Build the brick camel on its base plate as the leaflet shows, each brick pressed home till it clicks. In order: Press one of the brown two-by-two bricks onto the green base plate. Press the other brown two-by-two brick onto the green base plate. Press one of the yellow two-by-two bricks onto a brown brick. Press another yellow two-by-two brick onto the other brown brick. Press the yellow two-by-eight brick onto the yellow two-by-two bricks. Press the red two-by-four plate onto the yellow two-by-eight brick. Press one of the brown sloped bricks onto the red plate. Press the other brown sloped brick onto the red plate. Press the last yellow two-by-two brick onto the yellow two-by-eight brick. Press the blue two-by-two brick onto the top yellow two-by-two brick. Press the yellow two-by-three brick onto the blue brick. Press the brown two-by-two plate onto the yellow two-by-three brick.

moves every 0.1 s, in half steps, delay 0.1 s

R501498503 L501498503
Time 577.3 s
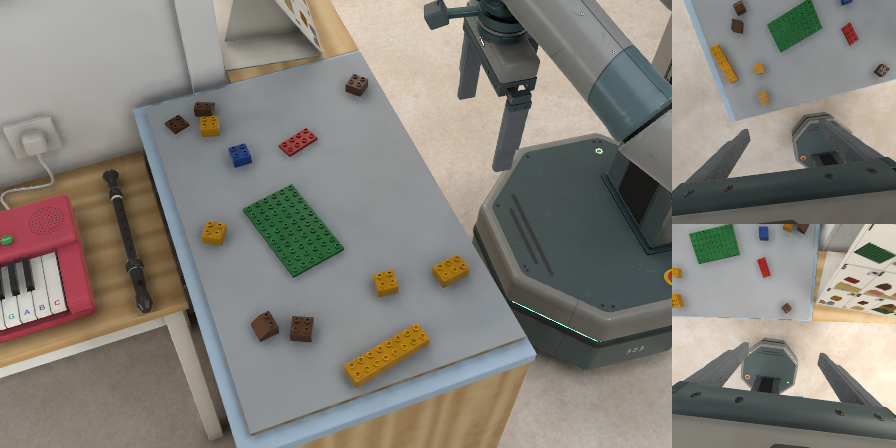C553 R525689531500600500475500597128e520633615 L547699441501600500475500597128e604663388

B503502501
B510509504
B520518507
R499502495 L499502495 B530527511
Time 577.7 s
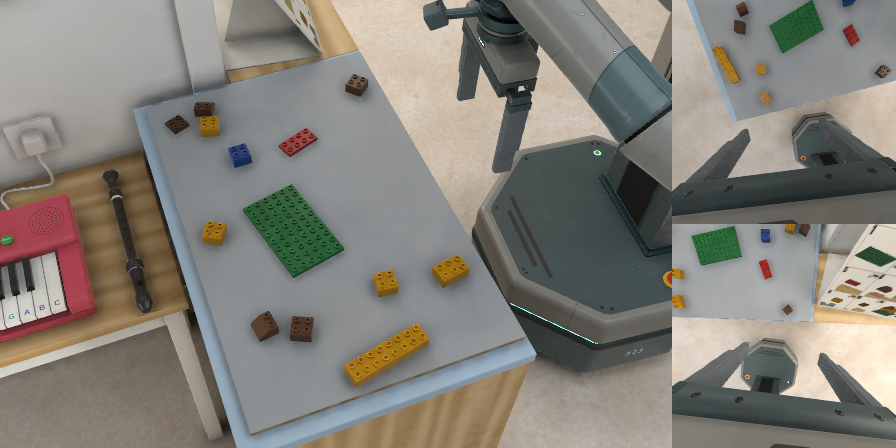C553 R524689528500600499475501597128e518633612 L546698439500600500474500597128e604663386

B538534514
B544540517
B547543518
B548544518
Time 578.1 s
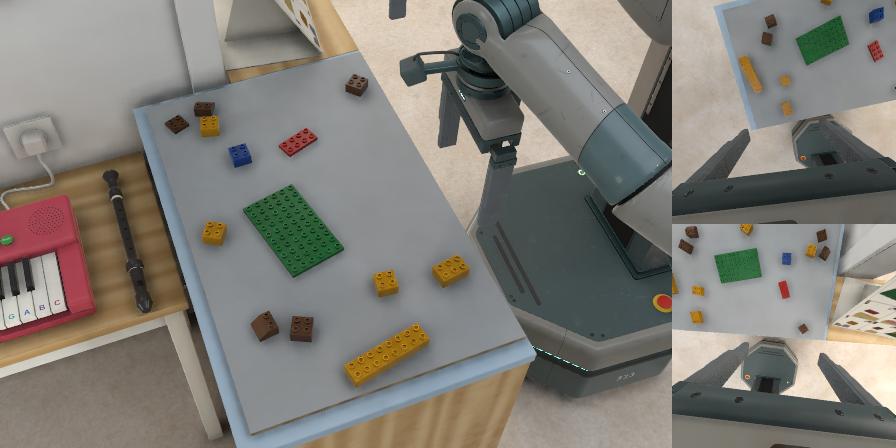C553 R510690499500600500470500595128e501634583 L537699411501600500469500595128e598663361

B547543518
B544540517
B539534515
B531527511
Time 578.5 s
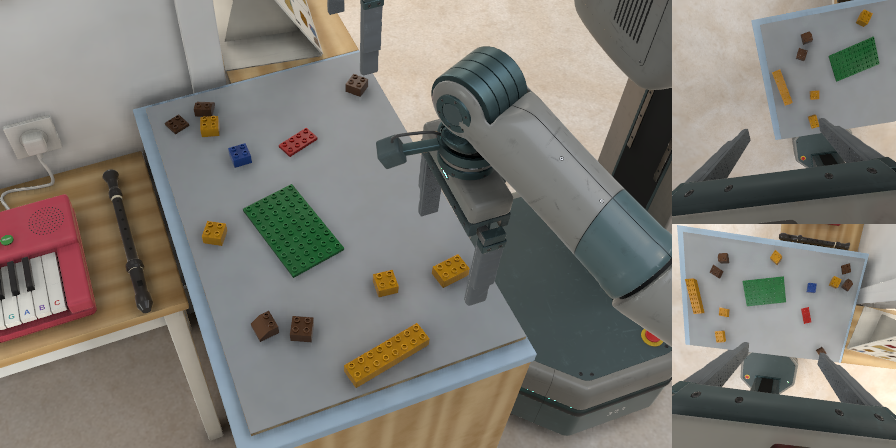C553 R500689471500600500465500594128e486633554 L530699384501600501465500594128e593663338

B522519508
B511511504
hold
hold
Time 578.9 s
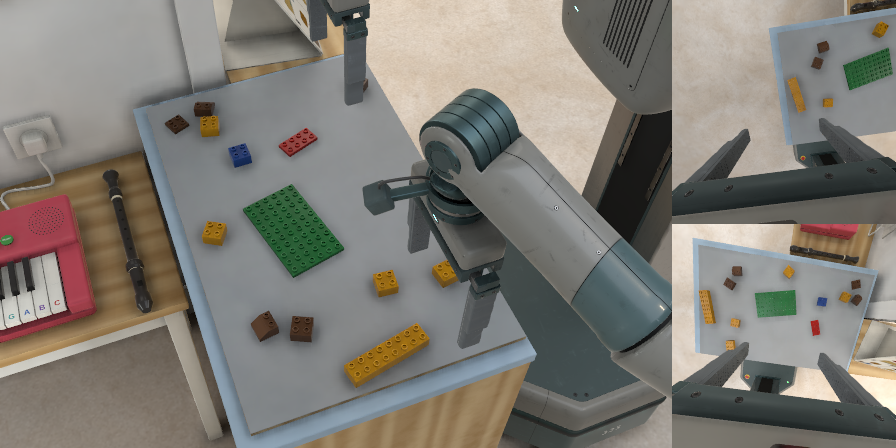C553 R496689462500600500464500593128e481633546 L528699376501600501464500593128e592663330

hold
hold
hold
hold
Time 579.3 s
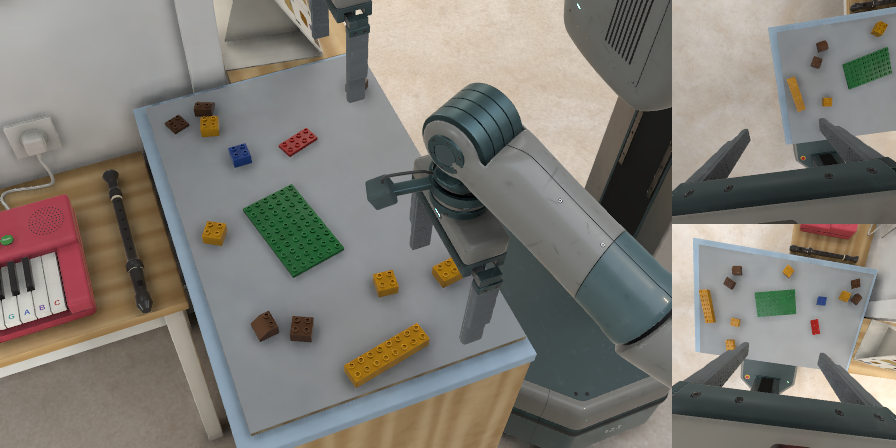C553 R497689463500600500464500593128e481633545 L529699377501600500464500593128e592663330

hold
hold
hold
hold
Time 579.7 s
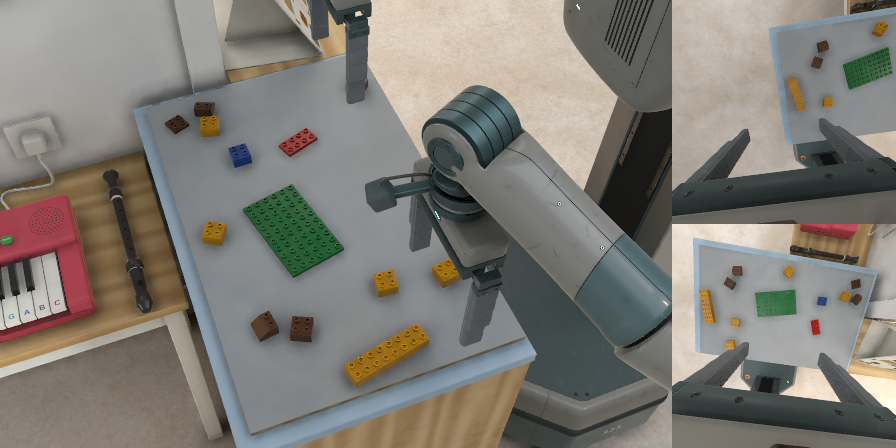C553 R497689463500600500464500593128e481633545 L529699376501600500464500593128e592663330

R502500504500500500497 L500500503500500500496
R503506512500504500500 L492506507500502500500e493494502
R504514524500508500492 L480516512500506500492e486484505
R505526539500516500500 L465528519500510500500e479476507
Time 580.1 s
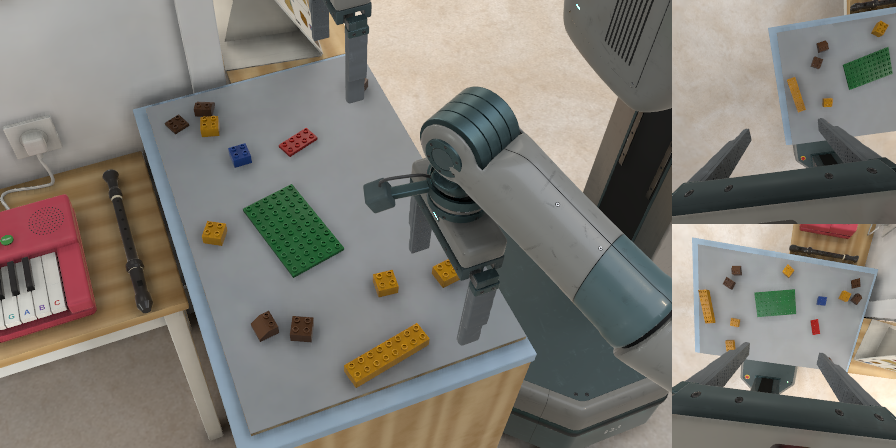C553 R497690463500600500465500594119e481633546 L528700377501600501464500593116e592663330

R507538553500520500490 L453540524500514500487e470472509
R509552570500526500500 L439552529500518500500e459468517
R512562583500532500491 L427562532499522502488
R514570589500534500500 L419568536499524502500
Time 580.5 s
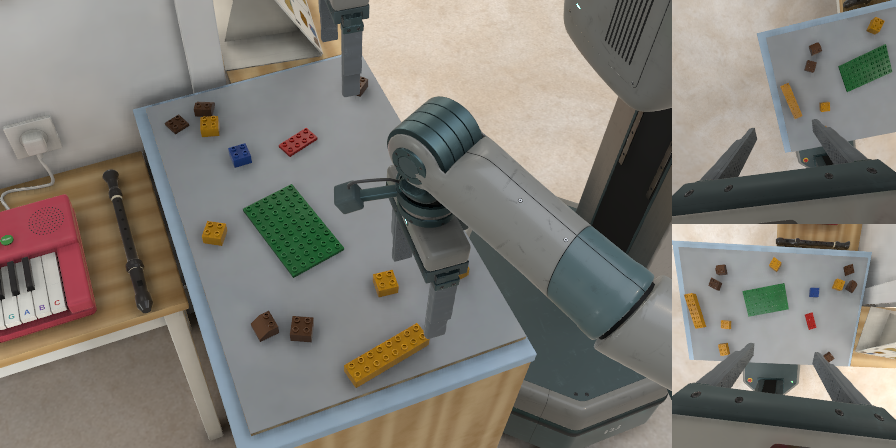C553 R498698473500600500478500598100e481638556 L518708381501600501473500596091e586658333

R514572589498536499491 L415572538499524502488
R514572589500536500500 L417574539500524503500e425532541
R512570588500536500490 L418574537500524503488
R514568589500536500500 L418572537500526503500
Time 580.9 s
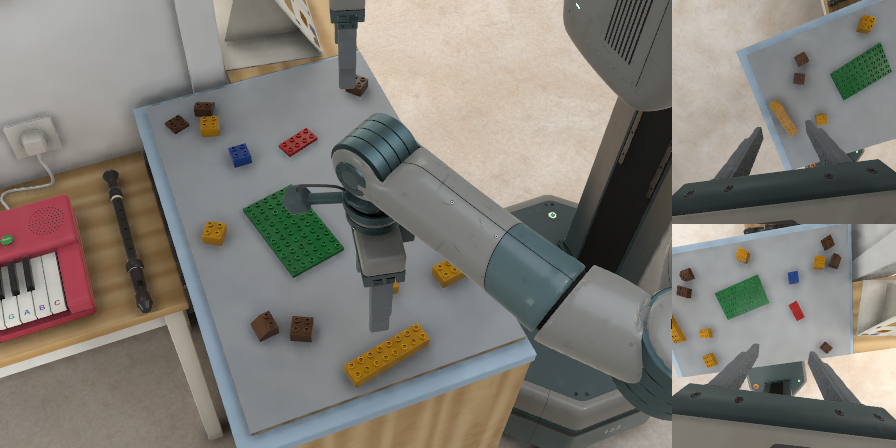C553 R500708486500600500495500600081e482643567 L506718386502600500485500599067e577661337

R513568591500536500491 L419570539500526503489
R513566591500536500500 L418570540499524502500
R516568591500536500491 L424572539499522502497
R516568591500536500500 L437576532499518502500
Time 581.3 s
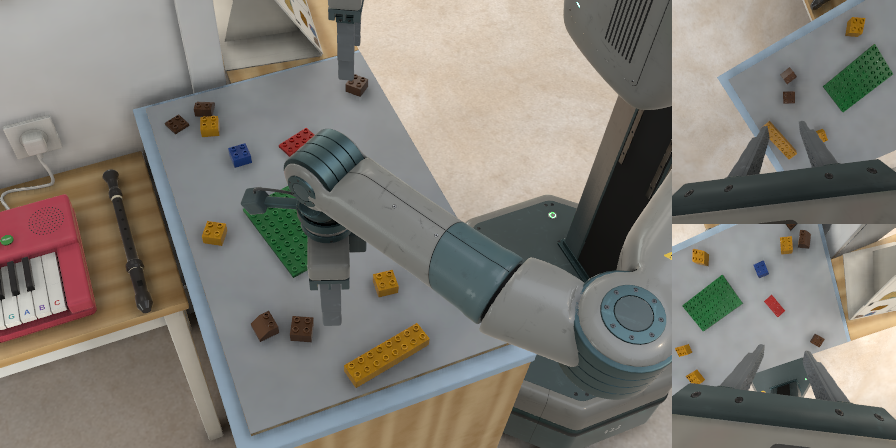C553 R502721502500600499518501598063e487652586 L492731393501600500500500600053e563668347

R516570591500536500492 L454578523500514503500
R514572587500536500500e548538588 L471570515
R512572583500532500500 L480560512500504503497
R508572567500526500500 L485548509
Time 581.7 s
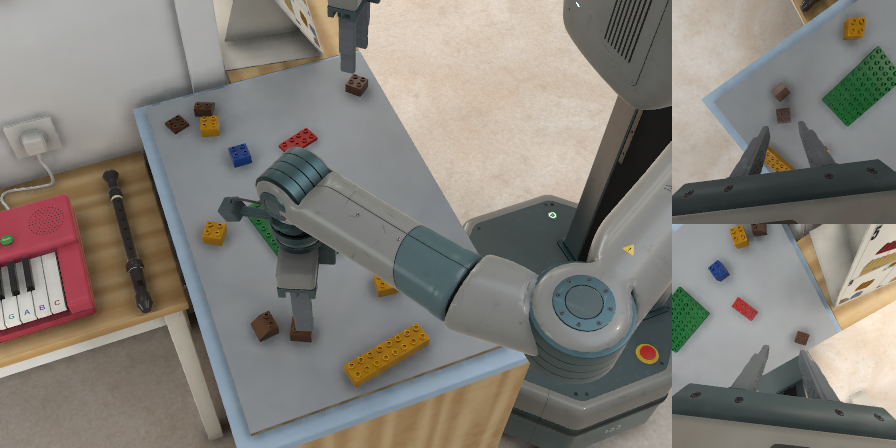C553 R503731514500600499535501594055e493658597 L485742396501600500506500600050e558672351

R507572553500518500496 L489536507499502502500
R505566536500512500500 L495524504
R504558528502508501500
R504544521502506501500
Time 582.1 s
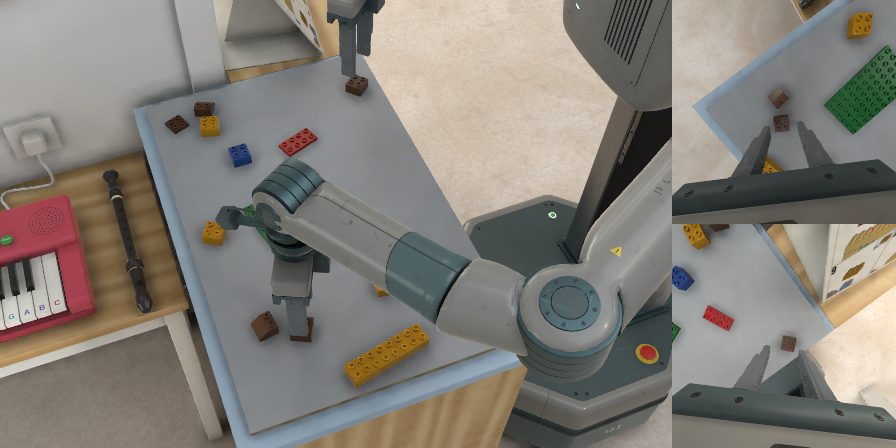C553 R504744523500600499545501589051e500665608 L483748397501600500507500600050e557677353

R505532516
R504520511500502500500
R504510505500502500500
R502502501
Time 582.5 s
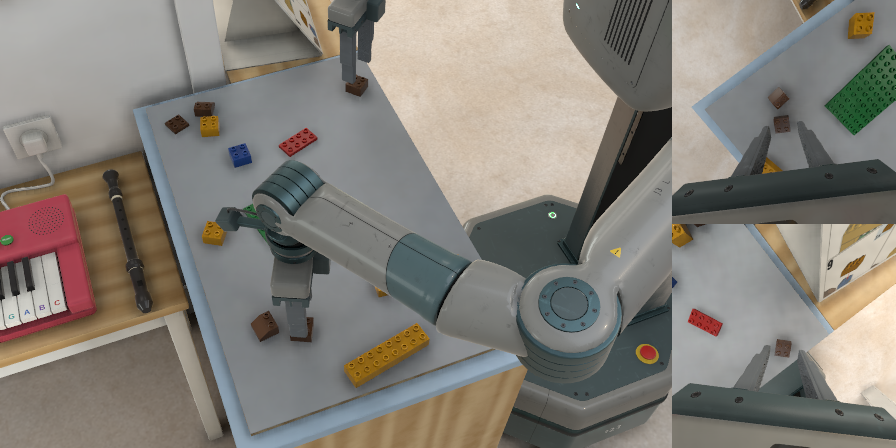C553 R504748526500600499547501588051e502667609 L483748397501600500507500600050e557677353

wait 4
R504496498 L504496498
hold
hold
hold
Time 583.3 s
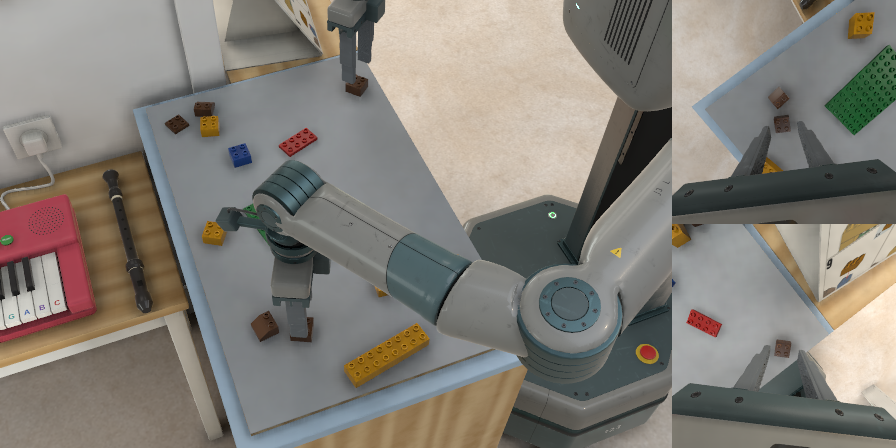C553 R504748525500600499547501588051e502667609 L484748397500600500507500600050e557677353

R503498500
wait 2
L502508497500502500496
L501520496
L501534496
L501542498
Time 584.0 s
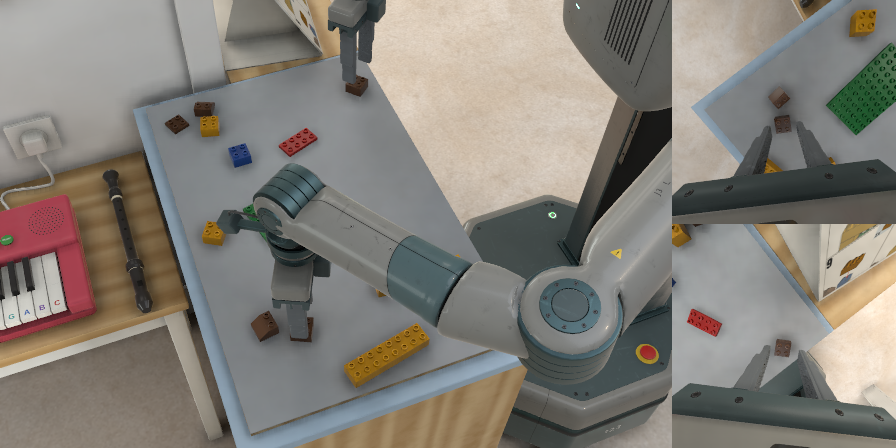C553 R505748525500600499547501588051e502667609 L483751396501600500508500600046e557678353

L503540500
L503534500
L503520500
hold
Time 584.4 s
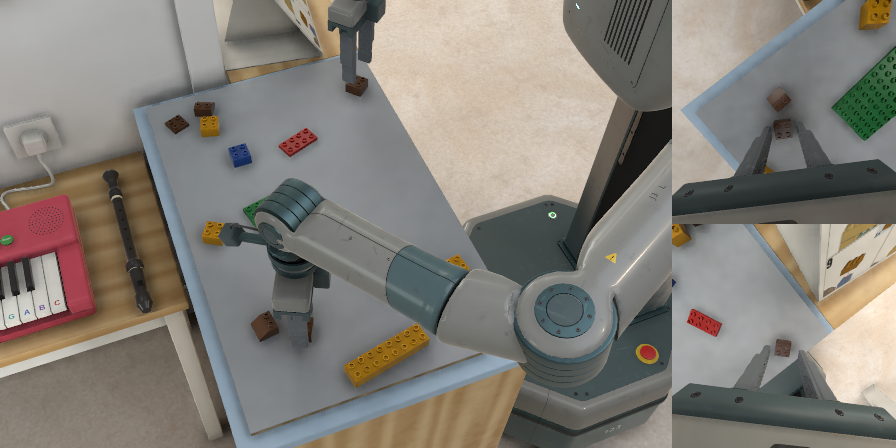C553 R505748525500600500547501588051e502667609 L483757396501600500508500600046e557681354

hold
L503500500500500500460
L503498500500500500460
L503498500500500500469
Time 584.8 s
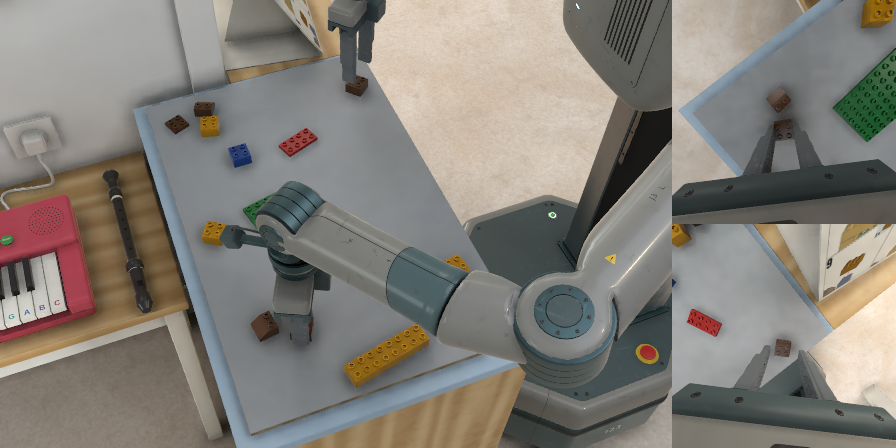C553 R505748525500600500547501588051e502667609 L484757396501600500508500600031e557681354

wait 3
L501484498
L503470500
L503452500502496501500
L505444504502488501500
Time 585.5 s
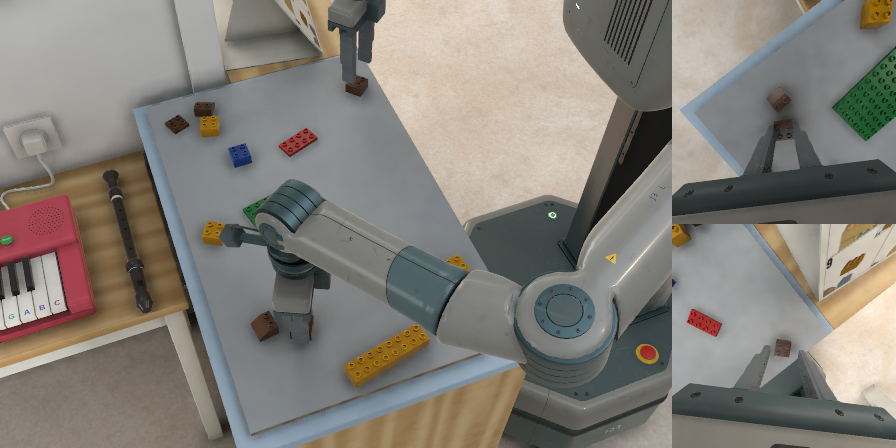C553 R504748525500600500547501588051e502667609 L484755396501600500508500600031e557680354

L501452511500476500500
L502468520501464498500
L502480527501456498500
L502486527500452500500
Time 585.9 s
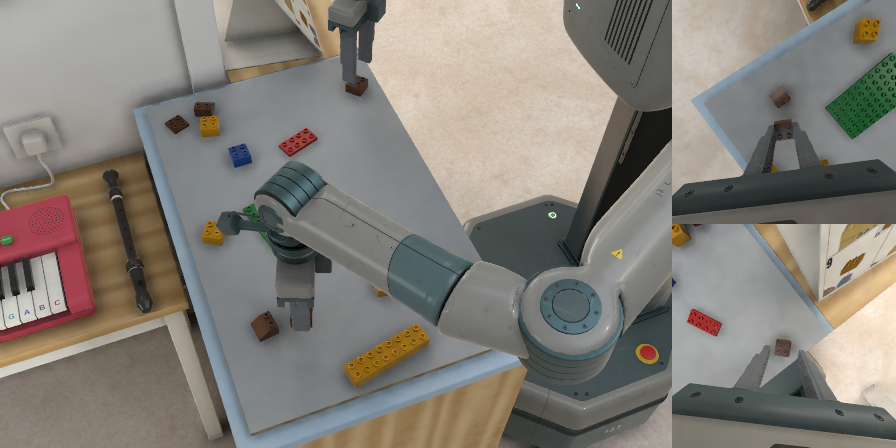C553 R505748525500600500547501588051e502667609 L484748398501600500494500600031e556677354

L504488528500452500500
L504488528500452500500
L504488528500450500500
L504488528500450500500
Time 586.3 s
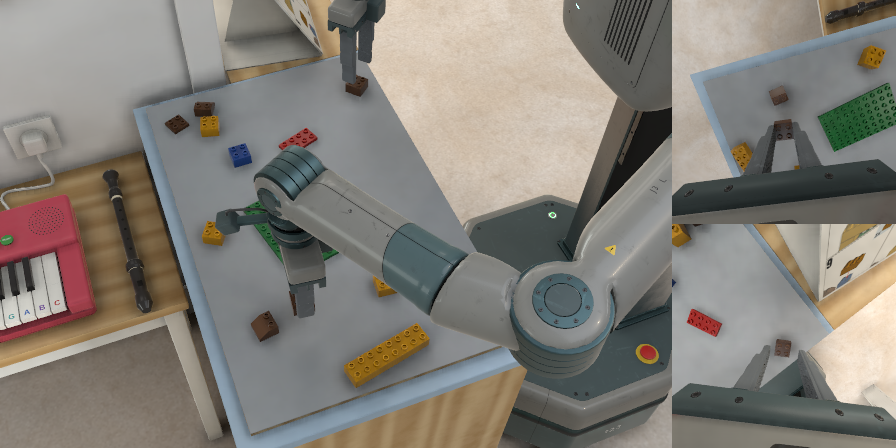C553 R505748525500600500547501588051e502667609 L484746403501600500468500595031e555677356

L504488528500450500500
L504488528500452500500
L504490528500452500500
L504490528500452500500
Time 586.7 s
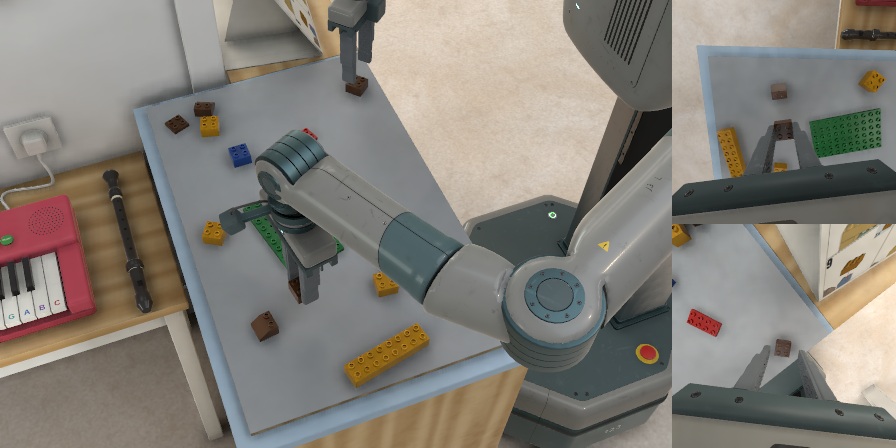C553 R505748525500600500547501588051e502667609 L484745407501600500446500584031e553677357

L504490528500450500500
L502488530500450500500
L502488530502450501500
L502490530502452501500
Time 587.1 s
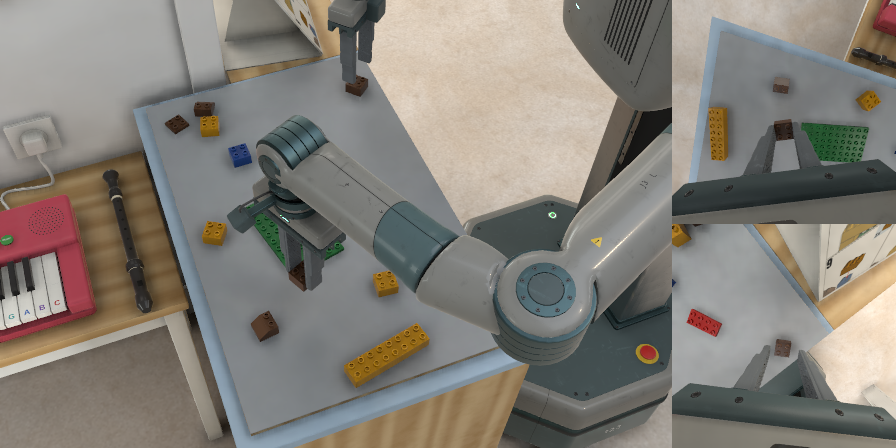C553 R505748525500600499547501588051e502667609 L484743412501600500423501563031e551678360

L504494528500452500500
L505498526500452500500
L505500526500450500500
L504502528500450500500
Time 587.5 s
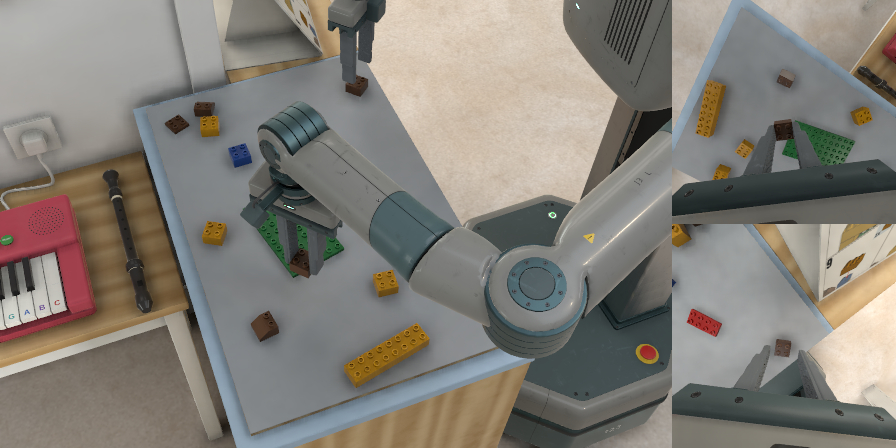C553 R505748525500600499547501588051e502667609 L484742416501600500408500540031e549679362

L504504528500450500500
L504504528500452500500
L505504526500452500500
L502504527500452500500
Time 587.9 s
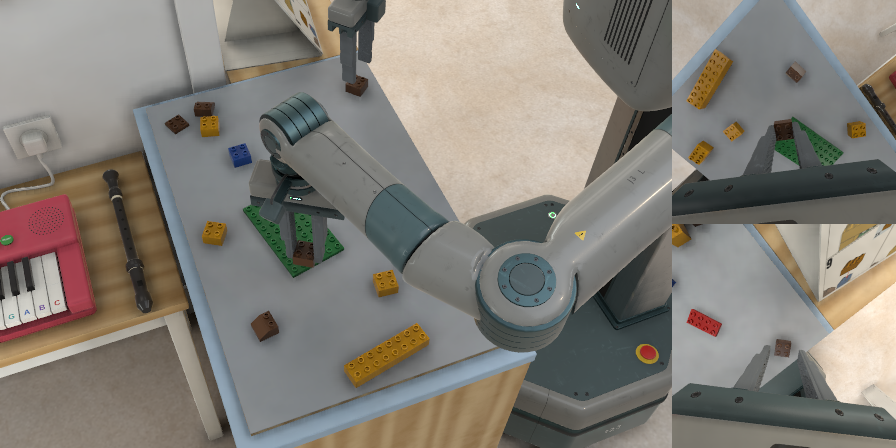C553 R505748525500600499547501588051e502667609 L485743420501600500401501517031e548680364

L502504527500450500500
L501504528499450502500
L502504527499450502500
L504504528500452503500
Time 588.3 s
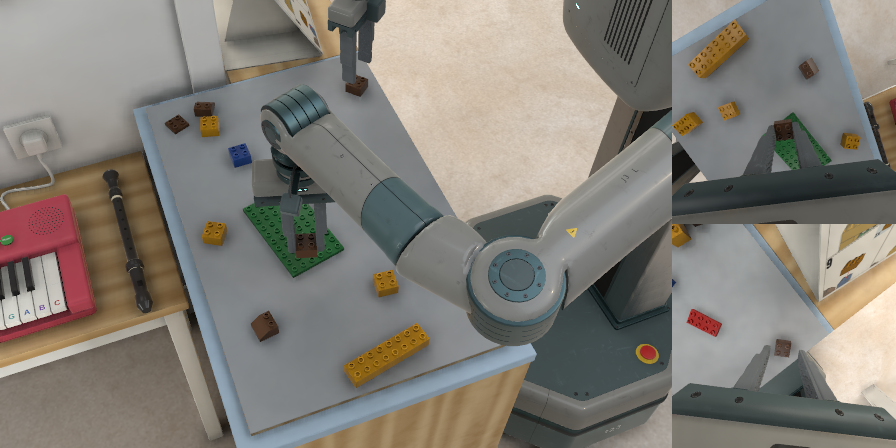C553 R504748525500600499547501588051e502667609 L485744425500600500401500486031e546683367

L504504528502452501500
L505504526502452501500
L504502524500456500500
L504506521500460500500
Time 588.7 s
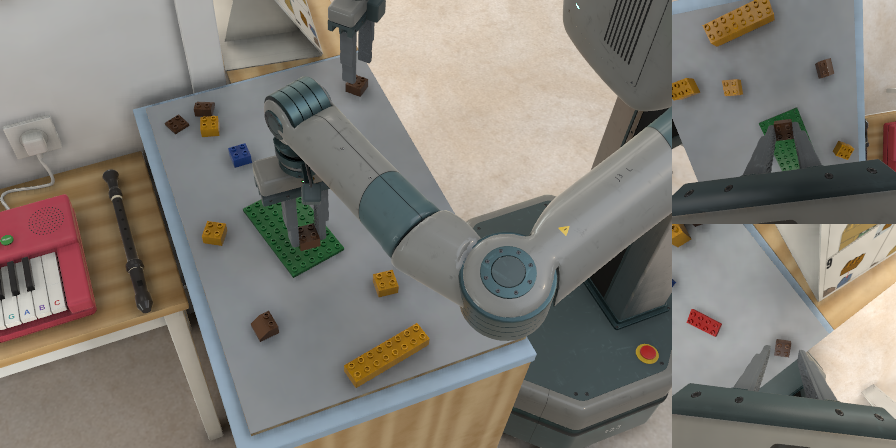C553 R505748525500600499547501588051e502667609 L485745430500600501408500460031e544685370

L504516518500470500500
L501530511500478500500
L501536506
L502534501
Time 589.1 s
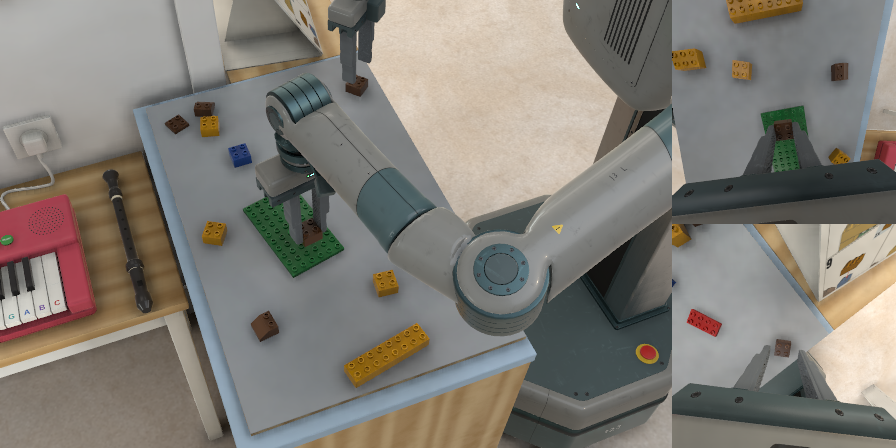C553 R505748525500600499547501588051e502667609 L485748433500600500416500445031e544688372

L502522501
hold
hold
hold
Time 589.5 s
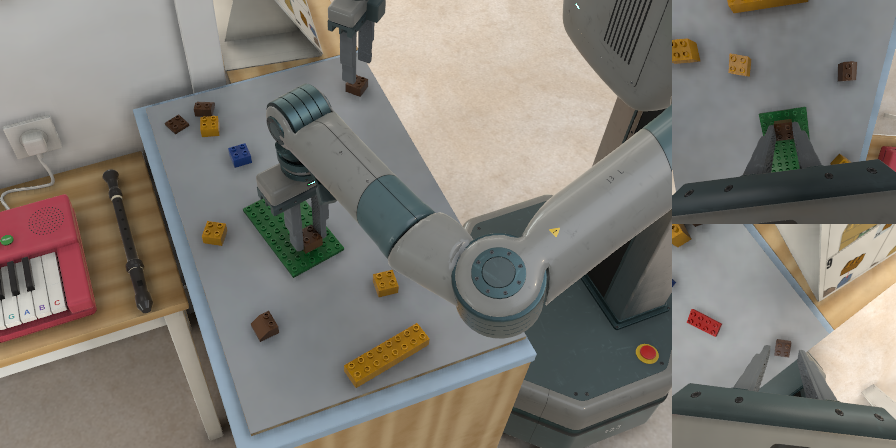C553 R505748525500600499547501588051e502667609 L485752433500600500417500444031e544689372

hold
L501500498
L501504498
L500508500
L500510503500498500500
L502508501
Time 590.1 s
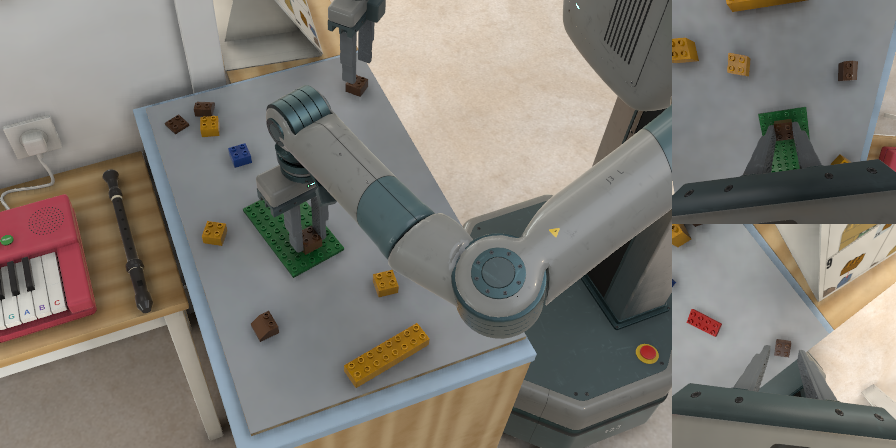C553 R505748525500600499547501588051e502667609 L485753433500600500417500444031e544690373

L502506501
hold
L501502498
L501502498
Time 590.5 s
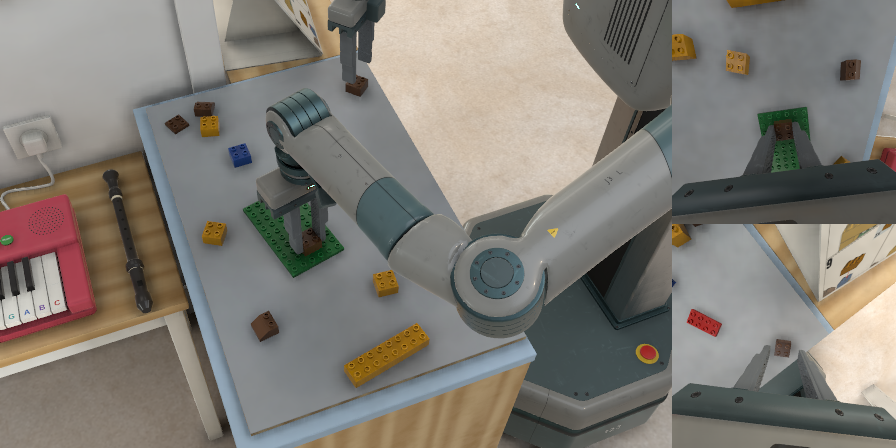C553 R505748525500600499547501588051e502667609 L485754433500600500418500443031e544690373

L501504498
hold
L501502498
L503504500
L503506500
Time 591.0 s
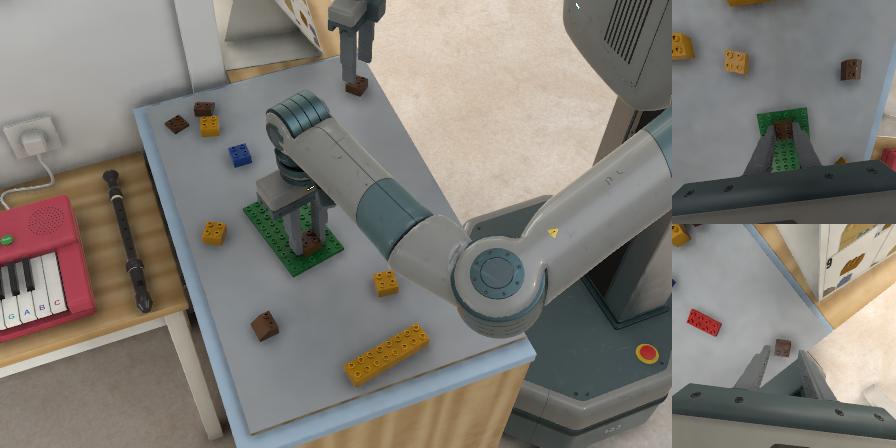C553 R505748525500600499547501588051e502667609 L484755433500600500418500443031e544691373

L501498498
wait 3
L503498500
hold
hold
L503504500
L503510500
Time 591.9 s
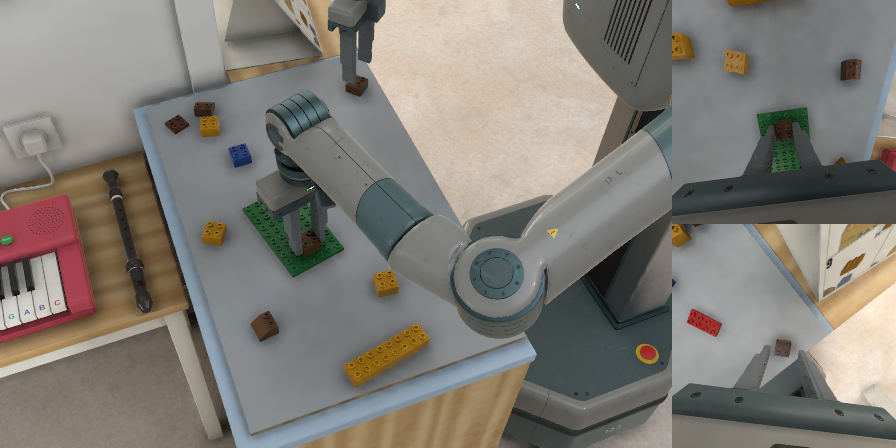C553 R505748525500600499547501588051e502667609 L484755433500600500418500443031e544691373

L503514500
L503518500
L503518500
L503516500
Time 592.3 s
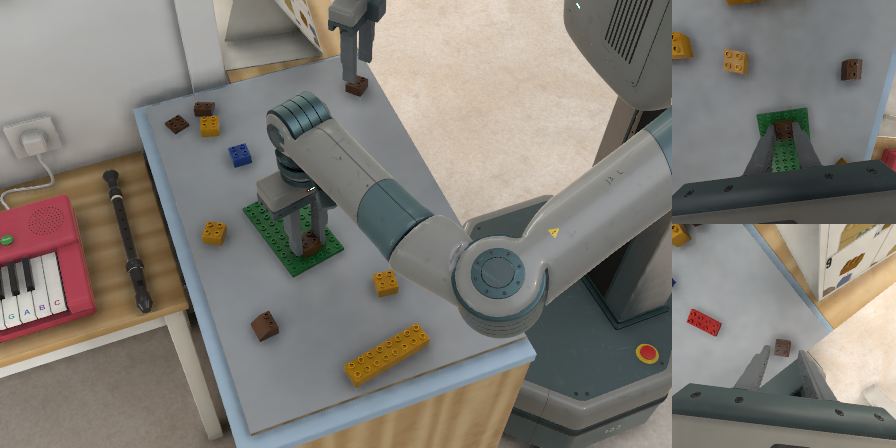C553 R505748525500600499547501588051e502667609 L484755433500600500418500443031e544691373

L503516500
L503518500
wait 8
L503512500
L503508500500500500515
hold
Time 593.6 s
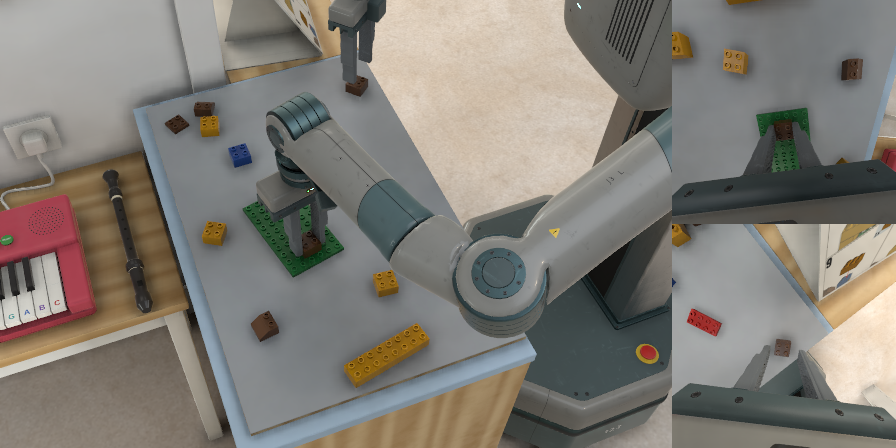C553 R505748525500600499547501588051e502667609 L484756433500600500418500443031e544691373

hold
hold
hold
hold
L503488500
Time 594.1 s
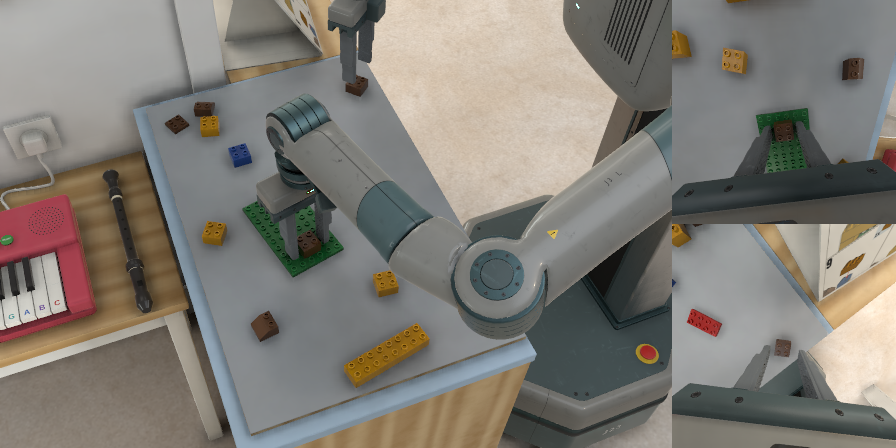C553 R505748525500600499547501588051e502667609 L484756433500600500418500443046e544691373

L503472500
L505450496500502500500
L517436491500506500505
L545446474500514500500
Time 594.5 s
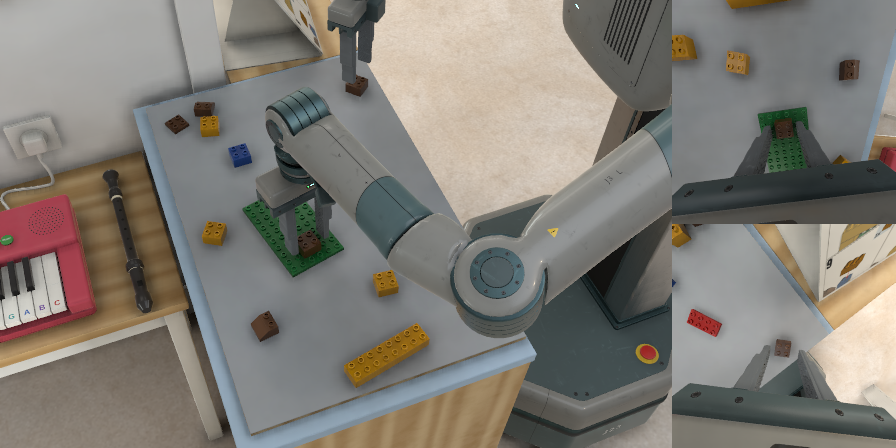C553 R504748525500600499547501588051e502667609 L485752433500600500417500444046e544690373

L576468458500524500500
L597486444500530500500
L605492440500532500500
L600494443501530498500
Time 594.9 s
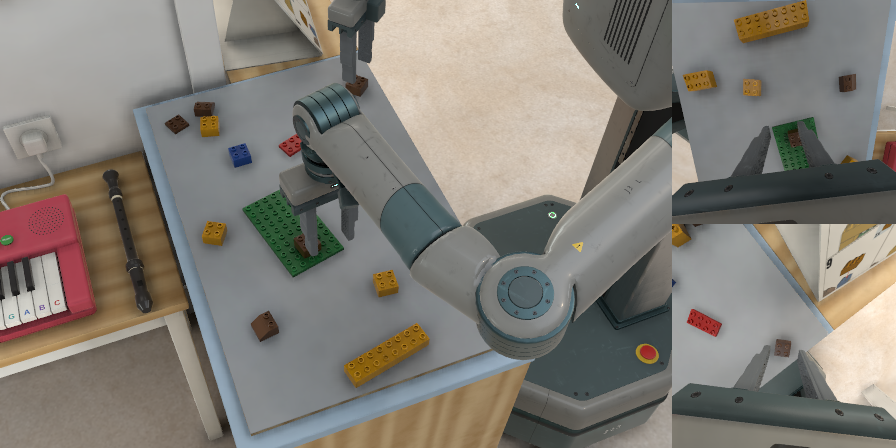C553 R505748525500600499547501588051e502667609 L495746427499600500411499455051e549687364

L591496449501528498500
L577504456500522497500
L565512465500518497500
L552516475
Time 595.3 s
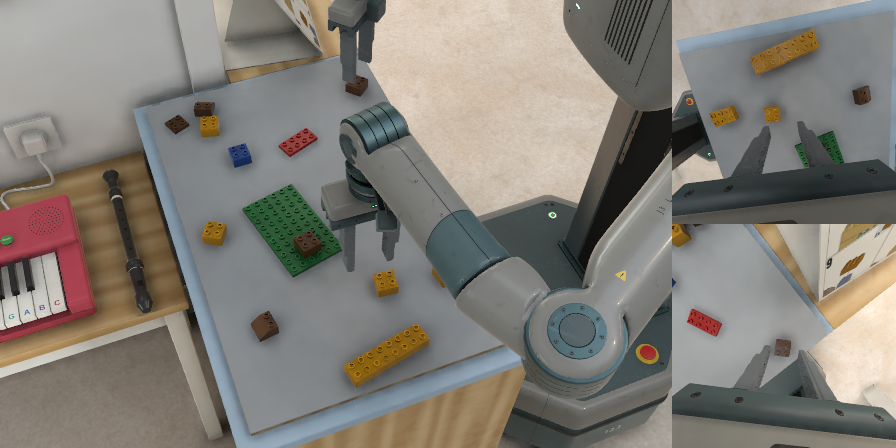C553 R505748525500600499547501588051e502667609 L510747418499600500405500469051e562687351

L539516482500508500500
L523510490500504500500
hold
hold
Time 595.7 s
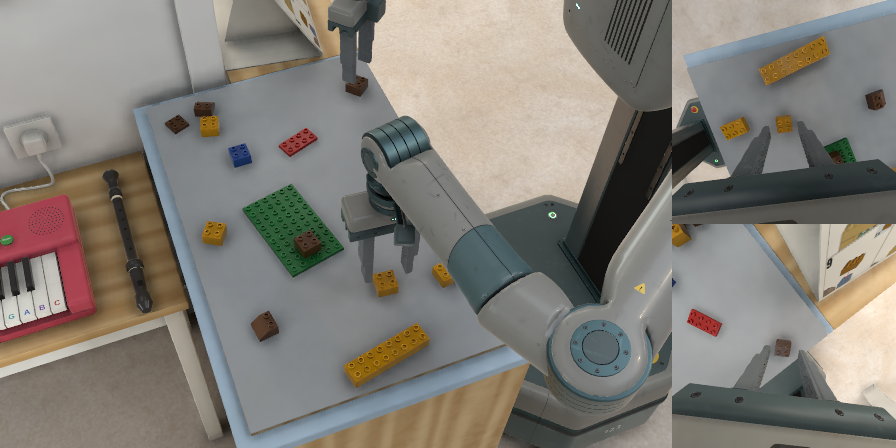C553 R505748525500600499547501588051e502667609 L515749416499600501404500473051e566687349

L503500500
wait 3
R501510498500500500496
R501522496
R501534496
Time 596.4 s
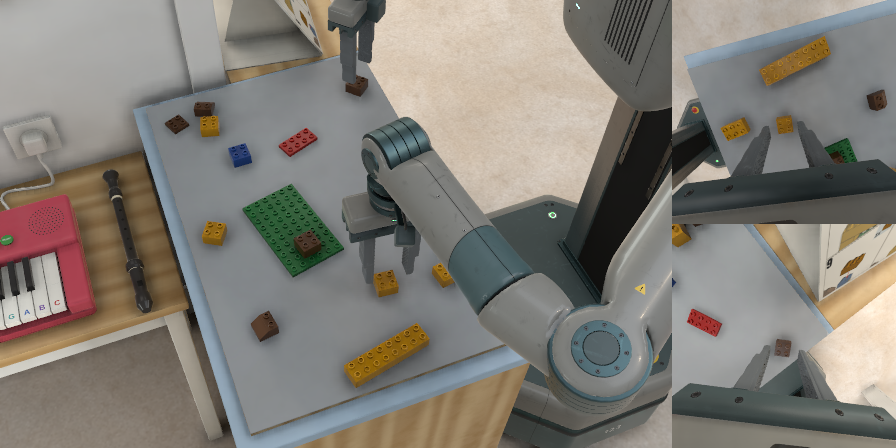C553 R504749525500600500547501588047e502668609 L515749416500600500404500473051e566688348

R501540496
R501538498
R503532500
hold
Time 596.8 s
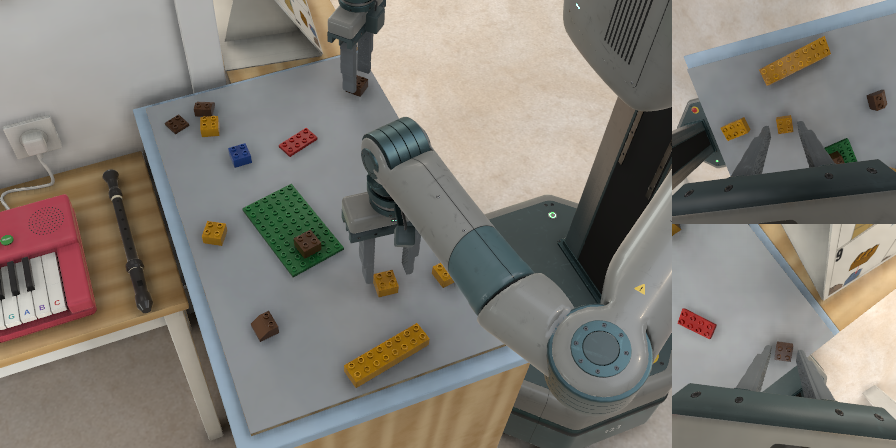C553 R504754525500600500547500588047e501670608 L515749416500600500404500473051e566688348

R503508500
hold
R501500498500498500460
R501498498500498500460
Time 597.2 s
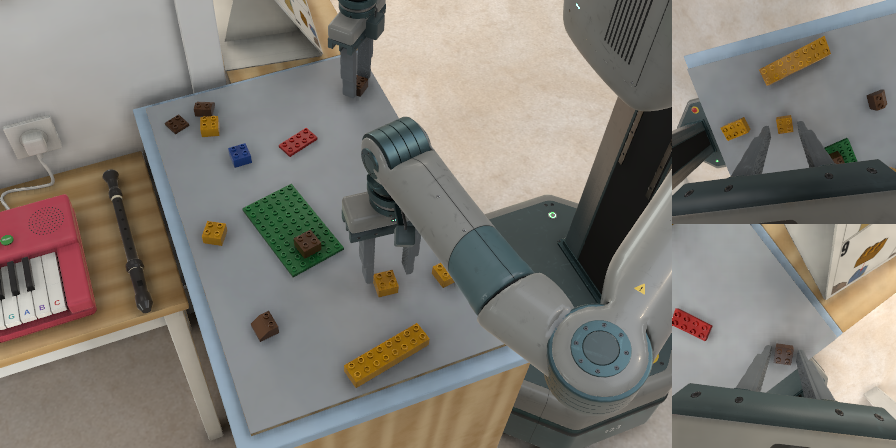C553 R504757525500600500547500588047e501671608 L515749416500600500404500473051e566688348

R503498500500500500460
R503498500500500500490
R503498500500500500490
R503498500500500500490
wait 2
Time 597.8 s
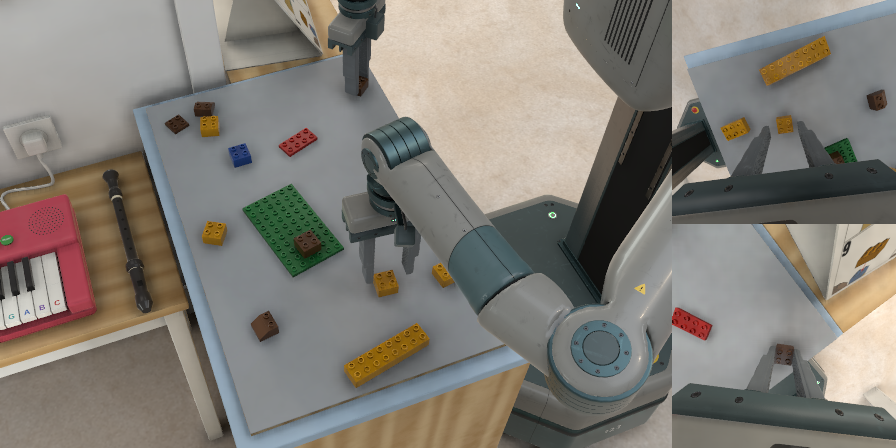C553 R504757525500600500547500588031e501671608 L515749416500600500404500473051e566688348

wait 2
R500486500
R500472497
R494458488499502502500
R489452471500506500500
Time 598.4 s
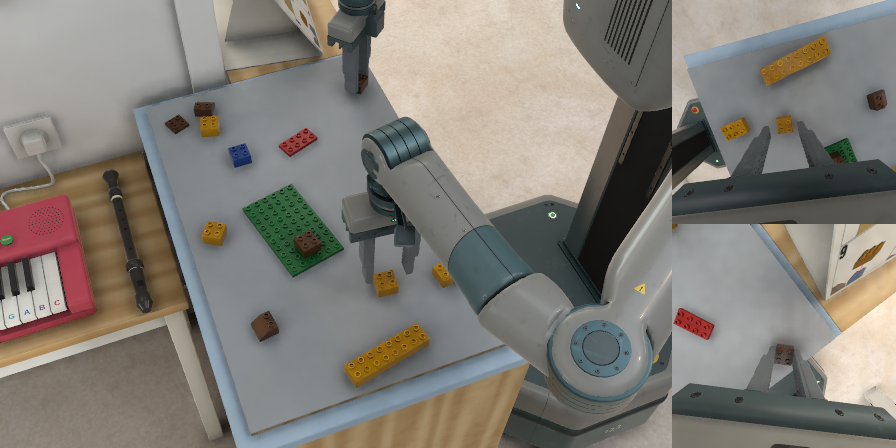C553 R504754524500600499547501588031e501670608 L515749416500600500404500473051e566688348

R479458446502512501500
R467470421502516501500e444488419
R458478401500520500500
R454480393500522500500
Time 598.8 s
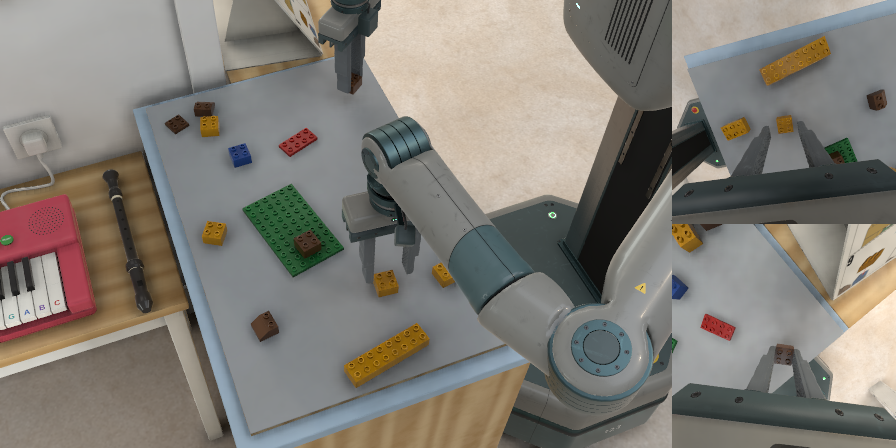C553 R500749516500600500552500585031e496669602 L515749416500600500404500473051e566688348

R452480392499522502500
R454480393499522502500
R454482393499522502500
R452486392499522502500
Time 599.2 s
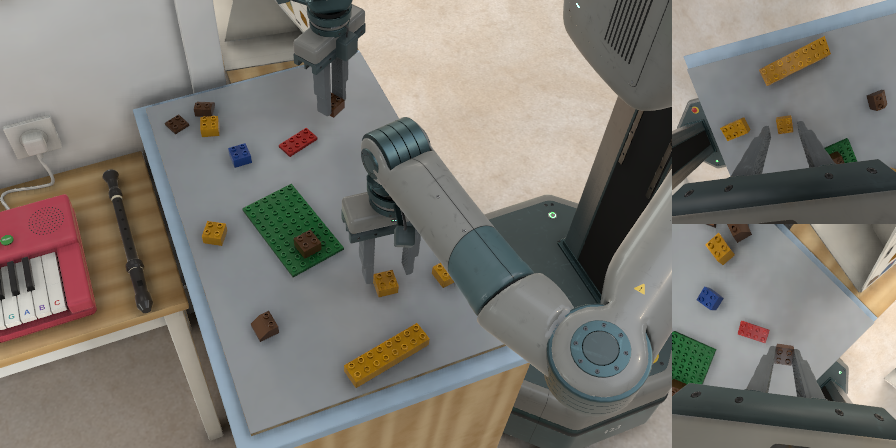C553 R491746497500600500564500577031e486668581 L515749416500600500404500473051e566687348

R452492389499522502500
R452498386499520502500e470500388
R452502386499520502500
R452504389499520502500
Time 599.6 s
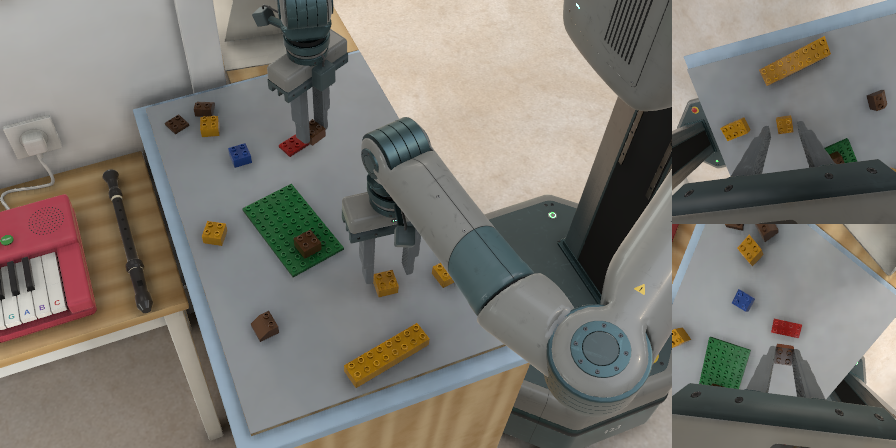C553 R483745479500600500572500569031e481668563 L515749416500600500404500473051e566688348

R453502390499520502500
R455502394499520502500
R458504401499518502500
R463506413499516502500
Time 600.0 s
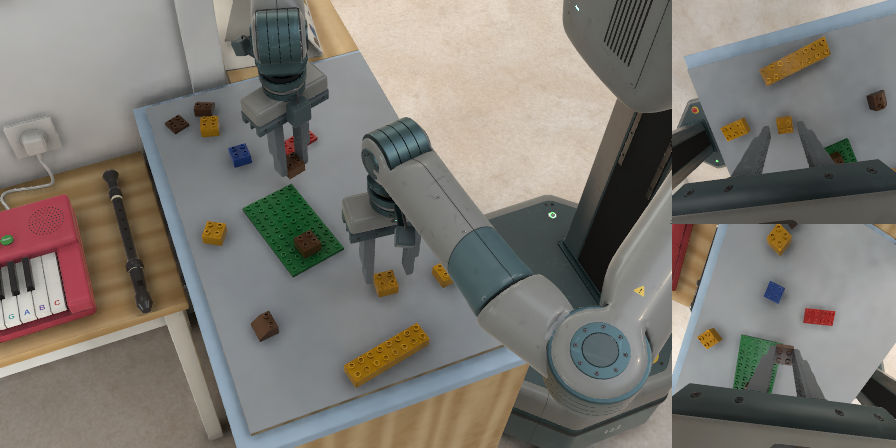C553 R476746464500600500579500562031e479669550 L515749416500600500404500473051e566688348

R472516435499512502500
R482526458499508502500
R490532480
R498530493499502502500
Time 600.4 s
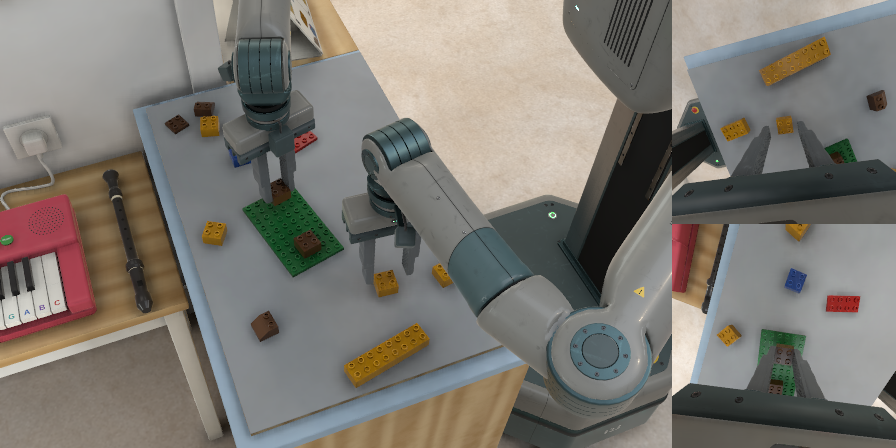C553 R472749453500600500583500556031e479671537 L515749416500600501404500473051e566688348

R500520500
hold
hold
hold
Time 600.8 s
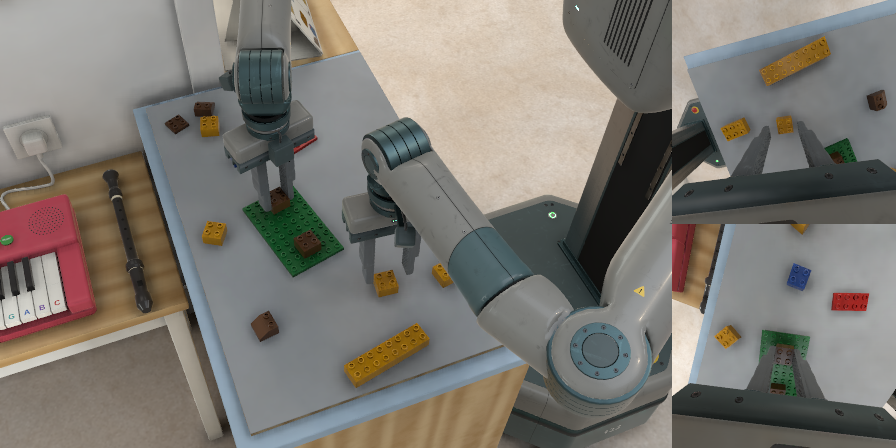C553 R471752453500600500583500556031e479673537 L515749416500600501404500473051e566688348

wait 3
R502500504
hold
hold
R500498503
hold
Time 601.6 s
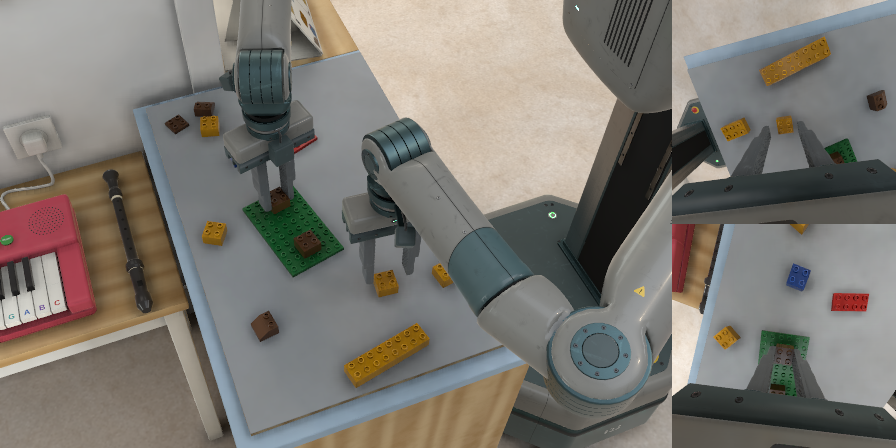C553 R471752453500600500583500556031e479673537 L515749416500600501404500473051e566688348

hold
R500498503
R499500504
R499502504
R500506503
R502508501
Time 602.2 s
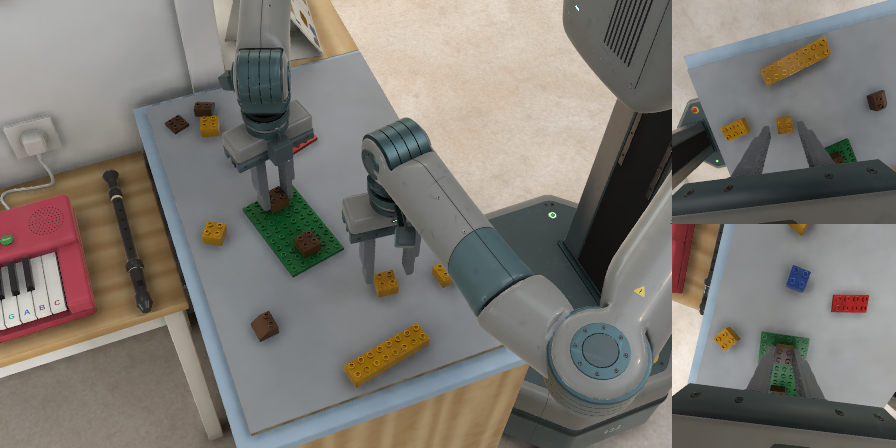C553 R471753454500600500583500556031e479673538 L515749416500600501404500473051e566688348

R502508501
R502506501
hold
hold
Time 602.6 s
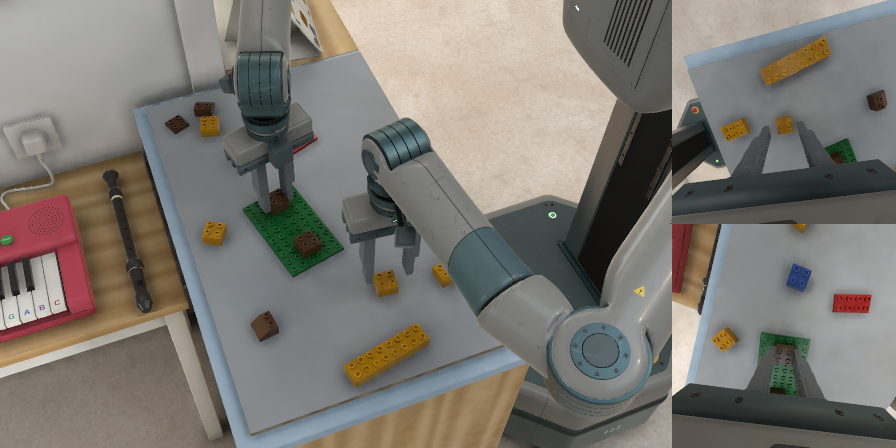C553 R471754454500600500583500556031e479674537 L515749416500600501404500473051e566688348

hold
hold
R501498498
R501500498
R501502498
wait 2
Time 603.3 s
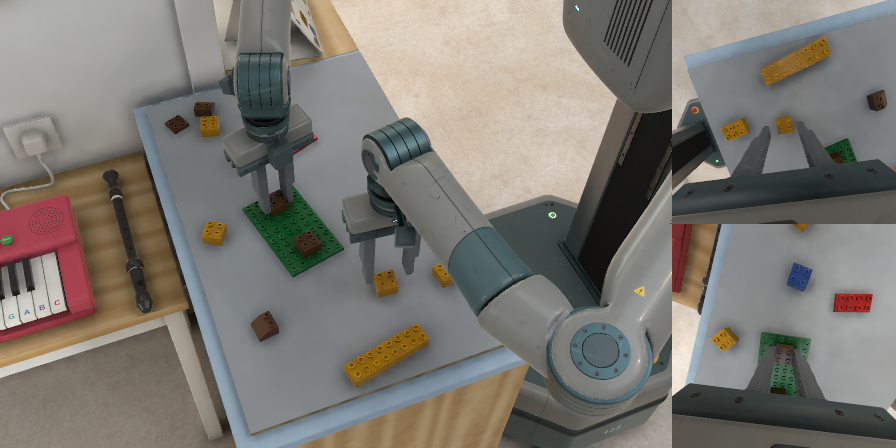C553 R471754453500600500583500556031e479674537 L515749416500600501404500473051e566688348

hold
R502506501
R502512501
R502514501
R502516501
hold
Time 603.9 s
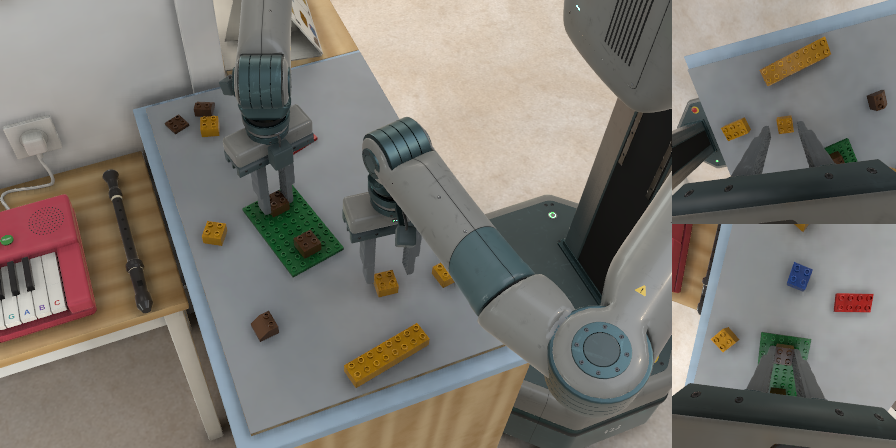C553 R471755453499600500583501556031e479675537 L515749416500600501404500473051e566688348

R502514501
hold
R502516501
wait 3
R502508501
R502502501500500500515
hold
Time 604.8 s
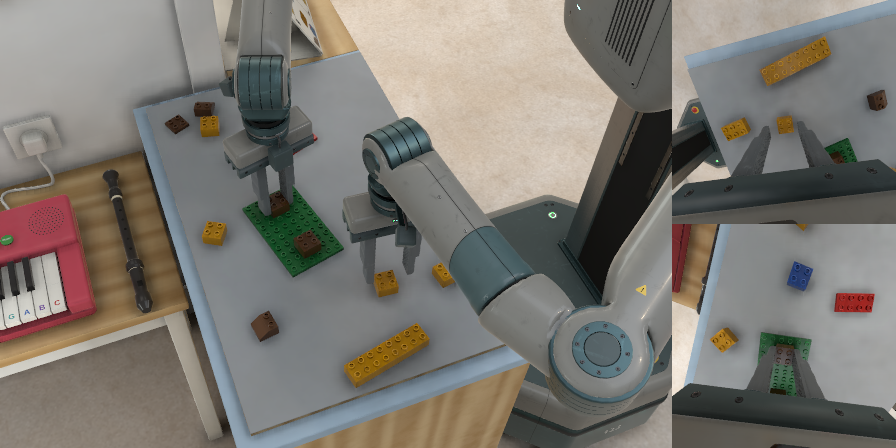C553 R471755453500600500583500556031e479675537 L515749416500600501404500473051e566688348

R502498501
hold
hold
hold
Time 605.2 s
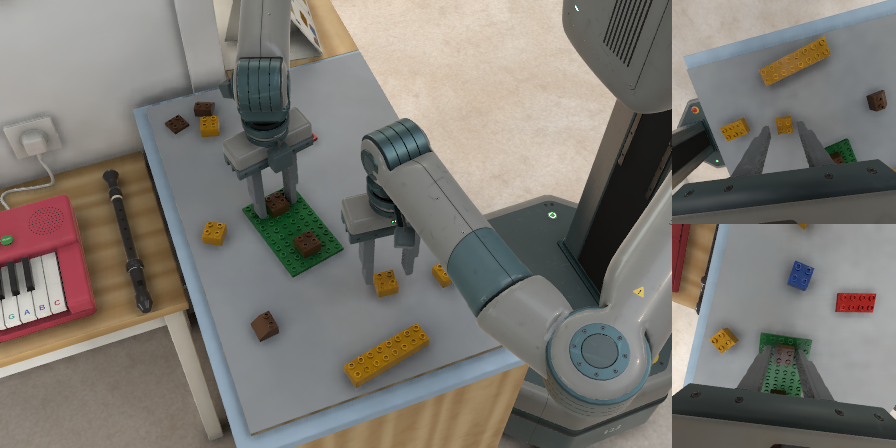C553 R471756453500600500583500556046e479675537 L515749416500600501404500473051e566688348

hold
R500488503
R500474503
R500454503
R497442508500502500500
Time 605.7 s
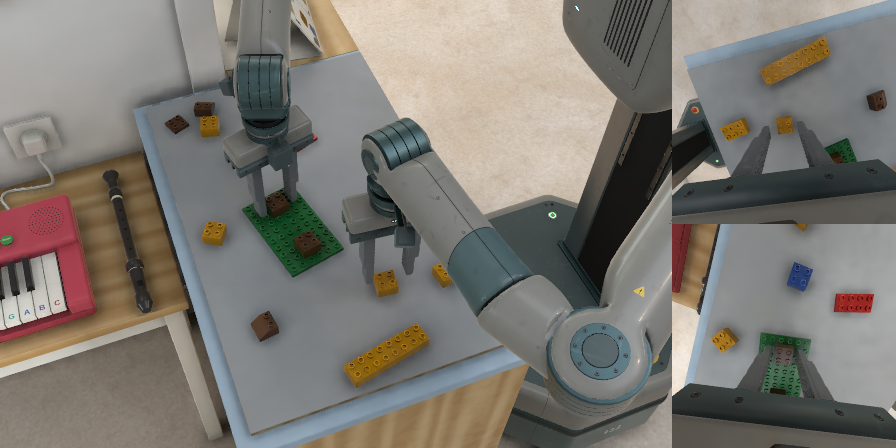C553 R471754453500600500583500556046e479673537 L515749416500600501404500473051e566688348

R481446528500510500500
R464460553500518500500
R451474573500524500500
R443482583500526500500
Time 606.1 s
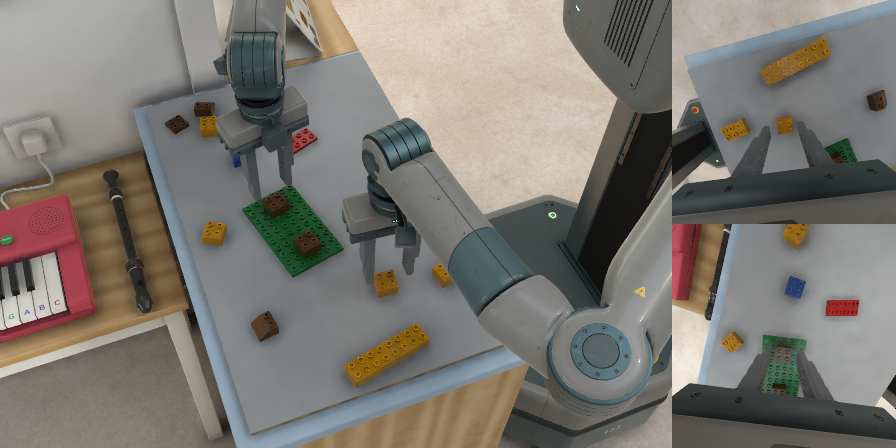C553 R468746457499600500585500552046e479670541 L515749415500600501404500473051e566688348

R441488586500526500500
R439492585500526500503
R444494578500524500500
R450496570500522500496
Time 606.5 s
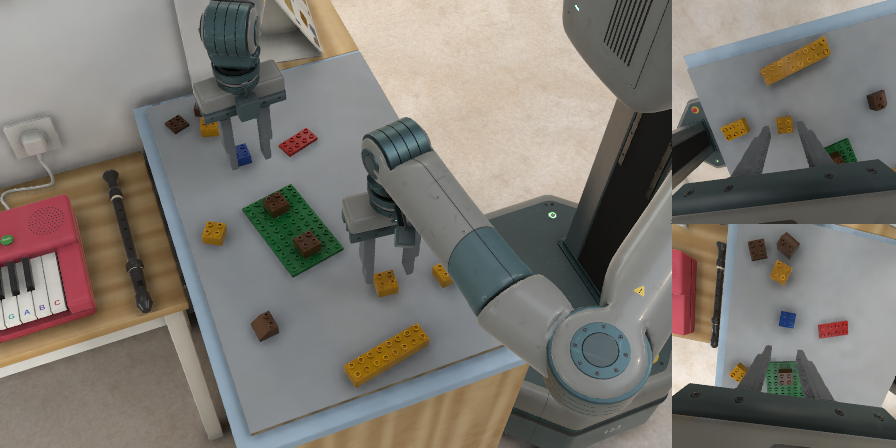C553 R459744470500600500592500540048e479669552 L515749416500600501404500473051e566688348

R458496561500520500500
R465496551502516501500
R472494539502512501500
R481494528502508501500
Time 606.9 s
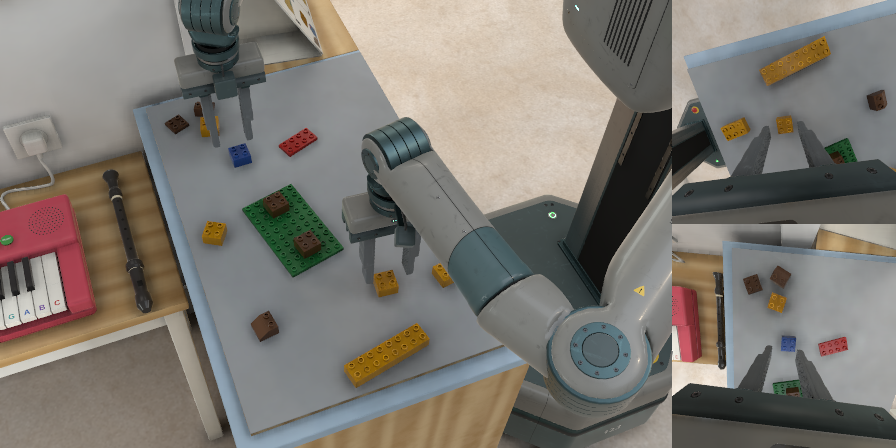C553 R451744480500600500596500529044e480668560 L515749416500600501404500473051e566688348

R489494517500506500500
hold
hold
hold
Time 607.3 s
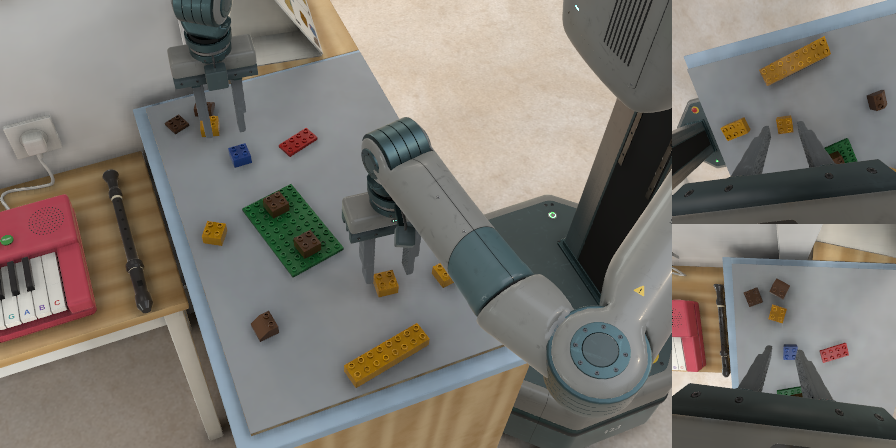C553 R449743484500600500597500525044e480668563 L515749416500600500404500473051e566688348

hold
Re498482493
Re496460489
Re496442489
Re495434484 Le500500500
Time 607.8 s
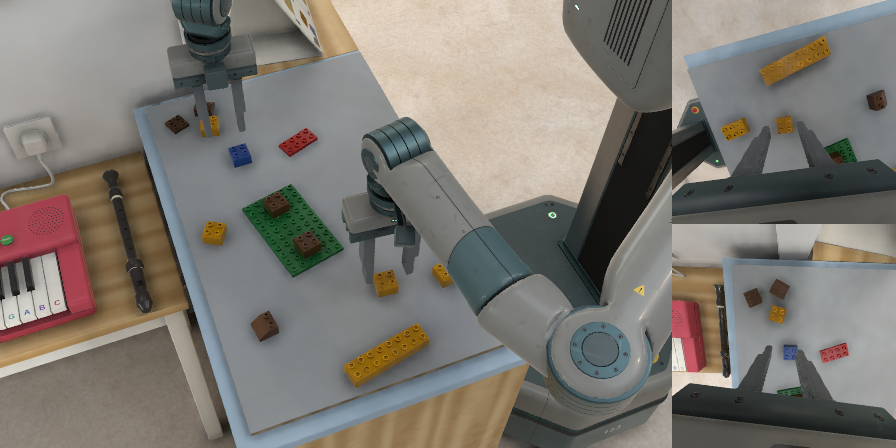C553 R449743484500600500597500525044e480663562 L515749416500600500404500473051e566687348

Re496430479
Re498428476
Re500430474
R502498501e502432471
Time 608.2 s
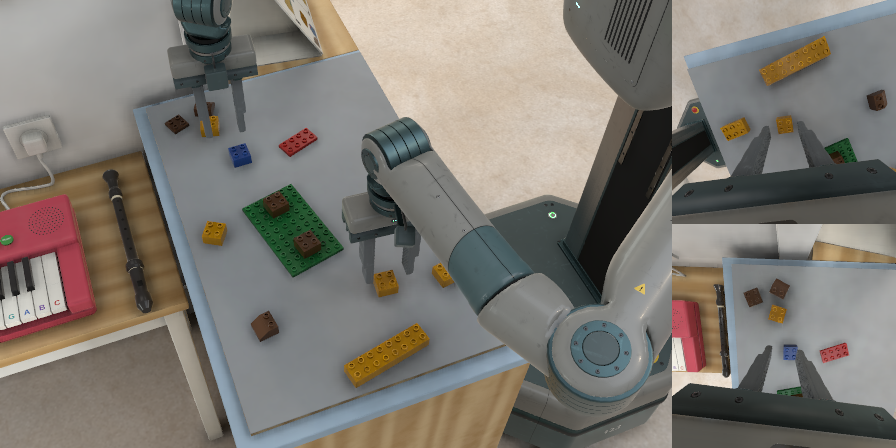C553 R449743484500600500597500525044e480654560 L515749416500600501404500473051e567687348

Re503432467
Re504434462
Re506434459
Re508442461
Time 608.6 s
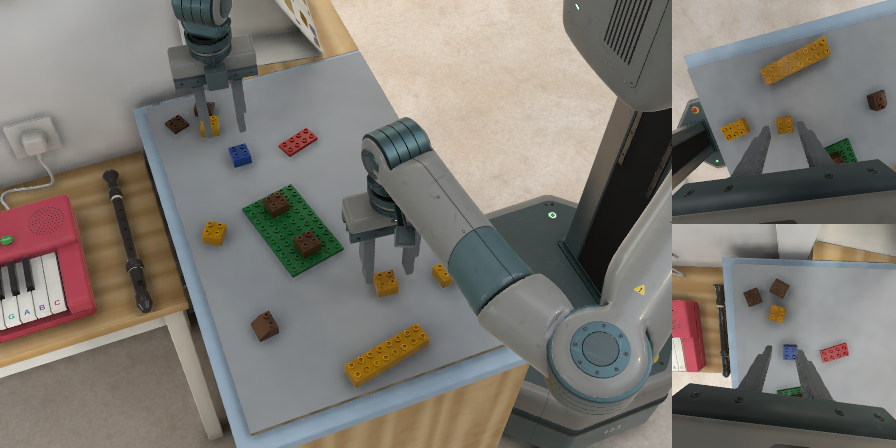C553 R449743484500600500597500525044e480640555 L515749416500600500404500473051e566687348

hold
hold
hold
R502498501
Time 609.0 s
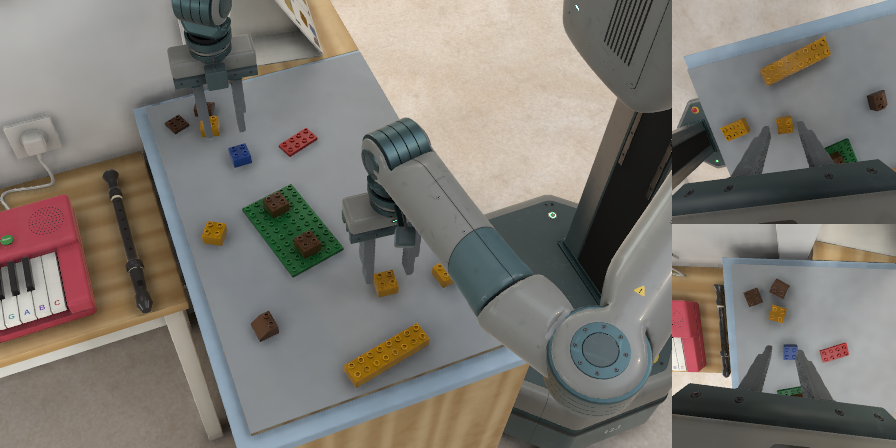C553 R449743484500600500597500525044e481635552 L515749416500600501404500473051e566688348

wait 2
R497500508500502500500
R491502518500504500503e496518515
R481506534500508500500e495532532
R474508546500512500496e495542542
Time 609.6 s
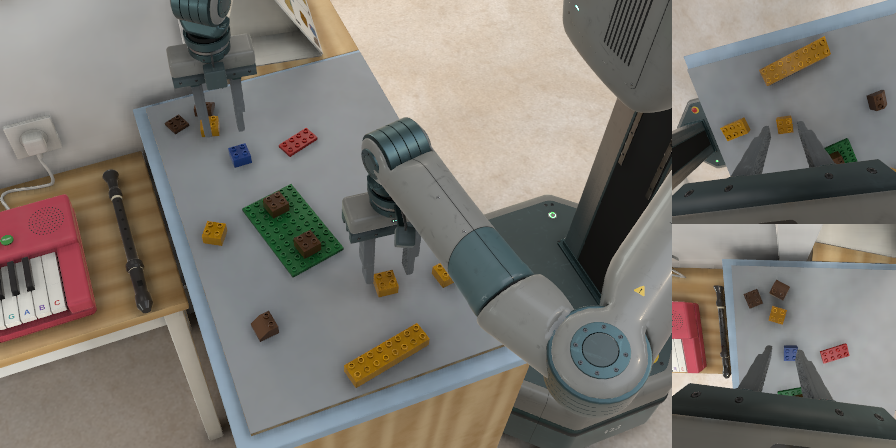C553 R448744485500600500597500524047e481636554 L515749416500600501404500473051e566687348

R468512554500514500500
R465512554499514502500
R469512549500512503500
R474512543502512501500
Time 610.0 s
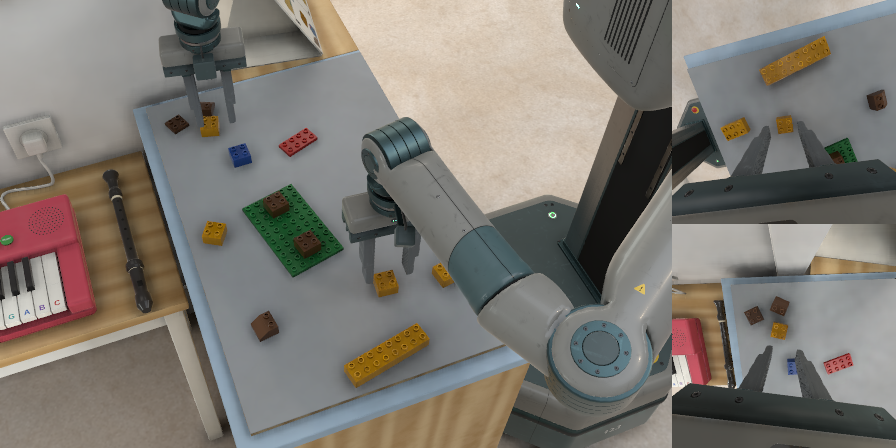C553 R442746493500600500599500516043e481641561 L515749416500600501404500473051e567687348

R480510532
R485508526500506500500e499526512
R492506517
hold
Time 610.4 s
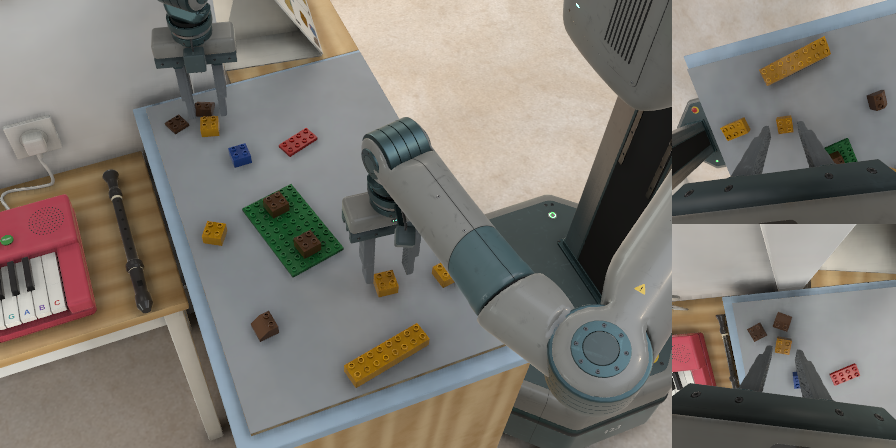C553 R439748499500600500599500512043e481644564 L515749416500600501404500473051e566688348

hold
hold
hold
hold
hold
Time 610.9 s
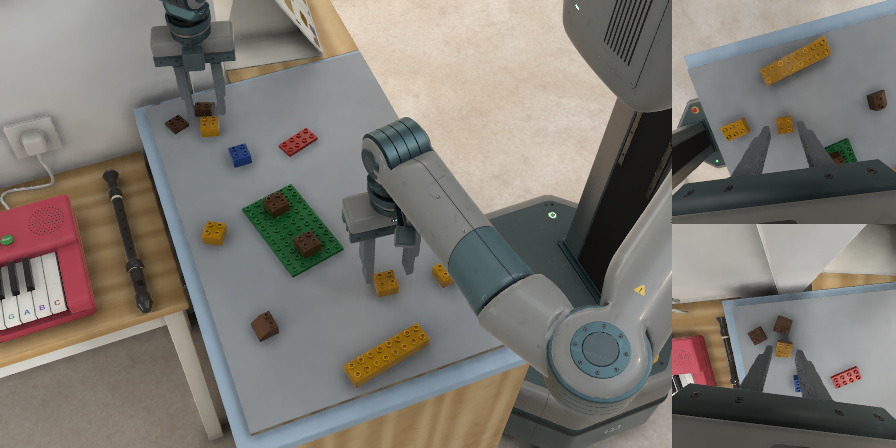C553 R438748499500600500599500512043e481644564 L515749416500600500404500473051e566688348

R501496498
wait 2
L499508502500500500496
R503498500 L496518502
L496530502500502500500
L499536502
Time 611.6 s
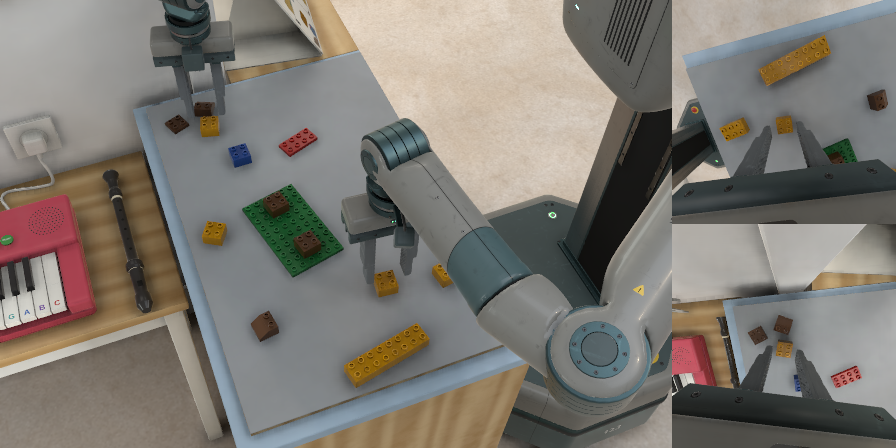C553 R438748499500600500599500512043e481644564 L515750416500600501404500473047e566688349

L502536501
L503528500
L501518498
hold
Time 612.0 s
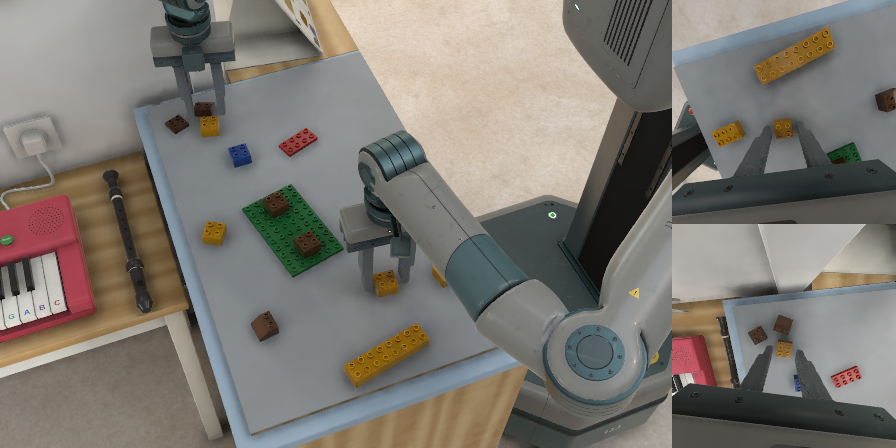C553 R438748499500600500599500512043e481644564 L514756416500600500404500473047e567691349

hold
L503500500500500500460
L503498500500500500460
L503498500500500500460
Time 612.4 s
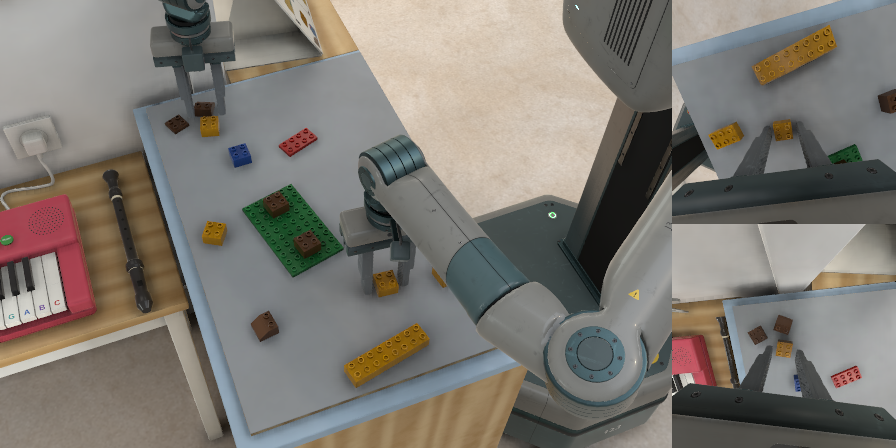C553 R438748499500600500599500512043e481644564 L514757416500600501404500473032e567692349

L502498501500500500490
L502498501500500500490
L502498501500500500490
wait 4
L500486500
L500472500
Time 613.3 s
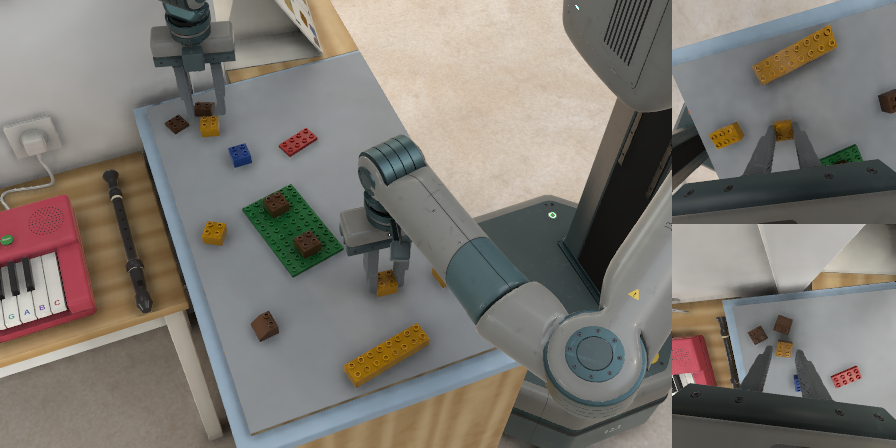C553 R438748499500600500599500512043e481644564 L514757416500600501404500473031e567692349

L494454505500498500500
L486444512500494500500
L464438523500486500500
L443438534500480500500
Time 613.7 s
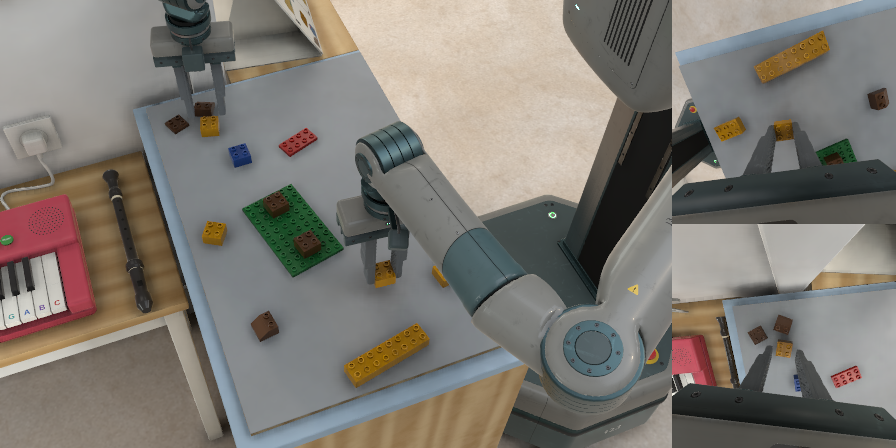C553 R439748499499600500599501512043e481644564 L512749417500600501404500471031e564688350

L426444544500474500500
L418452547499474502500
L414472549499472502500
L412490551499474502500
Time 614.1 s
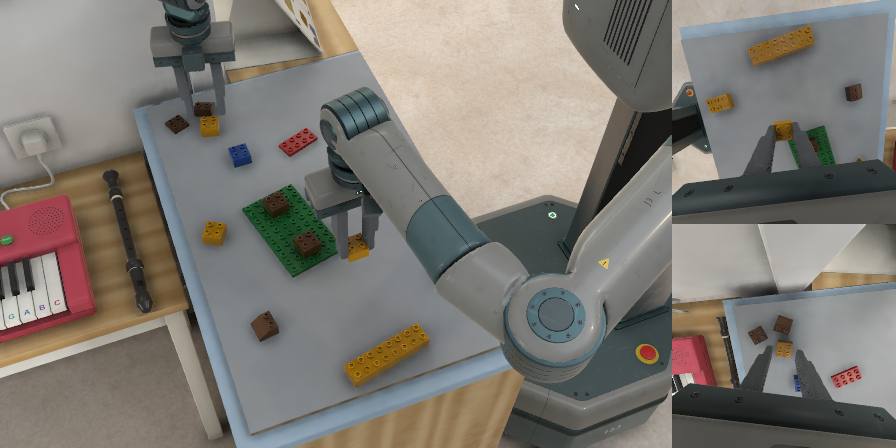C553 R438748499500600500599500512043e481644564 L499741424500600500410501457031e553684359

L418504547499476502500
L426512544500478503500
L444520533500484503500
L463530522500488503500
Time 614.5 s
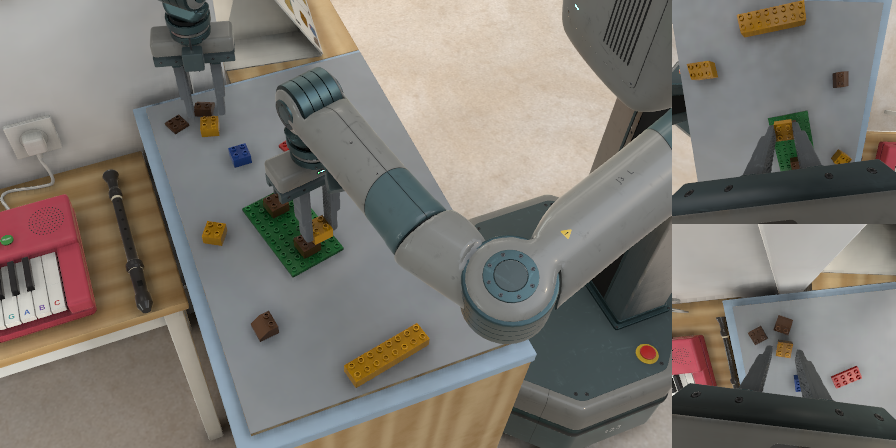C553 R438748499500600500599500512043e481644564 L487743432501600500416501446031e544684370

L479532511
L491528505
L497518500
hold
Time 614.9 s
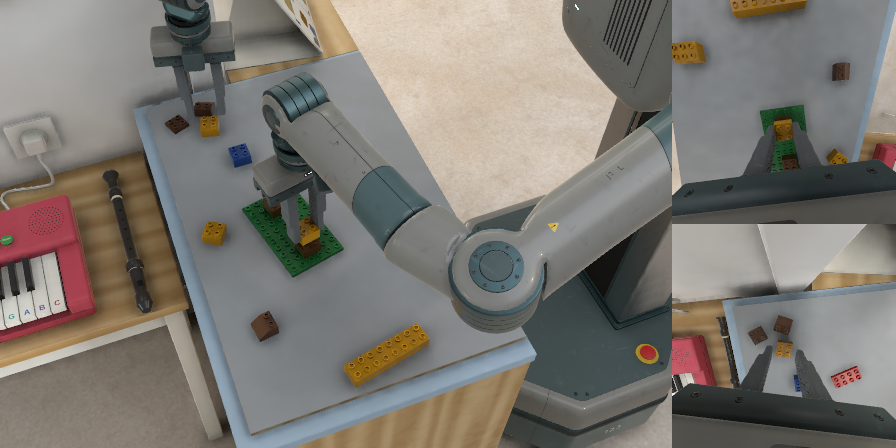C553 R438748499500600500599500512043e481644564 L484747433500600500417500444031e543686373

L503502500
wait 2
L506500499
L506502499
L506504499
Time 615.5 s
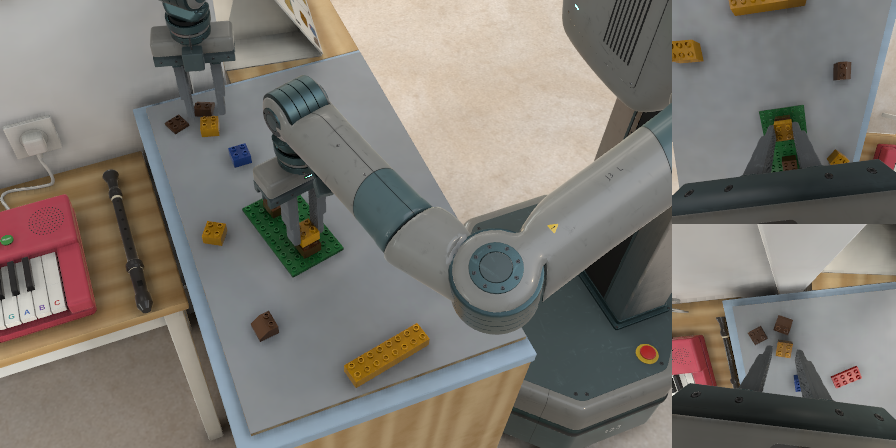C553 R438748499500600500599500512043e481644564 L484748433500600500417500444031e543687373

L504504501
L504504501
L503506500
L503504500
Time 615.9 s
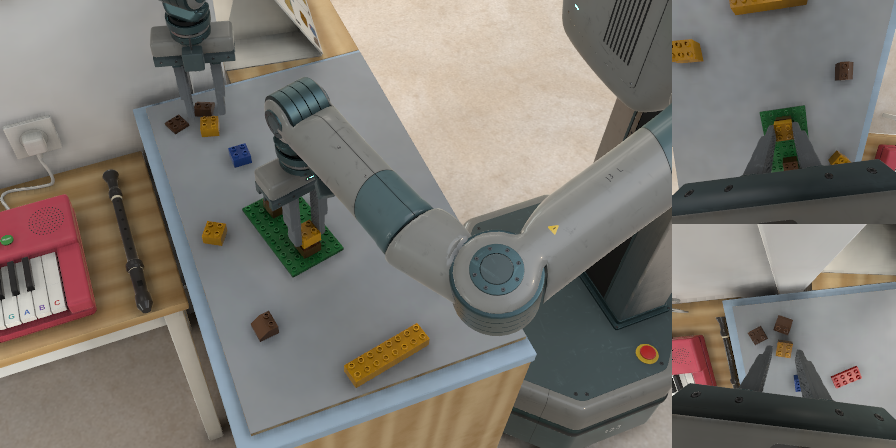C553 R438748499500600500599500512043e481644564 L484749433500600500417500444031e543688372

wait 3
L502502497
L502504497
L501506496
hold
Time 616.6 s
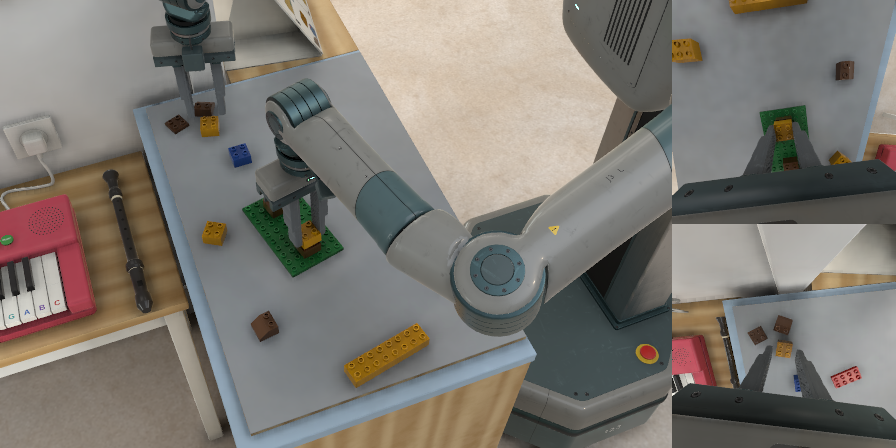C553 R439748499500600500599501512043e481644564 L484750433499600500417500444031e544688372

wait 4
L502506497
hold
L504506495
L501506496
hold
L500504497
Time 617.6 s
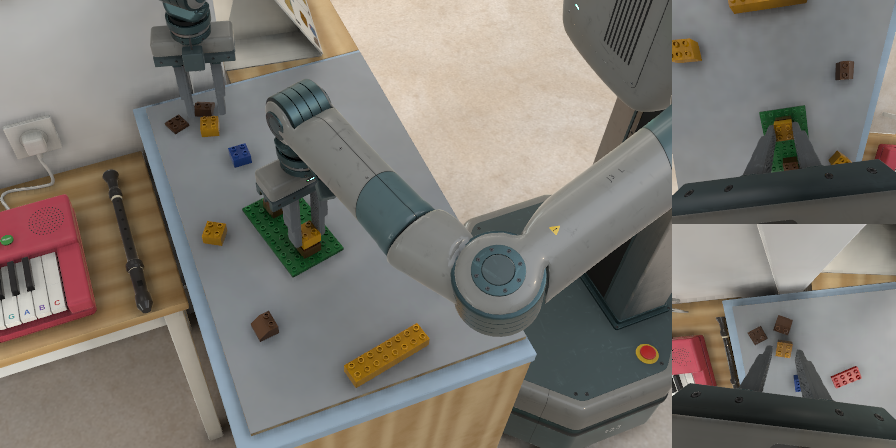C553 R439748499499600500599501512043e481644564 L484750433499600501417500444031e544688372

L501504498
L503506500
L504506501
L504504501
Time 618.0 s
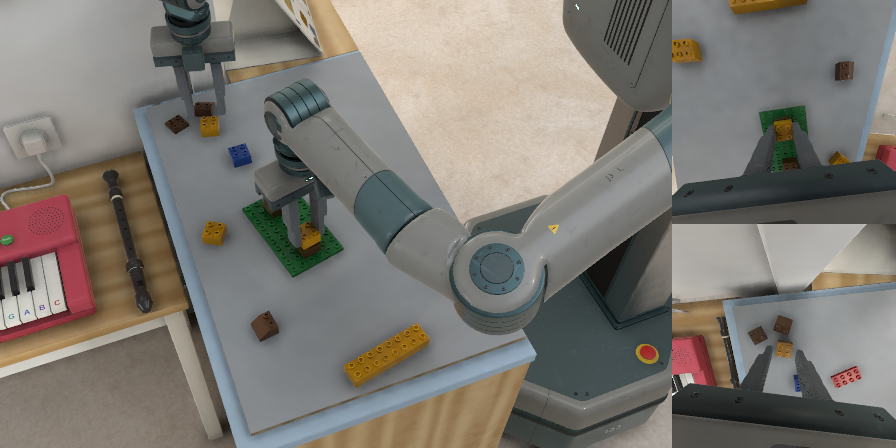C553 R438748499500600500599500512043e481644564 L484750433500600500417500444031e543688373

L506504502
L509504502
L510504500
L508506499
L505506496
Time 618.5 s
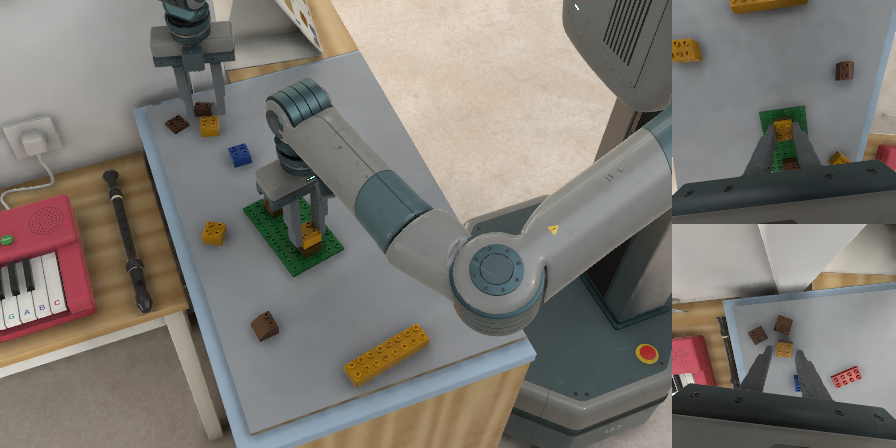C553 R438748499500600500599500512043e481644564 L485750433499600500417499444031e544688372

L504506495
L502502497
L504504498
L504506498500498500500
hold
L504508498
hold
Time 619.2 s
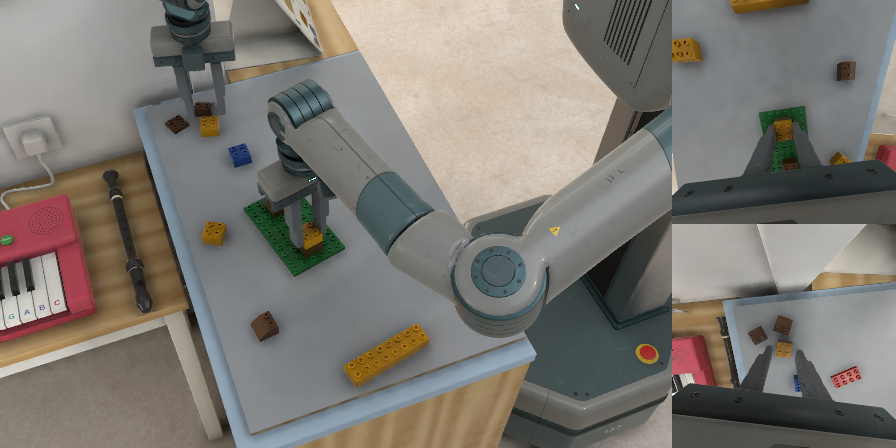C553 R438748499500600500599501512043e481644564 L485750433499600500417500444031e544688372

L504510498
hold
L502512497
L502514497498500499500
L502516497
L502514497
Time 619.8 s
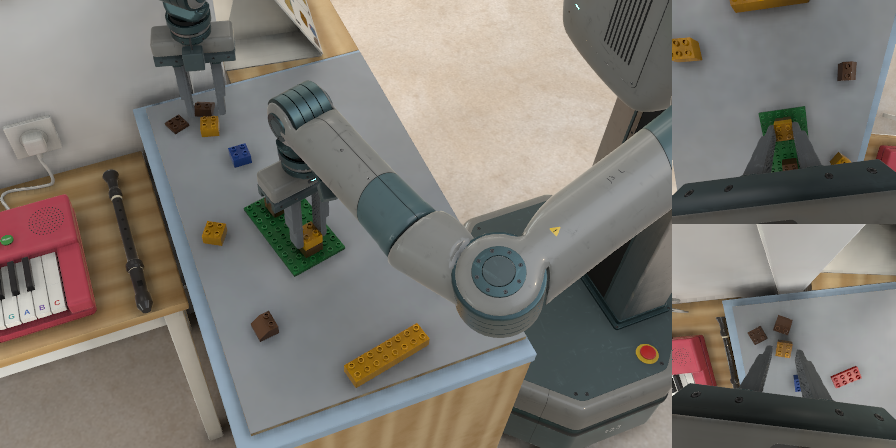C553 R439748499499600500599501512043e481644564 L485751433499600500417500444031e544688372

L502514497
L504516498
L504516498498500499500
L504518498
hold
L504518498500500497500
L501500498500500500500
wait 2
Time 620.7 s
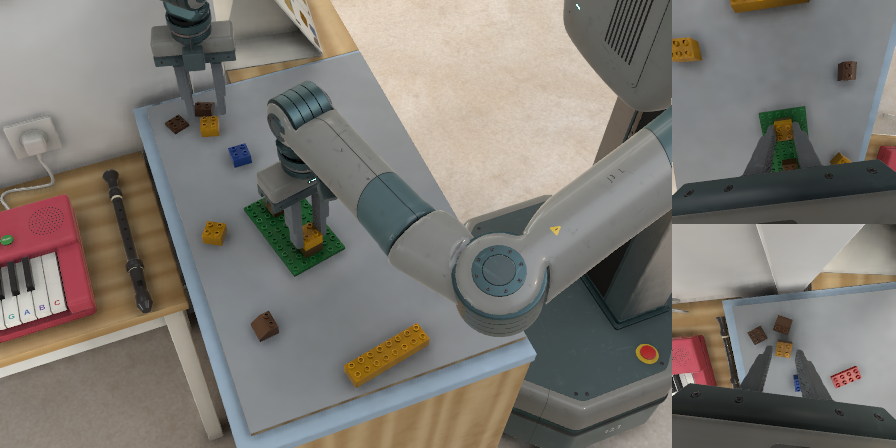C553 R438748499500600500599500512043e481645564 L485751433500600500417500444031e544688372

hold
hold
L503500500500500500515
hold
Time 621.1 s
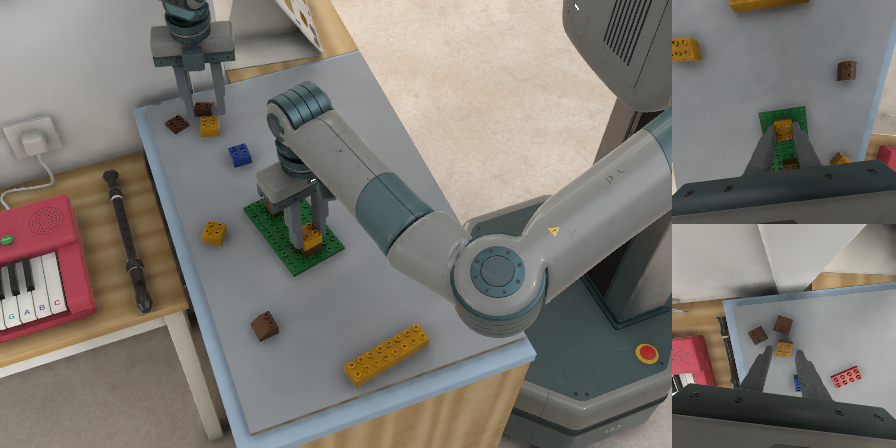C553 R438748499500600500599501512043e481644564 L485751433500600500417500444031e544688372

hold
hold
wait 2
L503484500
L503470500
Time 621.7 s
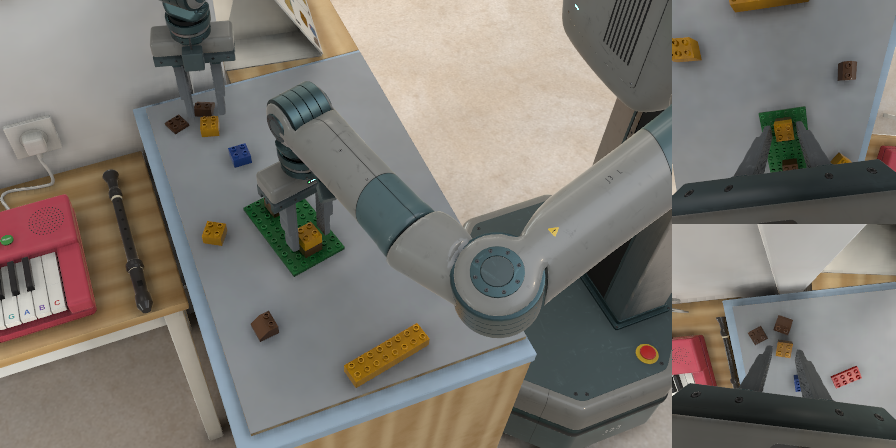C553 R438748499500600500599500512043e481644564 L485751433500600500417500444046e544688372

L505452496500504500500
L510446490500510500500
L518456476500524500500
L525476464500536500504
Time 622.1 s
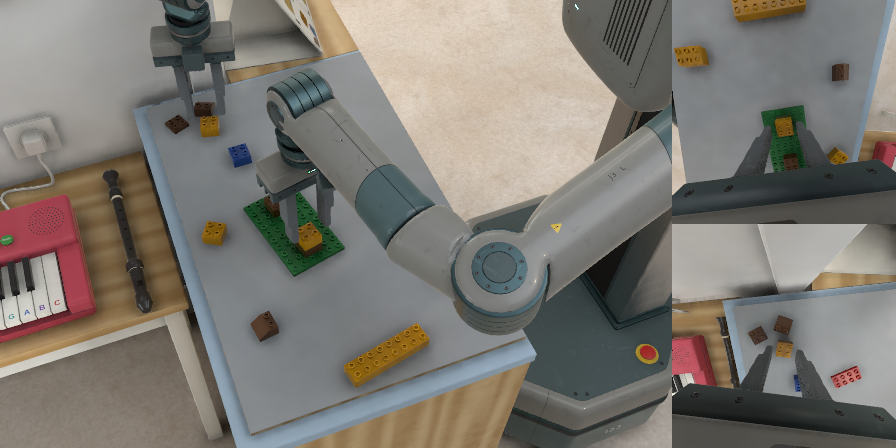C553 R438748499500600500599500512043e481644564 L485744433500600500416500446046e543685371

L529490456500544500500
L530498452500546500497
L532500452500548500500
L532502452500548500500
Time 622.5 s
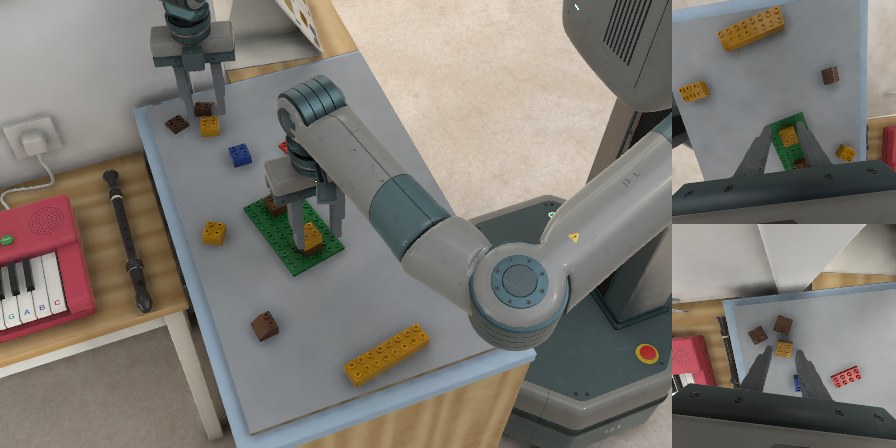C553 R438748499500600500599500512043e481644564 L490742425499600500404499470047e549683364

L532502452500550500500
L532502452501548498500
L532500452501548498500
L532500452500548500505
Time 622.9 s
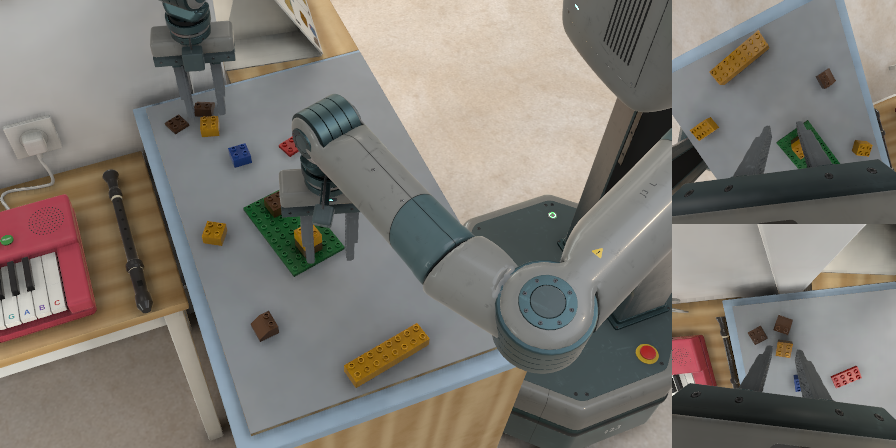C553 R438748499500600500599500512043e481644564 L495743417500600501400500497047e555682357

L530502452500548500500
L531502451500548500497
L530502452500548500500
L530500452500548500500
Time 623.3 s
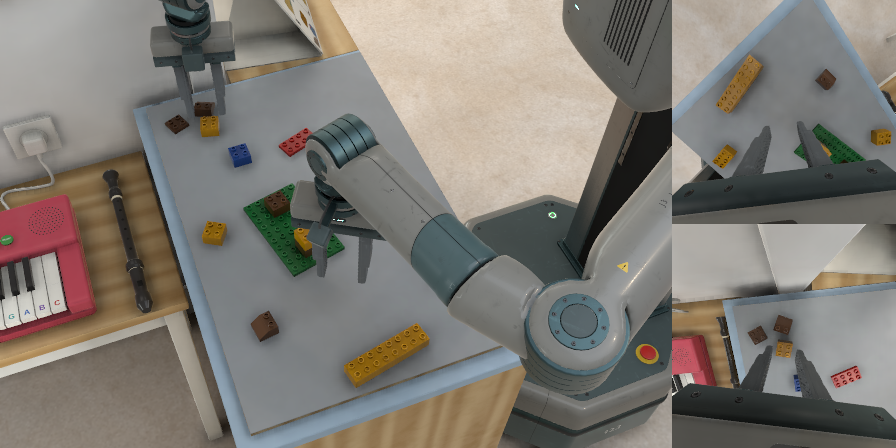C553 R438748499500600500599500512043e481644564 L499743410500600501403499524049e561680350

L532500452498550499500
L534502450498550499500
L534502453498548499500
L534502453500548500504
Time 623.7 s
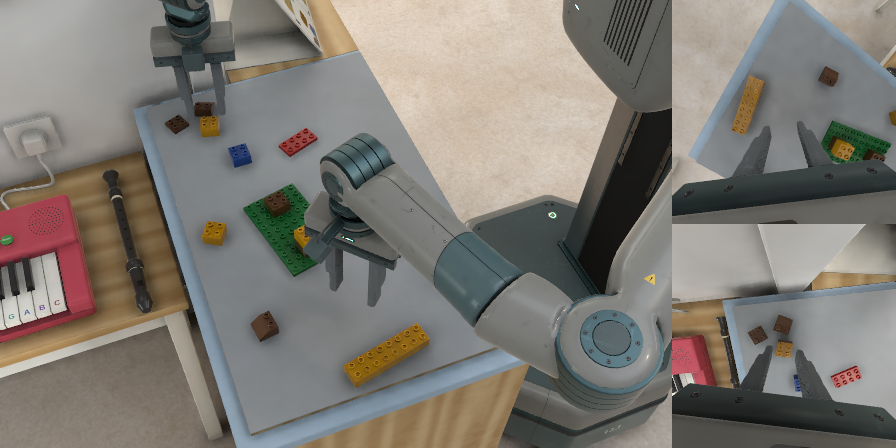C553 R438748499500600500599500512043e481644564 L504744402500600500413500550049e568679345

L533500455500548500500
L531500453500548500497
L529502456500544500500
L528504458500538500500
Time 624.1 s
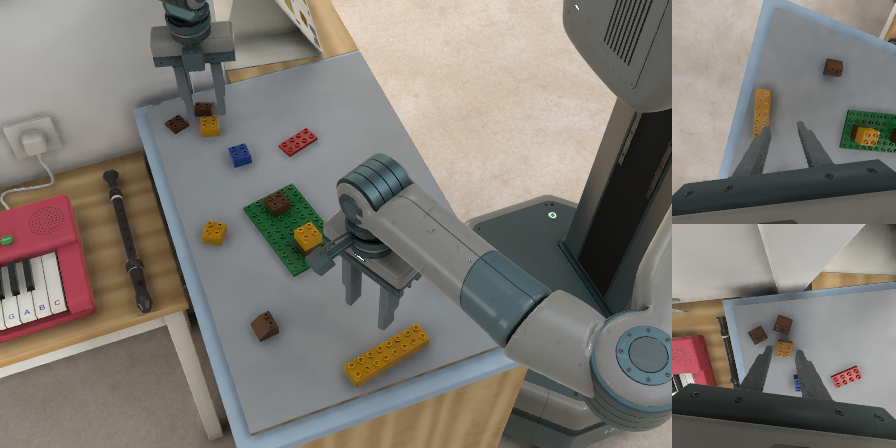C553 R439748499500600500599500512043e481644564 L509744394500600500429500571050e575678340

L528510458500532500500
L528516458500526500500
L524518466500520500500
L521516473500516500500
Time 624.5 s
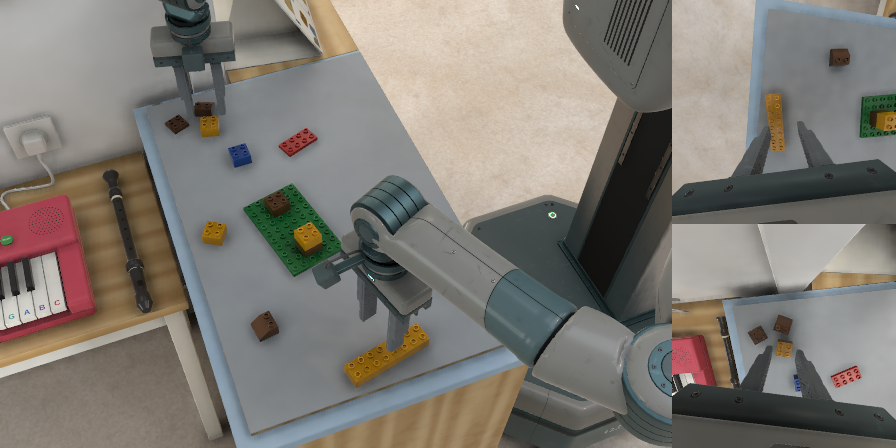C553 R439748499500600500599500512043e481644564 L513746388500600501442499581050e581678336

L514510485
L509504492
hold
hold
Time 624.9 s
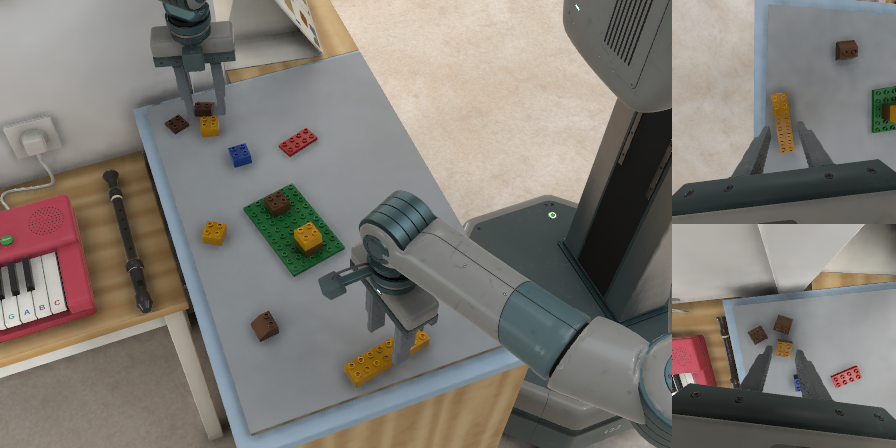C553 R439748499500600500599500512043e481644564 L514748386500600501445499584050e584678335

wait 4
L500498503
hold
hold
hold
R502510501500502500503
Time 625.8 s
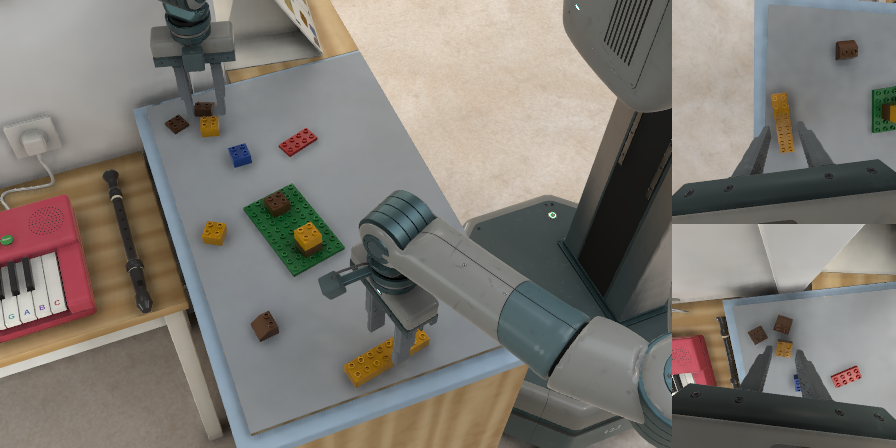C553 R438748499500600500599500512043e481644564 L514748386500600501445500584050e583678335

R502522501
R502536501500504500495
R502542501
R503540502
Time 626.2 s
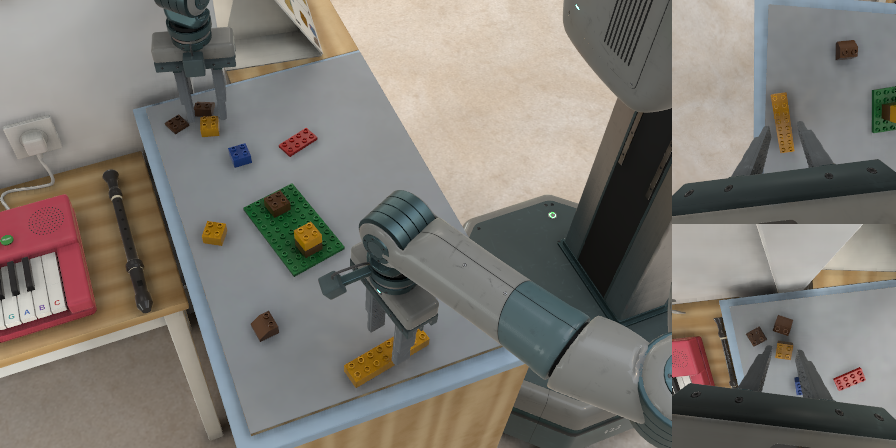C553 R438753499500600500599500510041e481647563 L514748386500600501445500584050e583678335

R503532502
R502518501
hold
hold
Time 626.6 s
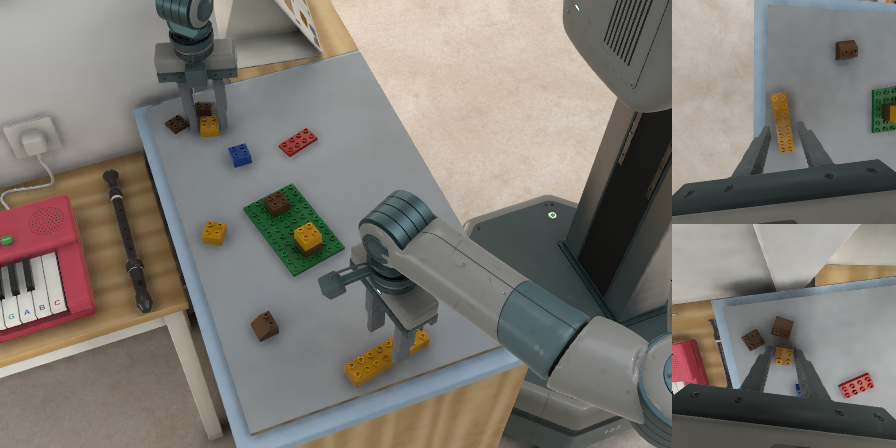C553 R438757499500600500600500510041e480649563 L514748386500600501445500584050e583678335

R502498501500500500460
hold
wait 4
R503486500
R504472498
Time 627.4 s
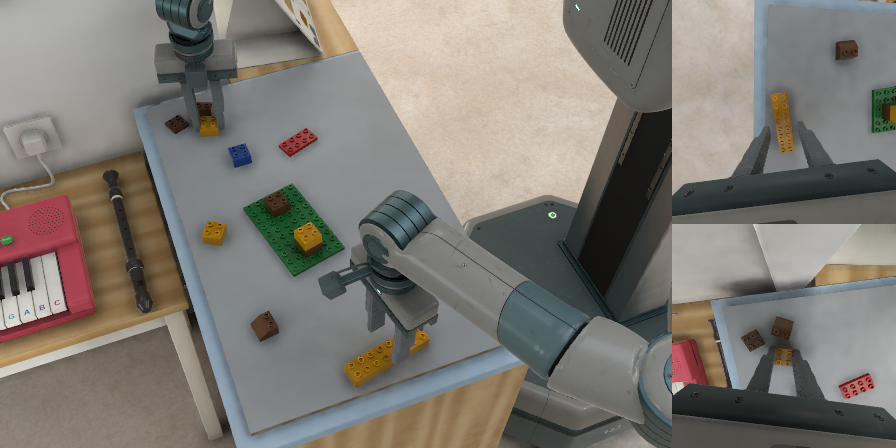C553 R438757499500600500600500510031e480650563 L514748386500600501445500584050e584678335

R509454492500496500500
R518444481500492500500
R532444459500484500500
R545450439500478500500e498468463
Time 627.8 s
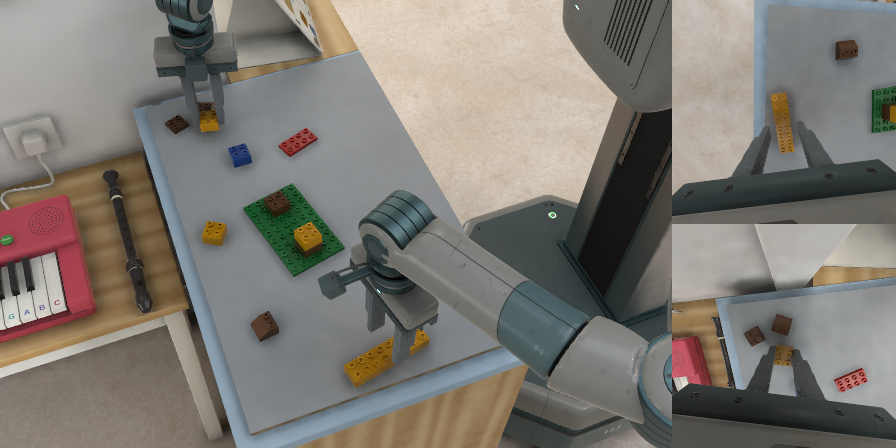C553 R440750497499600500599501512031e481645563 L514748386500600501445500584050e583678335

R557458423500474500500
R562460417500472500500
R568466413500470500500
R569470414500470500500
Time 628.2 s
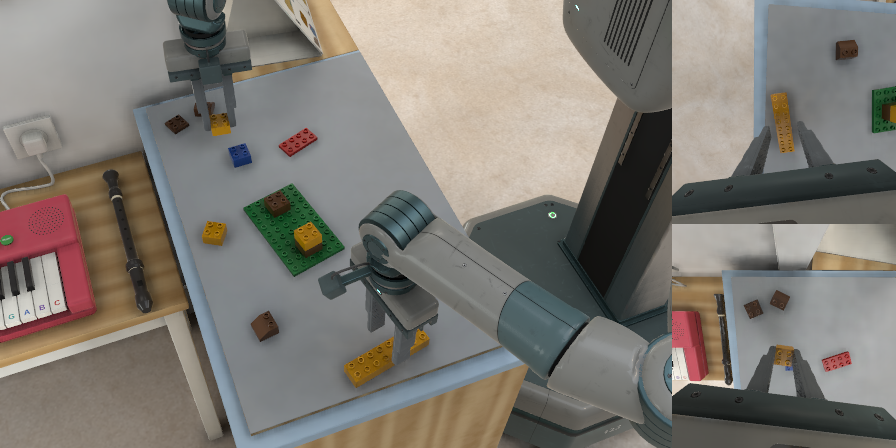C553 R448744485499600500597501526031e481640555 L514748386500600501445500584050e583678335

R570482413500470500500
R570494413498472499500e496496426
R569504412498474499500
R565506414498474499500
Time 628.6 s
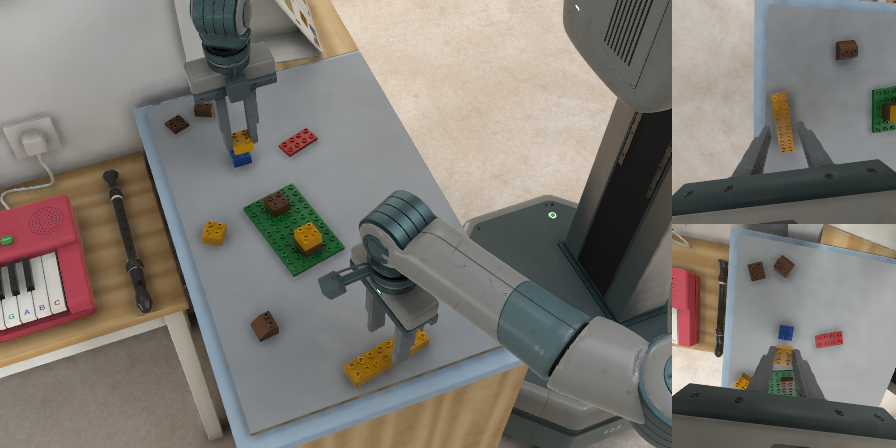C553 R458741473499600500592501540031e480639548 L514748386500600501445500584050e583678335

R558506419500476500500
R552508426500478500500
R541518444500484500500
R531528461498488499500
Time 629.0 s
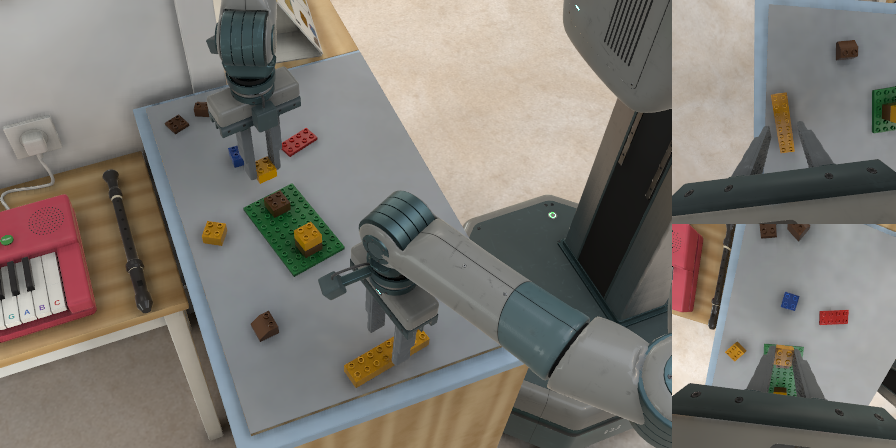C553 R468743458500600500585500553031e480640534 L514748386500600501445500584050e583678335

R517532478
R510530490
hold
R504510501499500502500
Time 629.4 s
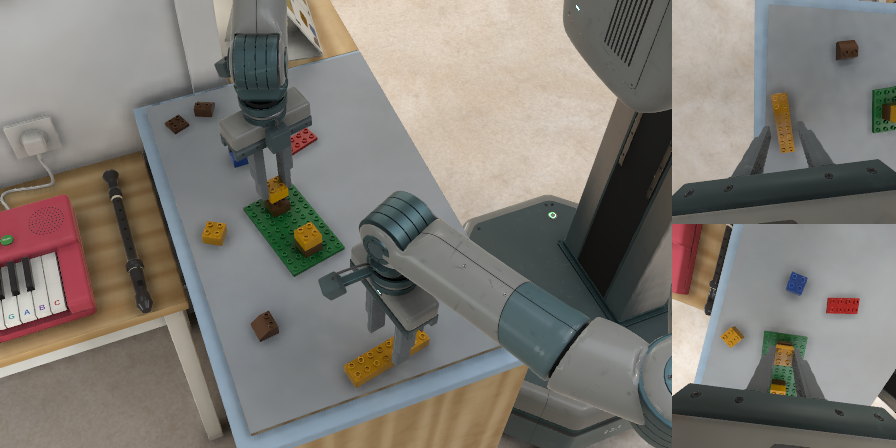C553 R471748454500600500583500556031e480643530 L514748386500600501445500584050e583678335

hold
hold
hold
hold
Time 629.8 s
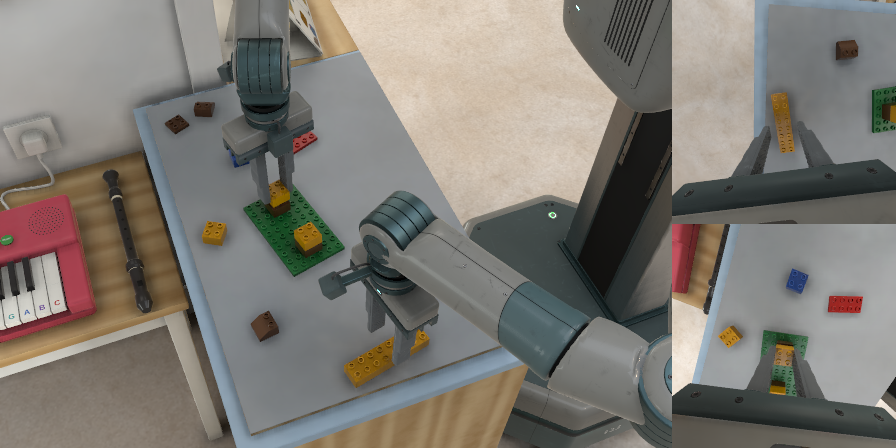C553 R471749454500600499583501556031e480644530 L514748386500600501445500584050e584678335

hold
hold
R500498503
R499498504
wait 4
R502500501
R502504501500502500500
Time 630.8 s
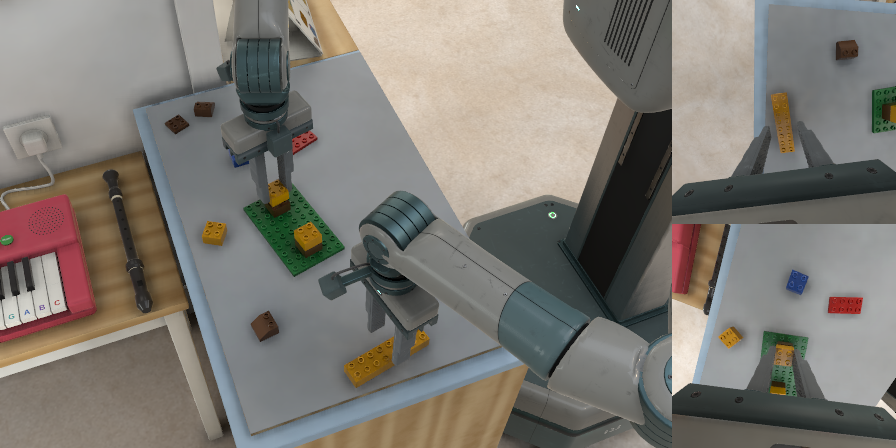C553 R471748454499600499583501556031e480644531 L514748386500600501445500584050e583678335

R503506502
R503508502
hold
hold
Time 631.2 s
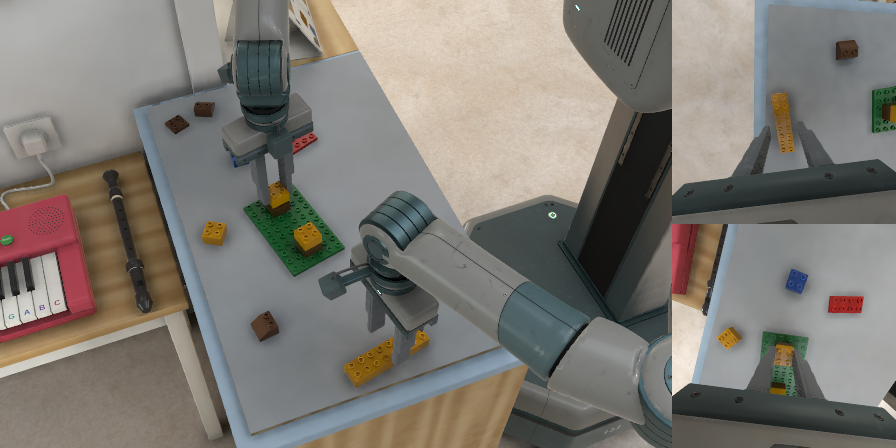C553 R471750454500600500583501556031e480644530 L514748386500600501445500584050e583678335

hold
R502504501
R502508501
R502512501
R502514501
R502516501
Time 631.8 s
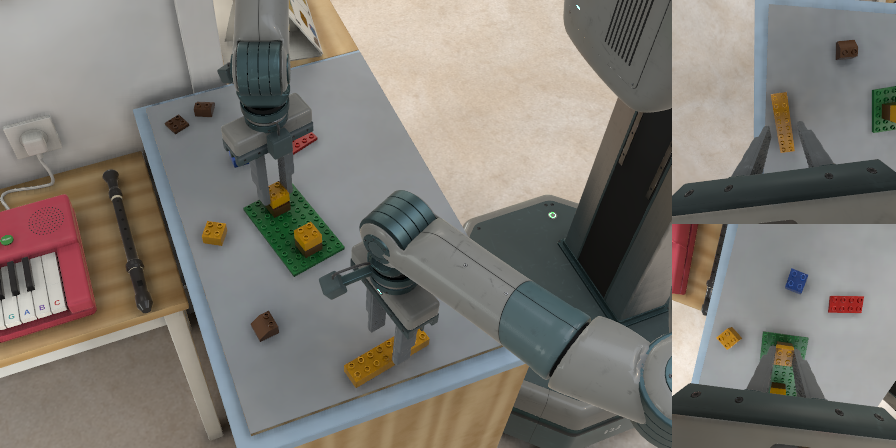C553 R471750454500600499583501556031e480645530 L515748386500600501445500584050e583678335

hold
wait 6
R500508503
R502500501
R500498500
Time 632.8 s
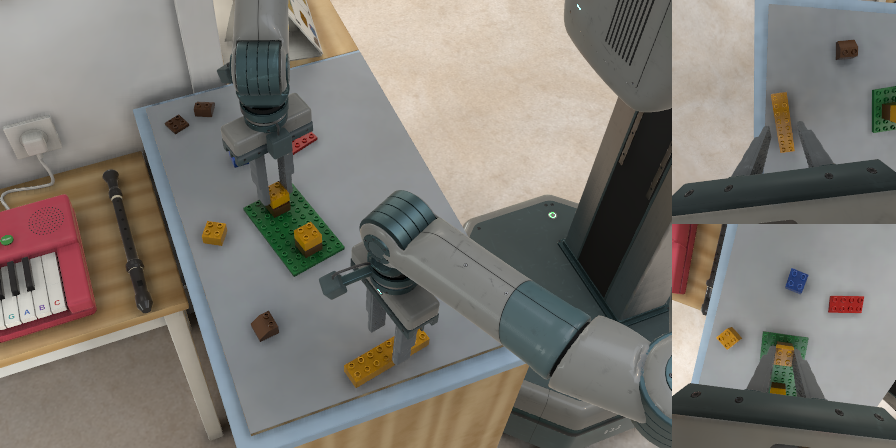C553 R471750454500600499583500556031e480645530 L514748386500600501445500584050e583678336

hold
R502496501
hold
R503496502
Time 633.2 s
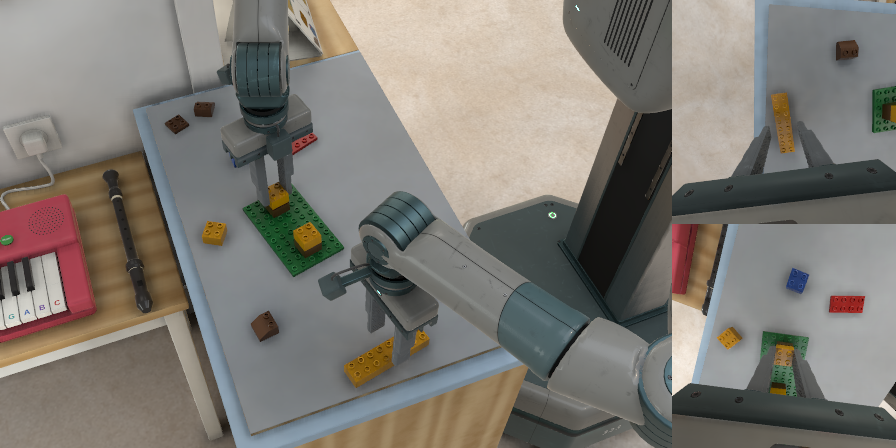C553 R471750454500600500583501556031e480644530 L514748386500600501445499584050e584678335

R503500502
hold
hold
hold
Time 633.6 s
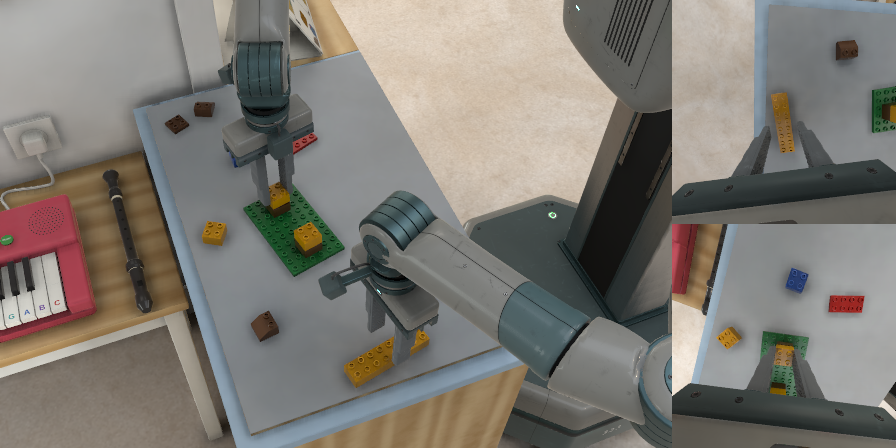C553 R471750454500600500583501556031e480645530 L514748386500600501445500584050e584678335

R502500501
R502504501
R502510501
R502514501
R502516501
R502516501
R500514503
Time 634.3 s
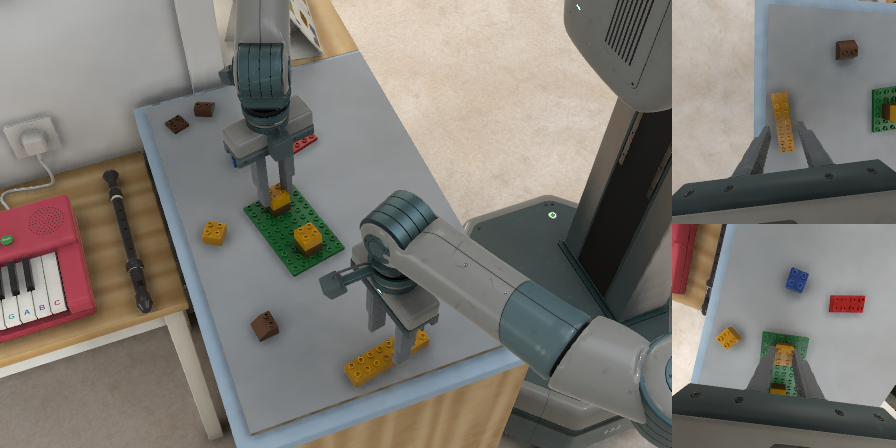C553 R471751454499600500583501556031e480645530 L514748386500600501445500584050e583678336

R500514503
R500516503
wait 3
R500508503
R500502503500500500515
L499498502
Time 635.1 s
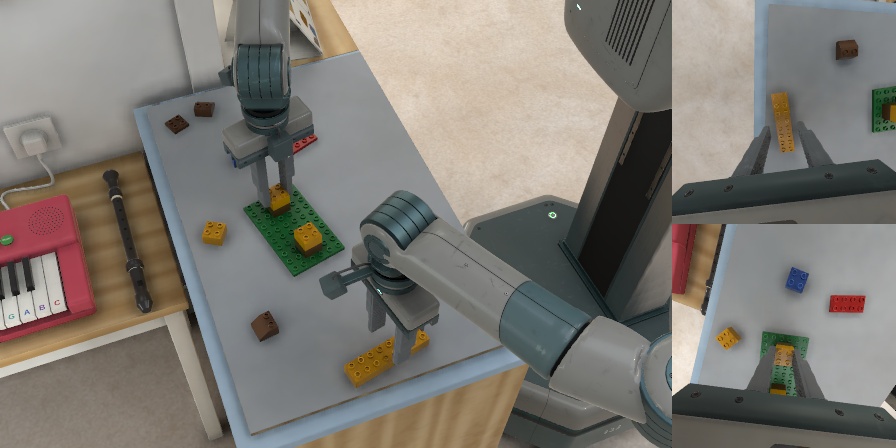C553 R471751454500600500583501556031e480646530 L515748386500600501445499584050e583678336

R502500504
hold
R503494502
hold
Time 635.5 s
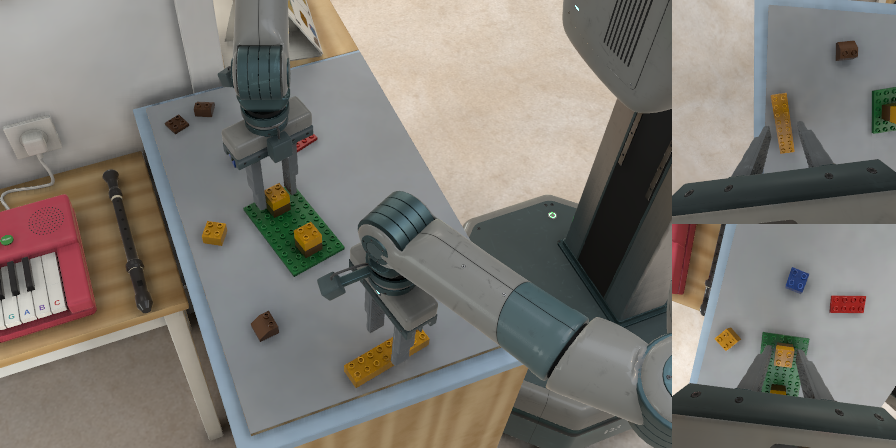C553 R471751454500600500583500556046e480645530 L514748386500600501445499584050e583678335

hold
hold
hold
hold
R503486502
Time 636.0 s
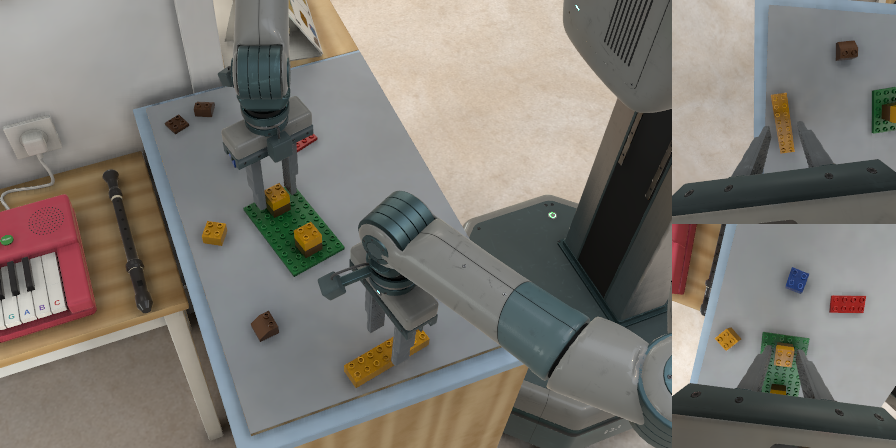C553 R471751454500600500583500556046e480645530 L514748386500600501445500584050e583678335

R503472502500498500500
R502456504500494500500
R504450508500488500500
R504462518500476500500
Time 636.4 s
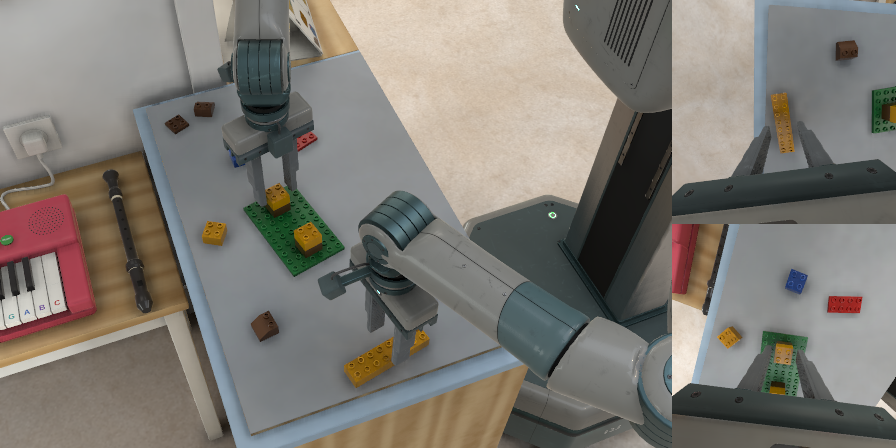C553 R471748454500600500583500556046e480644531 L514748386500600501445500584050e583678335

R506478528500466500500
R507492533500456500500
R509498535500454500500
R507500536500452500500
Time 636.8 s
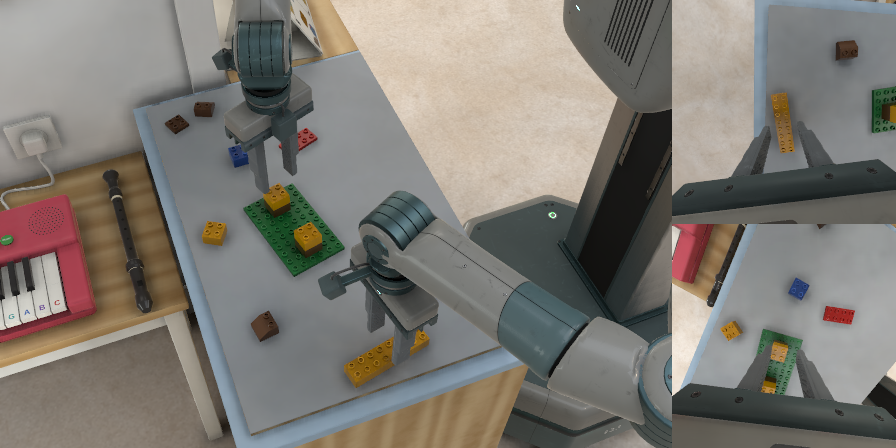C553 R472743457500600500572501569046e480641535 L514748386500600501445499584050e583678335

R509500537500452500500e498502532
R507500536500452500500
R507500536500452500500
R507502536500454500500
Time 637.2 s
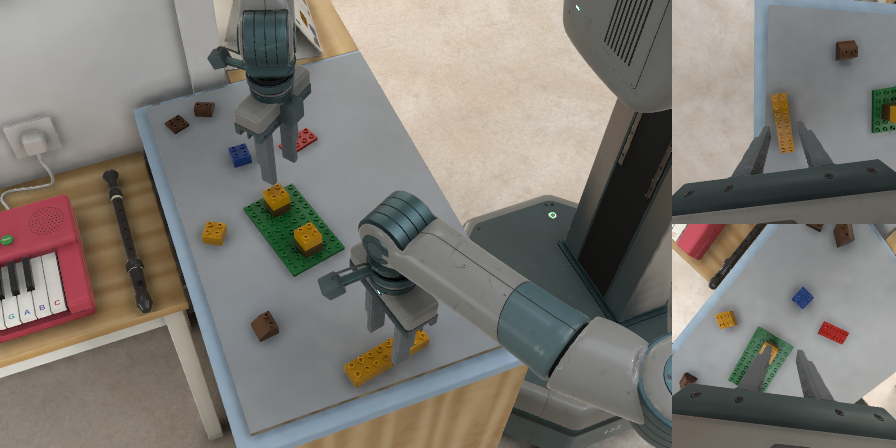C553 R473743463499600499552501586046e480641541 L514748386500600501445499584050e583678335

R507502536500454500500
R509502537500454500500
R509500537500452500500
R509500537500452500500e501500528
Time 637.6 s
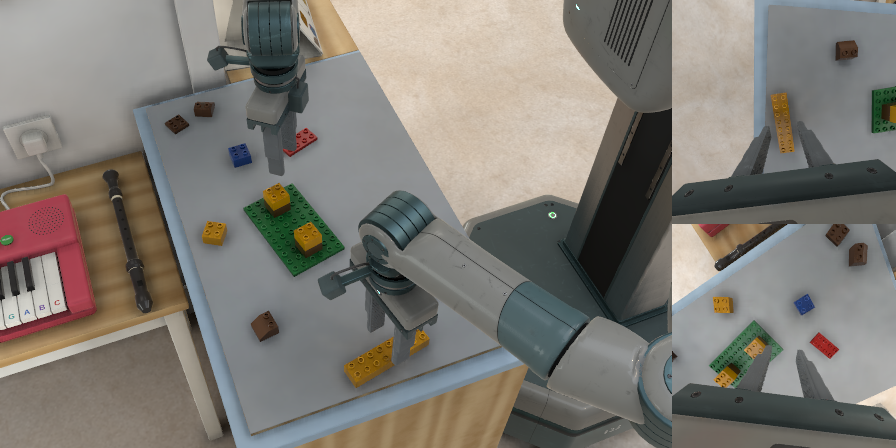C553 R474744469499600499524501597046e480642548 L514748386500600501445499584050e583678335

R509500537501452498500
R510500536500452500500
R510500536500452500500
R509500537500454500500
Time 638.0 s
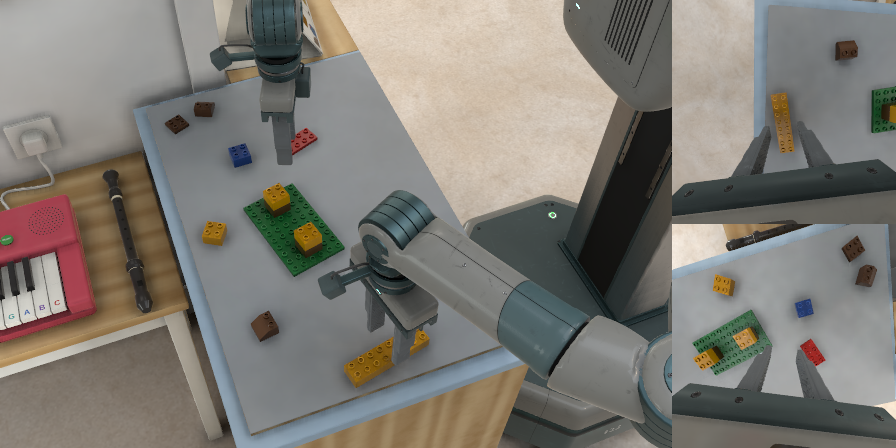C553 R475744475500600499498501600046e480641553 L514748386500600501445500584050e583678336

R509500537500454500500
R507500536500454500500
R509500535500452500500
R509500535500452500500
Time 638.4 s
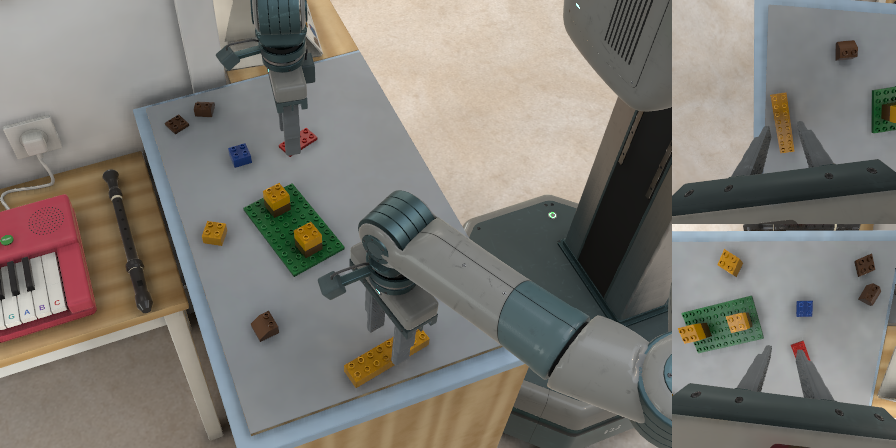C553 R476744480500600499475501597046e480642558 L514748386500600501445500584050e583678336

R509502535500454500500
R510508536502458501500e504504524
R509516535502462501500
R507522533500466500500
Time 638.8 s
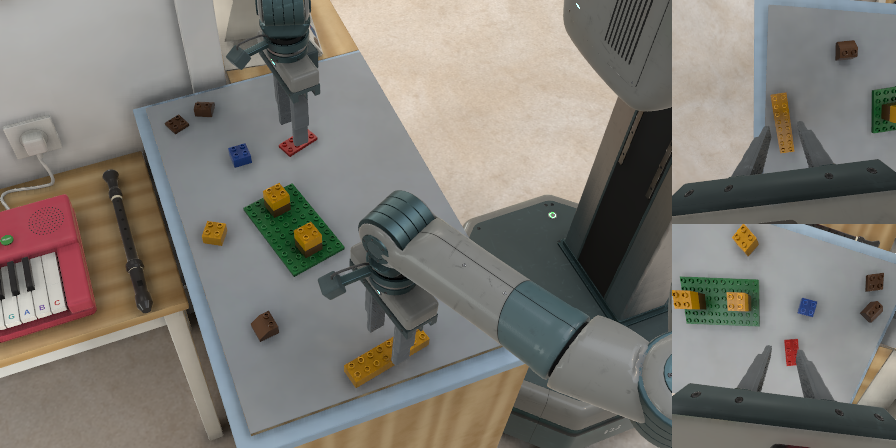C553 R478745486500600499449501586046e482643564 L514748386500600501445500584050e583678336

R507522531501472498500
R505520526501478498500
R505516519500484500500
R503510512
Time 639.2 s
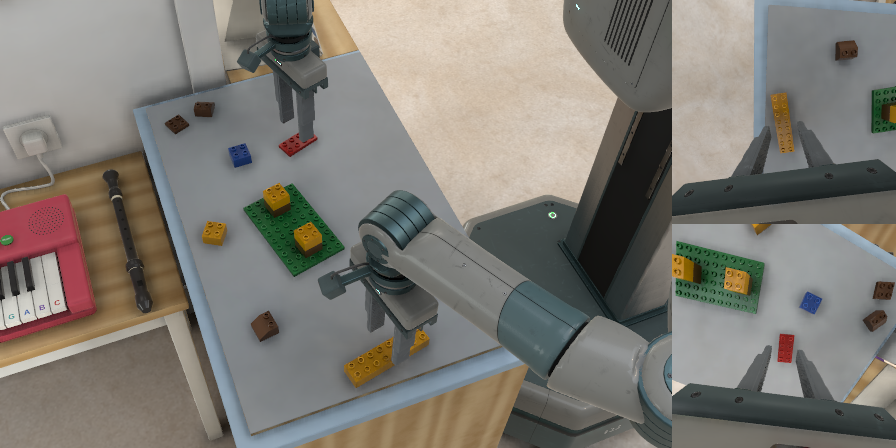C553 R478749490501600500436501577046e482645567 L514748386500600501445500584050e583678336

hold
hold
hold
hold
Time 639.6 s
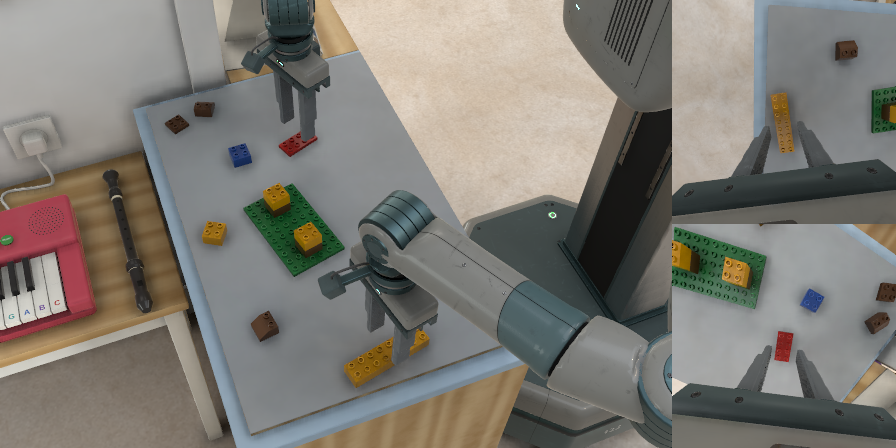C553 R479750491500600499434501575046e482645568 L514748386500600501445500584050e583678336

hold
hold
R503498500
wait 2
L502510501500500500497
L503524500500500500506
L503540500
L503546500
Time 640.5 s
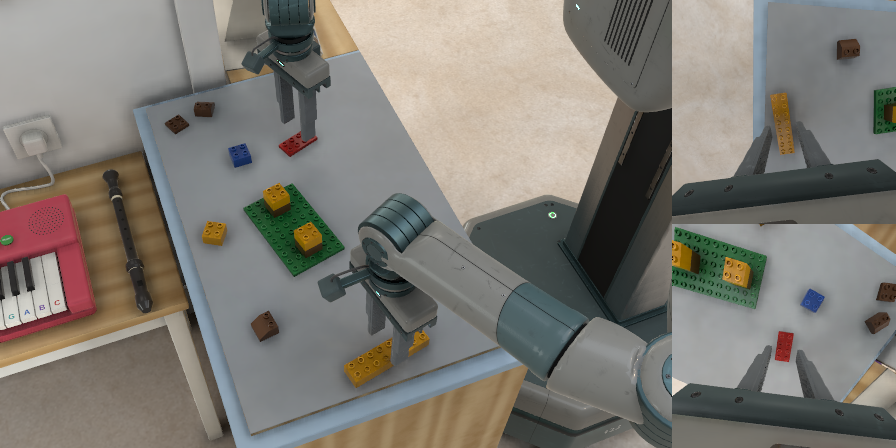C553 R479750491500600499434501575046e482645568 L514751386500600501445500584046e584680336

L503544502
L503534502
L503520502
hold
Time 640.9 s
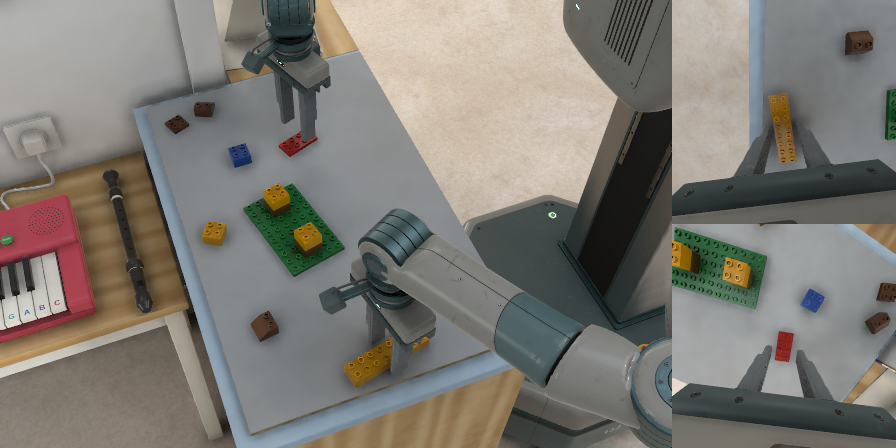C553 R479750491500600499434501575046e482645568 L514757386500600501445500584046e584682336

hold
L502500501500502500460
L502498501500502500460
L502498501500500500460
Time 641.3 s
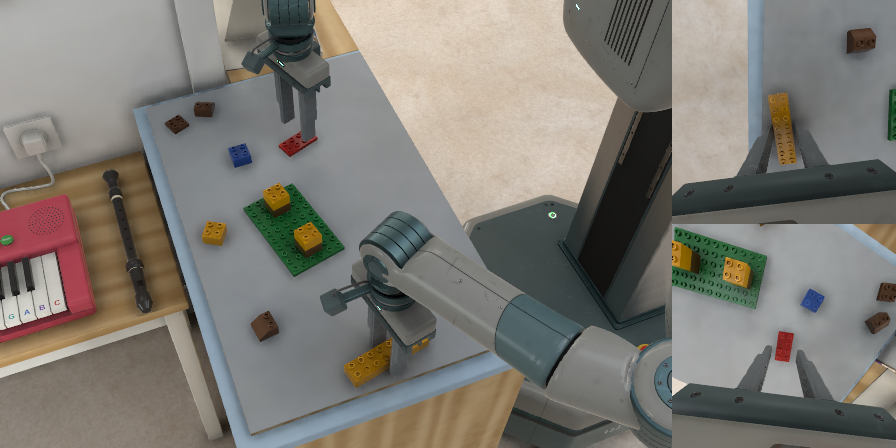C553 R479750491500600499434501575046e482645568 L515758386500600501446500584031e584683336

hold
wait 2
L500486500
L500470500
L499448502
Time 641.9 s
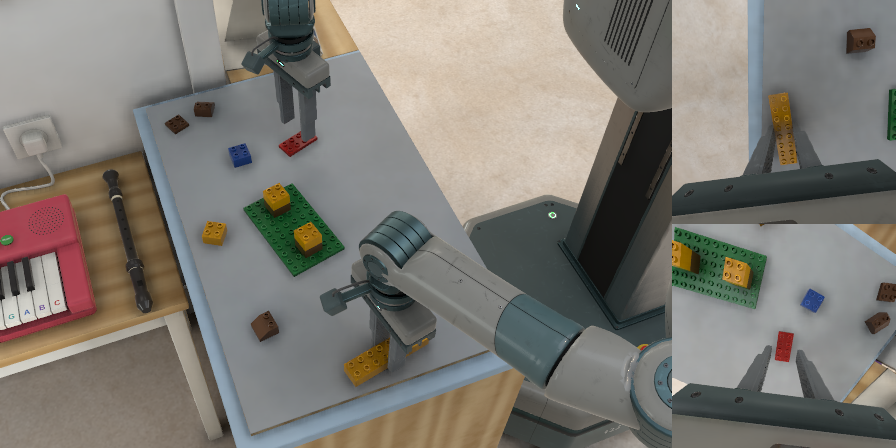C553 R479750491500600499434501575046e482645568 L515757386500600501445500584031e584683336

L497434508500496500500
L487436523498484499500
L476448537498470499500
L470464548498460499500
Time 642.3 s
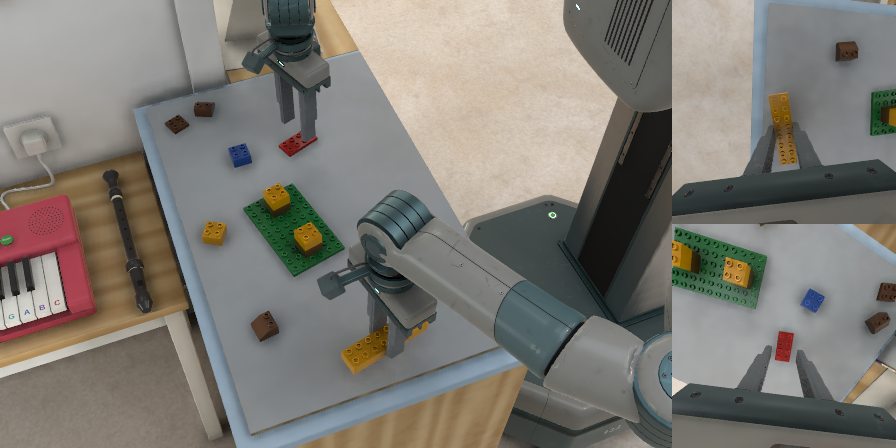C553 R479750491500600499434501575046e482645568 L513747388501600500440500580031e581679337

L468470551500454500500
L471474554500454500500
L470474555502454501500
L470476555502454501500
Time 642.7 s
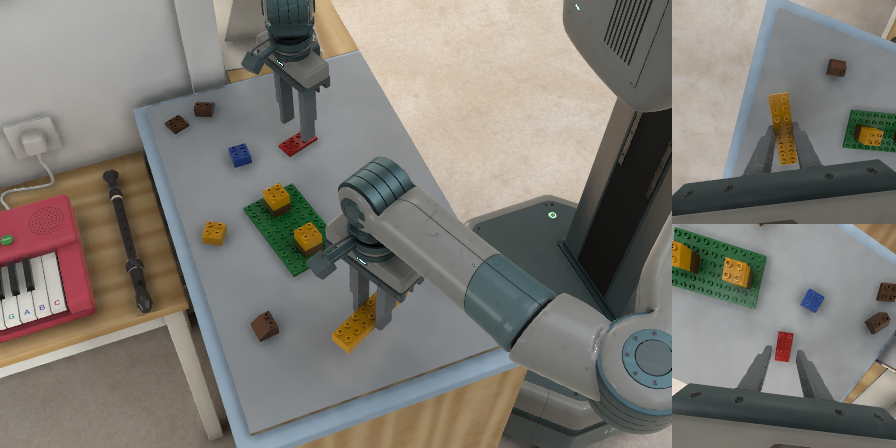C553 R479750491500600499434501575046e482645568 L508743396501600500424500565031e574678340

L468476554500452500500
L467476555500452500500
L467474555499454502500
L465474554499454502500
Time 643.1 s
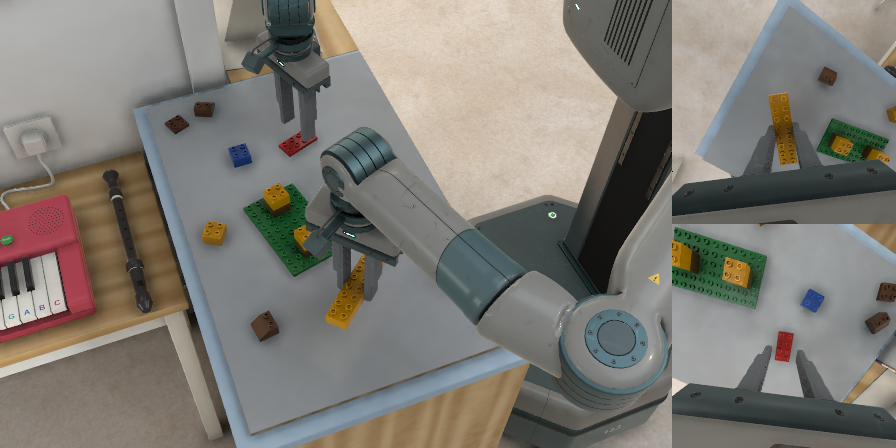C553 R479750491500600499434501575046e482645568 L502739405501600501408500539031e564678347

L465478554499454502500
L465486559502454501500
L462494562502454501500
L462498565502454501500e445500554
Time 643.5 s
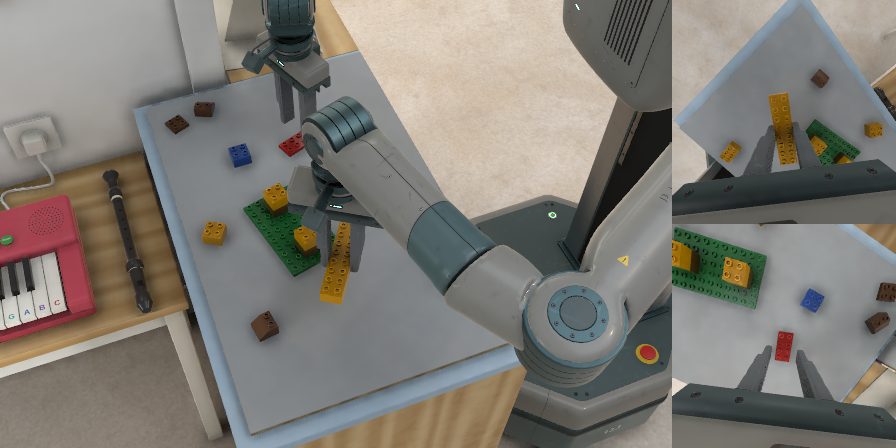C553 R479750491500600499434501575046e482645568 L497737413500600501402500518031e558678352

L461500566500452500500
L461500566499452502500
L463504567499454502500
L461504566499454502500
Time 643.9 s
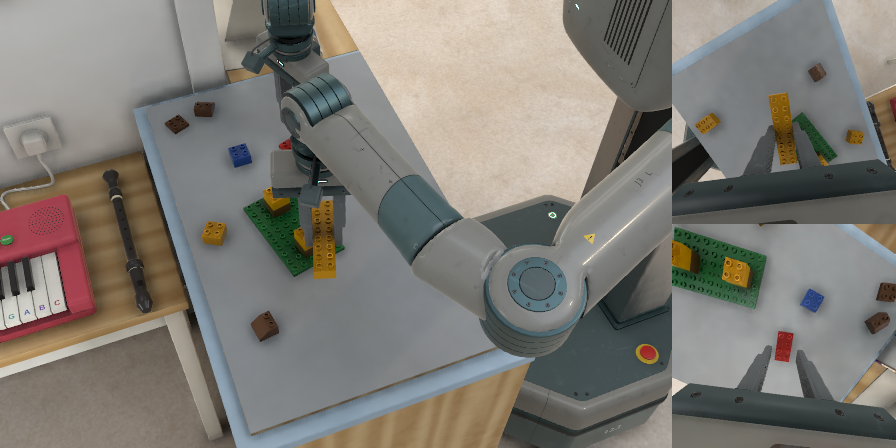C553 R479750491500600499434501575046e482645568 L490737425500600500401500488031e548678363

L462504565502454501500
L462502565502454501500
L462500565502454501500
L463500560499458502500
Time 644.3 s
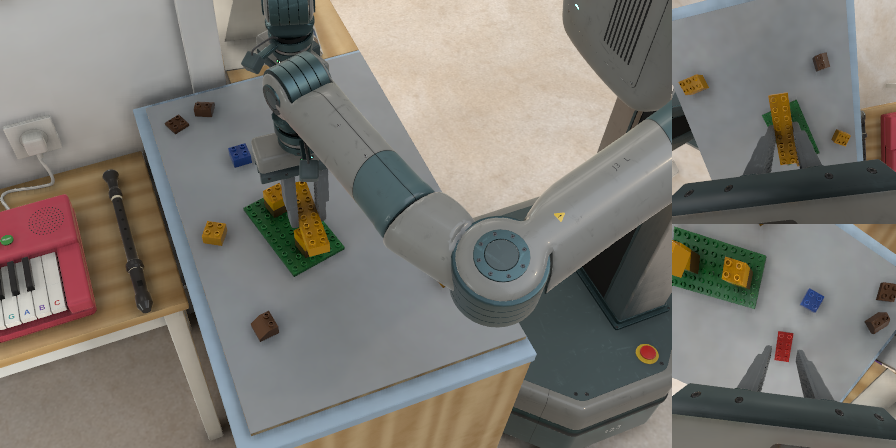C553 R479750491500600499434501575046e482645568 L483738435500600501407500463031e541679373

L467502555499462502500
L474510543499470502500
L480518532502478501500
L488524519502486501500
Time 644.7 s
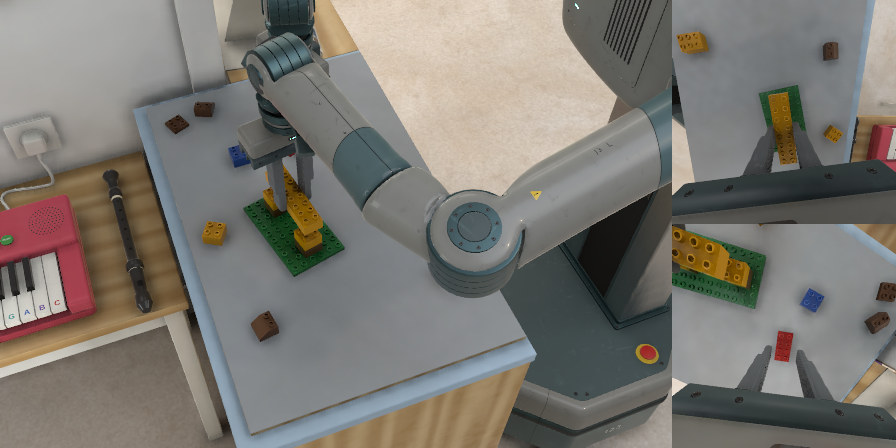C553 R479750491500600499434501575046e482645568 L479739443500600500415500448031e536680380

L494526508
L500522500
L501516498
L504510498
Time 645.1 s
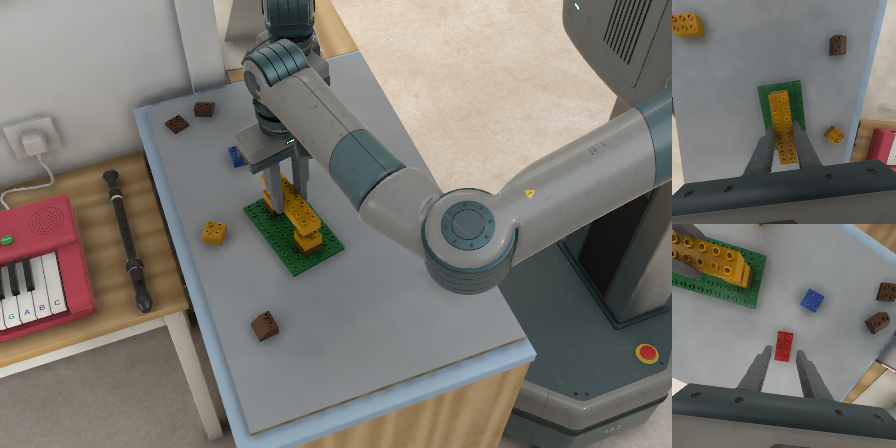C553 R479750491500600499434501575046e482645568 L477743444500600500417500444031e536682383

L503508500
hold
L503502500
hold
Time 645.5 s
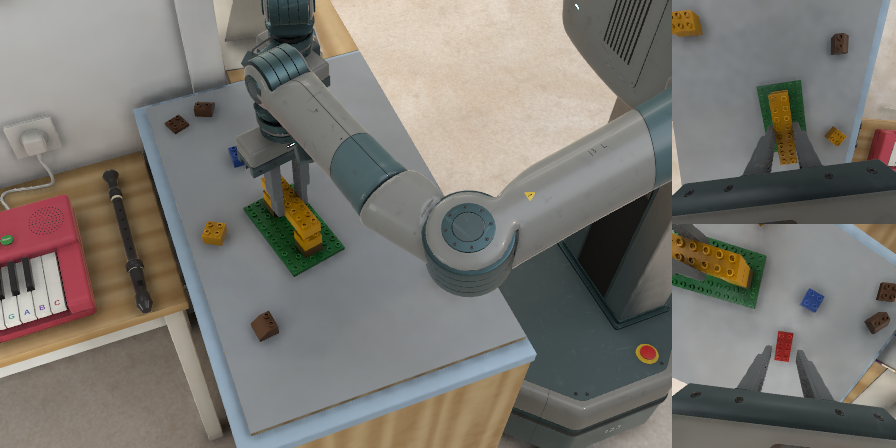C553 R479750491500600499434501575046e482645568 L477745444500600501417500444031e536683383

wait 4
L502498497
hold
hold
L504498498
hold
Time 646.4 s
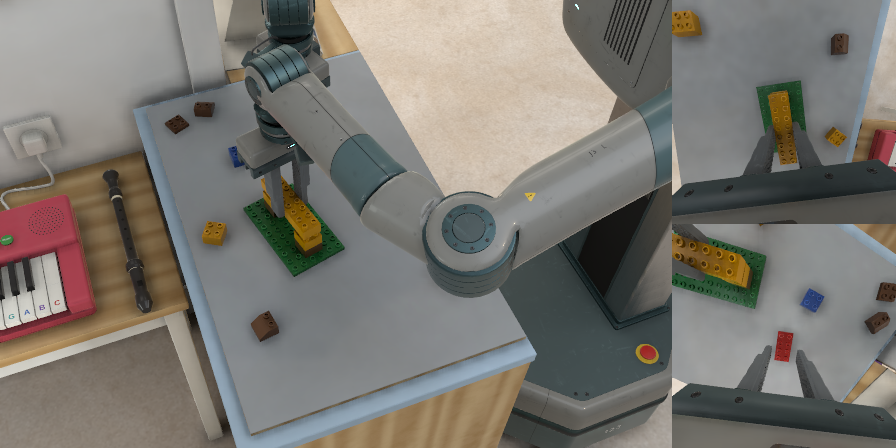C553 R479750491500600499434501575046e482645568 L478745444500600501417500444031e536683383

hold
L503498500
hold
L502500497
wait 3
L502500497
hold
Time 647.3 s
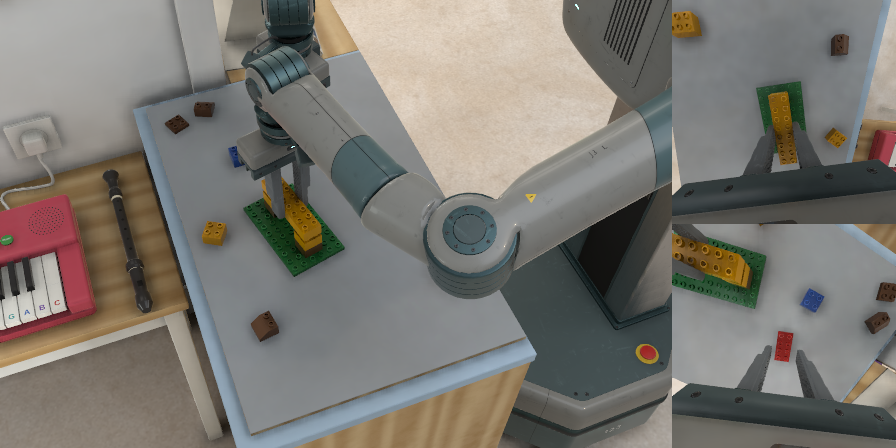C553 R479750491500600499434501575046e482645568 L478745444500600501417500444031e536683382

hold
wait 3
L503498500500498500500
L504498501
hold
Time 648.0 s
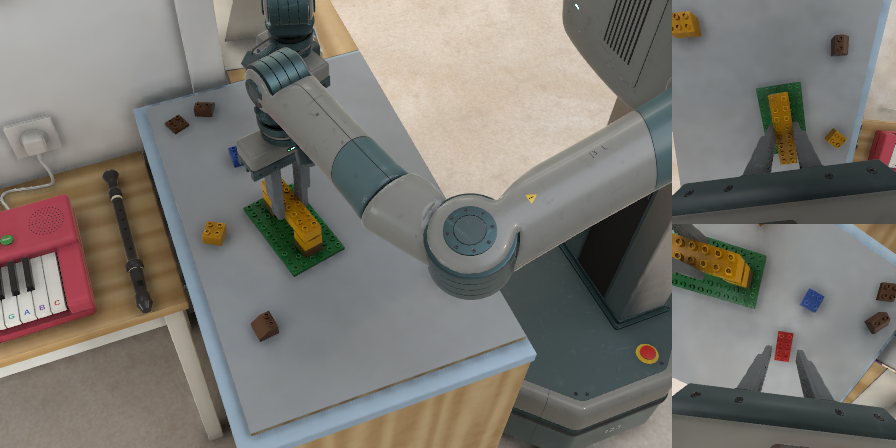C553 R479750491500600499434501575046e482645568 L478745444500600501418500443031e536684382

hold
hold
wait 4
L501498498500502500500
hold
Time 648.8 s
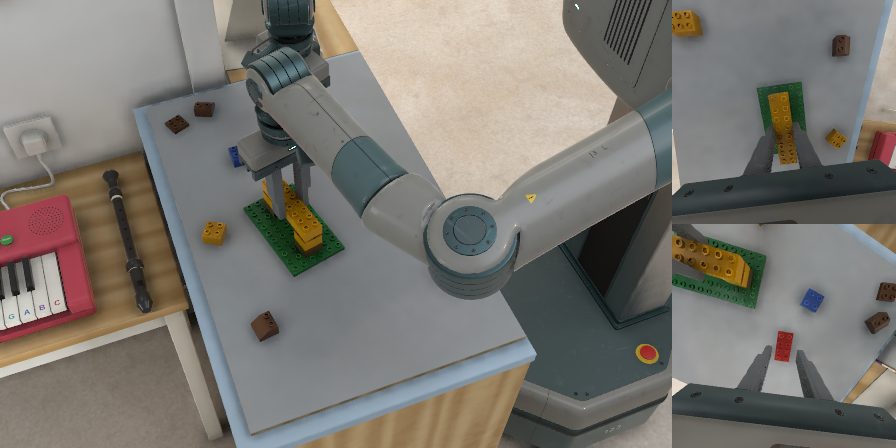C553 R479750491500600499434501575046e482645568 L478745444500600501418500443031e536684382

hold
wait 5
L502498501
L502500501
hold
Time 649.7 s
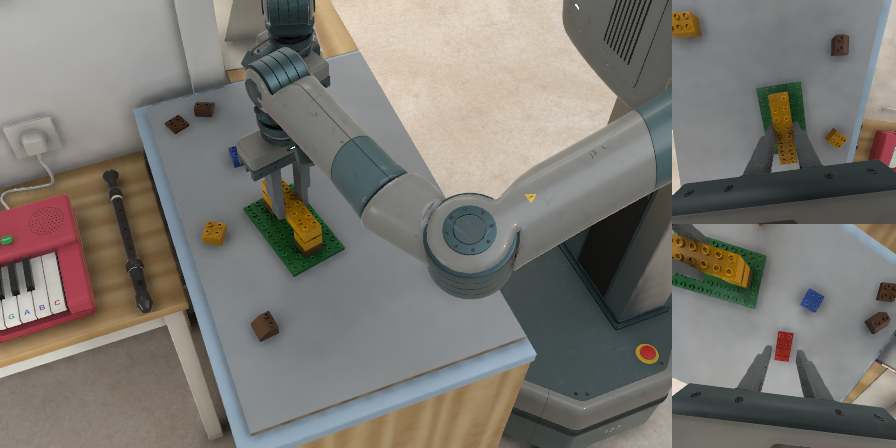C553 R479750491500600499434501575046e482645568 L478746444500600500417500444031e536684382

hold
L501500498
hold
L502500497
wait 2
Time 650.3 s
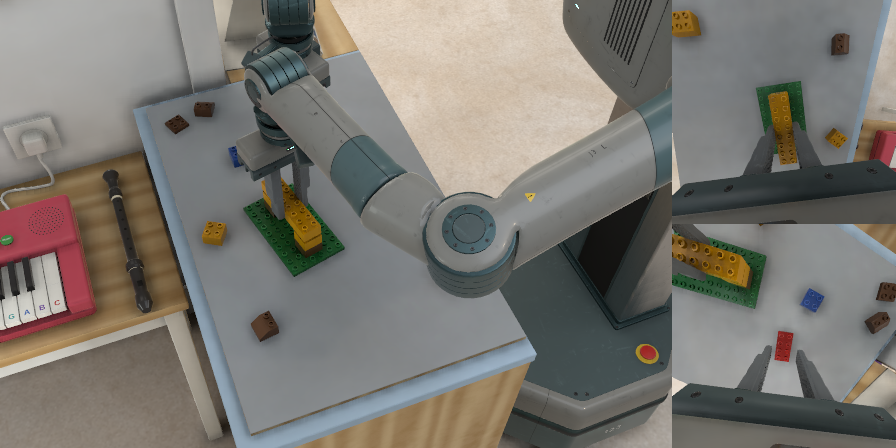C553 R479750491500600499434501575046e482645568 L478746444500600500417500444031e536684383

hold
L503500500
hold
L504502498
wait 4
L504504498
L504510498
L504516498
L504520498
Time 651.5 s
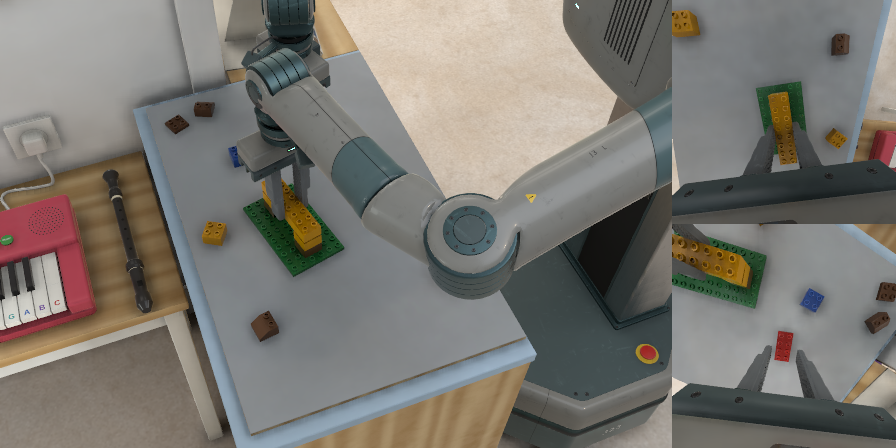C553 R479750491500600499434501575046e482645568 L478746444499600500417500444031e536684382

L504524498
hold
L502524497
L504522498
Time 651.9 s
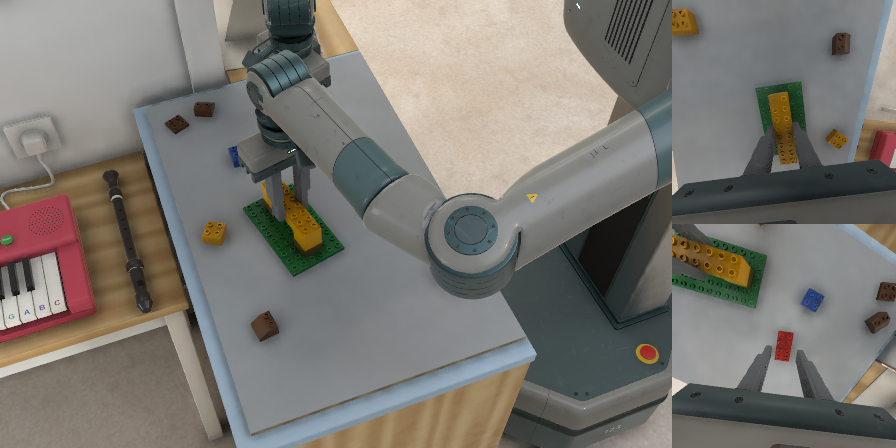C553 R479750491500600499434501575046e482645568 L478747444499600500417500444031e536684382

L504524498
hold
L504526498
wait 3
L502514497
L501504498500500500515
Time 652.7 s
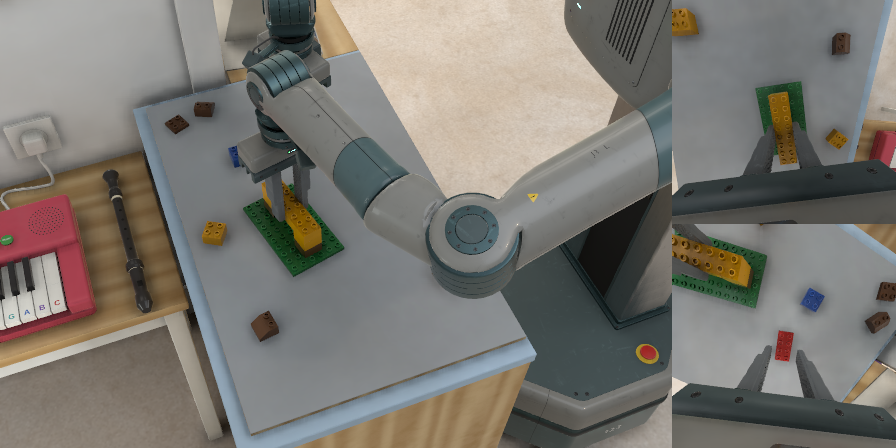C553 R479750491500600499434501575046e482645568 L478747444499600500417500444031e536684383

L501502498
R501498498 L503500500
L504492501500500500500
hold
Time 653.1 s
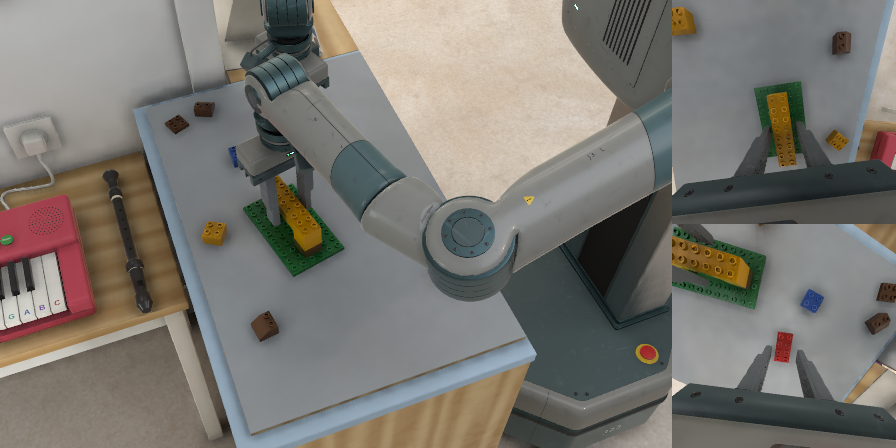C553 R478750491501600499434501575046e482645568 L477747444500600500417500444046e536684382

hold
L501498498
hold
hold
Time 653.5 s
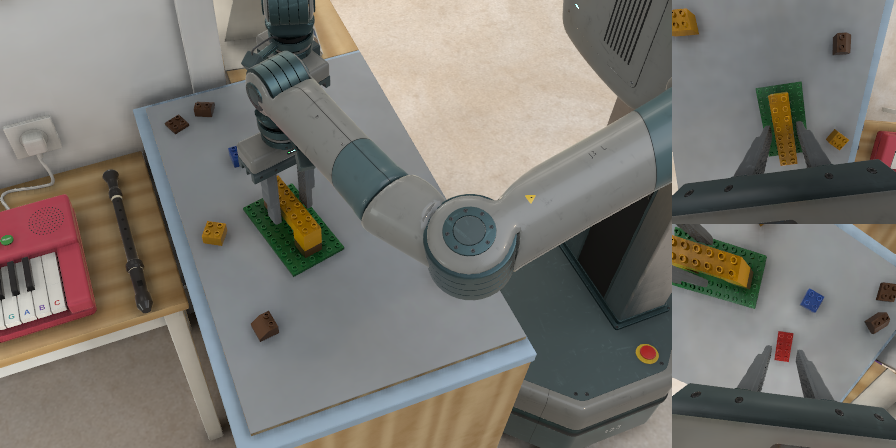C553 R479750491500600499434501575046e482645568 L478747444500600500417500444046e536684382

hold
L503484500
L503472500
L502454497500504500500
L502446491500510500500
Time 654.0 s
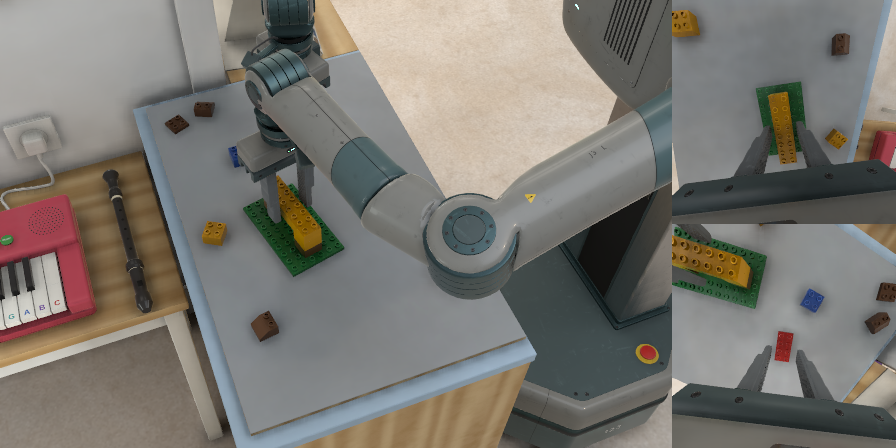C553 R479750491500600499434501575046e482645568 L478745444500600500417500444046e536682382

L499456482500522500500
L496472469500532500500
L498490460500540500500
L496498456500544500500
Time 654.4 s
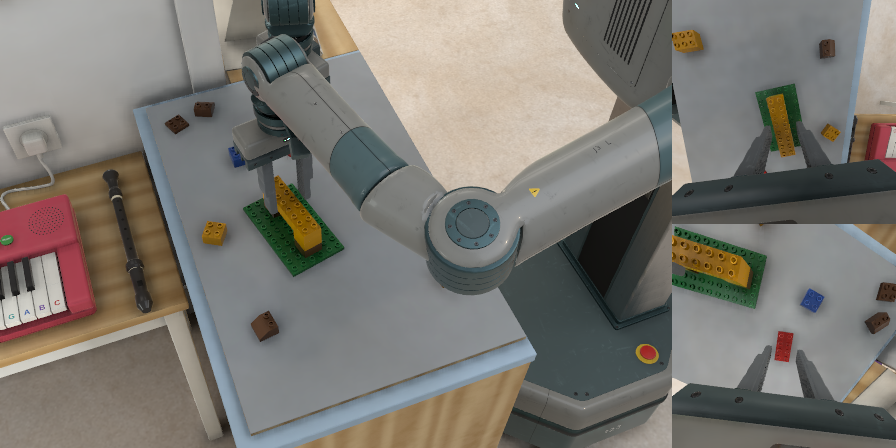C553 R479750491500600499434501575046e482645568 L477739441500600500411500454046e537679380

L494500455500546500500
L494500455500546500500
L496500456500546500500
L496500456500546500500
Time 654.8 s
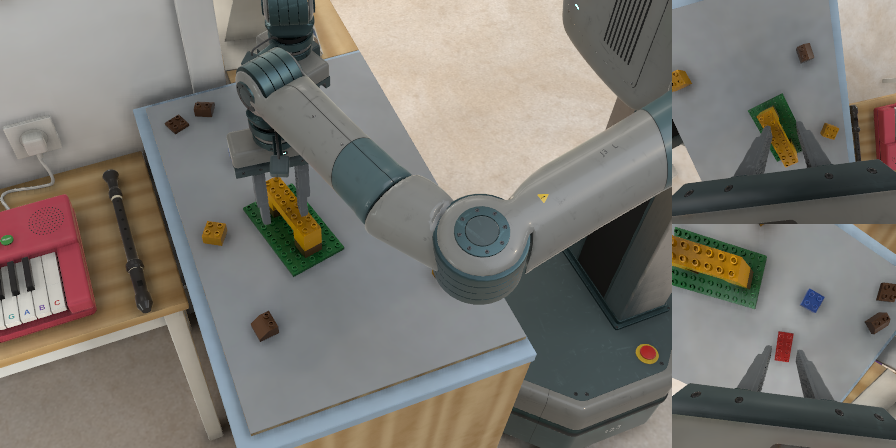C553 R479750491500600499434501575046e482645568 L476739434500600500402500478046e539677376

L496500456500546500500
L495500458500548500500
L495500458500546500500
L495500458500546500505
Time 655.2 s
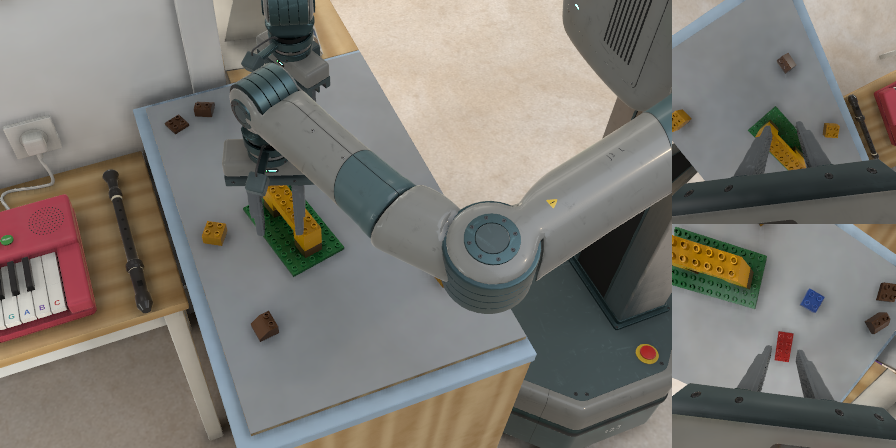C553 R479750491500600499434501575046e482645568 L475739428500600500400500501046e540676373

L495500458500546500500
L496500456500546500500
L496500456500546500497
L493498457500546500500
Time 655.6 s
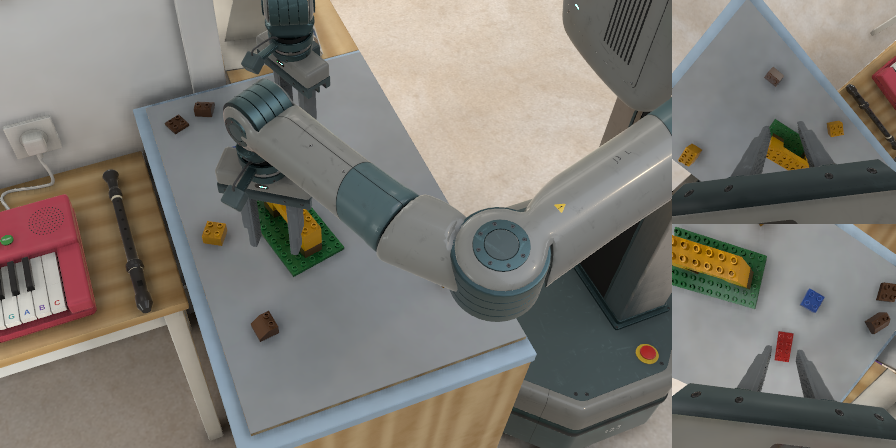C553 R479750491500600499434501575046e482645568 L474739421500600500404500527051e542675370

L493498457500546500500
L493500457500546500500
L496500456500546500500
L496500456500546500500
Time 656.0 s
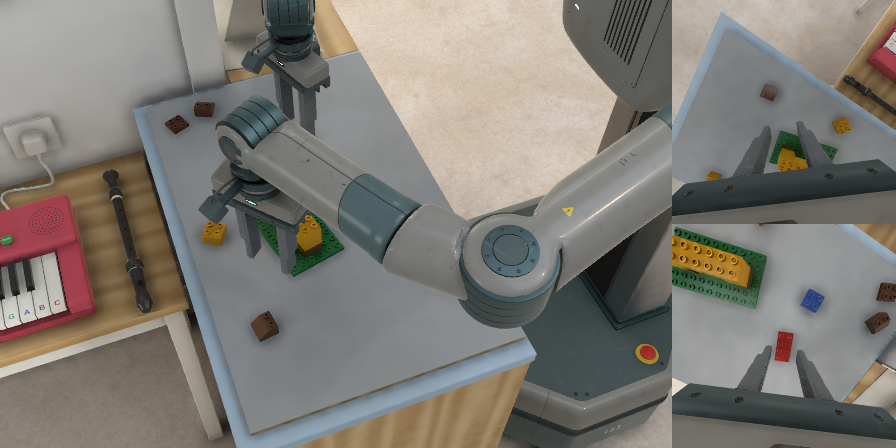C553 R479750491500600499434501575046e482645568 L472739414501600500414500550048e543674367

L495500458500546500500
L495504458500546500500
L493514457500542500500
L493526454499538502500
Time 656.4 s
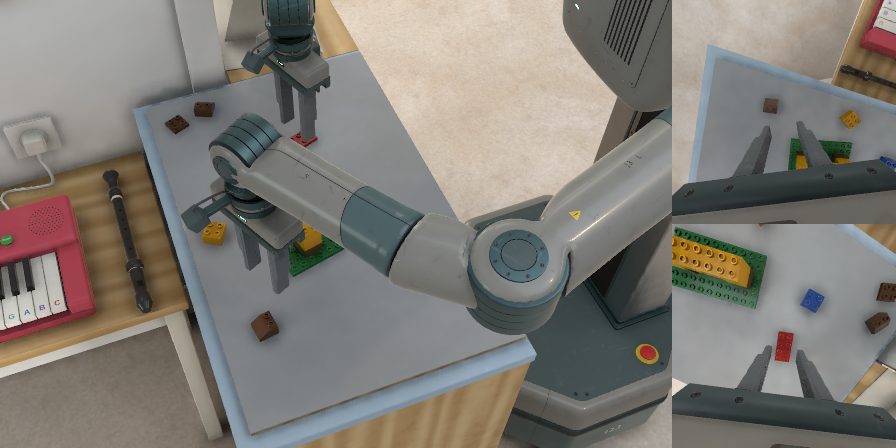C553 R479750491500600499434501575046e482645568 L471740407501600500432500573048e545673365

L496532456500532503500
L496532459500526503500
L499526469500520500500
L500520474500516500500
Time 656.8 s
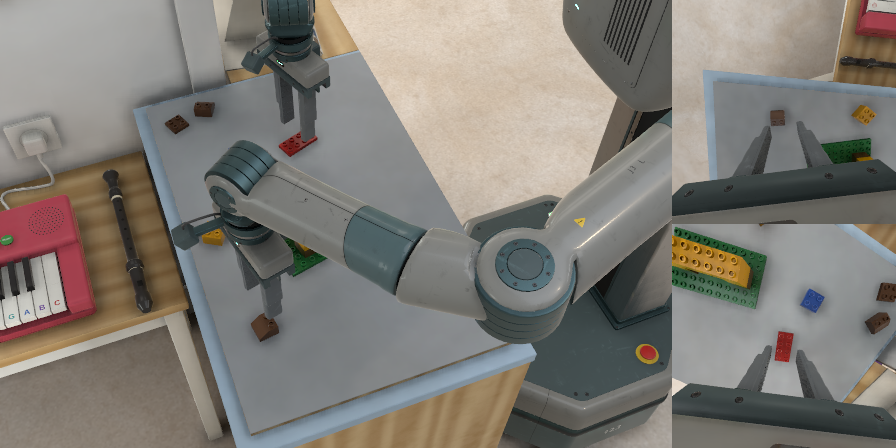C553 R479750491500600499434501575046e482645568 L470745400500600501446500584048e547675363

L501512486
hold
hold
hold
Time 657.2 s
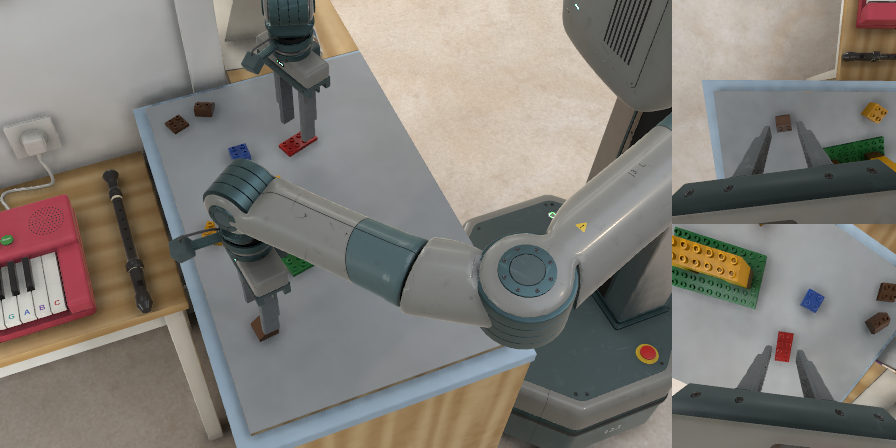C553 R479750491500600499434501575046e482645568 L469747397501600501450500587048e548676363

hold
hold
R500508497500500500497
R499518494
R498530493
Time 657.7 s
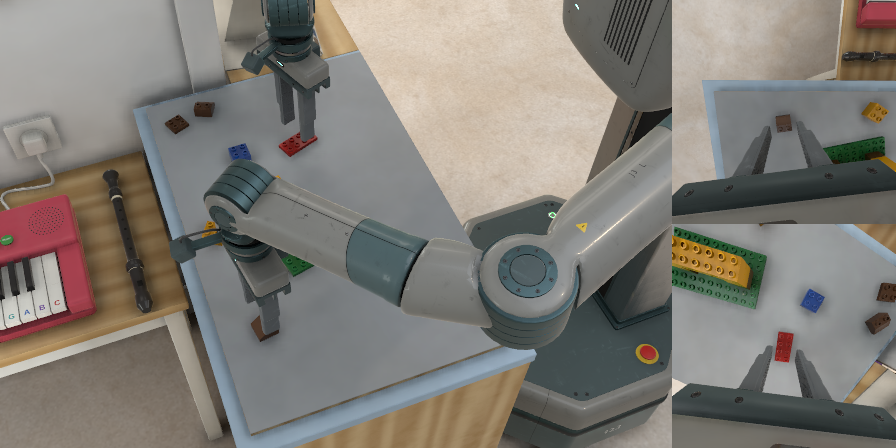C553 R478751491501600499434501575043e482646568 L469747397501600501450500587048e548676363

R499536494
R501534496
R501528498
R503518500
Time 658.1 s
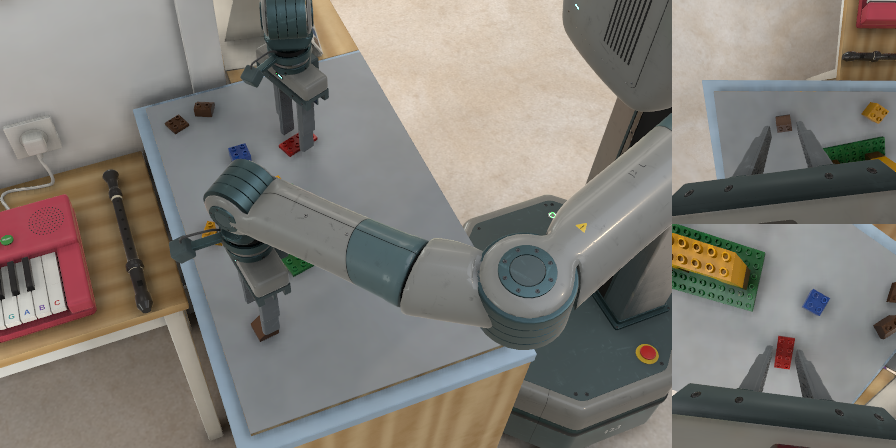C553 R478757490501600499434501575043e481650566 L469747397501600501450500587048e548676363

hold
hold
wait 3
R503500500e499498489
R503502500
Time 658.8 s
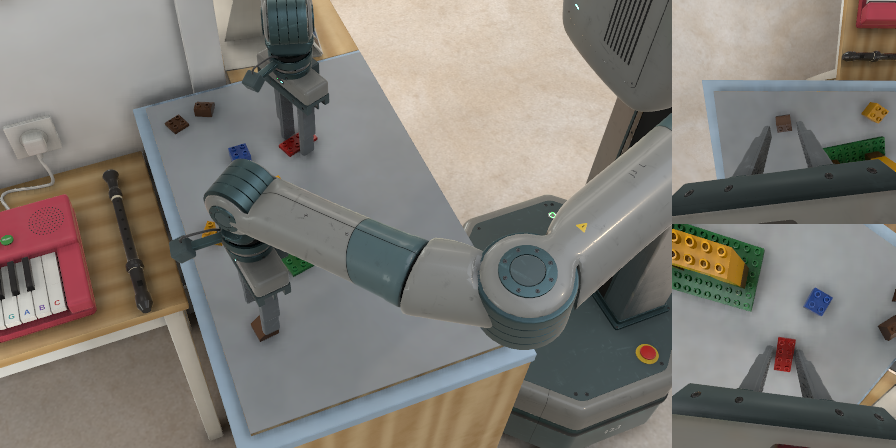C553 R478758490501600499434501575043e481651566 L469747397501600501450500587048e548676363

R503504500
R502504501
hold
R500504503
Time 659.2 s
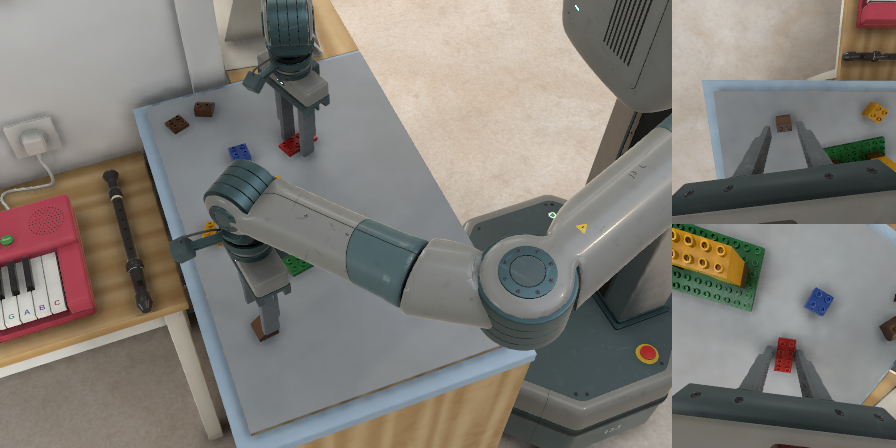C553 R478759490501600499434501575043e481650565 L469747397501600501450500587048e548676363

hold
R502498501
hold
hold
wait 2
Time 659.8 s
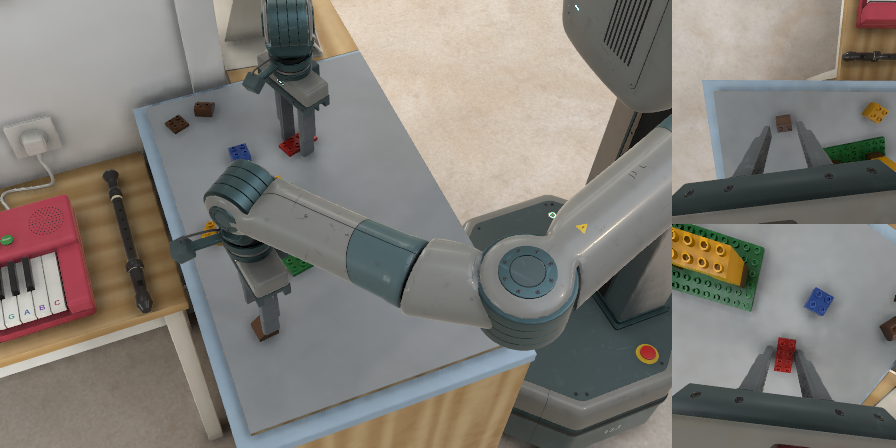C553 R478759490501600499434501575042e481650565 L469747397501600501450500587048e548676363

hold
R500496503
R499494504500500500460
R499494504500500500460
R500496503500500500469
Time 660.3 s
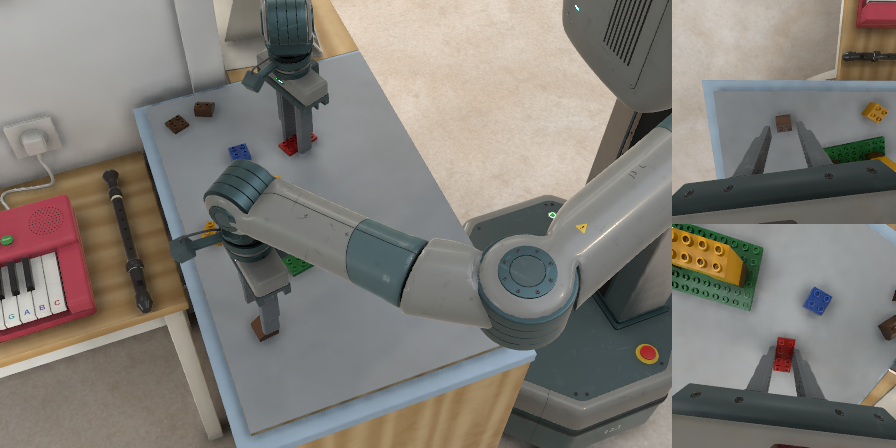C553 R478758491501600499434501575031e481650566 L469747397501600501450500587048e548676363

hold
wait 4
L504510501500500500503
L506524502
L506540502500498500495
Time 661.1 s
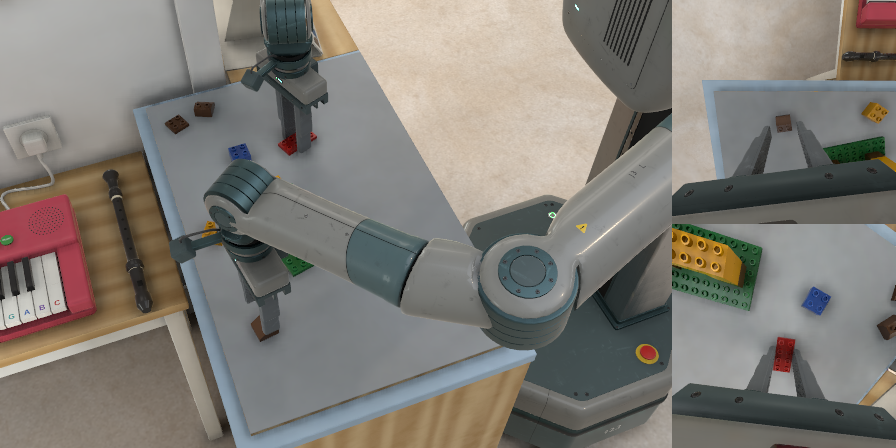C553 R478758491501600499434501575031e481650566 L469748397501600501450500587051e548676363

L504548501
L503544500
L502536501
hold
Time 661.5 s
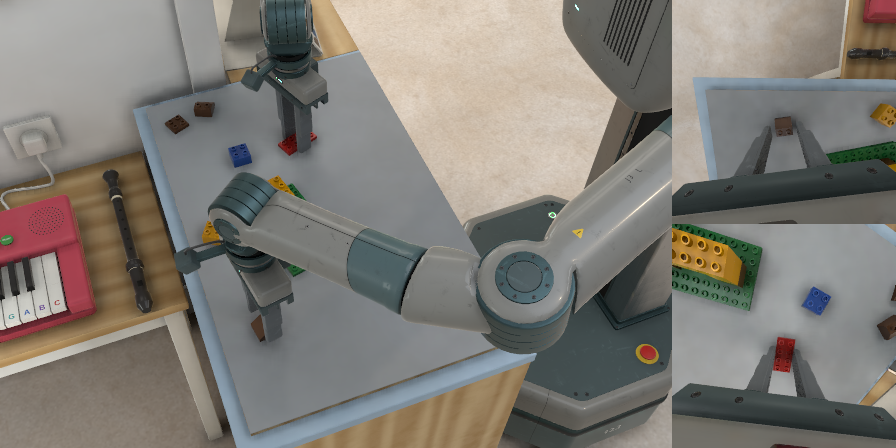C553 R478758491501600499434501575031e481650566 L470755397501600501450500586046e548680363

hold
L503502500
L503500500500500500460
L503498500500500500460
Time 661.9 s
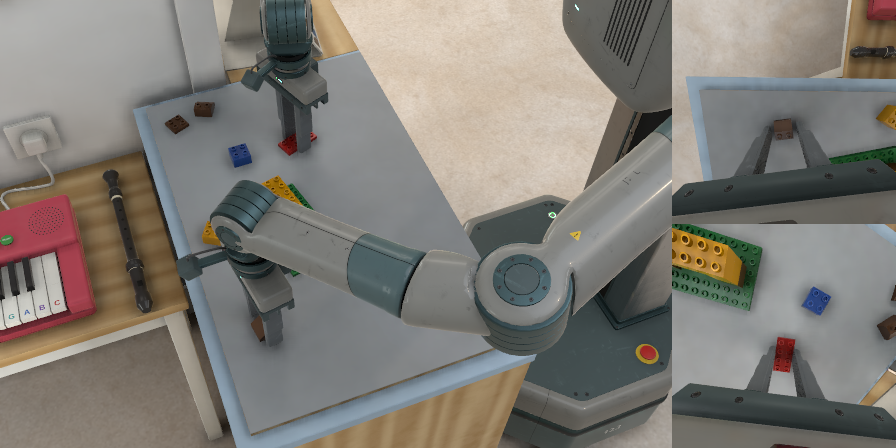C553 R478758491501600499434501575031e481650566 L470758398501600501450500586045e548681364

L503498500500500500469
hold
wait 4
R503484500
R503470500
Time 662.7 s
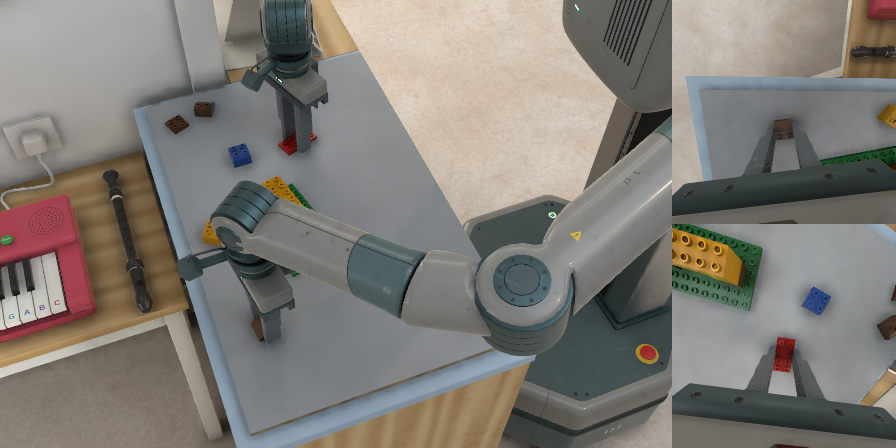C553 R478758491501600499434501575031e481650566 L470758397501600501450500586031e548681364

R502454497502506501500
R505448491502512501500
R505450481500524500500
R505458471500536500500
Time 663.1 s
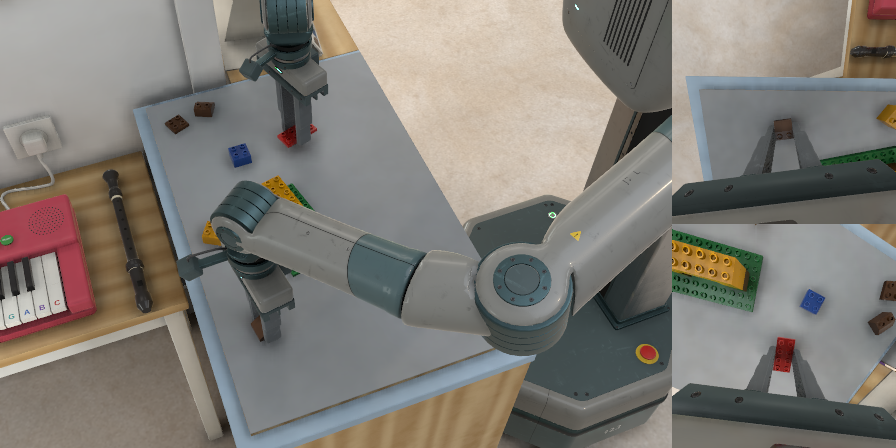C553 R478751490500600500438500579031e482646566 L470758397501600501450500586031e548681364

R507464465500544500500
R505466464500548500500e495480464
R507466462500548500500
R505466461500548500500
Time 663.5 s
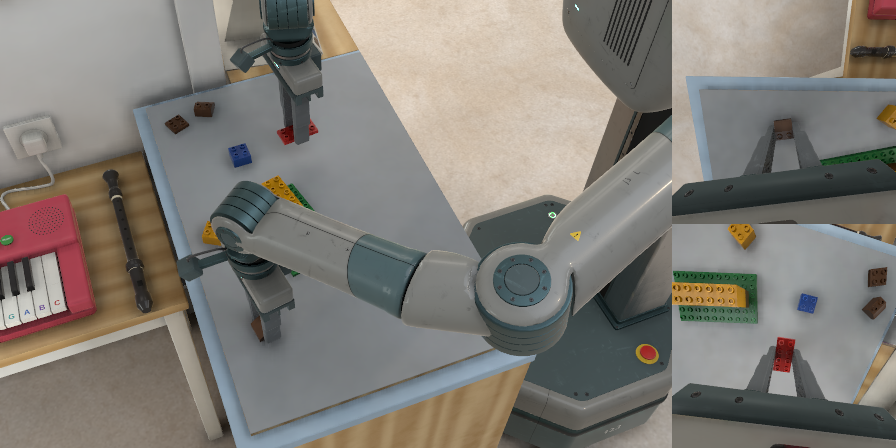C553 R479745484500600500460500592031e481642561 L470758397501600501450500586031e548681364

R505470464500548500500
R504472462500548500500
R503472464500548500500
R503472464500548500500
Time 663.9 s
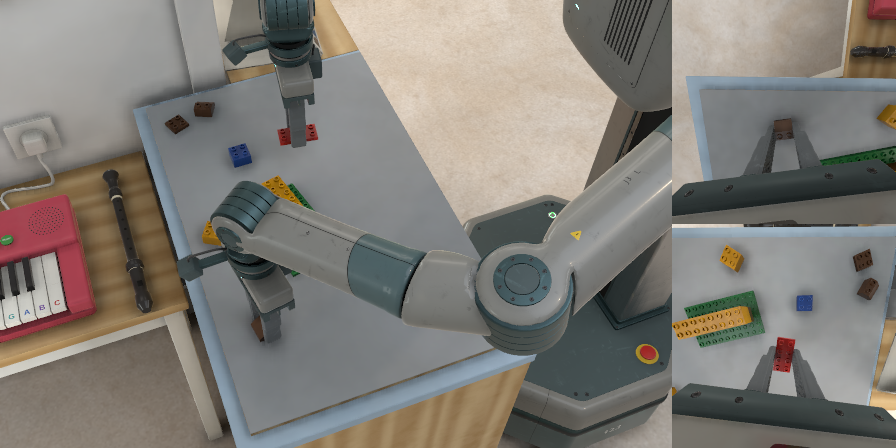C553 R479742479500600500482500598031e481640557 L470758397501600501450500586031e548681364

R505476458500546500500e499486459
R504482452499546502500
R505488445500548500500
R504492442500548500500
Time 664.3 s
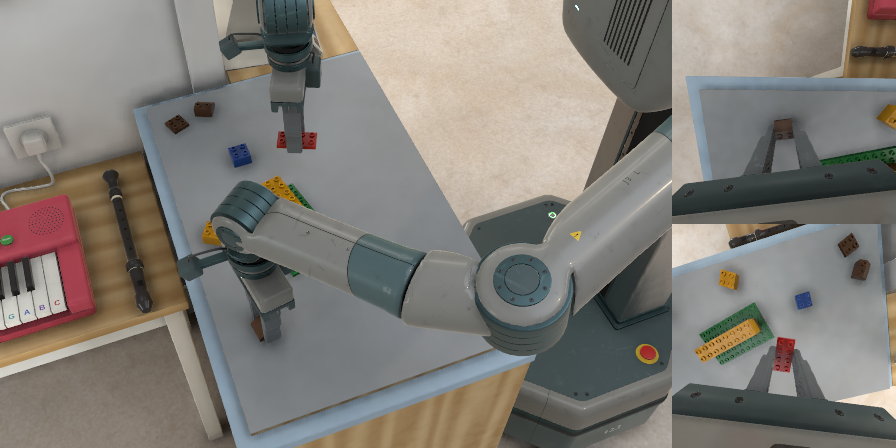C553 R479738471500600500512500599031e480638549 L470758397501600500450500586031e548681364

R505492441500548500500
R507494442499548502500
R505494441499548502500
R505494441497548500500e504498440
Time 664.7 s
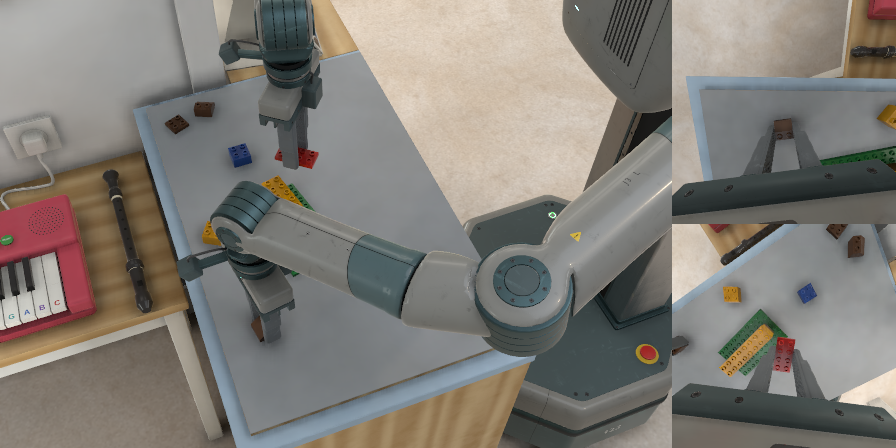C553 R480737461500600500538500593031e480637540 L470758397501600501450500586031e548681364

R503494441497548500500
R503494441499548502500
R503492441500546500500
R504492442500546500500
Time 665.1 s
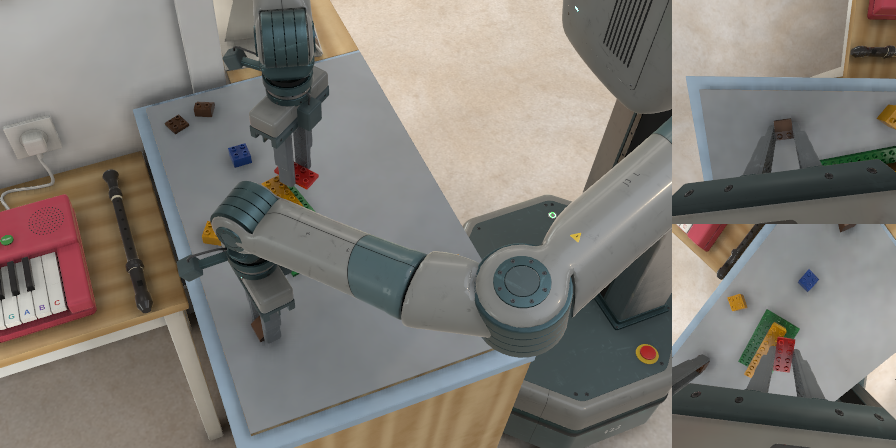C553 R480737453500600500559501581031e481636533 L470758397501600501450500586031e548682364

R503494447500542500500
R504496452499540502500
R502500458499534502500
R501502466499528502500
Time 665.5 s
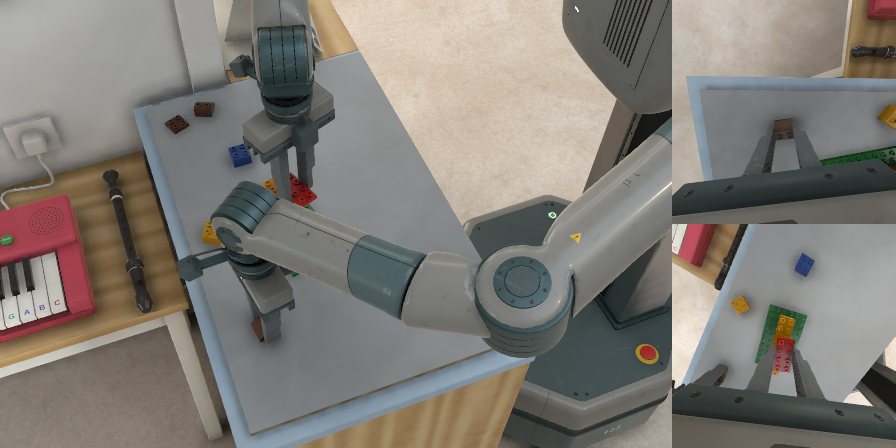C553 R480736443500600500577500563031e483636522 L470758397501600501450500586031e548682364

R501510476499518502500
R500516487500512500500
R499516494
R500514500
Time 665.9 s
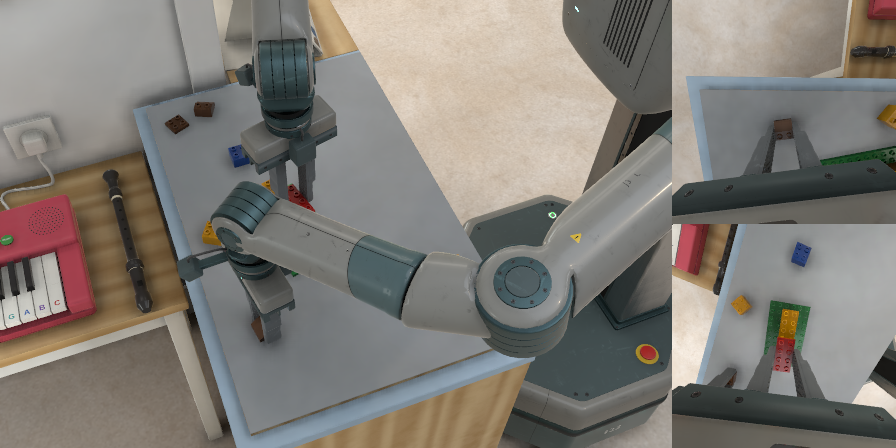C553 R480738440500600500583500556031e483638519 L470758397501600501450500586031e548682364

R500508500
R502506501
R502504501
R503502502
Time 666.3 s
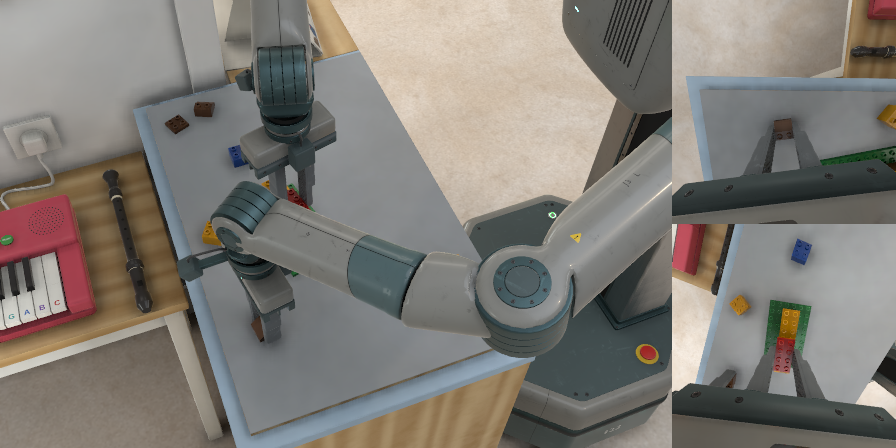C553 R480740440500600500583500556031e483639518 L470758397501600501450500586031e548682364

hold
R503500502
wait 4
R502500504
hold
R502502504
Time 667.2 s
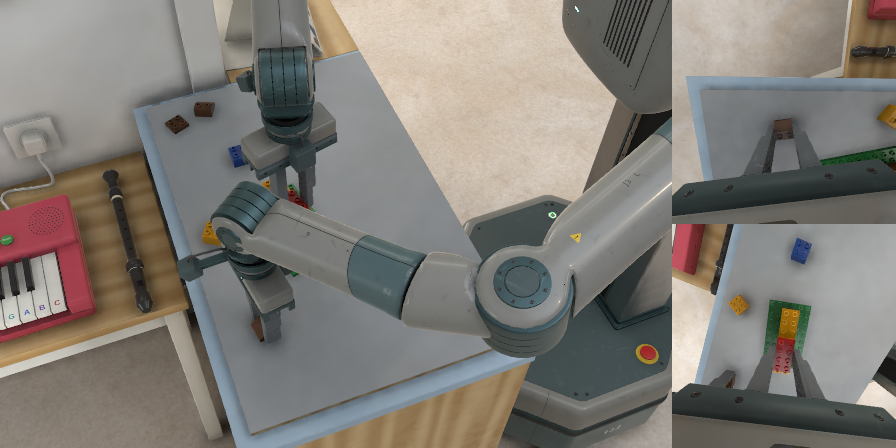C553 R480740440500600500583500556031e483639518 L470758397501600501450500586031e548682364

R502502504
R500504503
R502504501
R502504501
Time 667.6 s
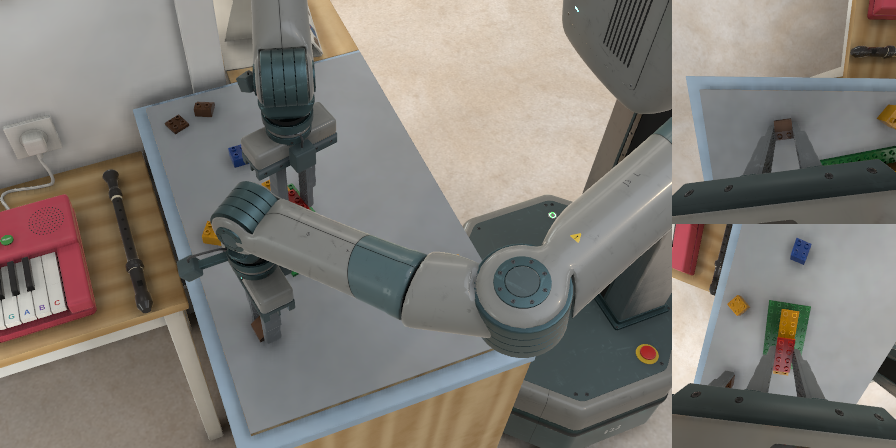C553 R480741440500600500583500556031e483640519 L470758397501600501450500586031e548682364

hold
R502502501
hold
R500500503
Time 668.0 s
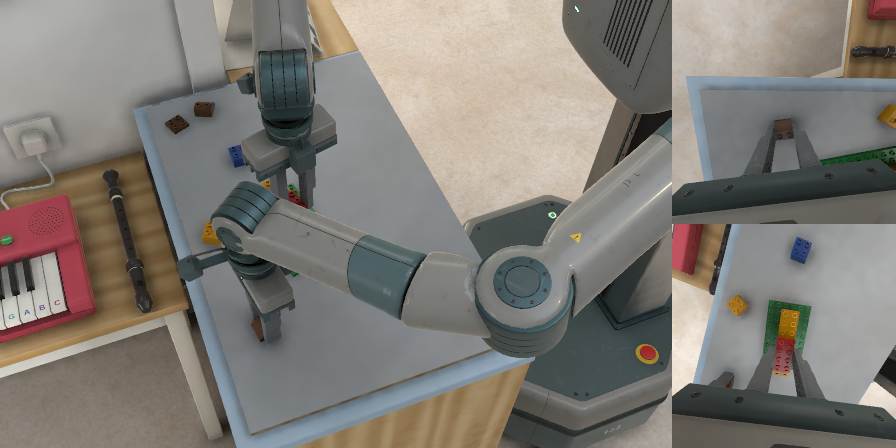C553 R480742440500600500583500556031e483640519 L470758397501600501450500586031e548682364

hold
hold
hold
hold
hold
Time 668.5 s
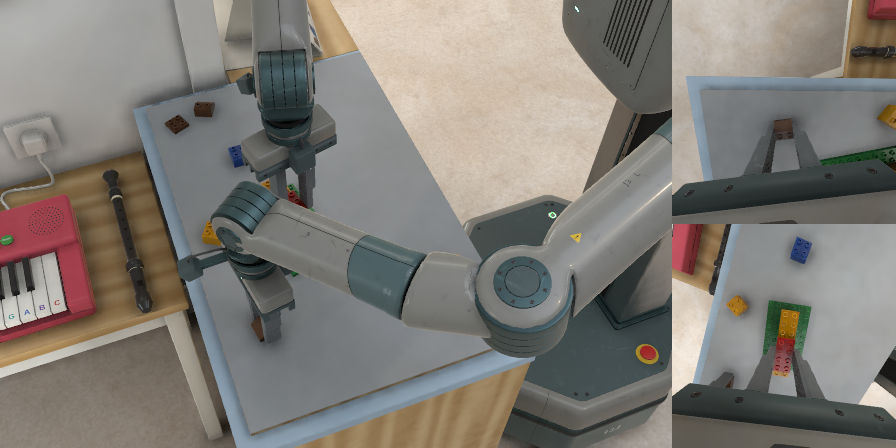C553 R480742440499600500583500556031e483640519 L470758397501600501450500586031e548682364

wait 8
R502500501
hold
R503500500
hold
hold
hold
hold
R502502501
R502508501
R502514501
R502518501
R502520501
R502522501
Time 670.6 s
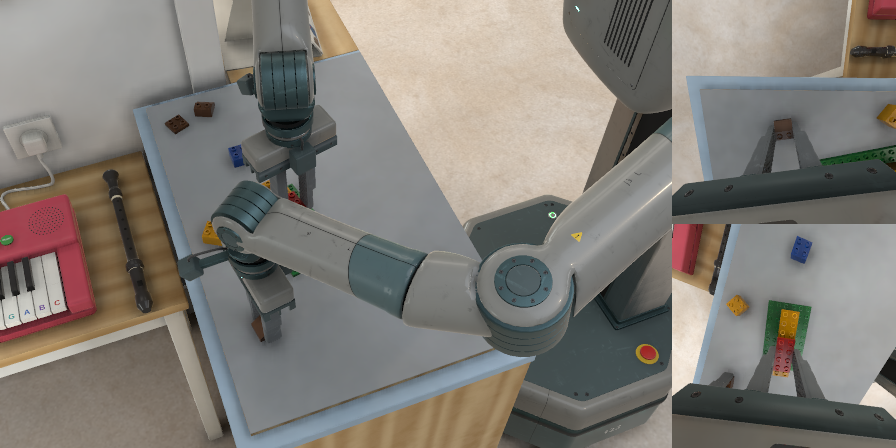C553 R480742440499600500583501556031e483641518 L470757397501600501450500586031e548682364

R502522501
R502518501
R502520501
R502522501
hold
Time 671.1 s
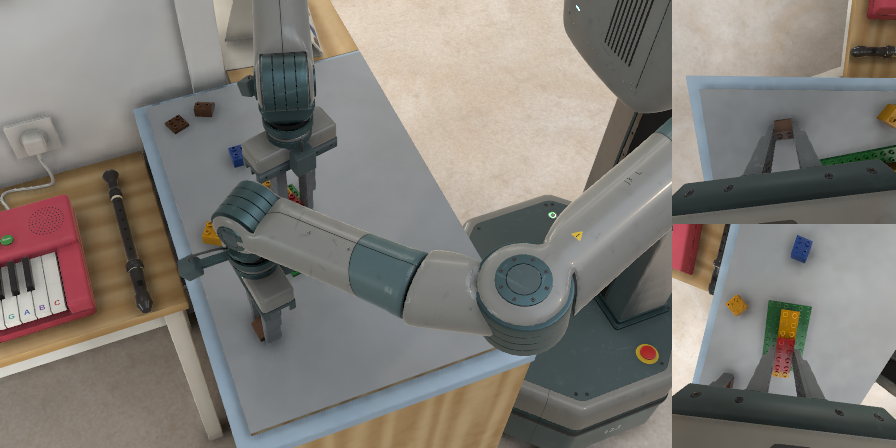C553 R480743440499600500583501556031e482641518 L470758397501600501450500586031e548682364

R502524501
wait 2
R502512501
R502500501500500500515
R502498501
hold
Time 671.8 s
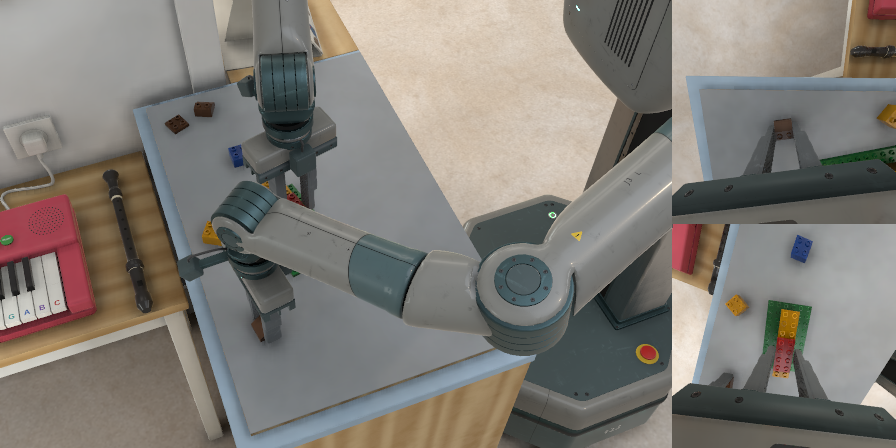C553 R480744440500600500583500556046e482642518 L470758397501600501450500586031e548682364

hold
hold
hold
hold
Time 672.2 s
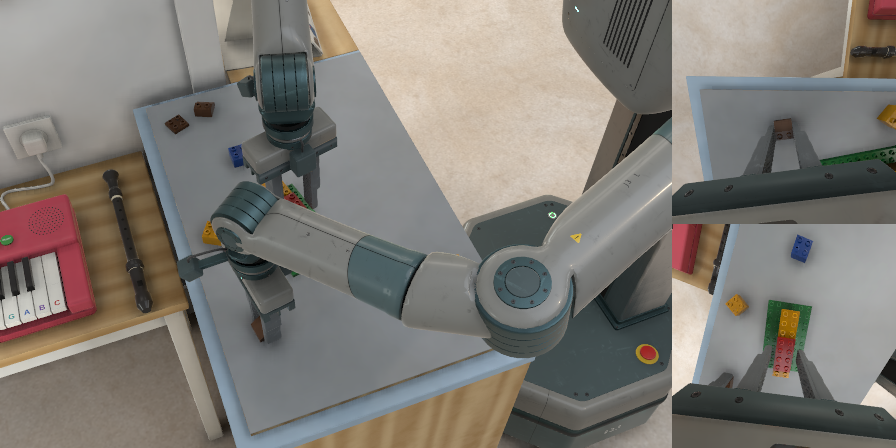C553 R480743440499600500583501556046e482641518 L470758397501600501450500586031e548682363

hold
R502486501
R500474503
R493462515500504500500
R483460532500508500500
R466468557502514501500
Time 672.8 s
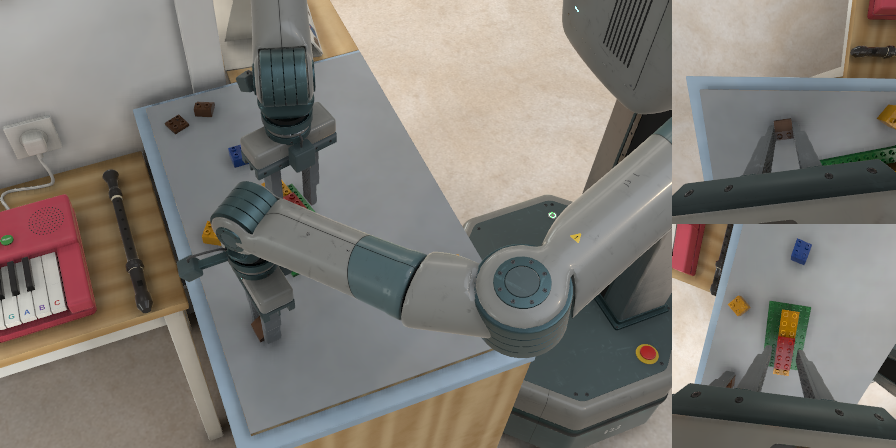C553 R479739441499600500583501555046e482638521 L470758397501600501450500586031e548682364

R450478578502518501500
R439486592502522501500e490490571
R434490598503524500503
R434492598504524501500
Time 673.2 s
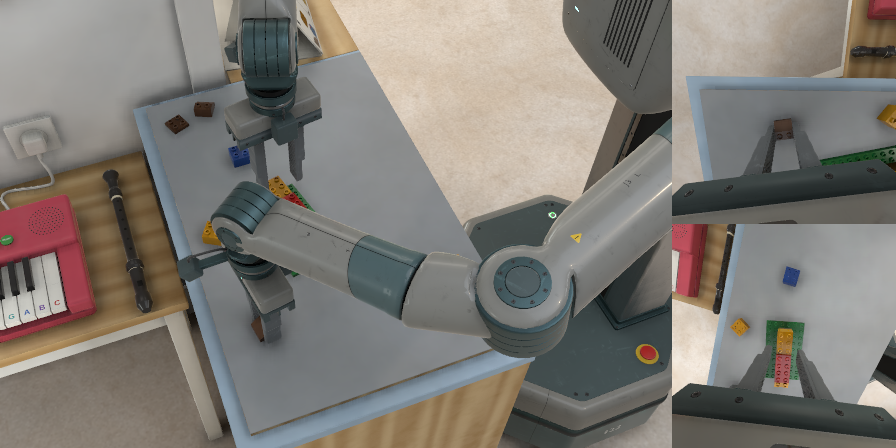C553 R471736453499600501588501547047e481636533 L470758397501600501450500586031e548681364

R434494598504524501495 L502498501
R434500598503526502500
R434508598505528504500
R435516596506528502505e499512553
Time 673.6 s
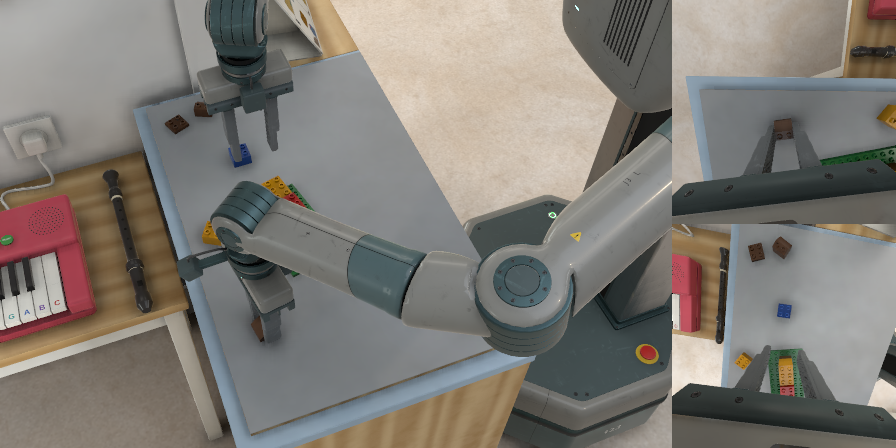C553 R461735468499600503594500534049e481636545 L470758397501600501450500586031e548681364

R436522592506528502500
R441524583506526502500
R447522575506524502500
R457518565504520501500
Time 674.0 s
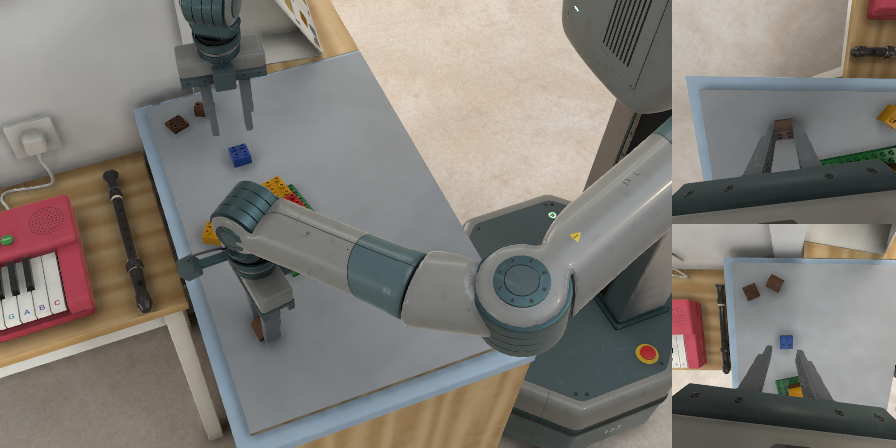C553 R450739483498600506598500519044e481638552 L470758397501600501450500586031e548682364

R464514556504518501500
R474510543504514501500
R483508532502510501500
R491504521502506501500
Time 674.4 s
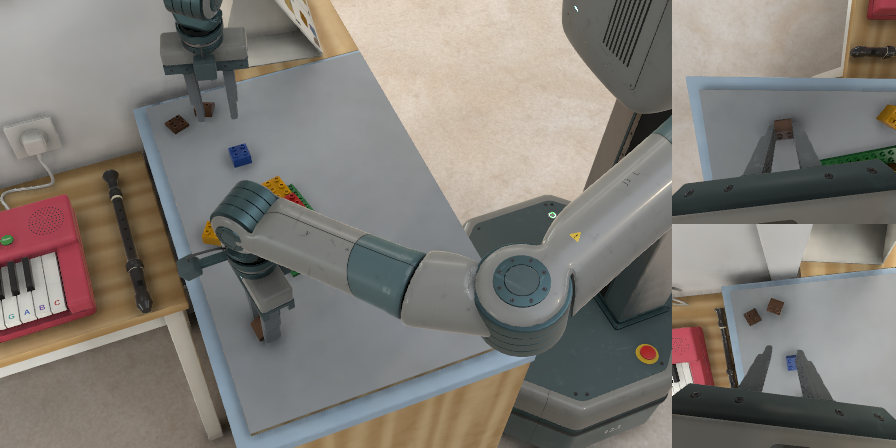C553 R444741491499600508600500510044e481640556 L470758398501600501450500586031e548682364

hold
hold
hold
hold
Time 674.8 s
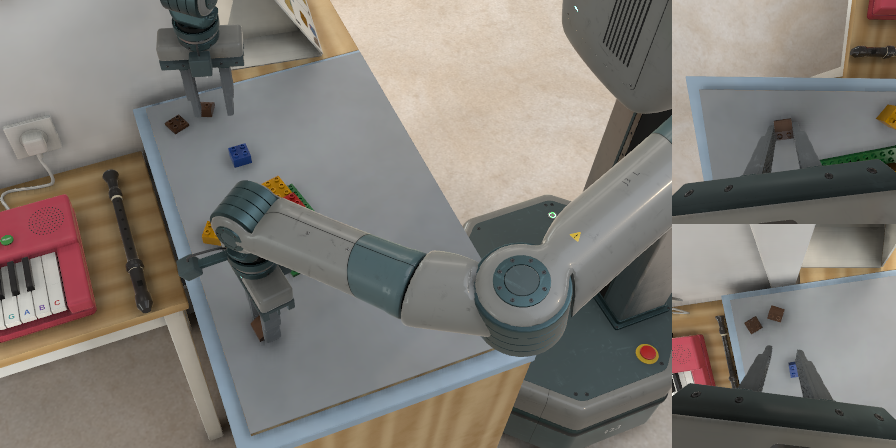C553 R443742493499600509600500508044e481640557 L470758397501600501450500586031e548682364

hold
hold
R502498497
hold
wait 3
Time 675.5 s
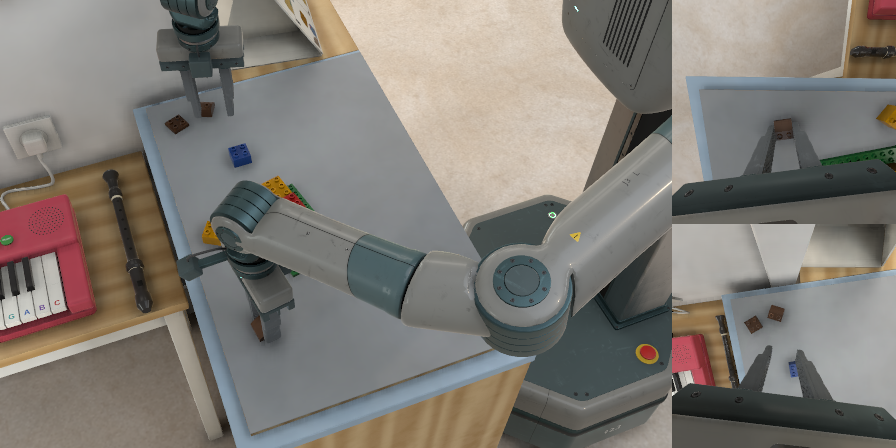C553 R443742493499600509600500508044e481640557 L470758397501600501450500586031e548682364

L502484501
L502470501
L502454504500496500500
L505446509500488500500
L509448517500476500500
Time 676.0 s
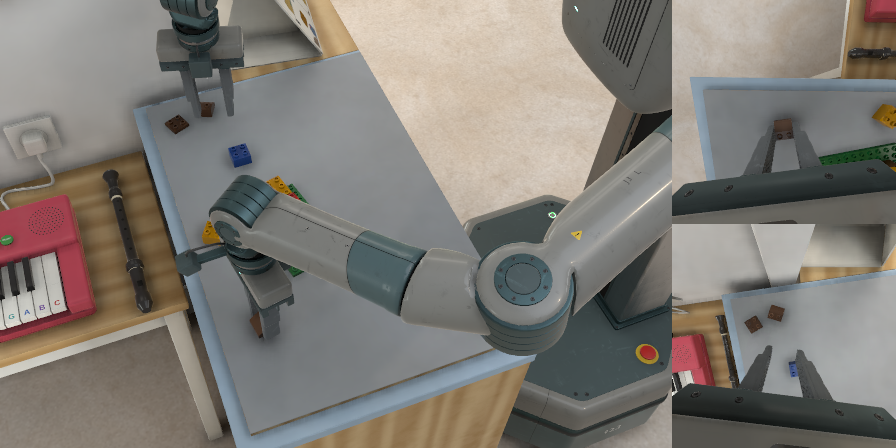C553 R443742493499600509600500508044e481640557 L470753398501600501449500586031e548679363

L510454526500466500500
L512464530500458500500
L514468534500456500500
L514470534500454500500
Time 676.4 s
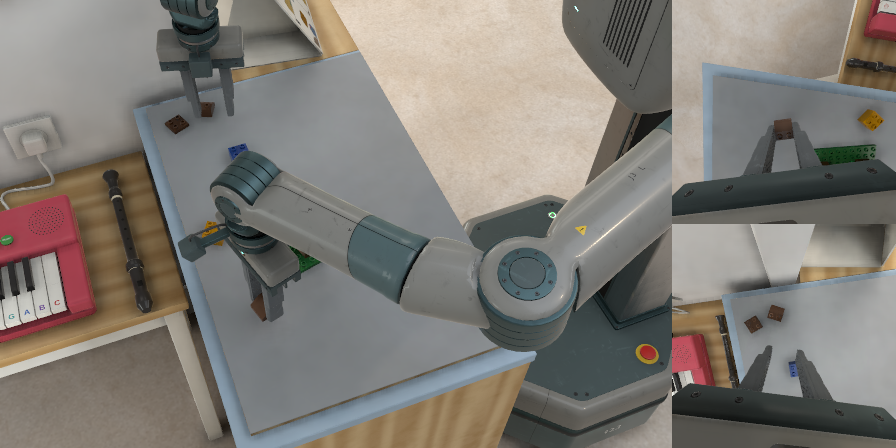C553 R443742493499600509600500508044e481640557 L471747401501600500436500577031e548677363

L514470534500454500500
L514470534500454500500
L515468537500454500500
L515468537500454500500
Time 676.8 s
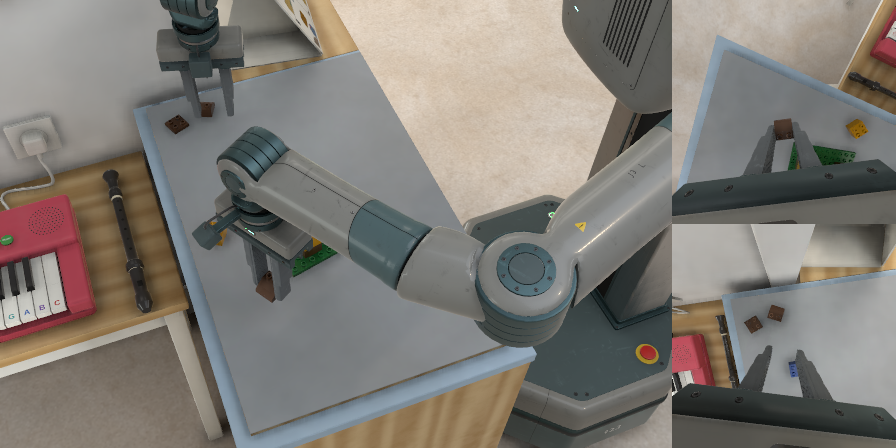C553 R443742493499600509600500508044e481640557 L473742407500600500417500556031e547675363

L515470537501454498500
L515474537501454498500
L515480539501454498500
L515486542500454500500
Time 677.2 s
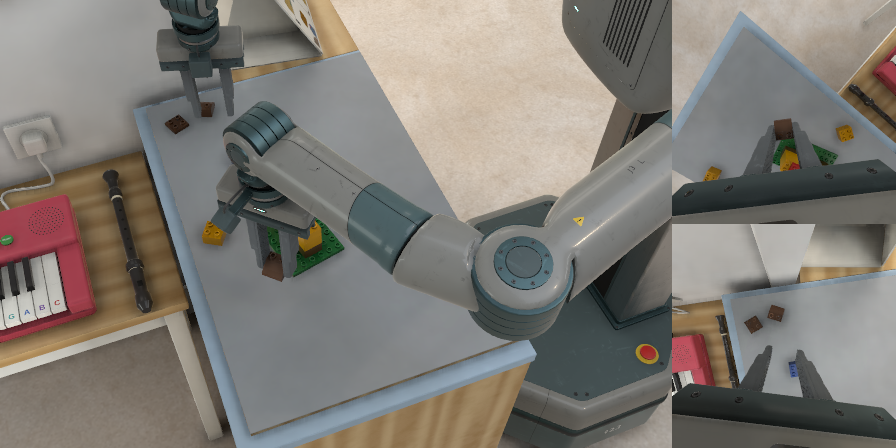C553 R443742493499600509600500508044e481640557 L475738412500600501406500535031e546674364

L515490542500454500500
L514492544500454500500
L512492543500452500500
L514492544500452500500
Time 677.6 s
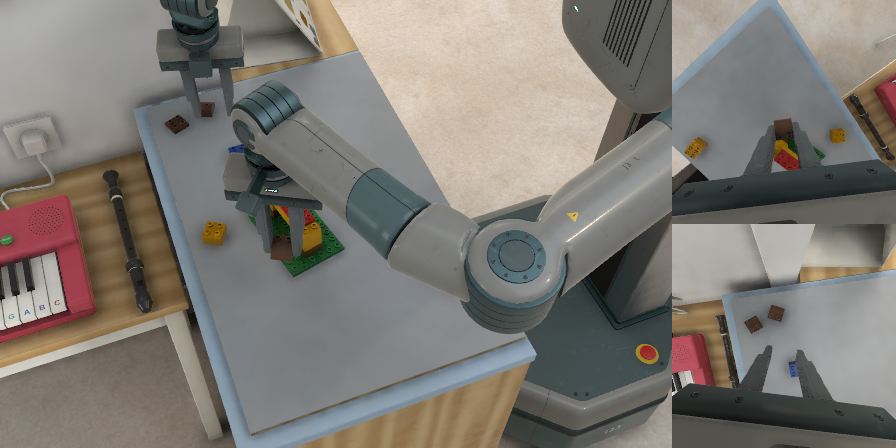C553 R443742493499600509600500508044e481640557 L477736420500600501400500507031e544674367

L514492544500454500500
L515492542500454500500
L515492542502454501500
L517492543502454501500
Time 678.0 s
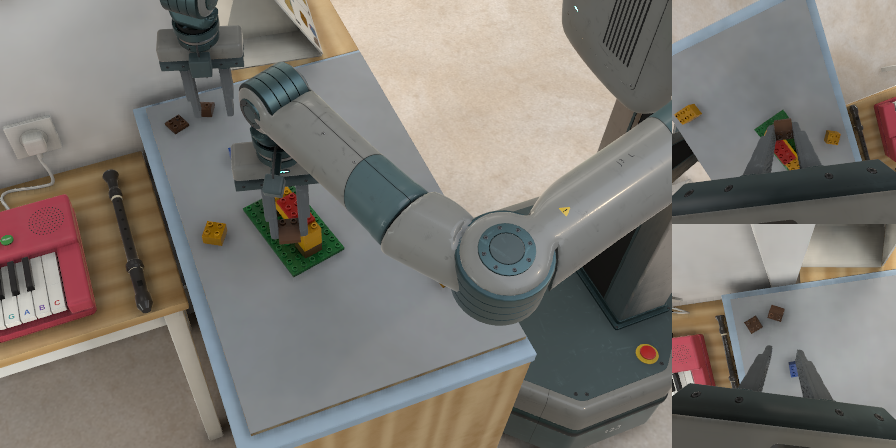C553 R443742493499600509600500508044e481640557 L479735426500600500401500484031e542674369

L517492543500454500500
L514492541500458500500
L510492536500462500500
L509494530500468500500
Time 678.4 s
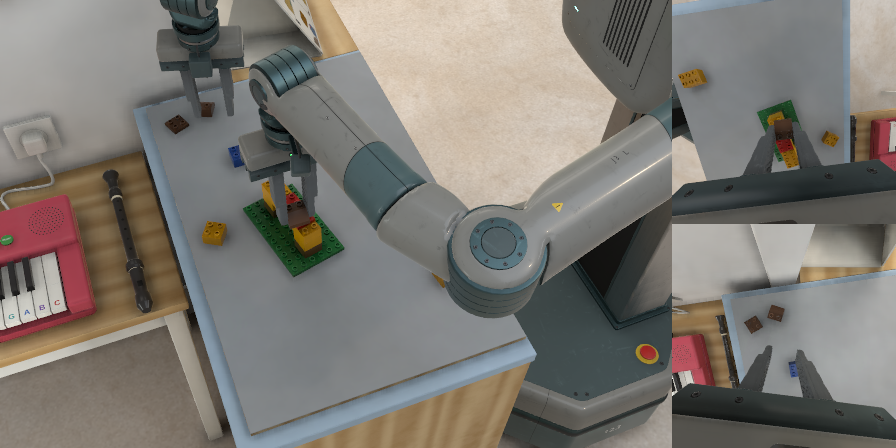C553 R443742493499600509600500508044e481640557 L481734433500600501410500457031e540675373

L507498523500474500500
L506508515500482500500
L504514508
L505518504500494500500
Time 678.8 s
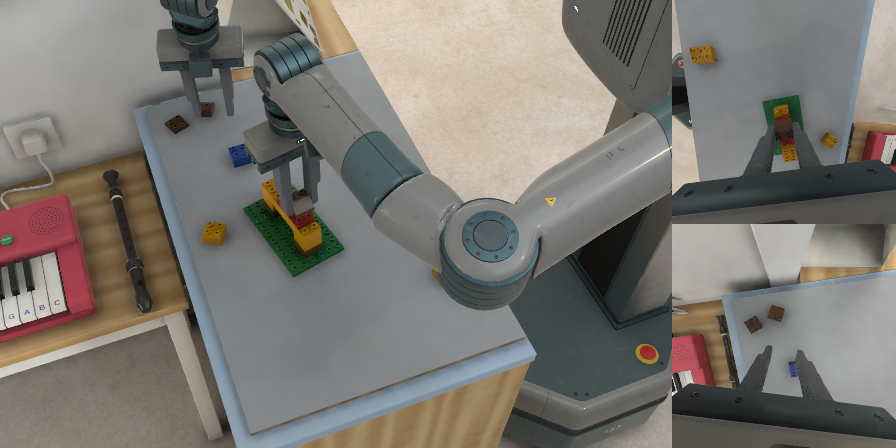C553 R443742493499600509600500508044e481640557 L482734437500600501416500446031e539676374

L503514502
L502510501
L500506500
L500504500
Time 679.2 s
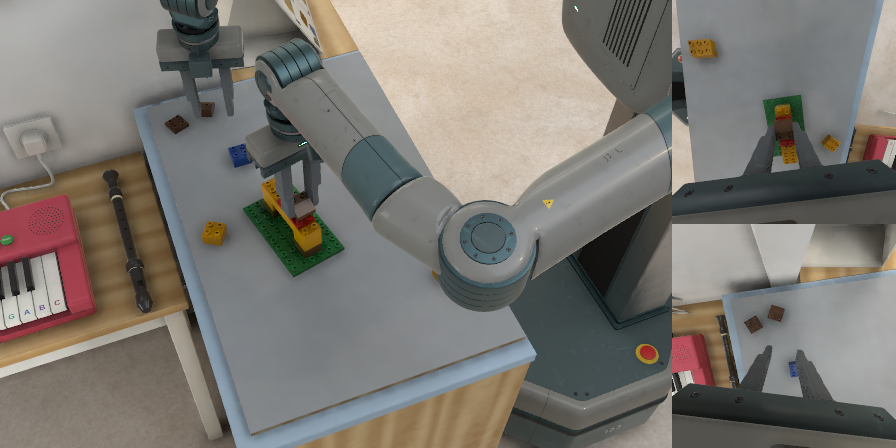C553 R443742493499600509600500508044e481640557 L482737438500600500418500443031e539678375

L503504500
L503502500
hold
hold
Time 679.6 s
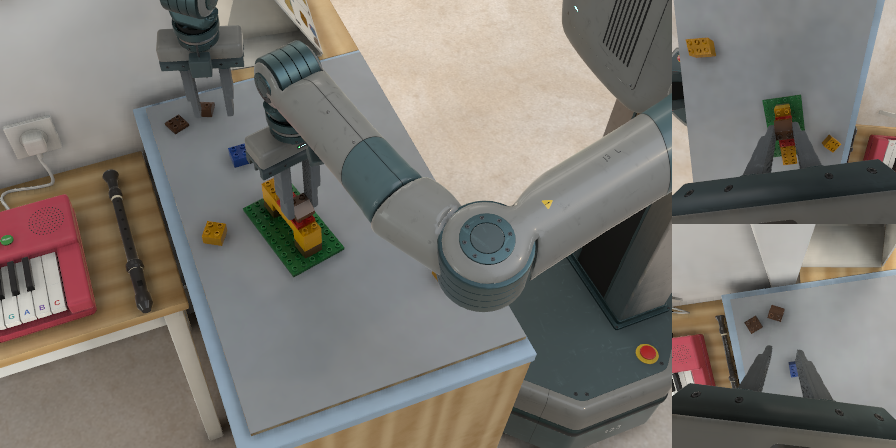C553 R443742493499600509600500508044e481640557 L482738438500600500418500443031e539678375

hold
L502500497
hold
L501502496
L501504498
L503506500
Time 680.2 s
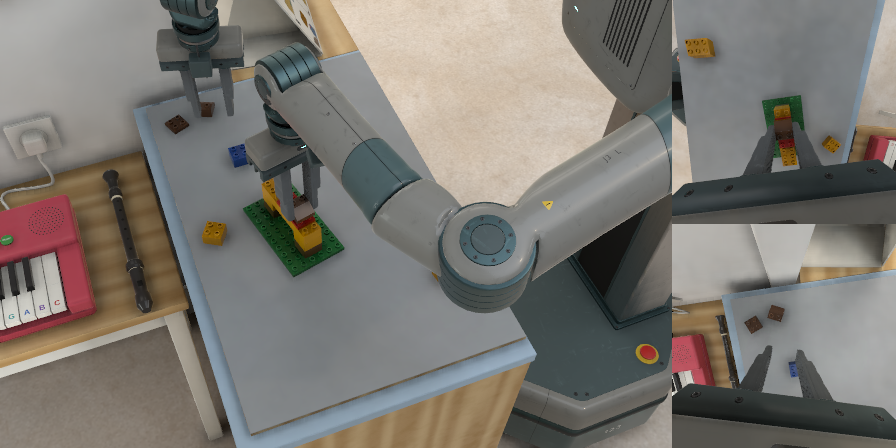C553 R443742493499600509600500508044e481640557 L482738437500600500418500443031e539678375

L503506500
L503504500
L501504498
hold
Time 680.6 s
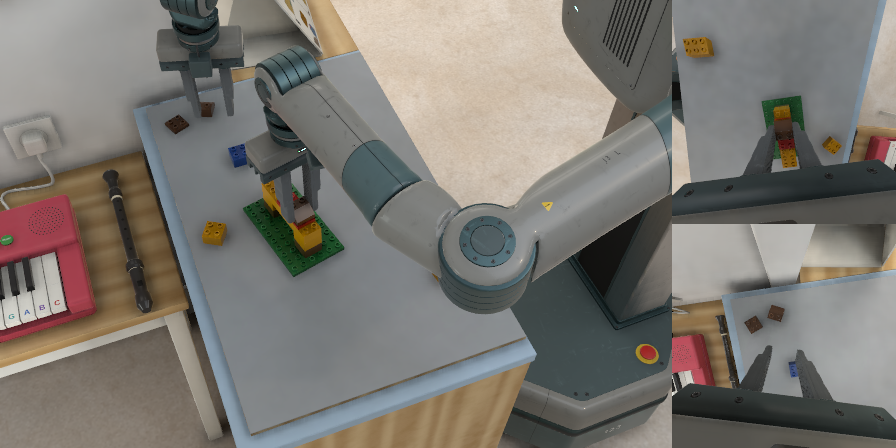C553 R443742493499600509600501508044e481640557 L482739437500600501418500443031e539679375

hold
R503498500 L504502498
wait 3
L504506498500502500500
L504510498
L502514497
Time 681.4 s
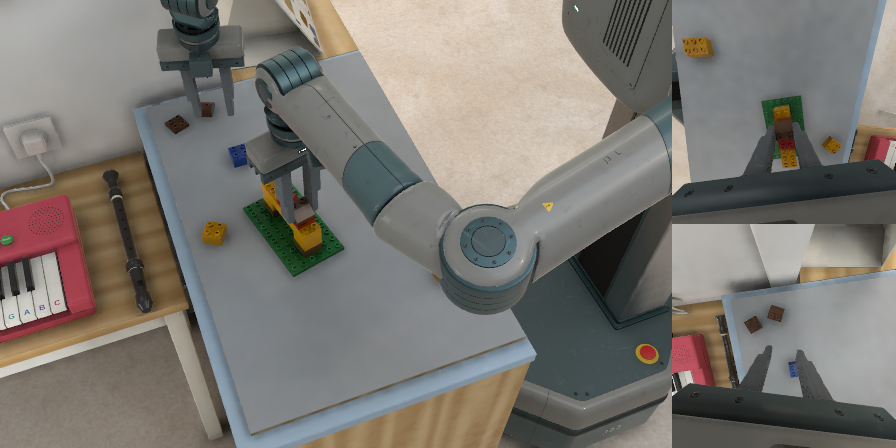C553 R443742493499600509600500508044e481640557 L482739437500600501417500444031e539679375

L502514497500500500500
L502514497
L504512498
L504514498
L502516497
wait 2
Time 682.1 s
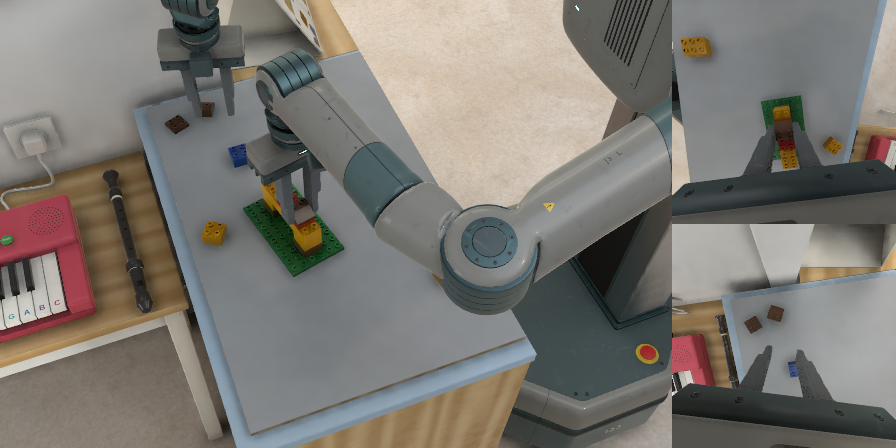C553 R443742493499600509600501508044e481641557 L482740437500600501417500444031e539680375

R501498498 L502518497
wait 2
L502510497
L502502497500500500515
L502500497
hold
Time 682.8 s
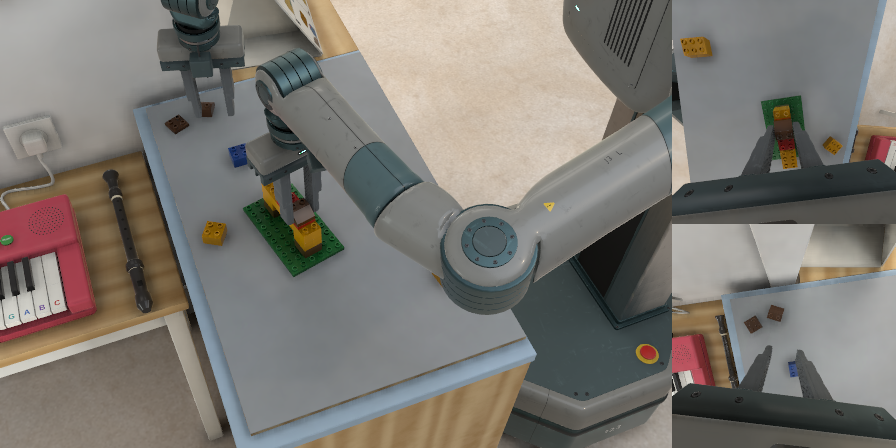C553 R443742493499600509600500508044e481641556 L482740437500600501417500444046e539679375

hold
hold
hold
hold
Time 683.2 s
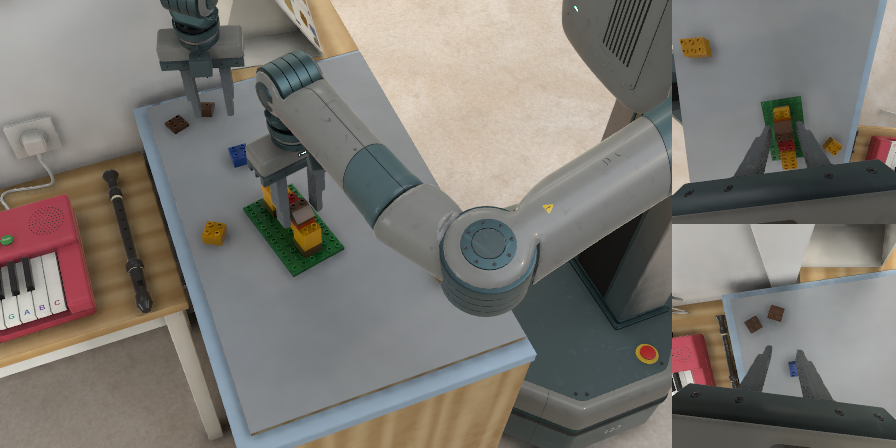C553 R443742493499600509600501508044e481640557 L482740437500600501417500444046e540680374

hold
L502484501
L504468501
L511452499500506500500
L522450494500514500504
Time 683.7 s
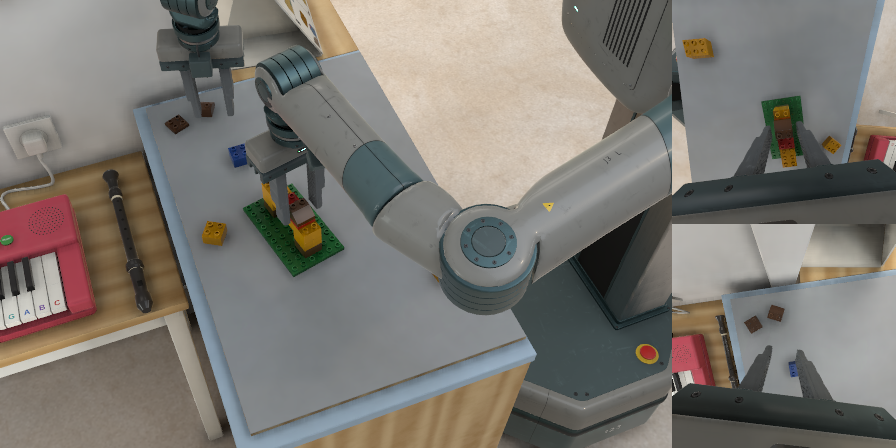C553 R443742493499600509600500508044e481640557 L482738437500600501417500444046e539679374

L539464489500526500500
L551482486500538500500
L561494484500544500500
L563498483500548500500
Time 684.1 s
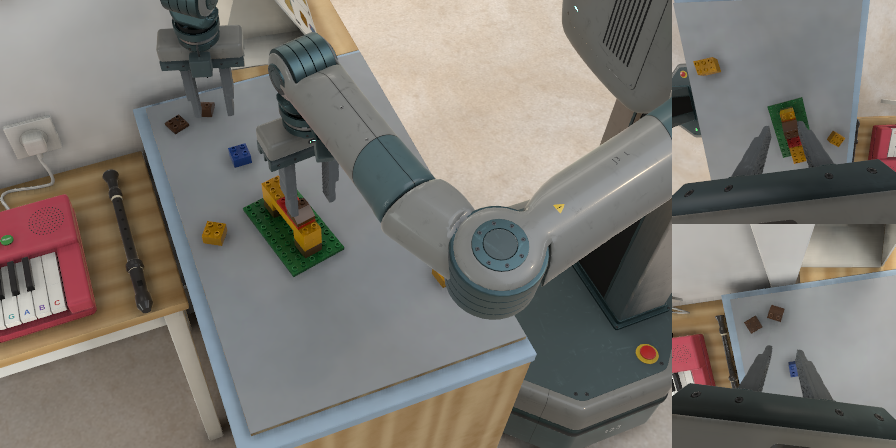C553 R443742493499600509600500508044e481640557 L489733435499600501408500460050e542675369

L565500482500550500500
L563500481500550500500
L565502482500550500500
L566502480500548497500
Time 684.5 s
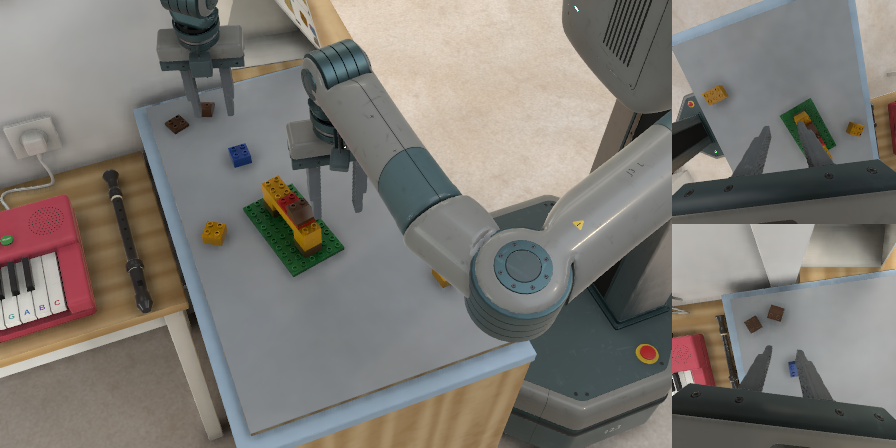C553 R443742493499600509600500508044e481640557 L499733432499600501401499486050e547675363

L568502484500548497500
L568500484500550497500
L565504485500550500500
L562508485500550500500
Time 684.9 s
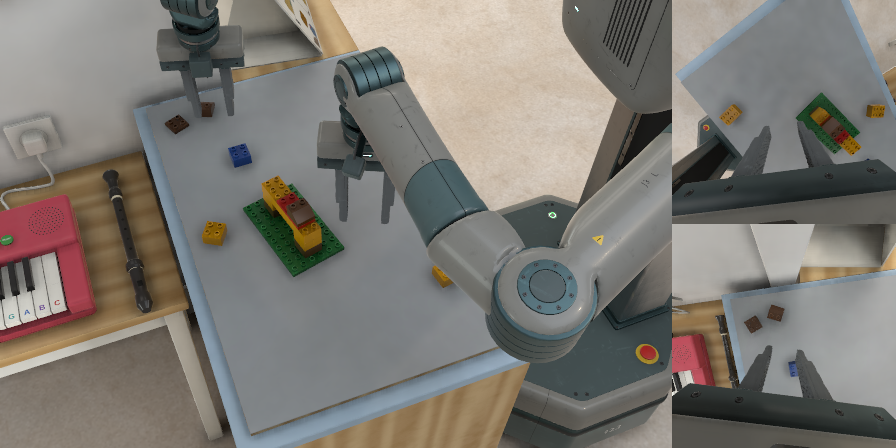C553 R443742493499600509600500508044e481640557 L509733430499600501401499514050e552676357

L559512483500550500500
L558514484500548497500
L555514485500548497500
L557514486500548497500
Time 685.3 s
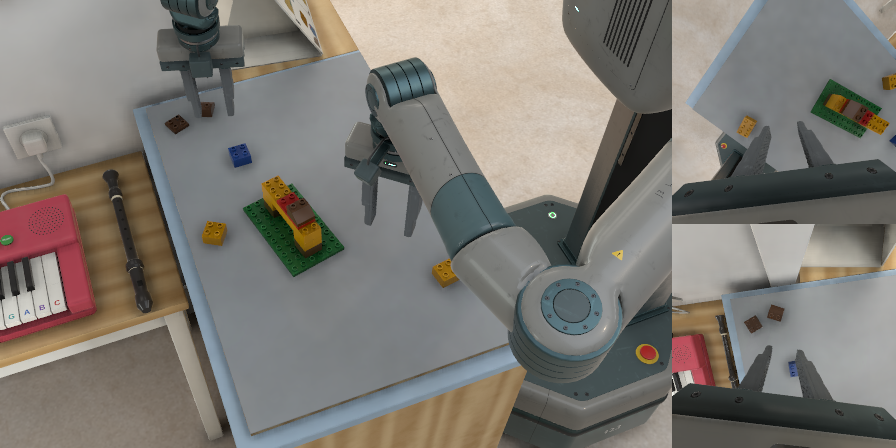C553 R443742493499600509600500508044e481640557 L518735427500600501408500540050e558677352

L557514486500550500500
L557514486500550500500
L558514484500550500500
L556516483500548500500
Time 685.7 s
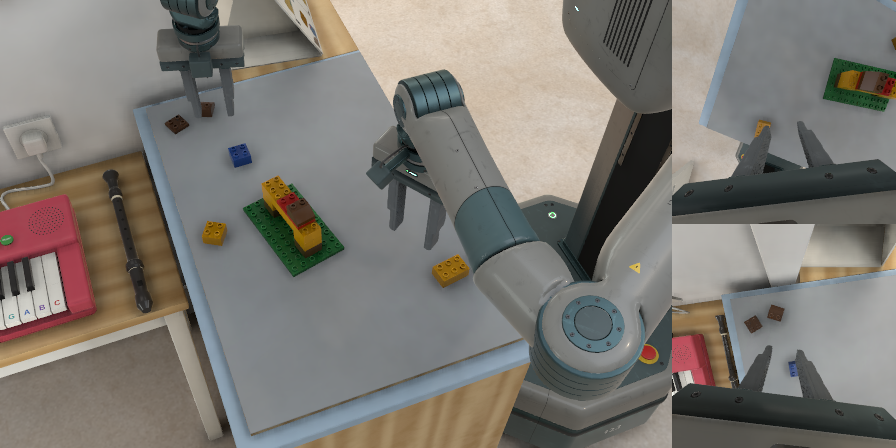C553 R443742493499600509600500508044e481640557 L527738425500600501423500564050e563678348

L552516485500544500500
L548518487500540500500
L541522489501534498500
L537528491498528499500
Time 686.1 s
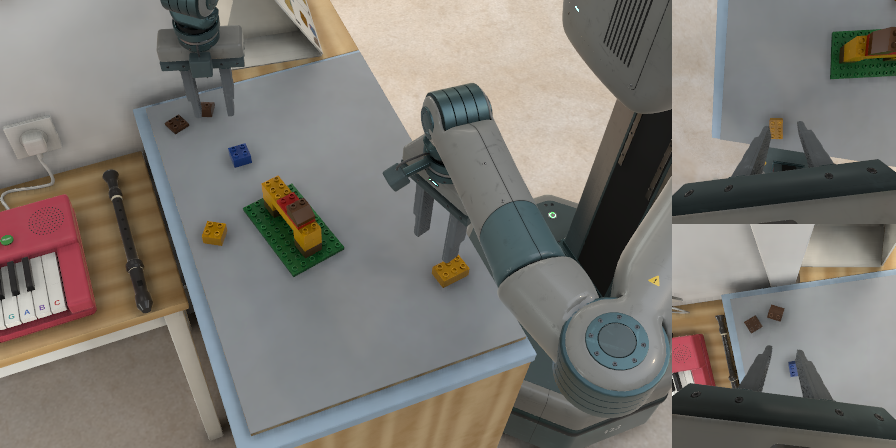C553 R443742493499600509600500508044e481640557 L534741422500600501440499580050e568680344

L531530493498520499500
L524528496500514500500
L515518497500508500500
hold
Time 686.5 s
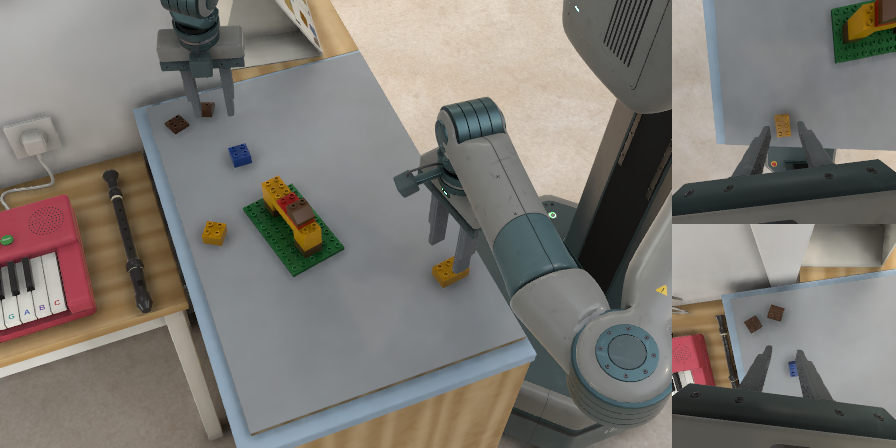C553 R443742493499600509600500508044e481640557 L538745421500600500448500585050e571682343

L506502499500502500500
hold
L502498501
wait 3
L500498503
hold
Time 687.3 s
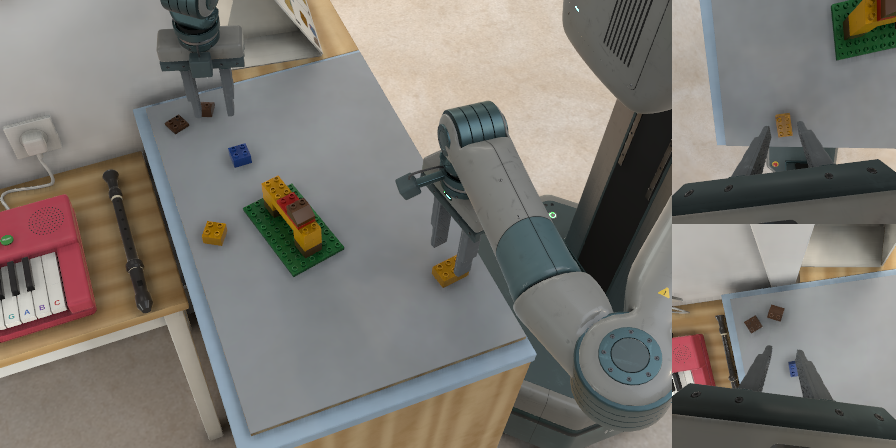C553 R443742493499600509600500508044e481640557 L539746421500600501449500586050e572682343

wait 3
L500500500
Re499498492 Le500494500
Re497496490 Le502492501
Re497494490 Le502490501
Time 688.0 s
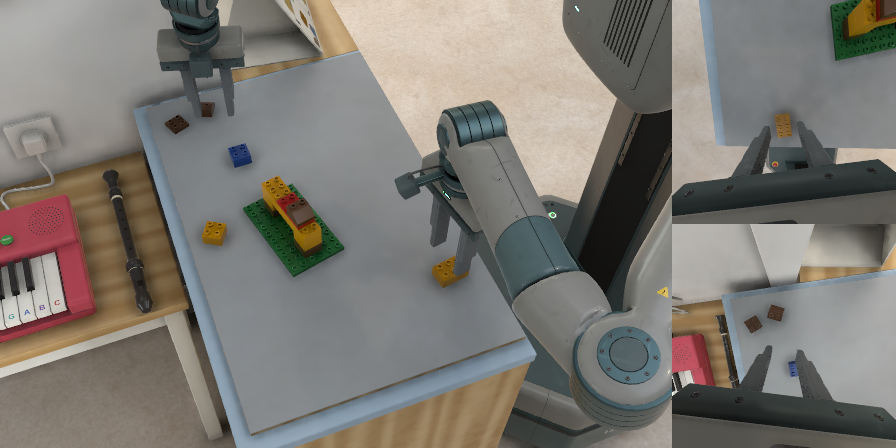C553 R443742493499600509600500508044e481640556 L538746421500600501449500586050e571682343

R502500501e495494491 Le504492501
Re495494491 Le506490502
Re496492489 Le506488502
Re494490488 Le506486502
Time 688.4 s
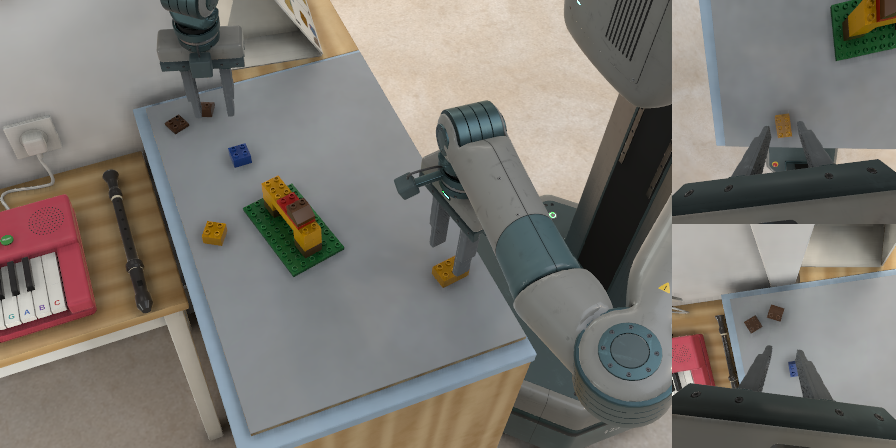C553 R443742493499600509600500508044e480639556 L538746421500600500449500586050e572681343

Re494488488 L502500501e508486503
Re495486486 Le508482503
Re494486485 Le509482505
Re494484485 Le509480505
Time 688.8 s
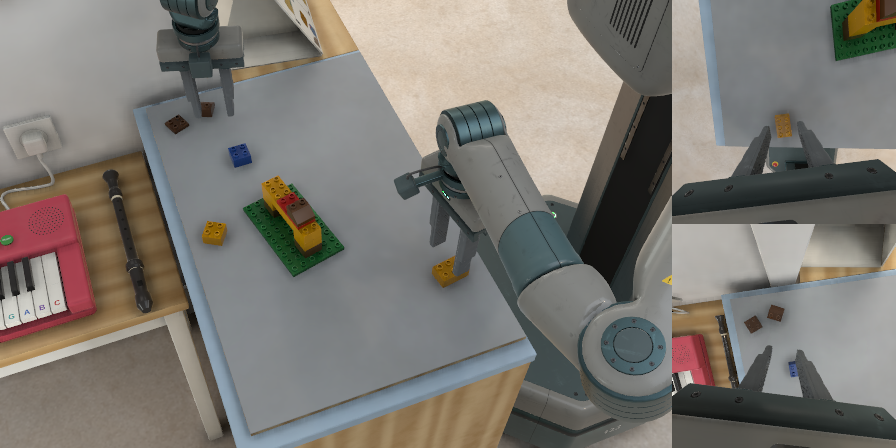C553 R443742493499600509600500508044e480635554 L538746421501600501449500586050e573677344

R503500500e495484484 Le511478506
Re495482484 Le511476506
Re495484484 L503500500e511474506
Re495484484 Le511474506
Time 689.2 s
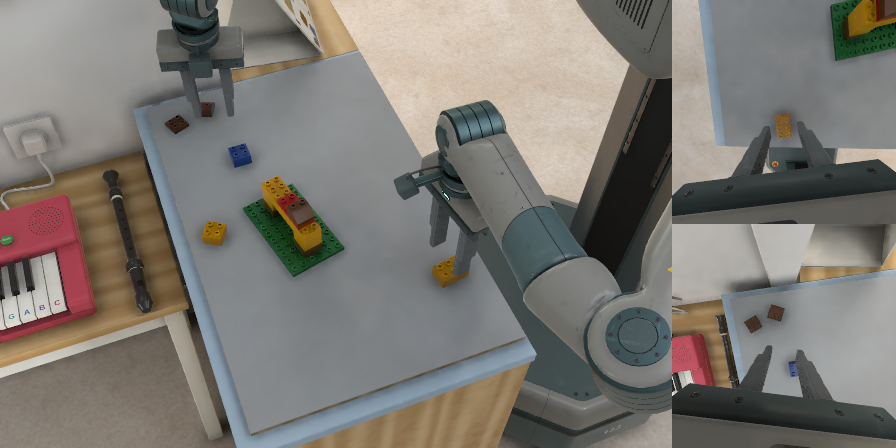C553 R443742493499600509600500508044e479633553 L538746421501600501449500586050e574675345

Re498484483 Le509474507
Re498484483 Le509474507
Re498484483 Le508474509
Re498486483 Le508474509
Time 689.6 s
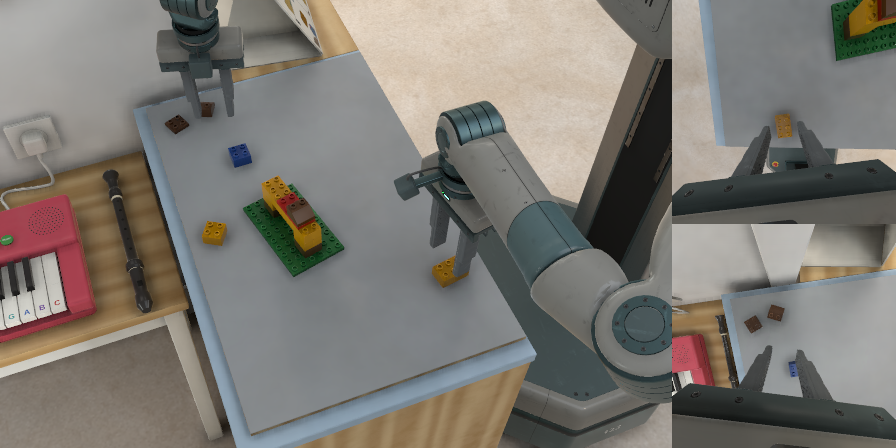C553 R443742493499600509600500508044e478629551 L538746421501600500449500586050e576670345

Re499486482 Le508472509
Re501486483 Le508472509
Re501486483 L502496501e507472511
R503496502e501488483 Le507472511
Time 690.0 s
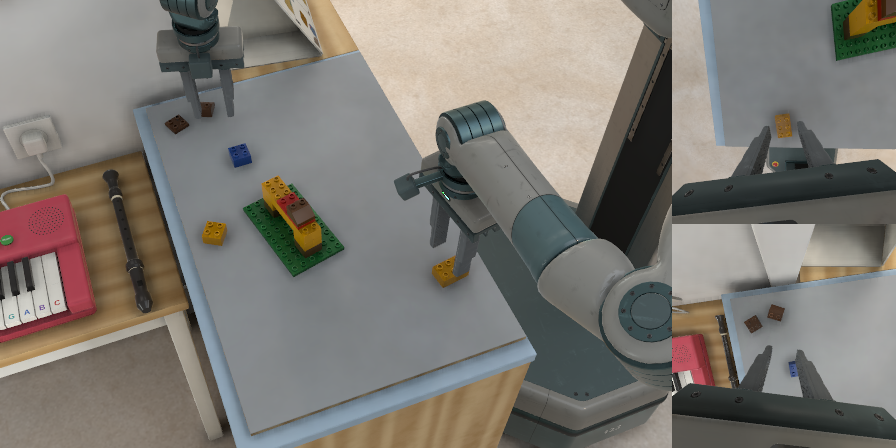C553 R443742493499600509600500508044e478626549 L538746421501600501449500586050e577666347

Re502488481 Le507472511
Re504490482 Le505474509
Re502492484 Le504478508
Re503496487 Le502482507
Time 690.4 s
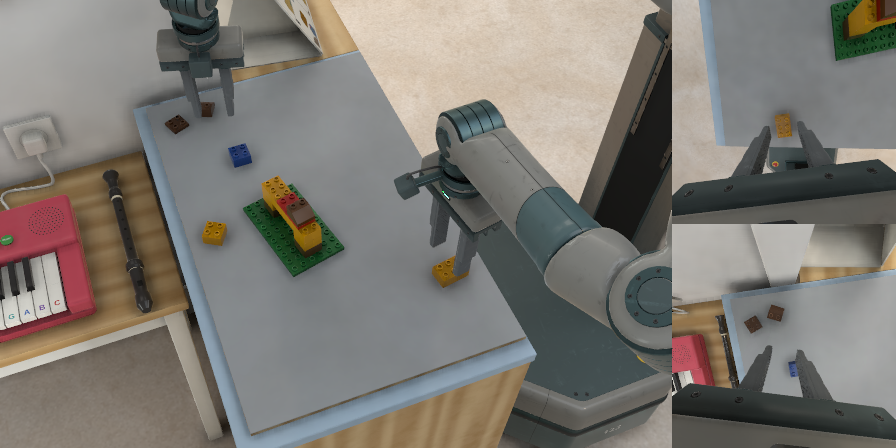C553 R443742493499600509600500508044e479623546 L538746421501600500449500586050e579662348

Re501498488 Le501486506
R502496501e503500490 Le502488504
hold
hold
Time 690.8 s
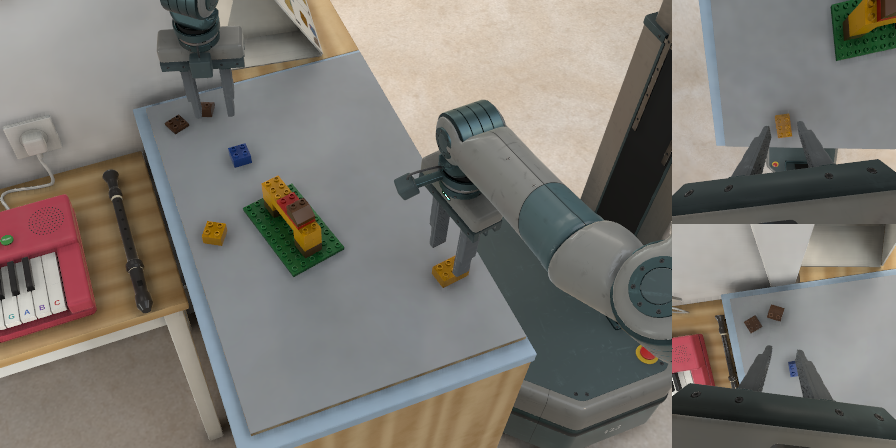C553 R443742493499600509600500508044e479622545 L538746421501600500449500586050e579659349

hold
hold
R495500509502502501500
R488504521504506501500e503520500
R482510536509510502500e505532504
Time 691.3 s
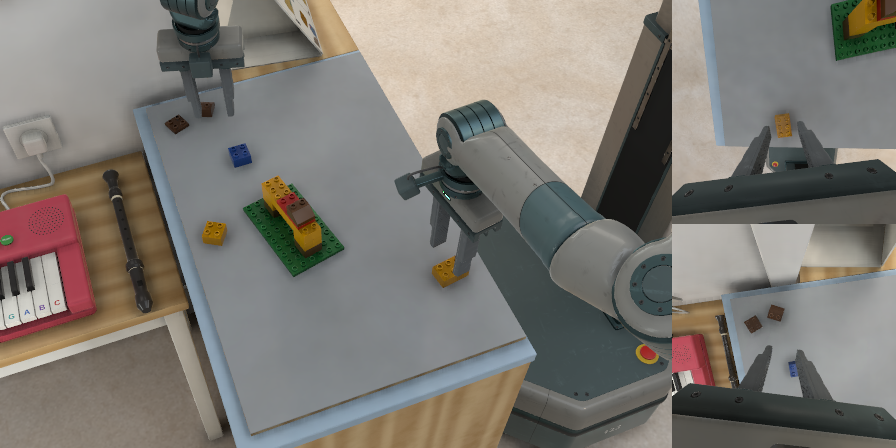C553 R443742493499600509600501507044e479622545 L538746421500600501449500586050e579659349

R476514547510512500500
R473518555513514500500
R471516554513516500500
R475518552513514500500
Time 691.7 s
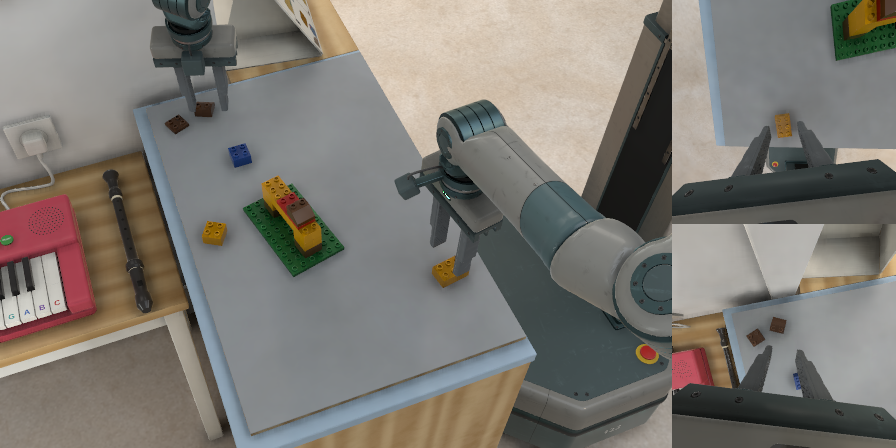C553 R439745501500599515600500500044e480627546 L538746421500600501449500586050e579658349

R479518547512512501500
R486516537510510500500
R494514528507506501500
R496508518504504501500
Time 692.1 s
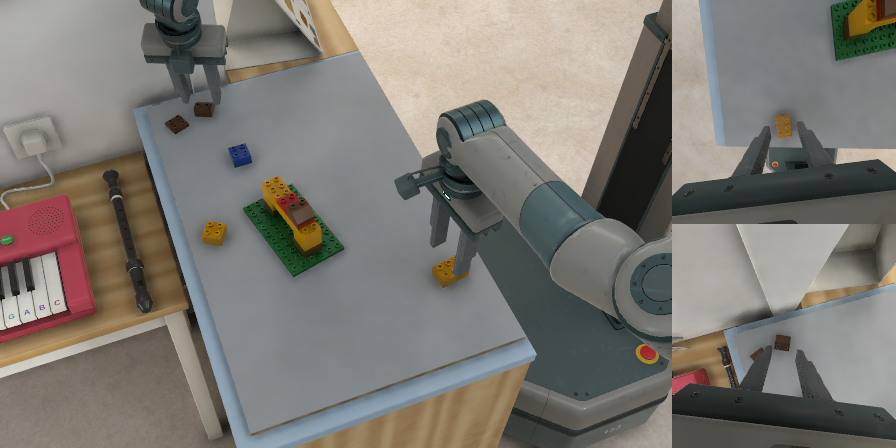C553 R435748508501598521600500494044e480630544 L538746421500600501449500586050e579658349

hold
hold
hold
hold
R502508504500500500503
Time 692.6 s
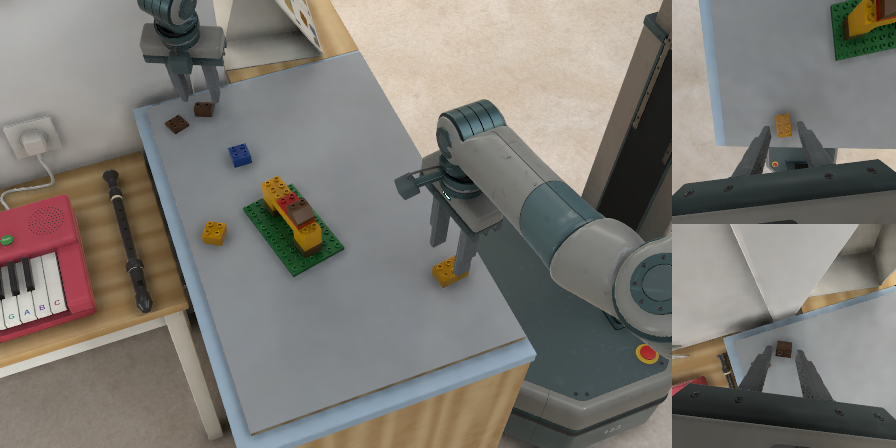C553 R435749509501597522600500492044e480631544 L538746421500600501449500586050e579658349

R501518508
R500532513
R500540513500500500495
R500538510
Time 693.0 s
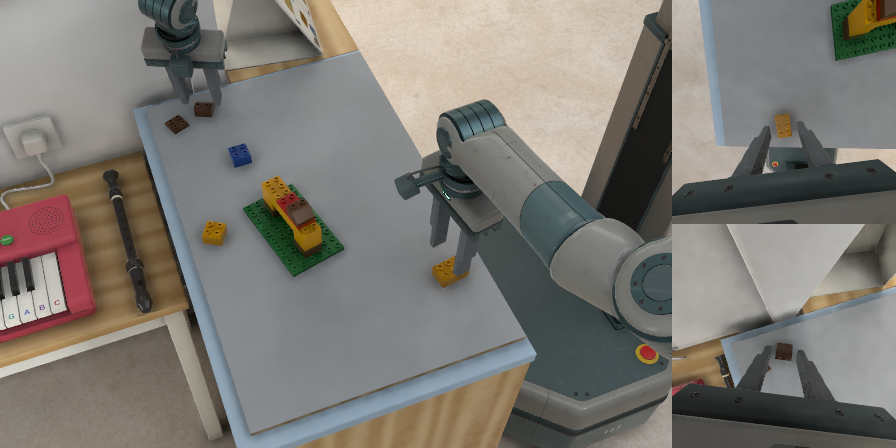C553 R435753511502597522600500492042e481635544 L538746421500600501449500586050e579658349

R502530507
R504518505
hold
hold
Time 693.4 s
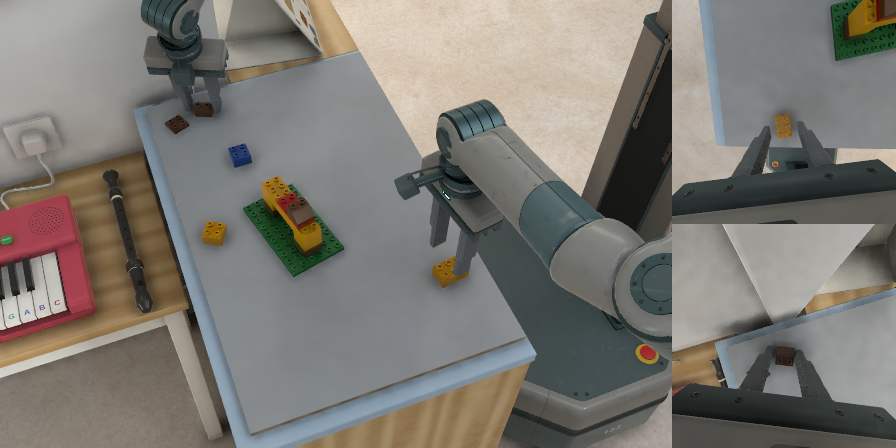C553 R435758512502597522600500492042e482638542 L538746421500600501449500586050e579658349

R502498501500500500460
R502498501500500500460
R502496501500500500469
hold
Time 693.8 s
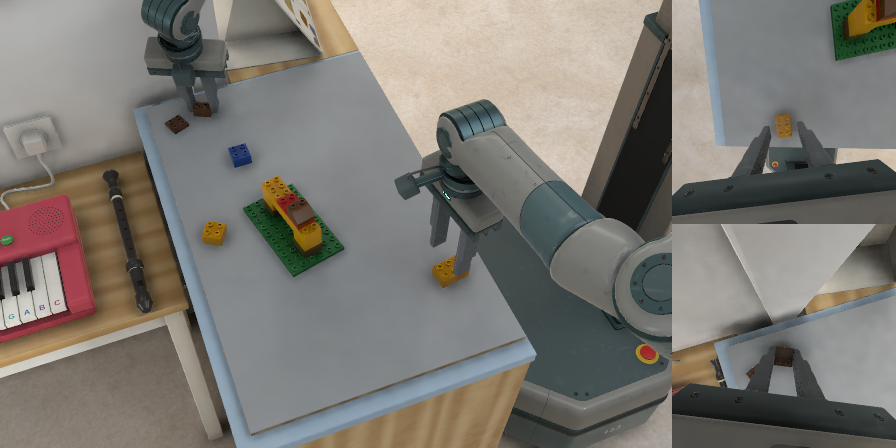C553 R434758512502597522600500492031e482638542 L538746421500600501449500586050e579658349

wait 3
R501486498
R502472494
R505454484500498500500
R513444470500494500500
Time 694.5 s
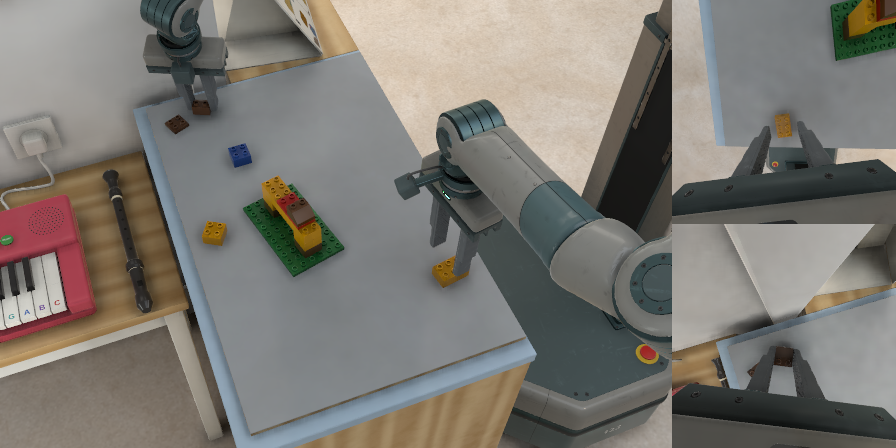C553 R434755511502597522600500493031e482637543 L538746421500600501449500586050e579658349

R528440448500486500500
R544444430500478500500
R552444416500472500500e493470479
R557444410500470500500
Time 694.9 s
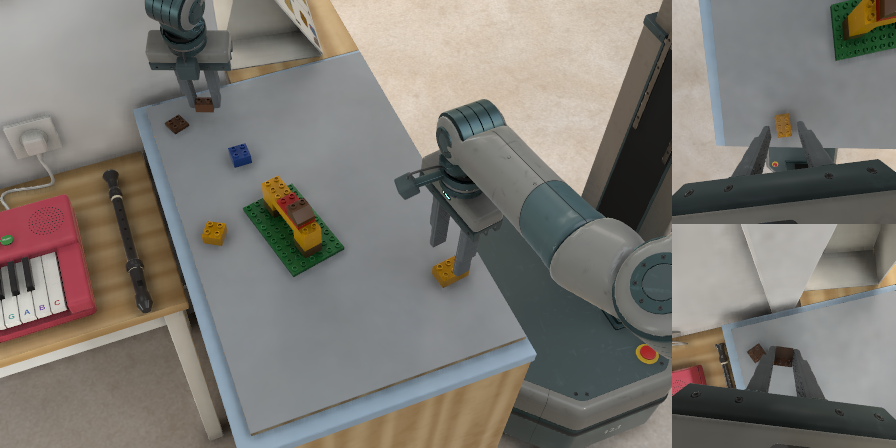C553 R440746501499597522600501503031e480628542 L538746421500600501449500586050e579658349

R557446410500470500500
R557448410500470500500
R561460408500472500500
R565470406500472500500
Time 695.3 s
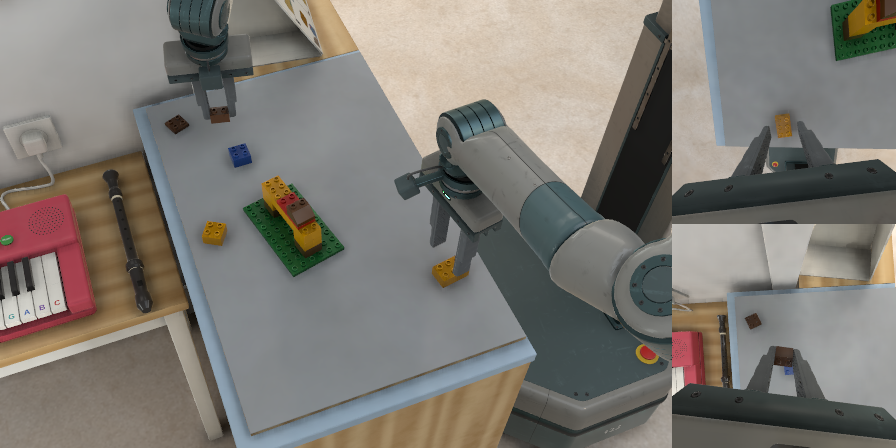C553 R448738486495597522598501519031e479623537 L538746421500600501449500586050e579659349

R569480404501474498500
R570484403501474498500
R570488403498474499500
R569490404498472499500
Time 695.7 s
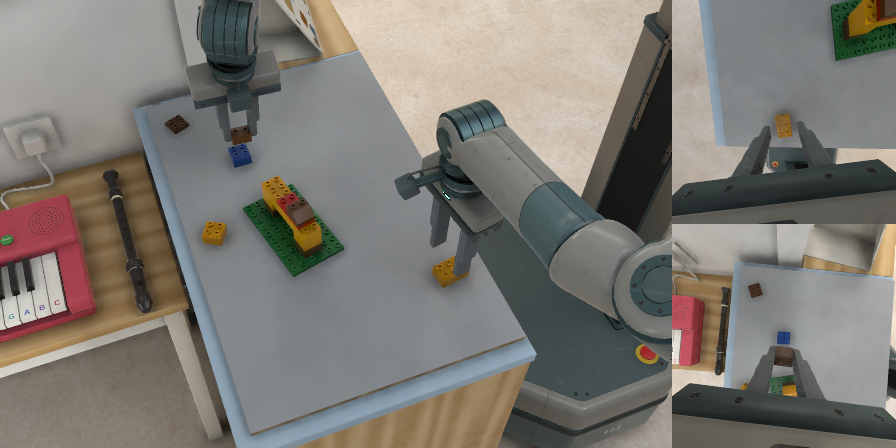C553 R458735473492597522595500532031e480622529 L538746421500600501449500586050e579659349

R565492406500472500500
R564492405500474500500
R560494413500476500500
R557496420499478502500e522504429
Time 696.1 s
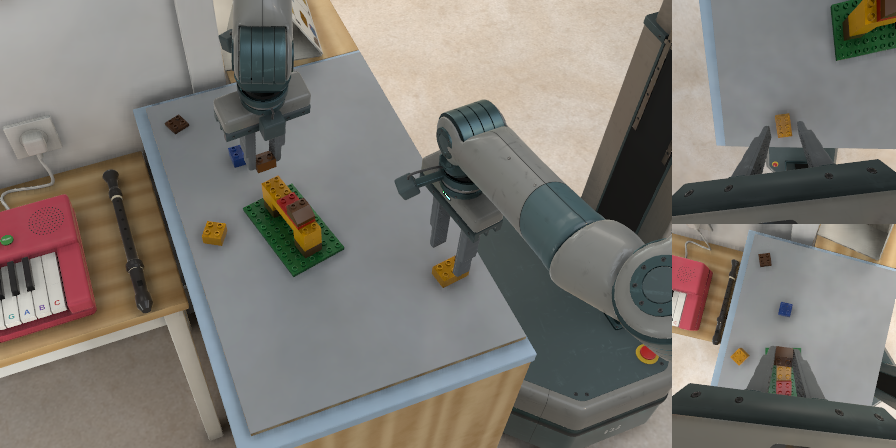C553 R469734455489597520588500547031e483623514 L538746421500600501449500586050e579659349

R549498434499482502500
R541502448498484499500
R528508464498490499500
R518516481
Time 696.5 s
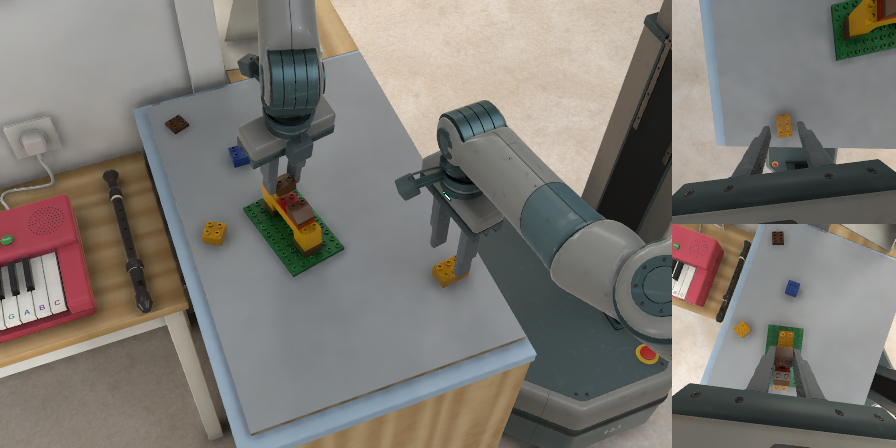C553 R475734446487597519584500555031e485623507 L538746421500600501449500586050e579659349

R509518492
R503516500
R502510501
R500506503
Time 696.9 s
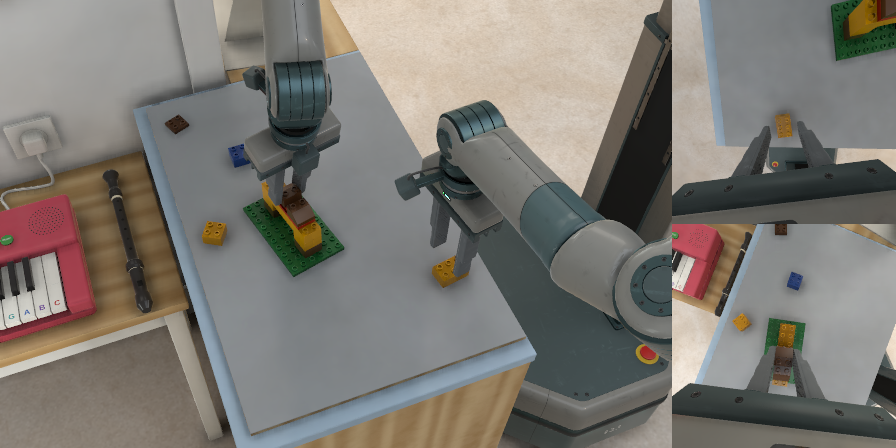C553 R477737444487597518583500556031e487625504 L538746421500600501449500586050e579659349

hold
R502502504
hold
hold
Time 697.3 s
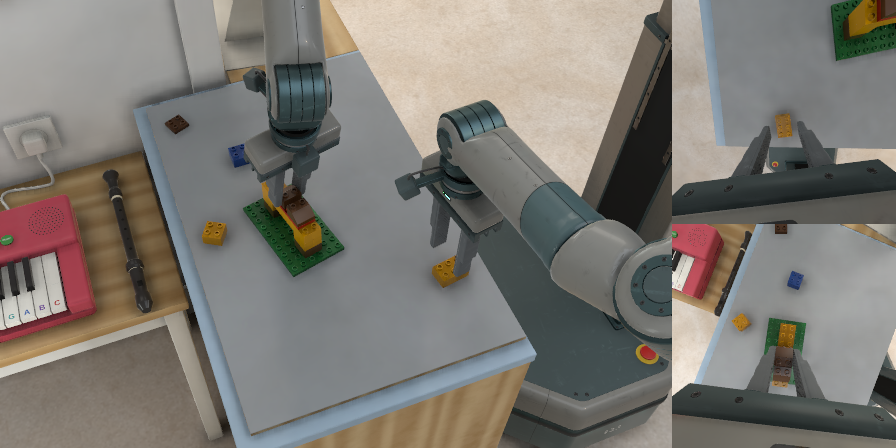C553 R477738444487598518583500556031e487626504 L538746421500600501449500586050e579659349

hold
hold
hold
R500498503
R499498504
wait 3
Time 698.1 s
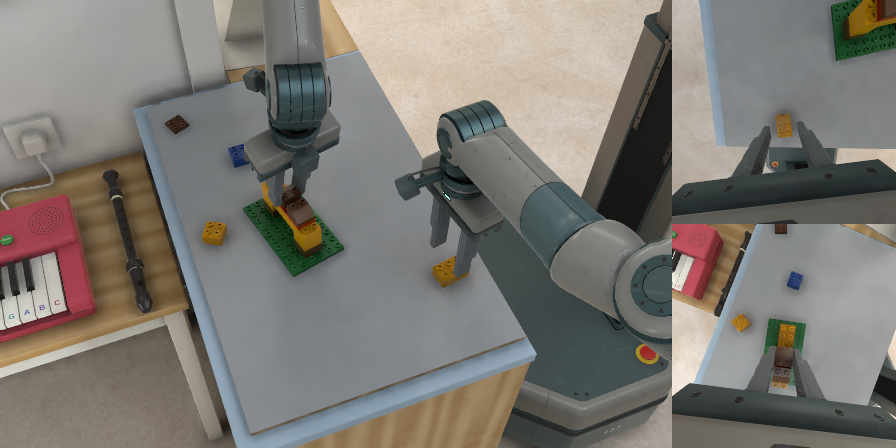C553 R477738445487598518583500556031e487626504 L538746421500600501449500586050e579659349

R504498501
R506498499
R507498498
hold
R506498499
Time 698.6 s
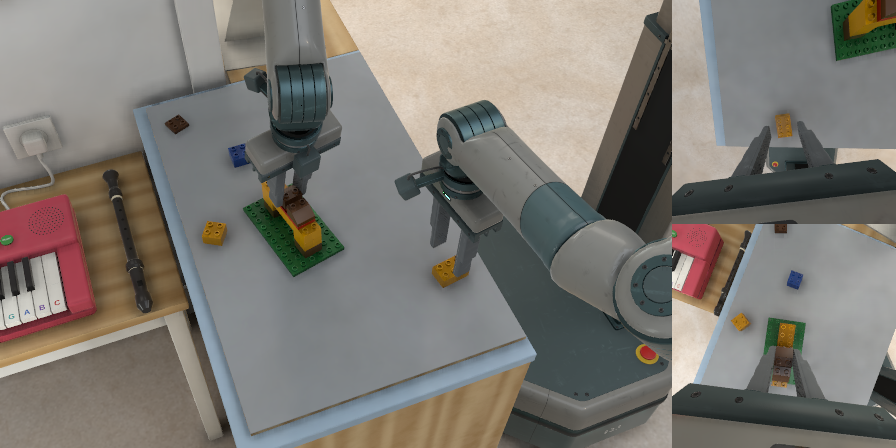C553 R477738444487597518583500556031e487626504 L538746421500600501449500586050e579659349

hold
R503500500
R502502501
hold
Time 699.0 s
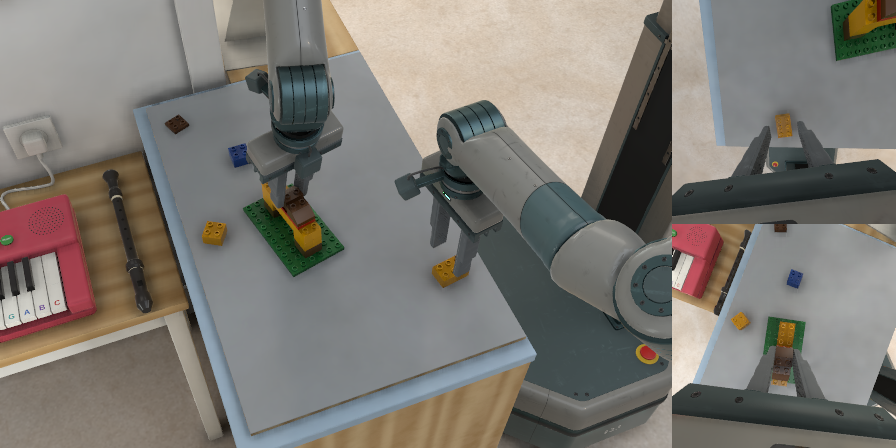C553 R477738444487598518583500556031e487626503 L538746421500600501449500586050e579659349

R500502503
hold
hold
R503500502
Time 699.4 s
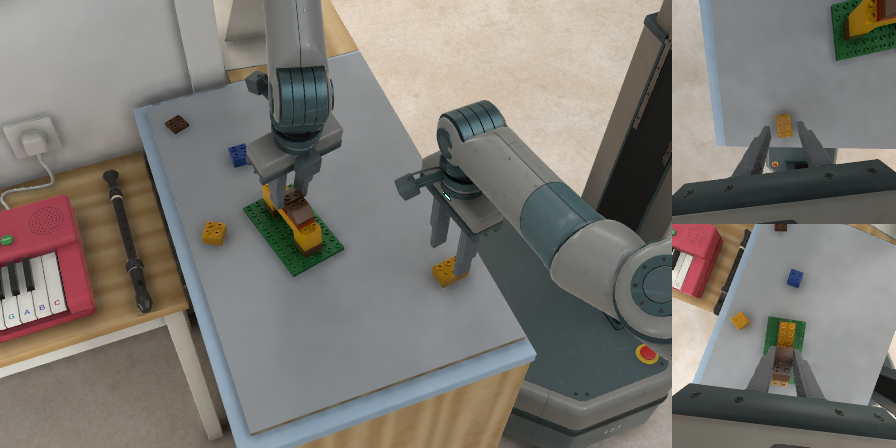C553 R477739444487598518583500556031e487627503 L538746421500600501449500586050e579659349

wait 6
R503500502
R502500501
hold
R502500501
hold
hold
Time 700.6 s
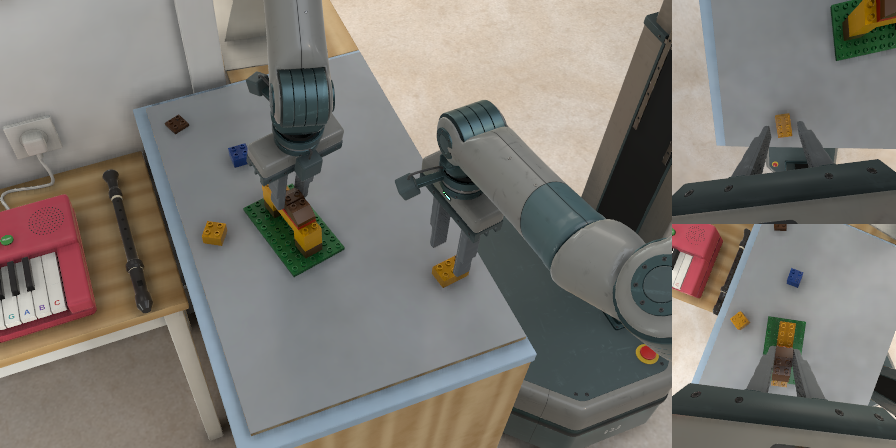C553 R478739444487597518583500556031e487627503 L538746421500600501449500586050e579658349

R502504501
R502508501
R502512501
R502514501
hold
R502510501
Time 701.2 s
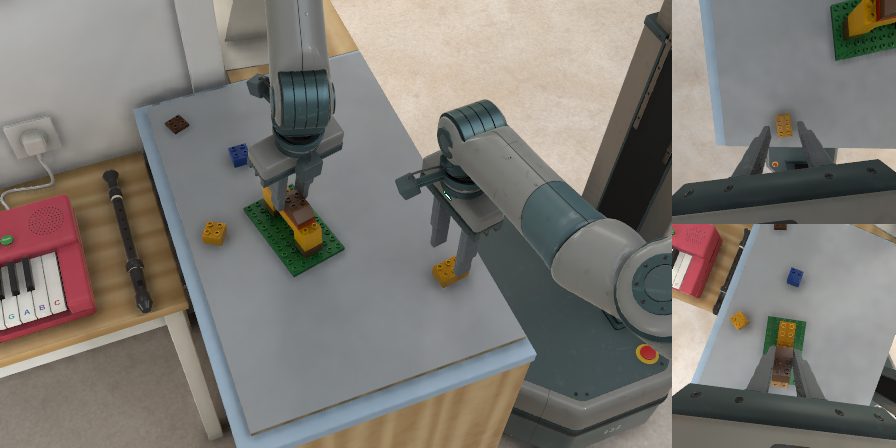C553 R478740444487597519583500556031e487628503 L538746421500600501449500586050e579658349

R502512501
hold
hold
R502514501
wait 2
R500506503
R500500503499498502515
R500498503
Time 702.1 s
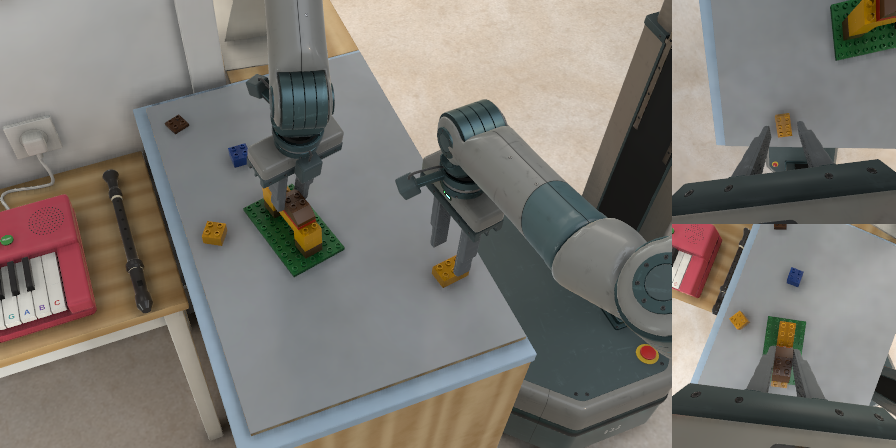C553 R478740444487597519583500556033e488628503 L538746421500600501449500586050e579659349

hold
hold
hold
hold
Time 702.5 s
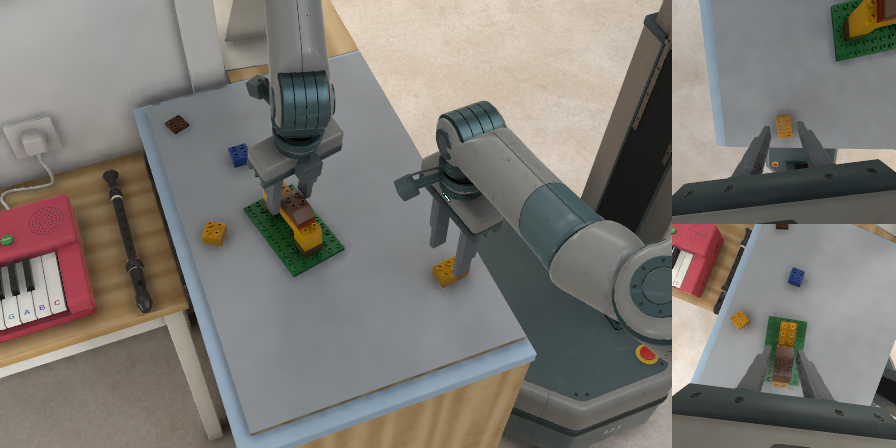C553 R477740444487597518582501557046e487628503 L538746421500600501449500586050e579658349

R500498503
hold
hold
hold
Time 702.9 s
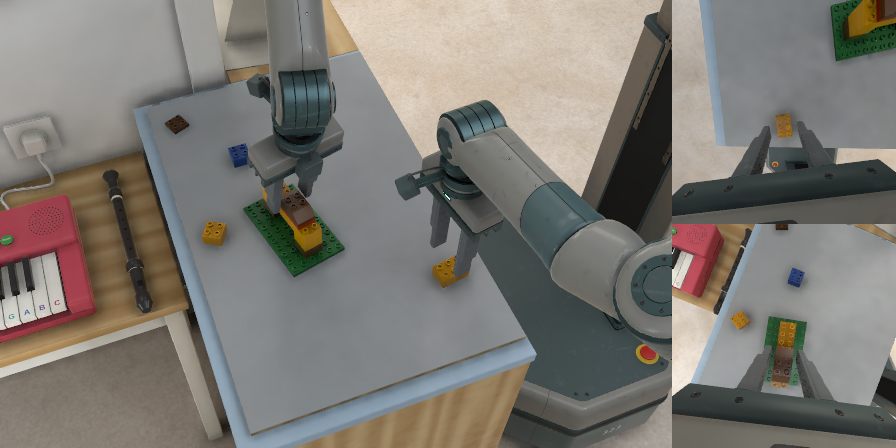C553 R477740444487597518583501556046e487627503 L538746421500600501449500586050e579658349

R502486501
R502472501
R500450503
R498440503498496499504
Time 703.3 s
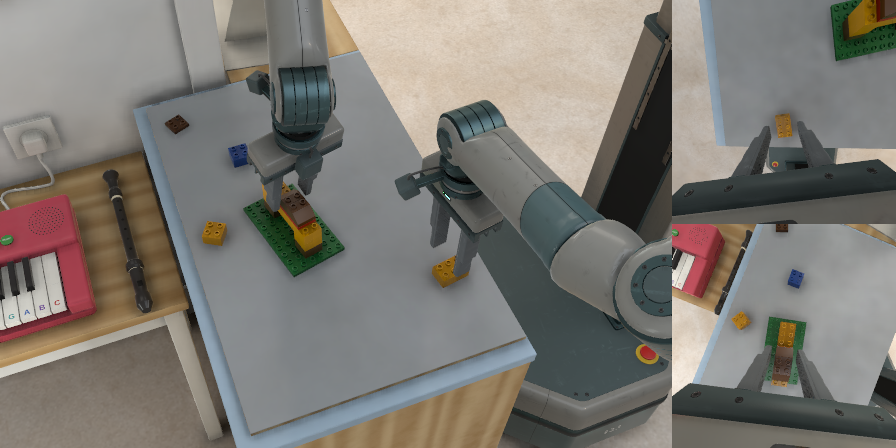C553 R477738444486597518583501556046e487626503 L538746421500600501449500586050e579658349

R482448501497486498500
R464470497494474495500
R451490495493464492500
R445498493492460491500
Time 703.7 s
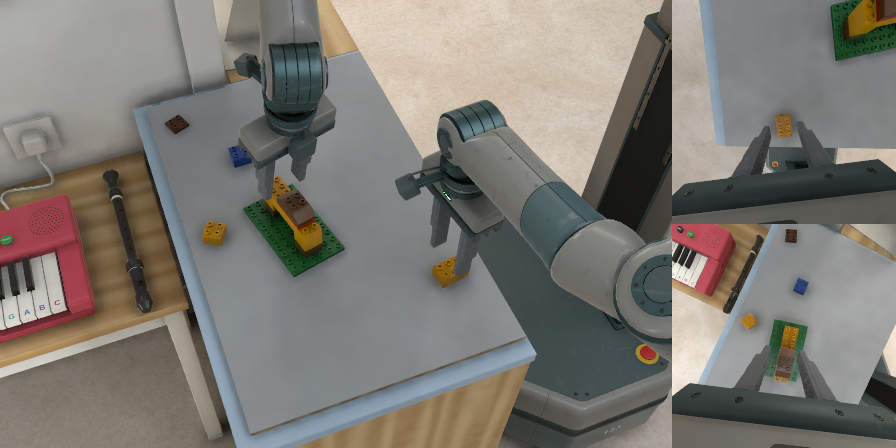C553 R473731443487598514576501565050e485621507 L538746421500600501449500586050e579659349

R442500493492460491500
R441502495492460491500
R441502495492460491500
R441504495493458492500
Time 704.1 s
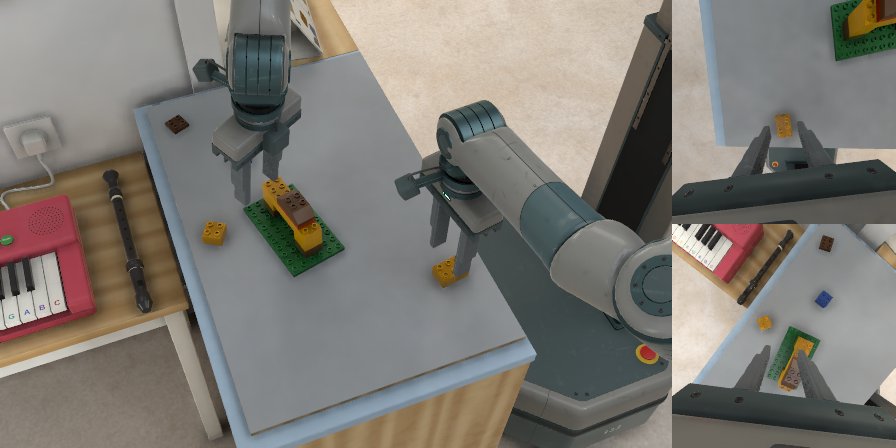C553 R463731442490599508559500581050e484623511 L538746421500600501449500586050e579658349

R444510494493458492500
R445520495493458492500
R449530494495460491500
R451536495495460491500
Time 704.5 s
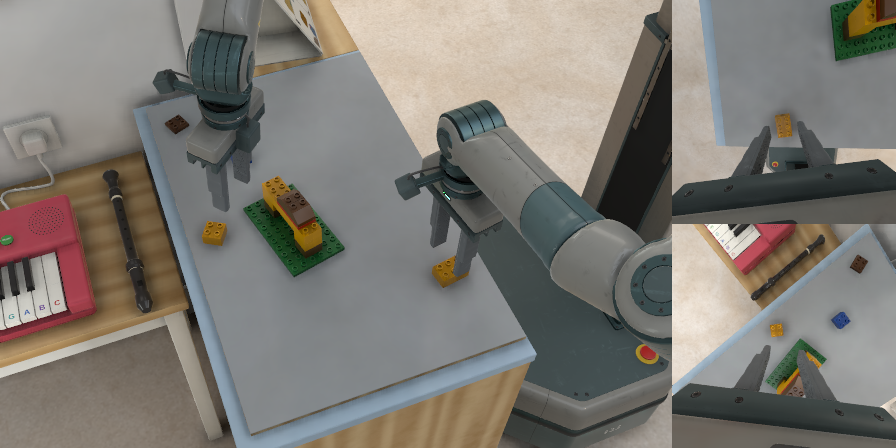C553 R455733441493600503542500591050e484626511 L538746421500600501449500586050e579658349

R458536495496462489500
R464536497496466492500
R474540500496476495500
R483542502498486499500
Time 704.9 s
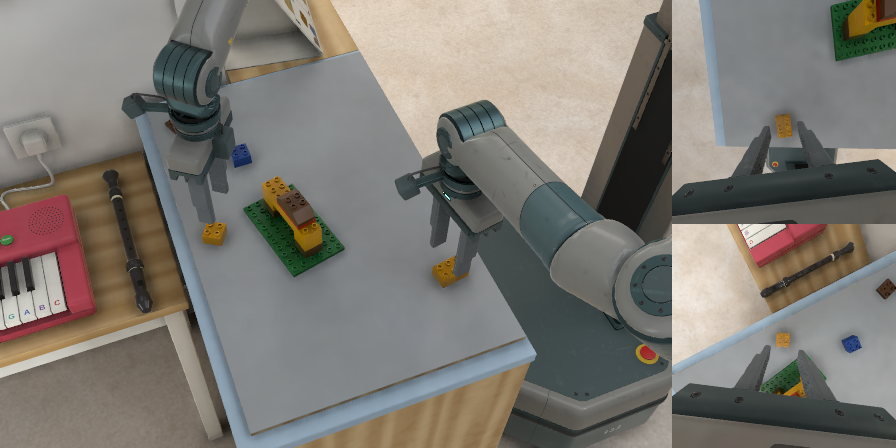C553 R448740440500600500521500598050e488636507 L538746421500600501449500586050e579659349

R495542504498492499500
R499534504
R502524504
R503514502
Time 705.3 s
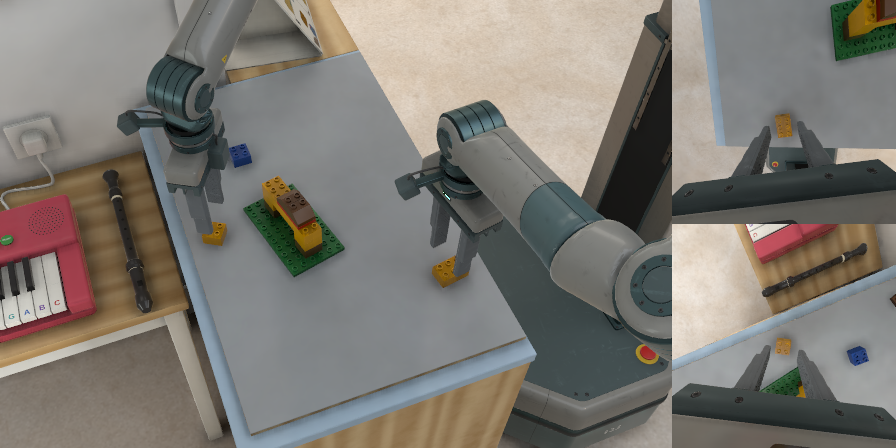C553 R447746440501600499517501598050e490641504 L538746421500600501449500586050e579659349

R503508502
hold
hold
hold
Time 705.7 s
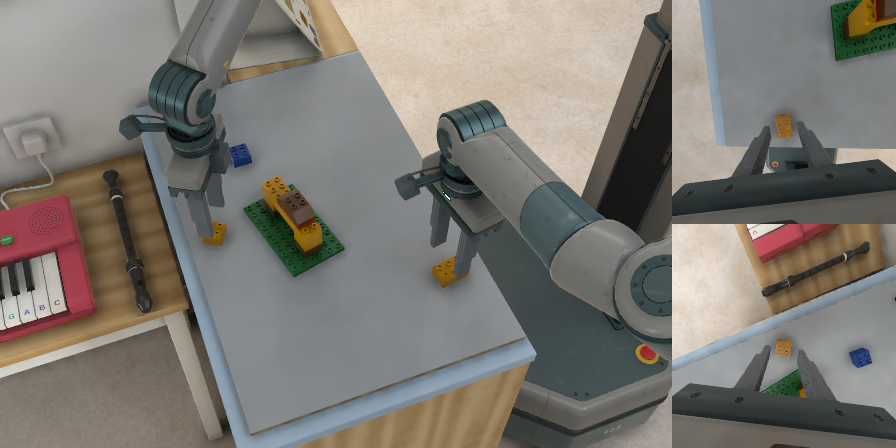C553 R447748440500600499517501598050e491642503 L538746421500600501449500586050e579659349

R500510500500502500497
R500524500500502500507
R501538498
R502544501
R503540502
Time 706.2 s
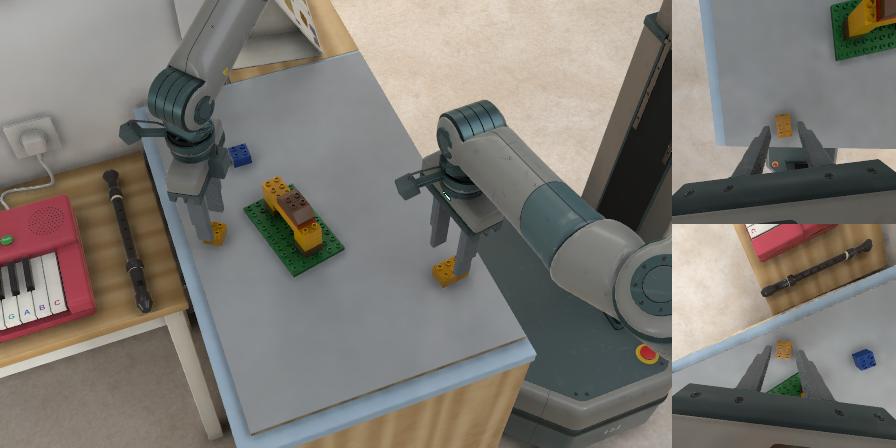C553 R446752439501600499518501598047e495647499 L538746421500600501449500586050e579659349

R503530502
R503518502
hold
hold
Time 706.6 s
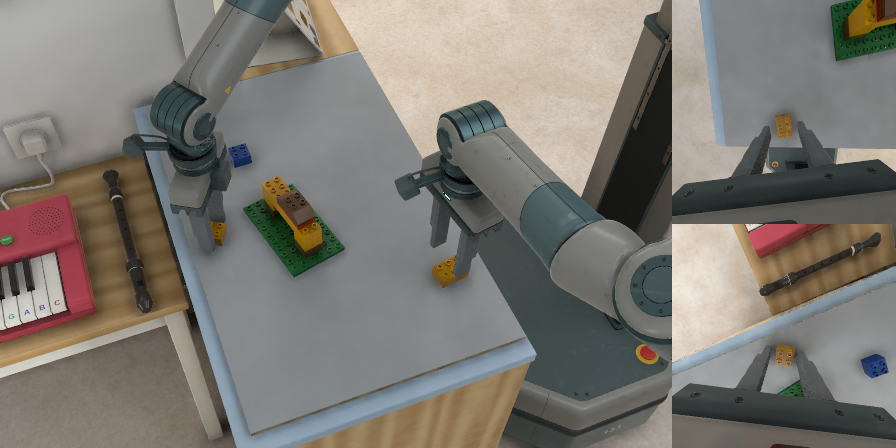C553 R446757439501600499518501598047e499651494 L538746421500600501449500586050e579659349

R504498505500502503460
R504496505500502503460
R504496505500500500461
R504496505500500500500
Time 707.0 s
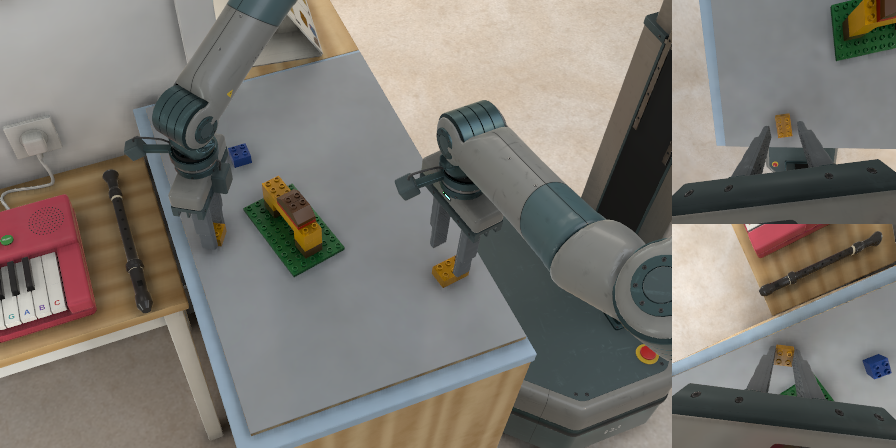C553 R446758439500600500519500598031e499651495 L538746421500600501449500586050e579659349

R505496504
hold
hold
hold
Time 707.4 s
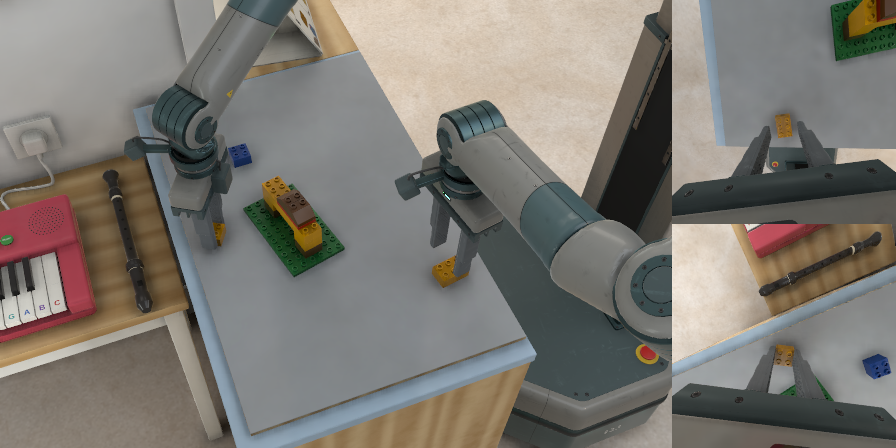C553 R446758439500600500519500598031e499651494 L538746421500600501449500586050e579659349

hold
R506494505
R508494506
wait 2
R504496505
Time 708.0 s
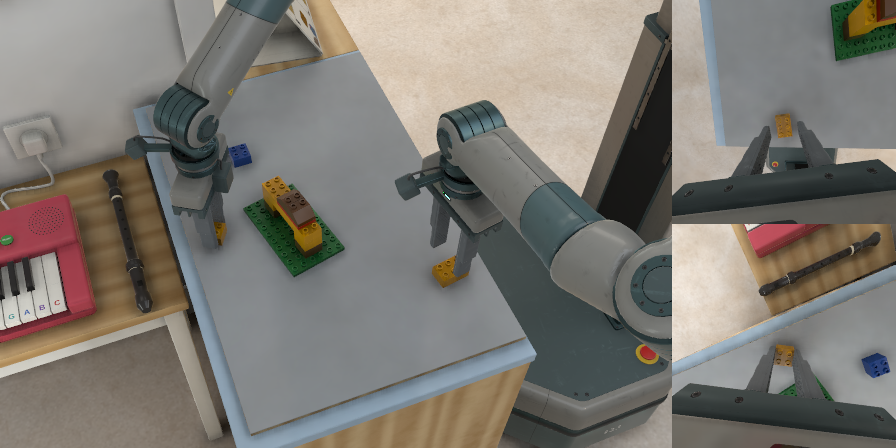C553 R447757440500600500519500598031e498651496 L538746421500600501449500586050e579659349

hold
hold
R505484504
R505468504
R502448504
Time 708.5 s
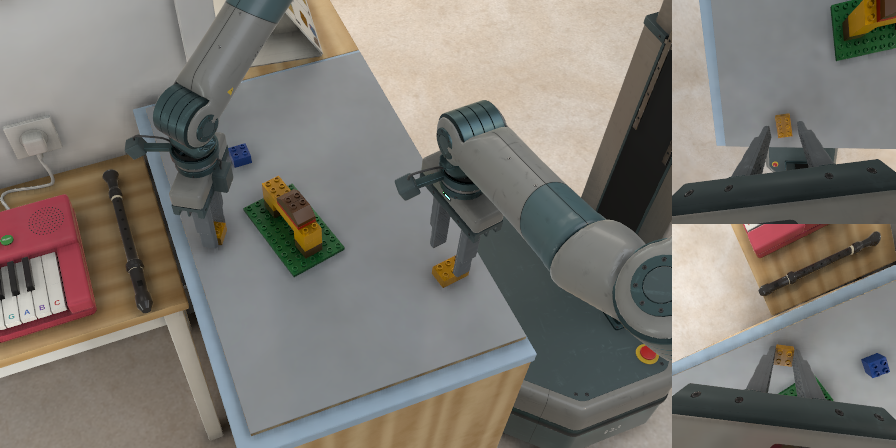C553 R447757440500600500519500598031e497649497 L538746421500600501449500586050e579659349

R505432504498502499500
R515424509498512499500
R529420518498522499500
R540428526501534498500
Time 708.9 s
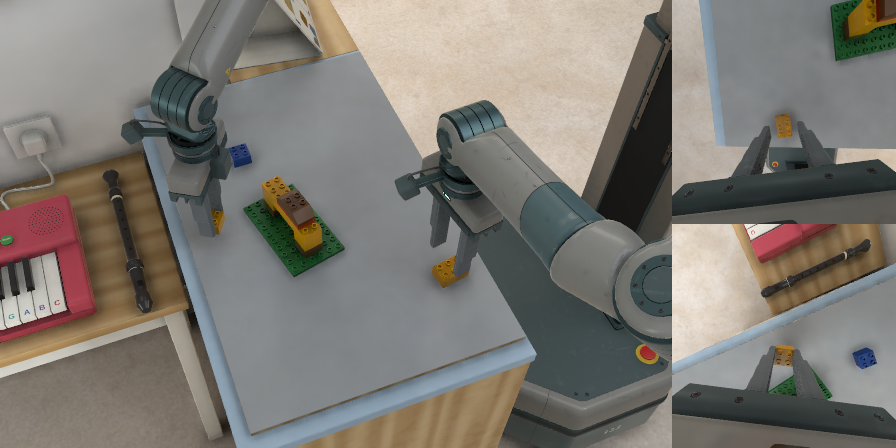C553 R447747440499600499522501598031e489640506 L538746421500600501449500586050e579659349

R547438531501540498500
R551454532501546498500e472450549
R552466531500546497500
R554476529500546497500
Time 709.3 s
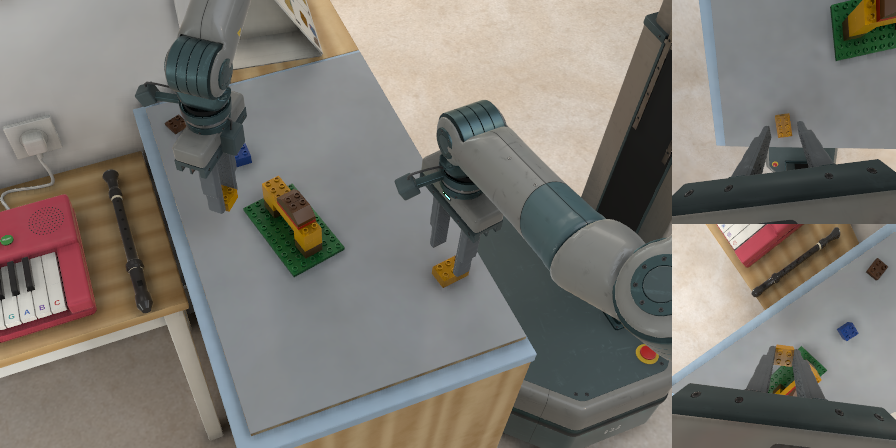C553 R454738444499600500543501590031e484630516 L538746421500600501449500586050e579659349

R554486529500546497500
R555490527500546500500
R554494529500546500500
R550494526500542500500
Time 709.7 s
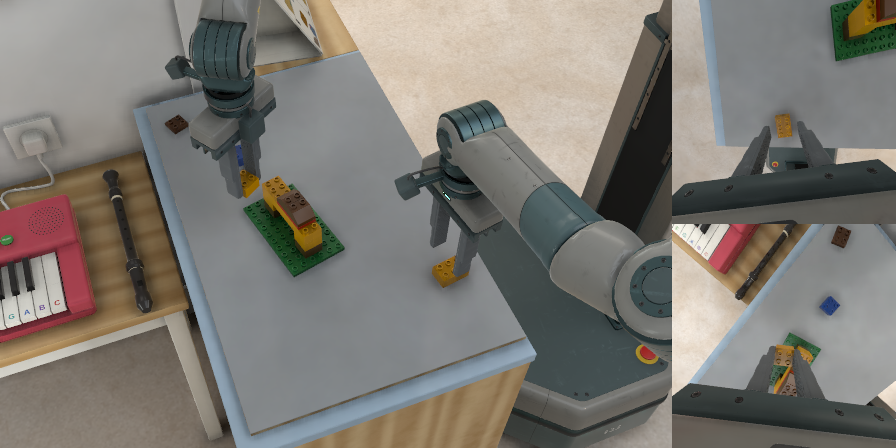C553 R463735448499600499564501577031e481626522 L538746421500600501449500586050e579659349

R546496526501538498500
R538498522501532498500
R532502520500528500500
R523508516500520500500
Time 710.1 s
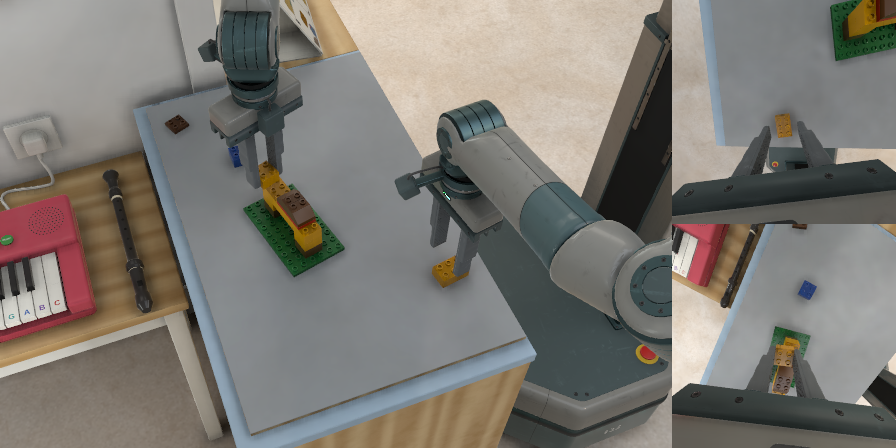C553 R469735451499600500577501563031e481625525 L538746421500600501449500586050e579659349

R515514509
R508516506
R503516502
R502512501
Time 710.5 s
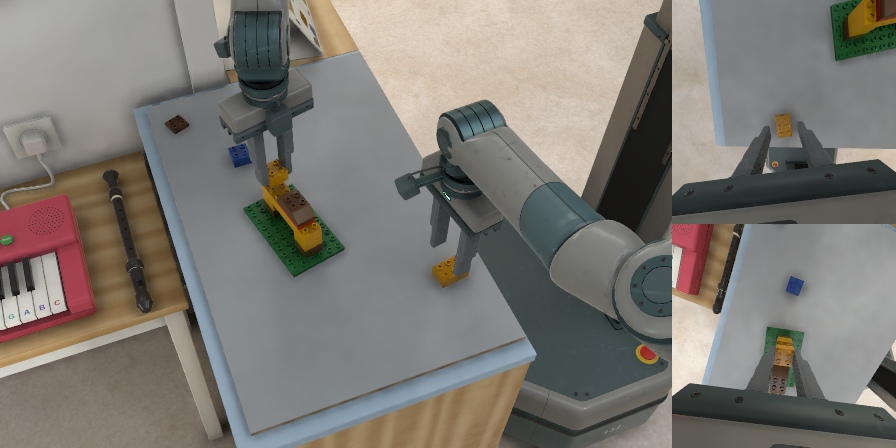C553 R472737453499600500583500556031e481626526 L538746421500600501449500586050e579659349

R502508501
hold
R502502501
hold
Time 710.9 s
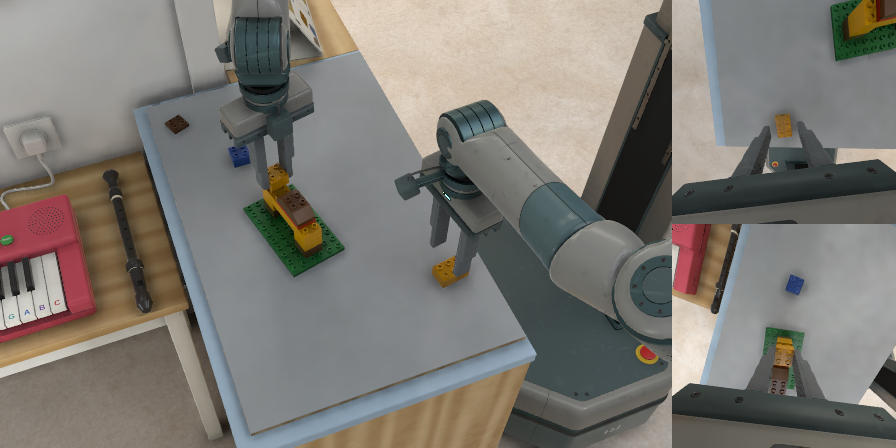C553 R472739453499600500583500556031e481627526 L538746421500600501449500586050e579659349

hold
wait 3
R500500500
hold
hold
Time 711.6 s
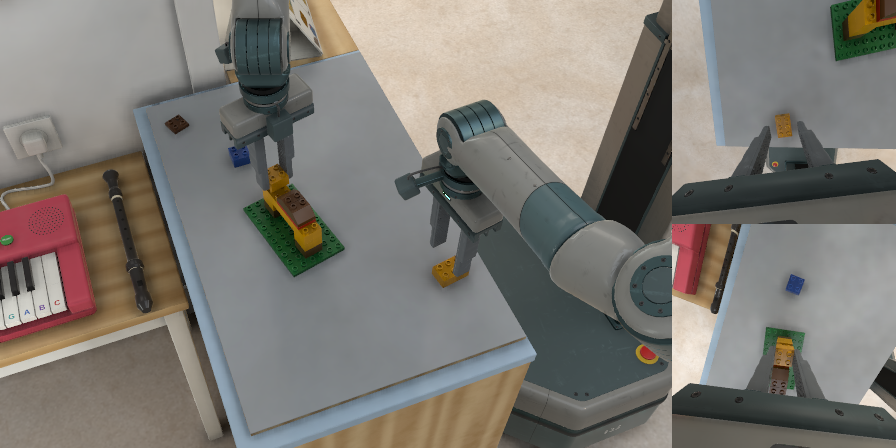C553 R472739453499600500583500556031e481627526 L538746421500600501449500586050e579659349

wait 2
R502498501
hold
R502500501500502500500
R502502501
hold
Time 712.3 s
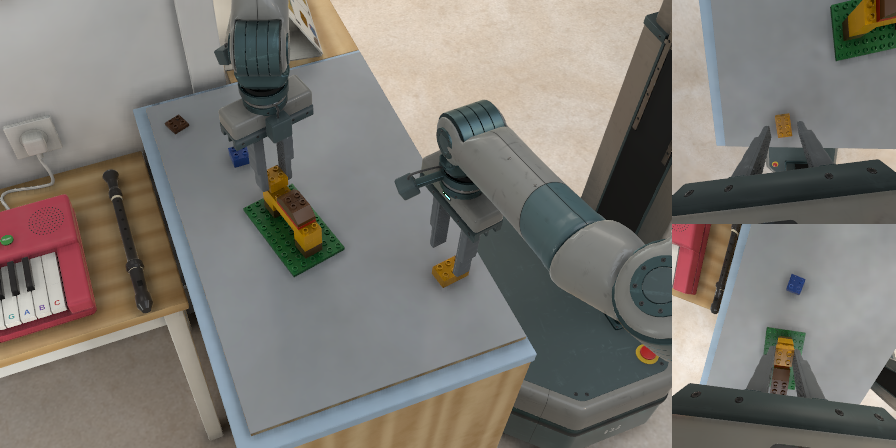C553 R471740453499600500583500556031e481628525 L538746421500600501449500586050e579659349

R502502501
R502502501
R502504501
hold
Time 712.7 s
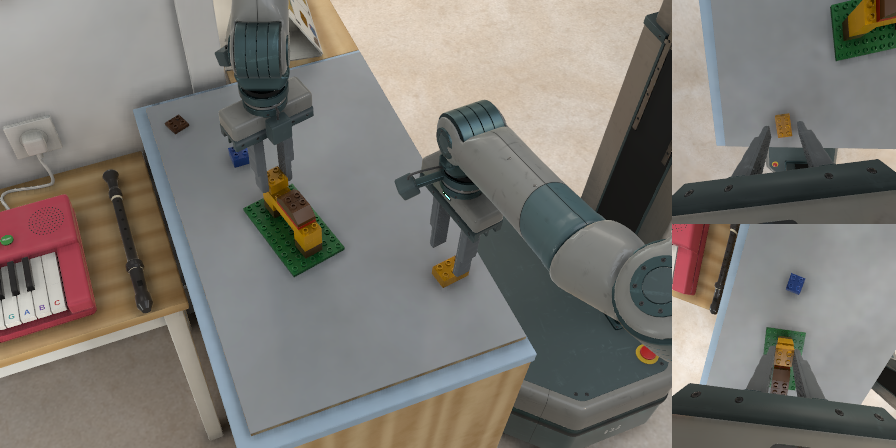C553 R471740453500600500583500556031e481628525 L538746421500600501449500586050e579659349

R500502503
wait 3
R502500504
hold
R504500505
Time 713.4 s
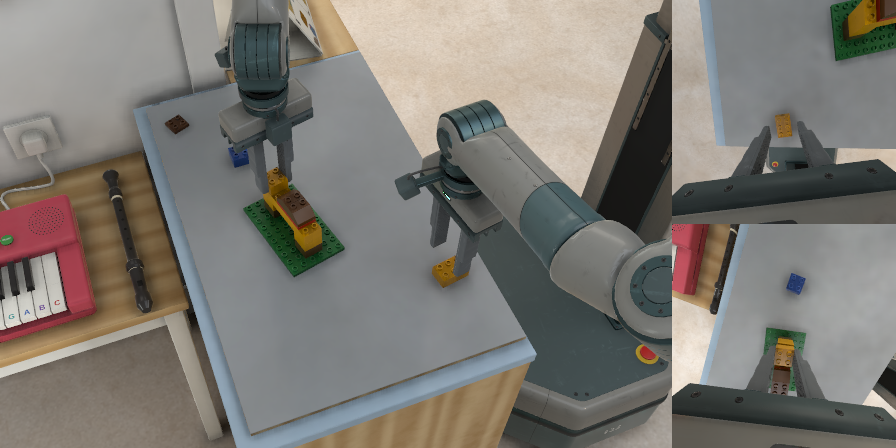C553 R471741453499600500583501556031e481629525 L538746421500600501449500586050e579659349

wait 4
R502502504
R502508504
R502512504
R502514504
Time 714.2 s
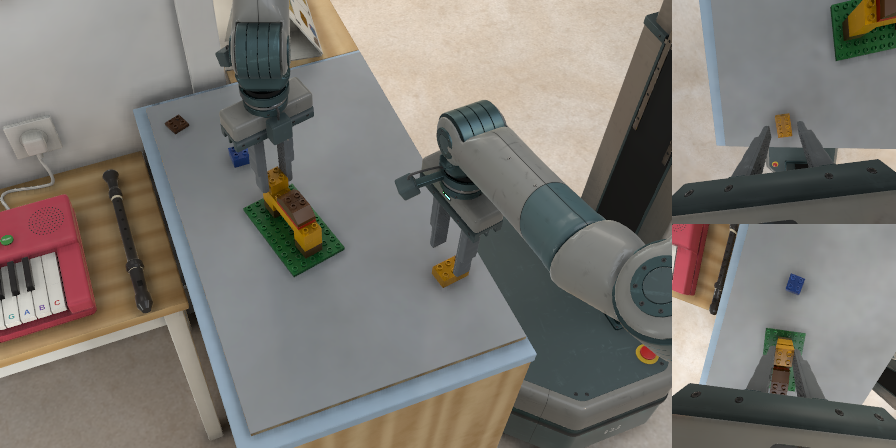C553 R471741453499600500583501556031e481629525 L538746421500600501449500586050e579659349

hold
R502516504
hold
hold
hold
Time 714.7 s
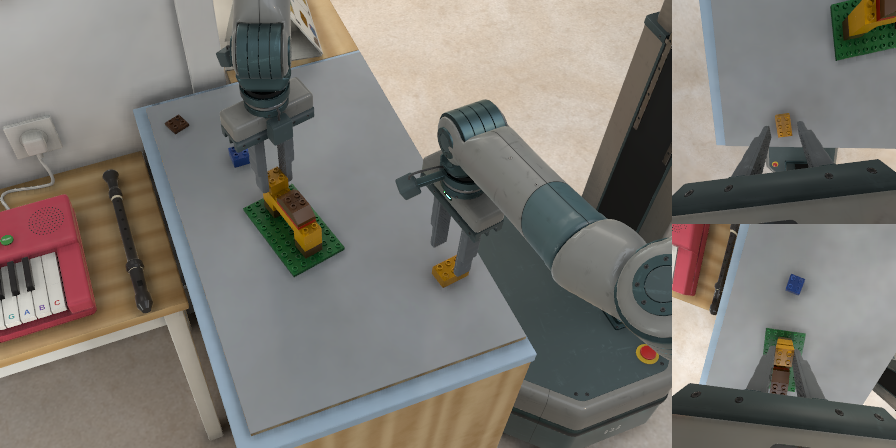C553 R471741453499600500583501556031e481629525 L539746421500600501449500586050e579659349

R502518504
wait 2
R503508502
R503500502
R502498504
R502496504498500499500
hold
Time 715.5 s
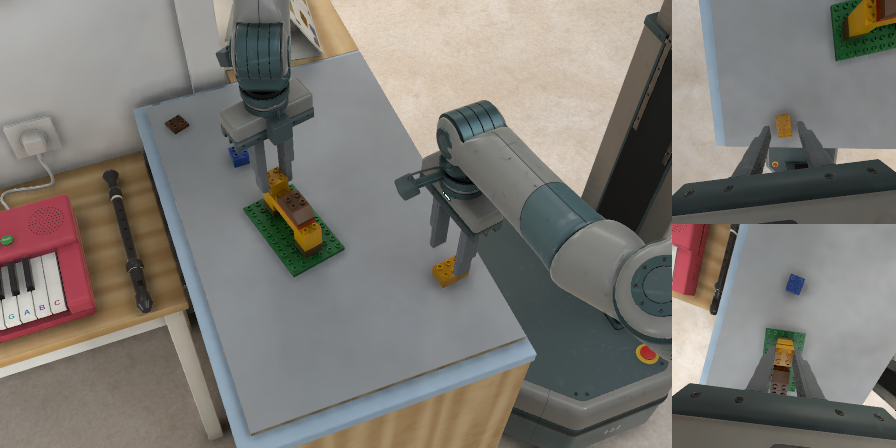C553 R471741453499600500583500556031e481629526 L538746421500600501449500586050e579659349

R502496504 L503496502
R503498502
R502500501
R502502501
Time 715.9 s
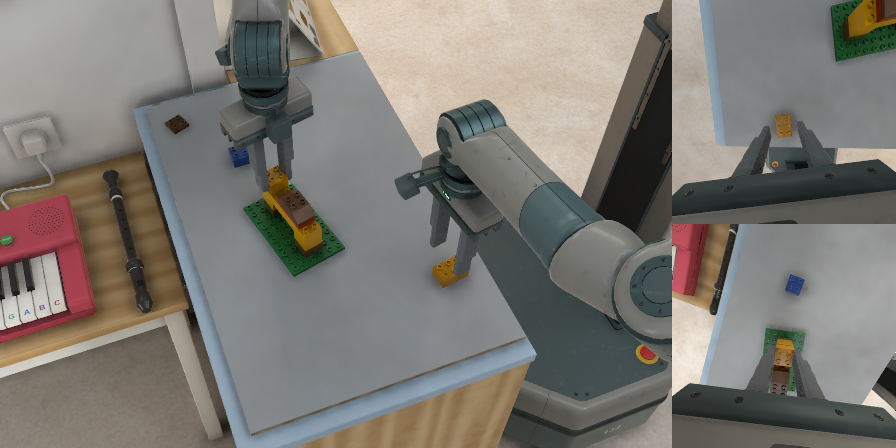C553 R471741454499600500583501556031e481629526 L538746421500600501449500586050e579659349

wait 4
R502504501
R502508501
R502512501
R502514501
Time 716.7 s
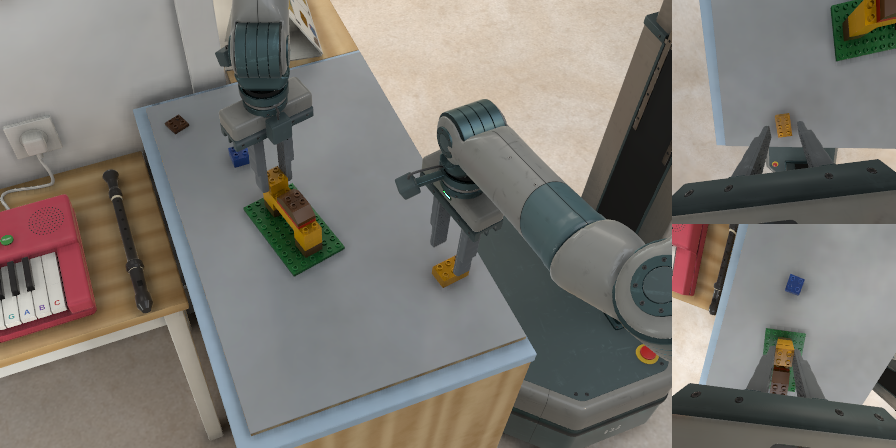C553 R471741454499600500583501556031e481629526 L538746421500600501449500586050e579659349

R502514501
R502512501
R502512501
R500514503
hold
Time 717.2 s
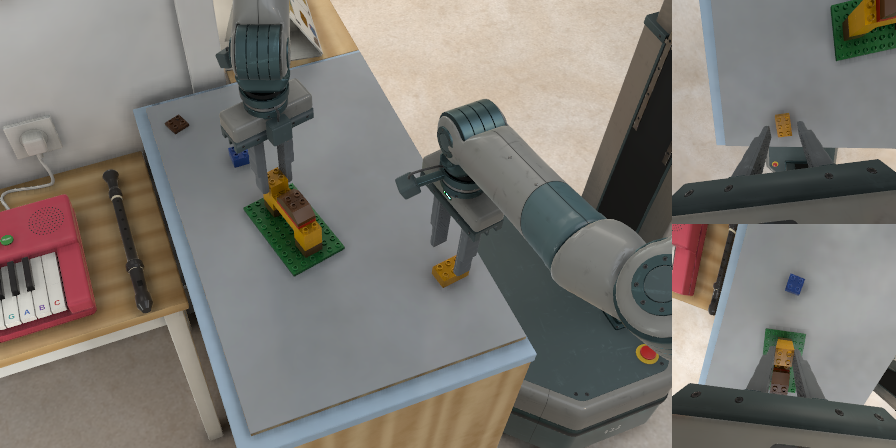C553 R471742454499600500583501556031e481630525 L539746421500600501449500586050e579659349

R500516503
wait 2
R500508503
R500502503500500500515
R499500502
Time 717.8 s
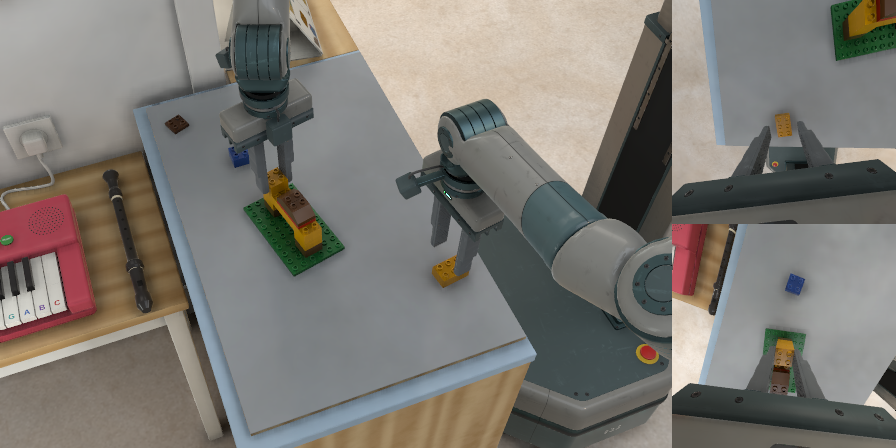C553 R471742454499600500583500556033e481630525 L538746421500600501449500586050e579659349

hold
R502494501
hold
hold
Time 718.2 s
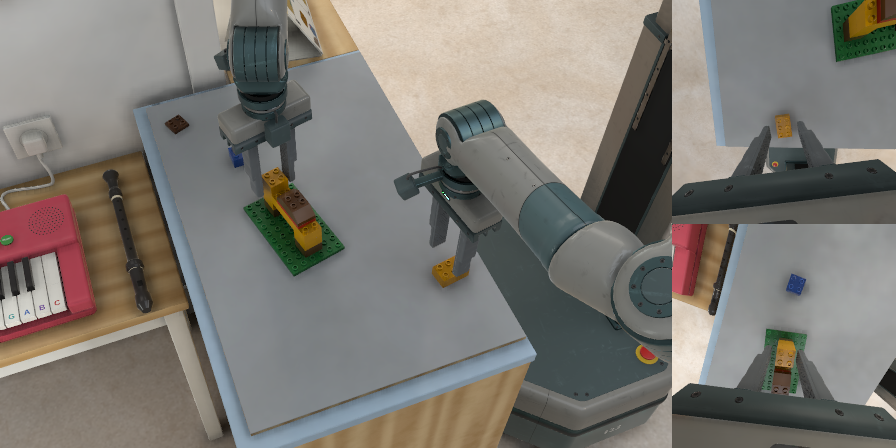C553 R471742454500600500583500556046e481630526 L538746421500600501449500586050e579659349

hold
hold
hold
hold
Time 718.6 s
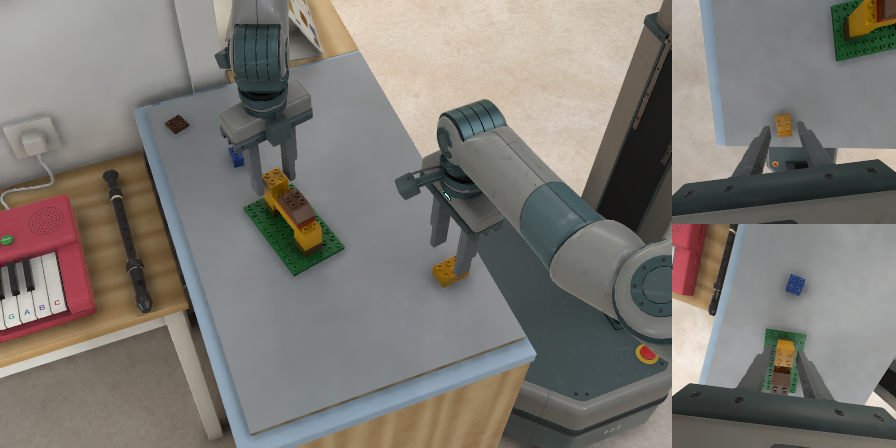C553 R471742454499600500583500556046e481630526 L538746421500600501449500586050e579659349

R503484500
R503470502
R496458512500502500500
R485458529500506500505
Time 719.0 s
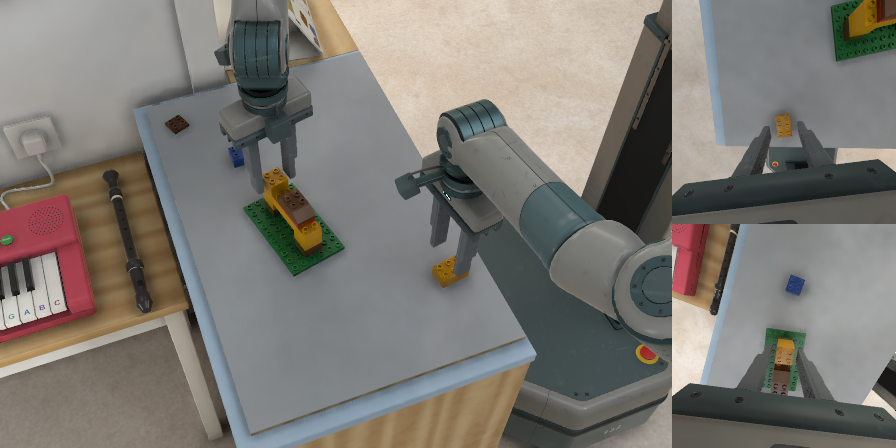C553 R471739454499600500583500555046e481628527 L538746421500600501449500586050e579659349

R467472555500512500500
R453492580500518500500
R445510597498520499497
R441522601498520499500e499508573
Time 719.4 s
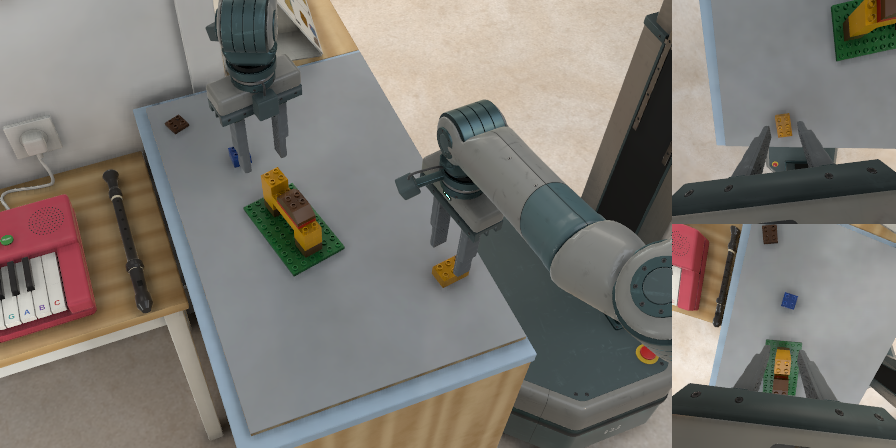C553 R466736462499600500587501550050e480625533 L538746421500600501449500586050e579659349

R446528595500518500500
R452530584500516500500
R462534565502512501500
R472534549500508500500
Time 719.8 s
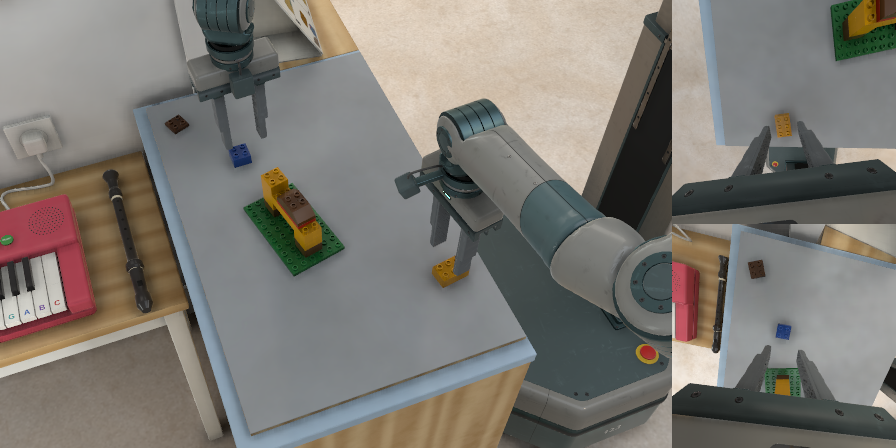C553 R457741477500600500591500541048e480626544 L538746421500600501449500586050e579658349

R482532529
R491530515
R496520505
R502514501
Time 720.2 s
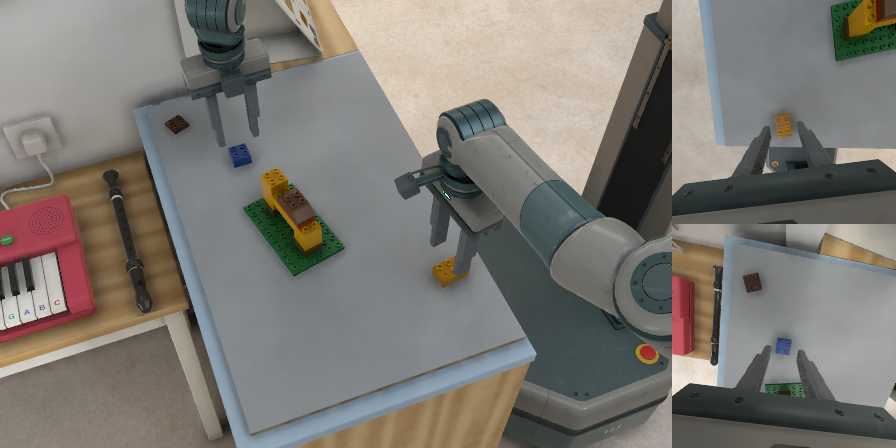C553 R454746482500600500592500539048e481631547 L538746421500600501449500586050e579658349

R502508501
hold
hold
R502500501
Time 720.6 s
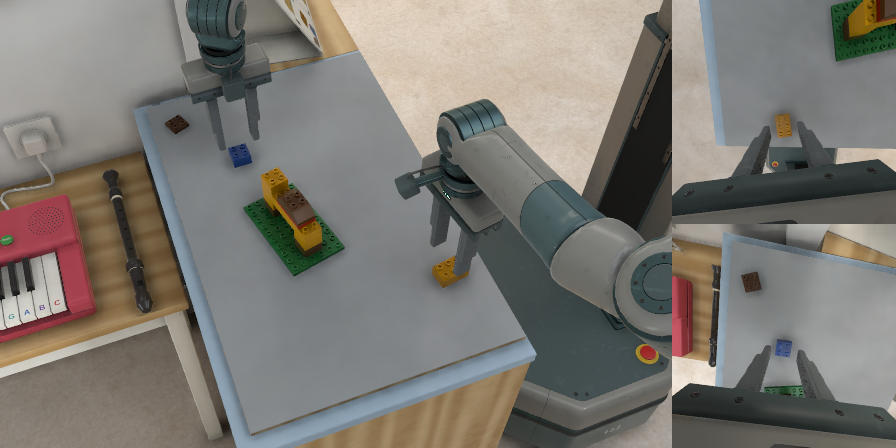C553 R454748482500600500592500539048e481631547 L538746421500600501449500586050e579658349

hold
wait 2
R502508501500502500503
R502522501500504500500
R502536501500504500495
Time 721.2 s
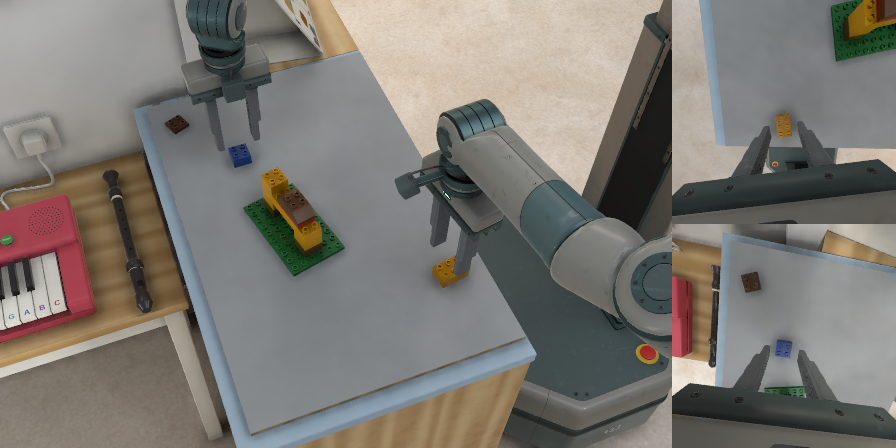C553 R454749482500600500592500538051e481632547 L538746421500600501449500586050e579658349

R503544500
R500540500
R500532500
R500518500
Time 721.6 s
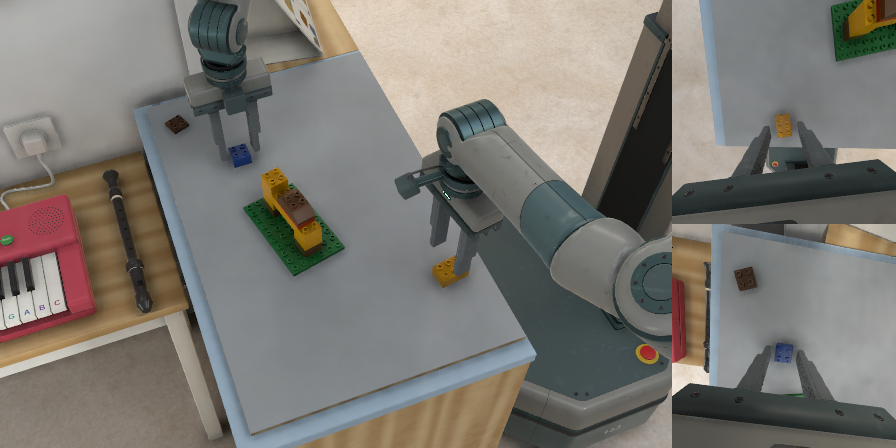C553 R453756482500600500593500537046e482637544 L538746421500600501449500586050e579658349

hold
hold
R502498501500500503460
R502498501500500503460
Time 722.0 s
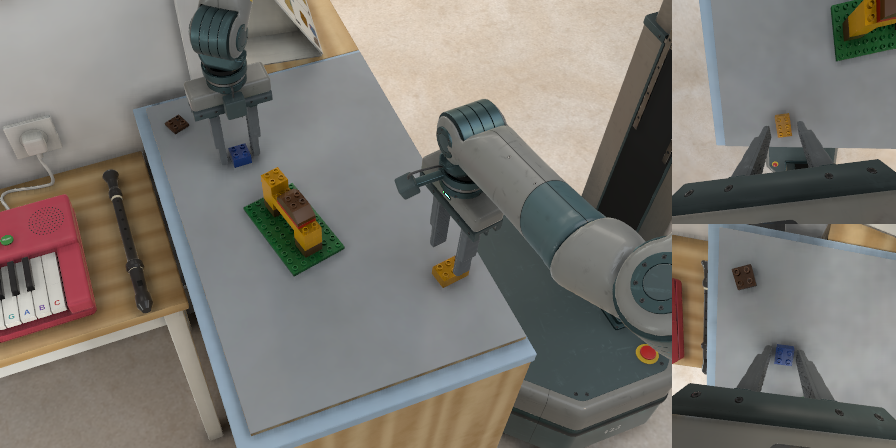C553 R453757482500600500593500537032e482638544 L538746421500600501449500586050e579658349

R502498501500500500468
R502498501500500500500
hold
hold
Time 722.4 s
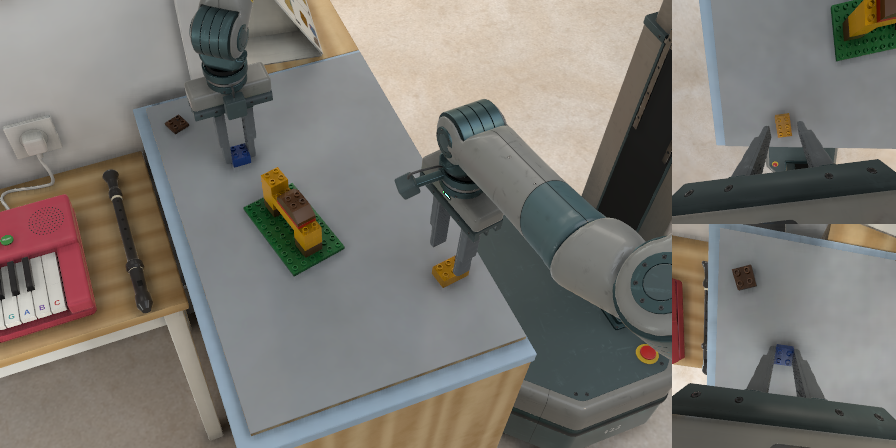C553 R453757482500600500593500537031e482638544 L538746421500600501449500586050e579658349

hold
R503484500
R503470500
R503446500
R506430495500498500500
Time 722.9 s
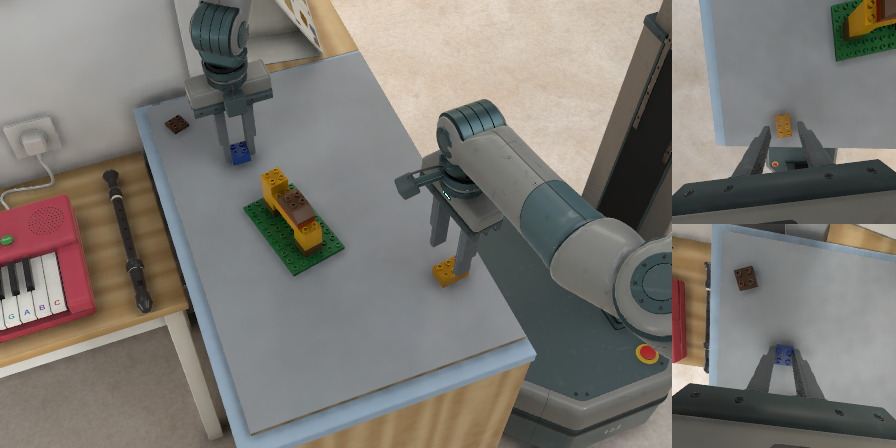C553 R453754481499600500593501537031e482636545 L538746421500600501449500586050e579658349

R516416482500494500500
R526406467500490500500e486440495
R537402455501486498500
R542404446501484498500
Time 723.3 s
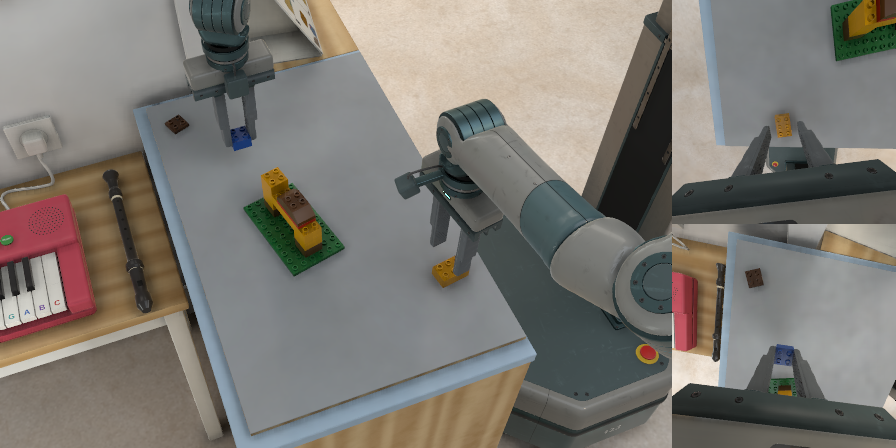C553 R456740477499600499591501541031e480626546 L538746421500600501449500586050e579659349

R549426434501484498500
R555452423500482500500
R555478419500484500500
R551492421500484500500
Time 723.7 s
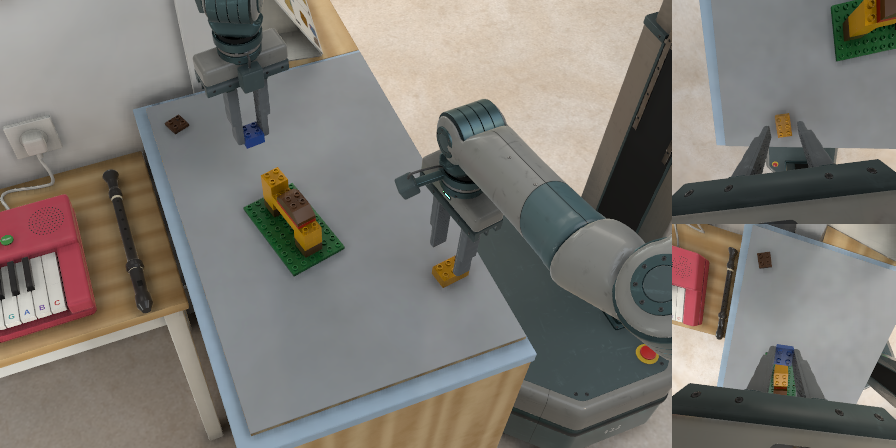C553 R464730466499600500587501550031e479621539 L538746421500600501449500586050e579659349

R544500430500486500500
R537504443498488499500
R526510460
R520514475
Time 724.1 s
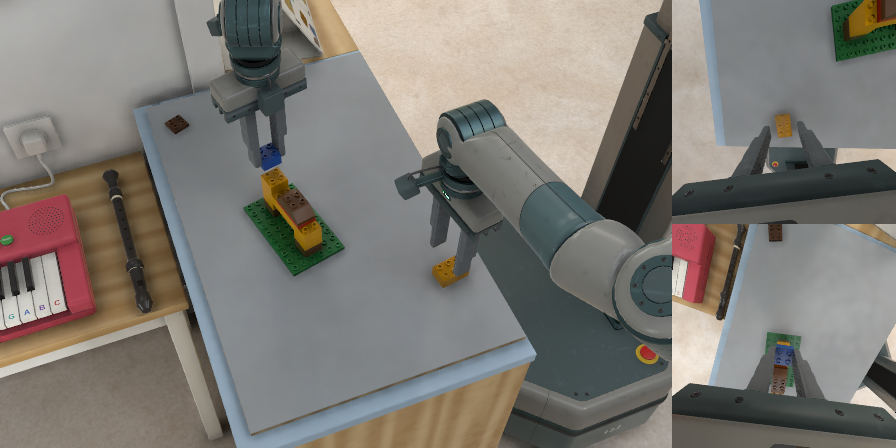C553 R470731455500600500583500555031e480623530 L538746421500600501449500586050e579659349

R511516489e504510478
R506514495
R503510500
R502506501
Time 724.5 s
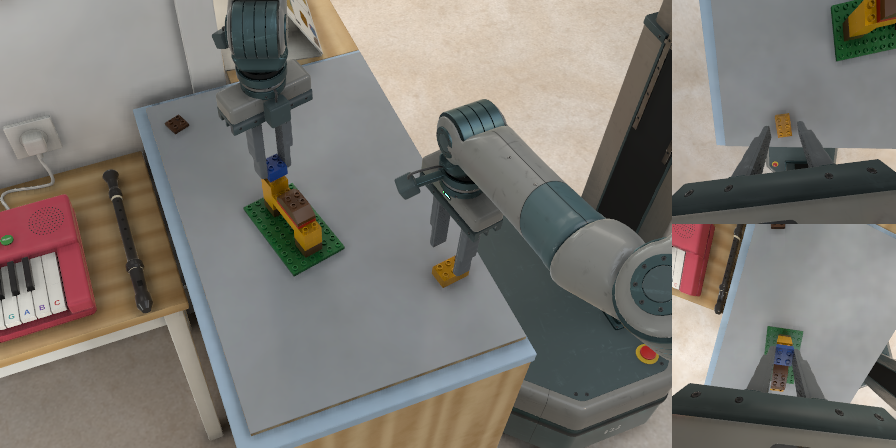C553 R471734454500600499583500556031e480624528 L538746421500600501449500586050e579658349

hold
R502502501
hold
hold
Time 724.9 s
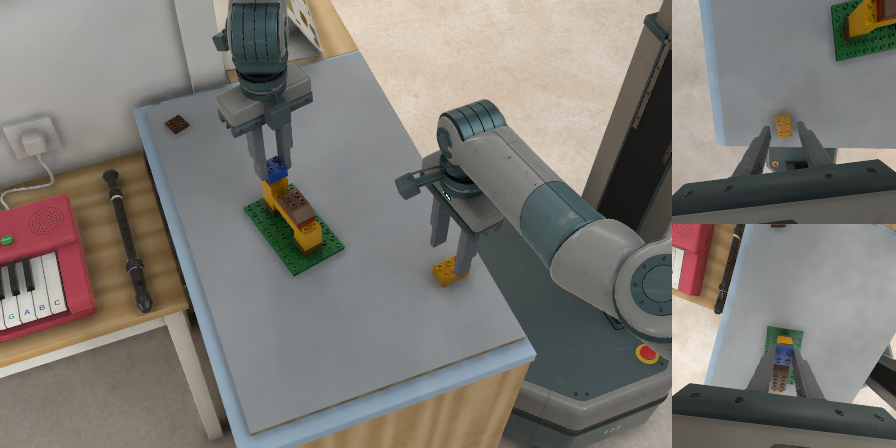C553 R471734454500600499583500556031e480624528 L538746421500600501449500586050e579658349

hold
R500498503
R500500503
hold
R500502503
R502504504
R502506504
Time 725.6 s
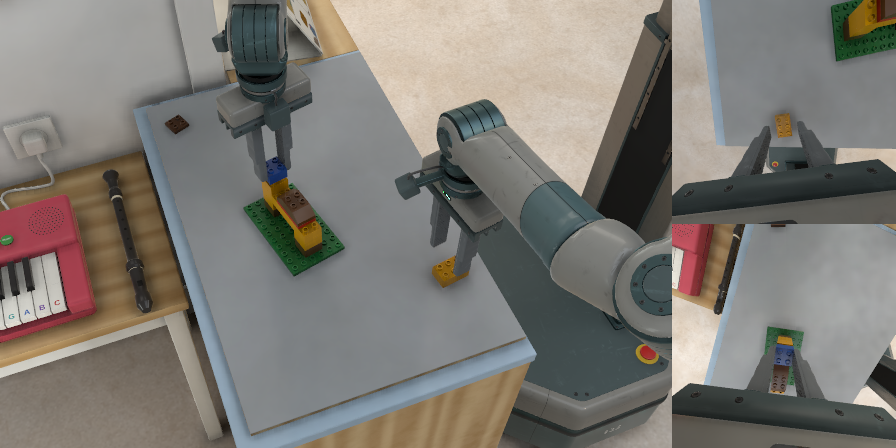C553 R471735454500600499583501556031e480624528 L538746421500600501449500586050e579658349

R503506502
R502504501
hold
R502504501
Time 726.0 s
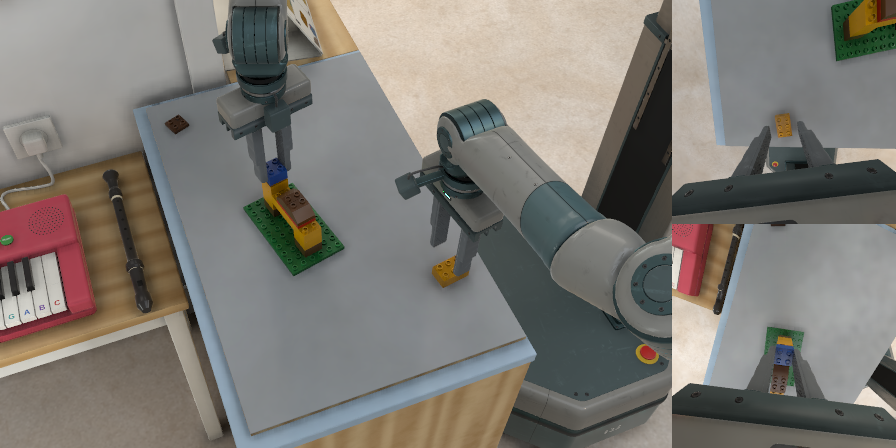C553 R471736454500600499583501556031e480625528 L538746421500600501449500586050e579658349

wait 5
R500502503
hold
hold
hold
hold
R500504503
R500510503
R500512503
R500514503
R500514503502500501500
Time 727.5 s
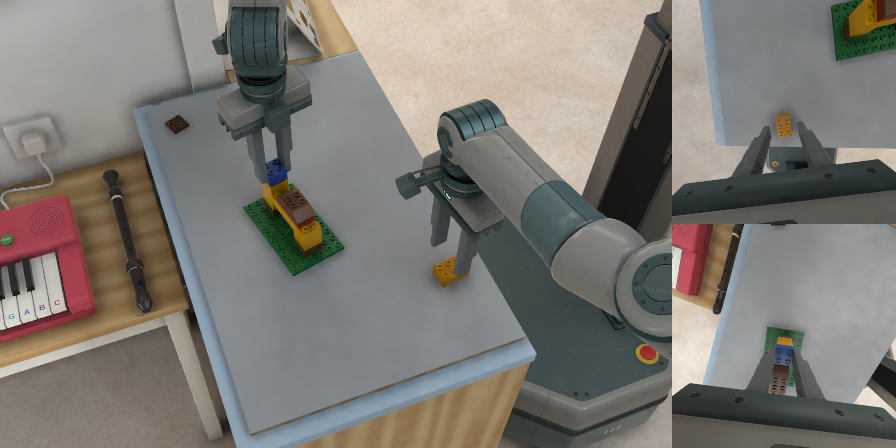C553 R471736454500600499583500556031e480626527 L538746421500600501449500586050e579658349

R500512503
R500514503
hold
R500516503
hold
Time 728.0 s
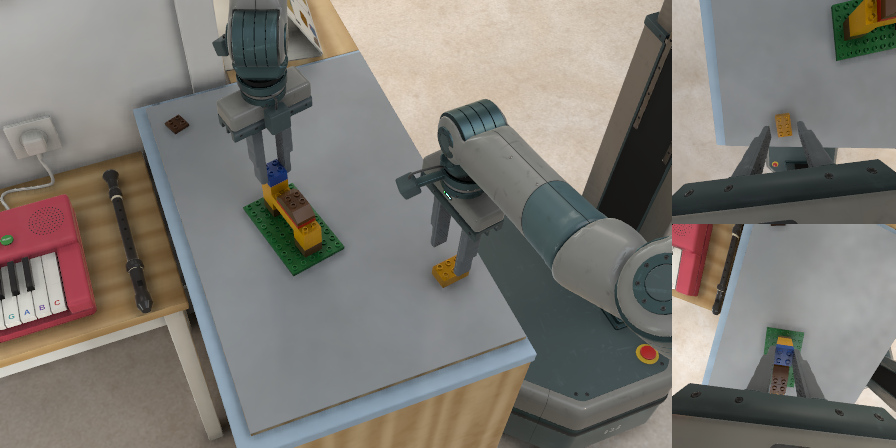C553 R471736454500600500583500556031e481626527 L539746421500600501449500586050e579658349

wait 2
R500508503
R502502504499500502515
R502500504
hold
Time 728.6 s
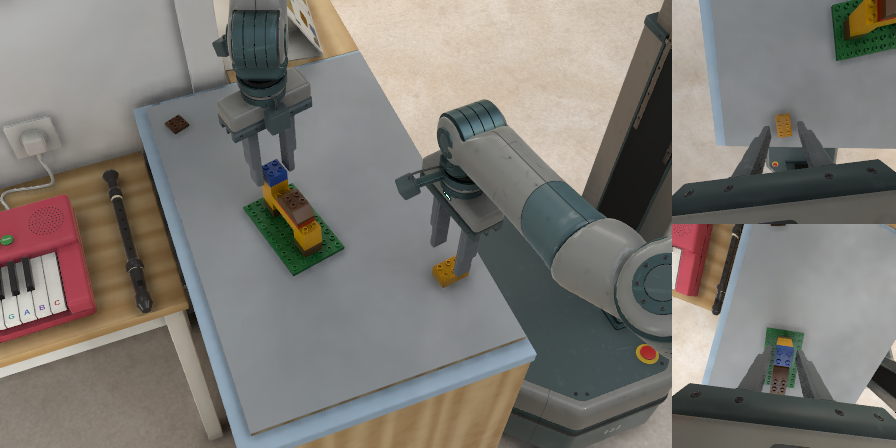C553 R471737454500600500583500556046e481626527 L538746421500600501449500586050e579659349

hold
hold
hold
hold
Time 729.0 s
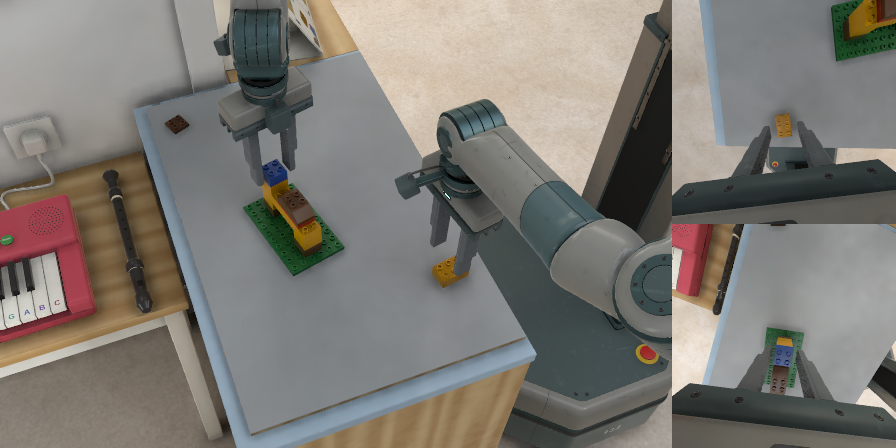C553 R471736454499600500583501556046e480626527 L538746421500600501449500586050e579658349

hold
hold
R502484501
R500472503
R491460508
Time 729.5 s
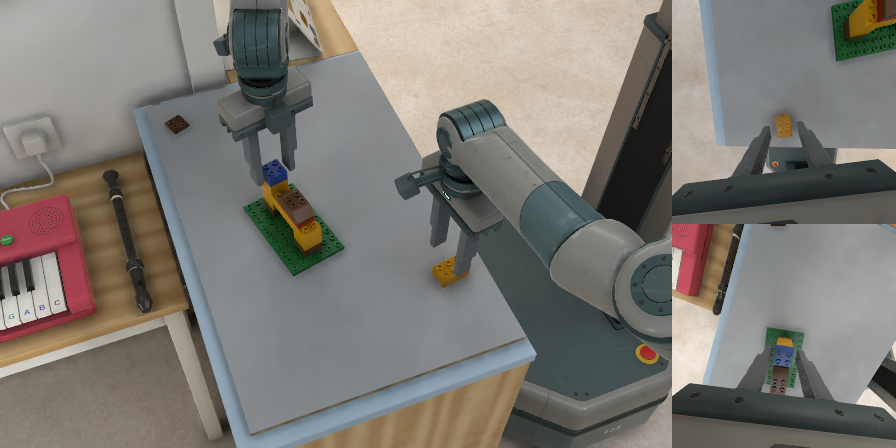C553 R471736454499600500583501556046e480625528 L538746421500600501449500586050e579658349

R481458521502498501500
R460474542506496502500
R441494563509494505500
R425512576511494506500
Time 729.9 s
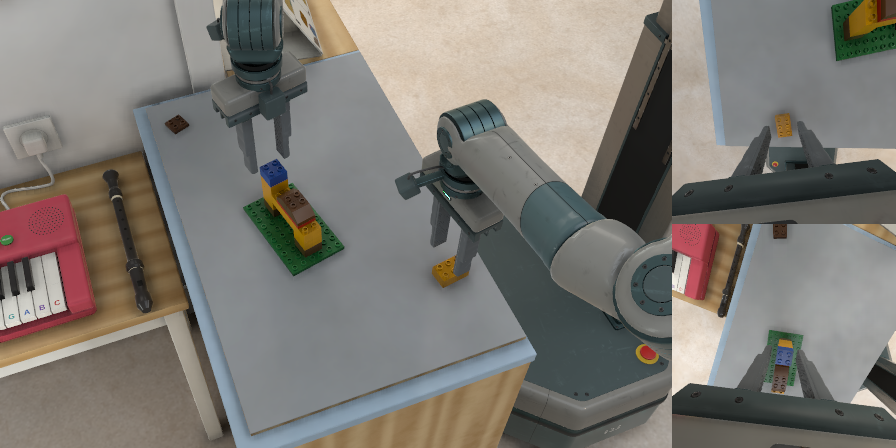C553 R467730458498600501582501557046e479621531 L538746421500600501449500586050e579658349

R418520583509494507503
R419522584509494507500
R421522585511494509496
R421522583509494507500
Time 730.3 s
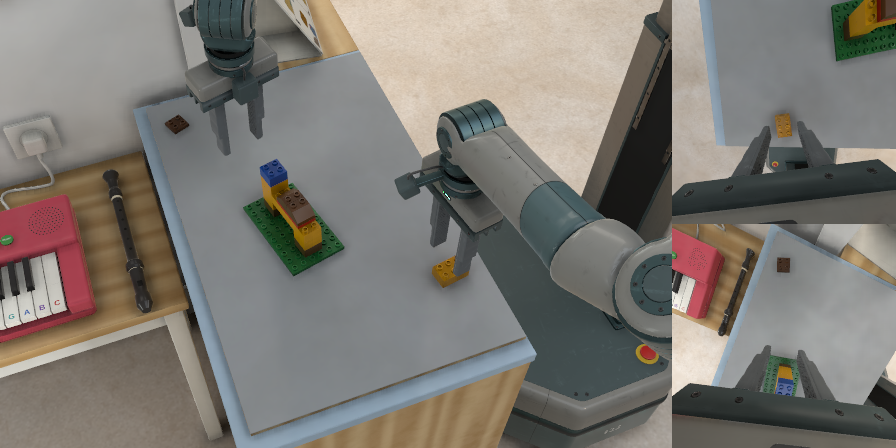C553 R454734471495600506580500560049e479623537 L538746421500600501449500586050e579658349

R423524579509492507500
R423530579507492508500e502520517
R425536576505490506500
R425538576505492506500
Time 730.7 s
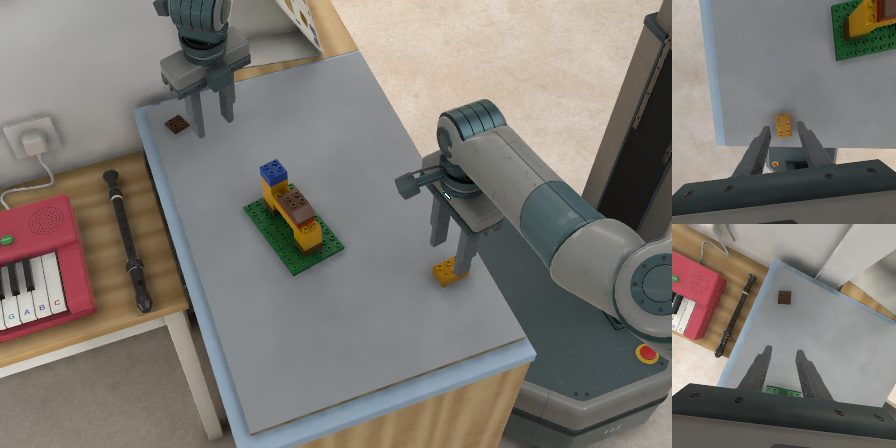C553 R442738483491599511577500563045e479625541 L538746421500600501449500586050e579658349

R427540575504492505500
R430536570504492505500
R438534563504492505500
R452534549
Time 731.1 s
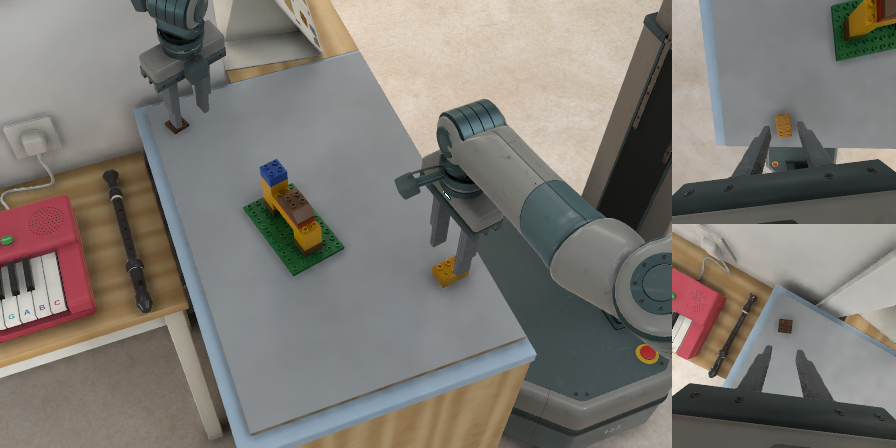C553 R430745495488599513574500567045e480631543 L538746421500600501449500586050e579658349

R466534534502496501500
R481534521500498500500
R489528511
hold
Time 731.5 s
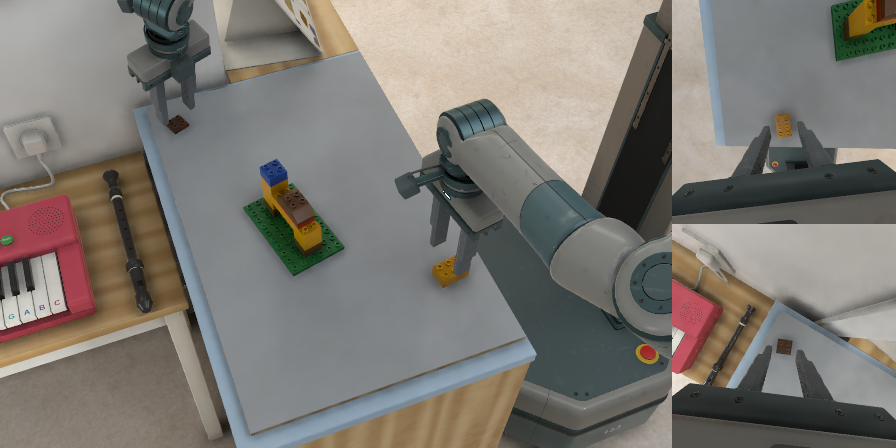C553 R424750500488598513573500568045e481635543 L538746421500600501449500586050e579658349

R500508503497500500500
hold
hold
R502498501500500500500
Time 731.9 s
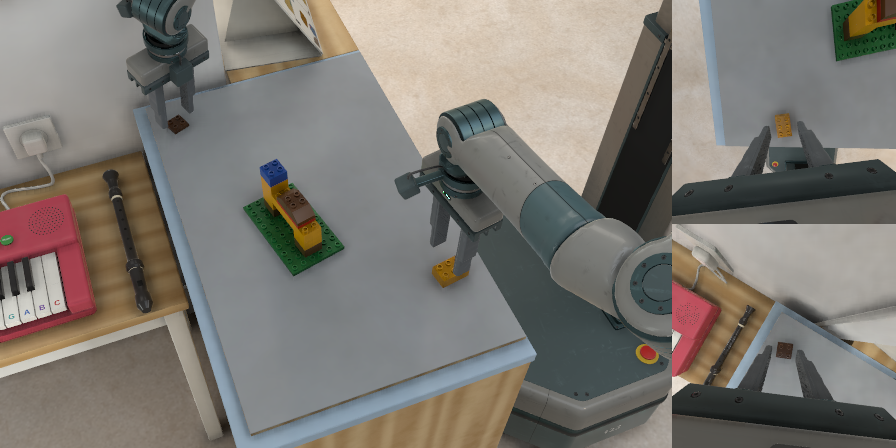C553 R424752501488599512573500568045e482637542 L538746421500600501449500586050e579658349

hold
hold
hold
R504496501 L502508501500500500503
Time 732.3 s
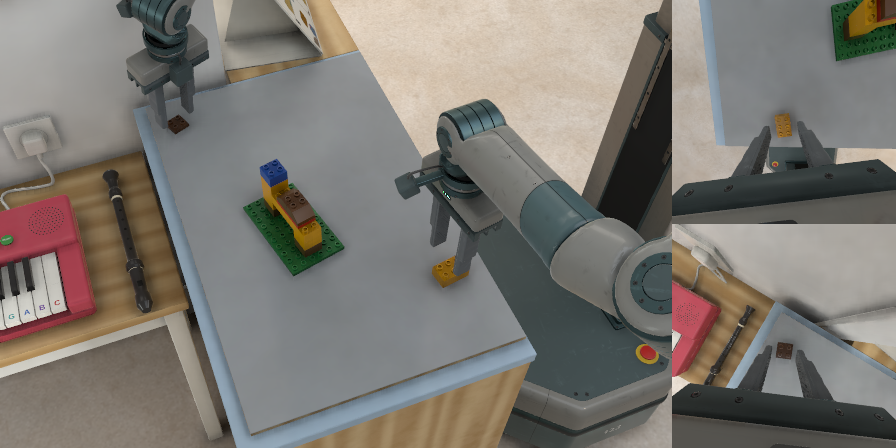C553 R423753501488599512573500568045e482637542 L538746421500600501449500586050e579658349

L502520501500500500496
L503532500500502500500
L501538498
L501540498
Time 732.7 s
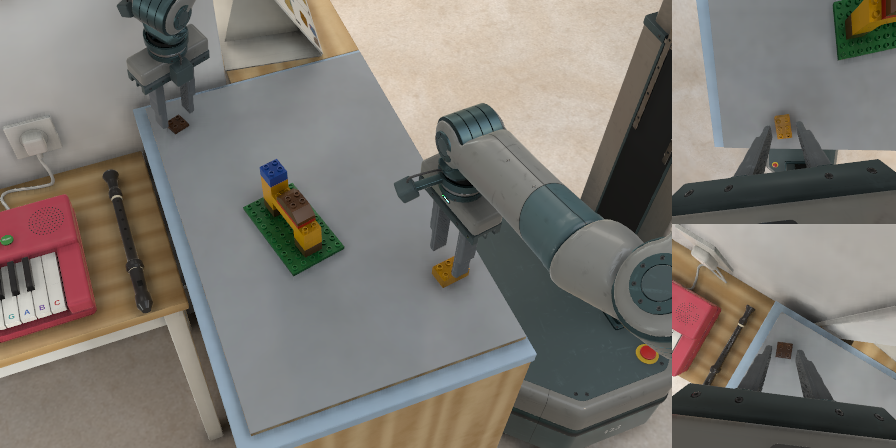C553 R424752501488599512573500568045e482637542 L538749421501600500449500586046e580660350

L502540501
L502536501
L502528501
L503516502
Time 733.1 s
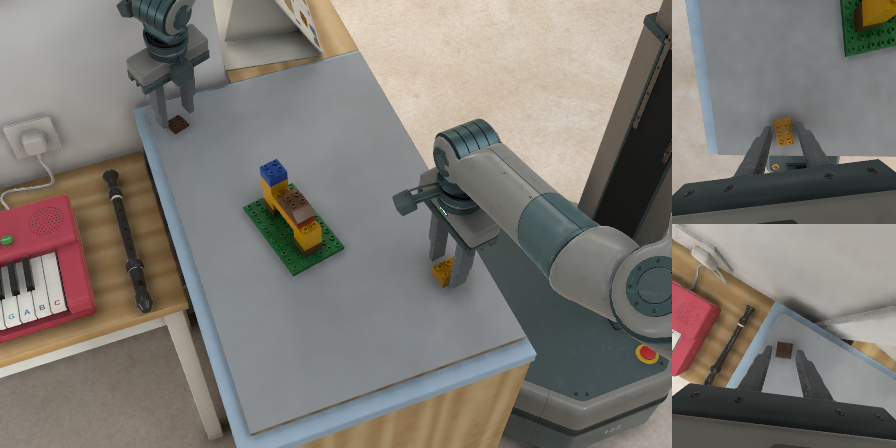C553 R424752501488599512573500568045e482637542 L538755421501600501450500586046e580662351

hold
hold
L502500501500500500460
L500500500500500500460
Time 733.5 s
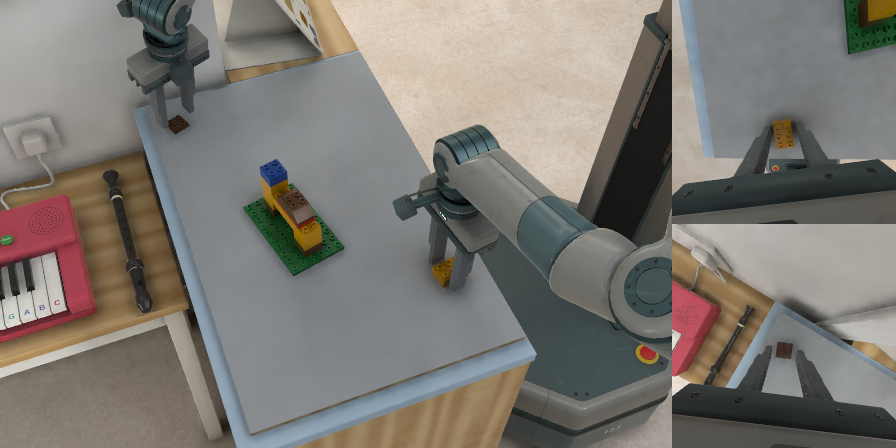C553 R424752501488599512573500568045e482637542 L538757421500600501450500586046e581663352

L500500500500500500466
hold
hold
L503498500
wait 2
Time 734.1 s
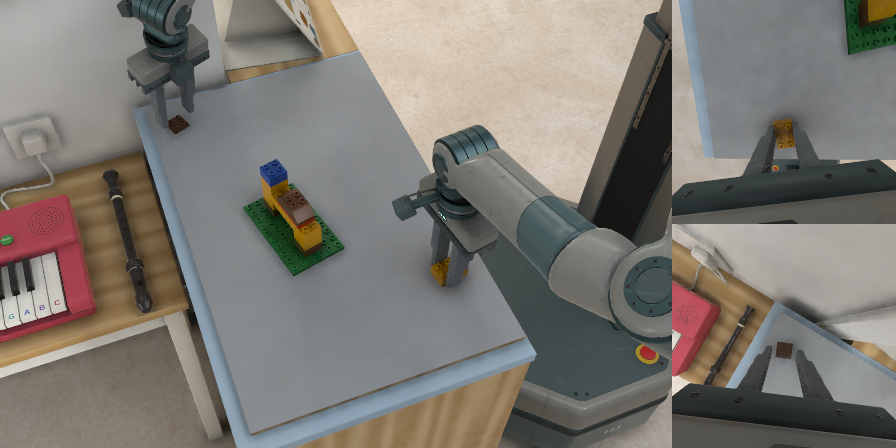C553 R424752501488599512573500568045e482637542 L538757421501600501450500586031e581663352

hold
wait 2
L502486501
L502470501
L499450502
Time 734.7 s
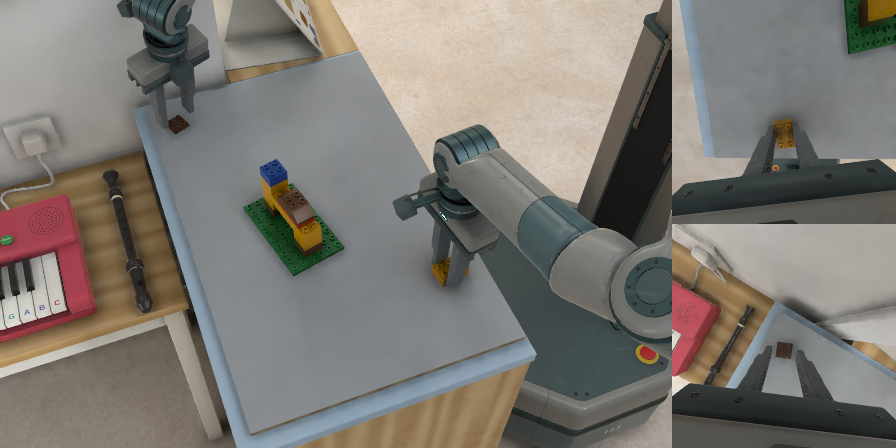C553 R424752501488599512573500568045e482637542 L538756421500600501450500586031e581663352

L498436503500496500500
L481434511500482500500
L465440519500468500500
L452448526500460500500
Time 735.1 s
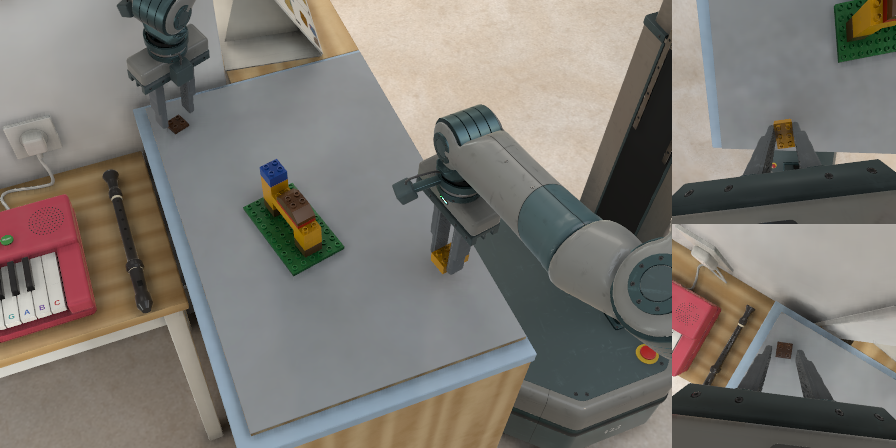C553 R424752501488599512573500568045e482637542 L536746422500600501443500582031e578659351

L445454531500456500500
L443454531500454500500
L443454531500452500500
L444454530500452500500
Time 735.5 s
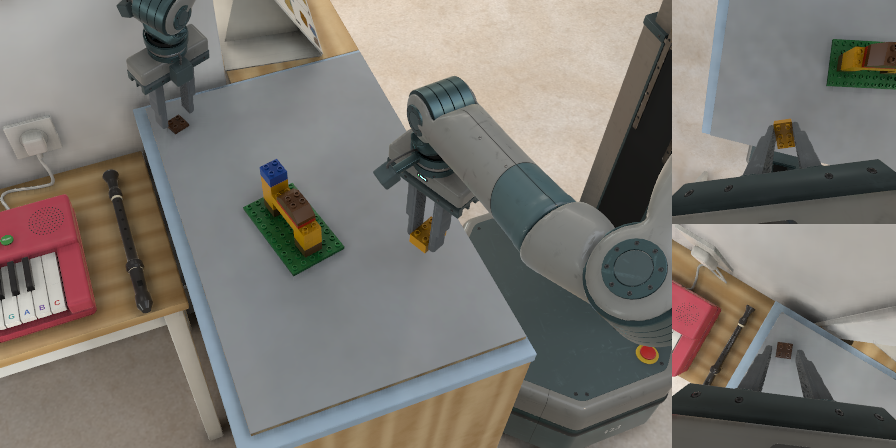C553 R424752501488599512573500568045e482637542 L527739427500600501425500566031e572659356

L444456530500452500500
L443456531500454500500
L441456530499454502500
L443454531499454502500
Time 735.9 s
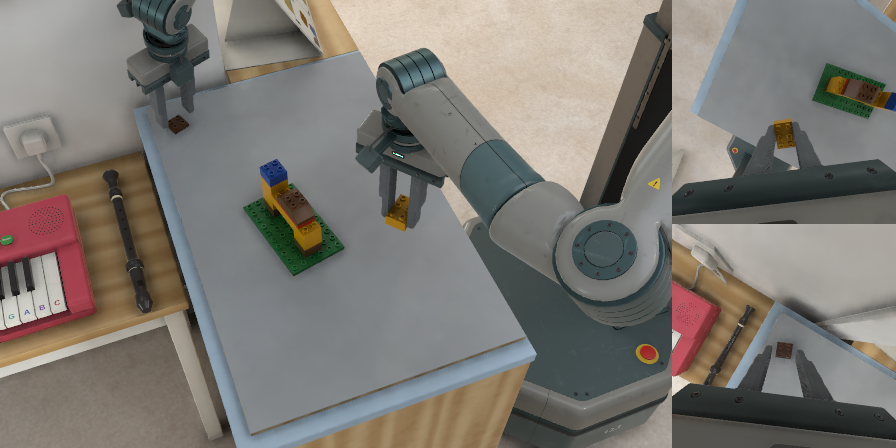C553 R424752501488599512573500568045e482637542 L517732432501600501410500544031e564659361

L441456530499452502500
L441462530500452500500
L439472533502452501500
L433482534500454503500
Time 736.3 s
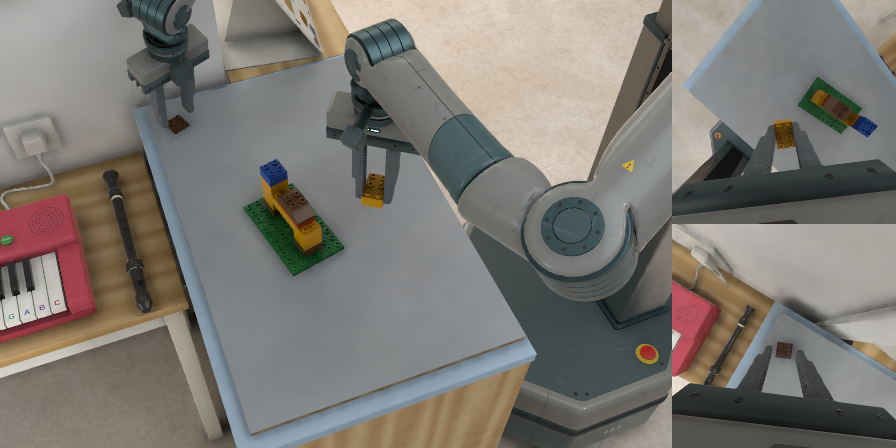C553 R424752501488599512573500568045e482637542 L509727436500600501402500522031e559658366

L429492536499454502500
L426496536499454502500
L423500537499452502500
L423500537500452503500
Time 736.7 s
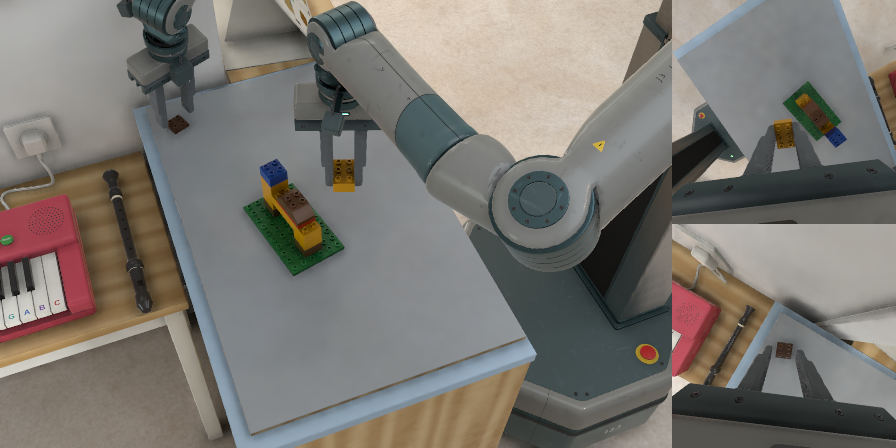C553 R424752501488599512573500568045e482637542 L496725443500600500400500492031e550659378

L422500535500452503500
L422500535500454503500
L423500537500454503500
L430500534500458503500
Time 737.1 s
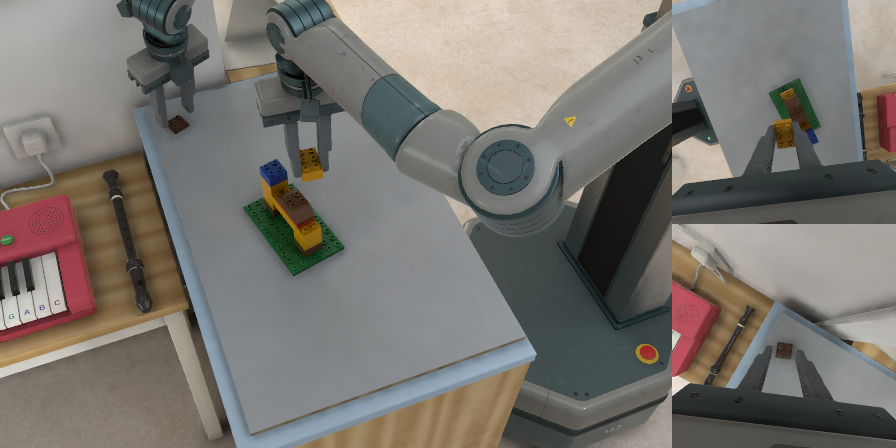C553 R424752501488599512573500568045e482637542 L484726448500600500405500470031e545659386

L438500531500462503500
L448502525499468502500
L457502520500474500500
L472506514500480500500
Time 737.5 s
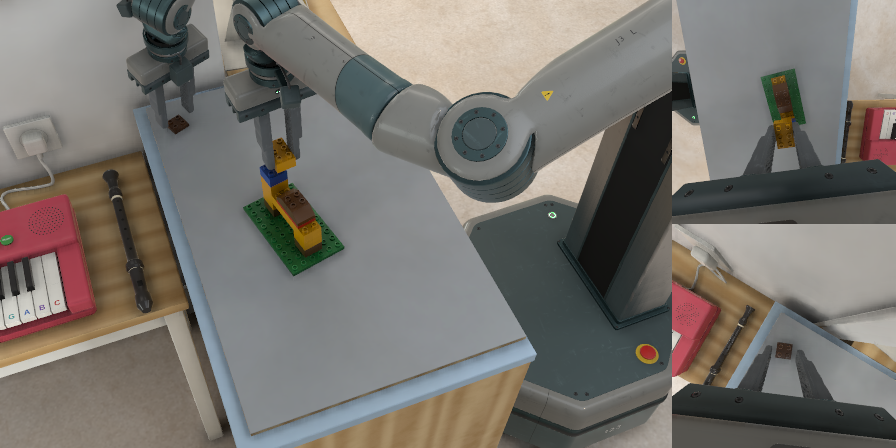C553 R424752501488599512573500568045e482637542 L474726453500600500413500450031e540658397

L483512509
L492514504500494503500
L499514502
L501510498
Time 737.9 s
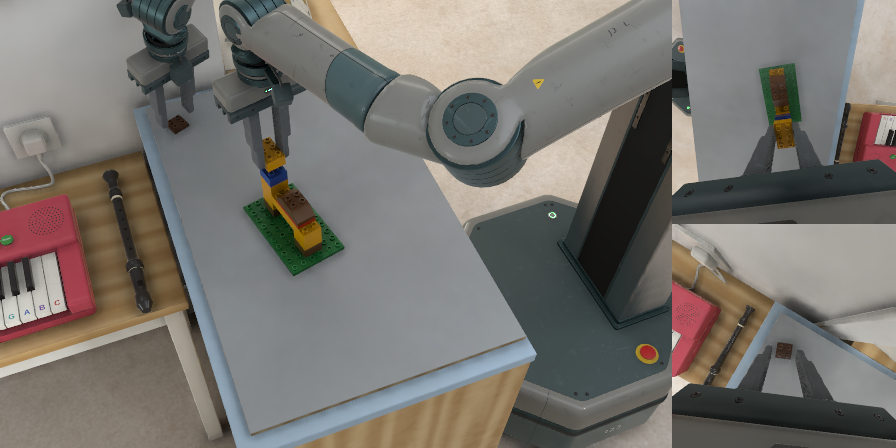C553 R424752501488599512573500568045e482637542 L471728454500600500417500444031e538658402

hold
L503504500
hold
L503500500
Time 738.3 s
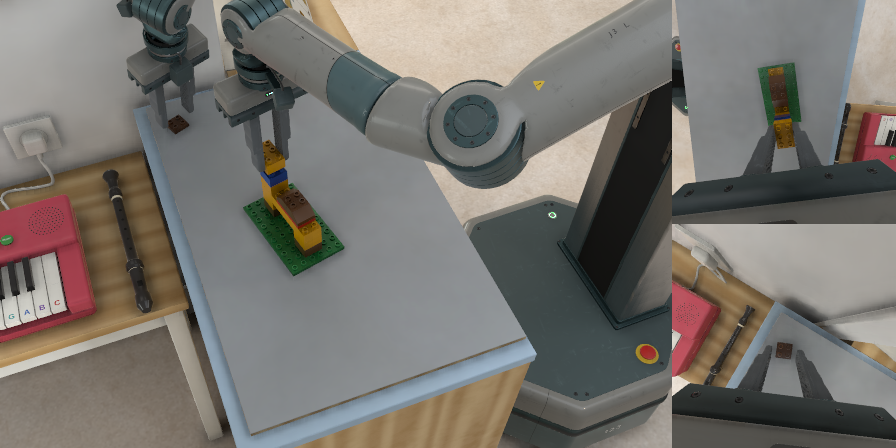C553 R423752501488599512573500568045e482637542 L471730455499600500417499444031e538658402

hold
hold
hold
L504498498
L505498496
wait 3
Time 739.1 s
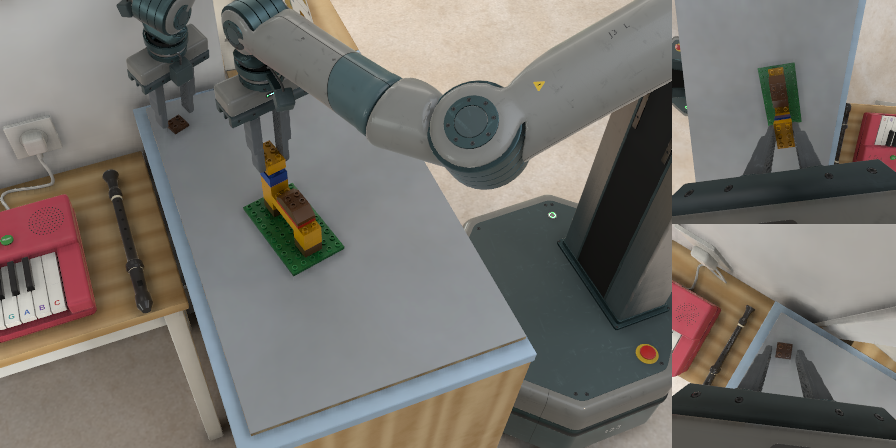C553 R424752501488599512573500568045e482637542 L471730454499600500417499444031e538659402

hold
L504498498
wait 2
L504498498
L504500498
L504502498
hold
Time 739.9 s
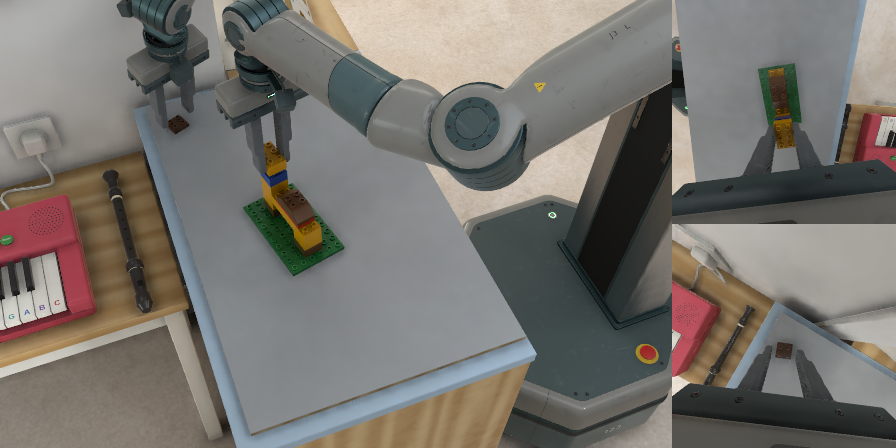C553 R424752501488599512573500568045e482637542 L471730454499600500417499444031e539659401

L503502500
hold
hold
L503500500
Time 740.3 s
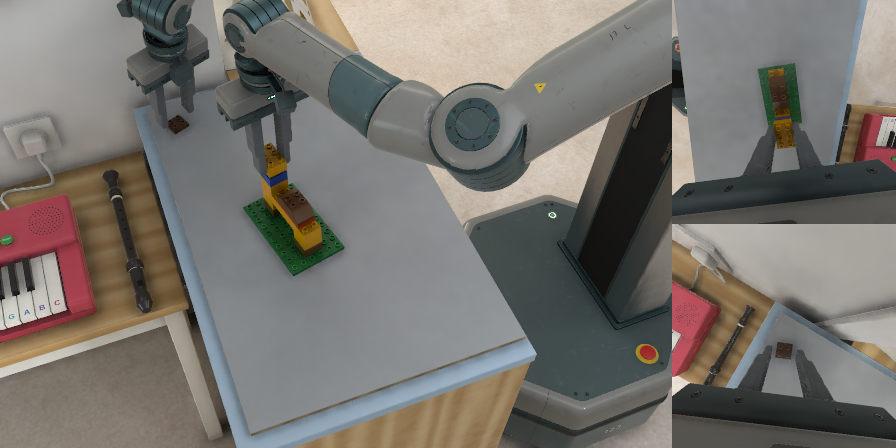C553 R424752501488599512573500568045e482637542 L471731454499600500417499444031e539659401

hold
hold
L503498500
hold
hold
L503500500
hold
L503502500
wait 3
L503504500
L503510500
L503512500
L503514500
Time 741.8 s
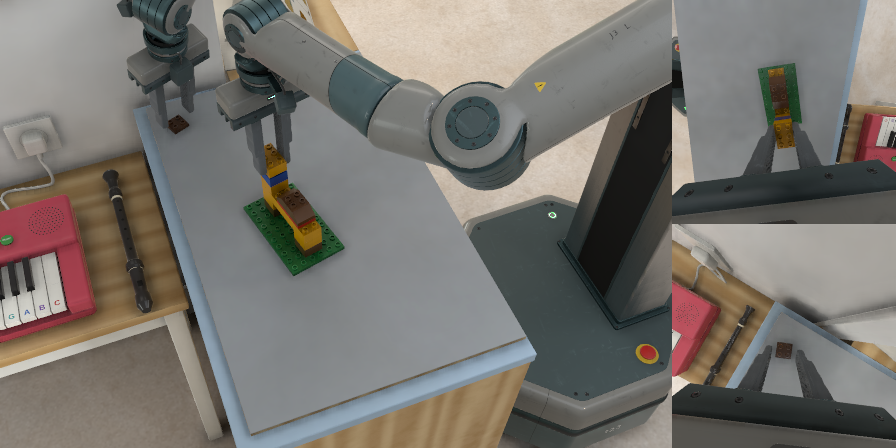C553 R424752501488599512573500568045e482637542 L471731454499600500417499444031e539659402

L503514500
L503512500
L503512500
L503514500
L503516500
hold
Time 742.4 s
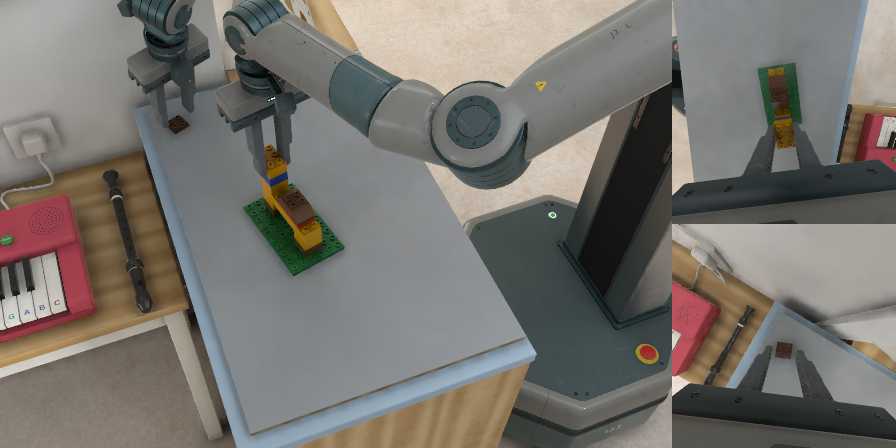C553 R424752501488599512573501568045e482637542 L471732454499600500417499444031e539659402

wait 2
L503506500
L503500500500500500515
L503498500
L503496500
hold
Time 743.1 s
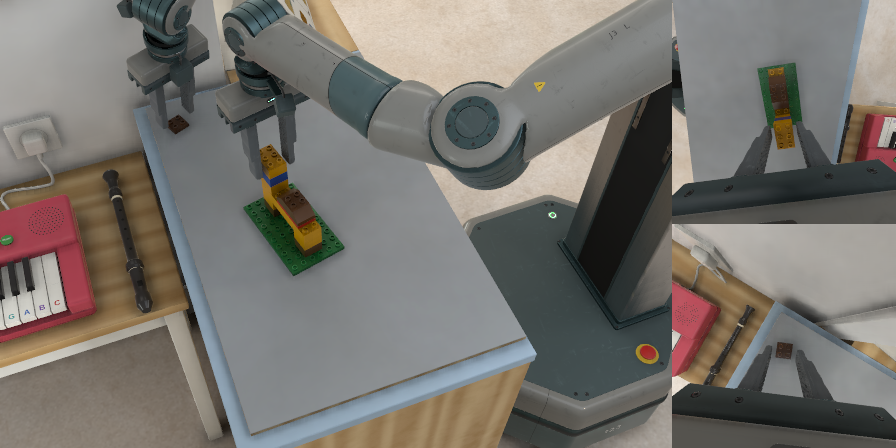C553 R423753501488599512573500568045e482637542 L471733454500600500417500444046e539659402

hold
hold
hold
hold
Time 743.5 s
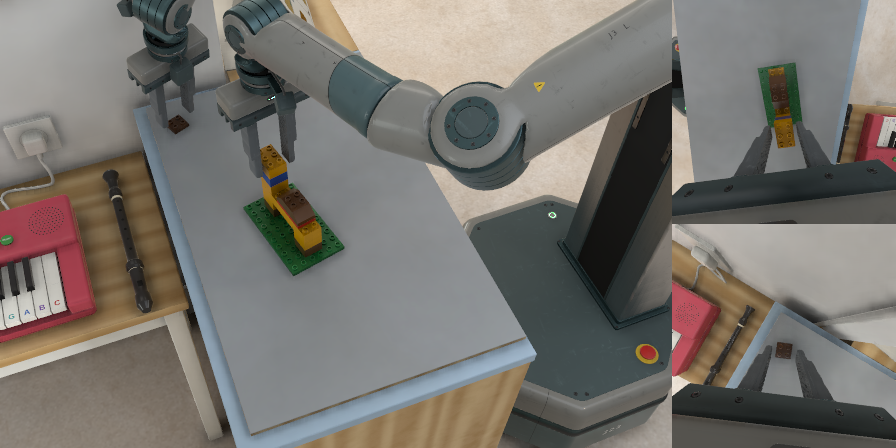C553 R424752501488599512573500568045e482637543 L471732454499600500417500444046e539659402

hold
hold
L503484500
L502470497
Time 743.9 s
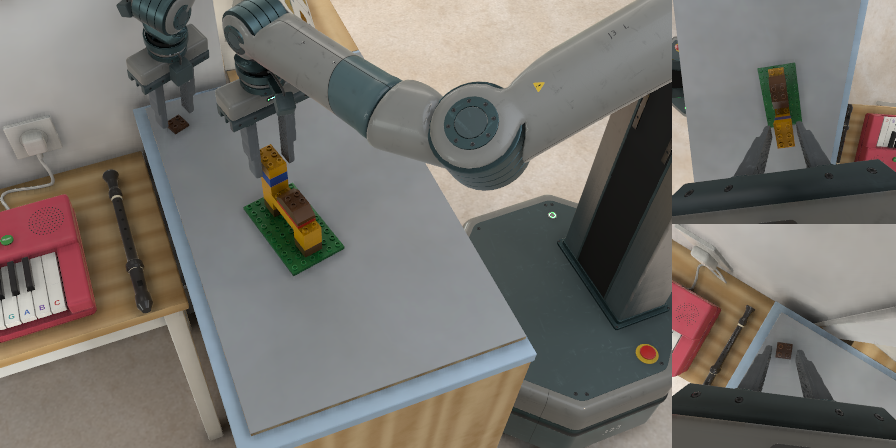C553 R424752501488599512573500568045e482637542 L471732454499600500417500444046e539659402

L505450494
L513440487500500500504
L531446463500504500500
L551460438501506498500
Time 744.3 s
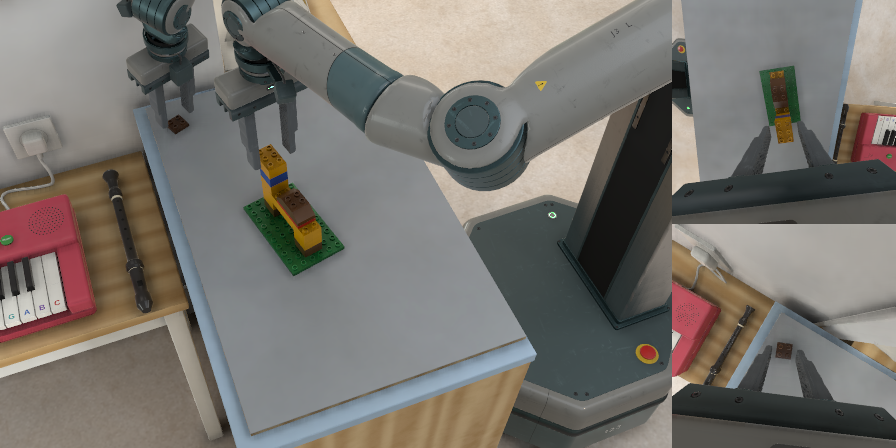C553 R423752501488599512573500568045e482637542 L472723452499600500417499445050e538656398

L568474416501508498500
L575482406501510498505e555510401
L580486407500510500500
L580488407500512500503
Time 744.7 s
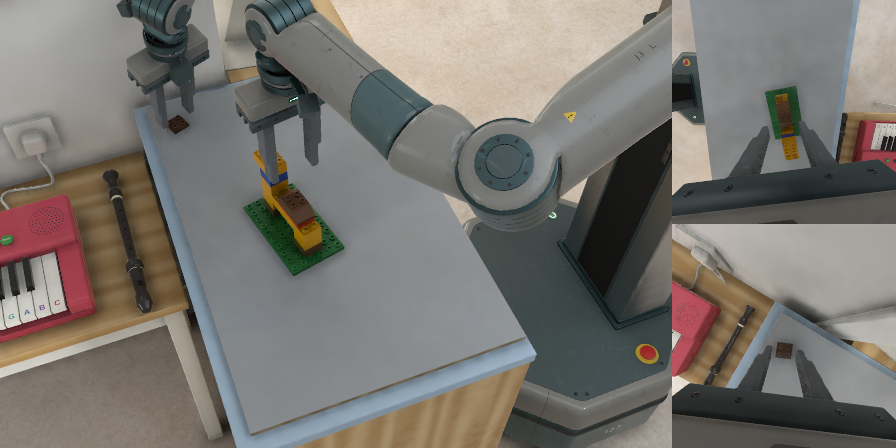C553 R424752501488599512573500568045e482637542 L481720440499600501414499448055e544656385

L580486407500510500500
L578484406500510497503
L577482408500510497500
L577482408500510497503
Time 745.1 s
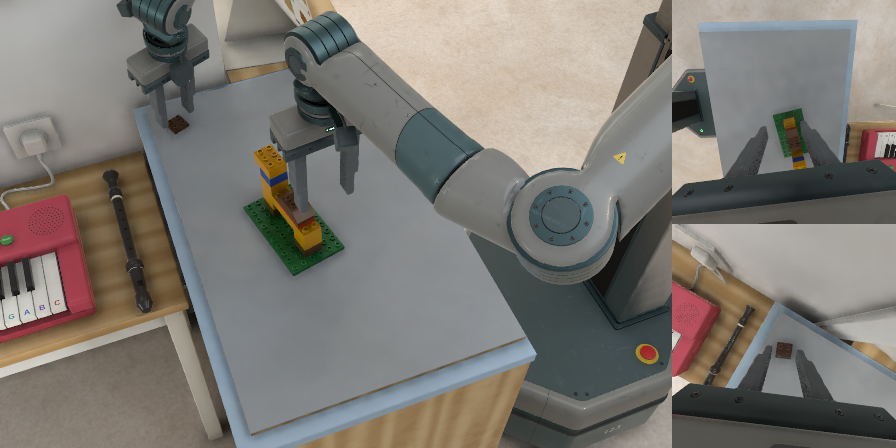C553 R424752501488599512573500568045e482637543 L493718426499600500412499453061e555657369

L578482409501512498500
L578482409501510498500
L577484408501510498500
L574484411498510499504
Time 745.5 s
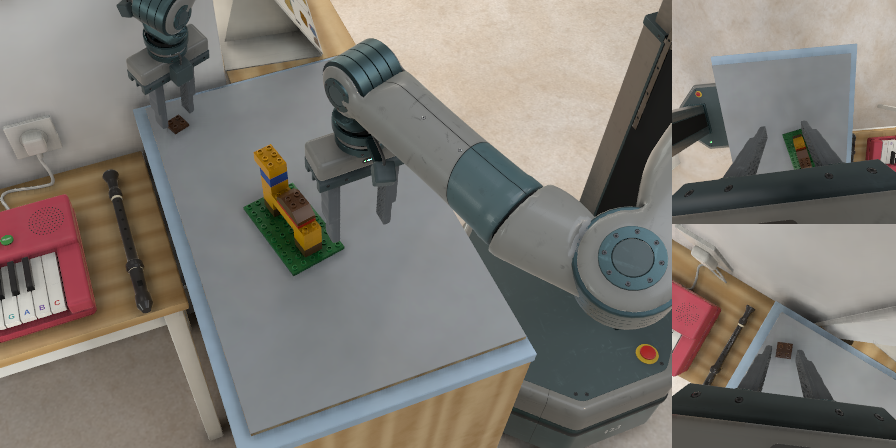C553 R424752501488599512573500568045e482637543 L507715409499600501409500459064e571653352

L568486416498510499500
L562486427498510499500
R502498501 L553488438
L546490447501506498500
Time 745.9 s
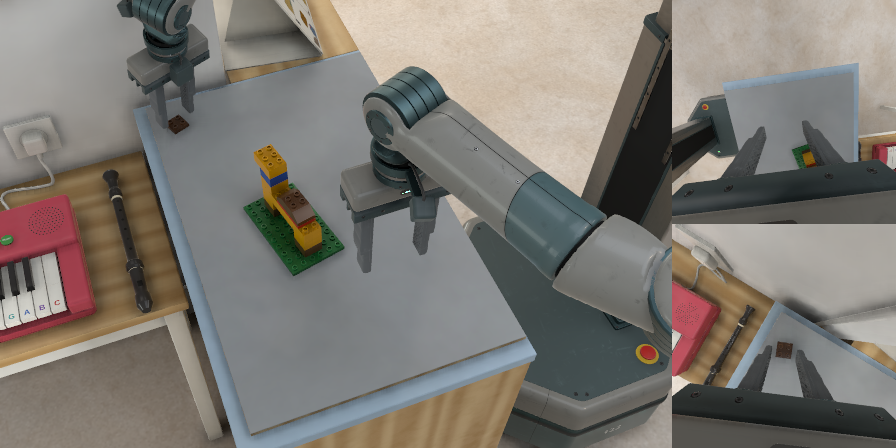C553 R424752501488599512573500568045e482637543 L516713397499600500407499464068e581650344

L535492459
L529492469500504500506
L519494482
hold
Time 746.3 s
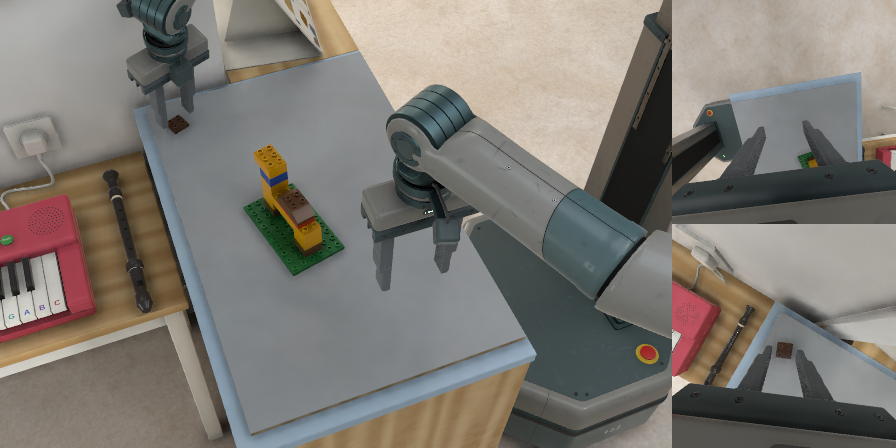C553 R424752501488599512573500568045e482637542 L521712391499600501406500466074e589648339

L504498498498500499497
hold
hold
L502498501500500500500
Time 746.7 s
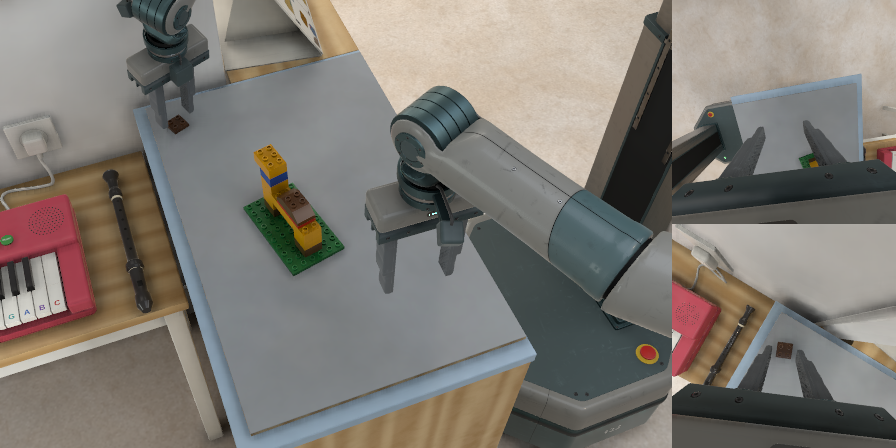C553 R423752501488599512573500568045e482637542 L522712390500600500406500466071e590647338

hold
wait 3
L500500503
hold
hold
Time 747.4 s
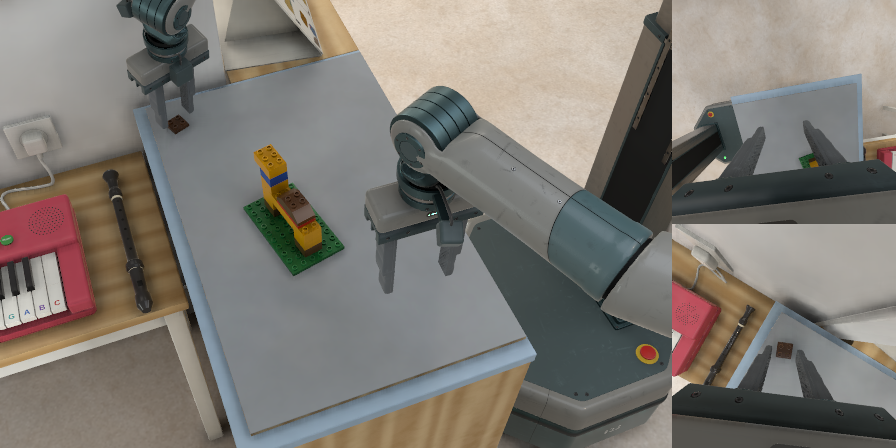C553 R424752501488599512573500568045e482637542 L522712390500600501406500466071e590647338

R500502503495500496503
R499508504492500494500
R498516506491500493497
R499522504492500494500
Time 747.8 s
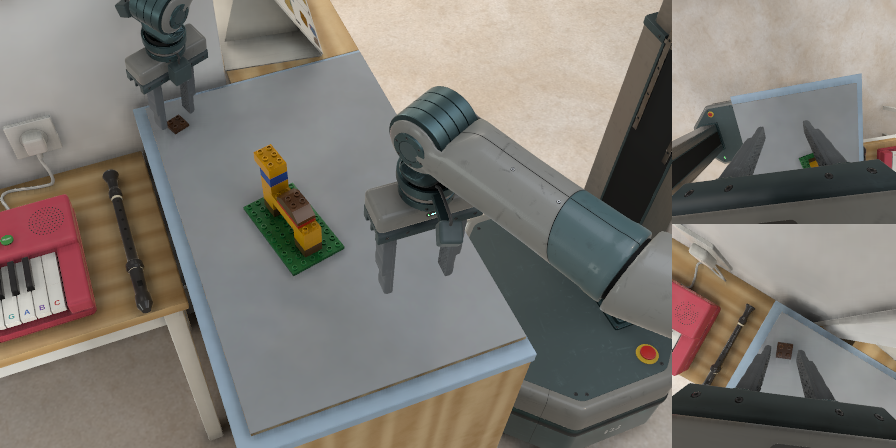C553 R423754501491599509573501568048e482639543 L522712390500600501406500466071e590647339

R500522503
R502518501
R500510503
hold
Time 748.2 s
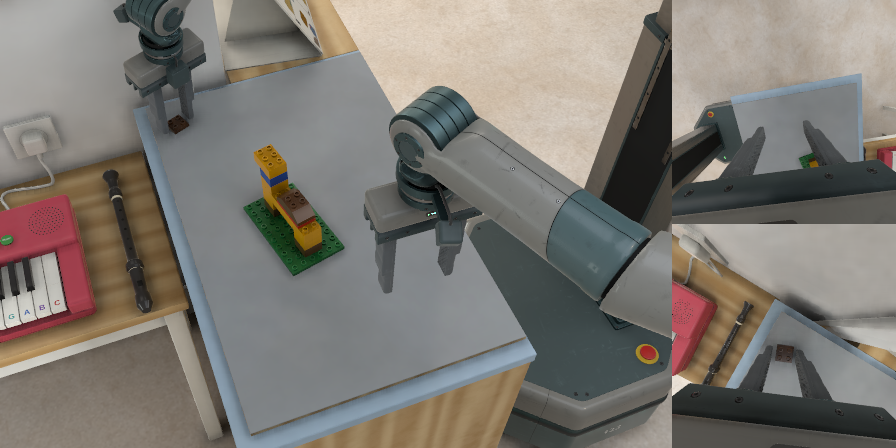C553 R423757502492599507573501568043e483643542 L522712390500600500406500466071e590647339

hold
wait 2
R504500501
R504502501
R504504501
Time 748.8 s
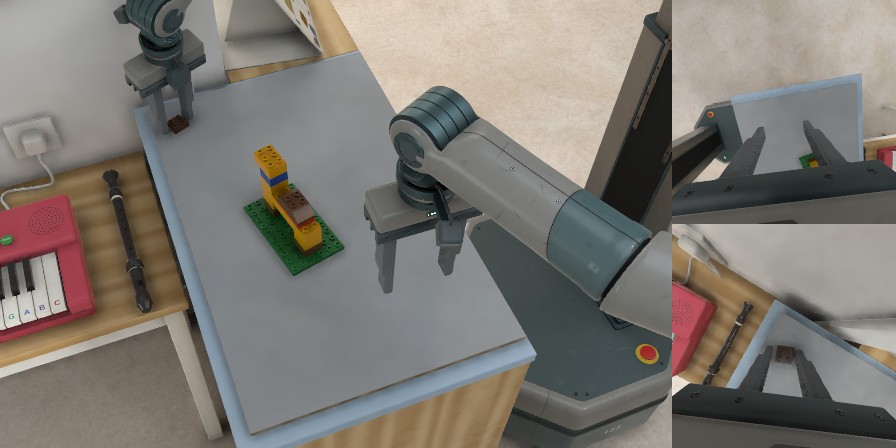C553 R423758502492599507573501568043e484643542 L522712390500600500406500466071e590647339

hold
R503502502
R502502501
R502502501
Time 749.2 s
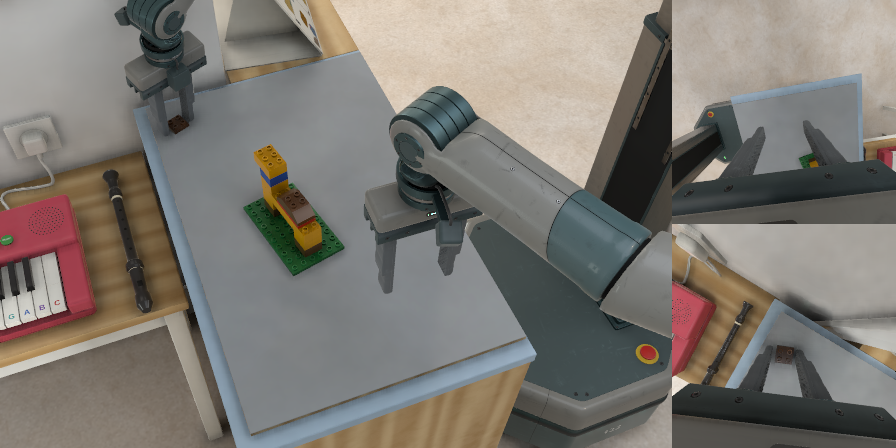C553 R423758502492599507573501568043e484643541 L522712390500600500406500466071e590647339

R503502500
R503498502
hold
hold
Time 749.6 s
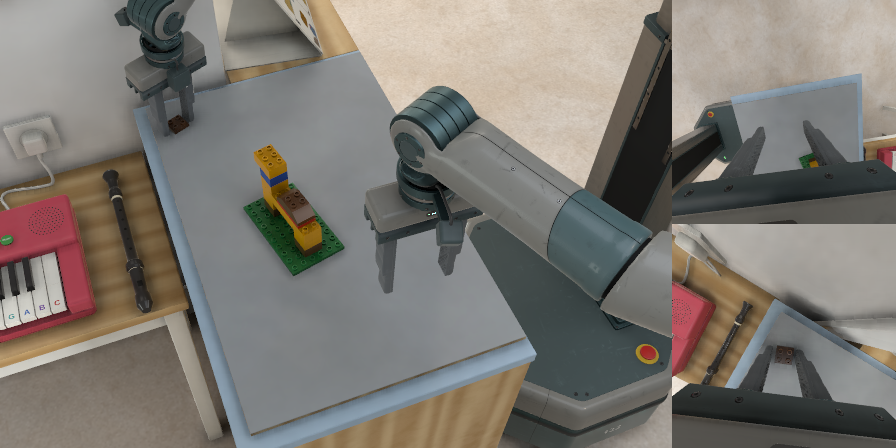C553 R423759502492599507573501568043e484644541 L522712390500600500406500466071e590647339

R502498501
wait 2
R504496501
R504494501500500500460
R503494502500500500460
R503494502500500500460
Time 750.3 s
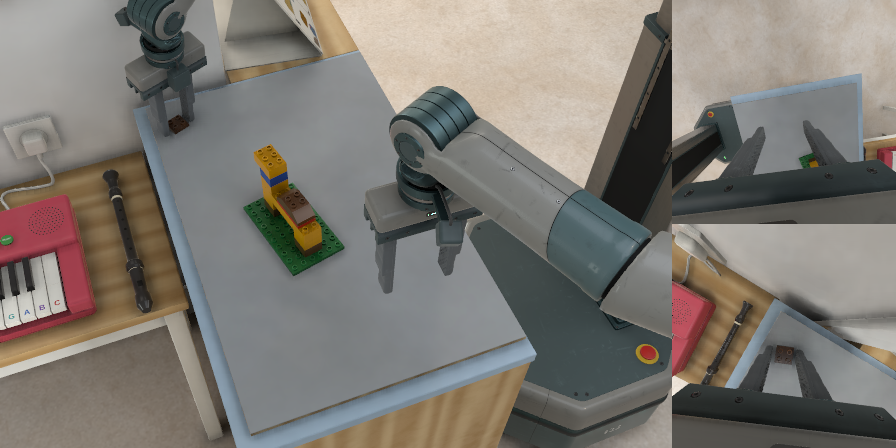C553 R423759502492599507573501568041e484644541 L522712390500600501406500466071e590647339

hold
hold
hold
R506486499
R509472495500502500500
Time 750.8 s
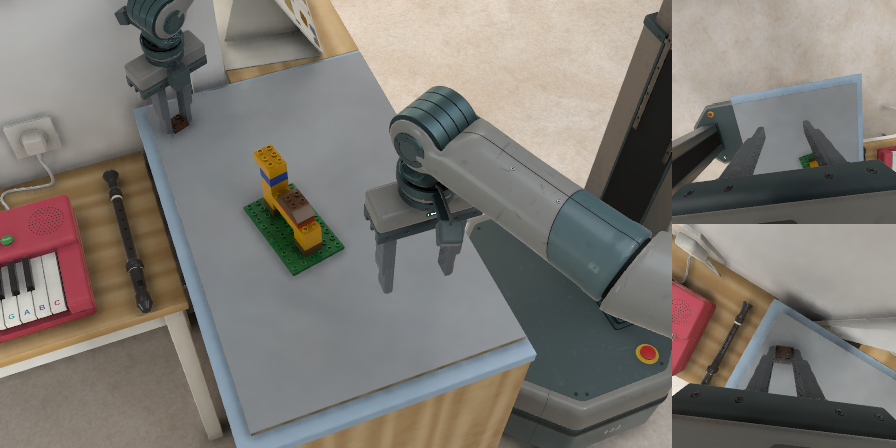C553 R423758502493599507573500568031e484643542 L522712390500600500406500466071e590647339

R524458483
R536446470500504500500
R551436454500506500500
R561426441500506500500
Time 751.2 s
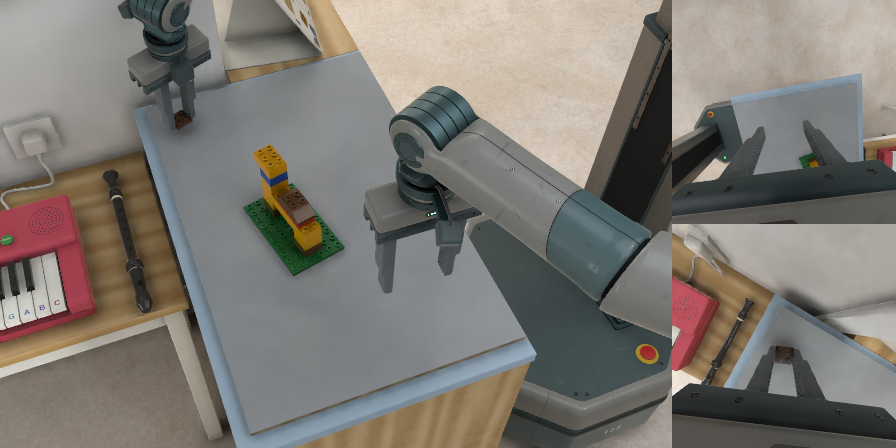C553 R426752499492599508574501567031e482638544 L522712390500600501406500466071e590647339

R569422434498506499500
R572422434500506497500
R572422437500508497500
R571424438501508498500
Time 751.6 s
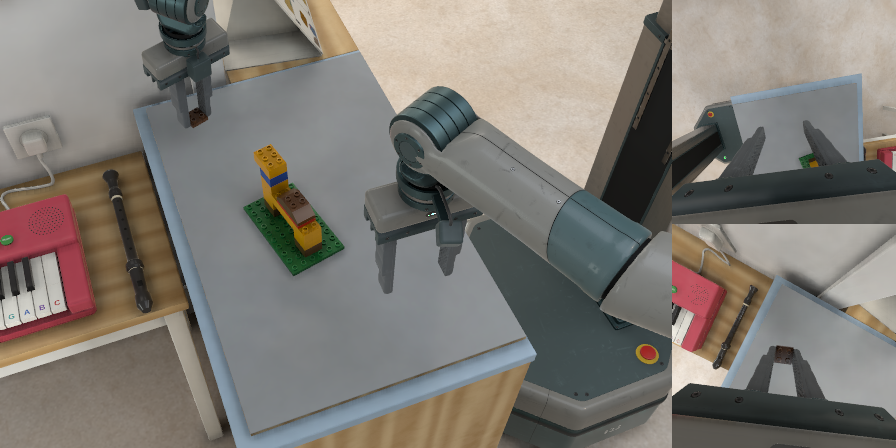C553 R437740488492599507576501565031e480629545 L522712390500600501406500466071e590647339

R569424440500508500500
R569426440500508500500
R572428437e496454466
R576436432501506498500
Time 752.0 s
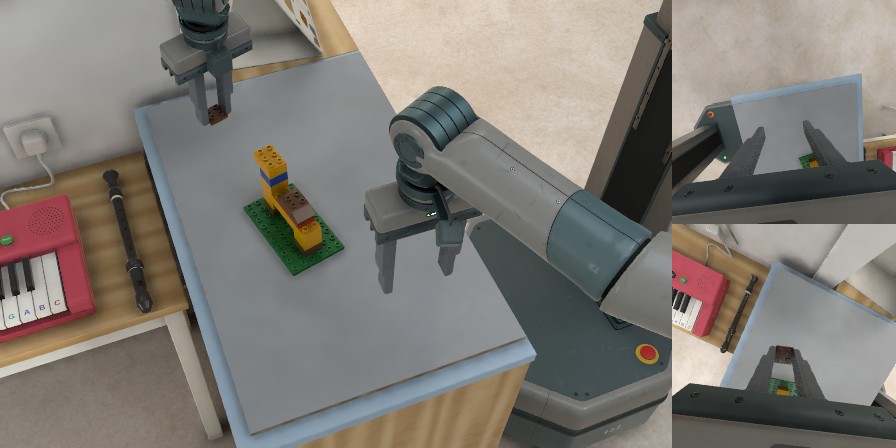C553 R449727477492599508579501561031e478618542 L522712390500600501406500466071e590647339

R580456426501506498500
R584478421500508497500
R582494424
R574500431500506500500
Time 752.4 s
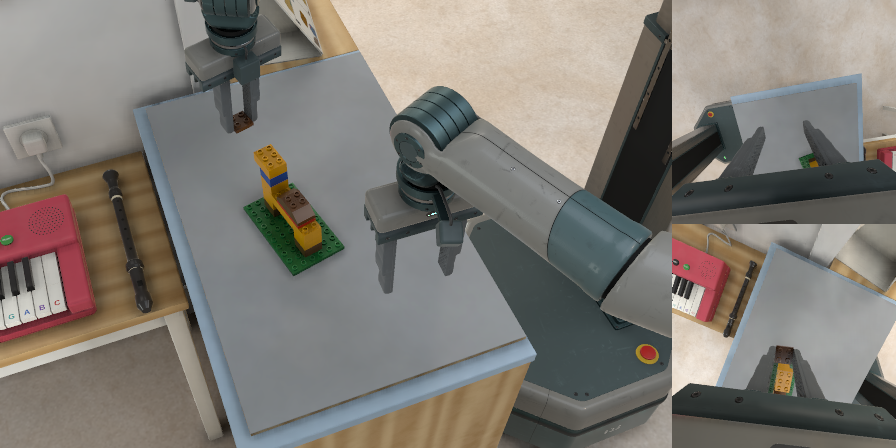C553 R462722464494599508581500558031e479615533 L522712390500600501406500466071e590647339

R561502441500504500500
R551504451500504500500
R537510465
R523514480
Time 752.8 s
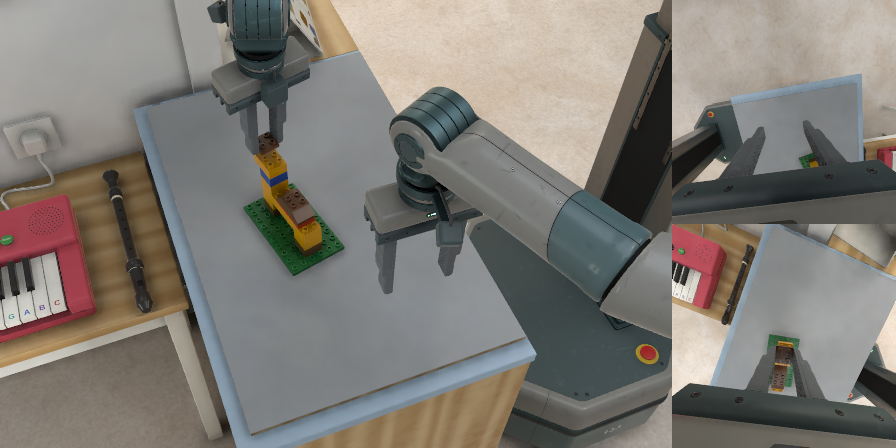C553 R469722456494599509583500556031e479616527 L522712390500600501406500466071e590647339

R512516491e505510481
R506512499
R503508502
R500506503
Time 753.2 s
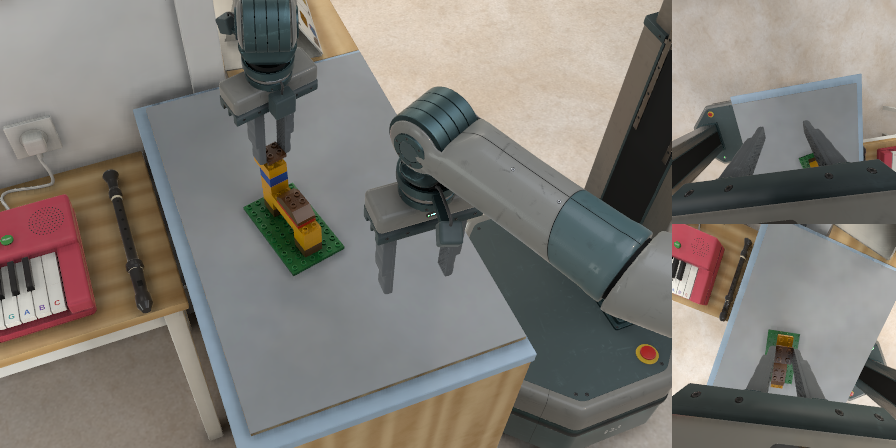C553 R472725454494599509583500556031e480617523 L522712390500600501406500466071e590647339

R500504503
hold
hold
R502500501
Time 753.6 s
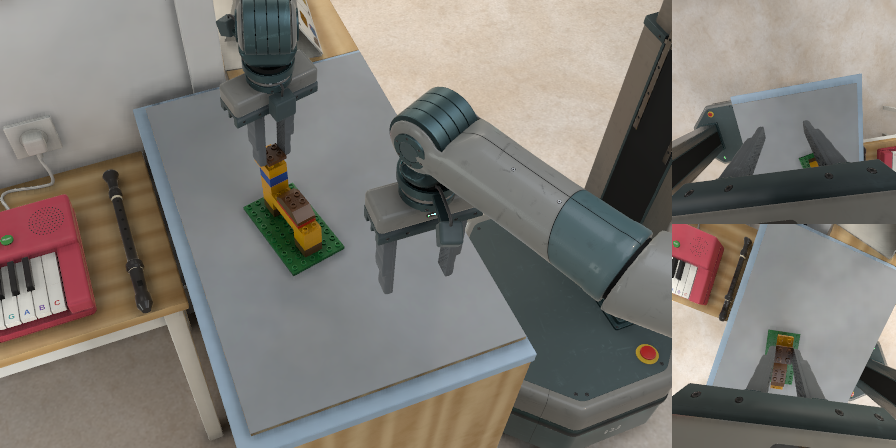C553 R471726454494599509583500556031e480618523 L522712390500600501406500466071e590647339

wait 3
R502498501500502500500
R502500501
R502502501
hold
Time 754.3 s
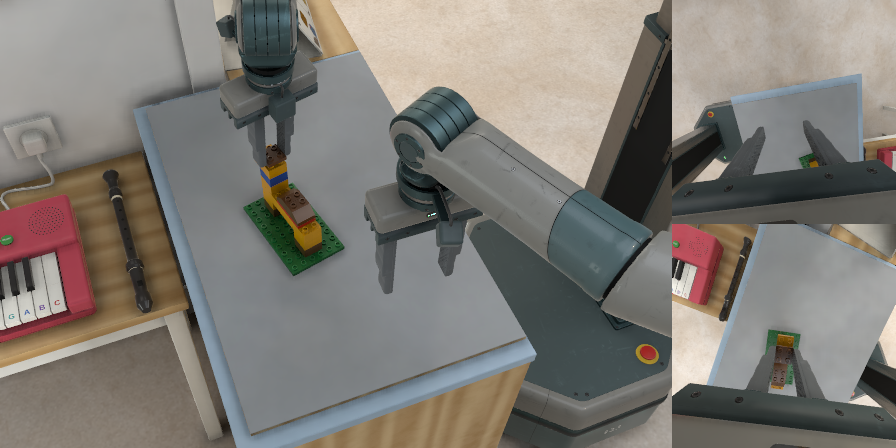C553 R471726454494599509583500556031e480618523 L522712390500600501406500466071e590647339

R502502504
R502502504
R502502504
R502502501
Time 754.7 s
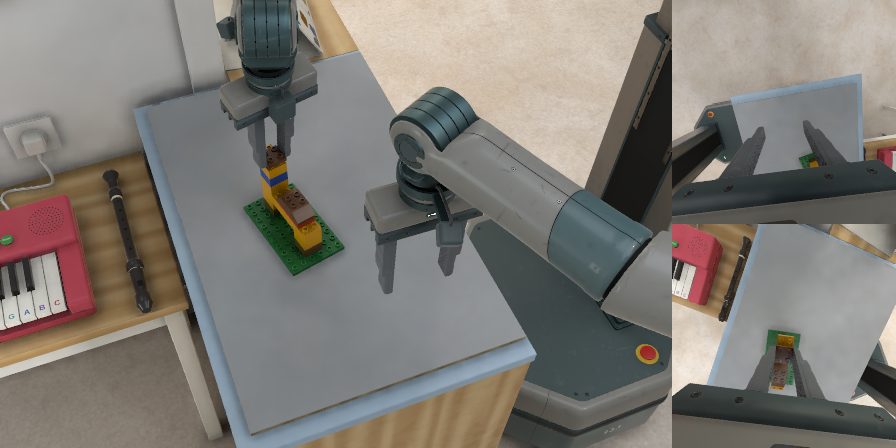C553 R471727454494599509583500555031e480619523 L522712390500600501406500466071e590647339

R502502501
R502502501
hold
hold
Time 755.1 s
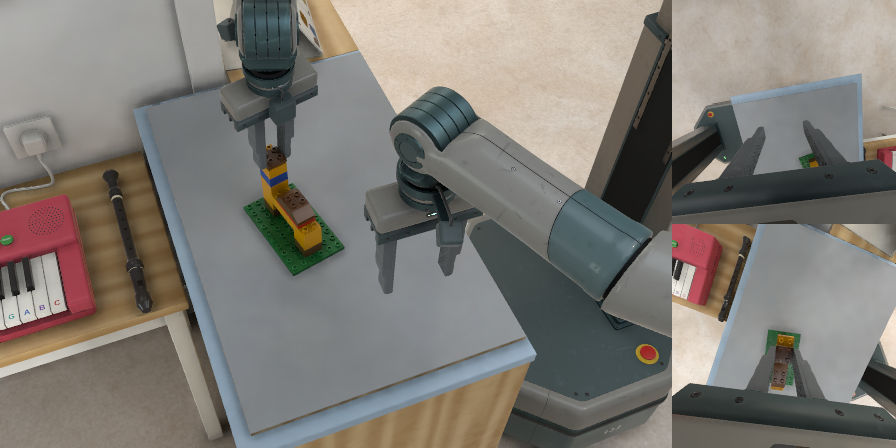C553 R471727454494599509583500555031e481619523 L522712390500600501406500466071e590647339

hold
R500500503
R500498503
hold
hold
R500500503
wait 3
R500502503
hold
hold
R500500503
R500498503
hold
hold
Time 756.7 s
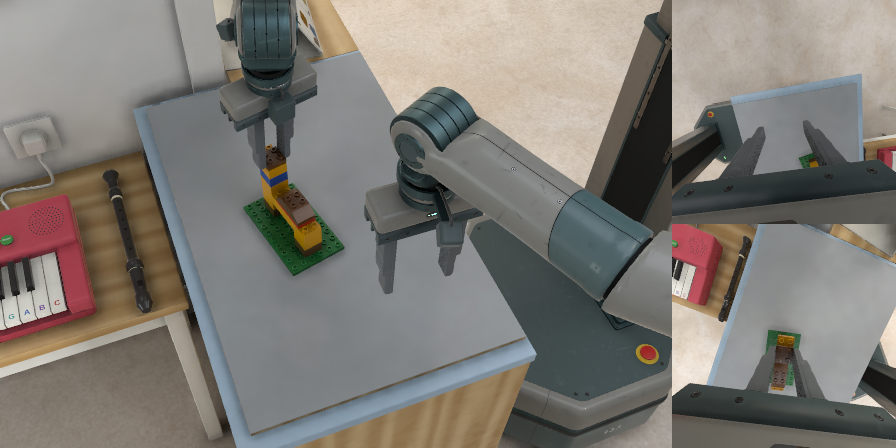C553 R471727454494599509583500555031e481619523 L522712390500600501406500466071e590647339

R502498504
R502500504
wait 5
R503504502
R503508502
R502512501
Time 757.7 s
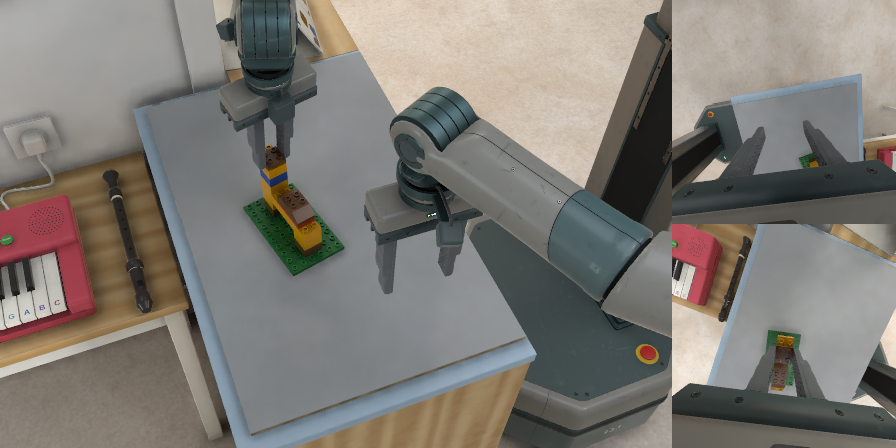C553 R471727454494599509583500555031e480619523 L522712390500600501406500466071e590647339

R503514502
hold
R502514504
R502512504
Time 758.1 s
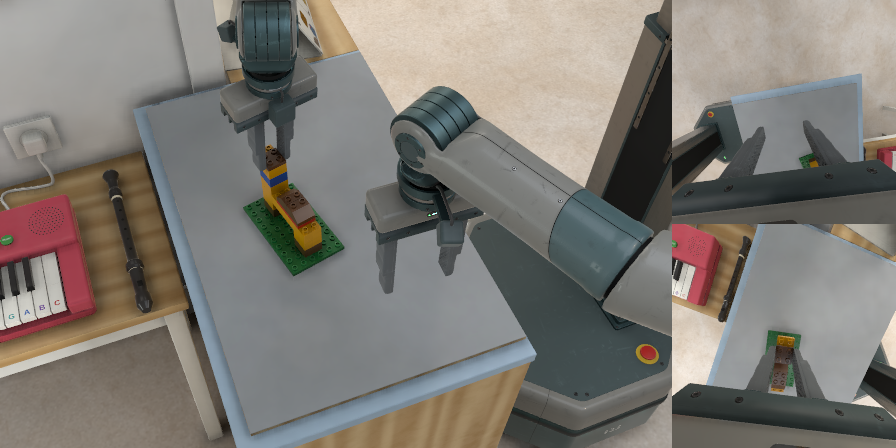C553 R471728454494599509583500555031e481620522 L522712390500600501406500466071e590647339

hold
R502514504
hold
R503516502
R503516502500500500500
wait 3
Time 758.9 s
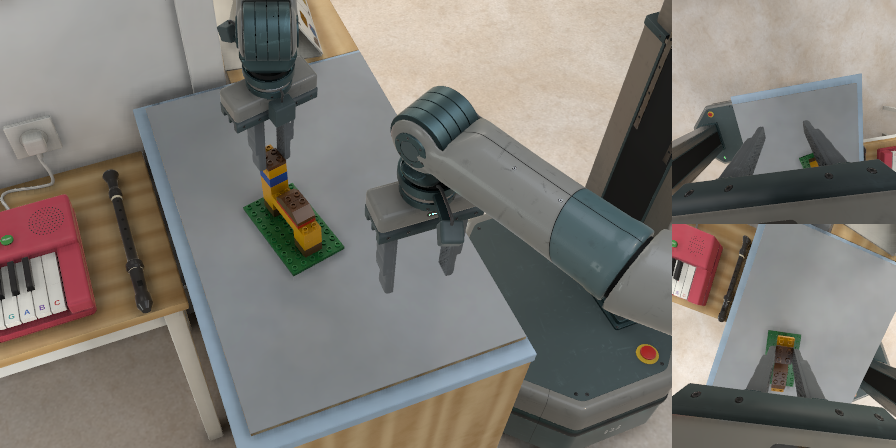C553 R471728454493599509583501555031e481620522 L522712390500600501406500466071e590647339

R503508502
R503500502498500499515
hold
hold
R503490502
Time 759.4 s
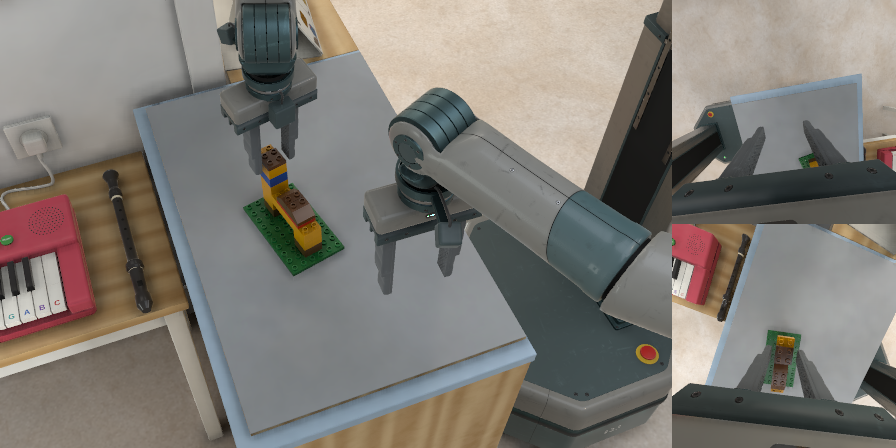C553 R471729454494599508583500555046e481620523 L522712390500600501406500466071e590647339

hold
hold
R500498503
hold
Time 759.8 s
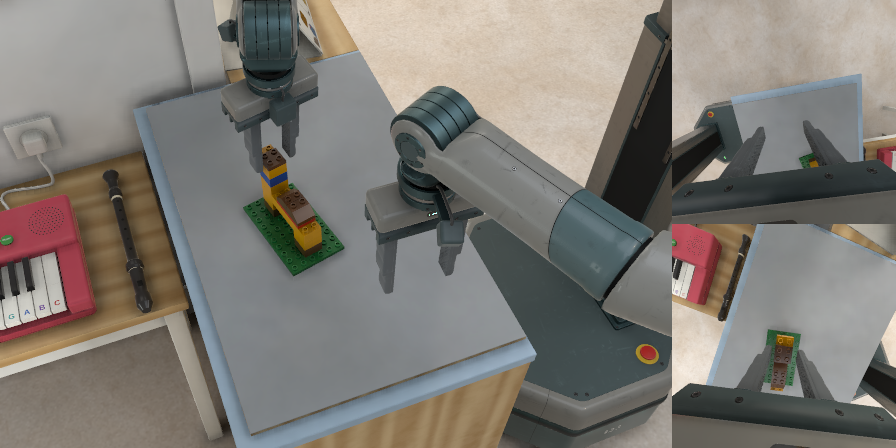C553 R472728454494599508583501555046e480620523 L522712390500600501406500466071e590647339

hold
hold
R502488501
R500474503
R502452504
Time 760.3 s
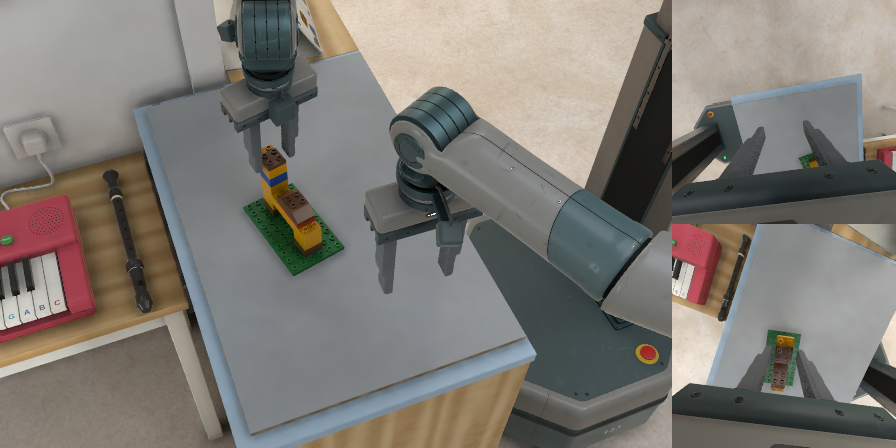C553 R471728454494599508583500555046e480619523 L522712390500600501406500466071e590647339

R507440511500500500505
R522440530498498499500
R538450555497496498504
R554464577495494496500
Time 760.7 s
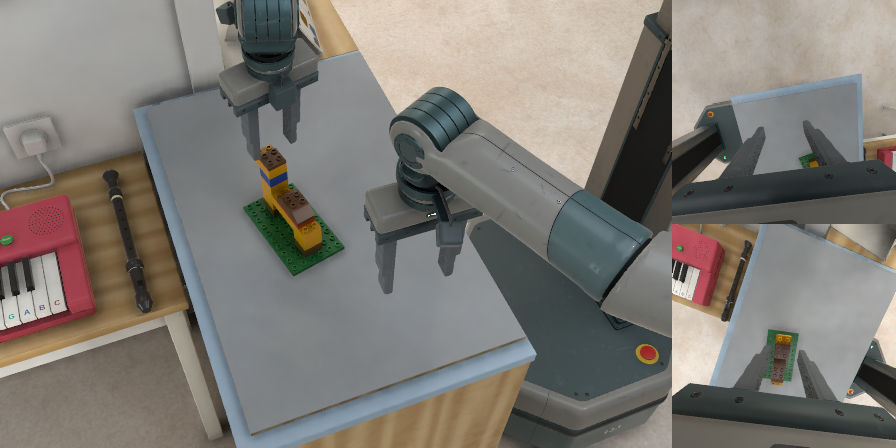C553 R472720455494600508583501555051e480614526 L522712390500600501406500466071e590647339

R559474587495494496504
R563482592495494496500
R563484592495494496505
R564482590495494494500e503484591 Le494502501
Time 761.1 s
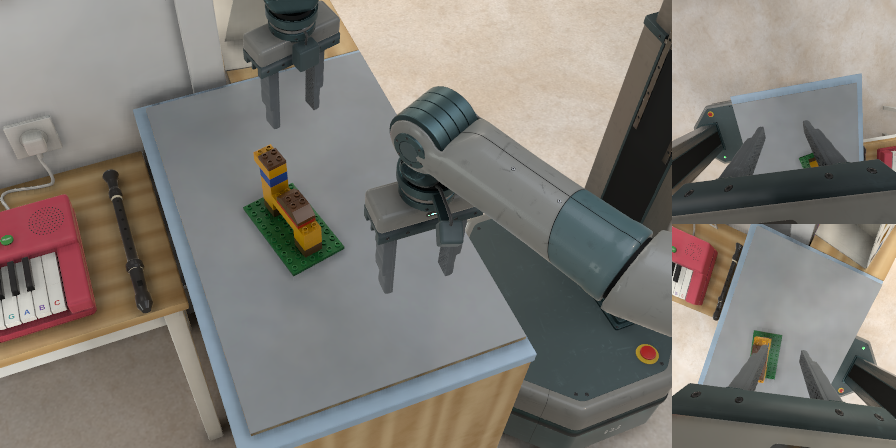C553 R482715469495600505581501559064e478609544 L522712390500600501406500466071e590647339

R564480588495494494503
R559480581496494495500
R552482573496494495500
R545484563498494496500
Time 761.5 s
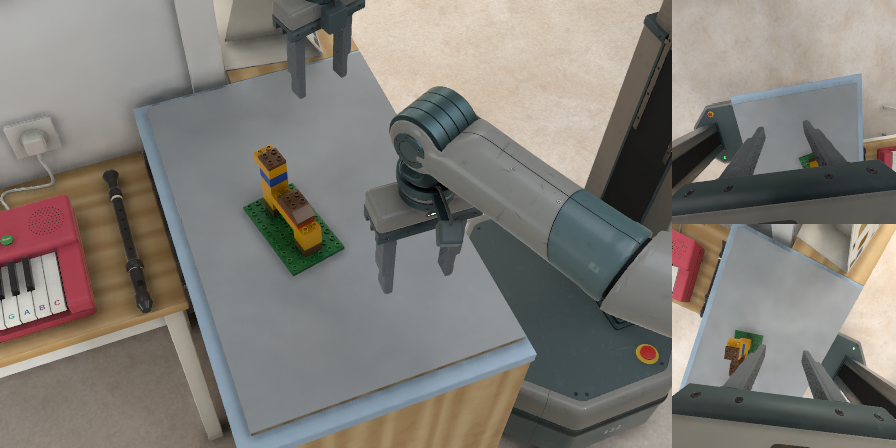C553 R492712483497600501579501561067e479607558 L522712390500600501406500466071e590647338

R538488552498496496503
R531490542
R524492531500498497500
hold
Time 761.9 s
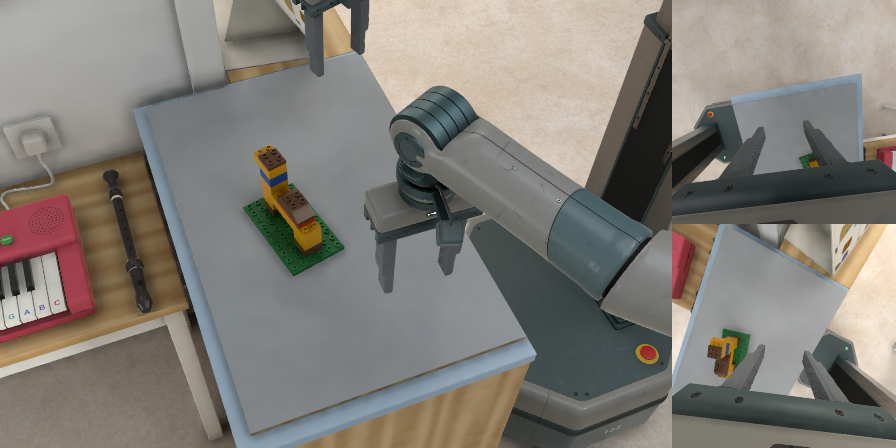C553 R497710491499600500578501563070e481606566 L522712390500600501406500466071e590647338

hold
R504498505
hold
hold
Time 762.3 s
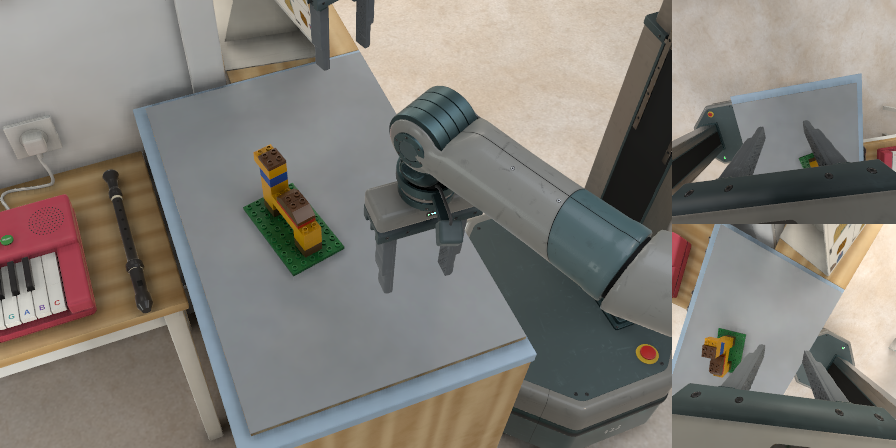C553 R498710493500600500577500563070e481606567 L522712390500600501406500466071e590647338

R502498501
hold
hold
hold
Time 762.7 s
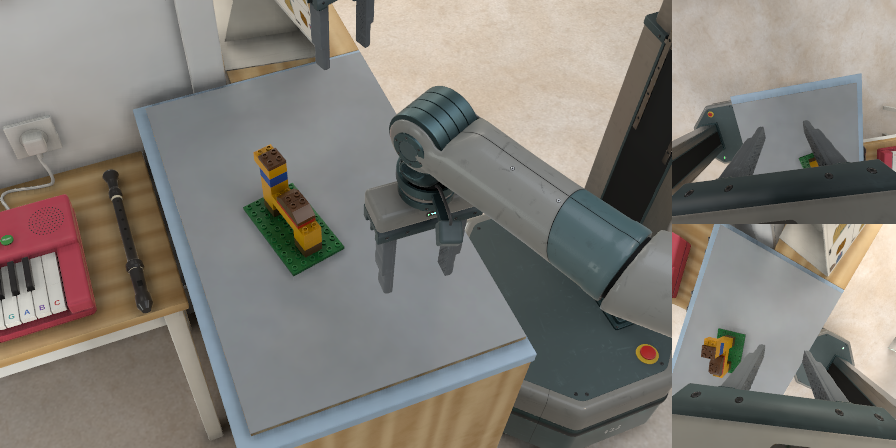C553 R498710493500600500577500563070e481606568 L522712390500600500406500466071e590647338

hold
hold
hold
hold
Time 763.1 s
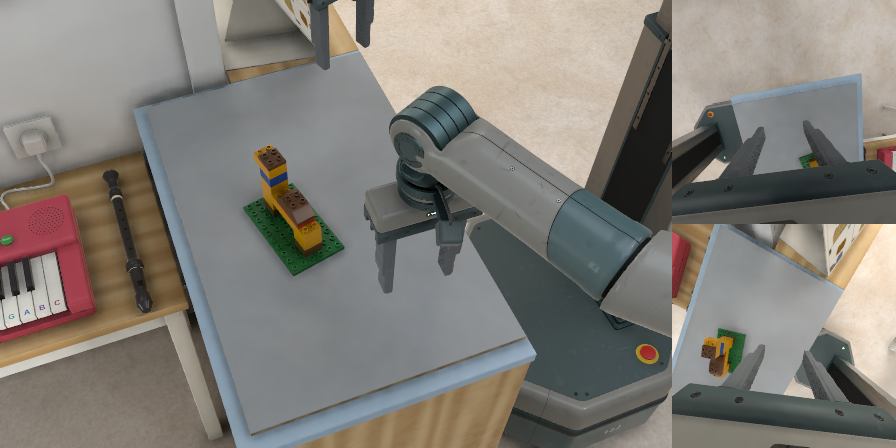C553 R498710493500600500577500563070e481606567 L522712390500600501406500466071e590647338

done
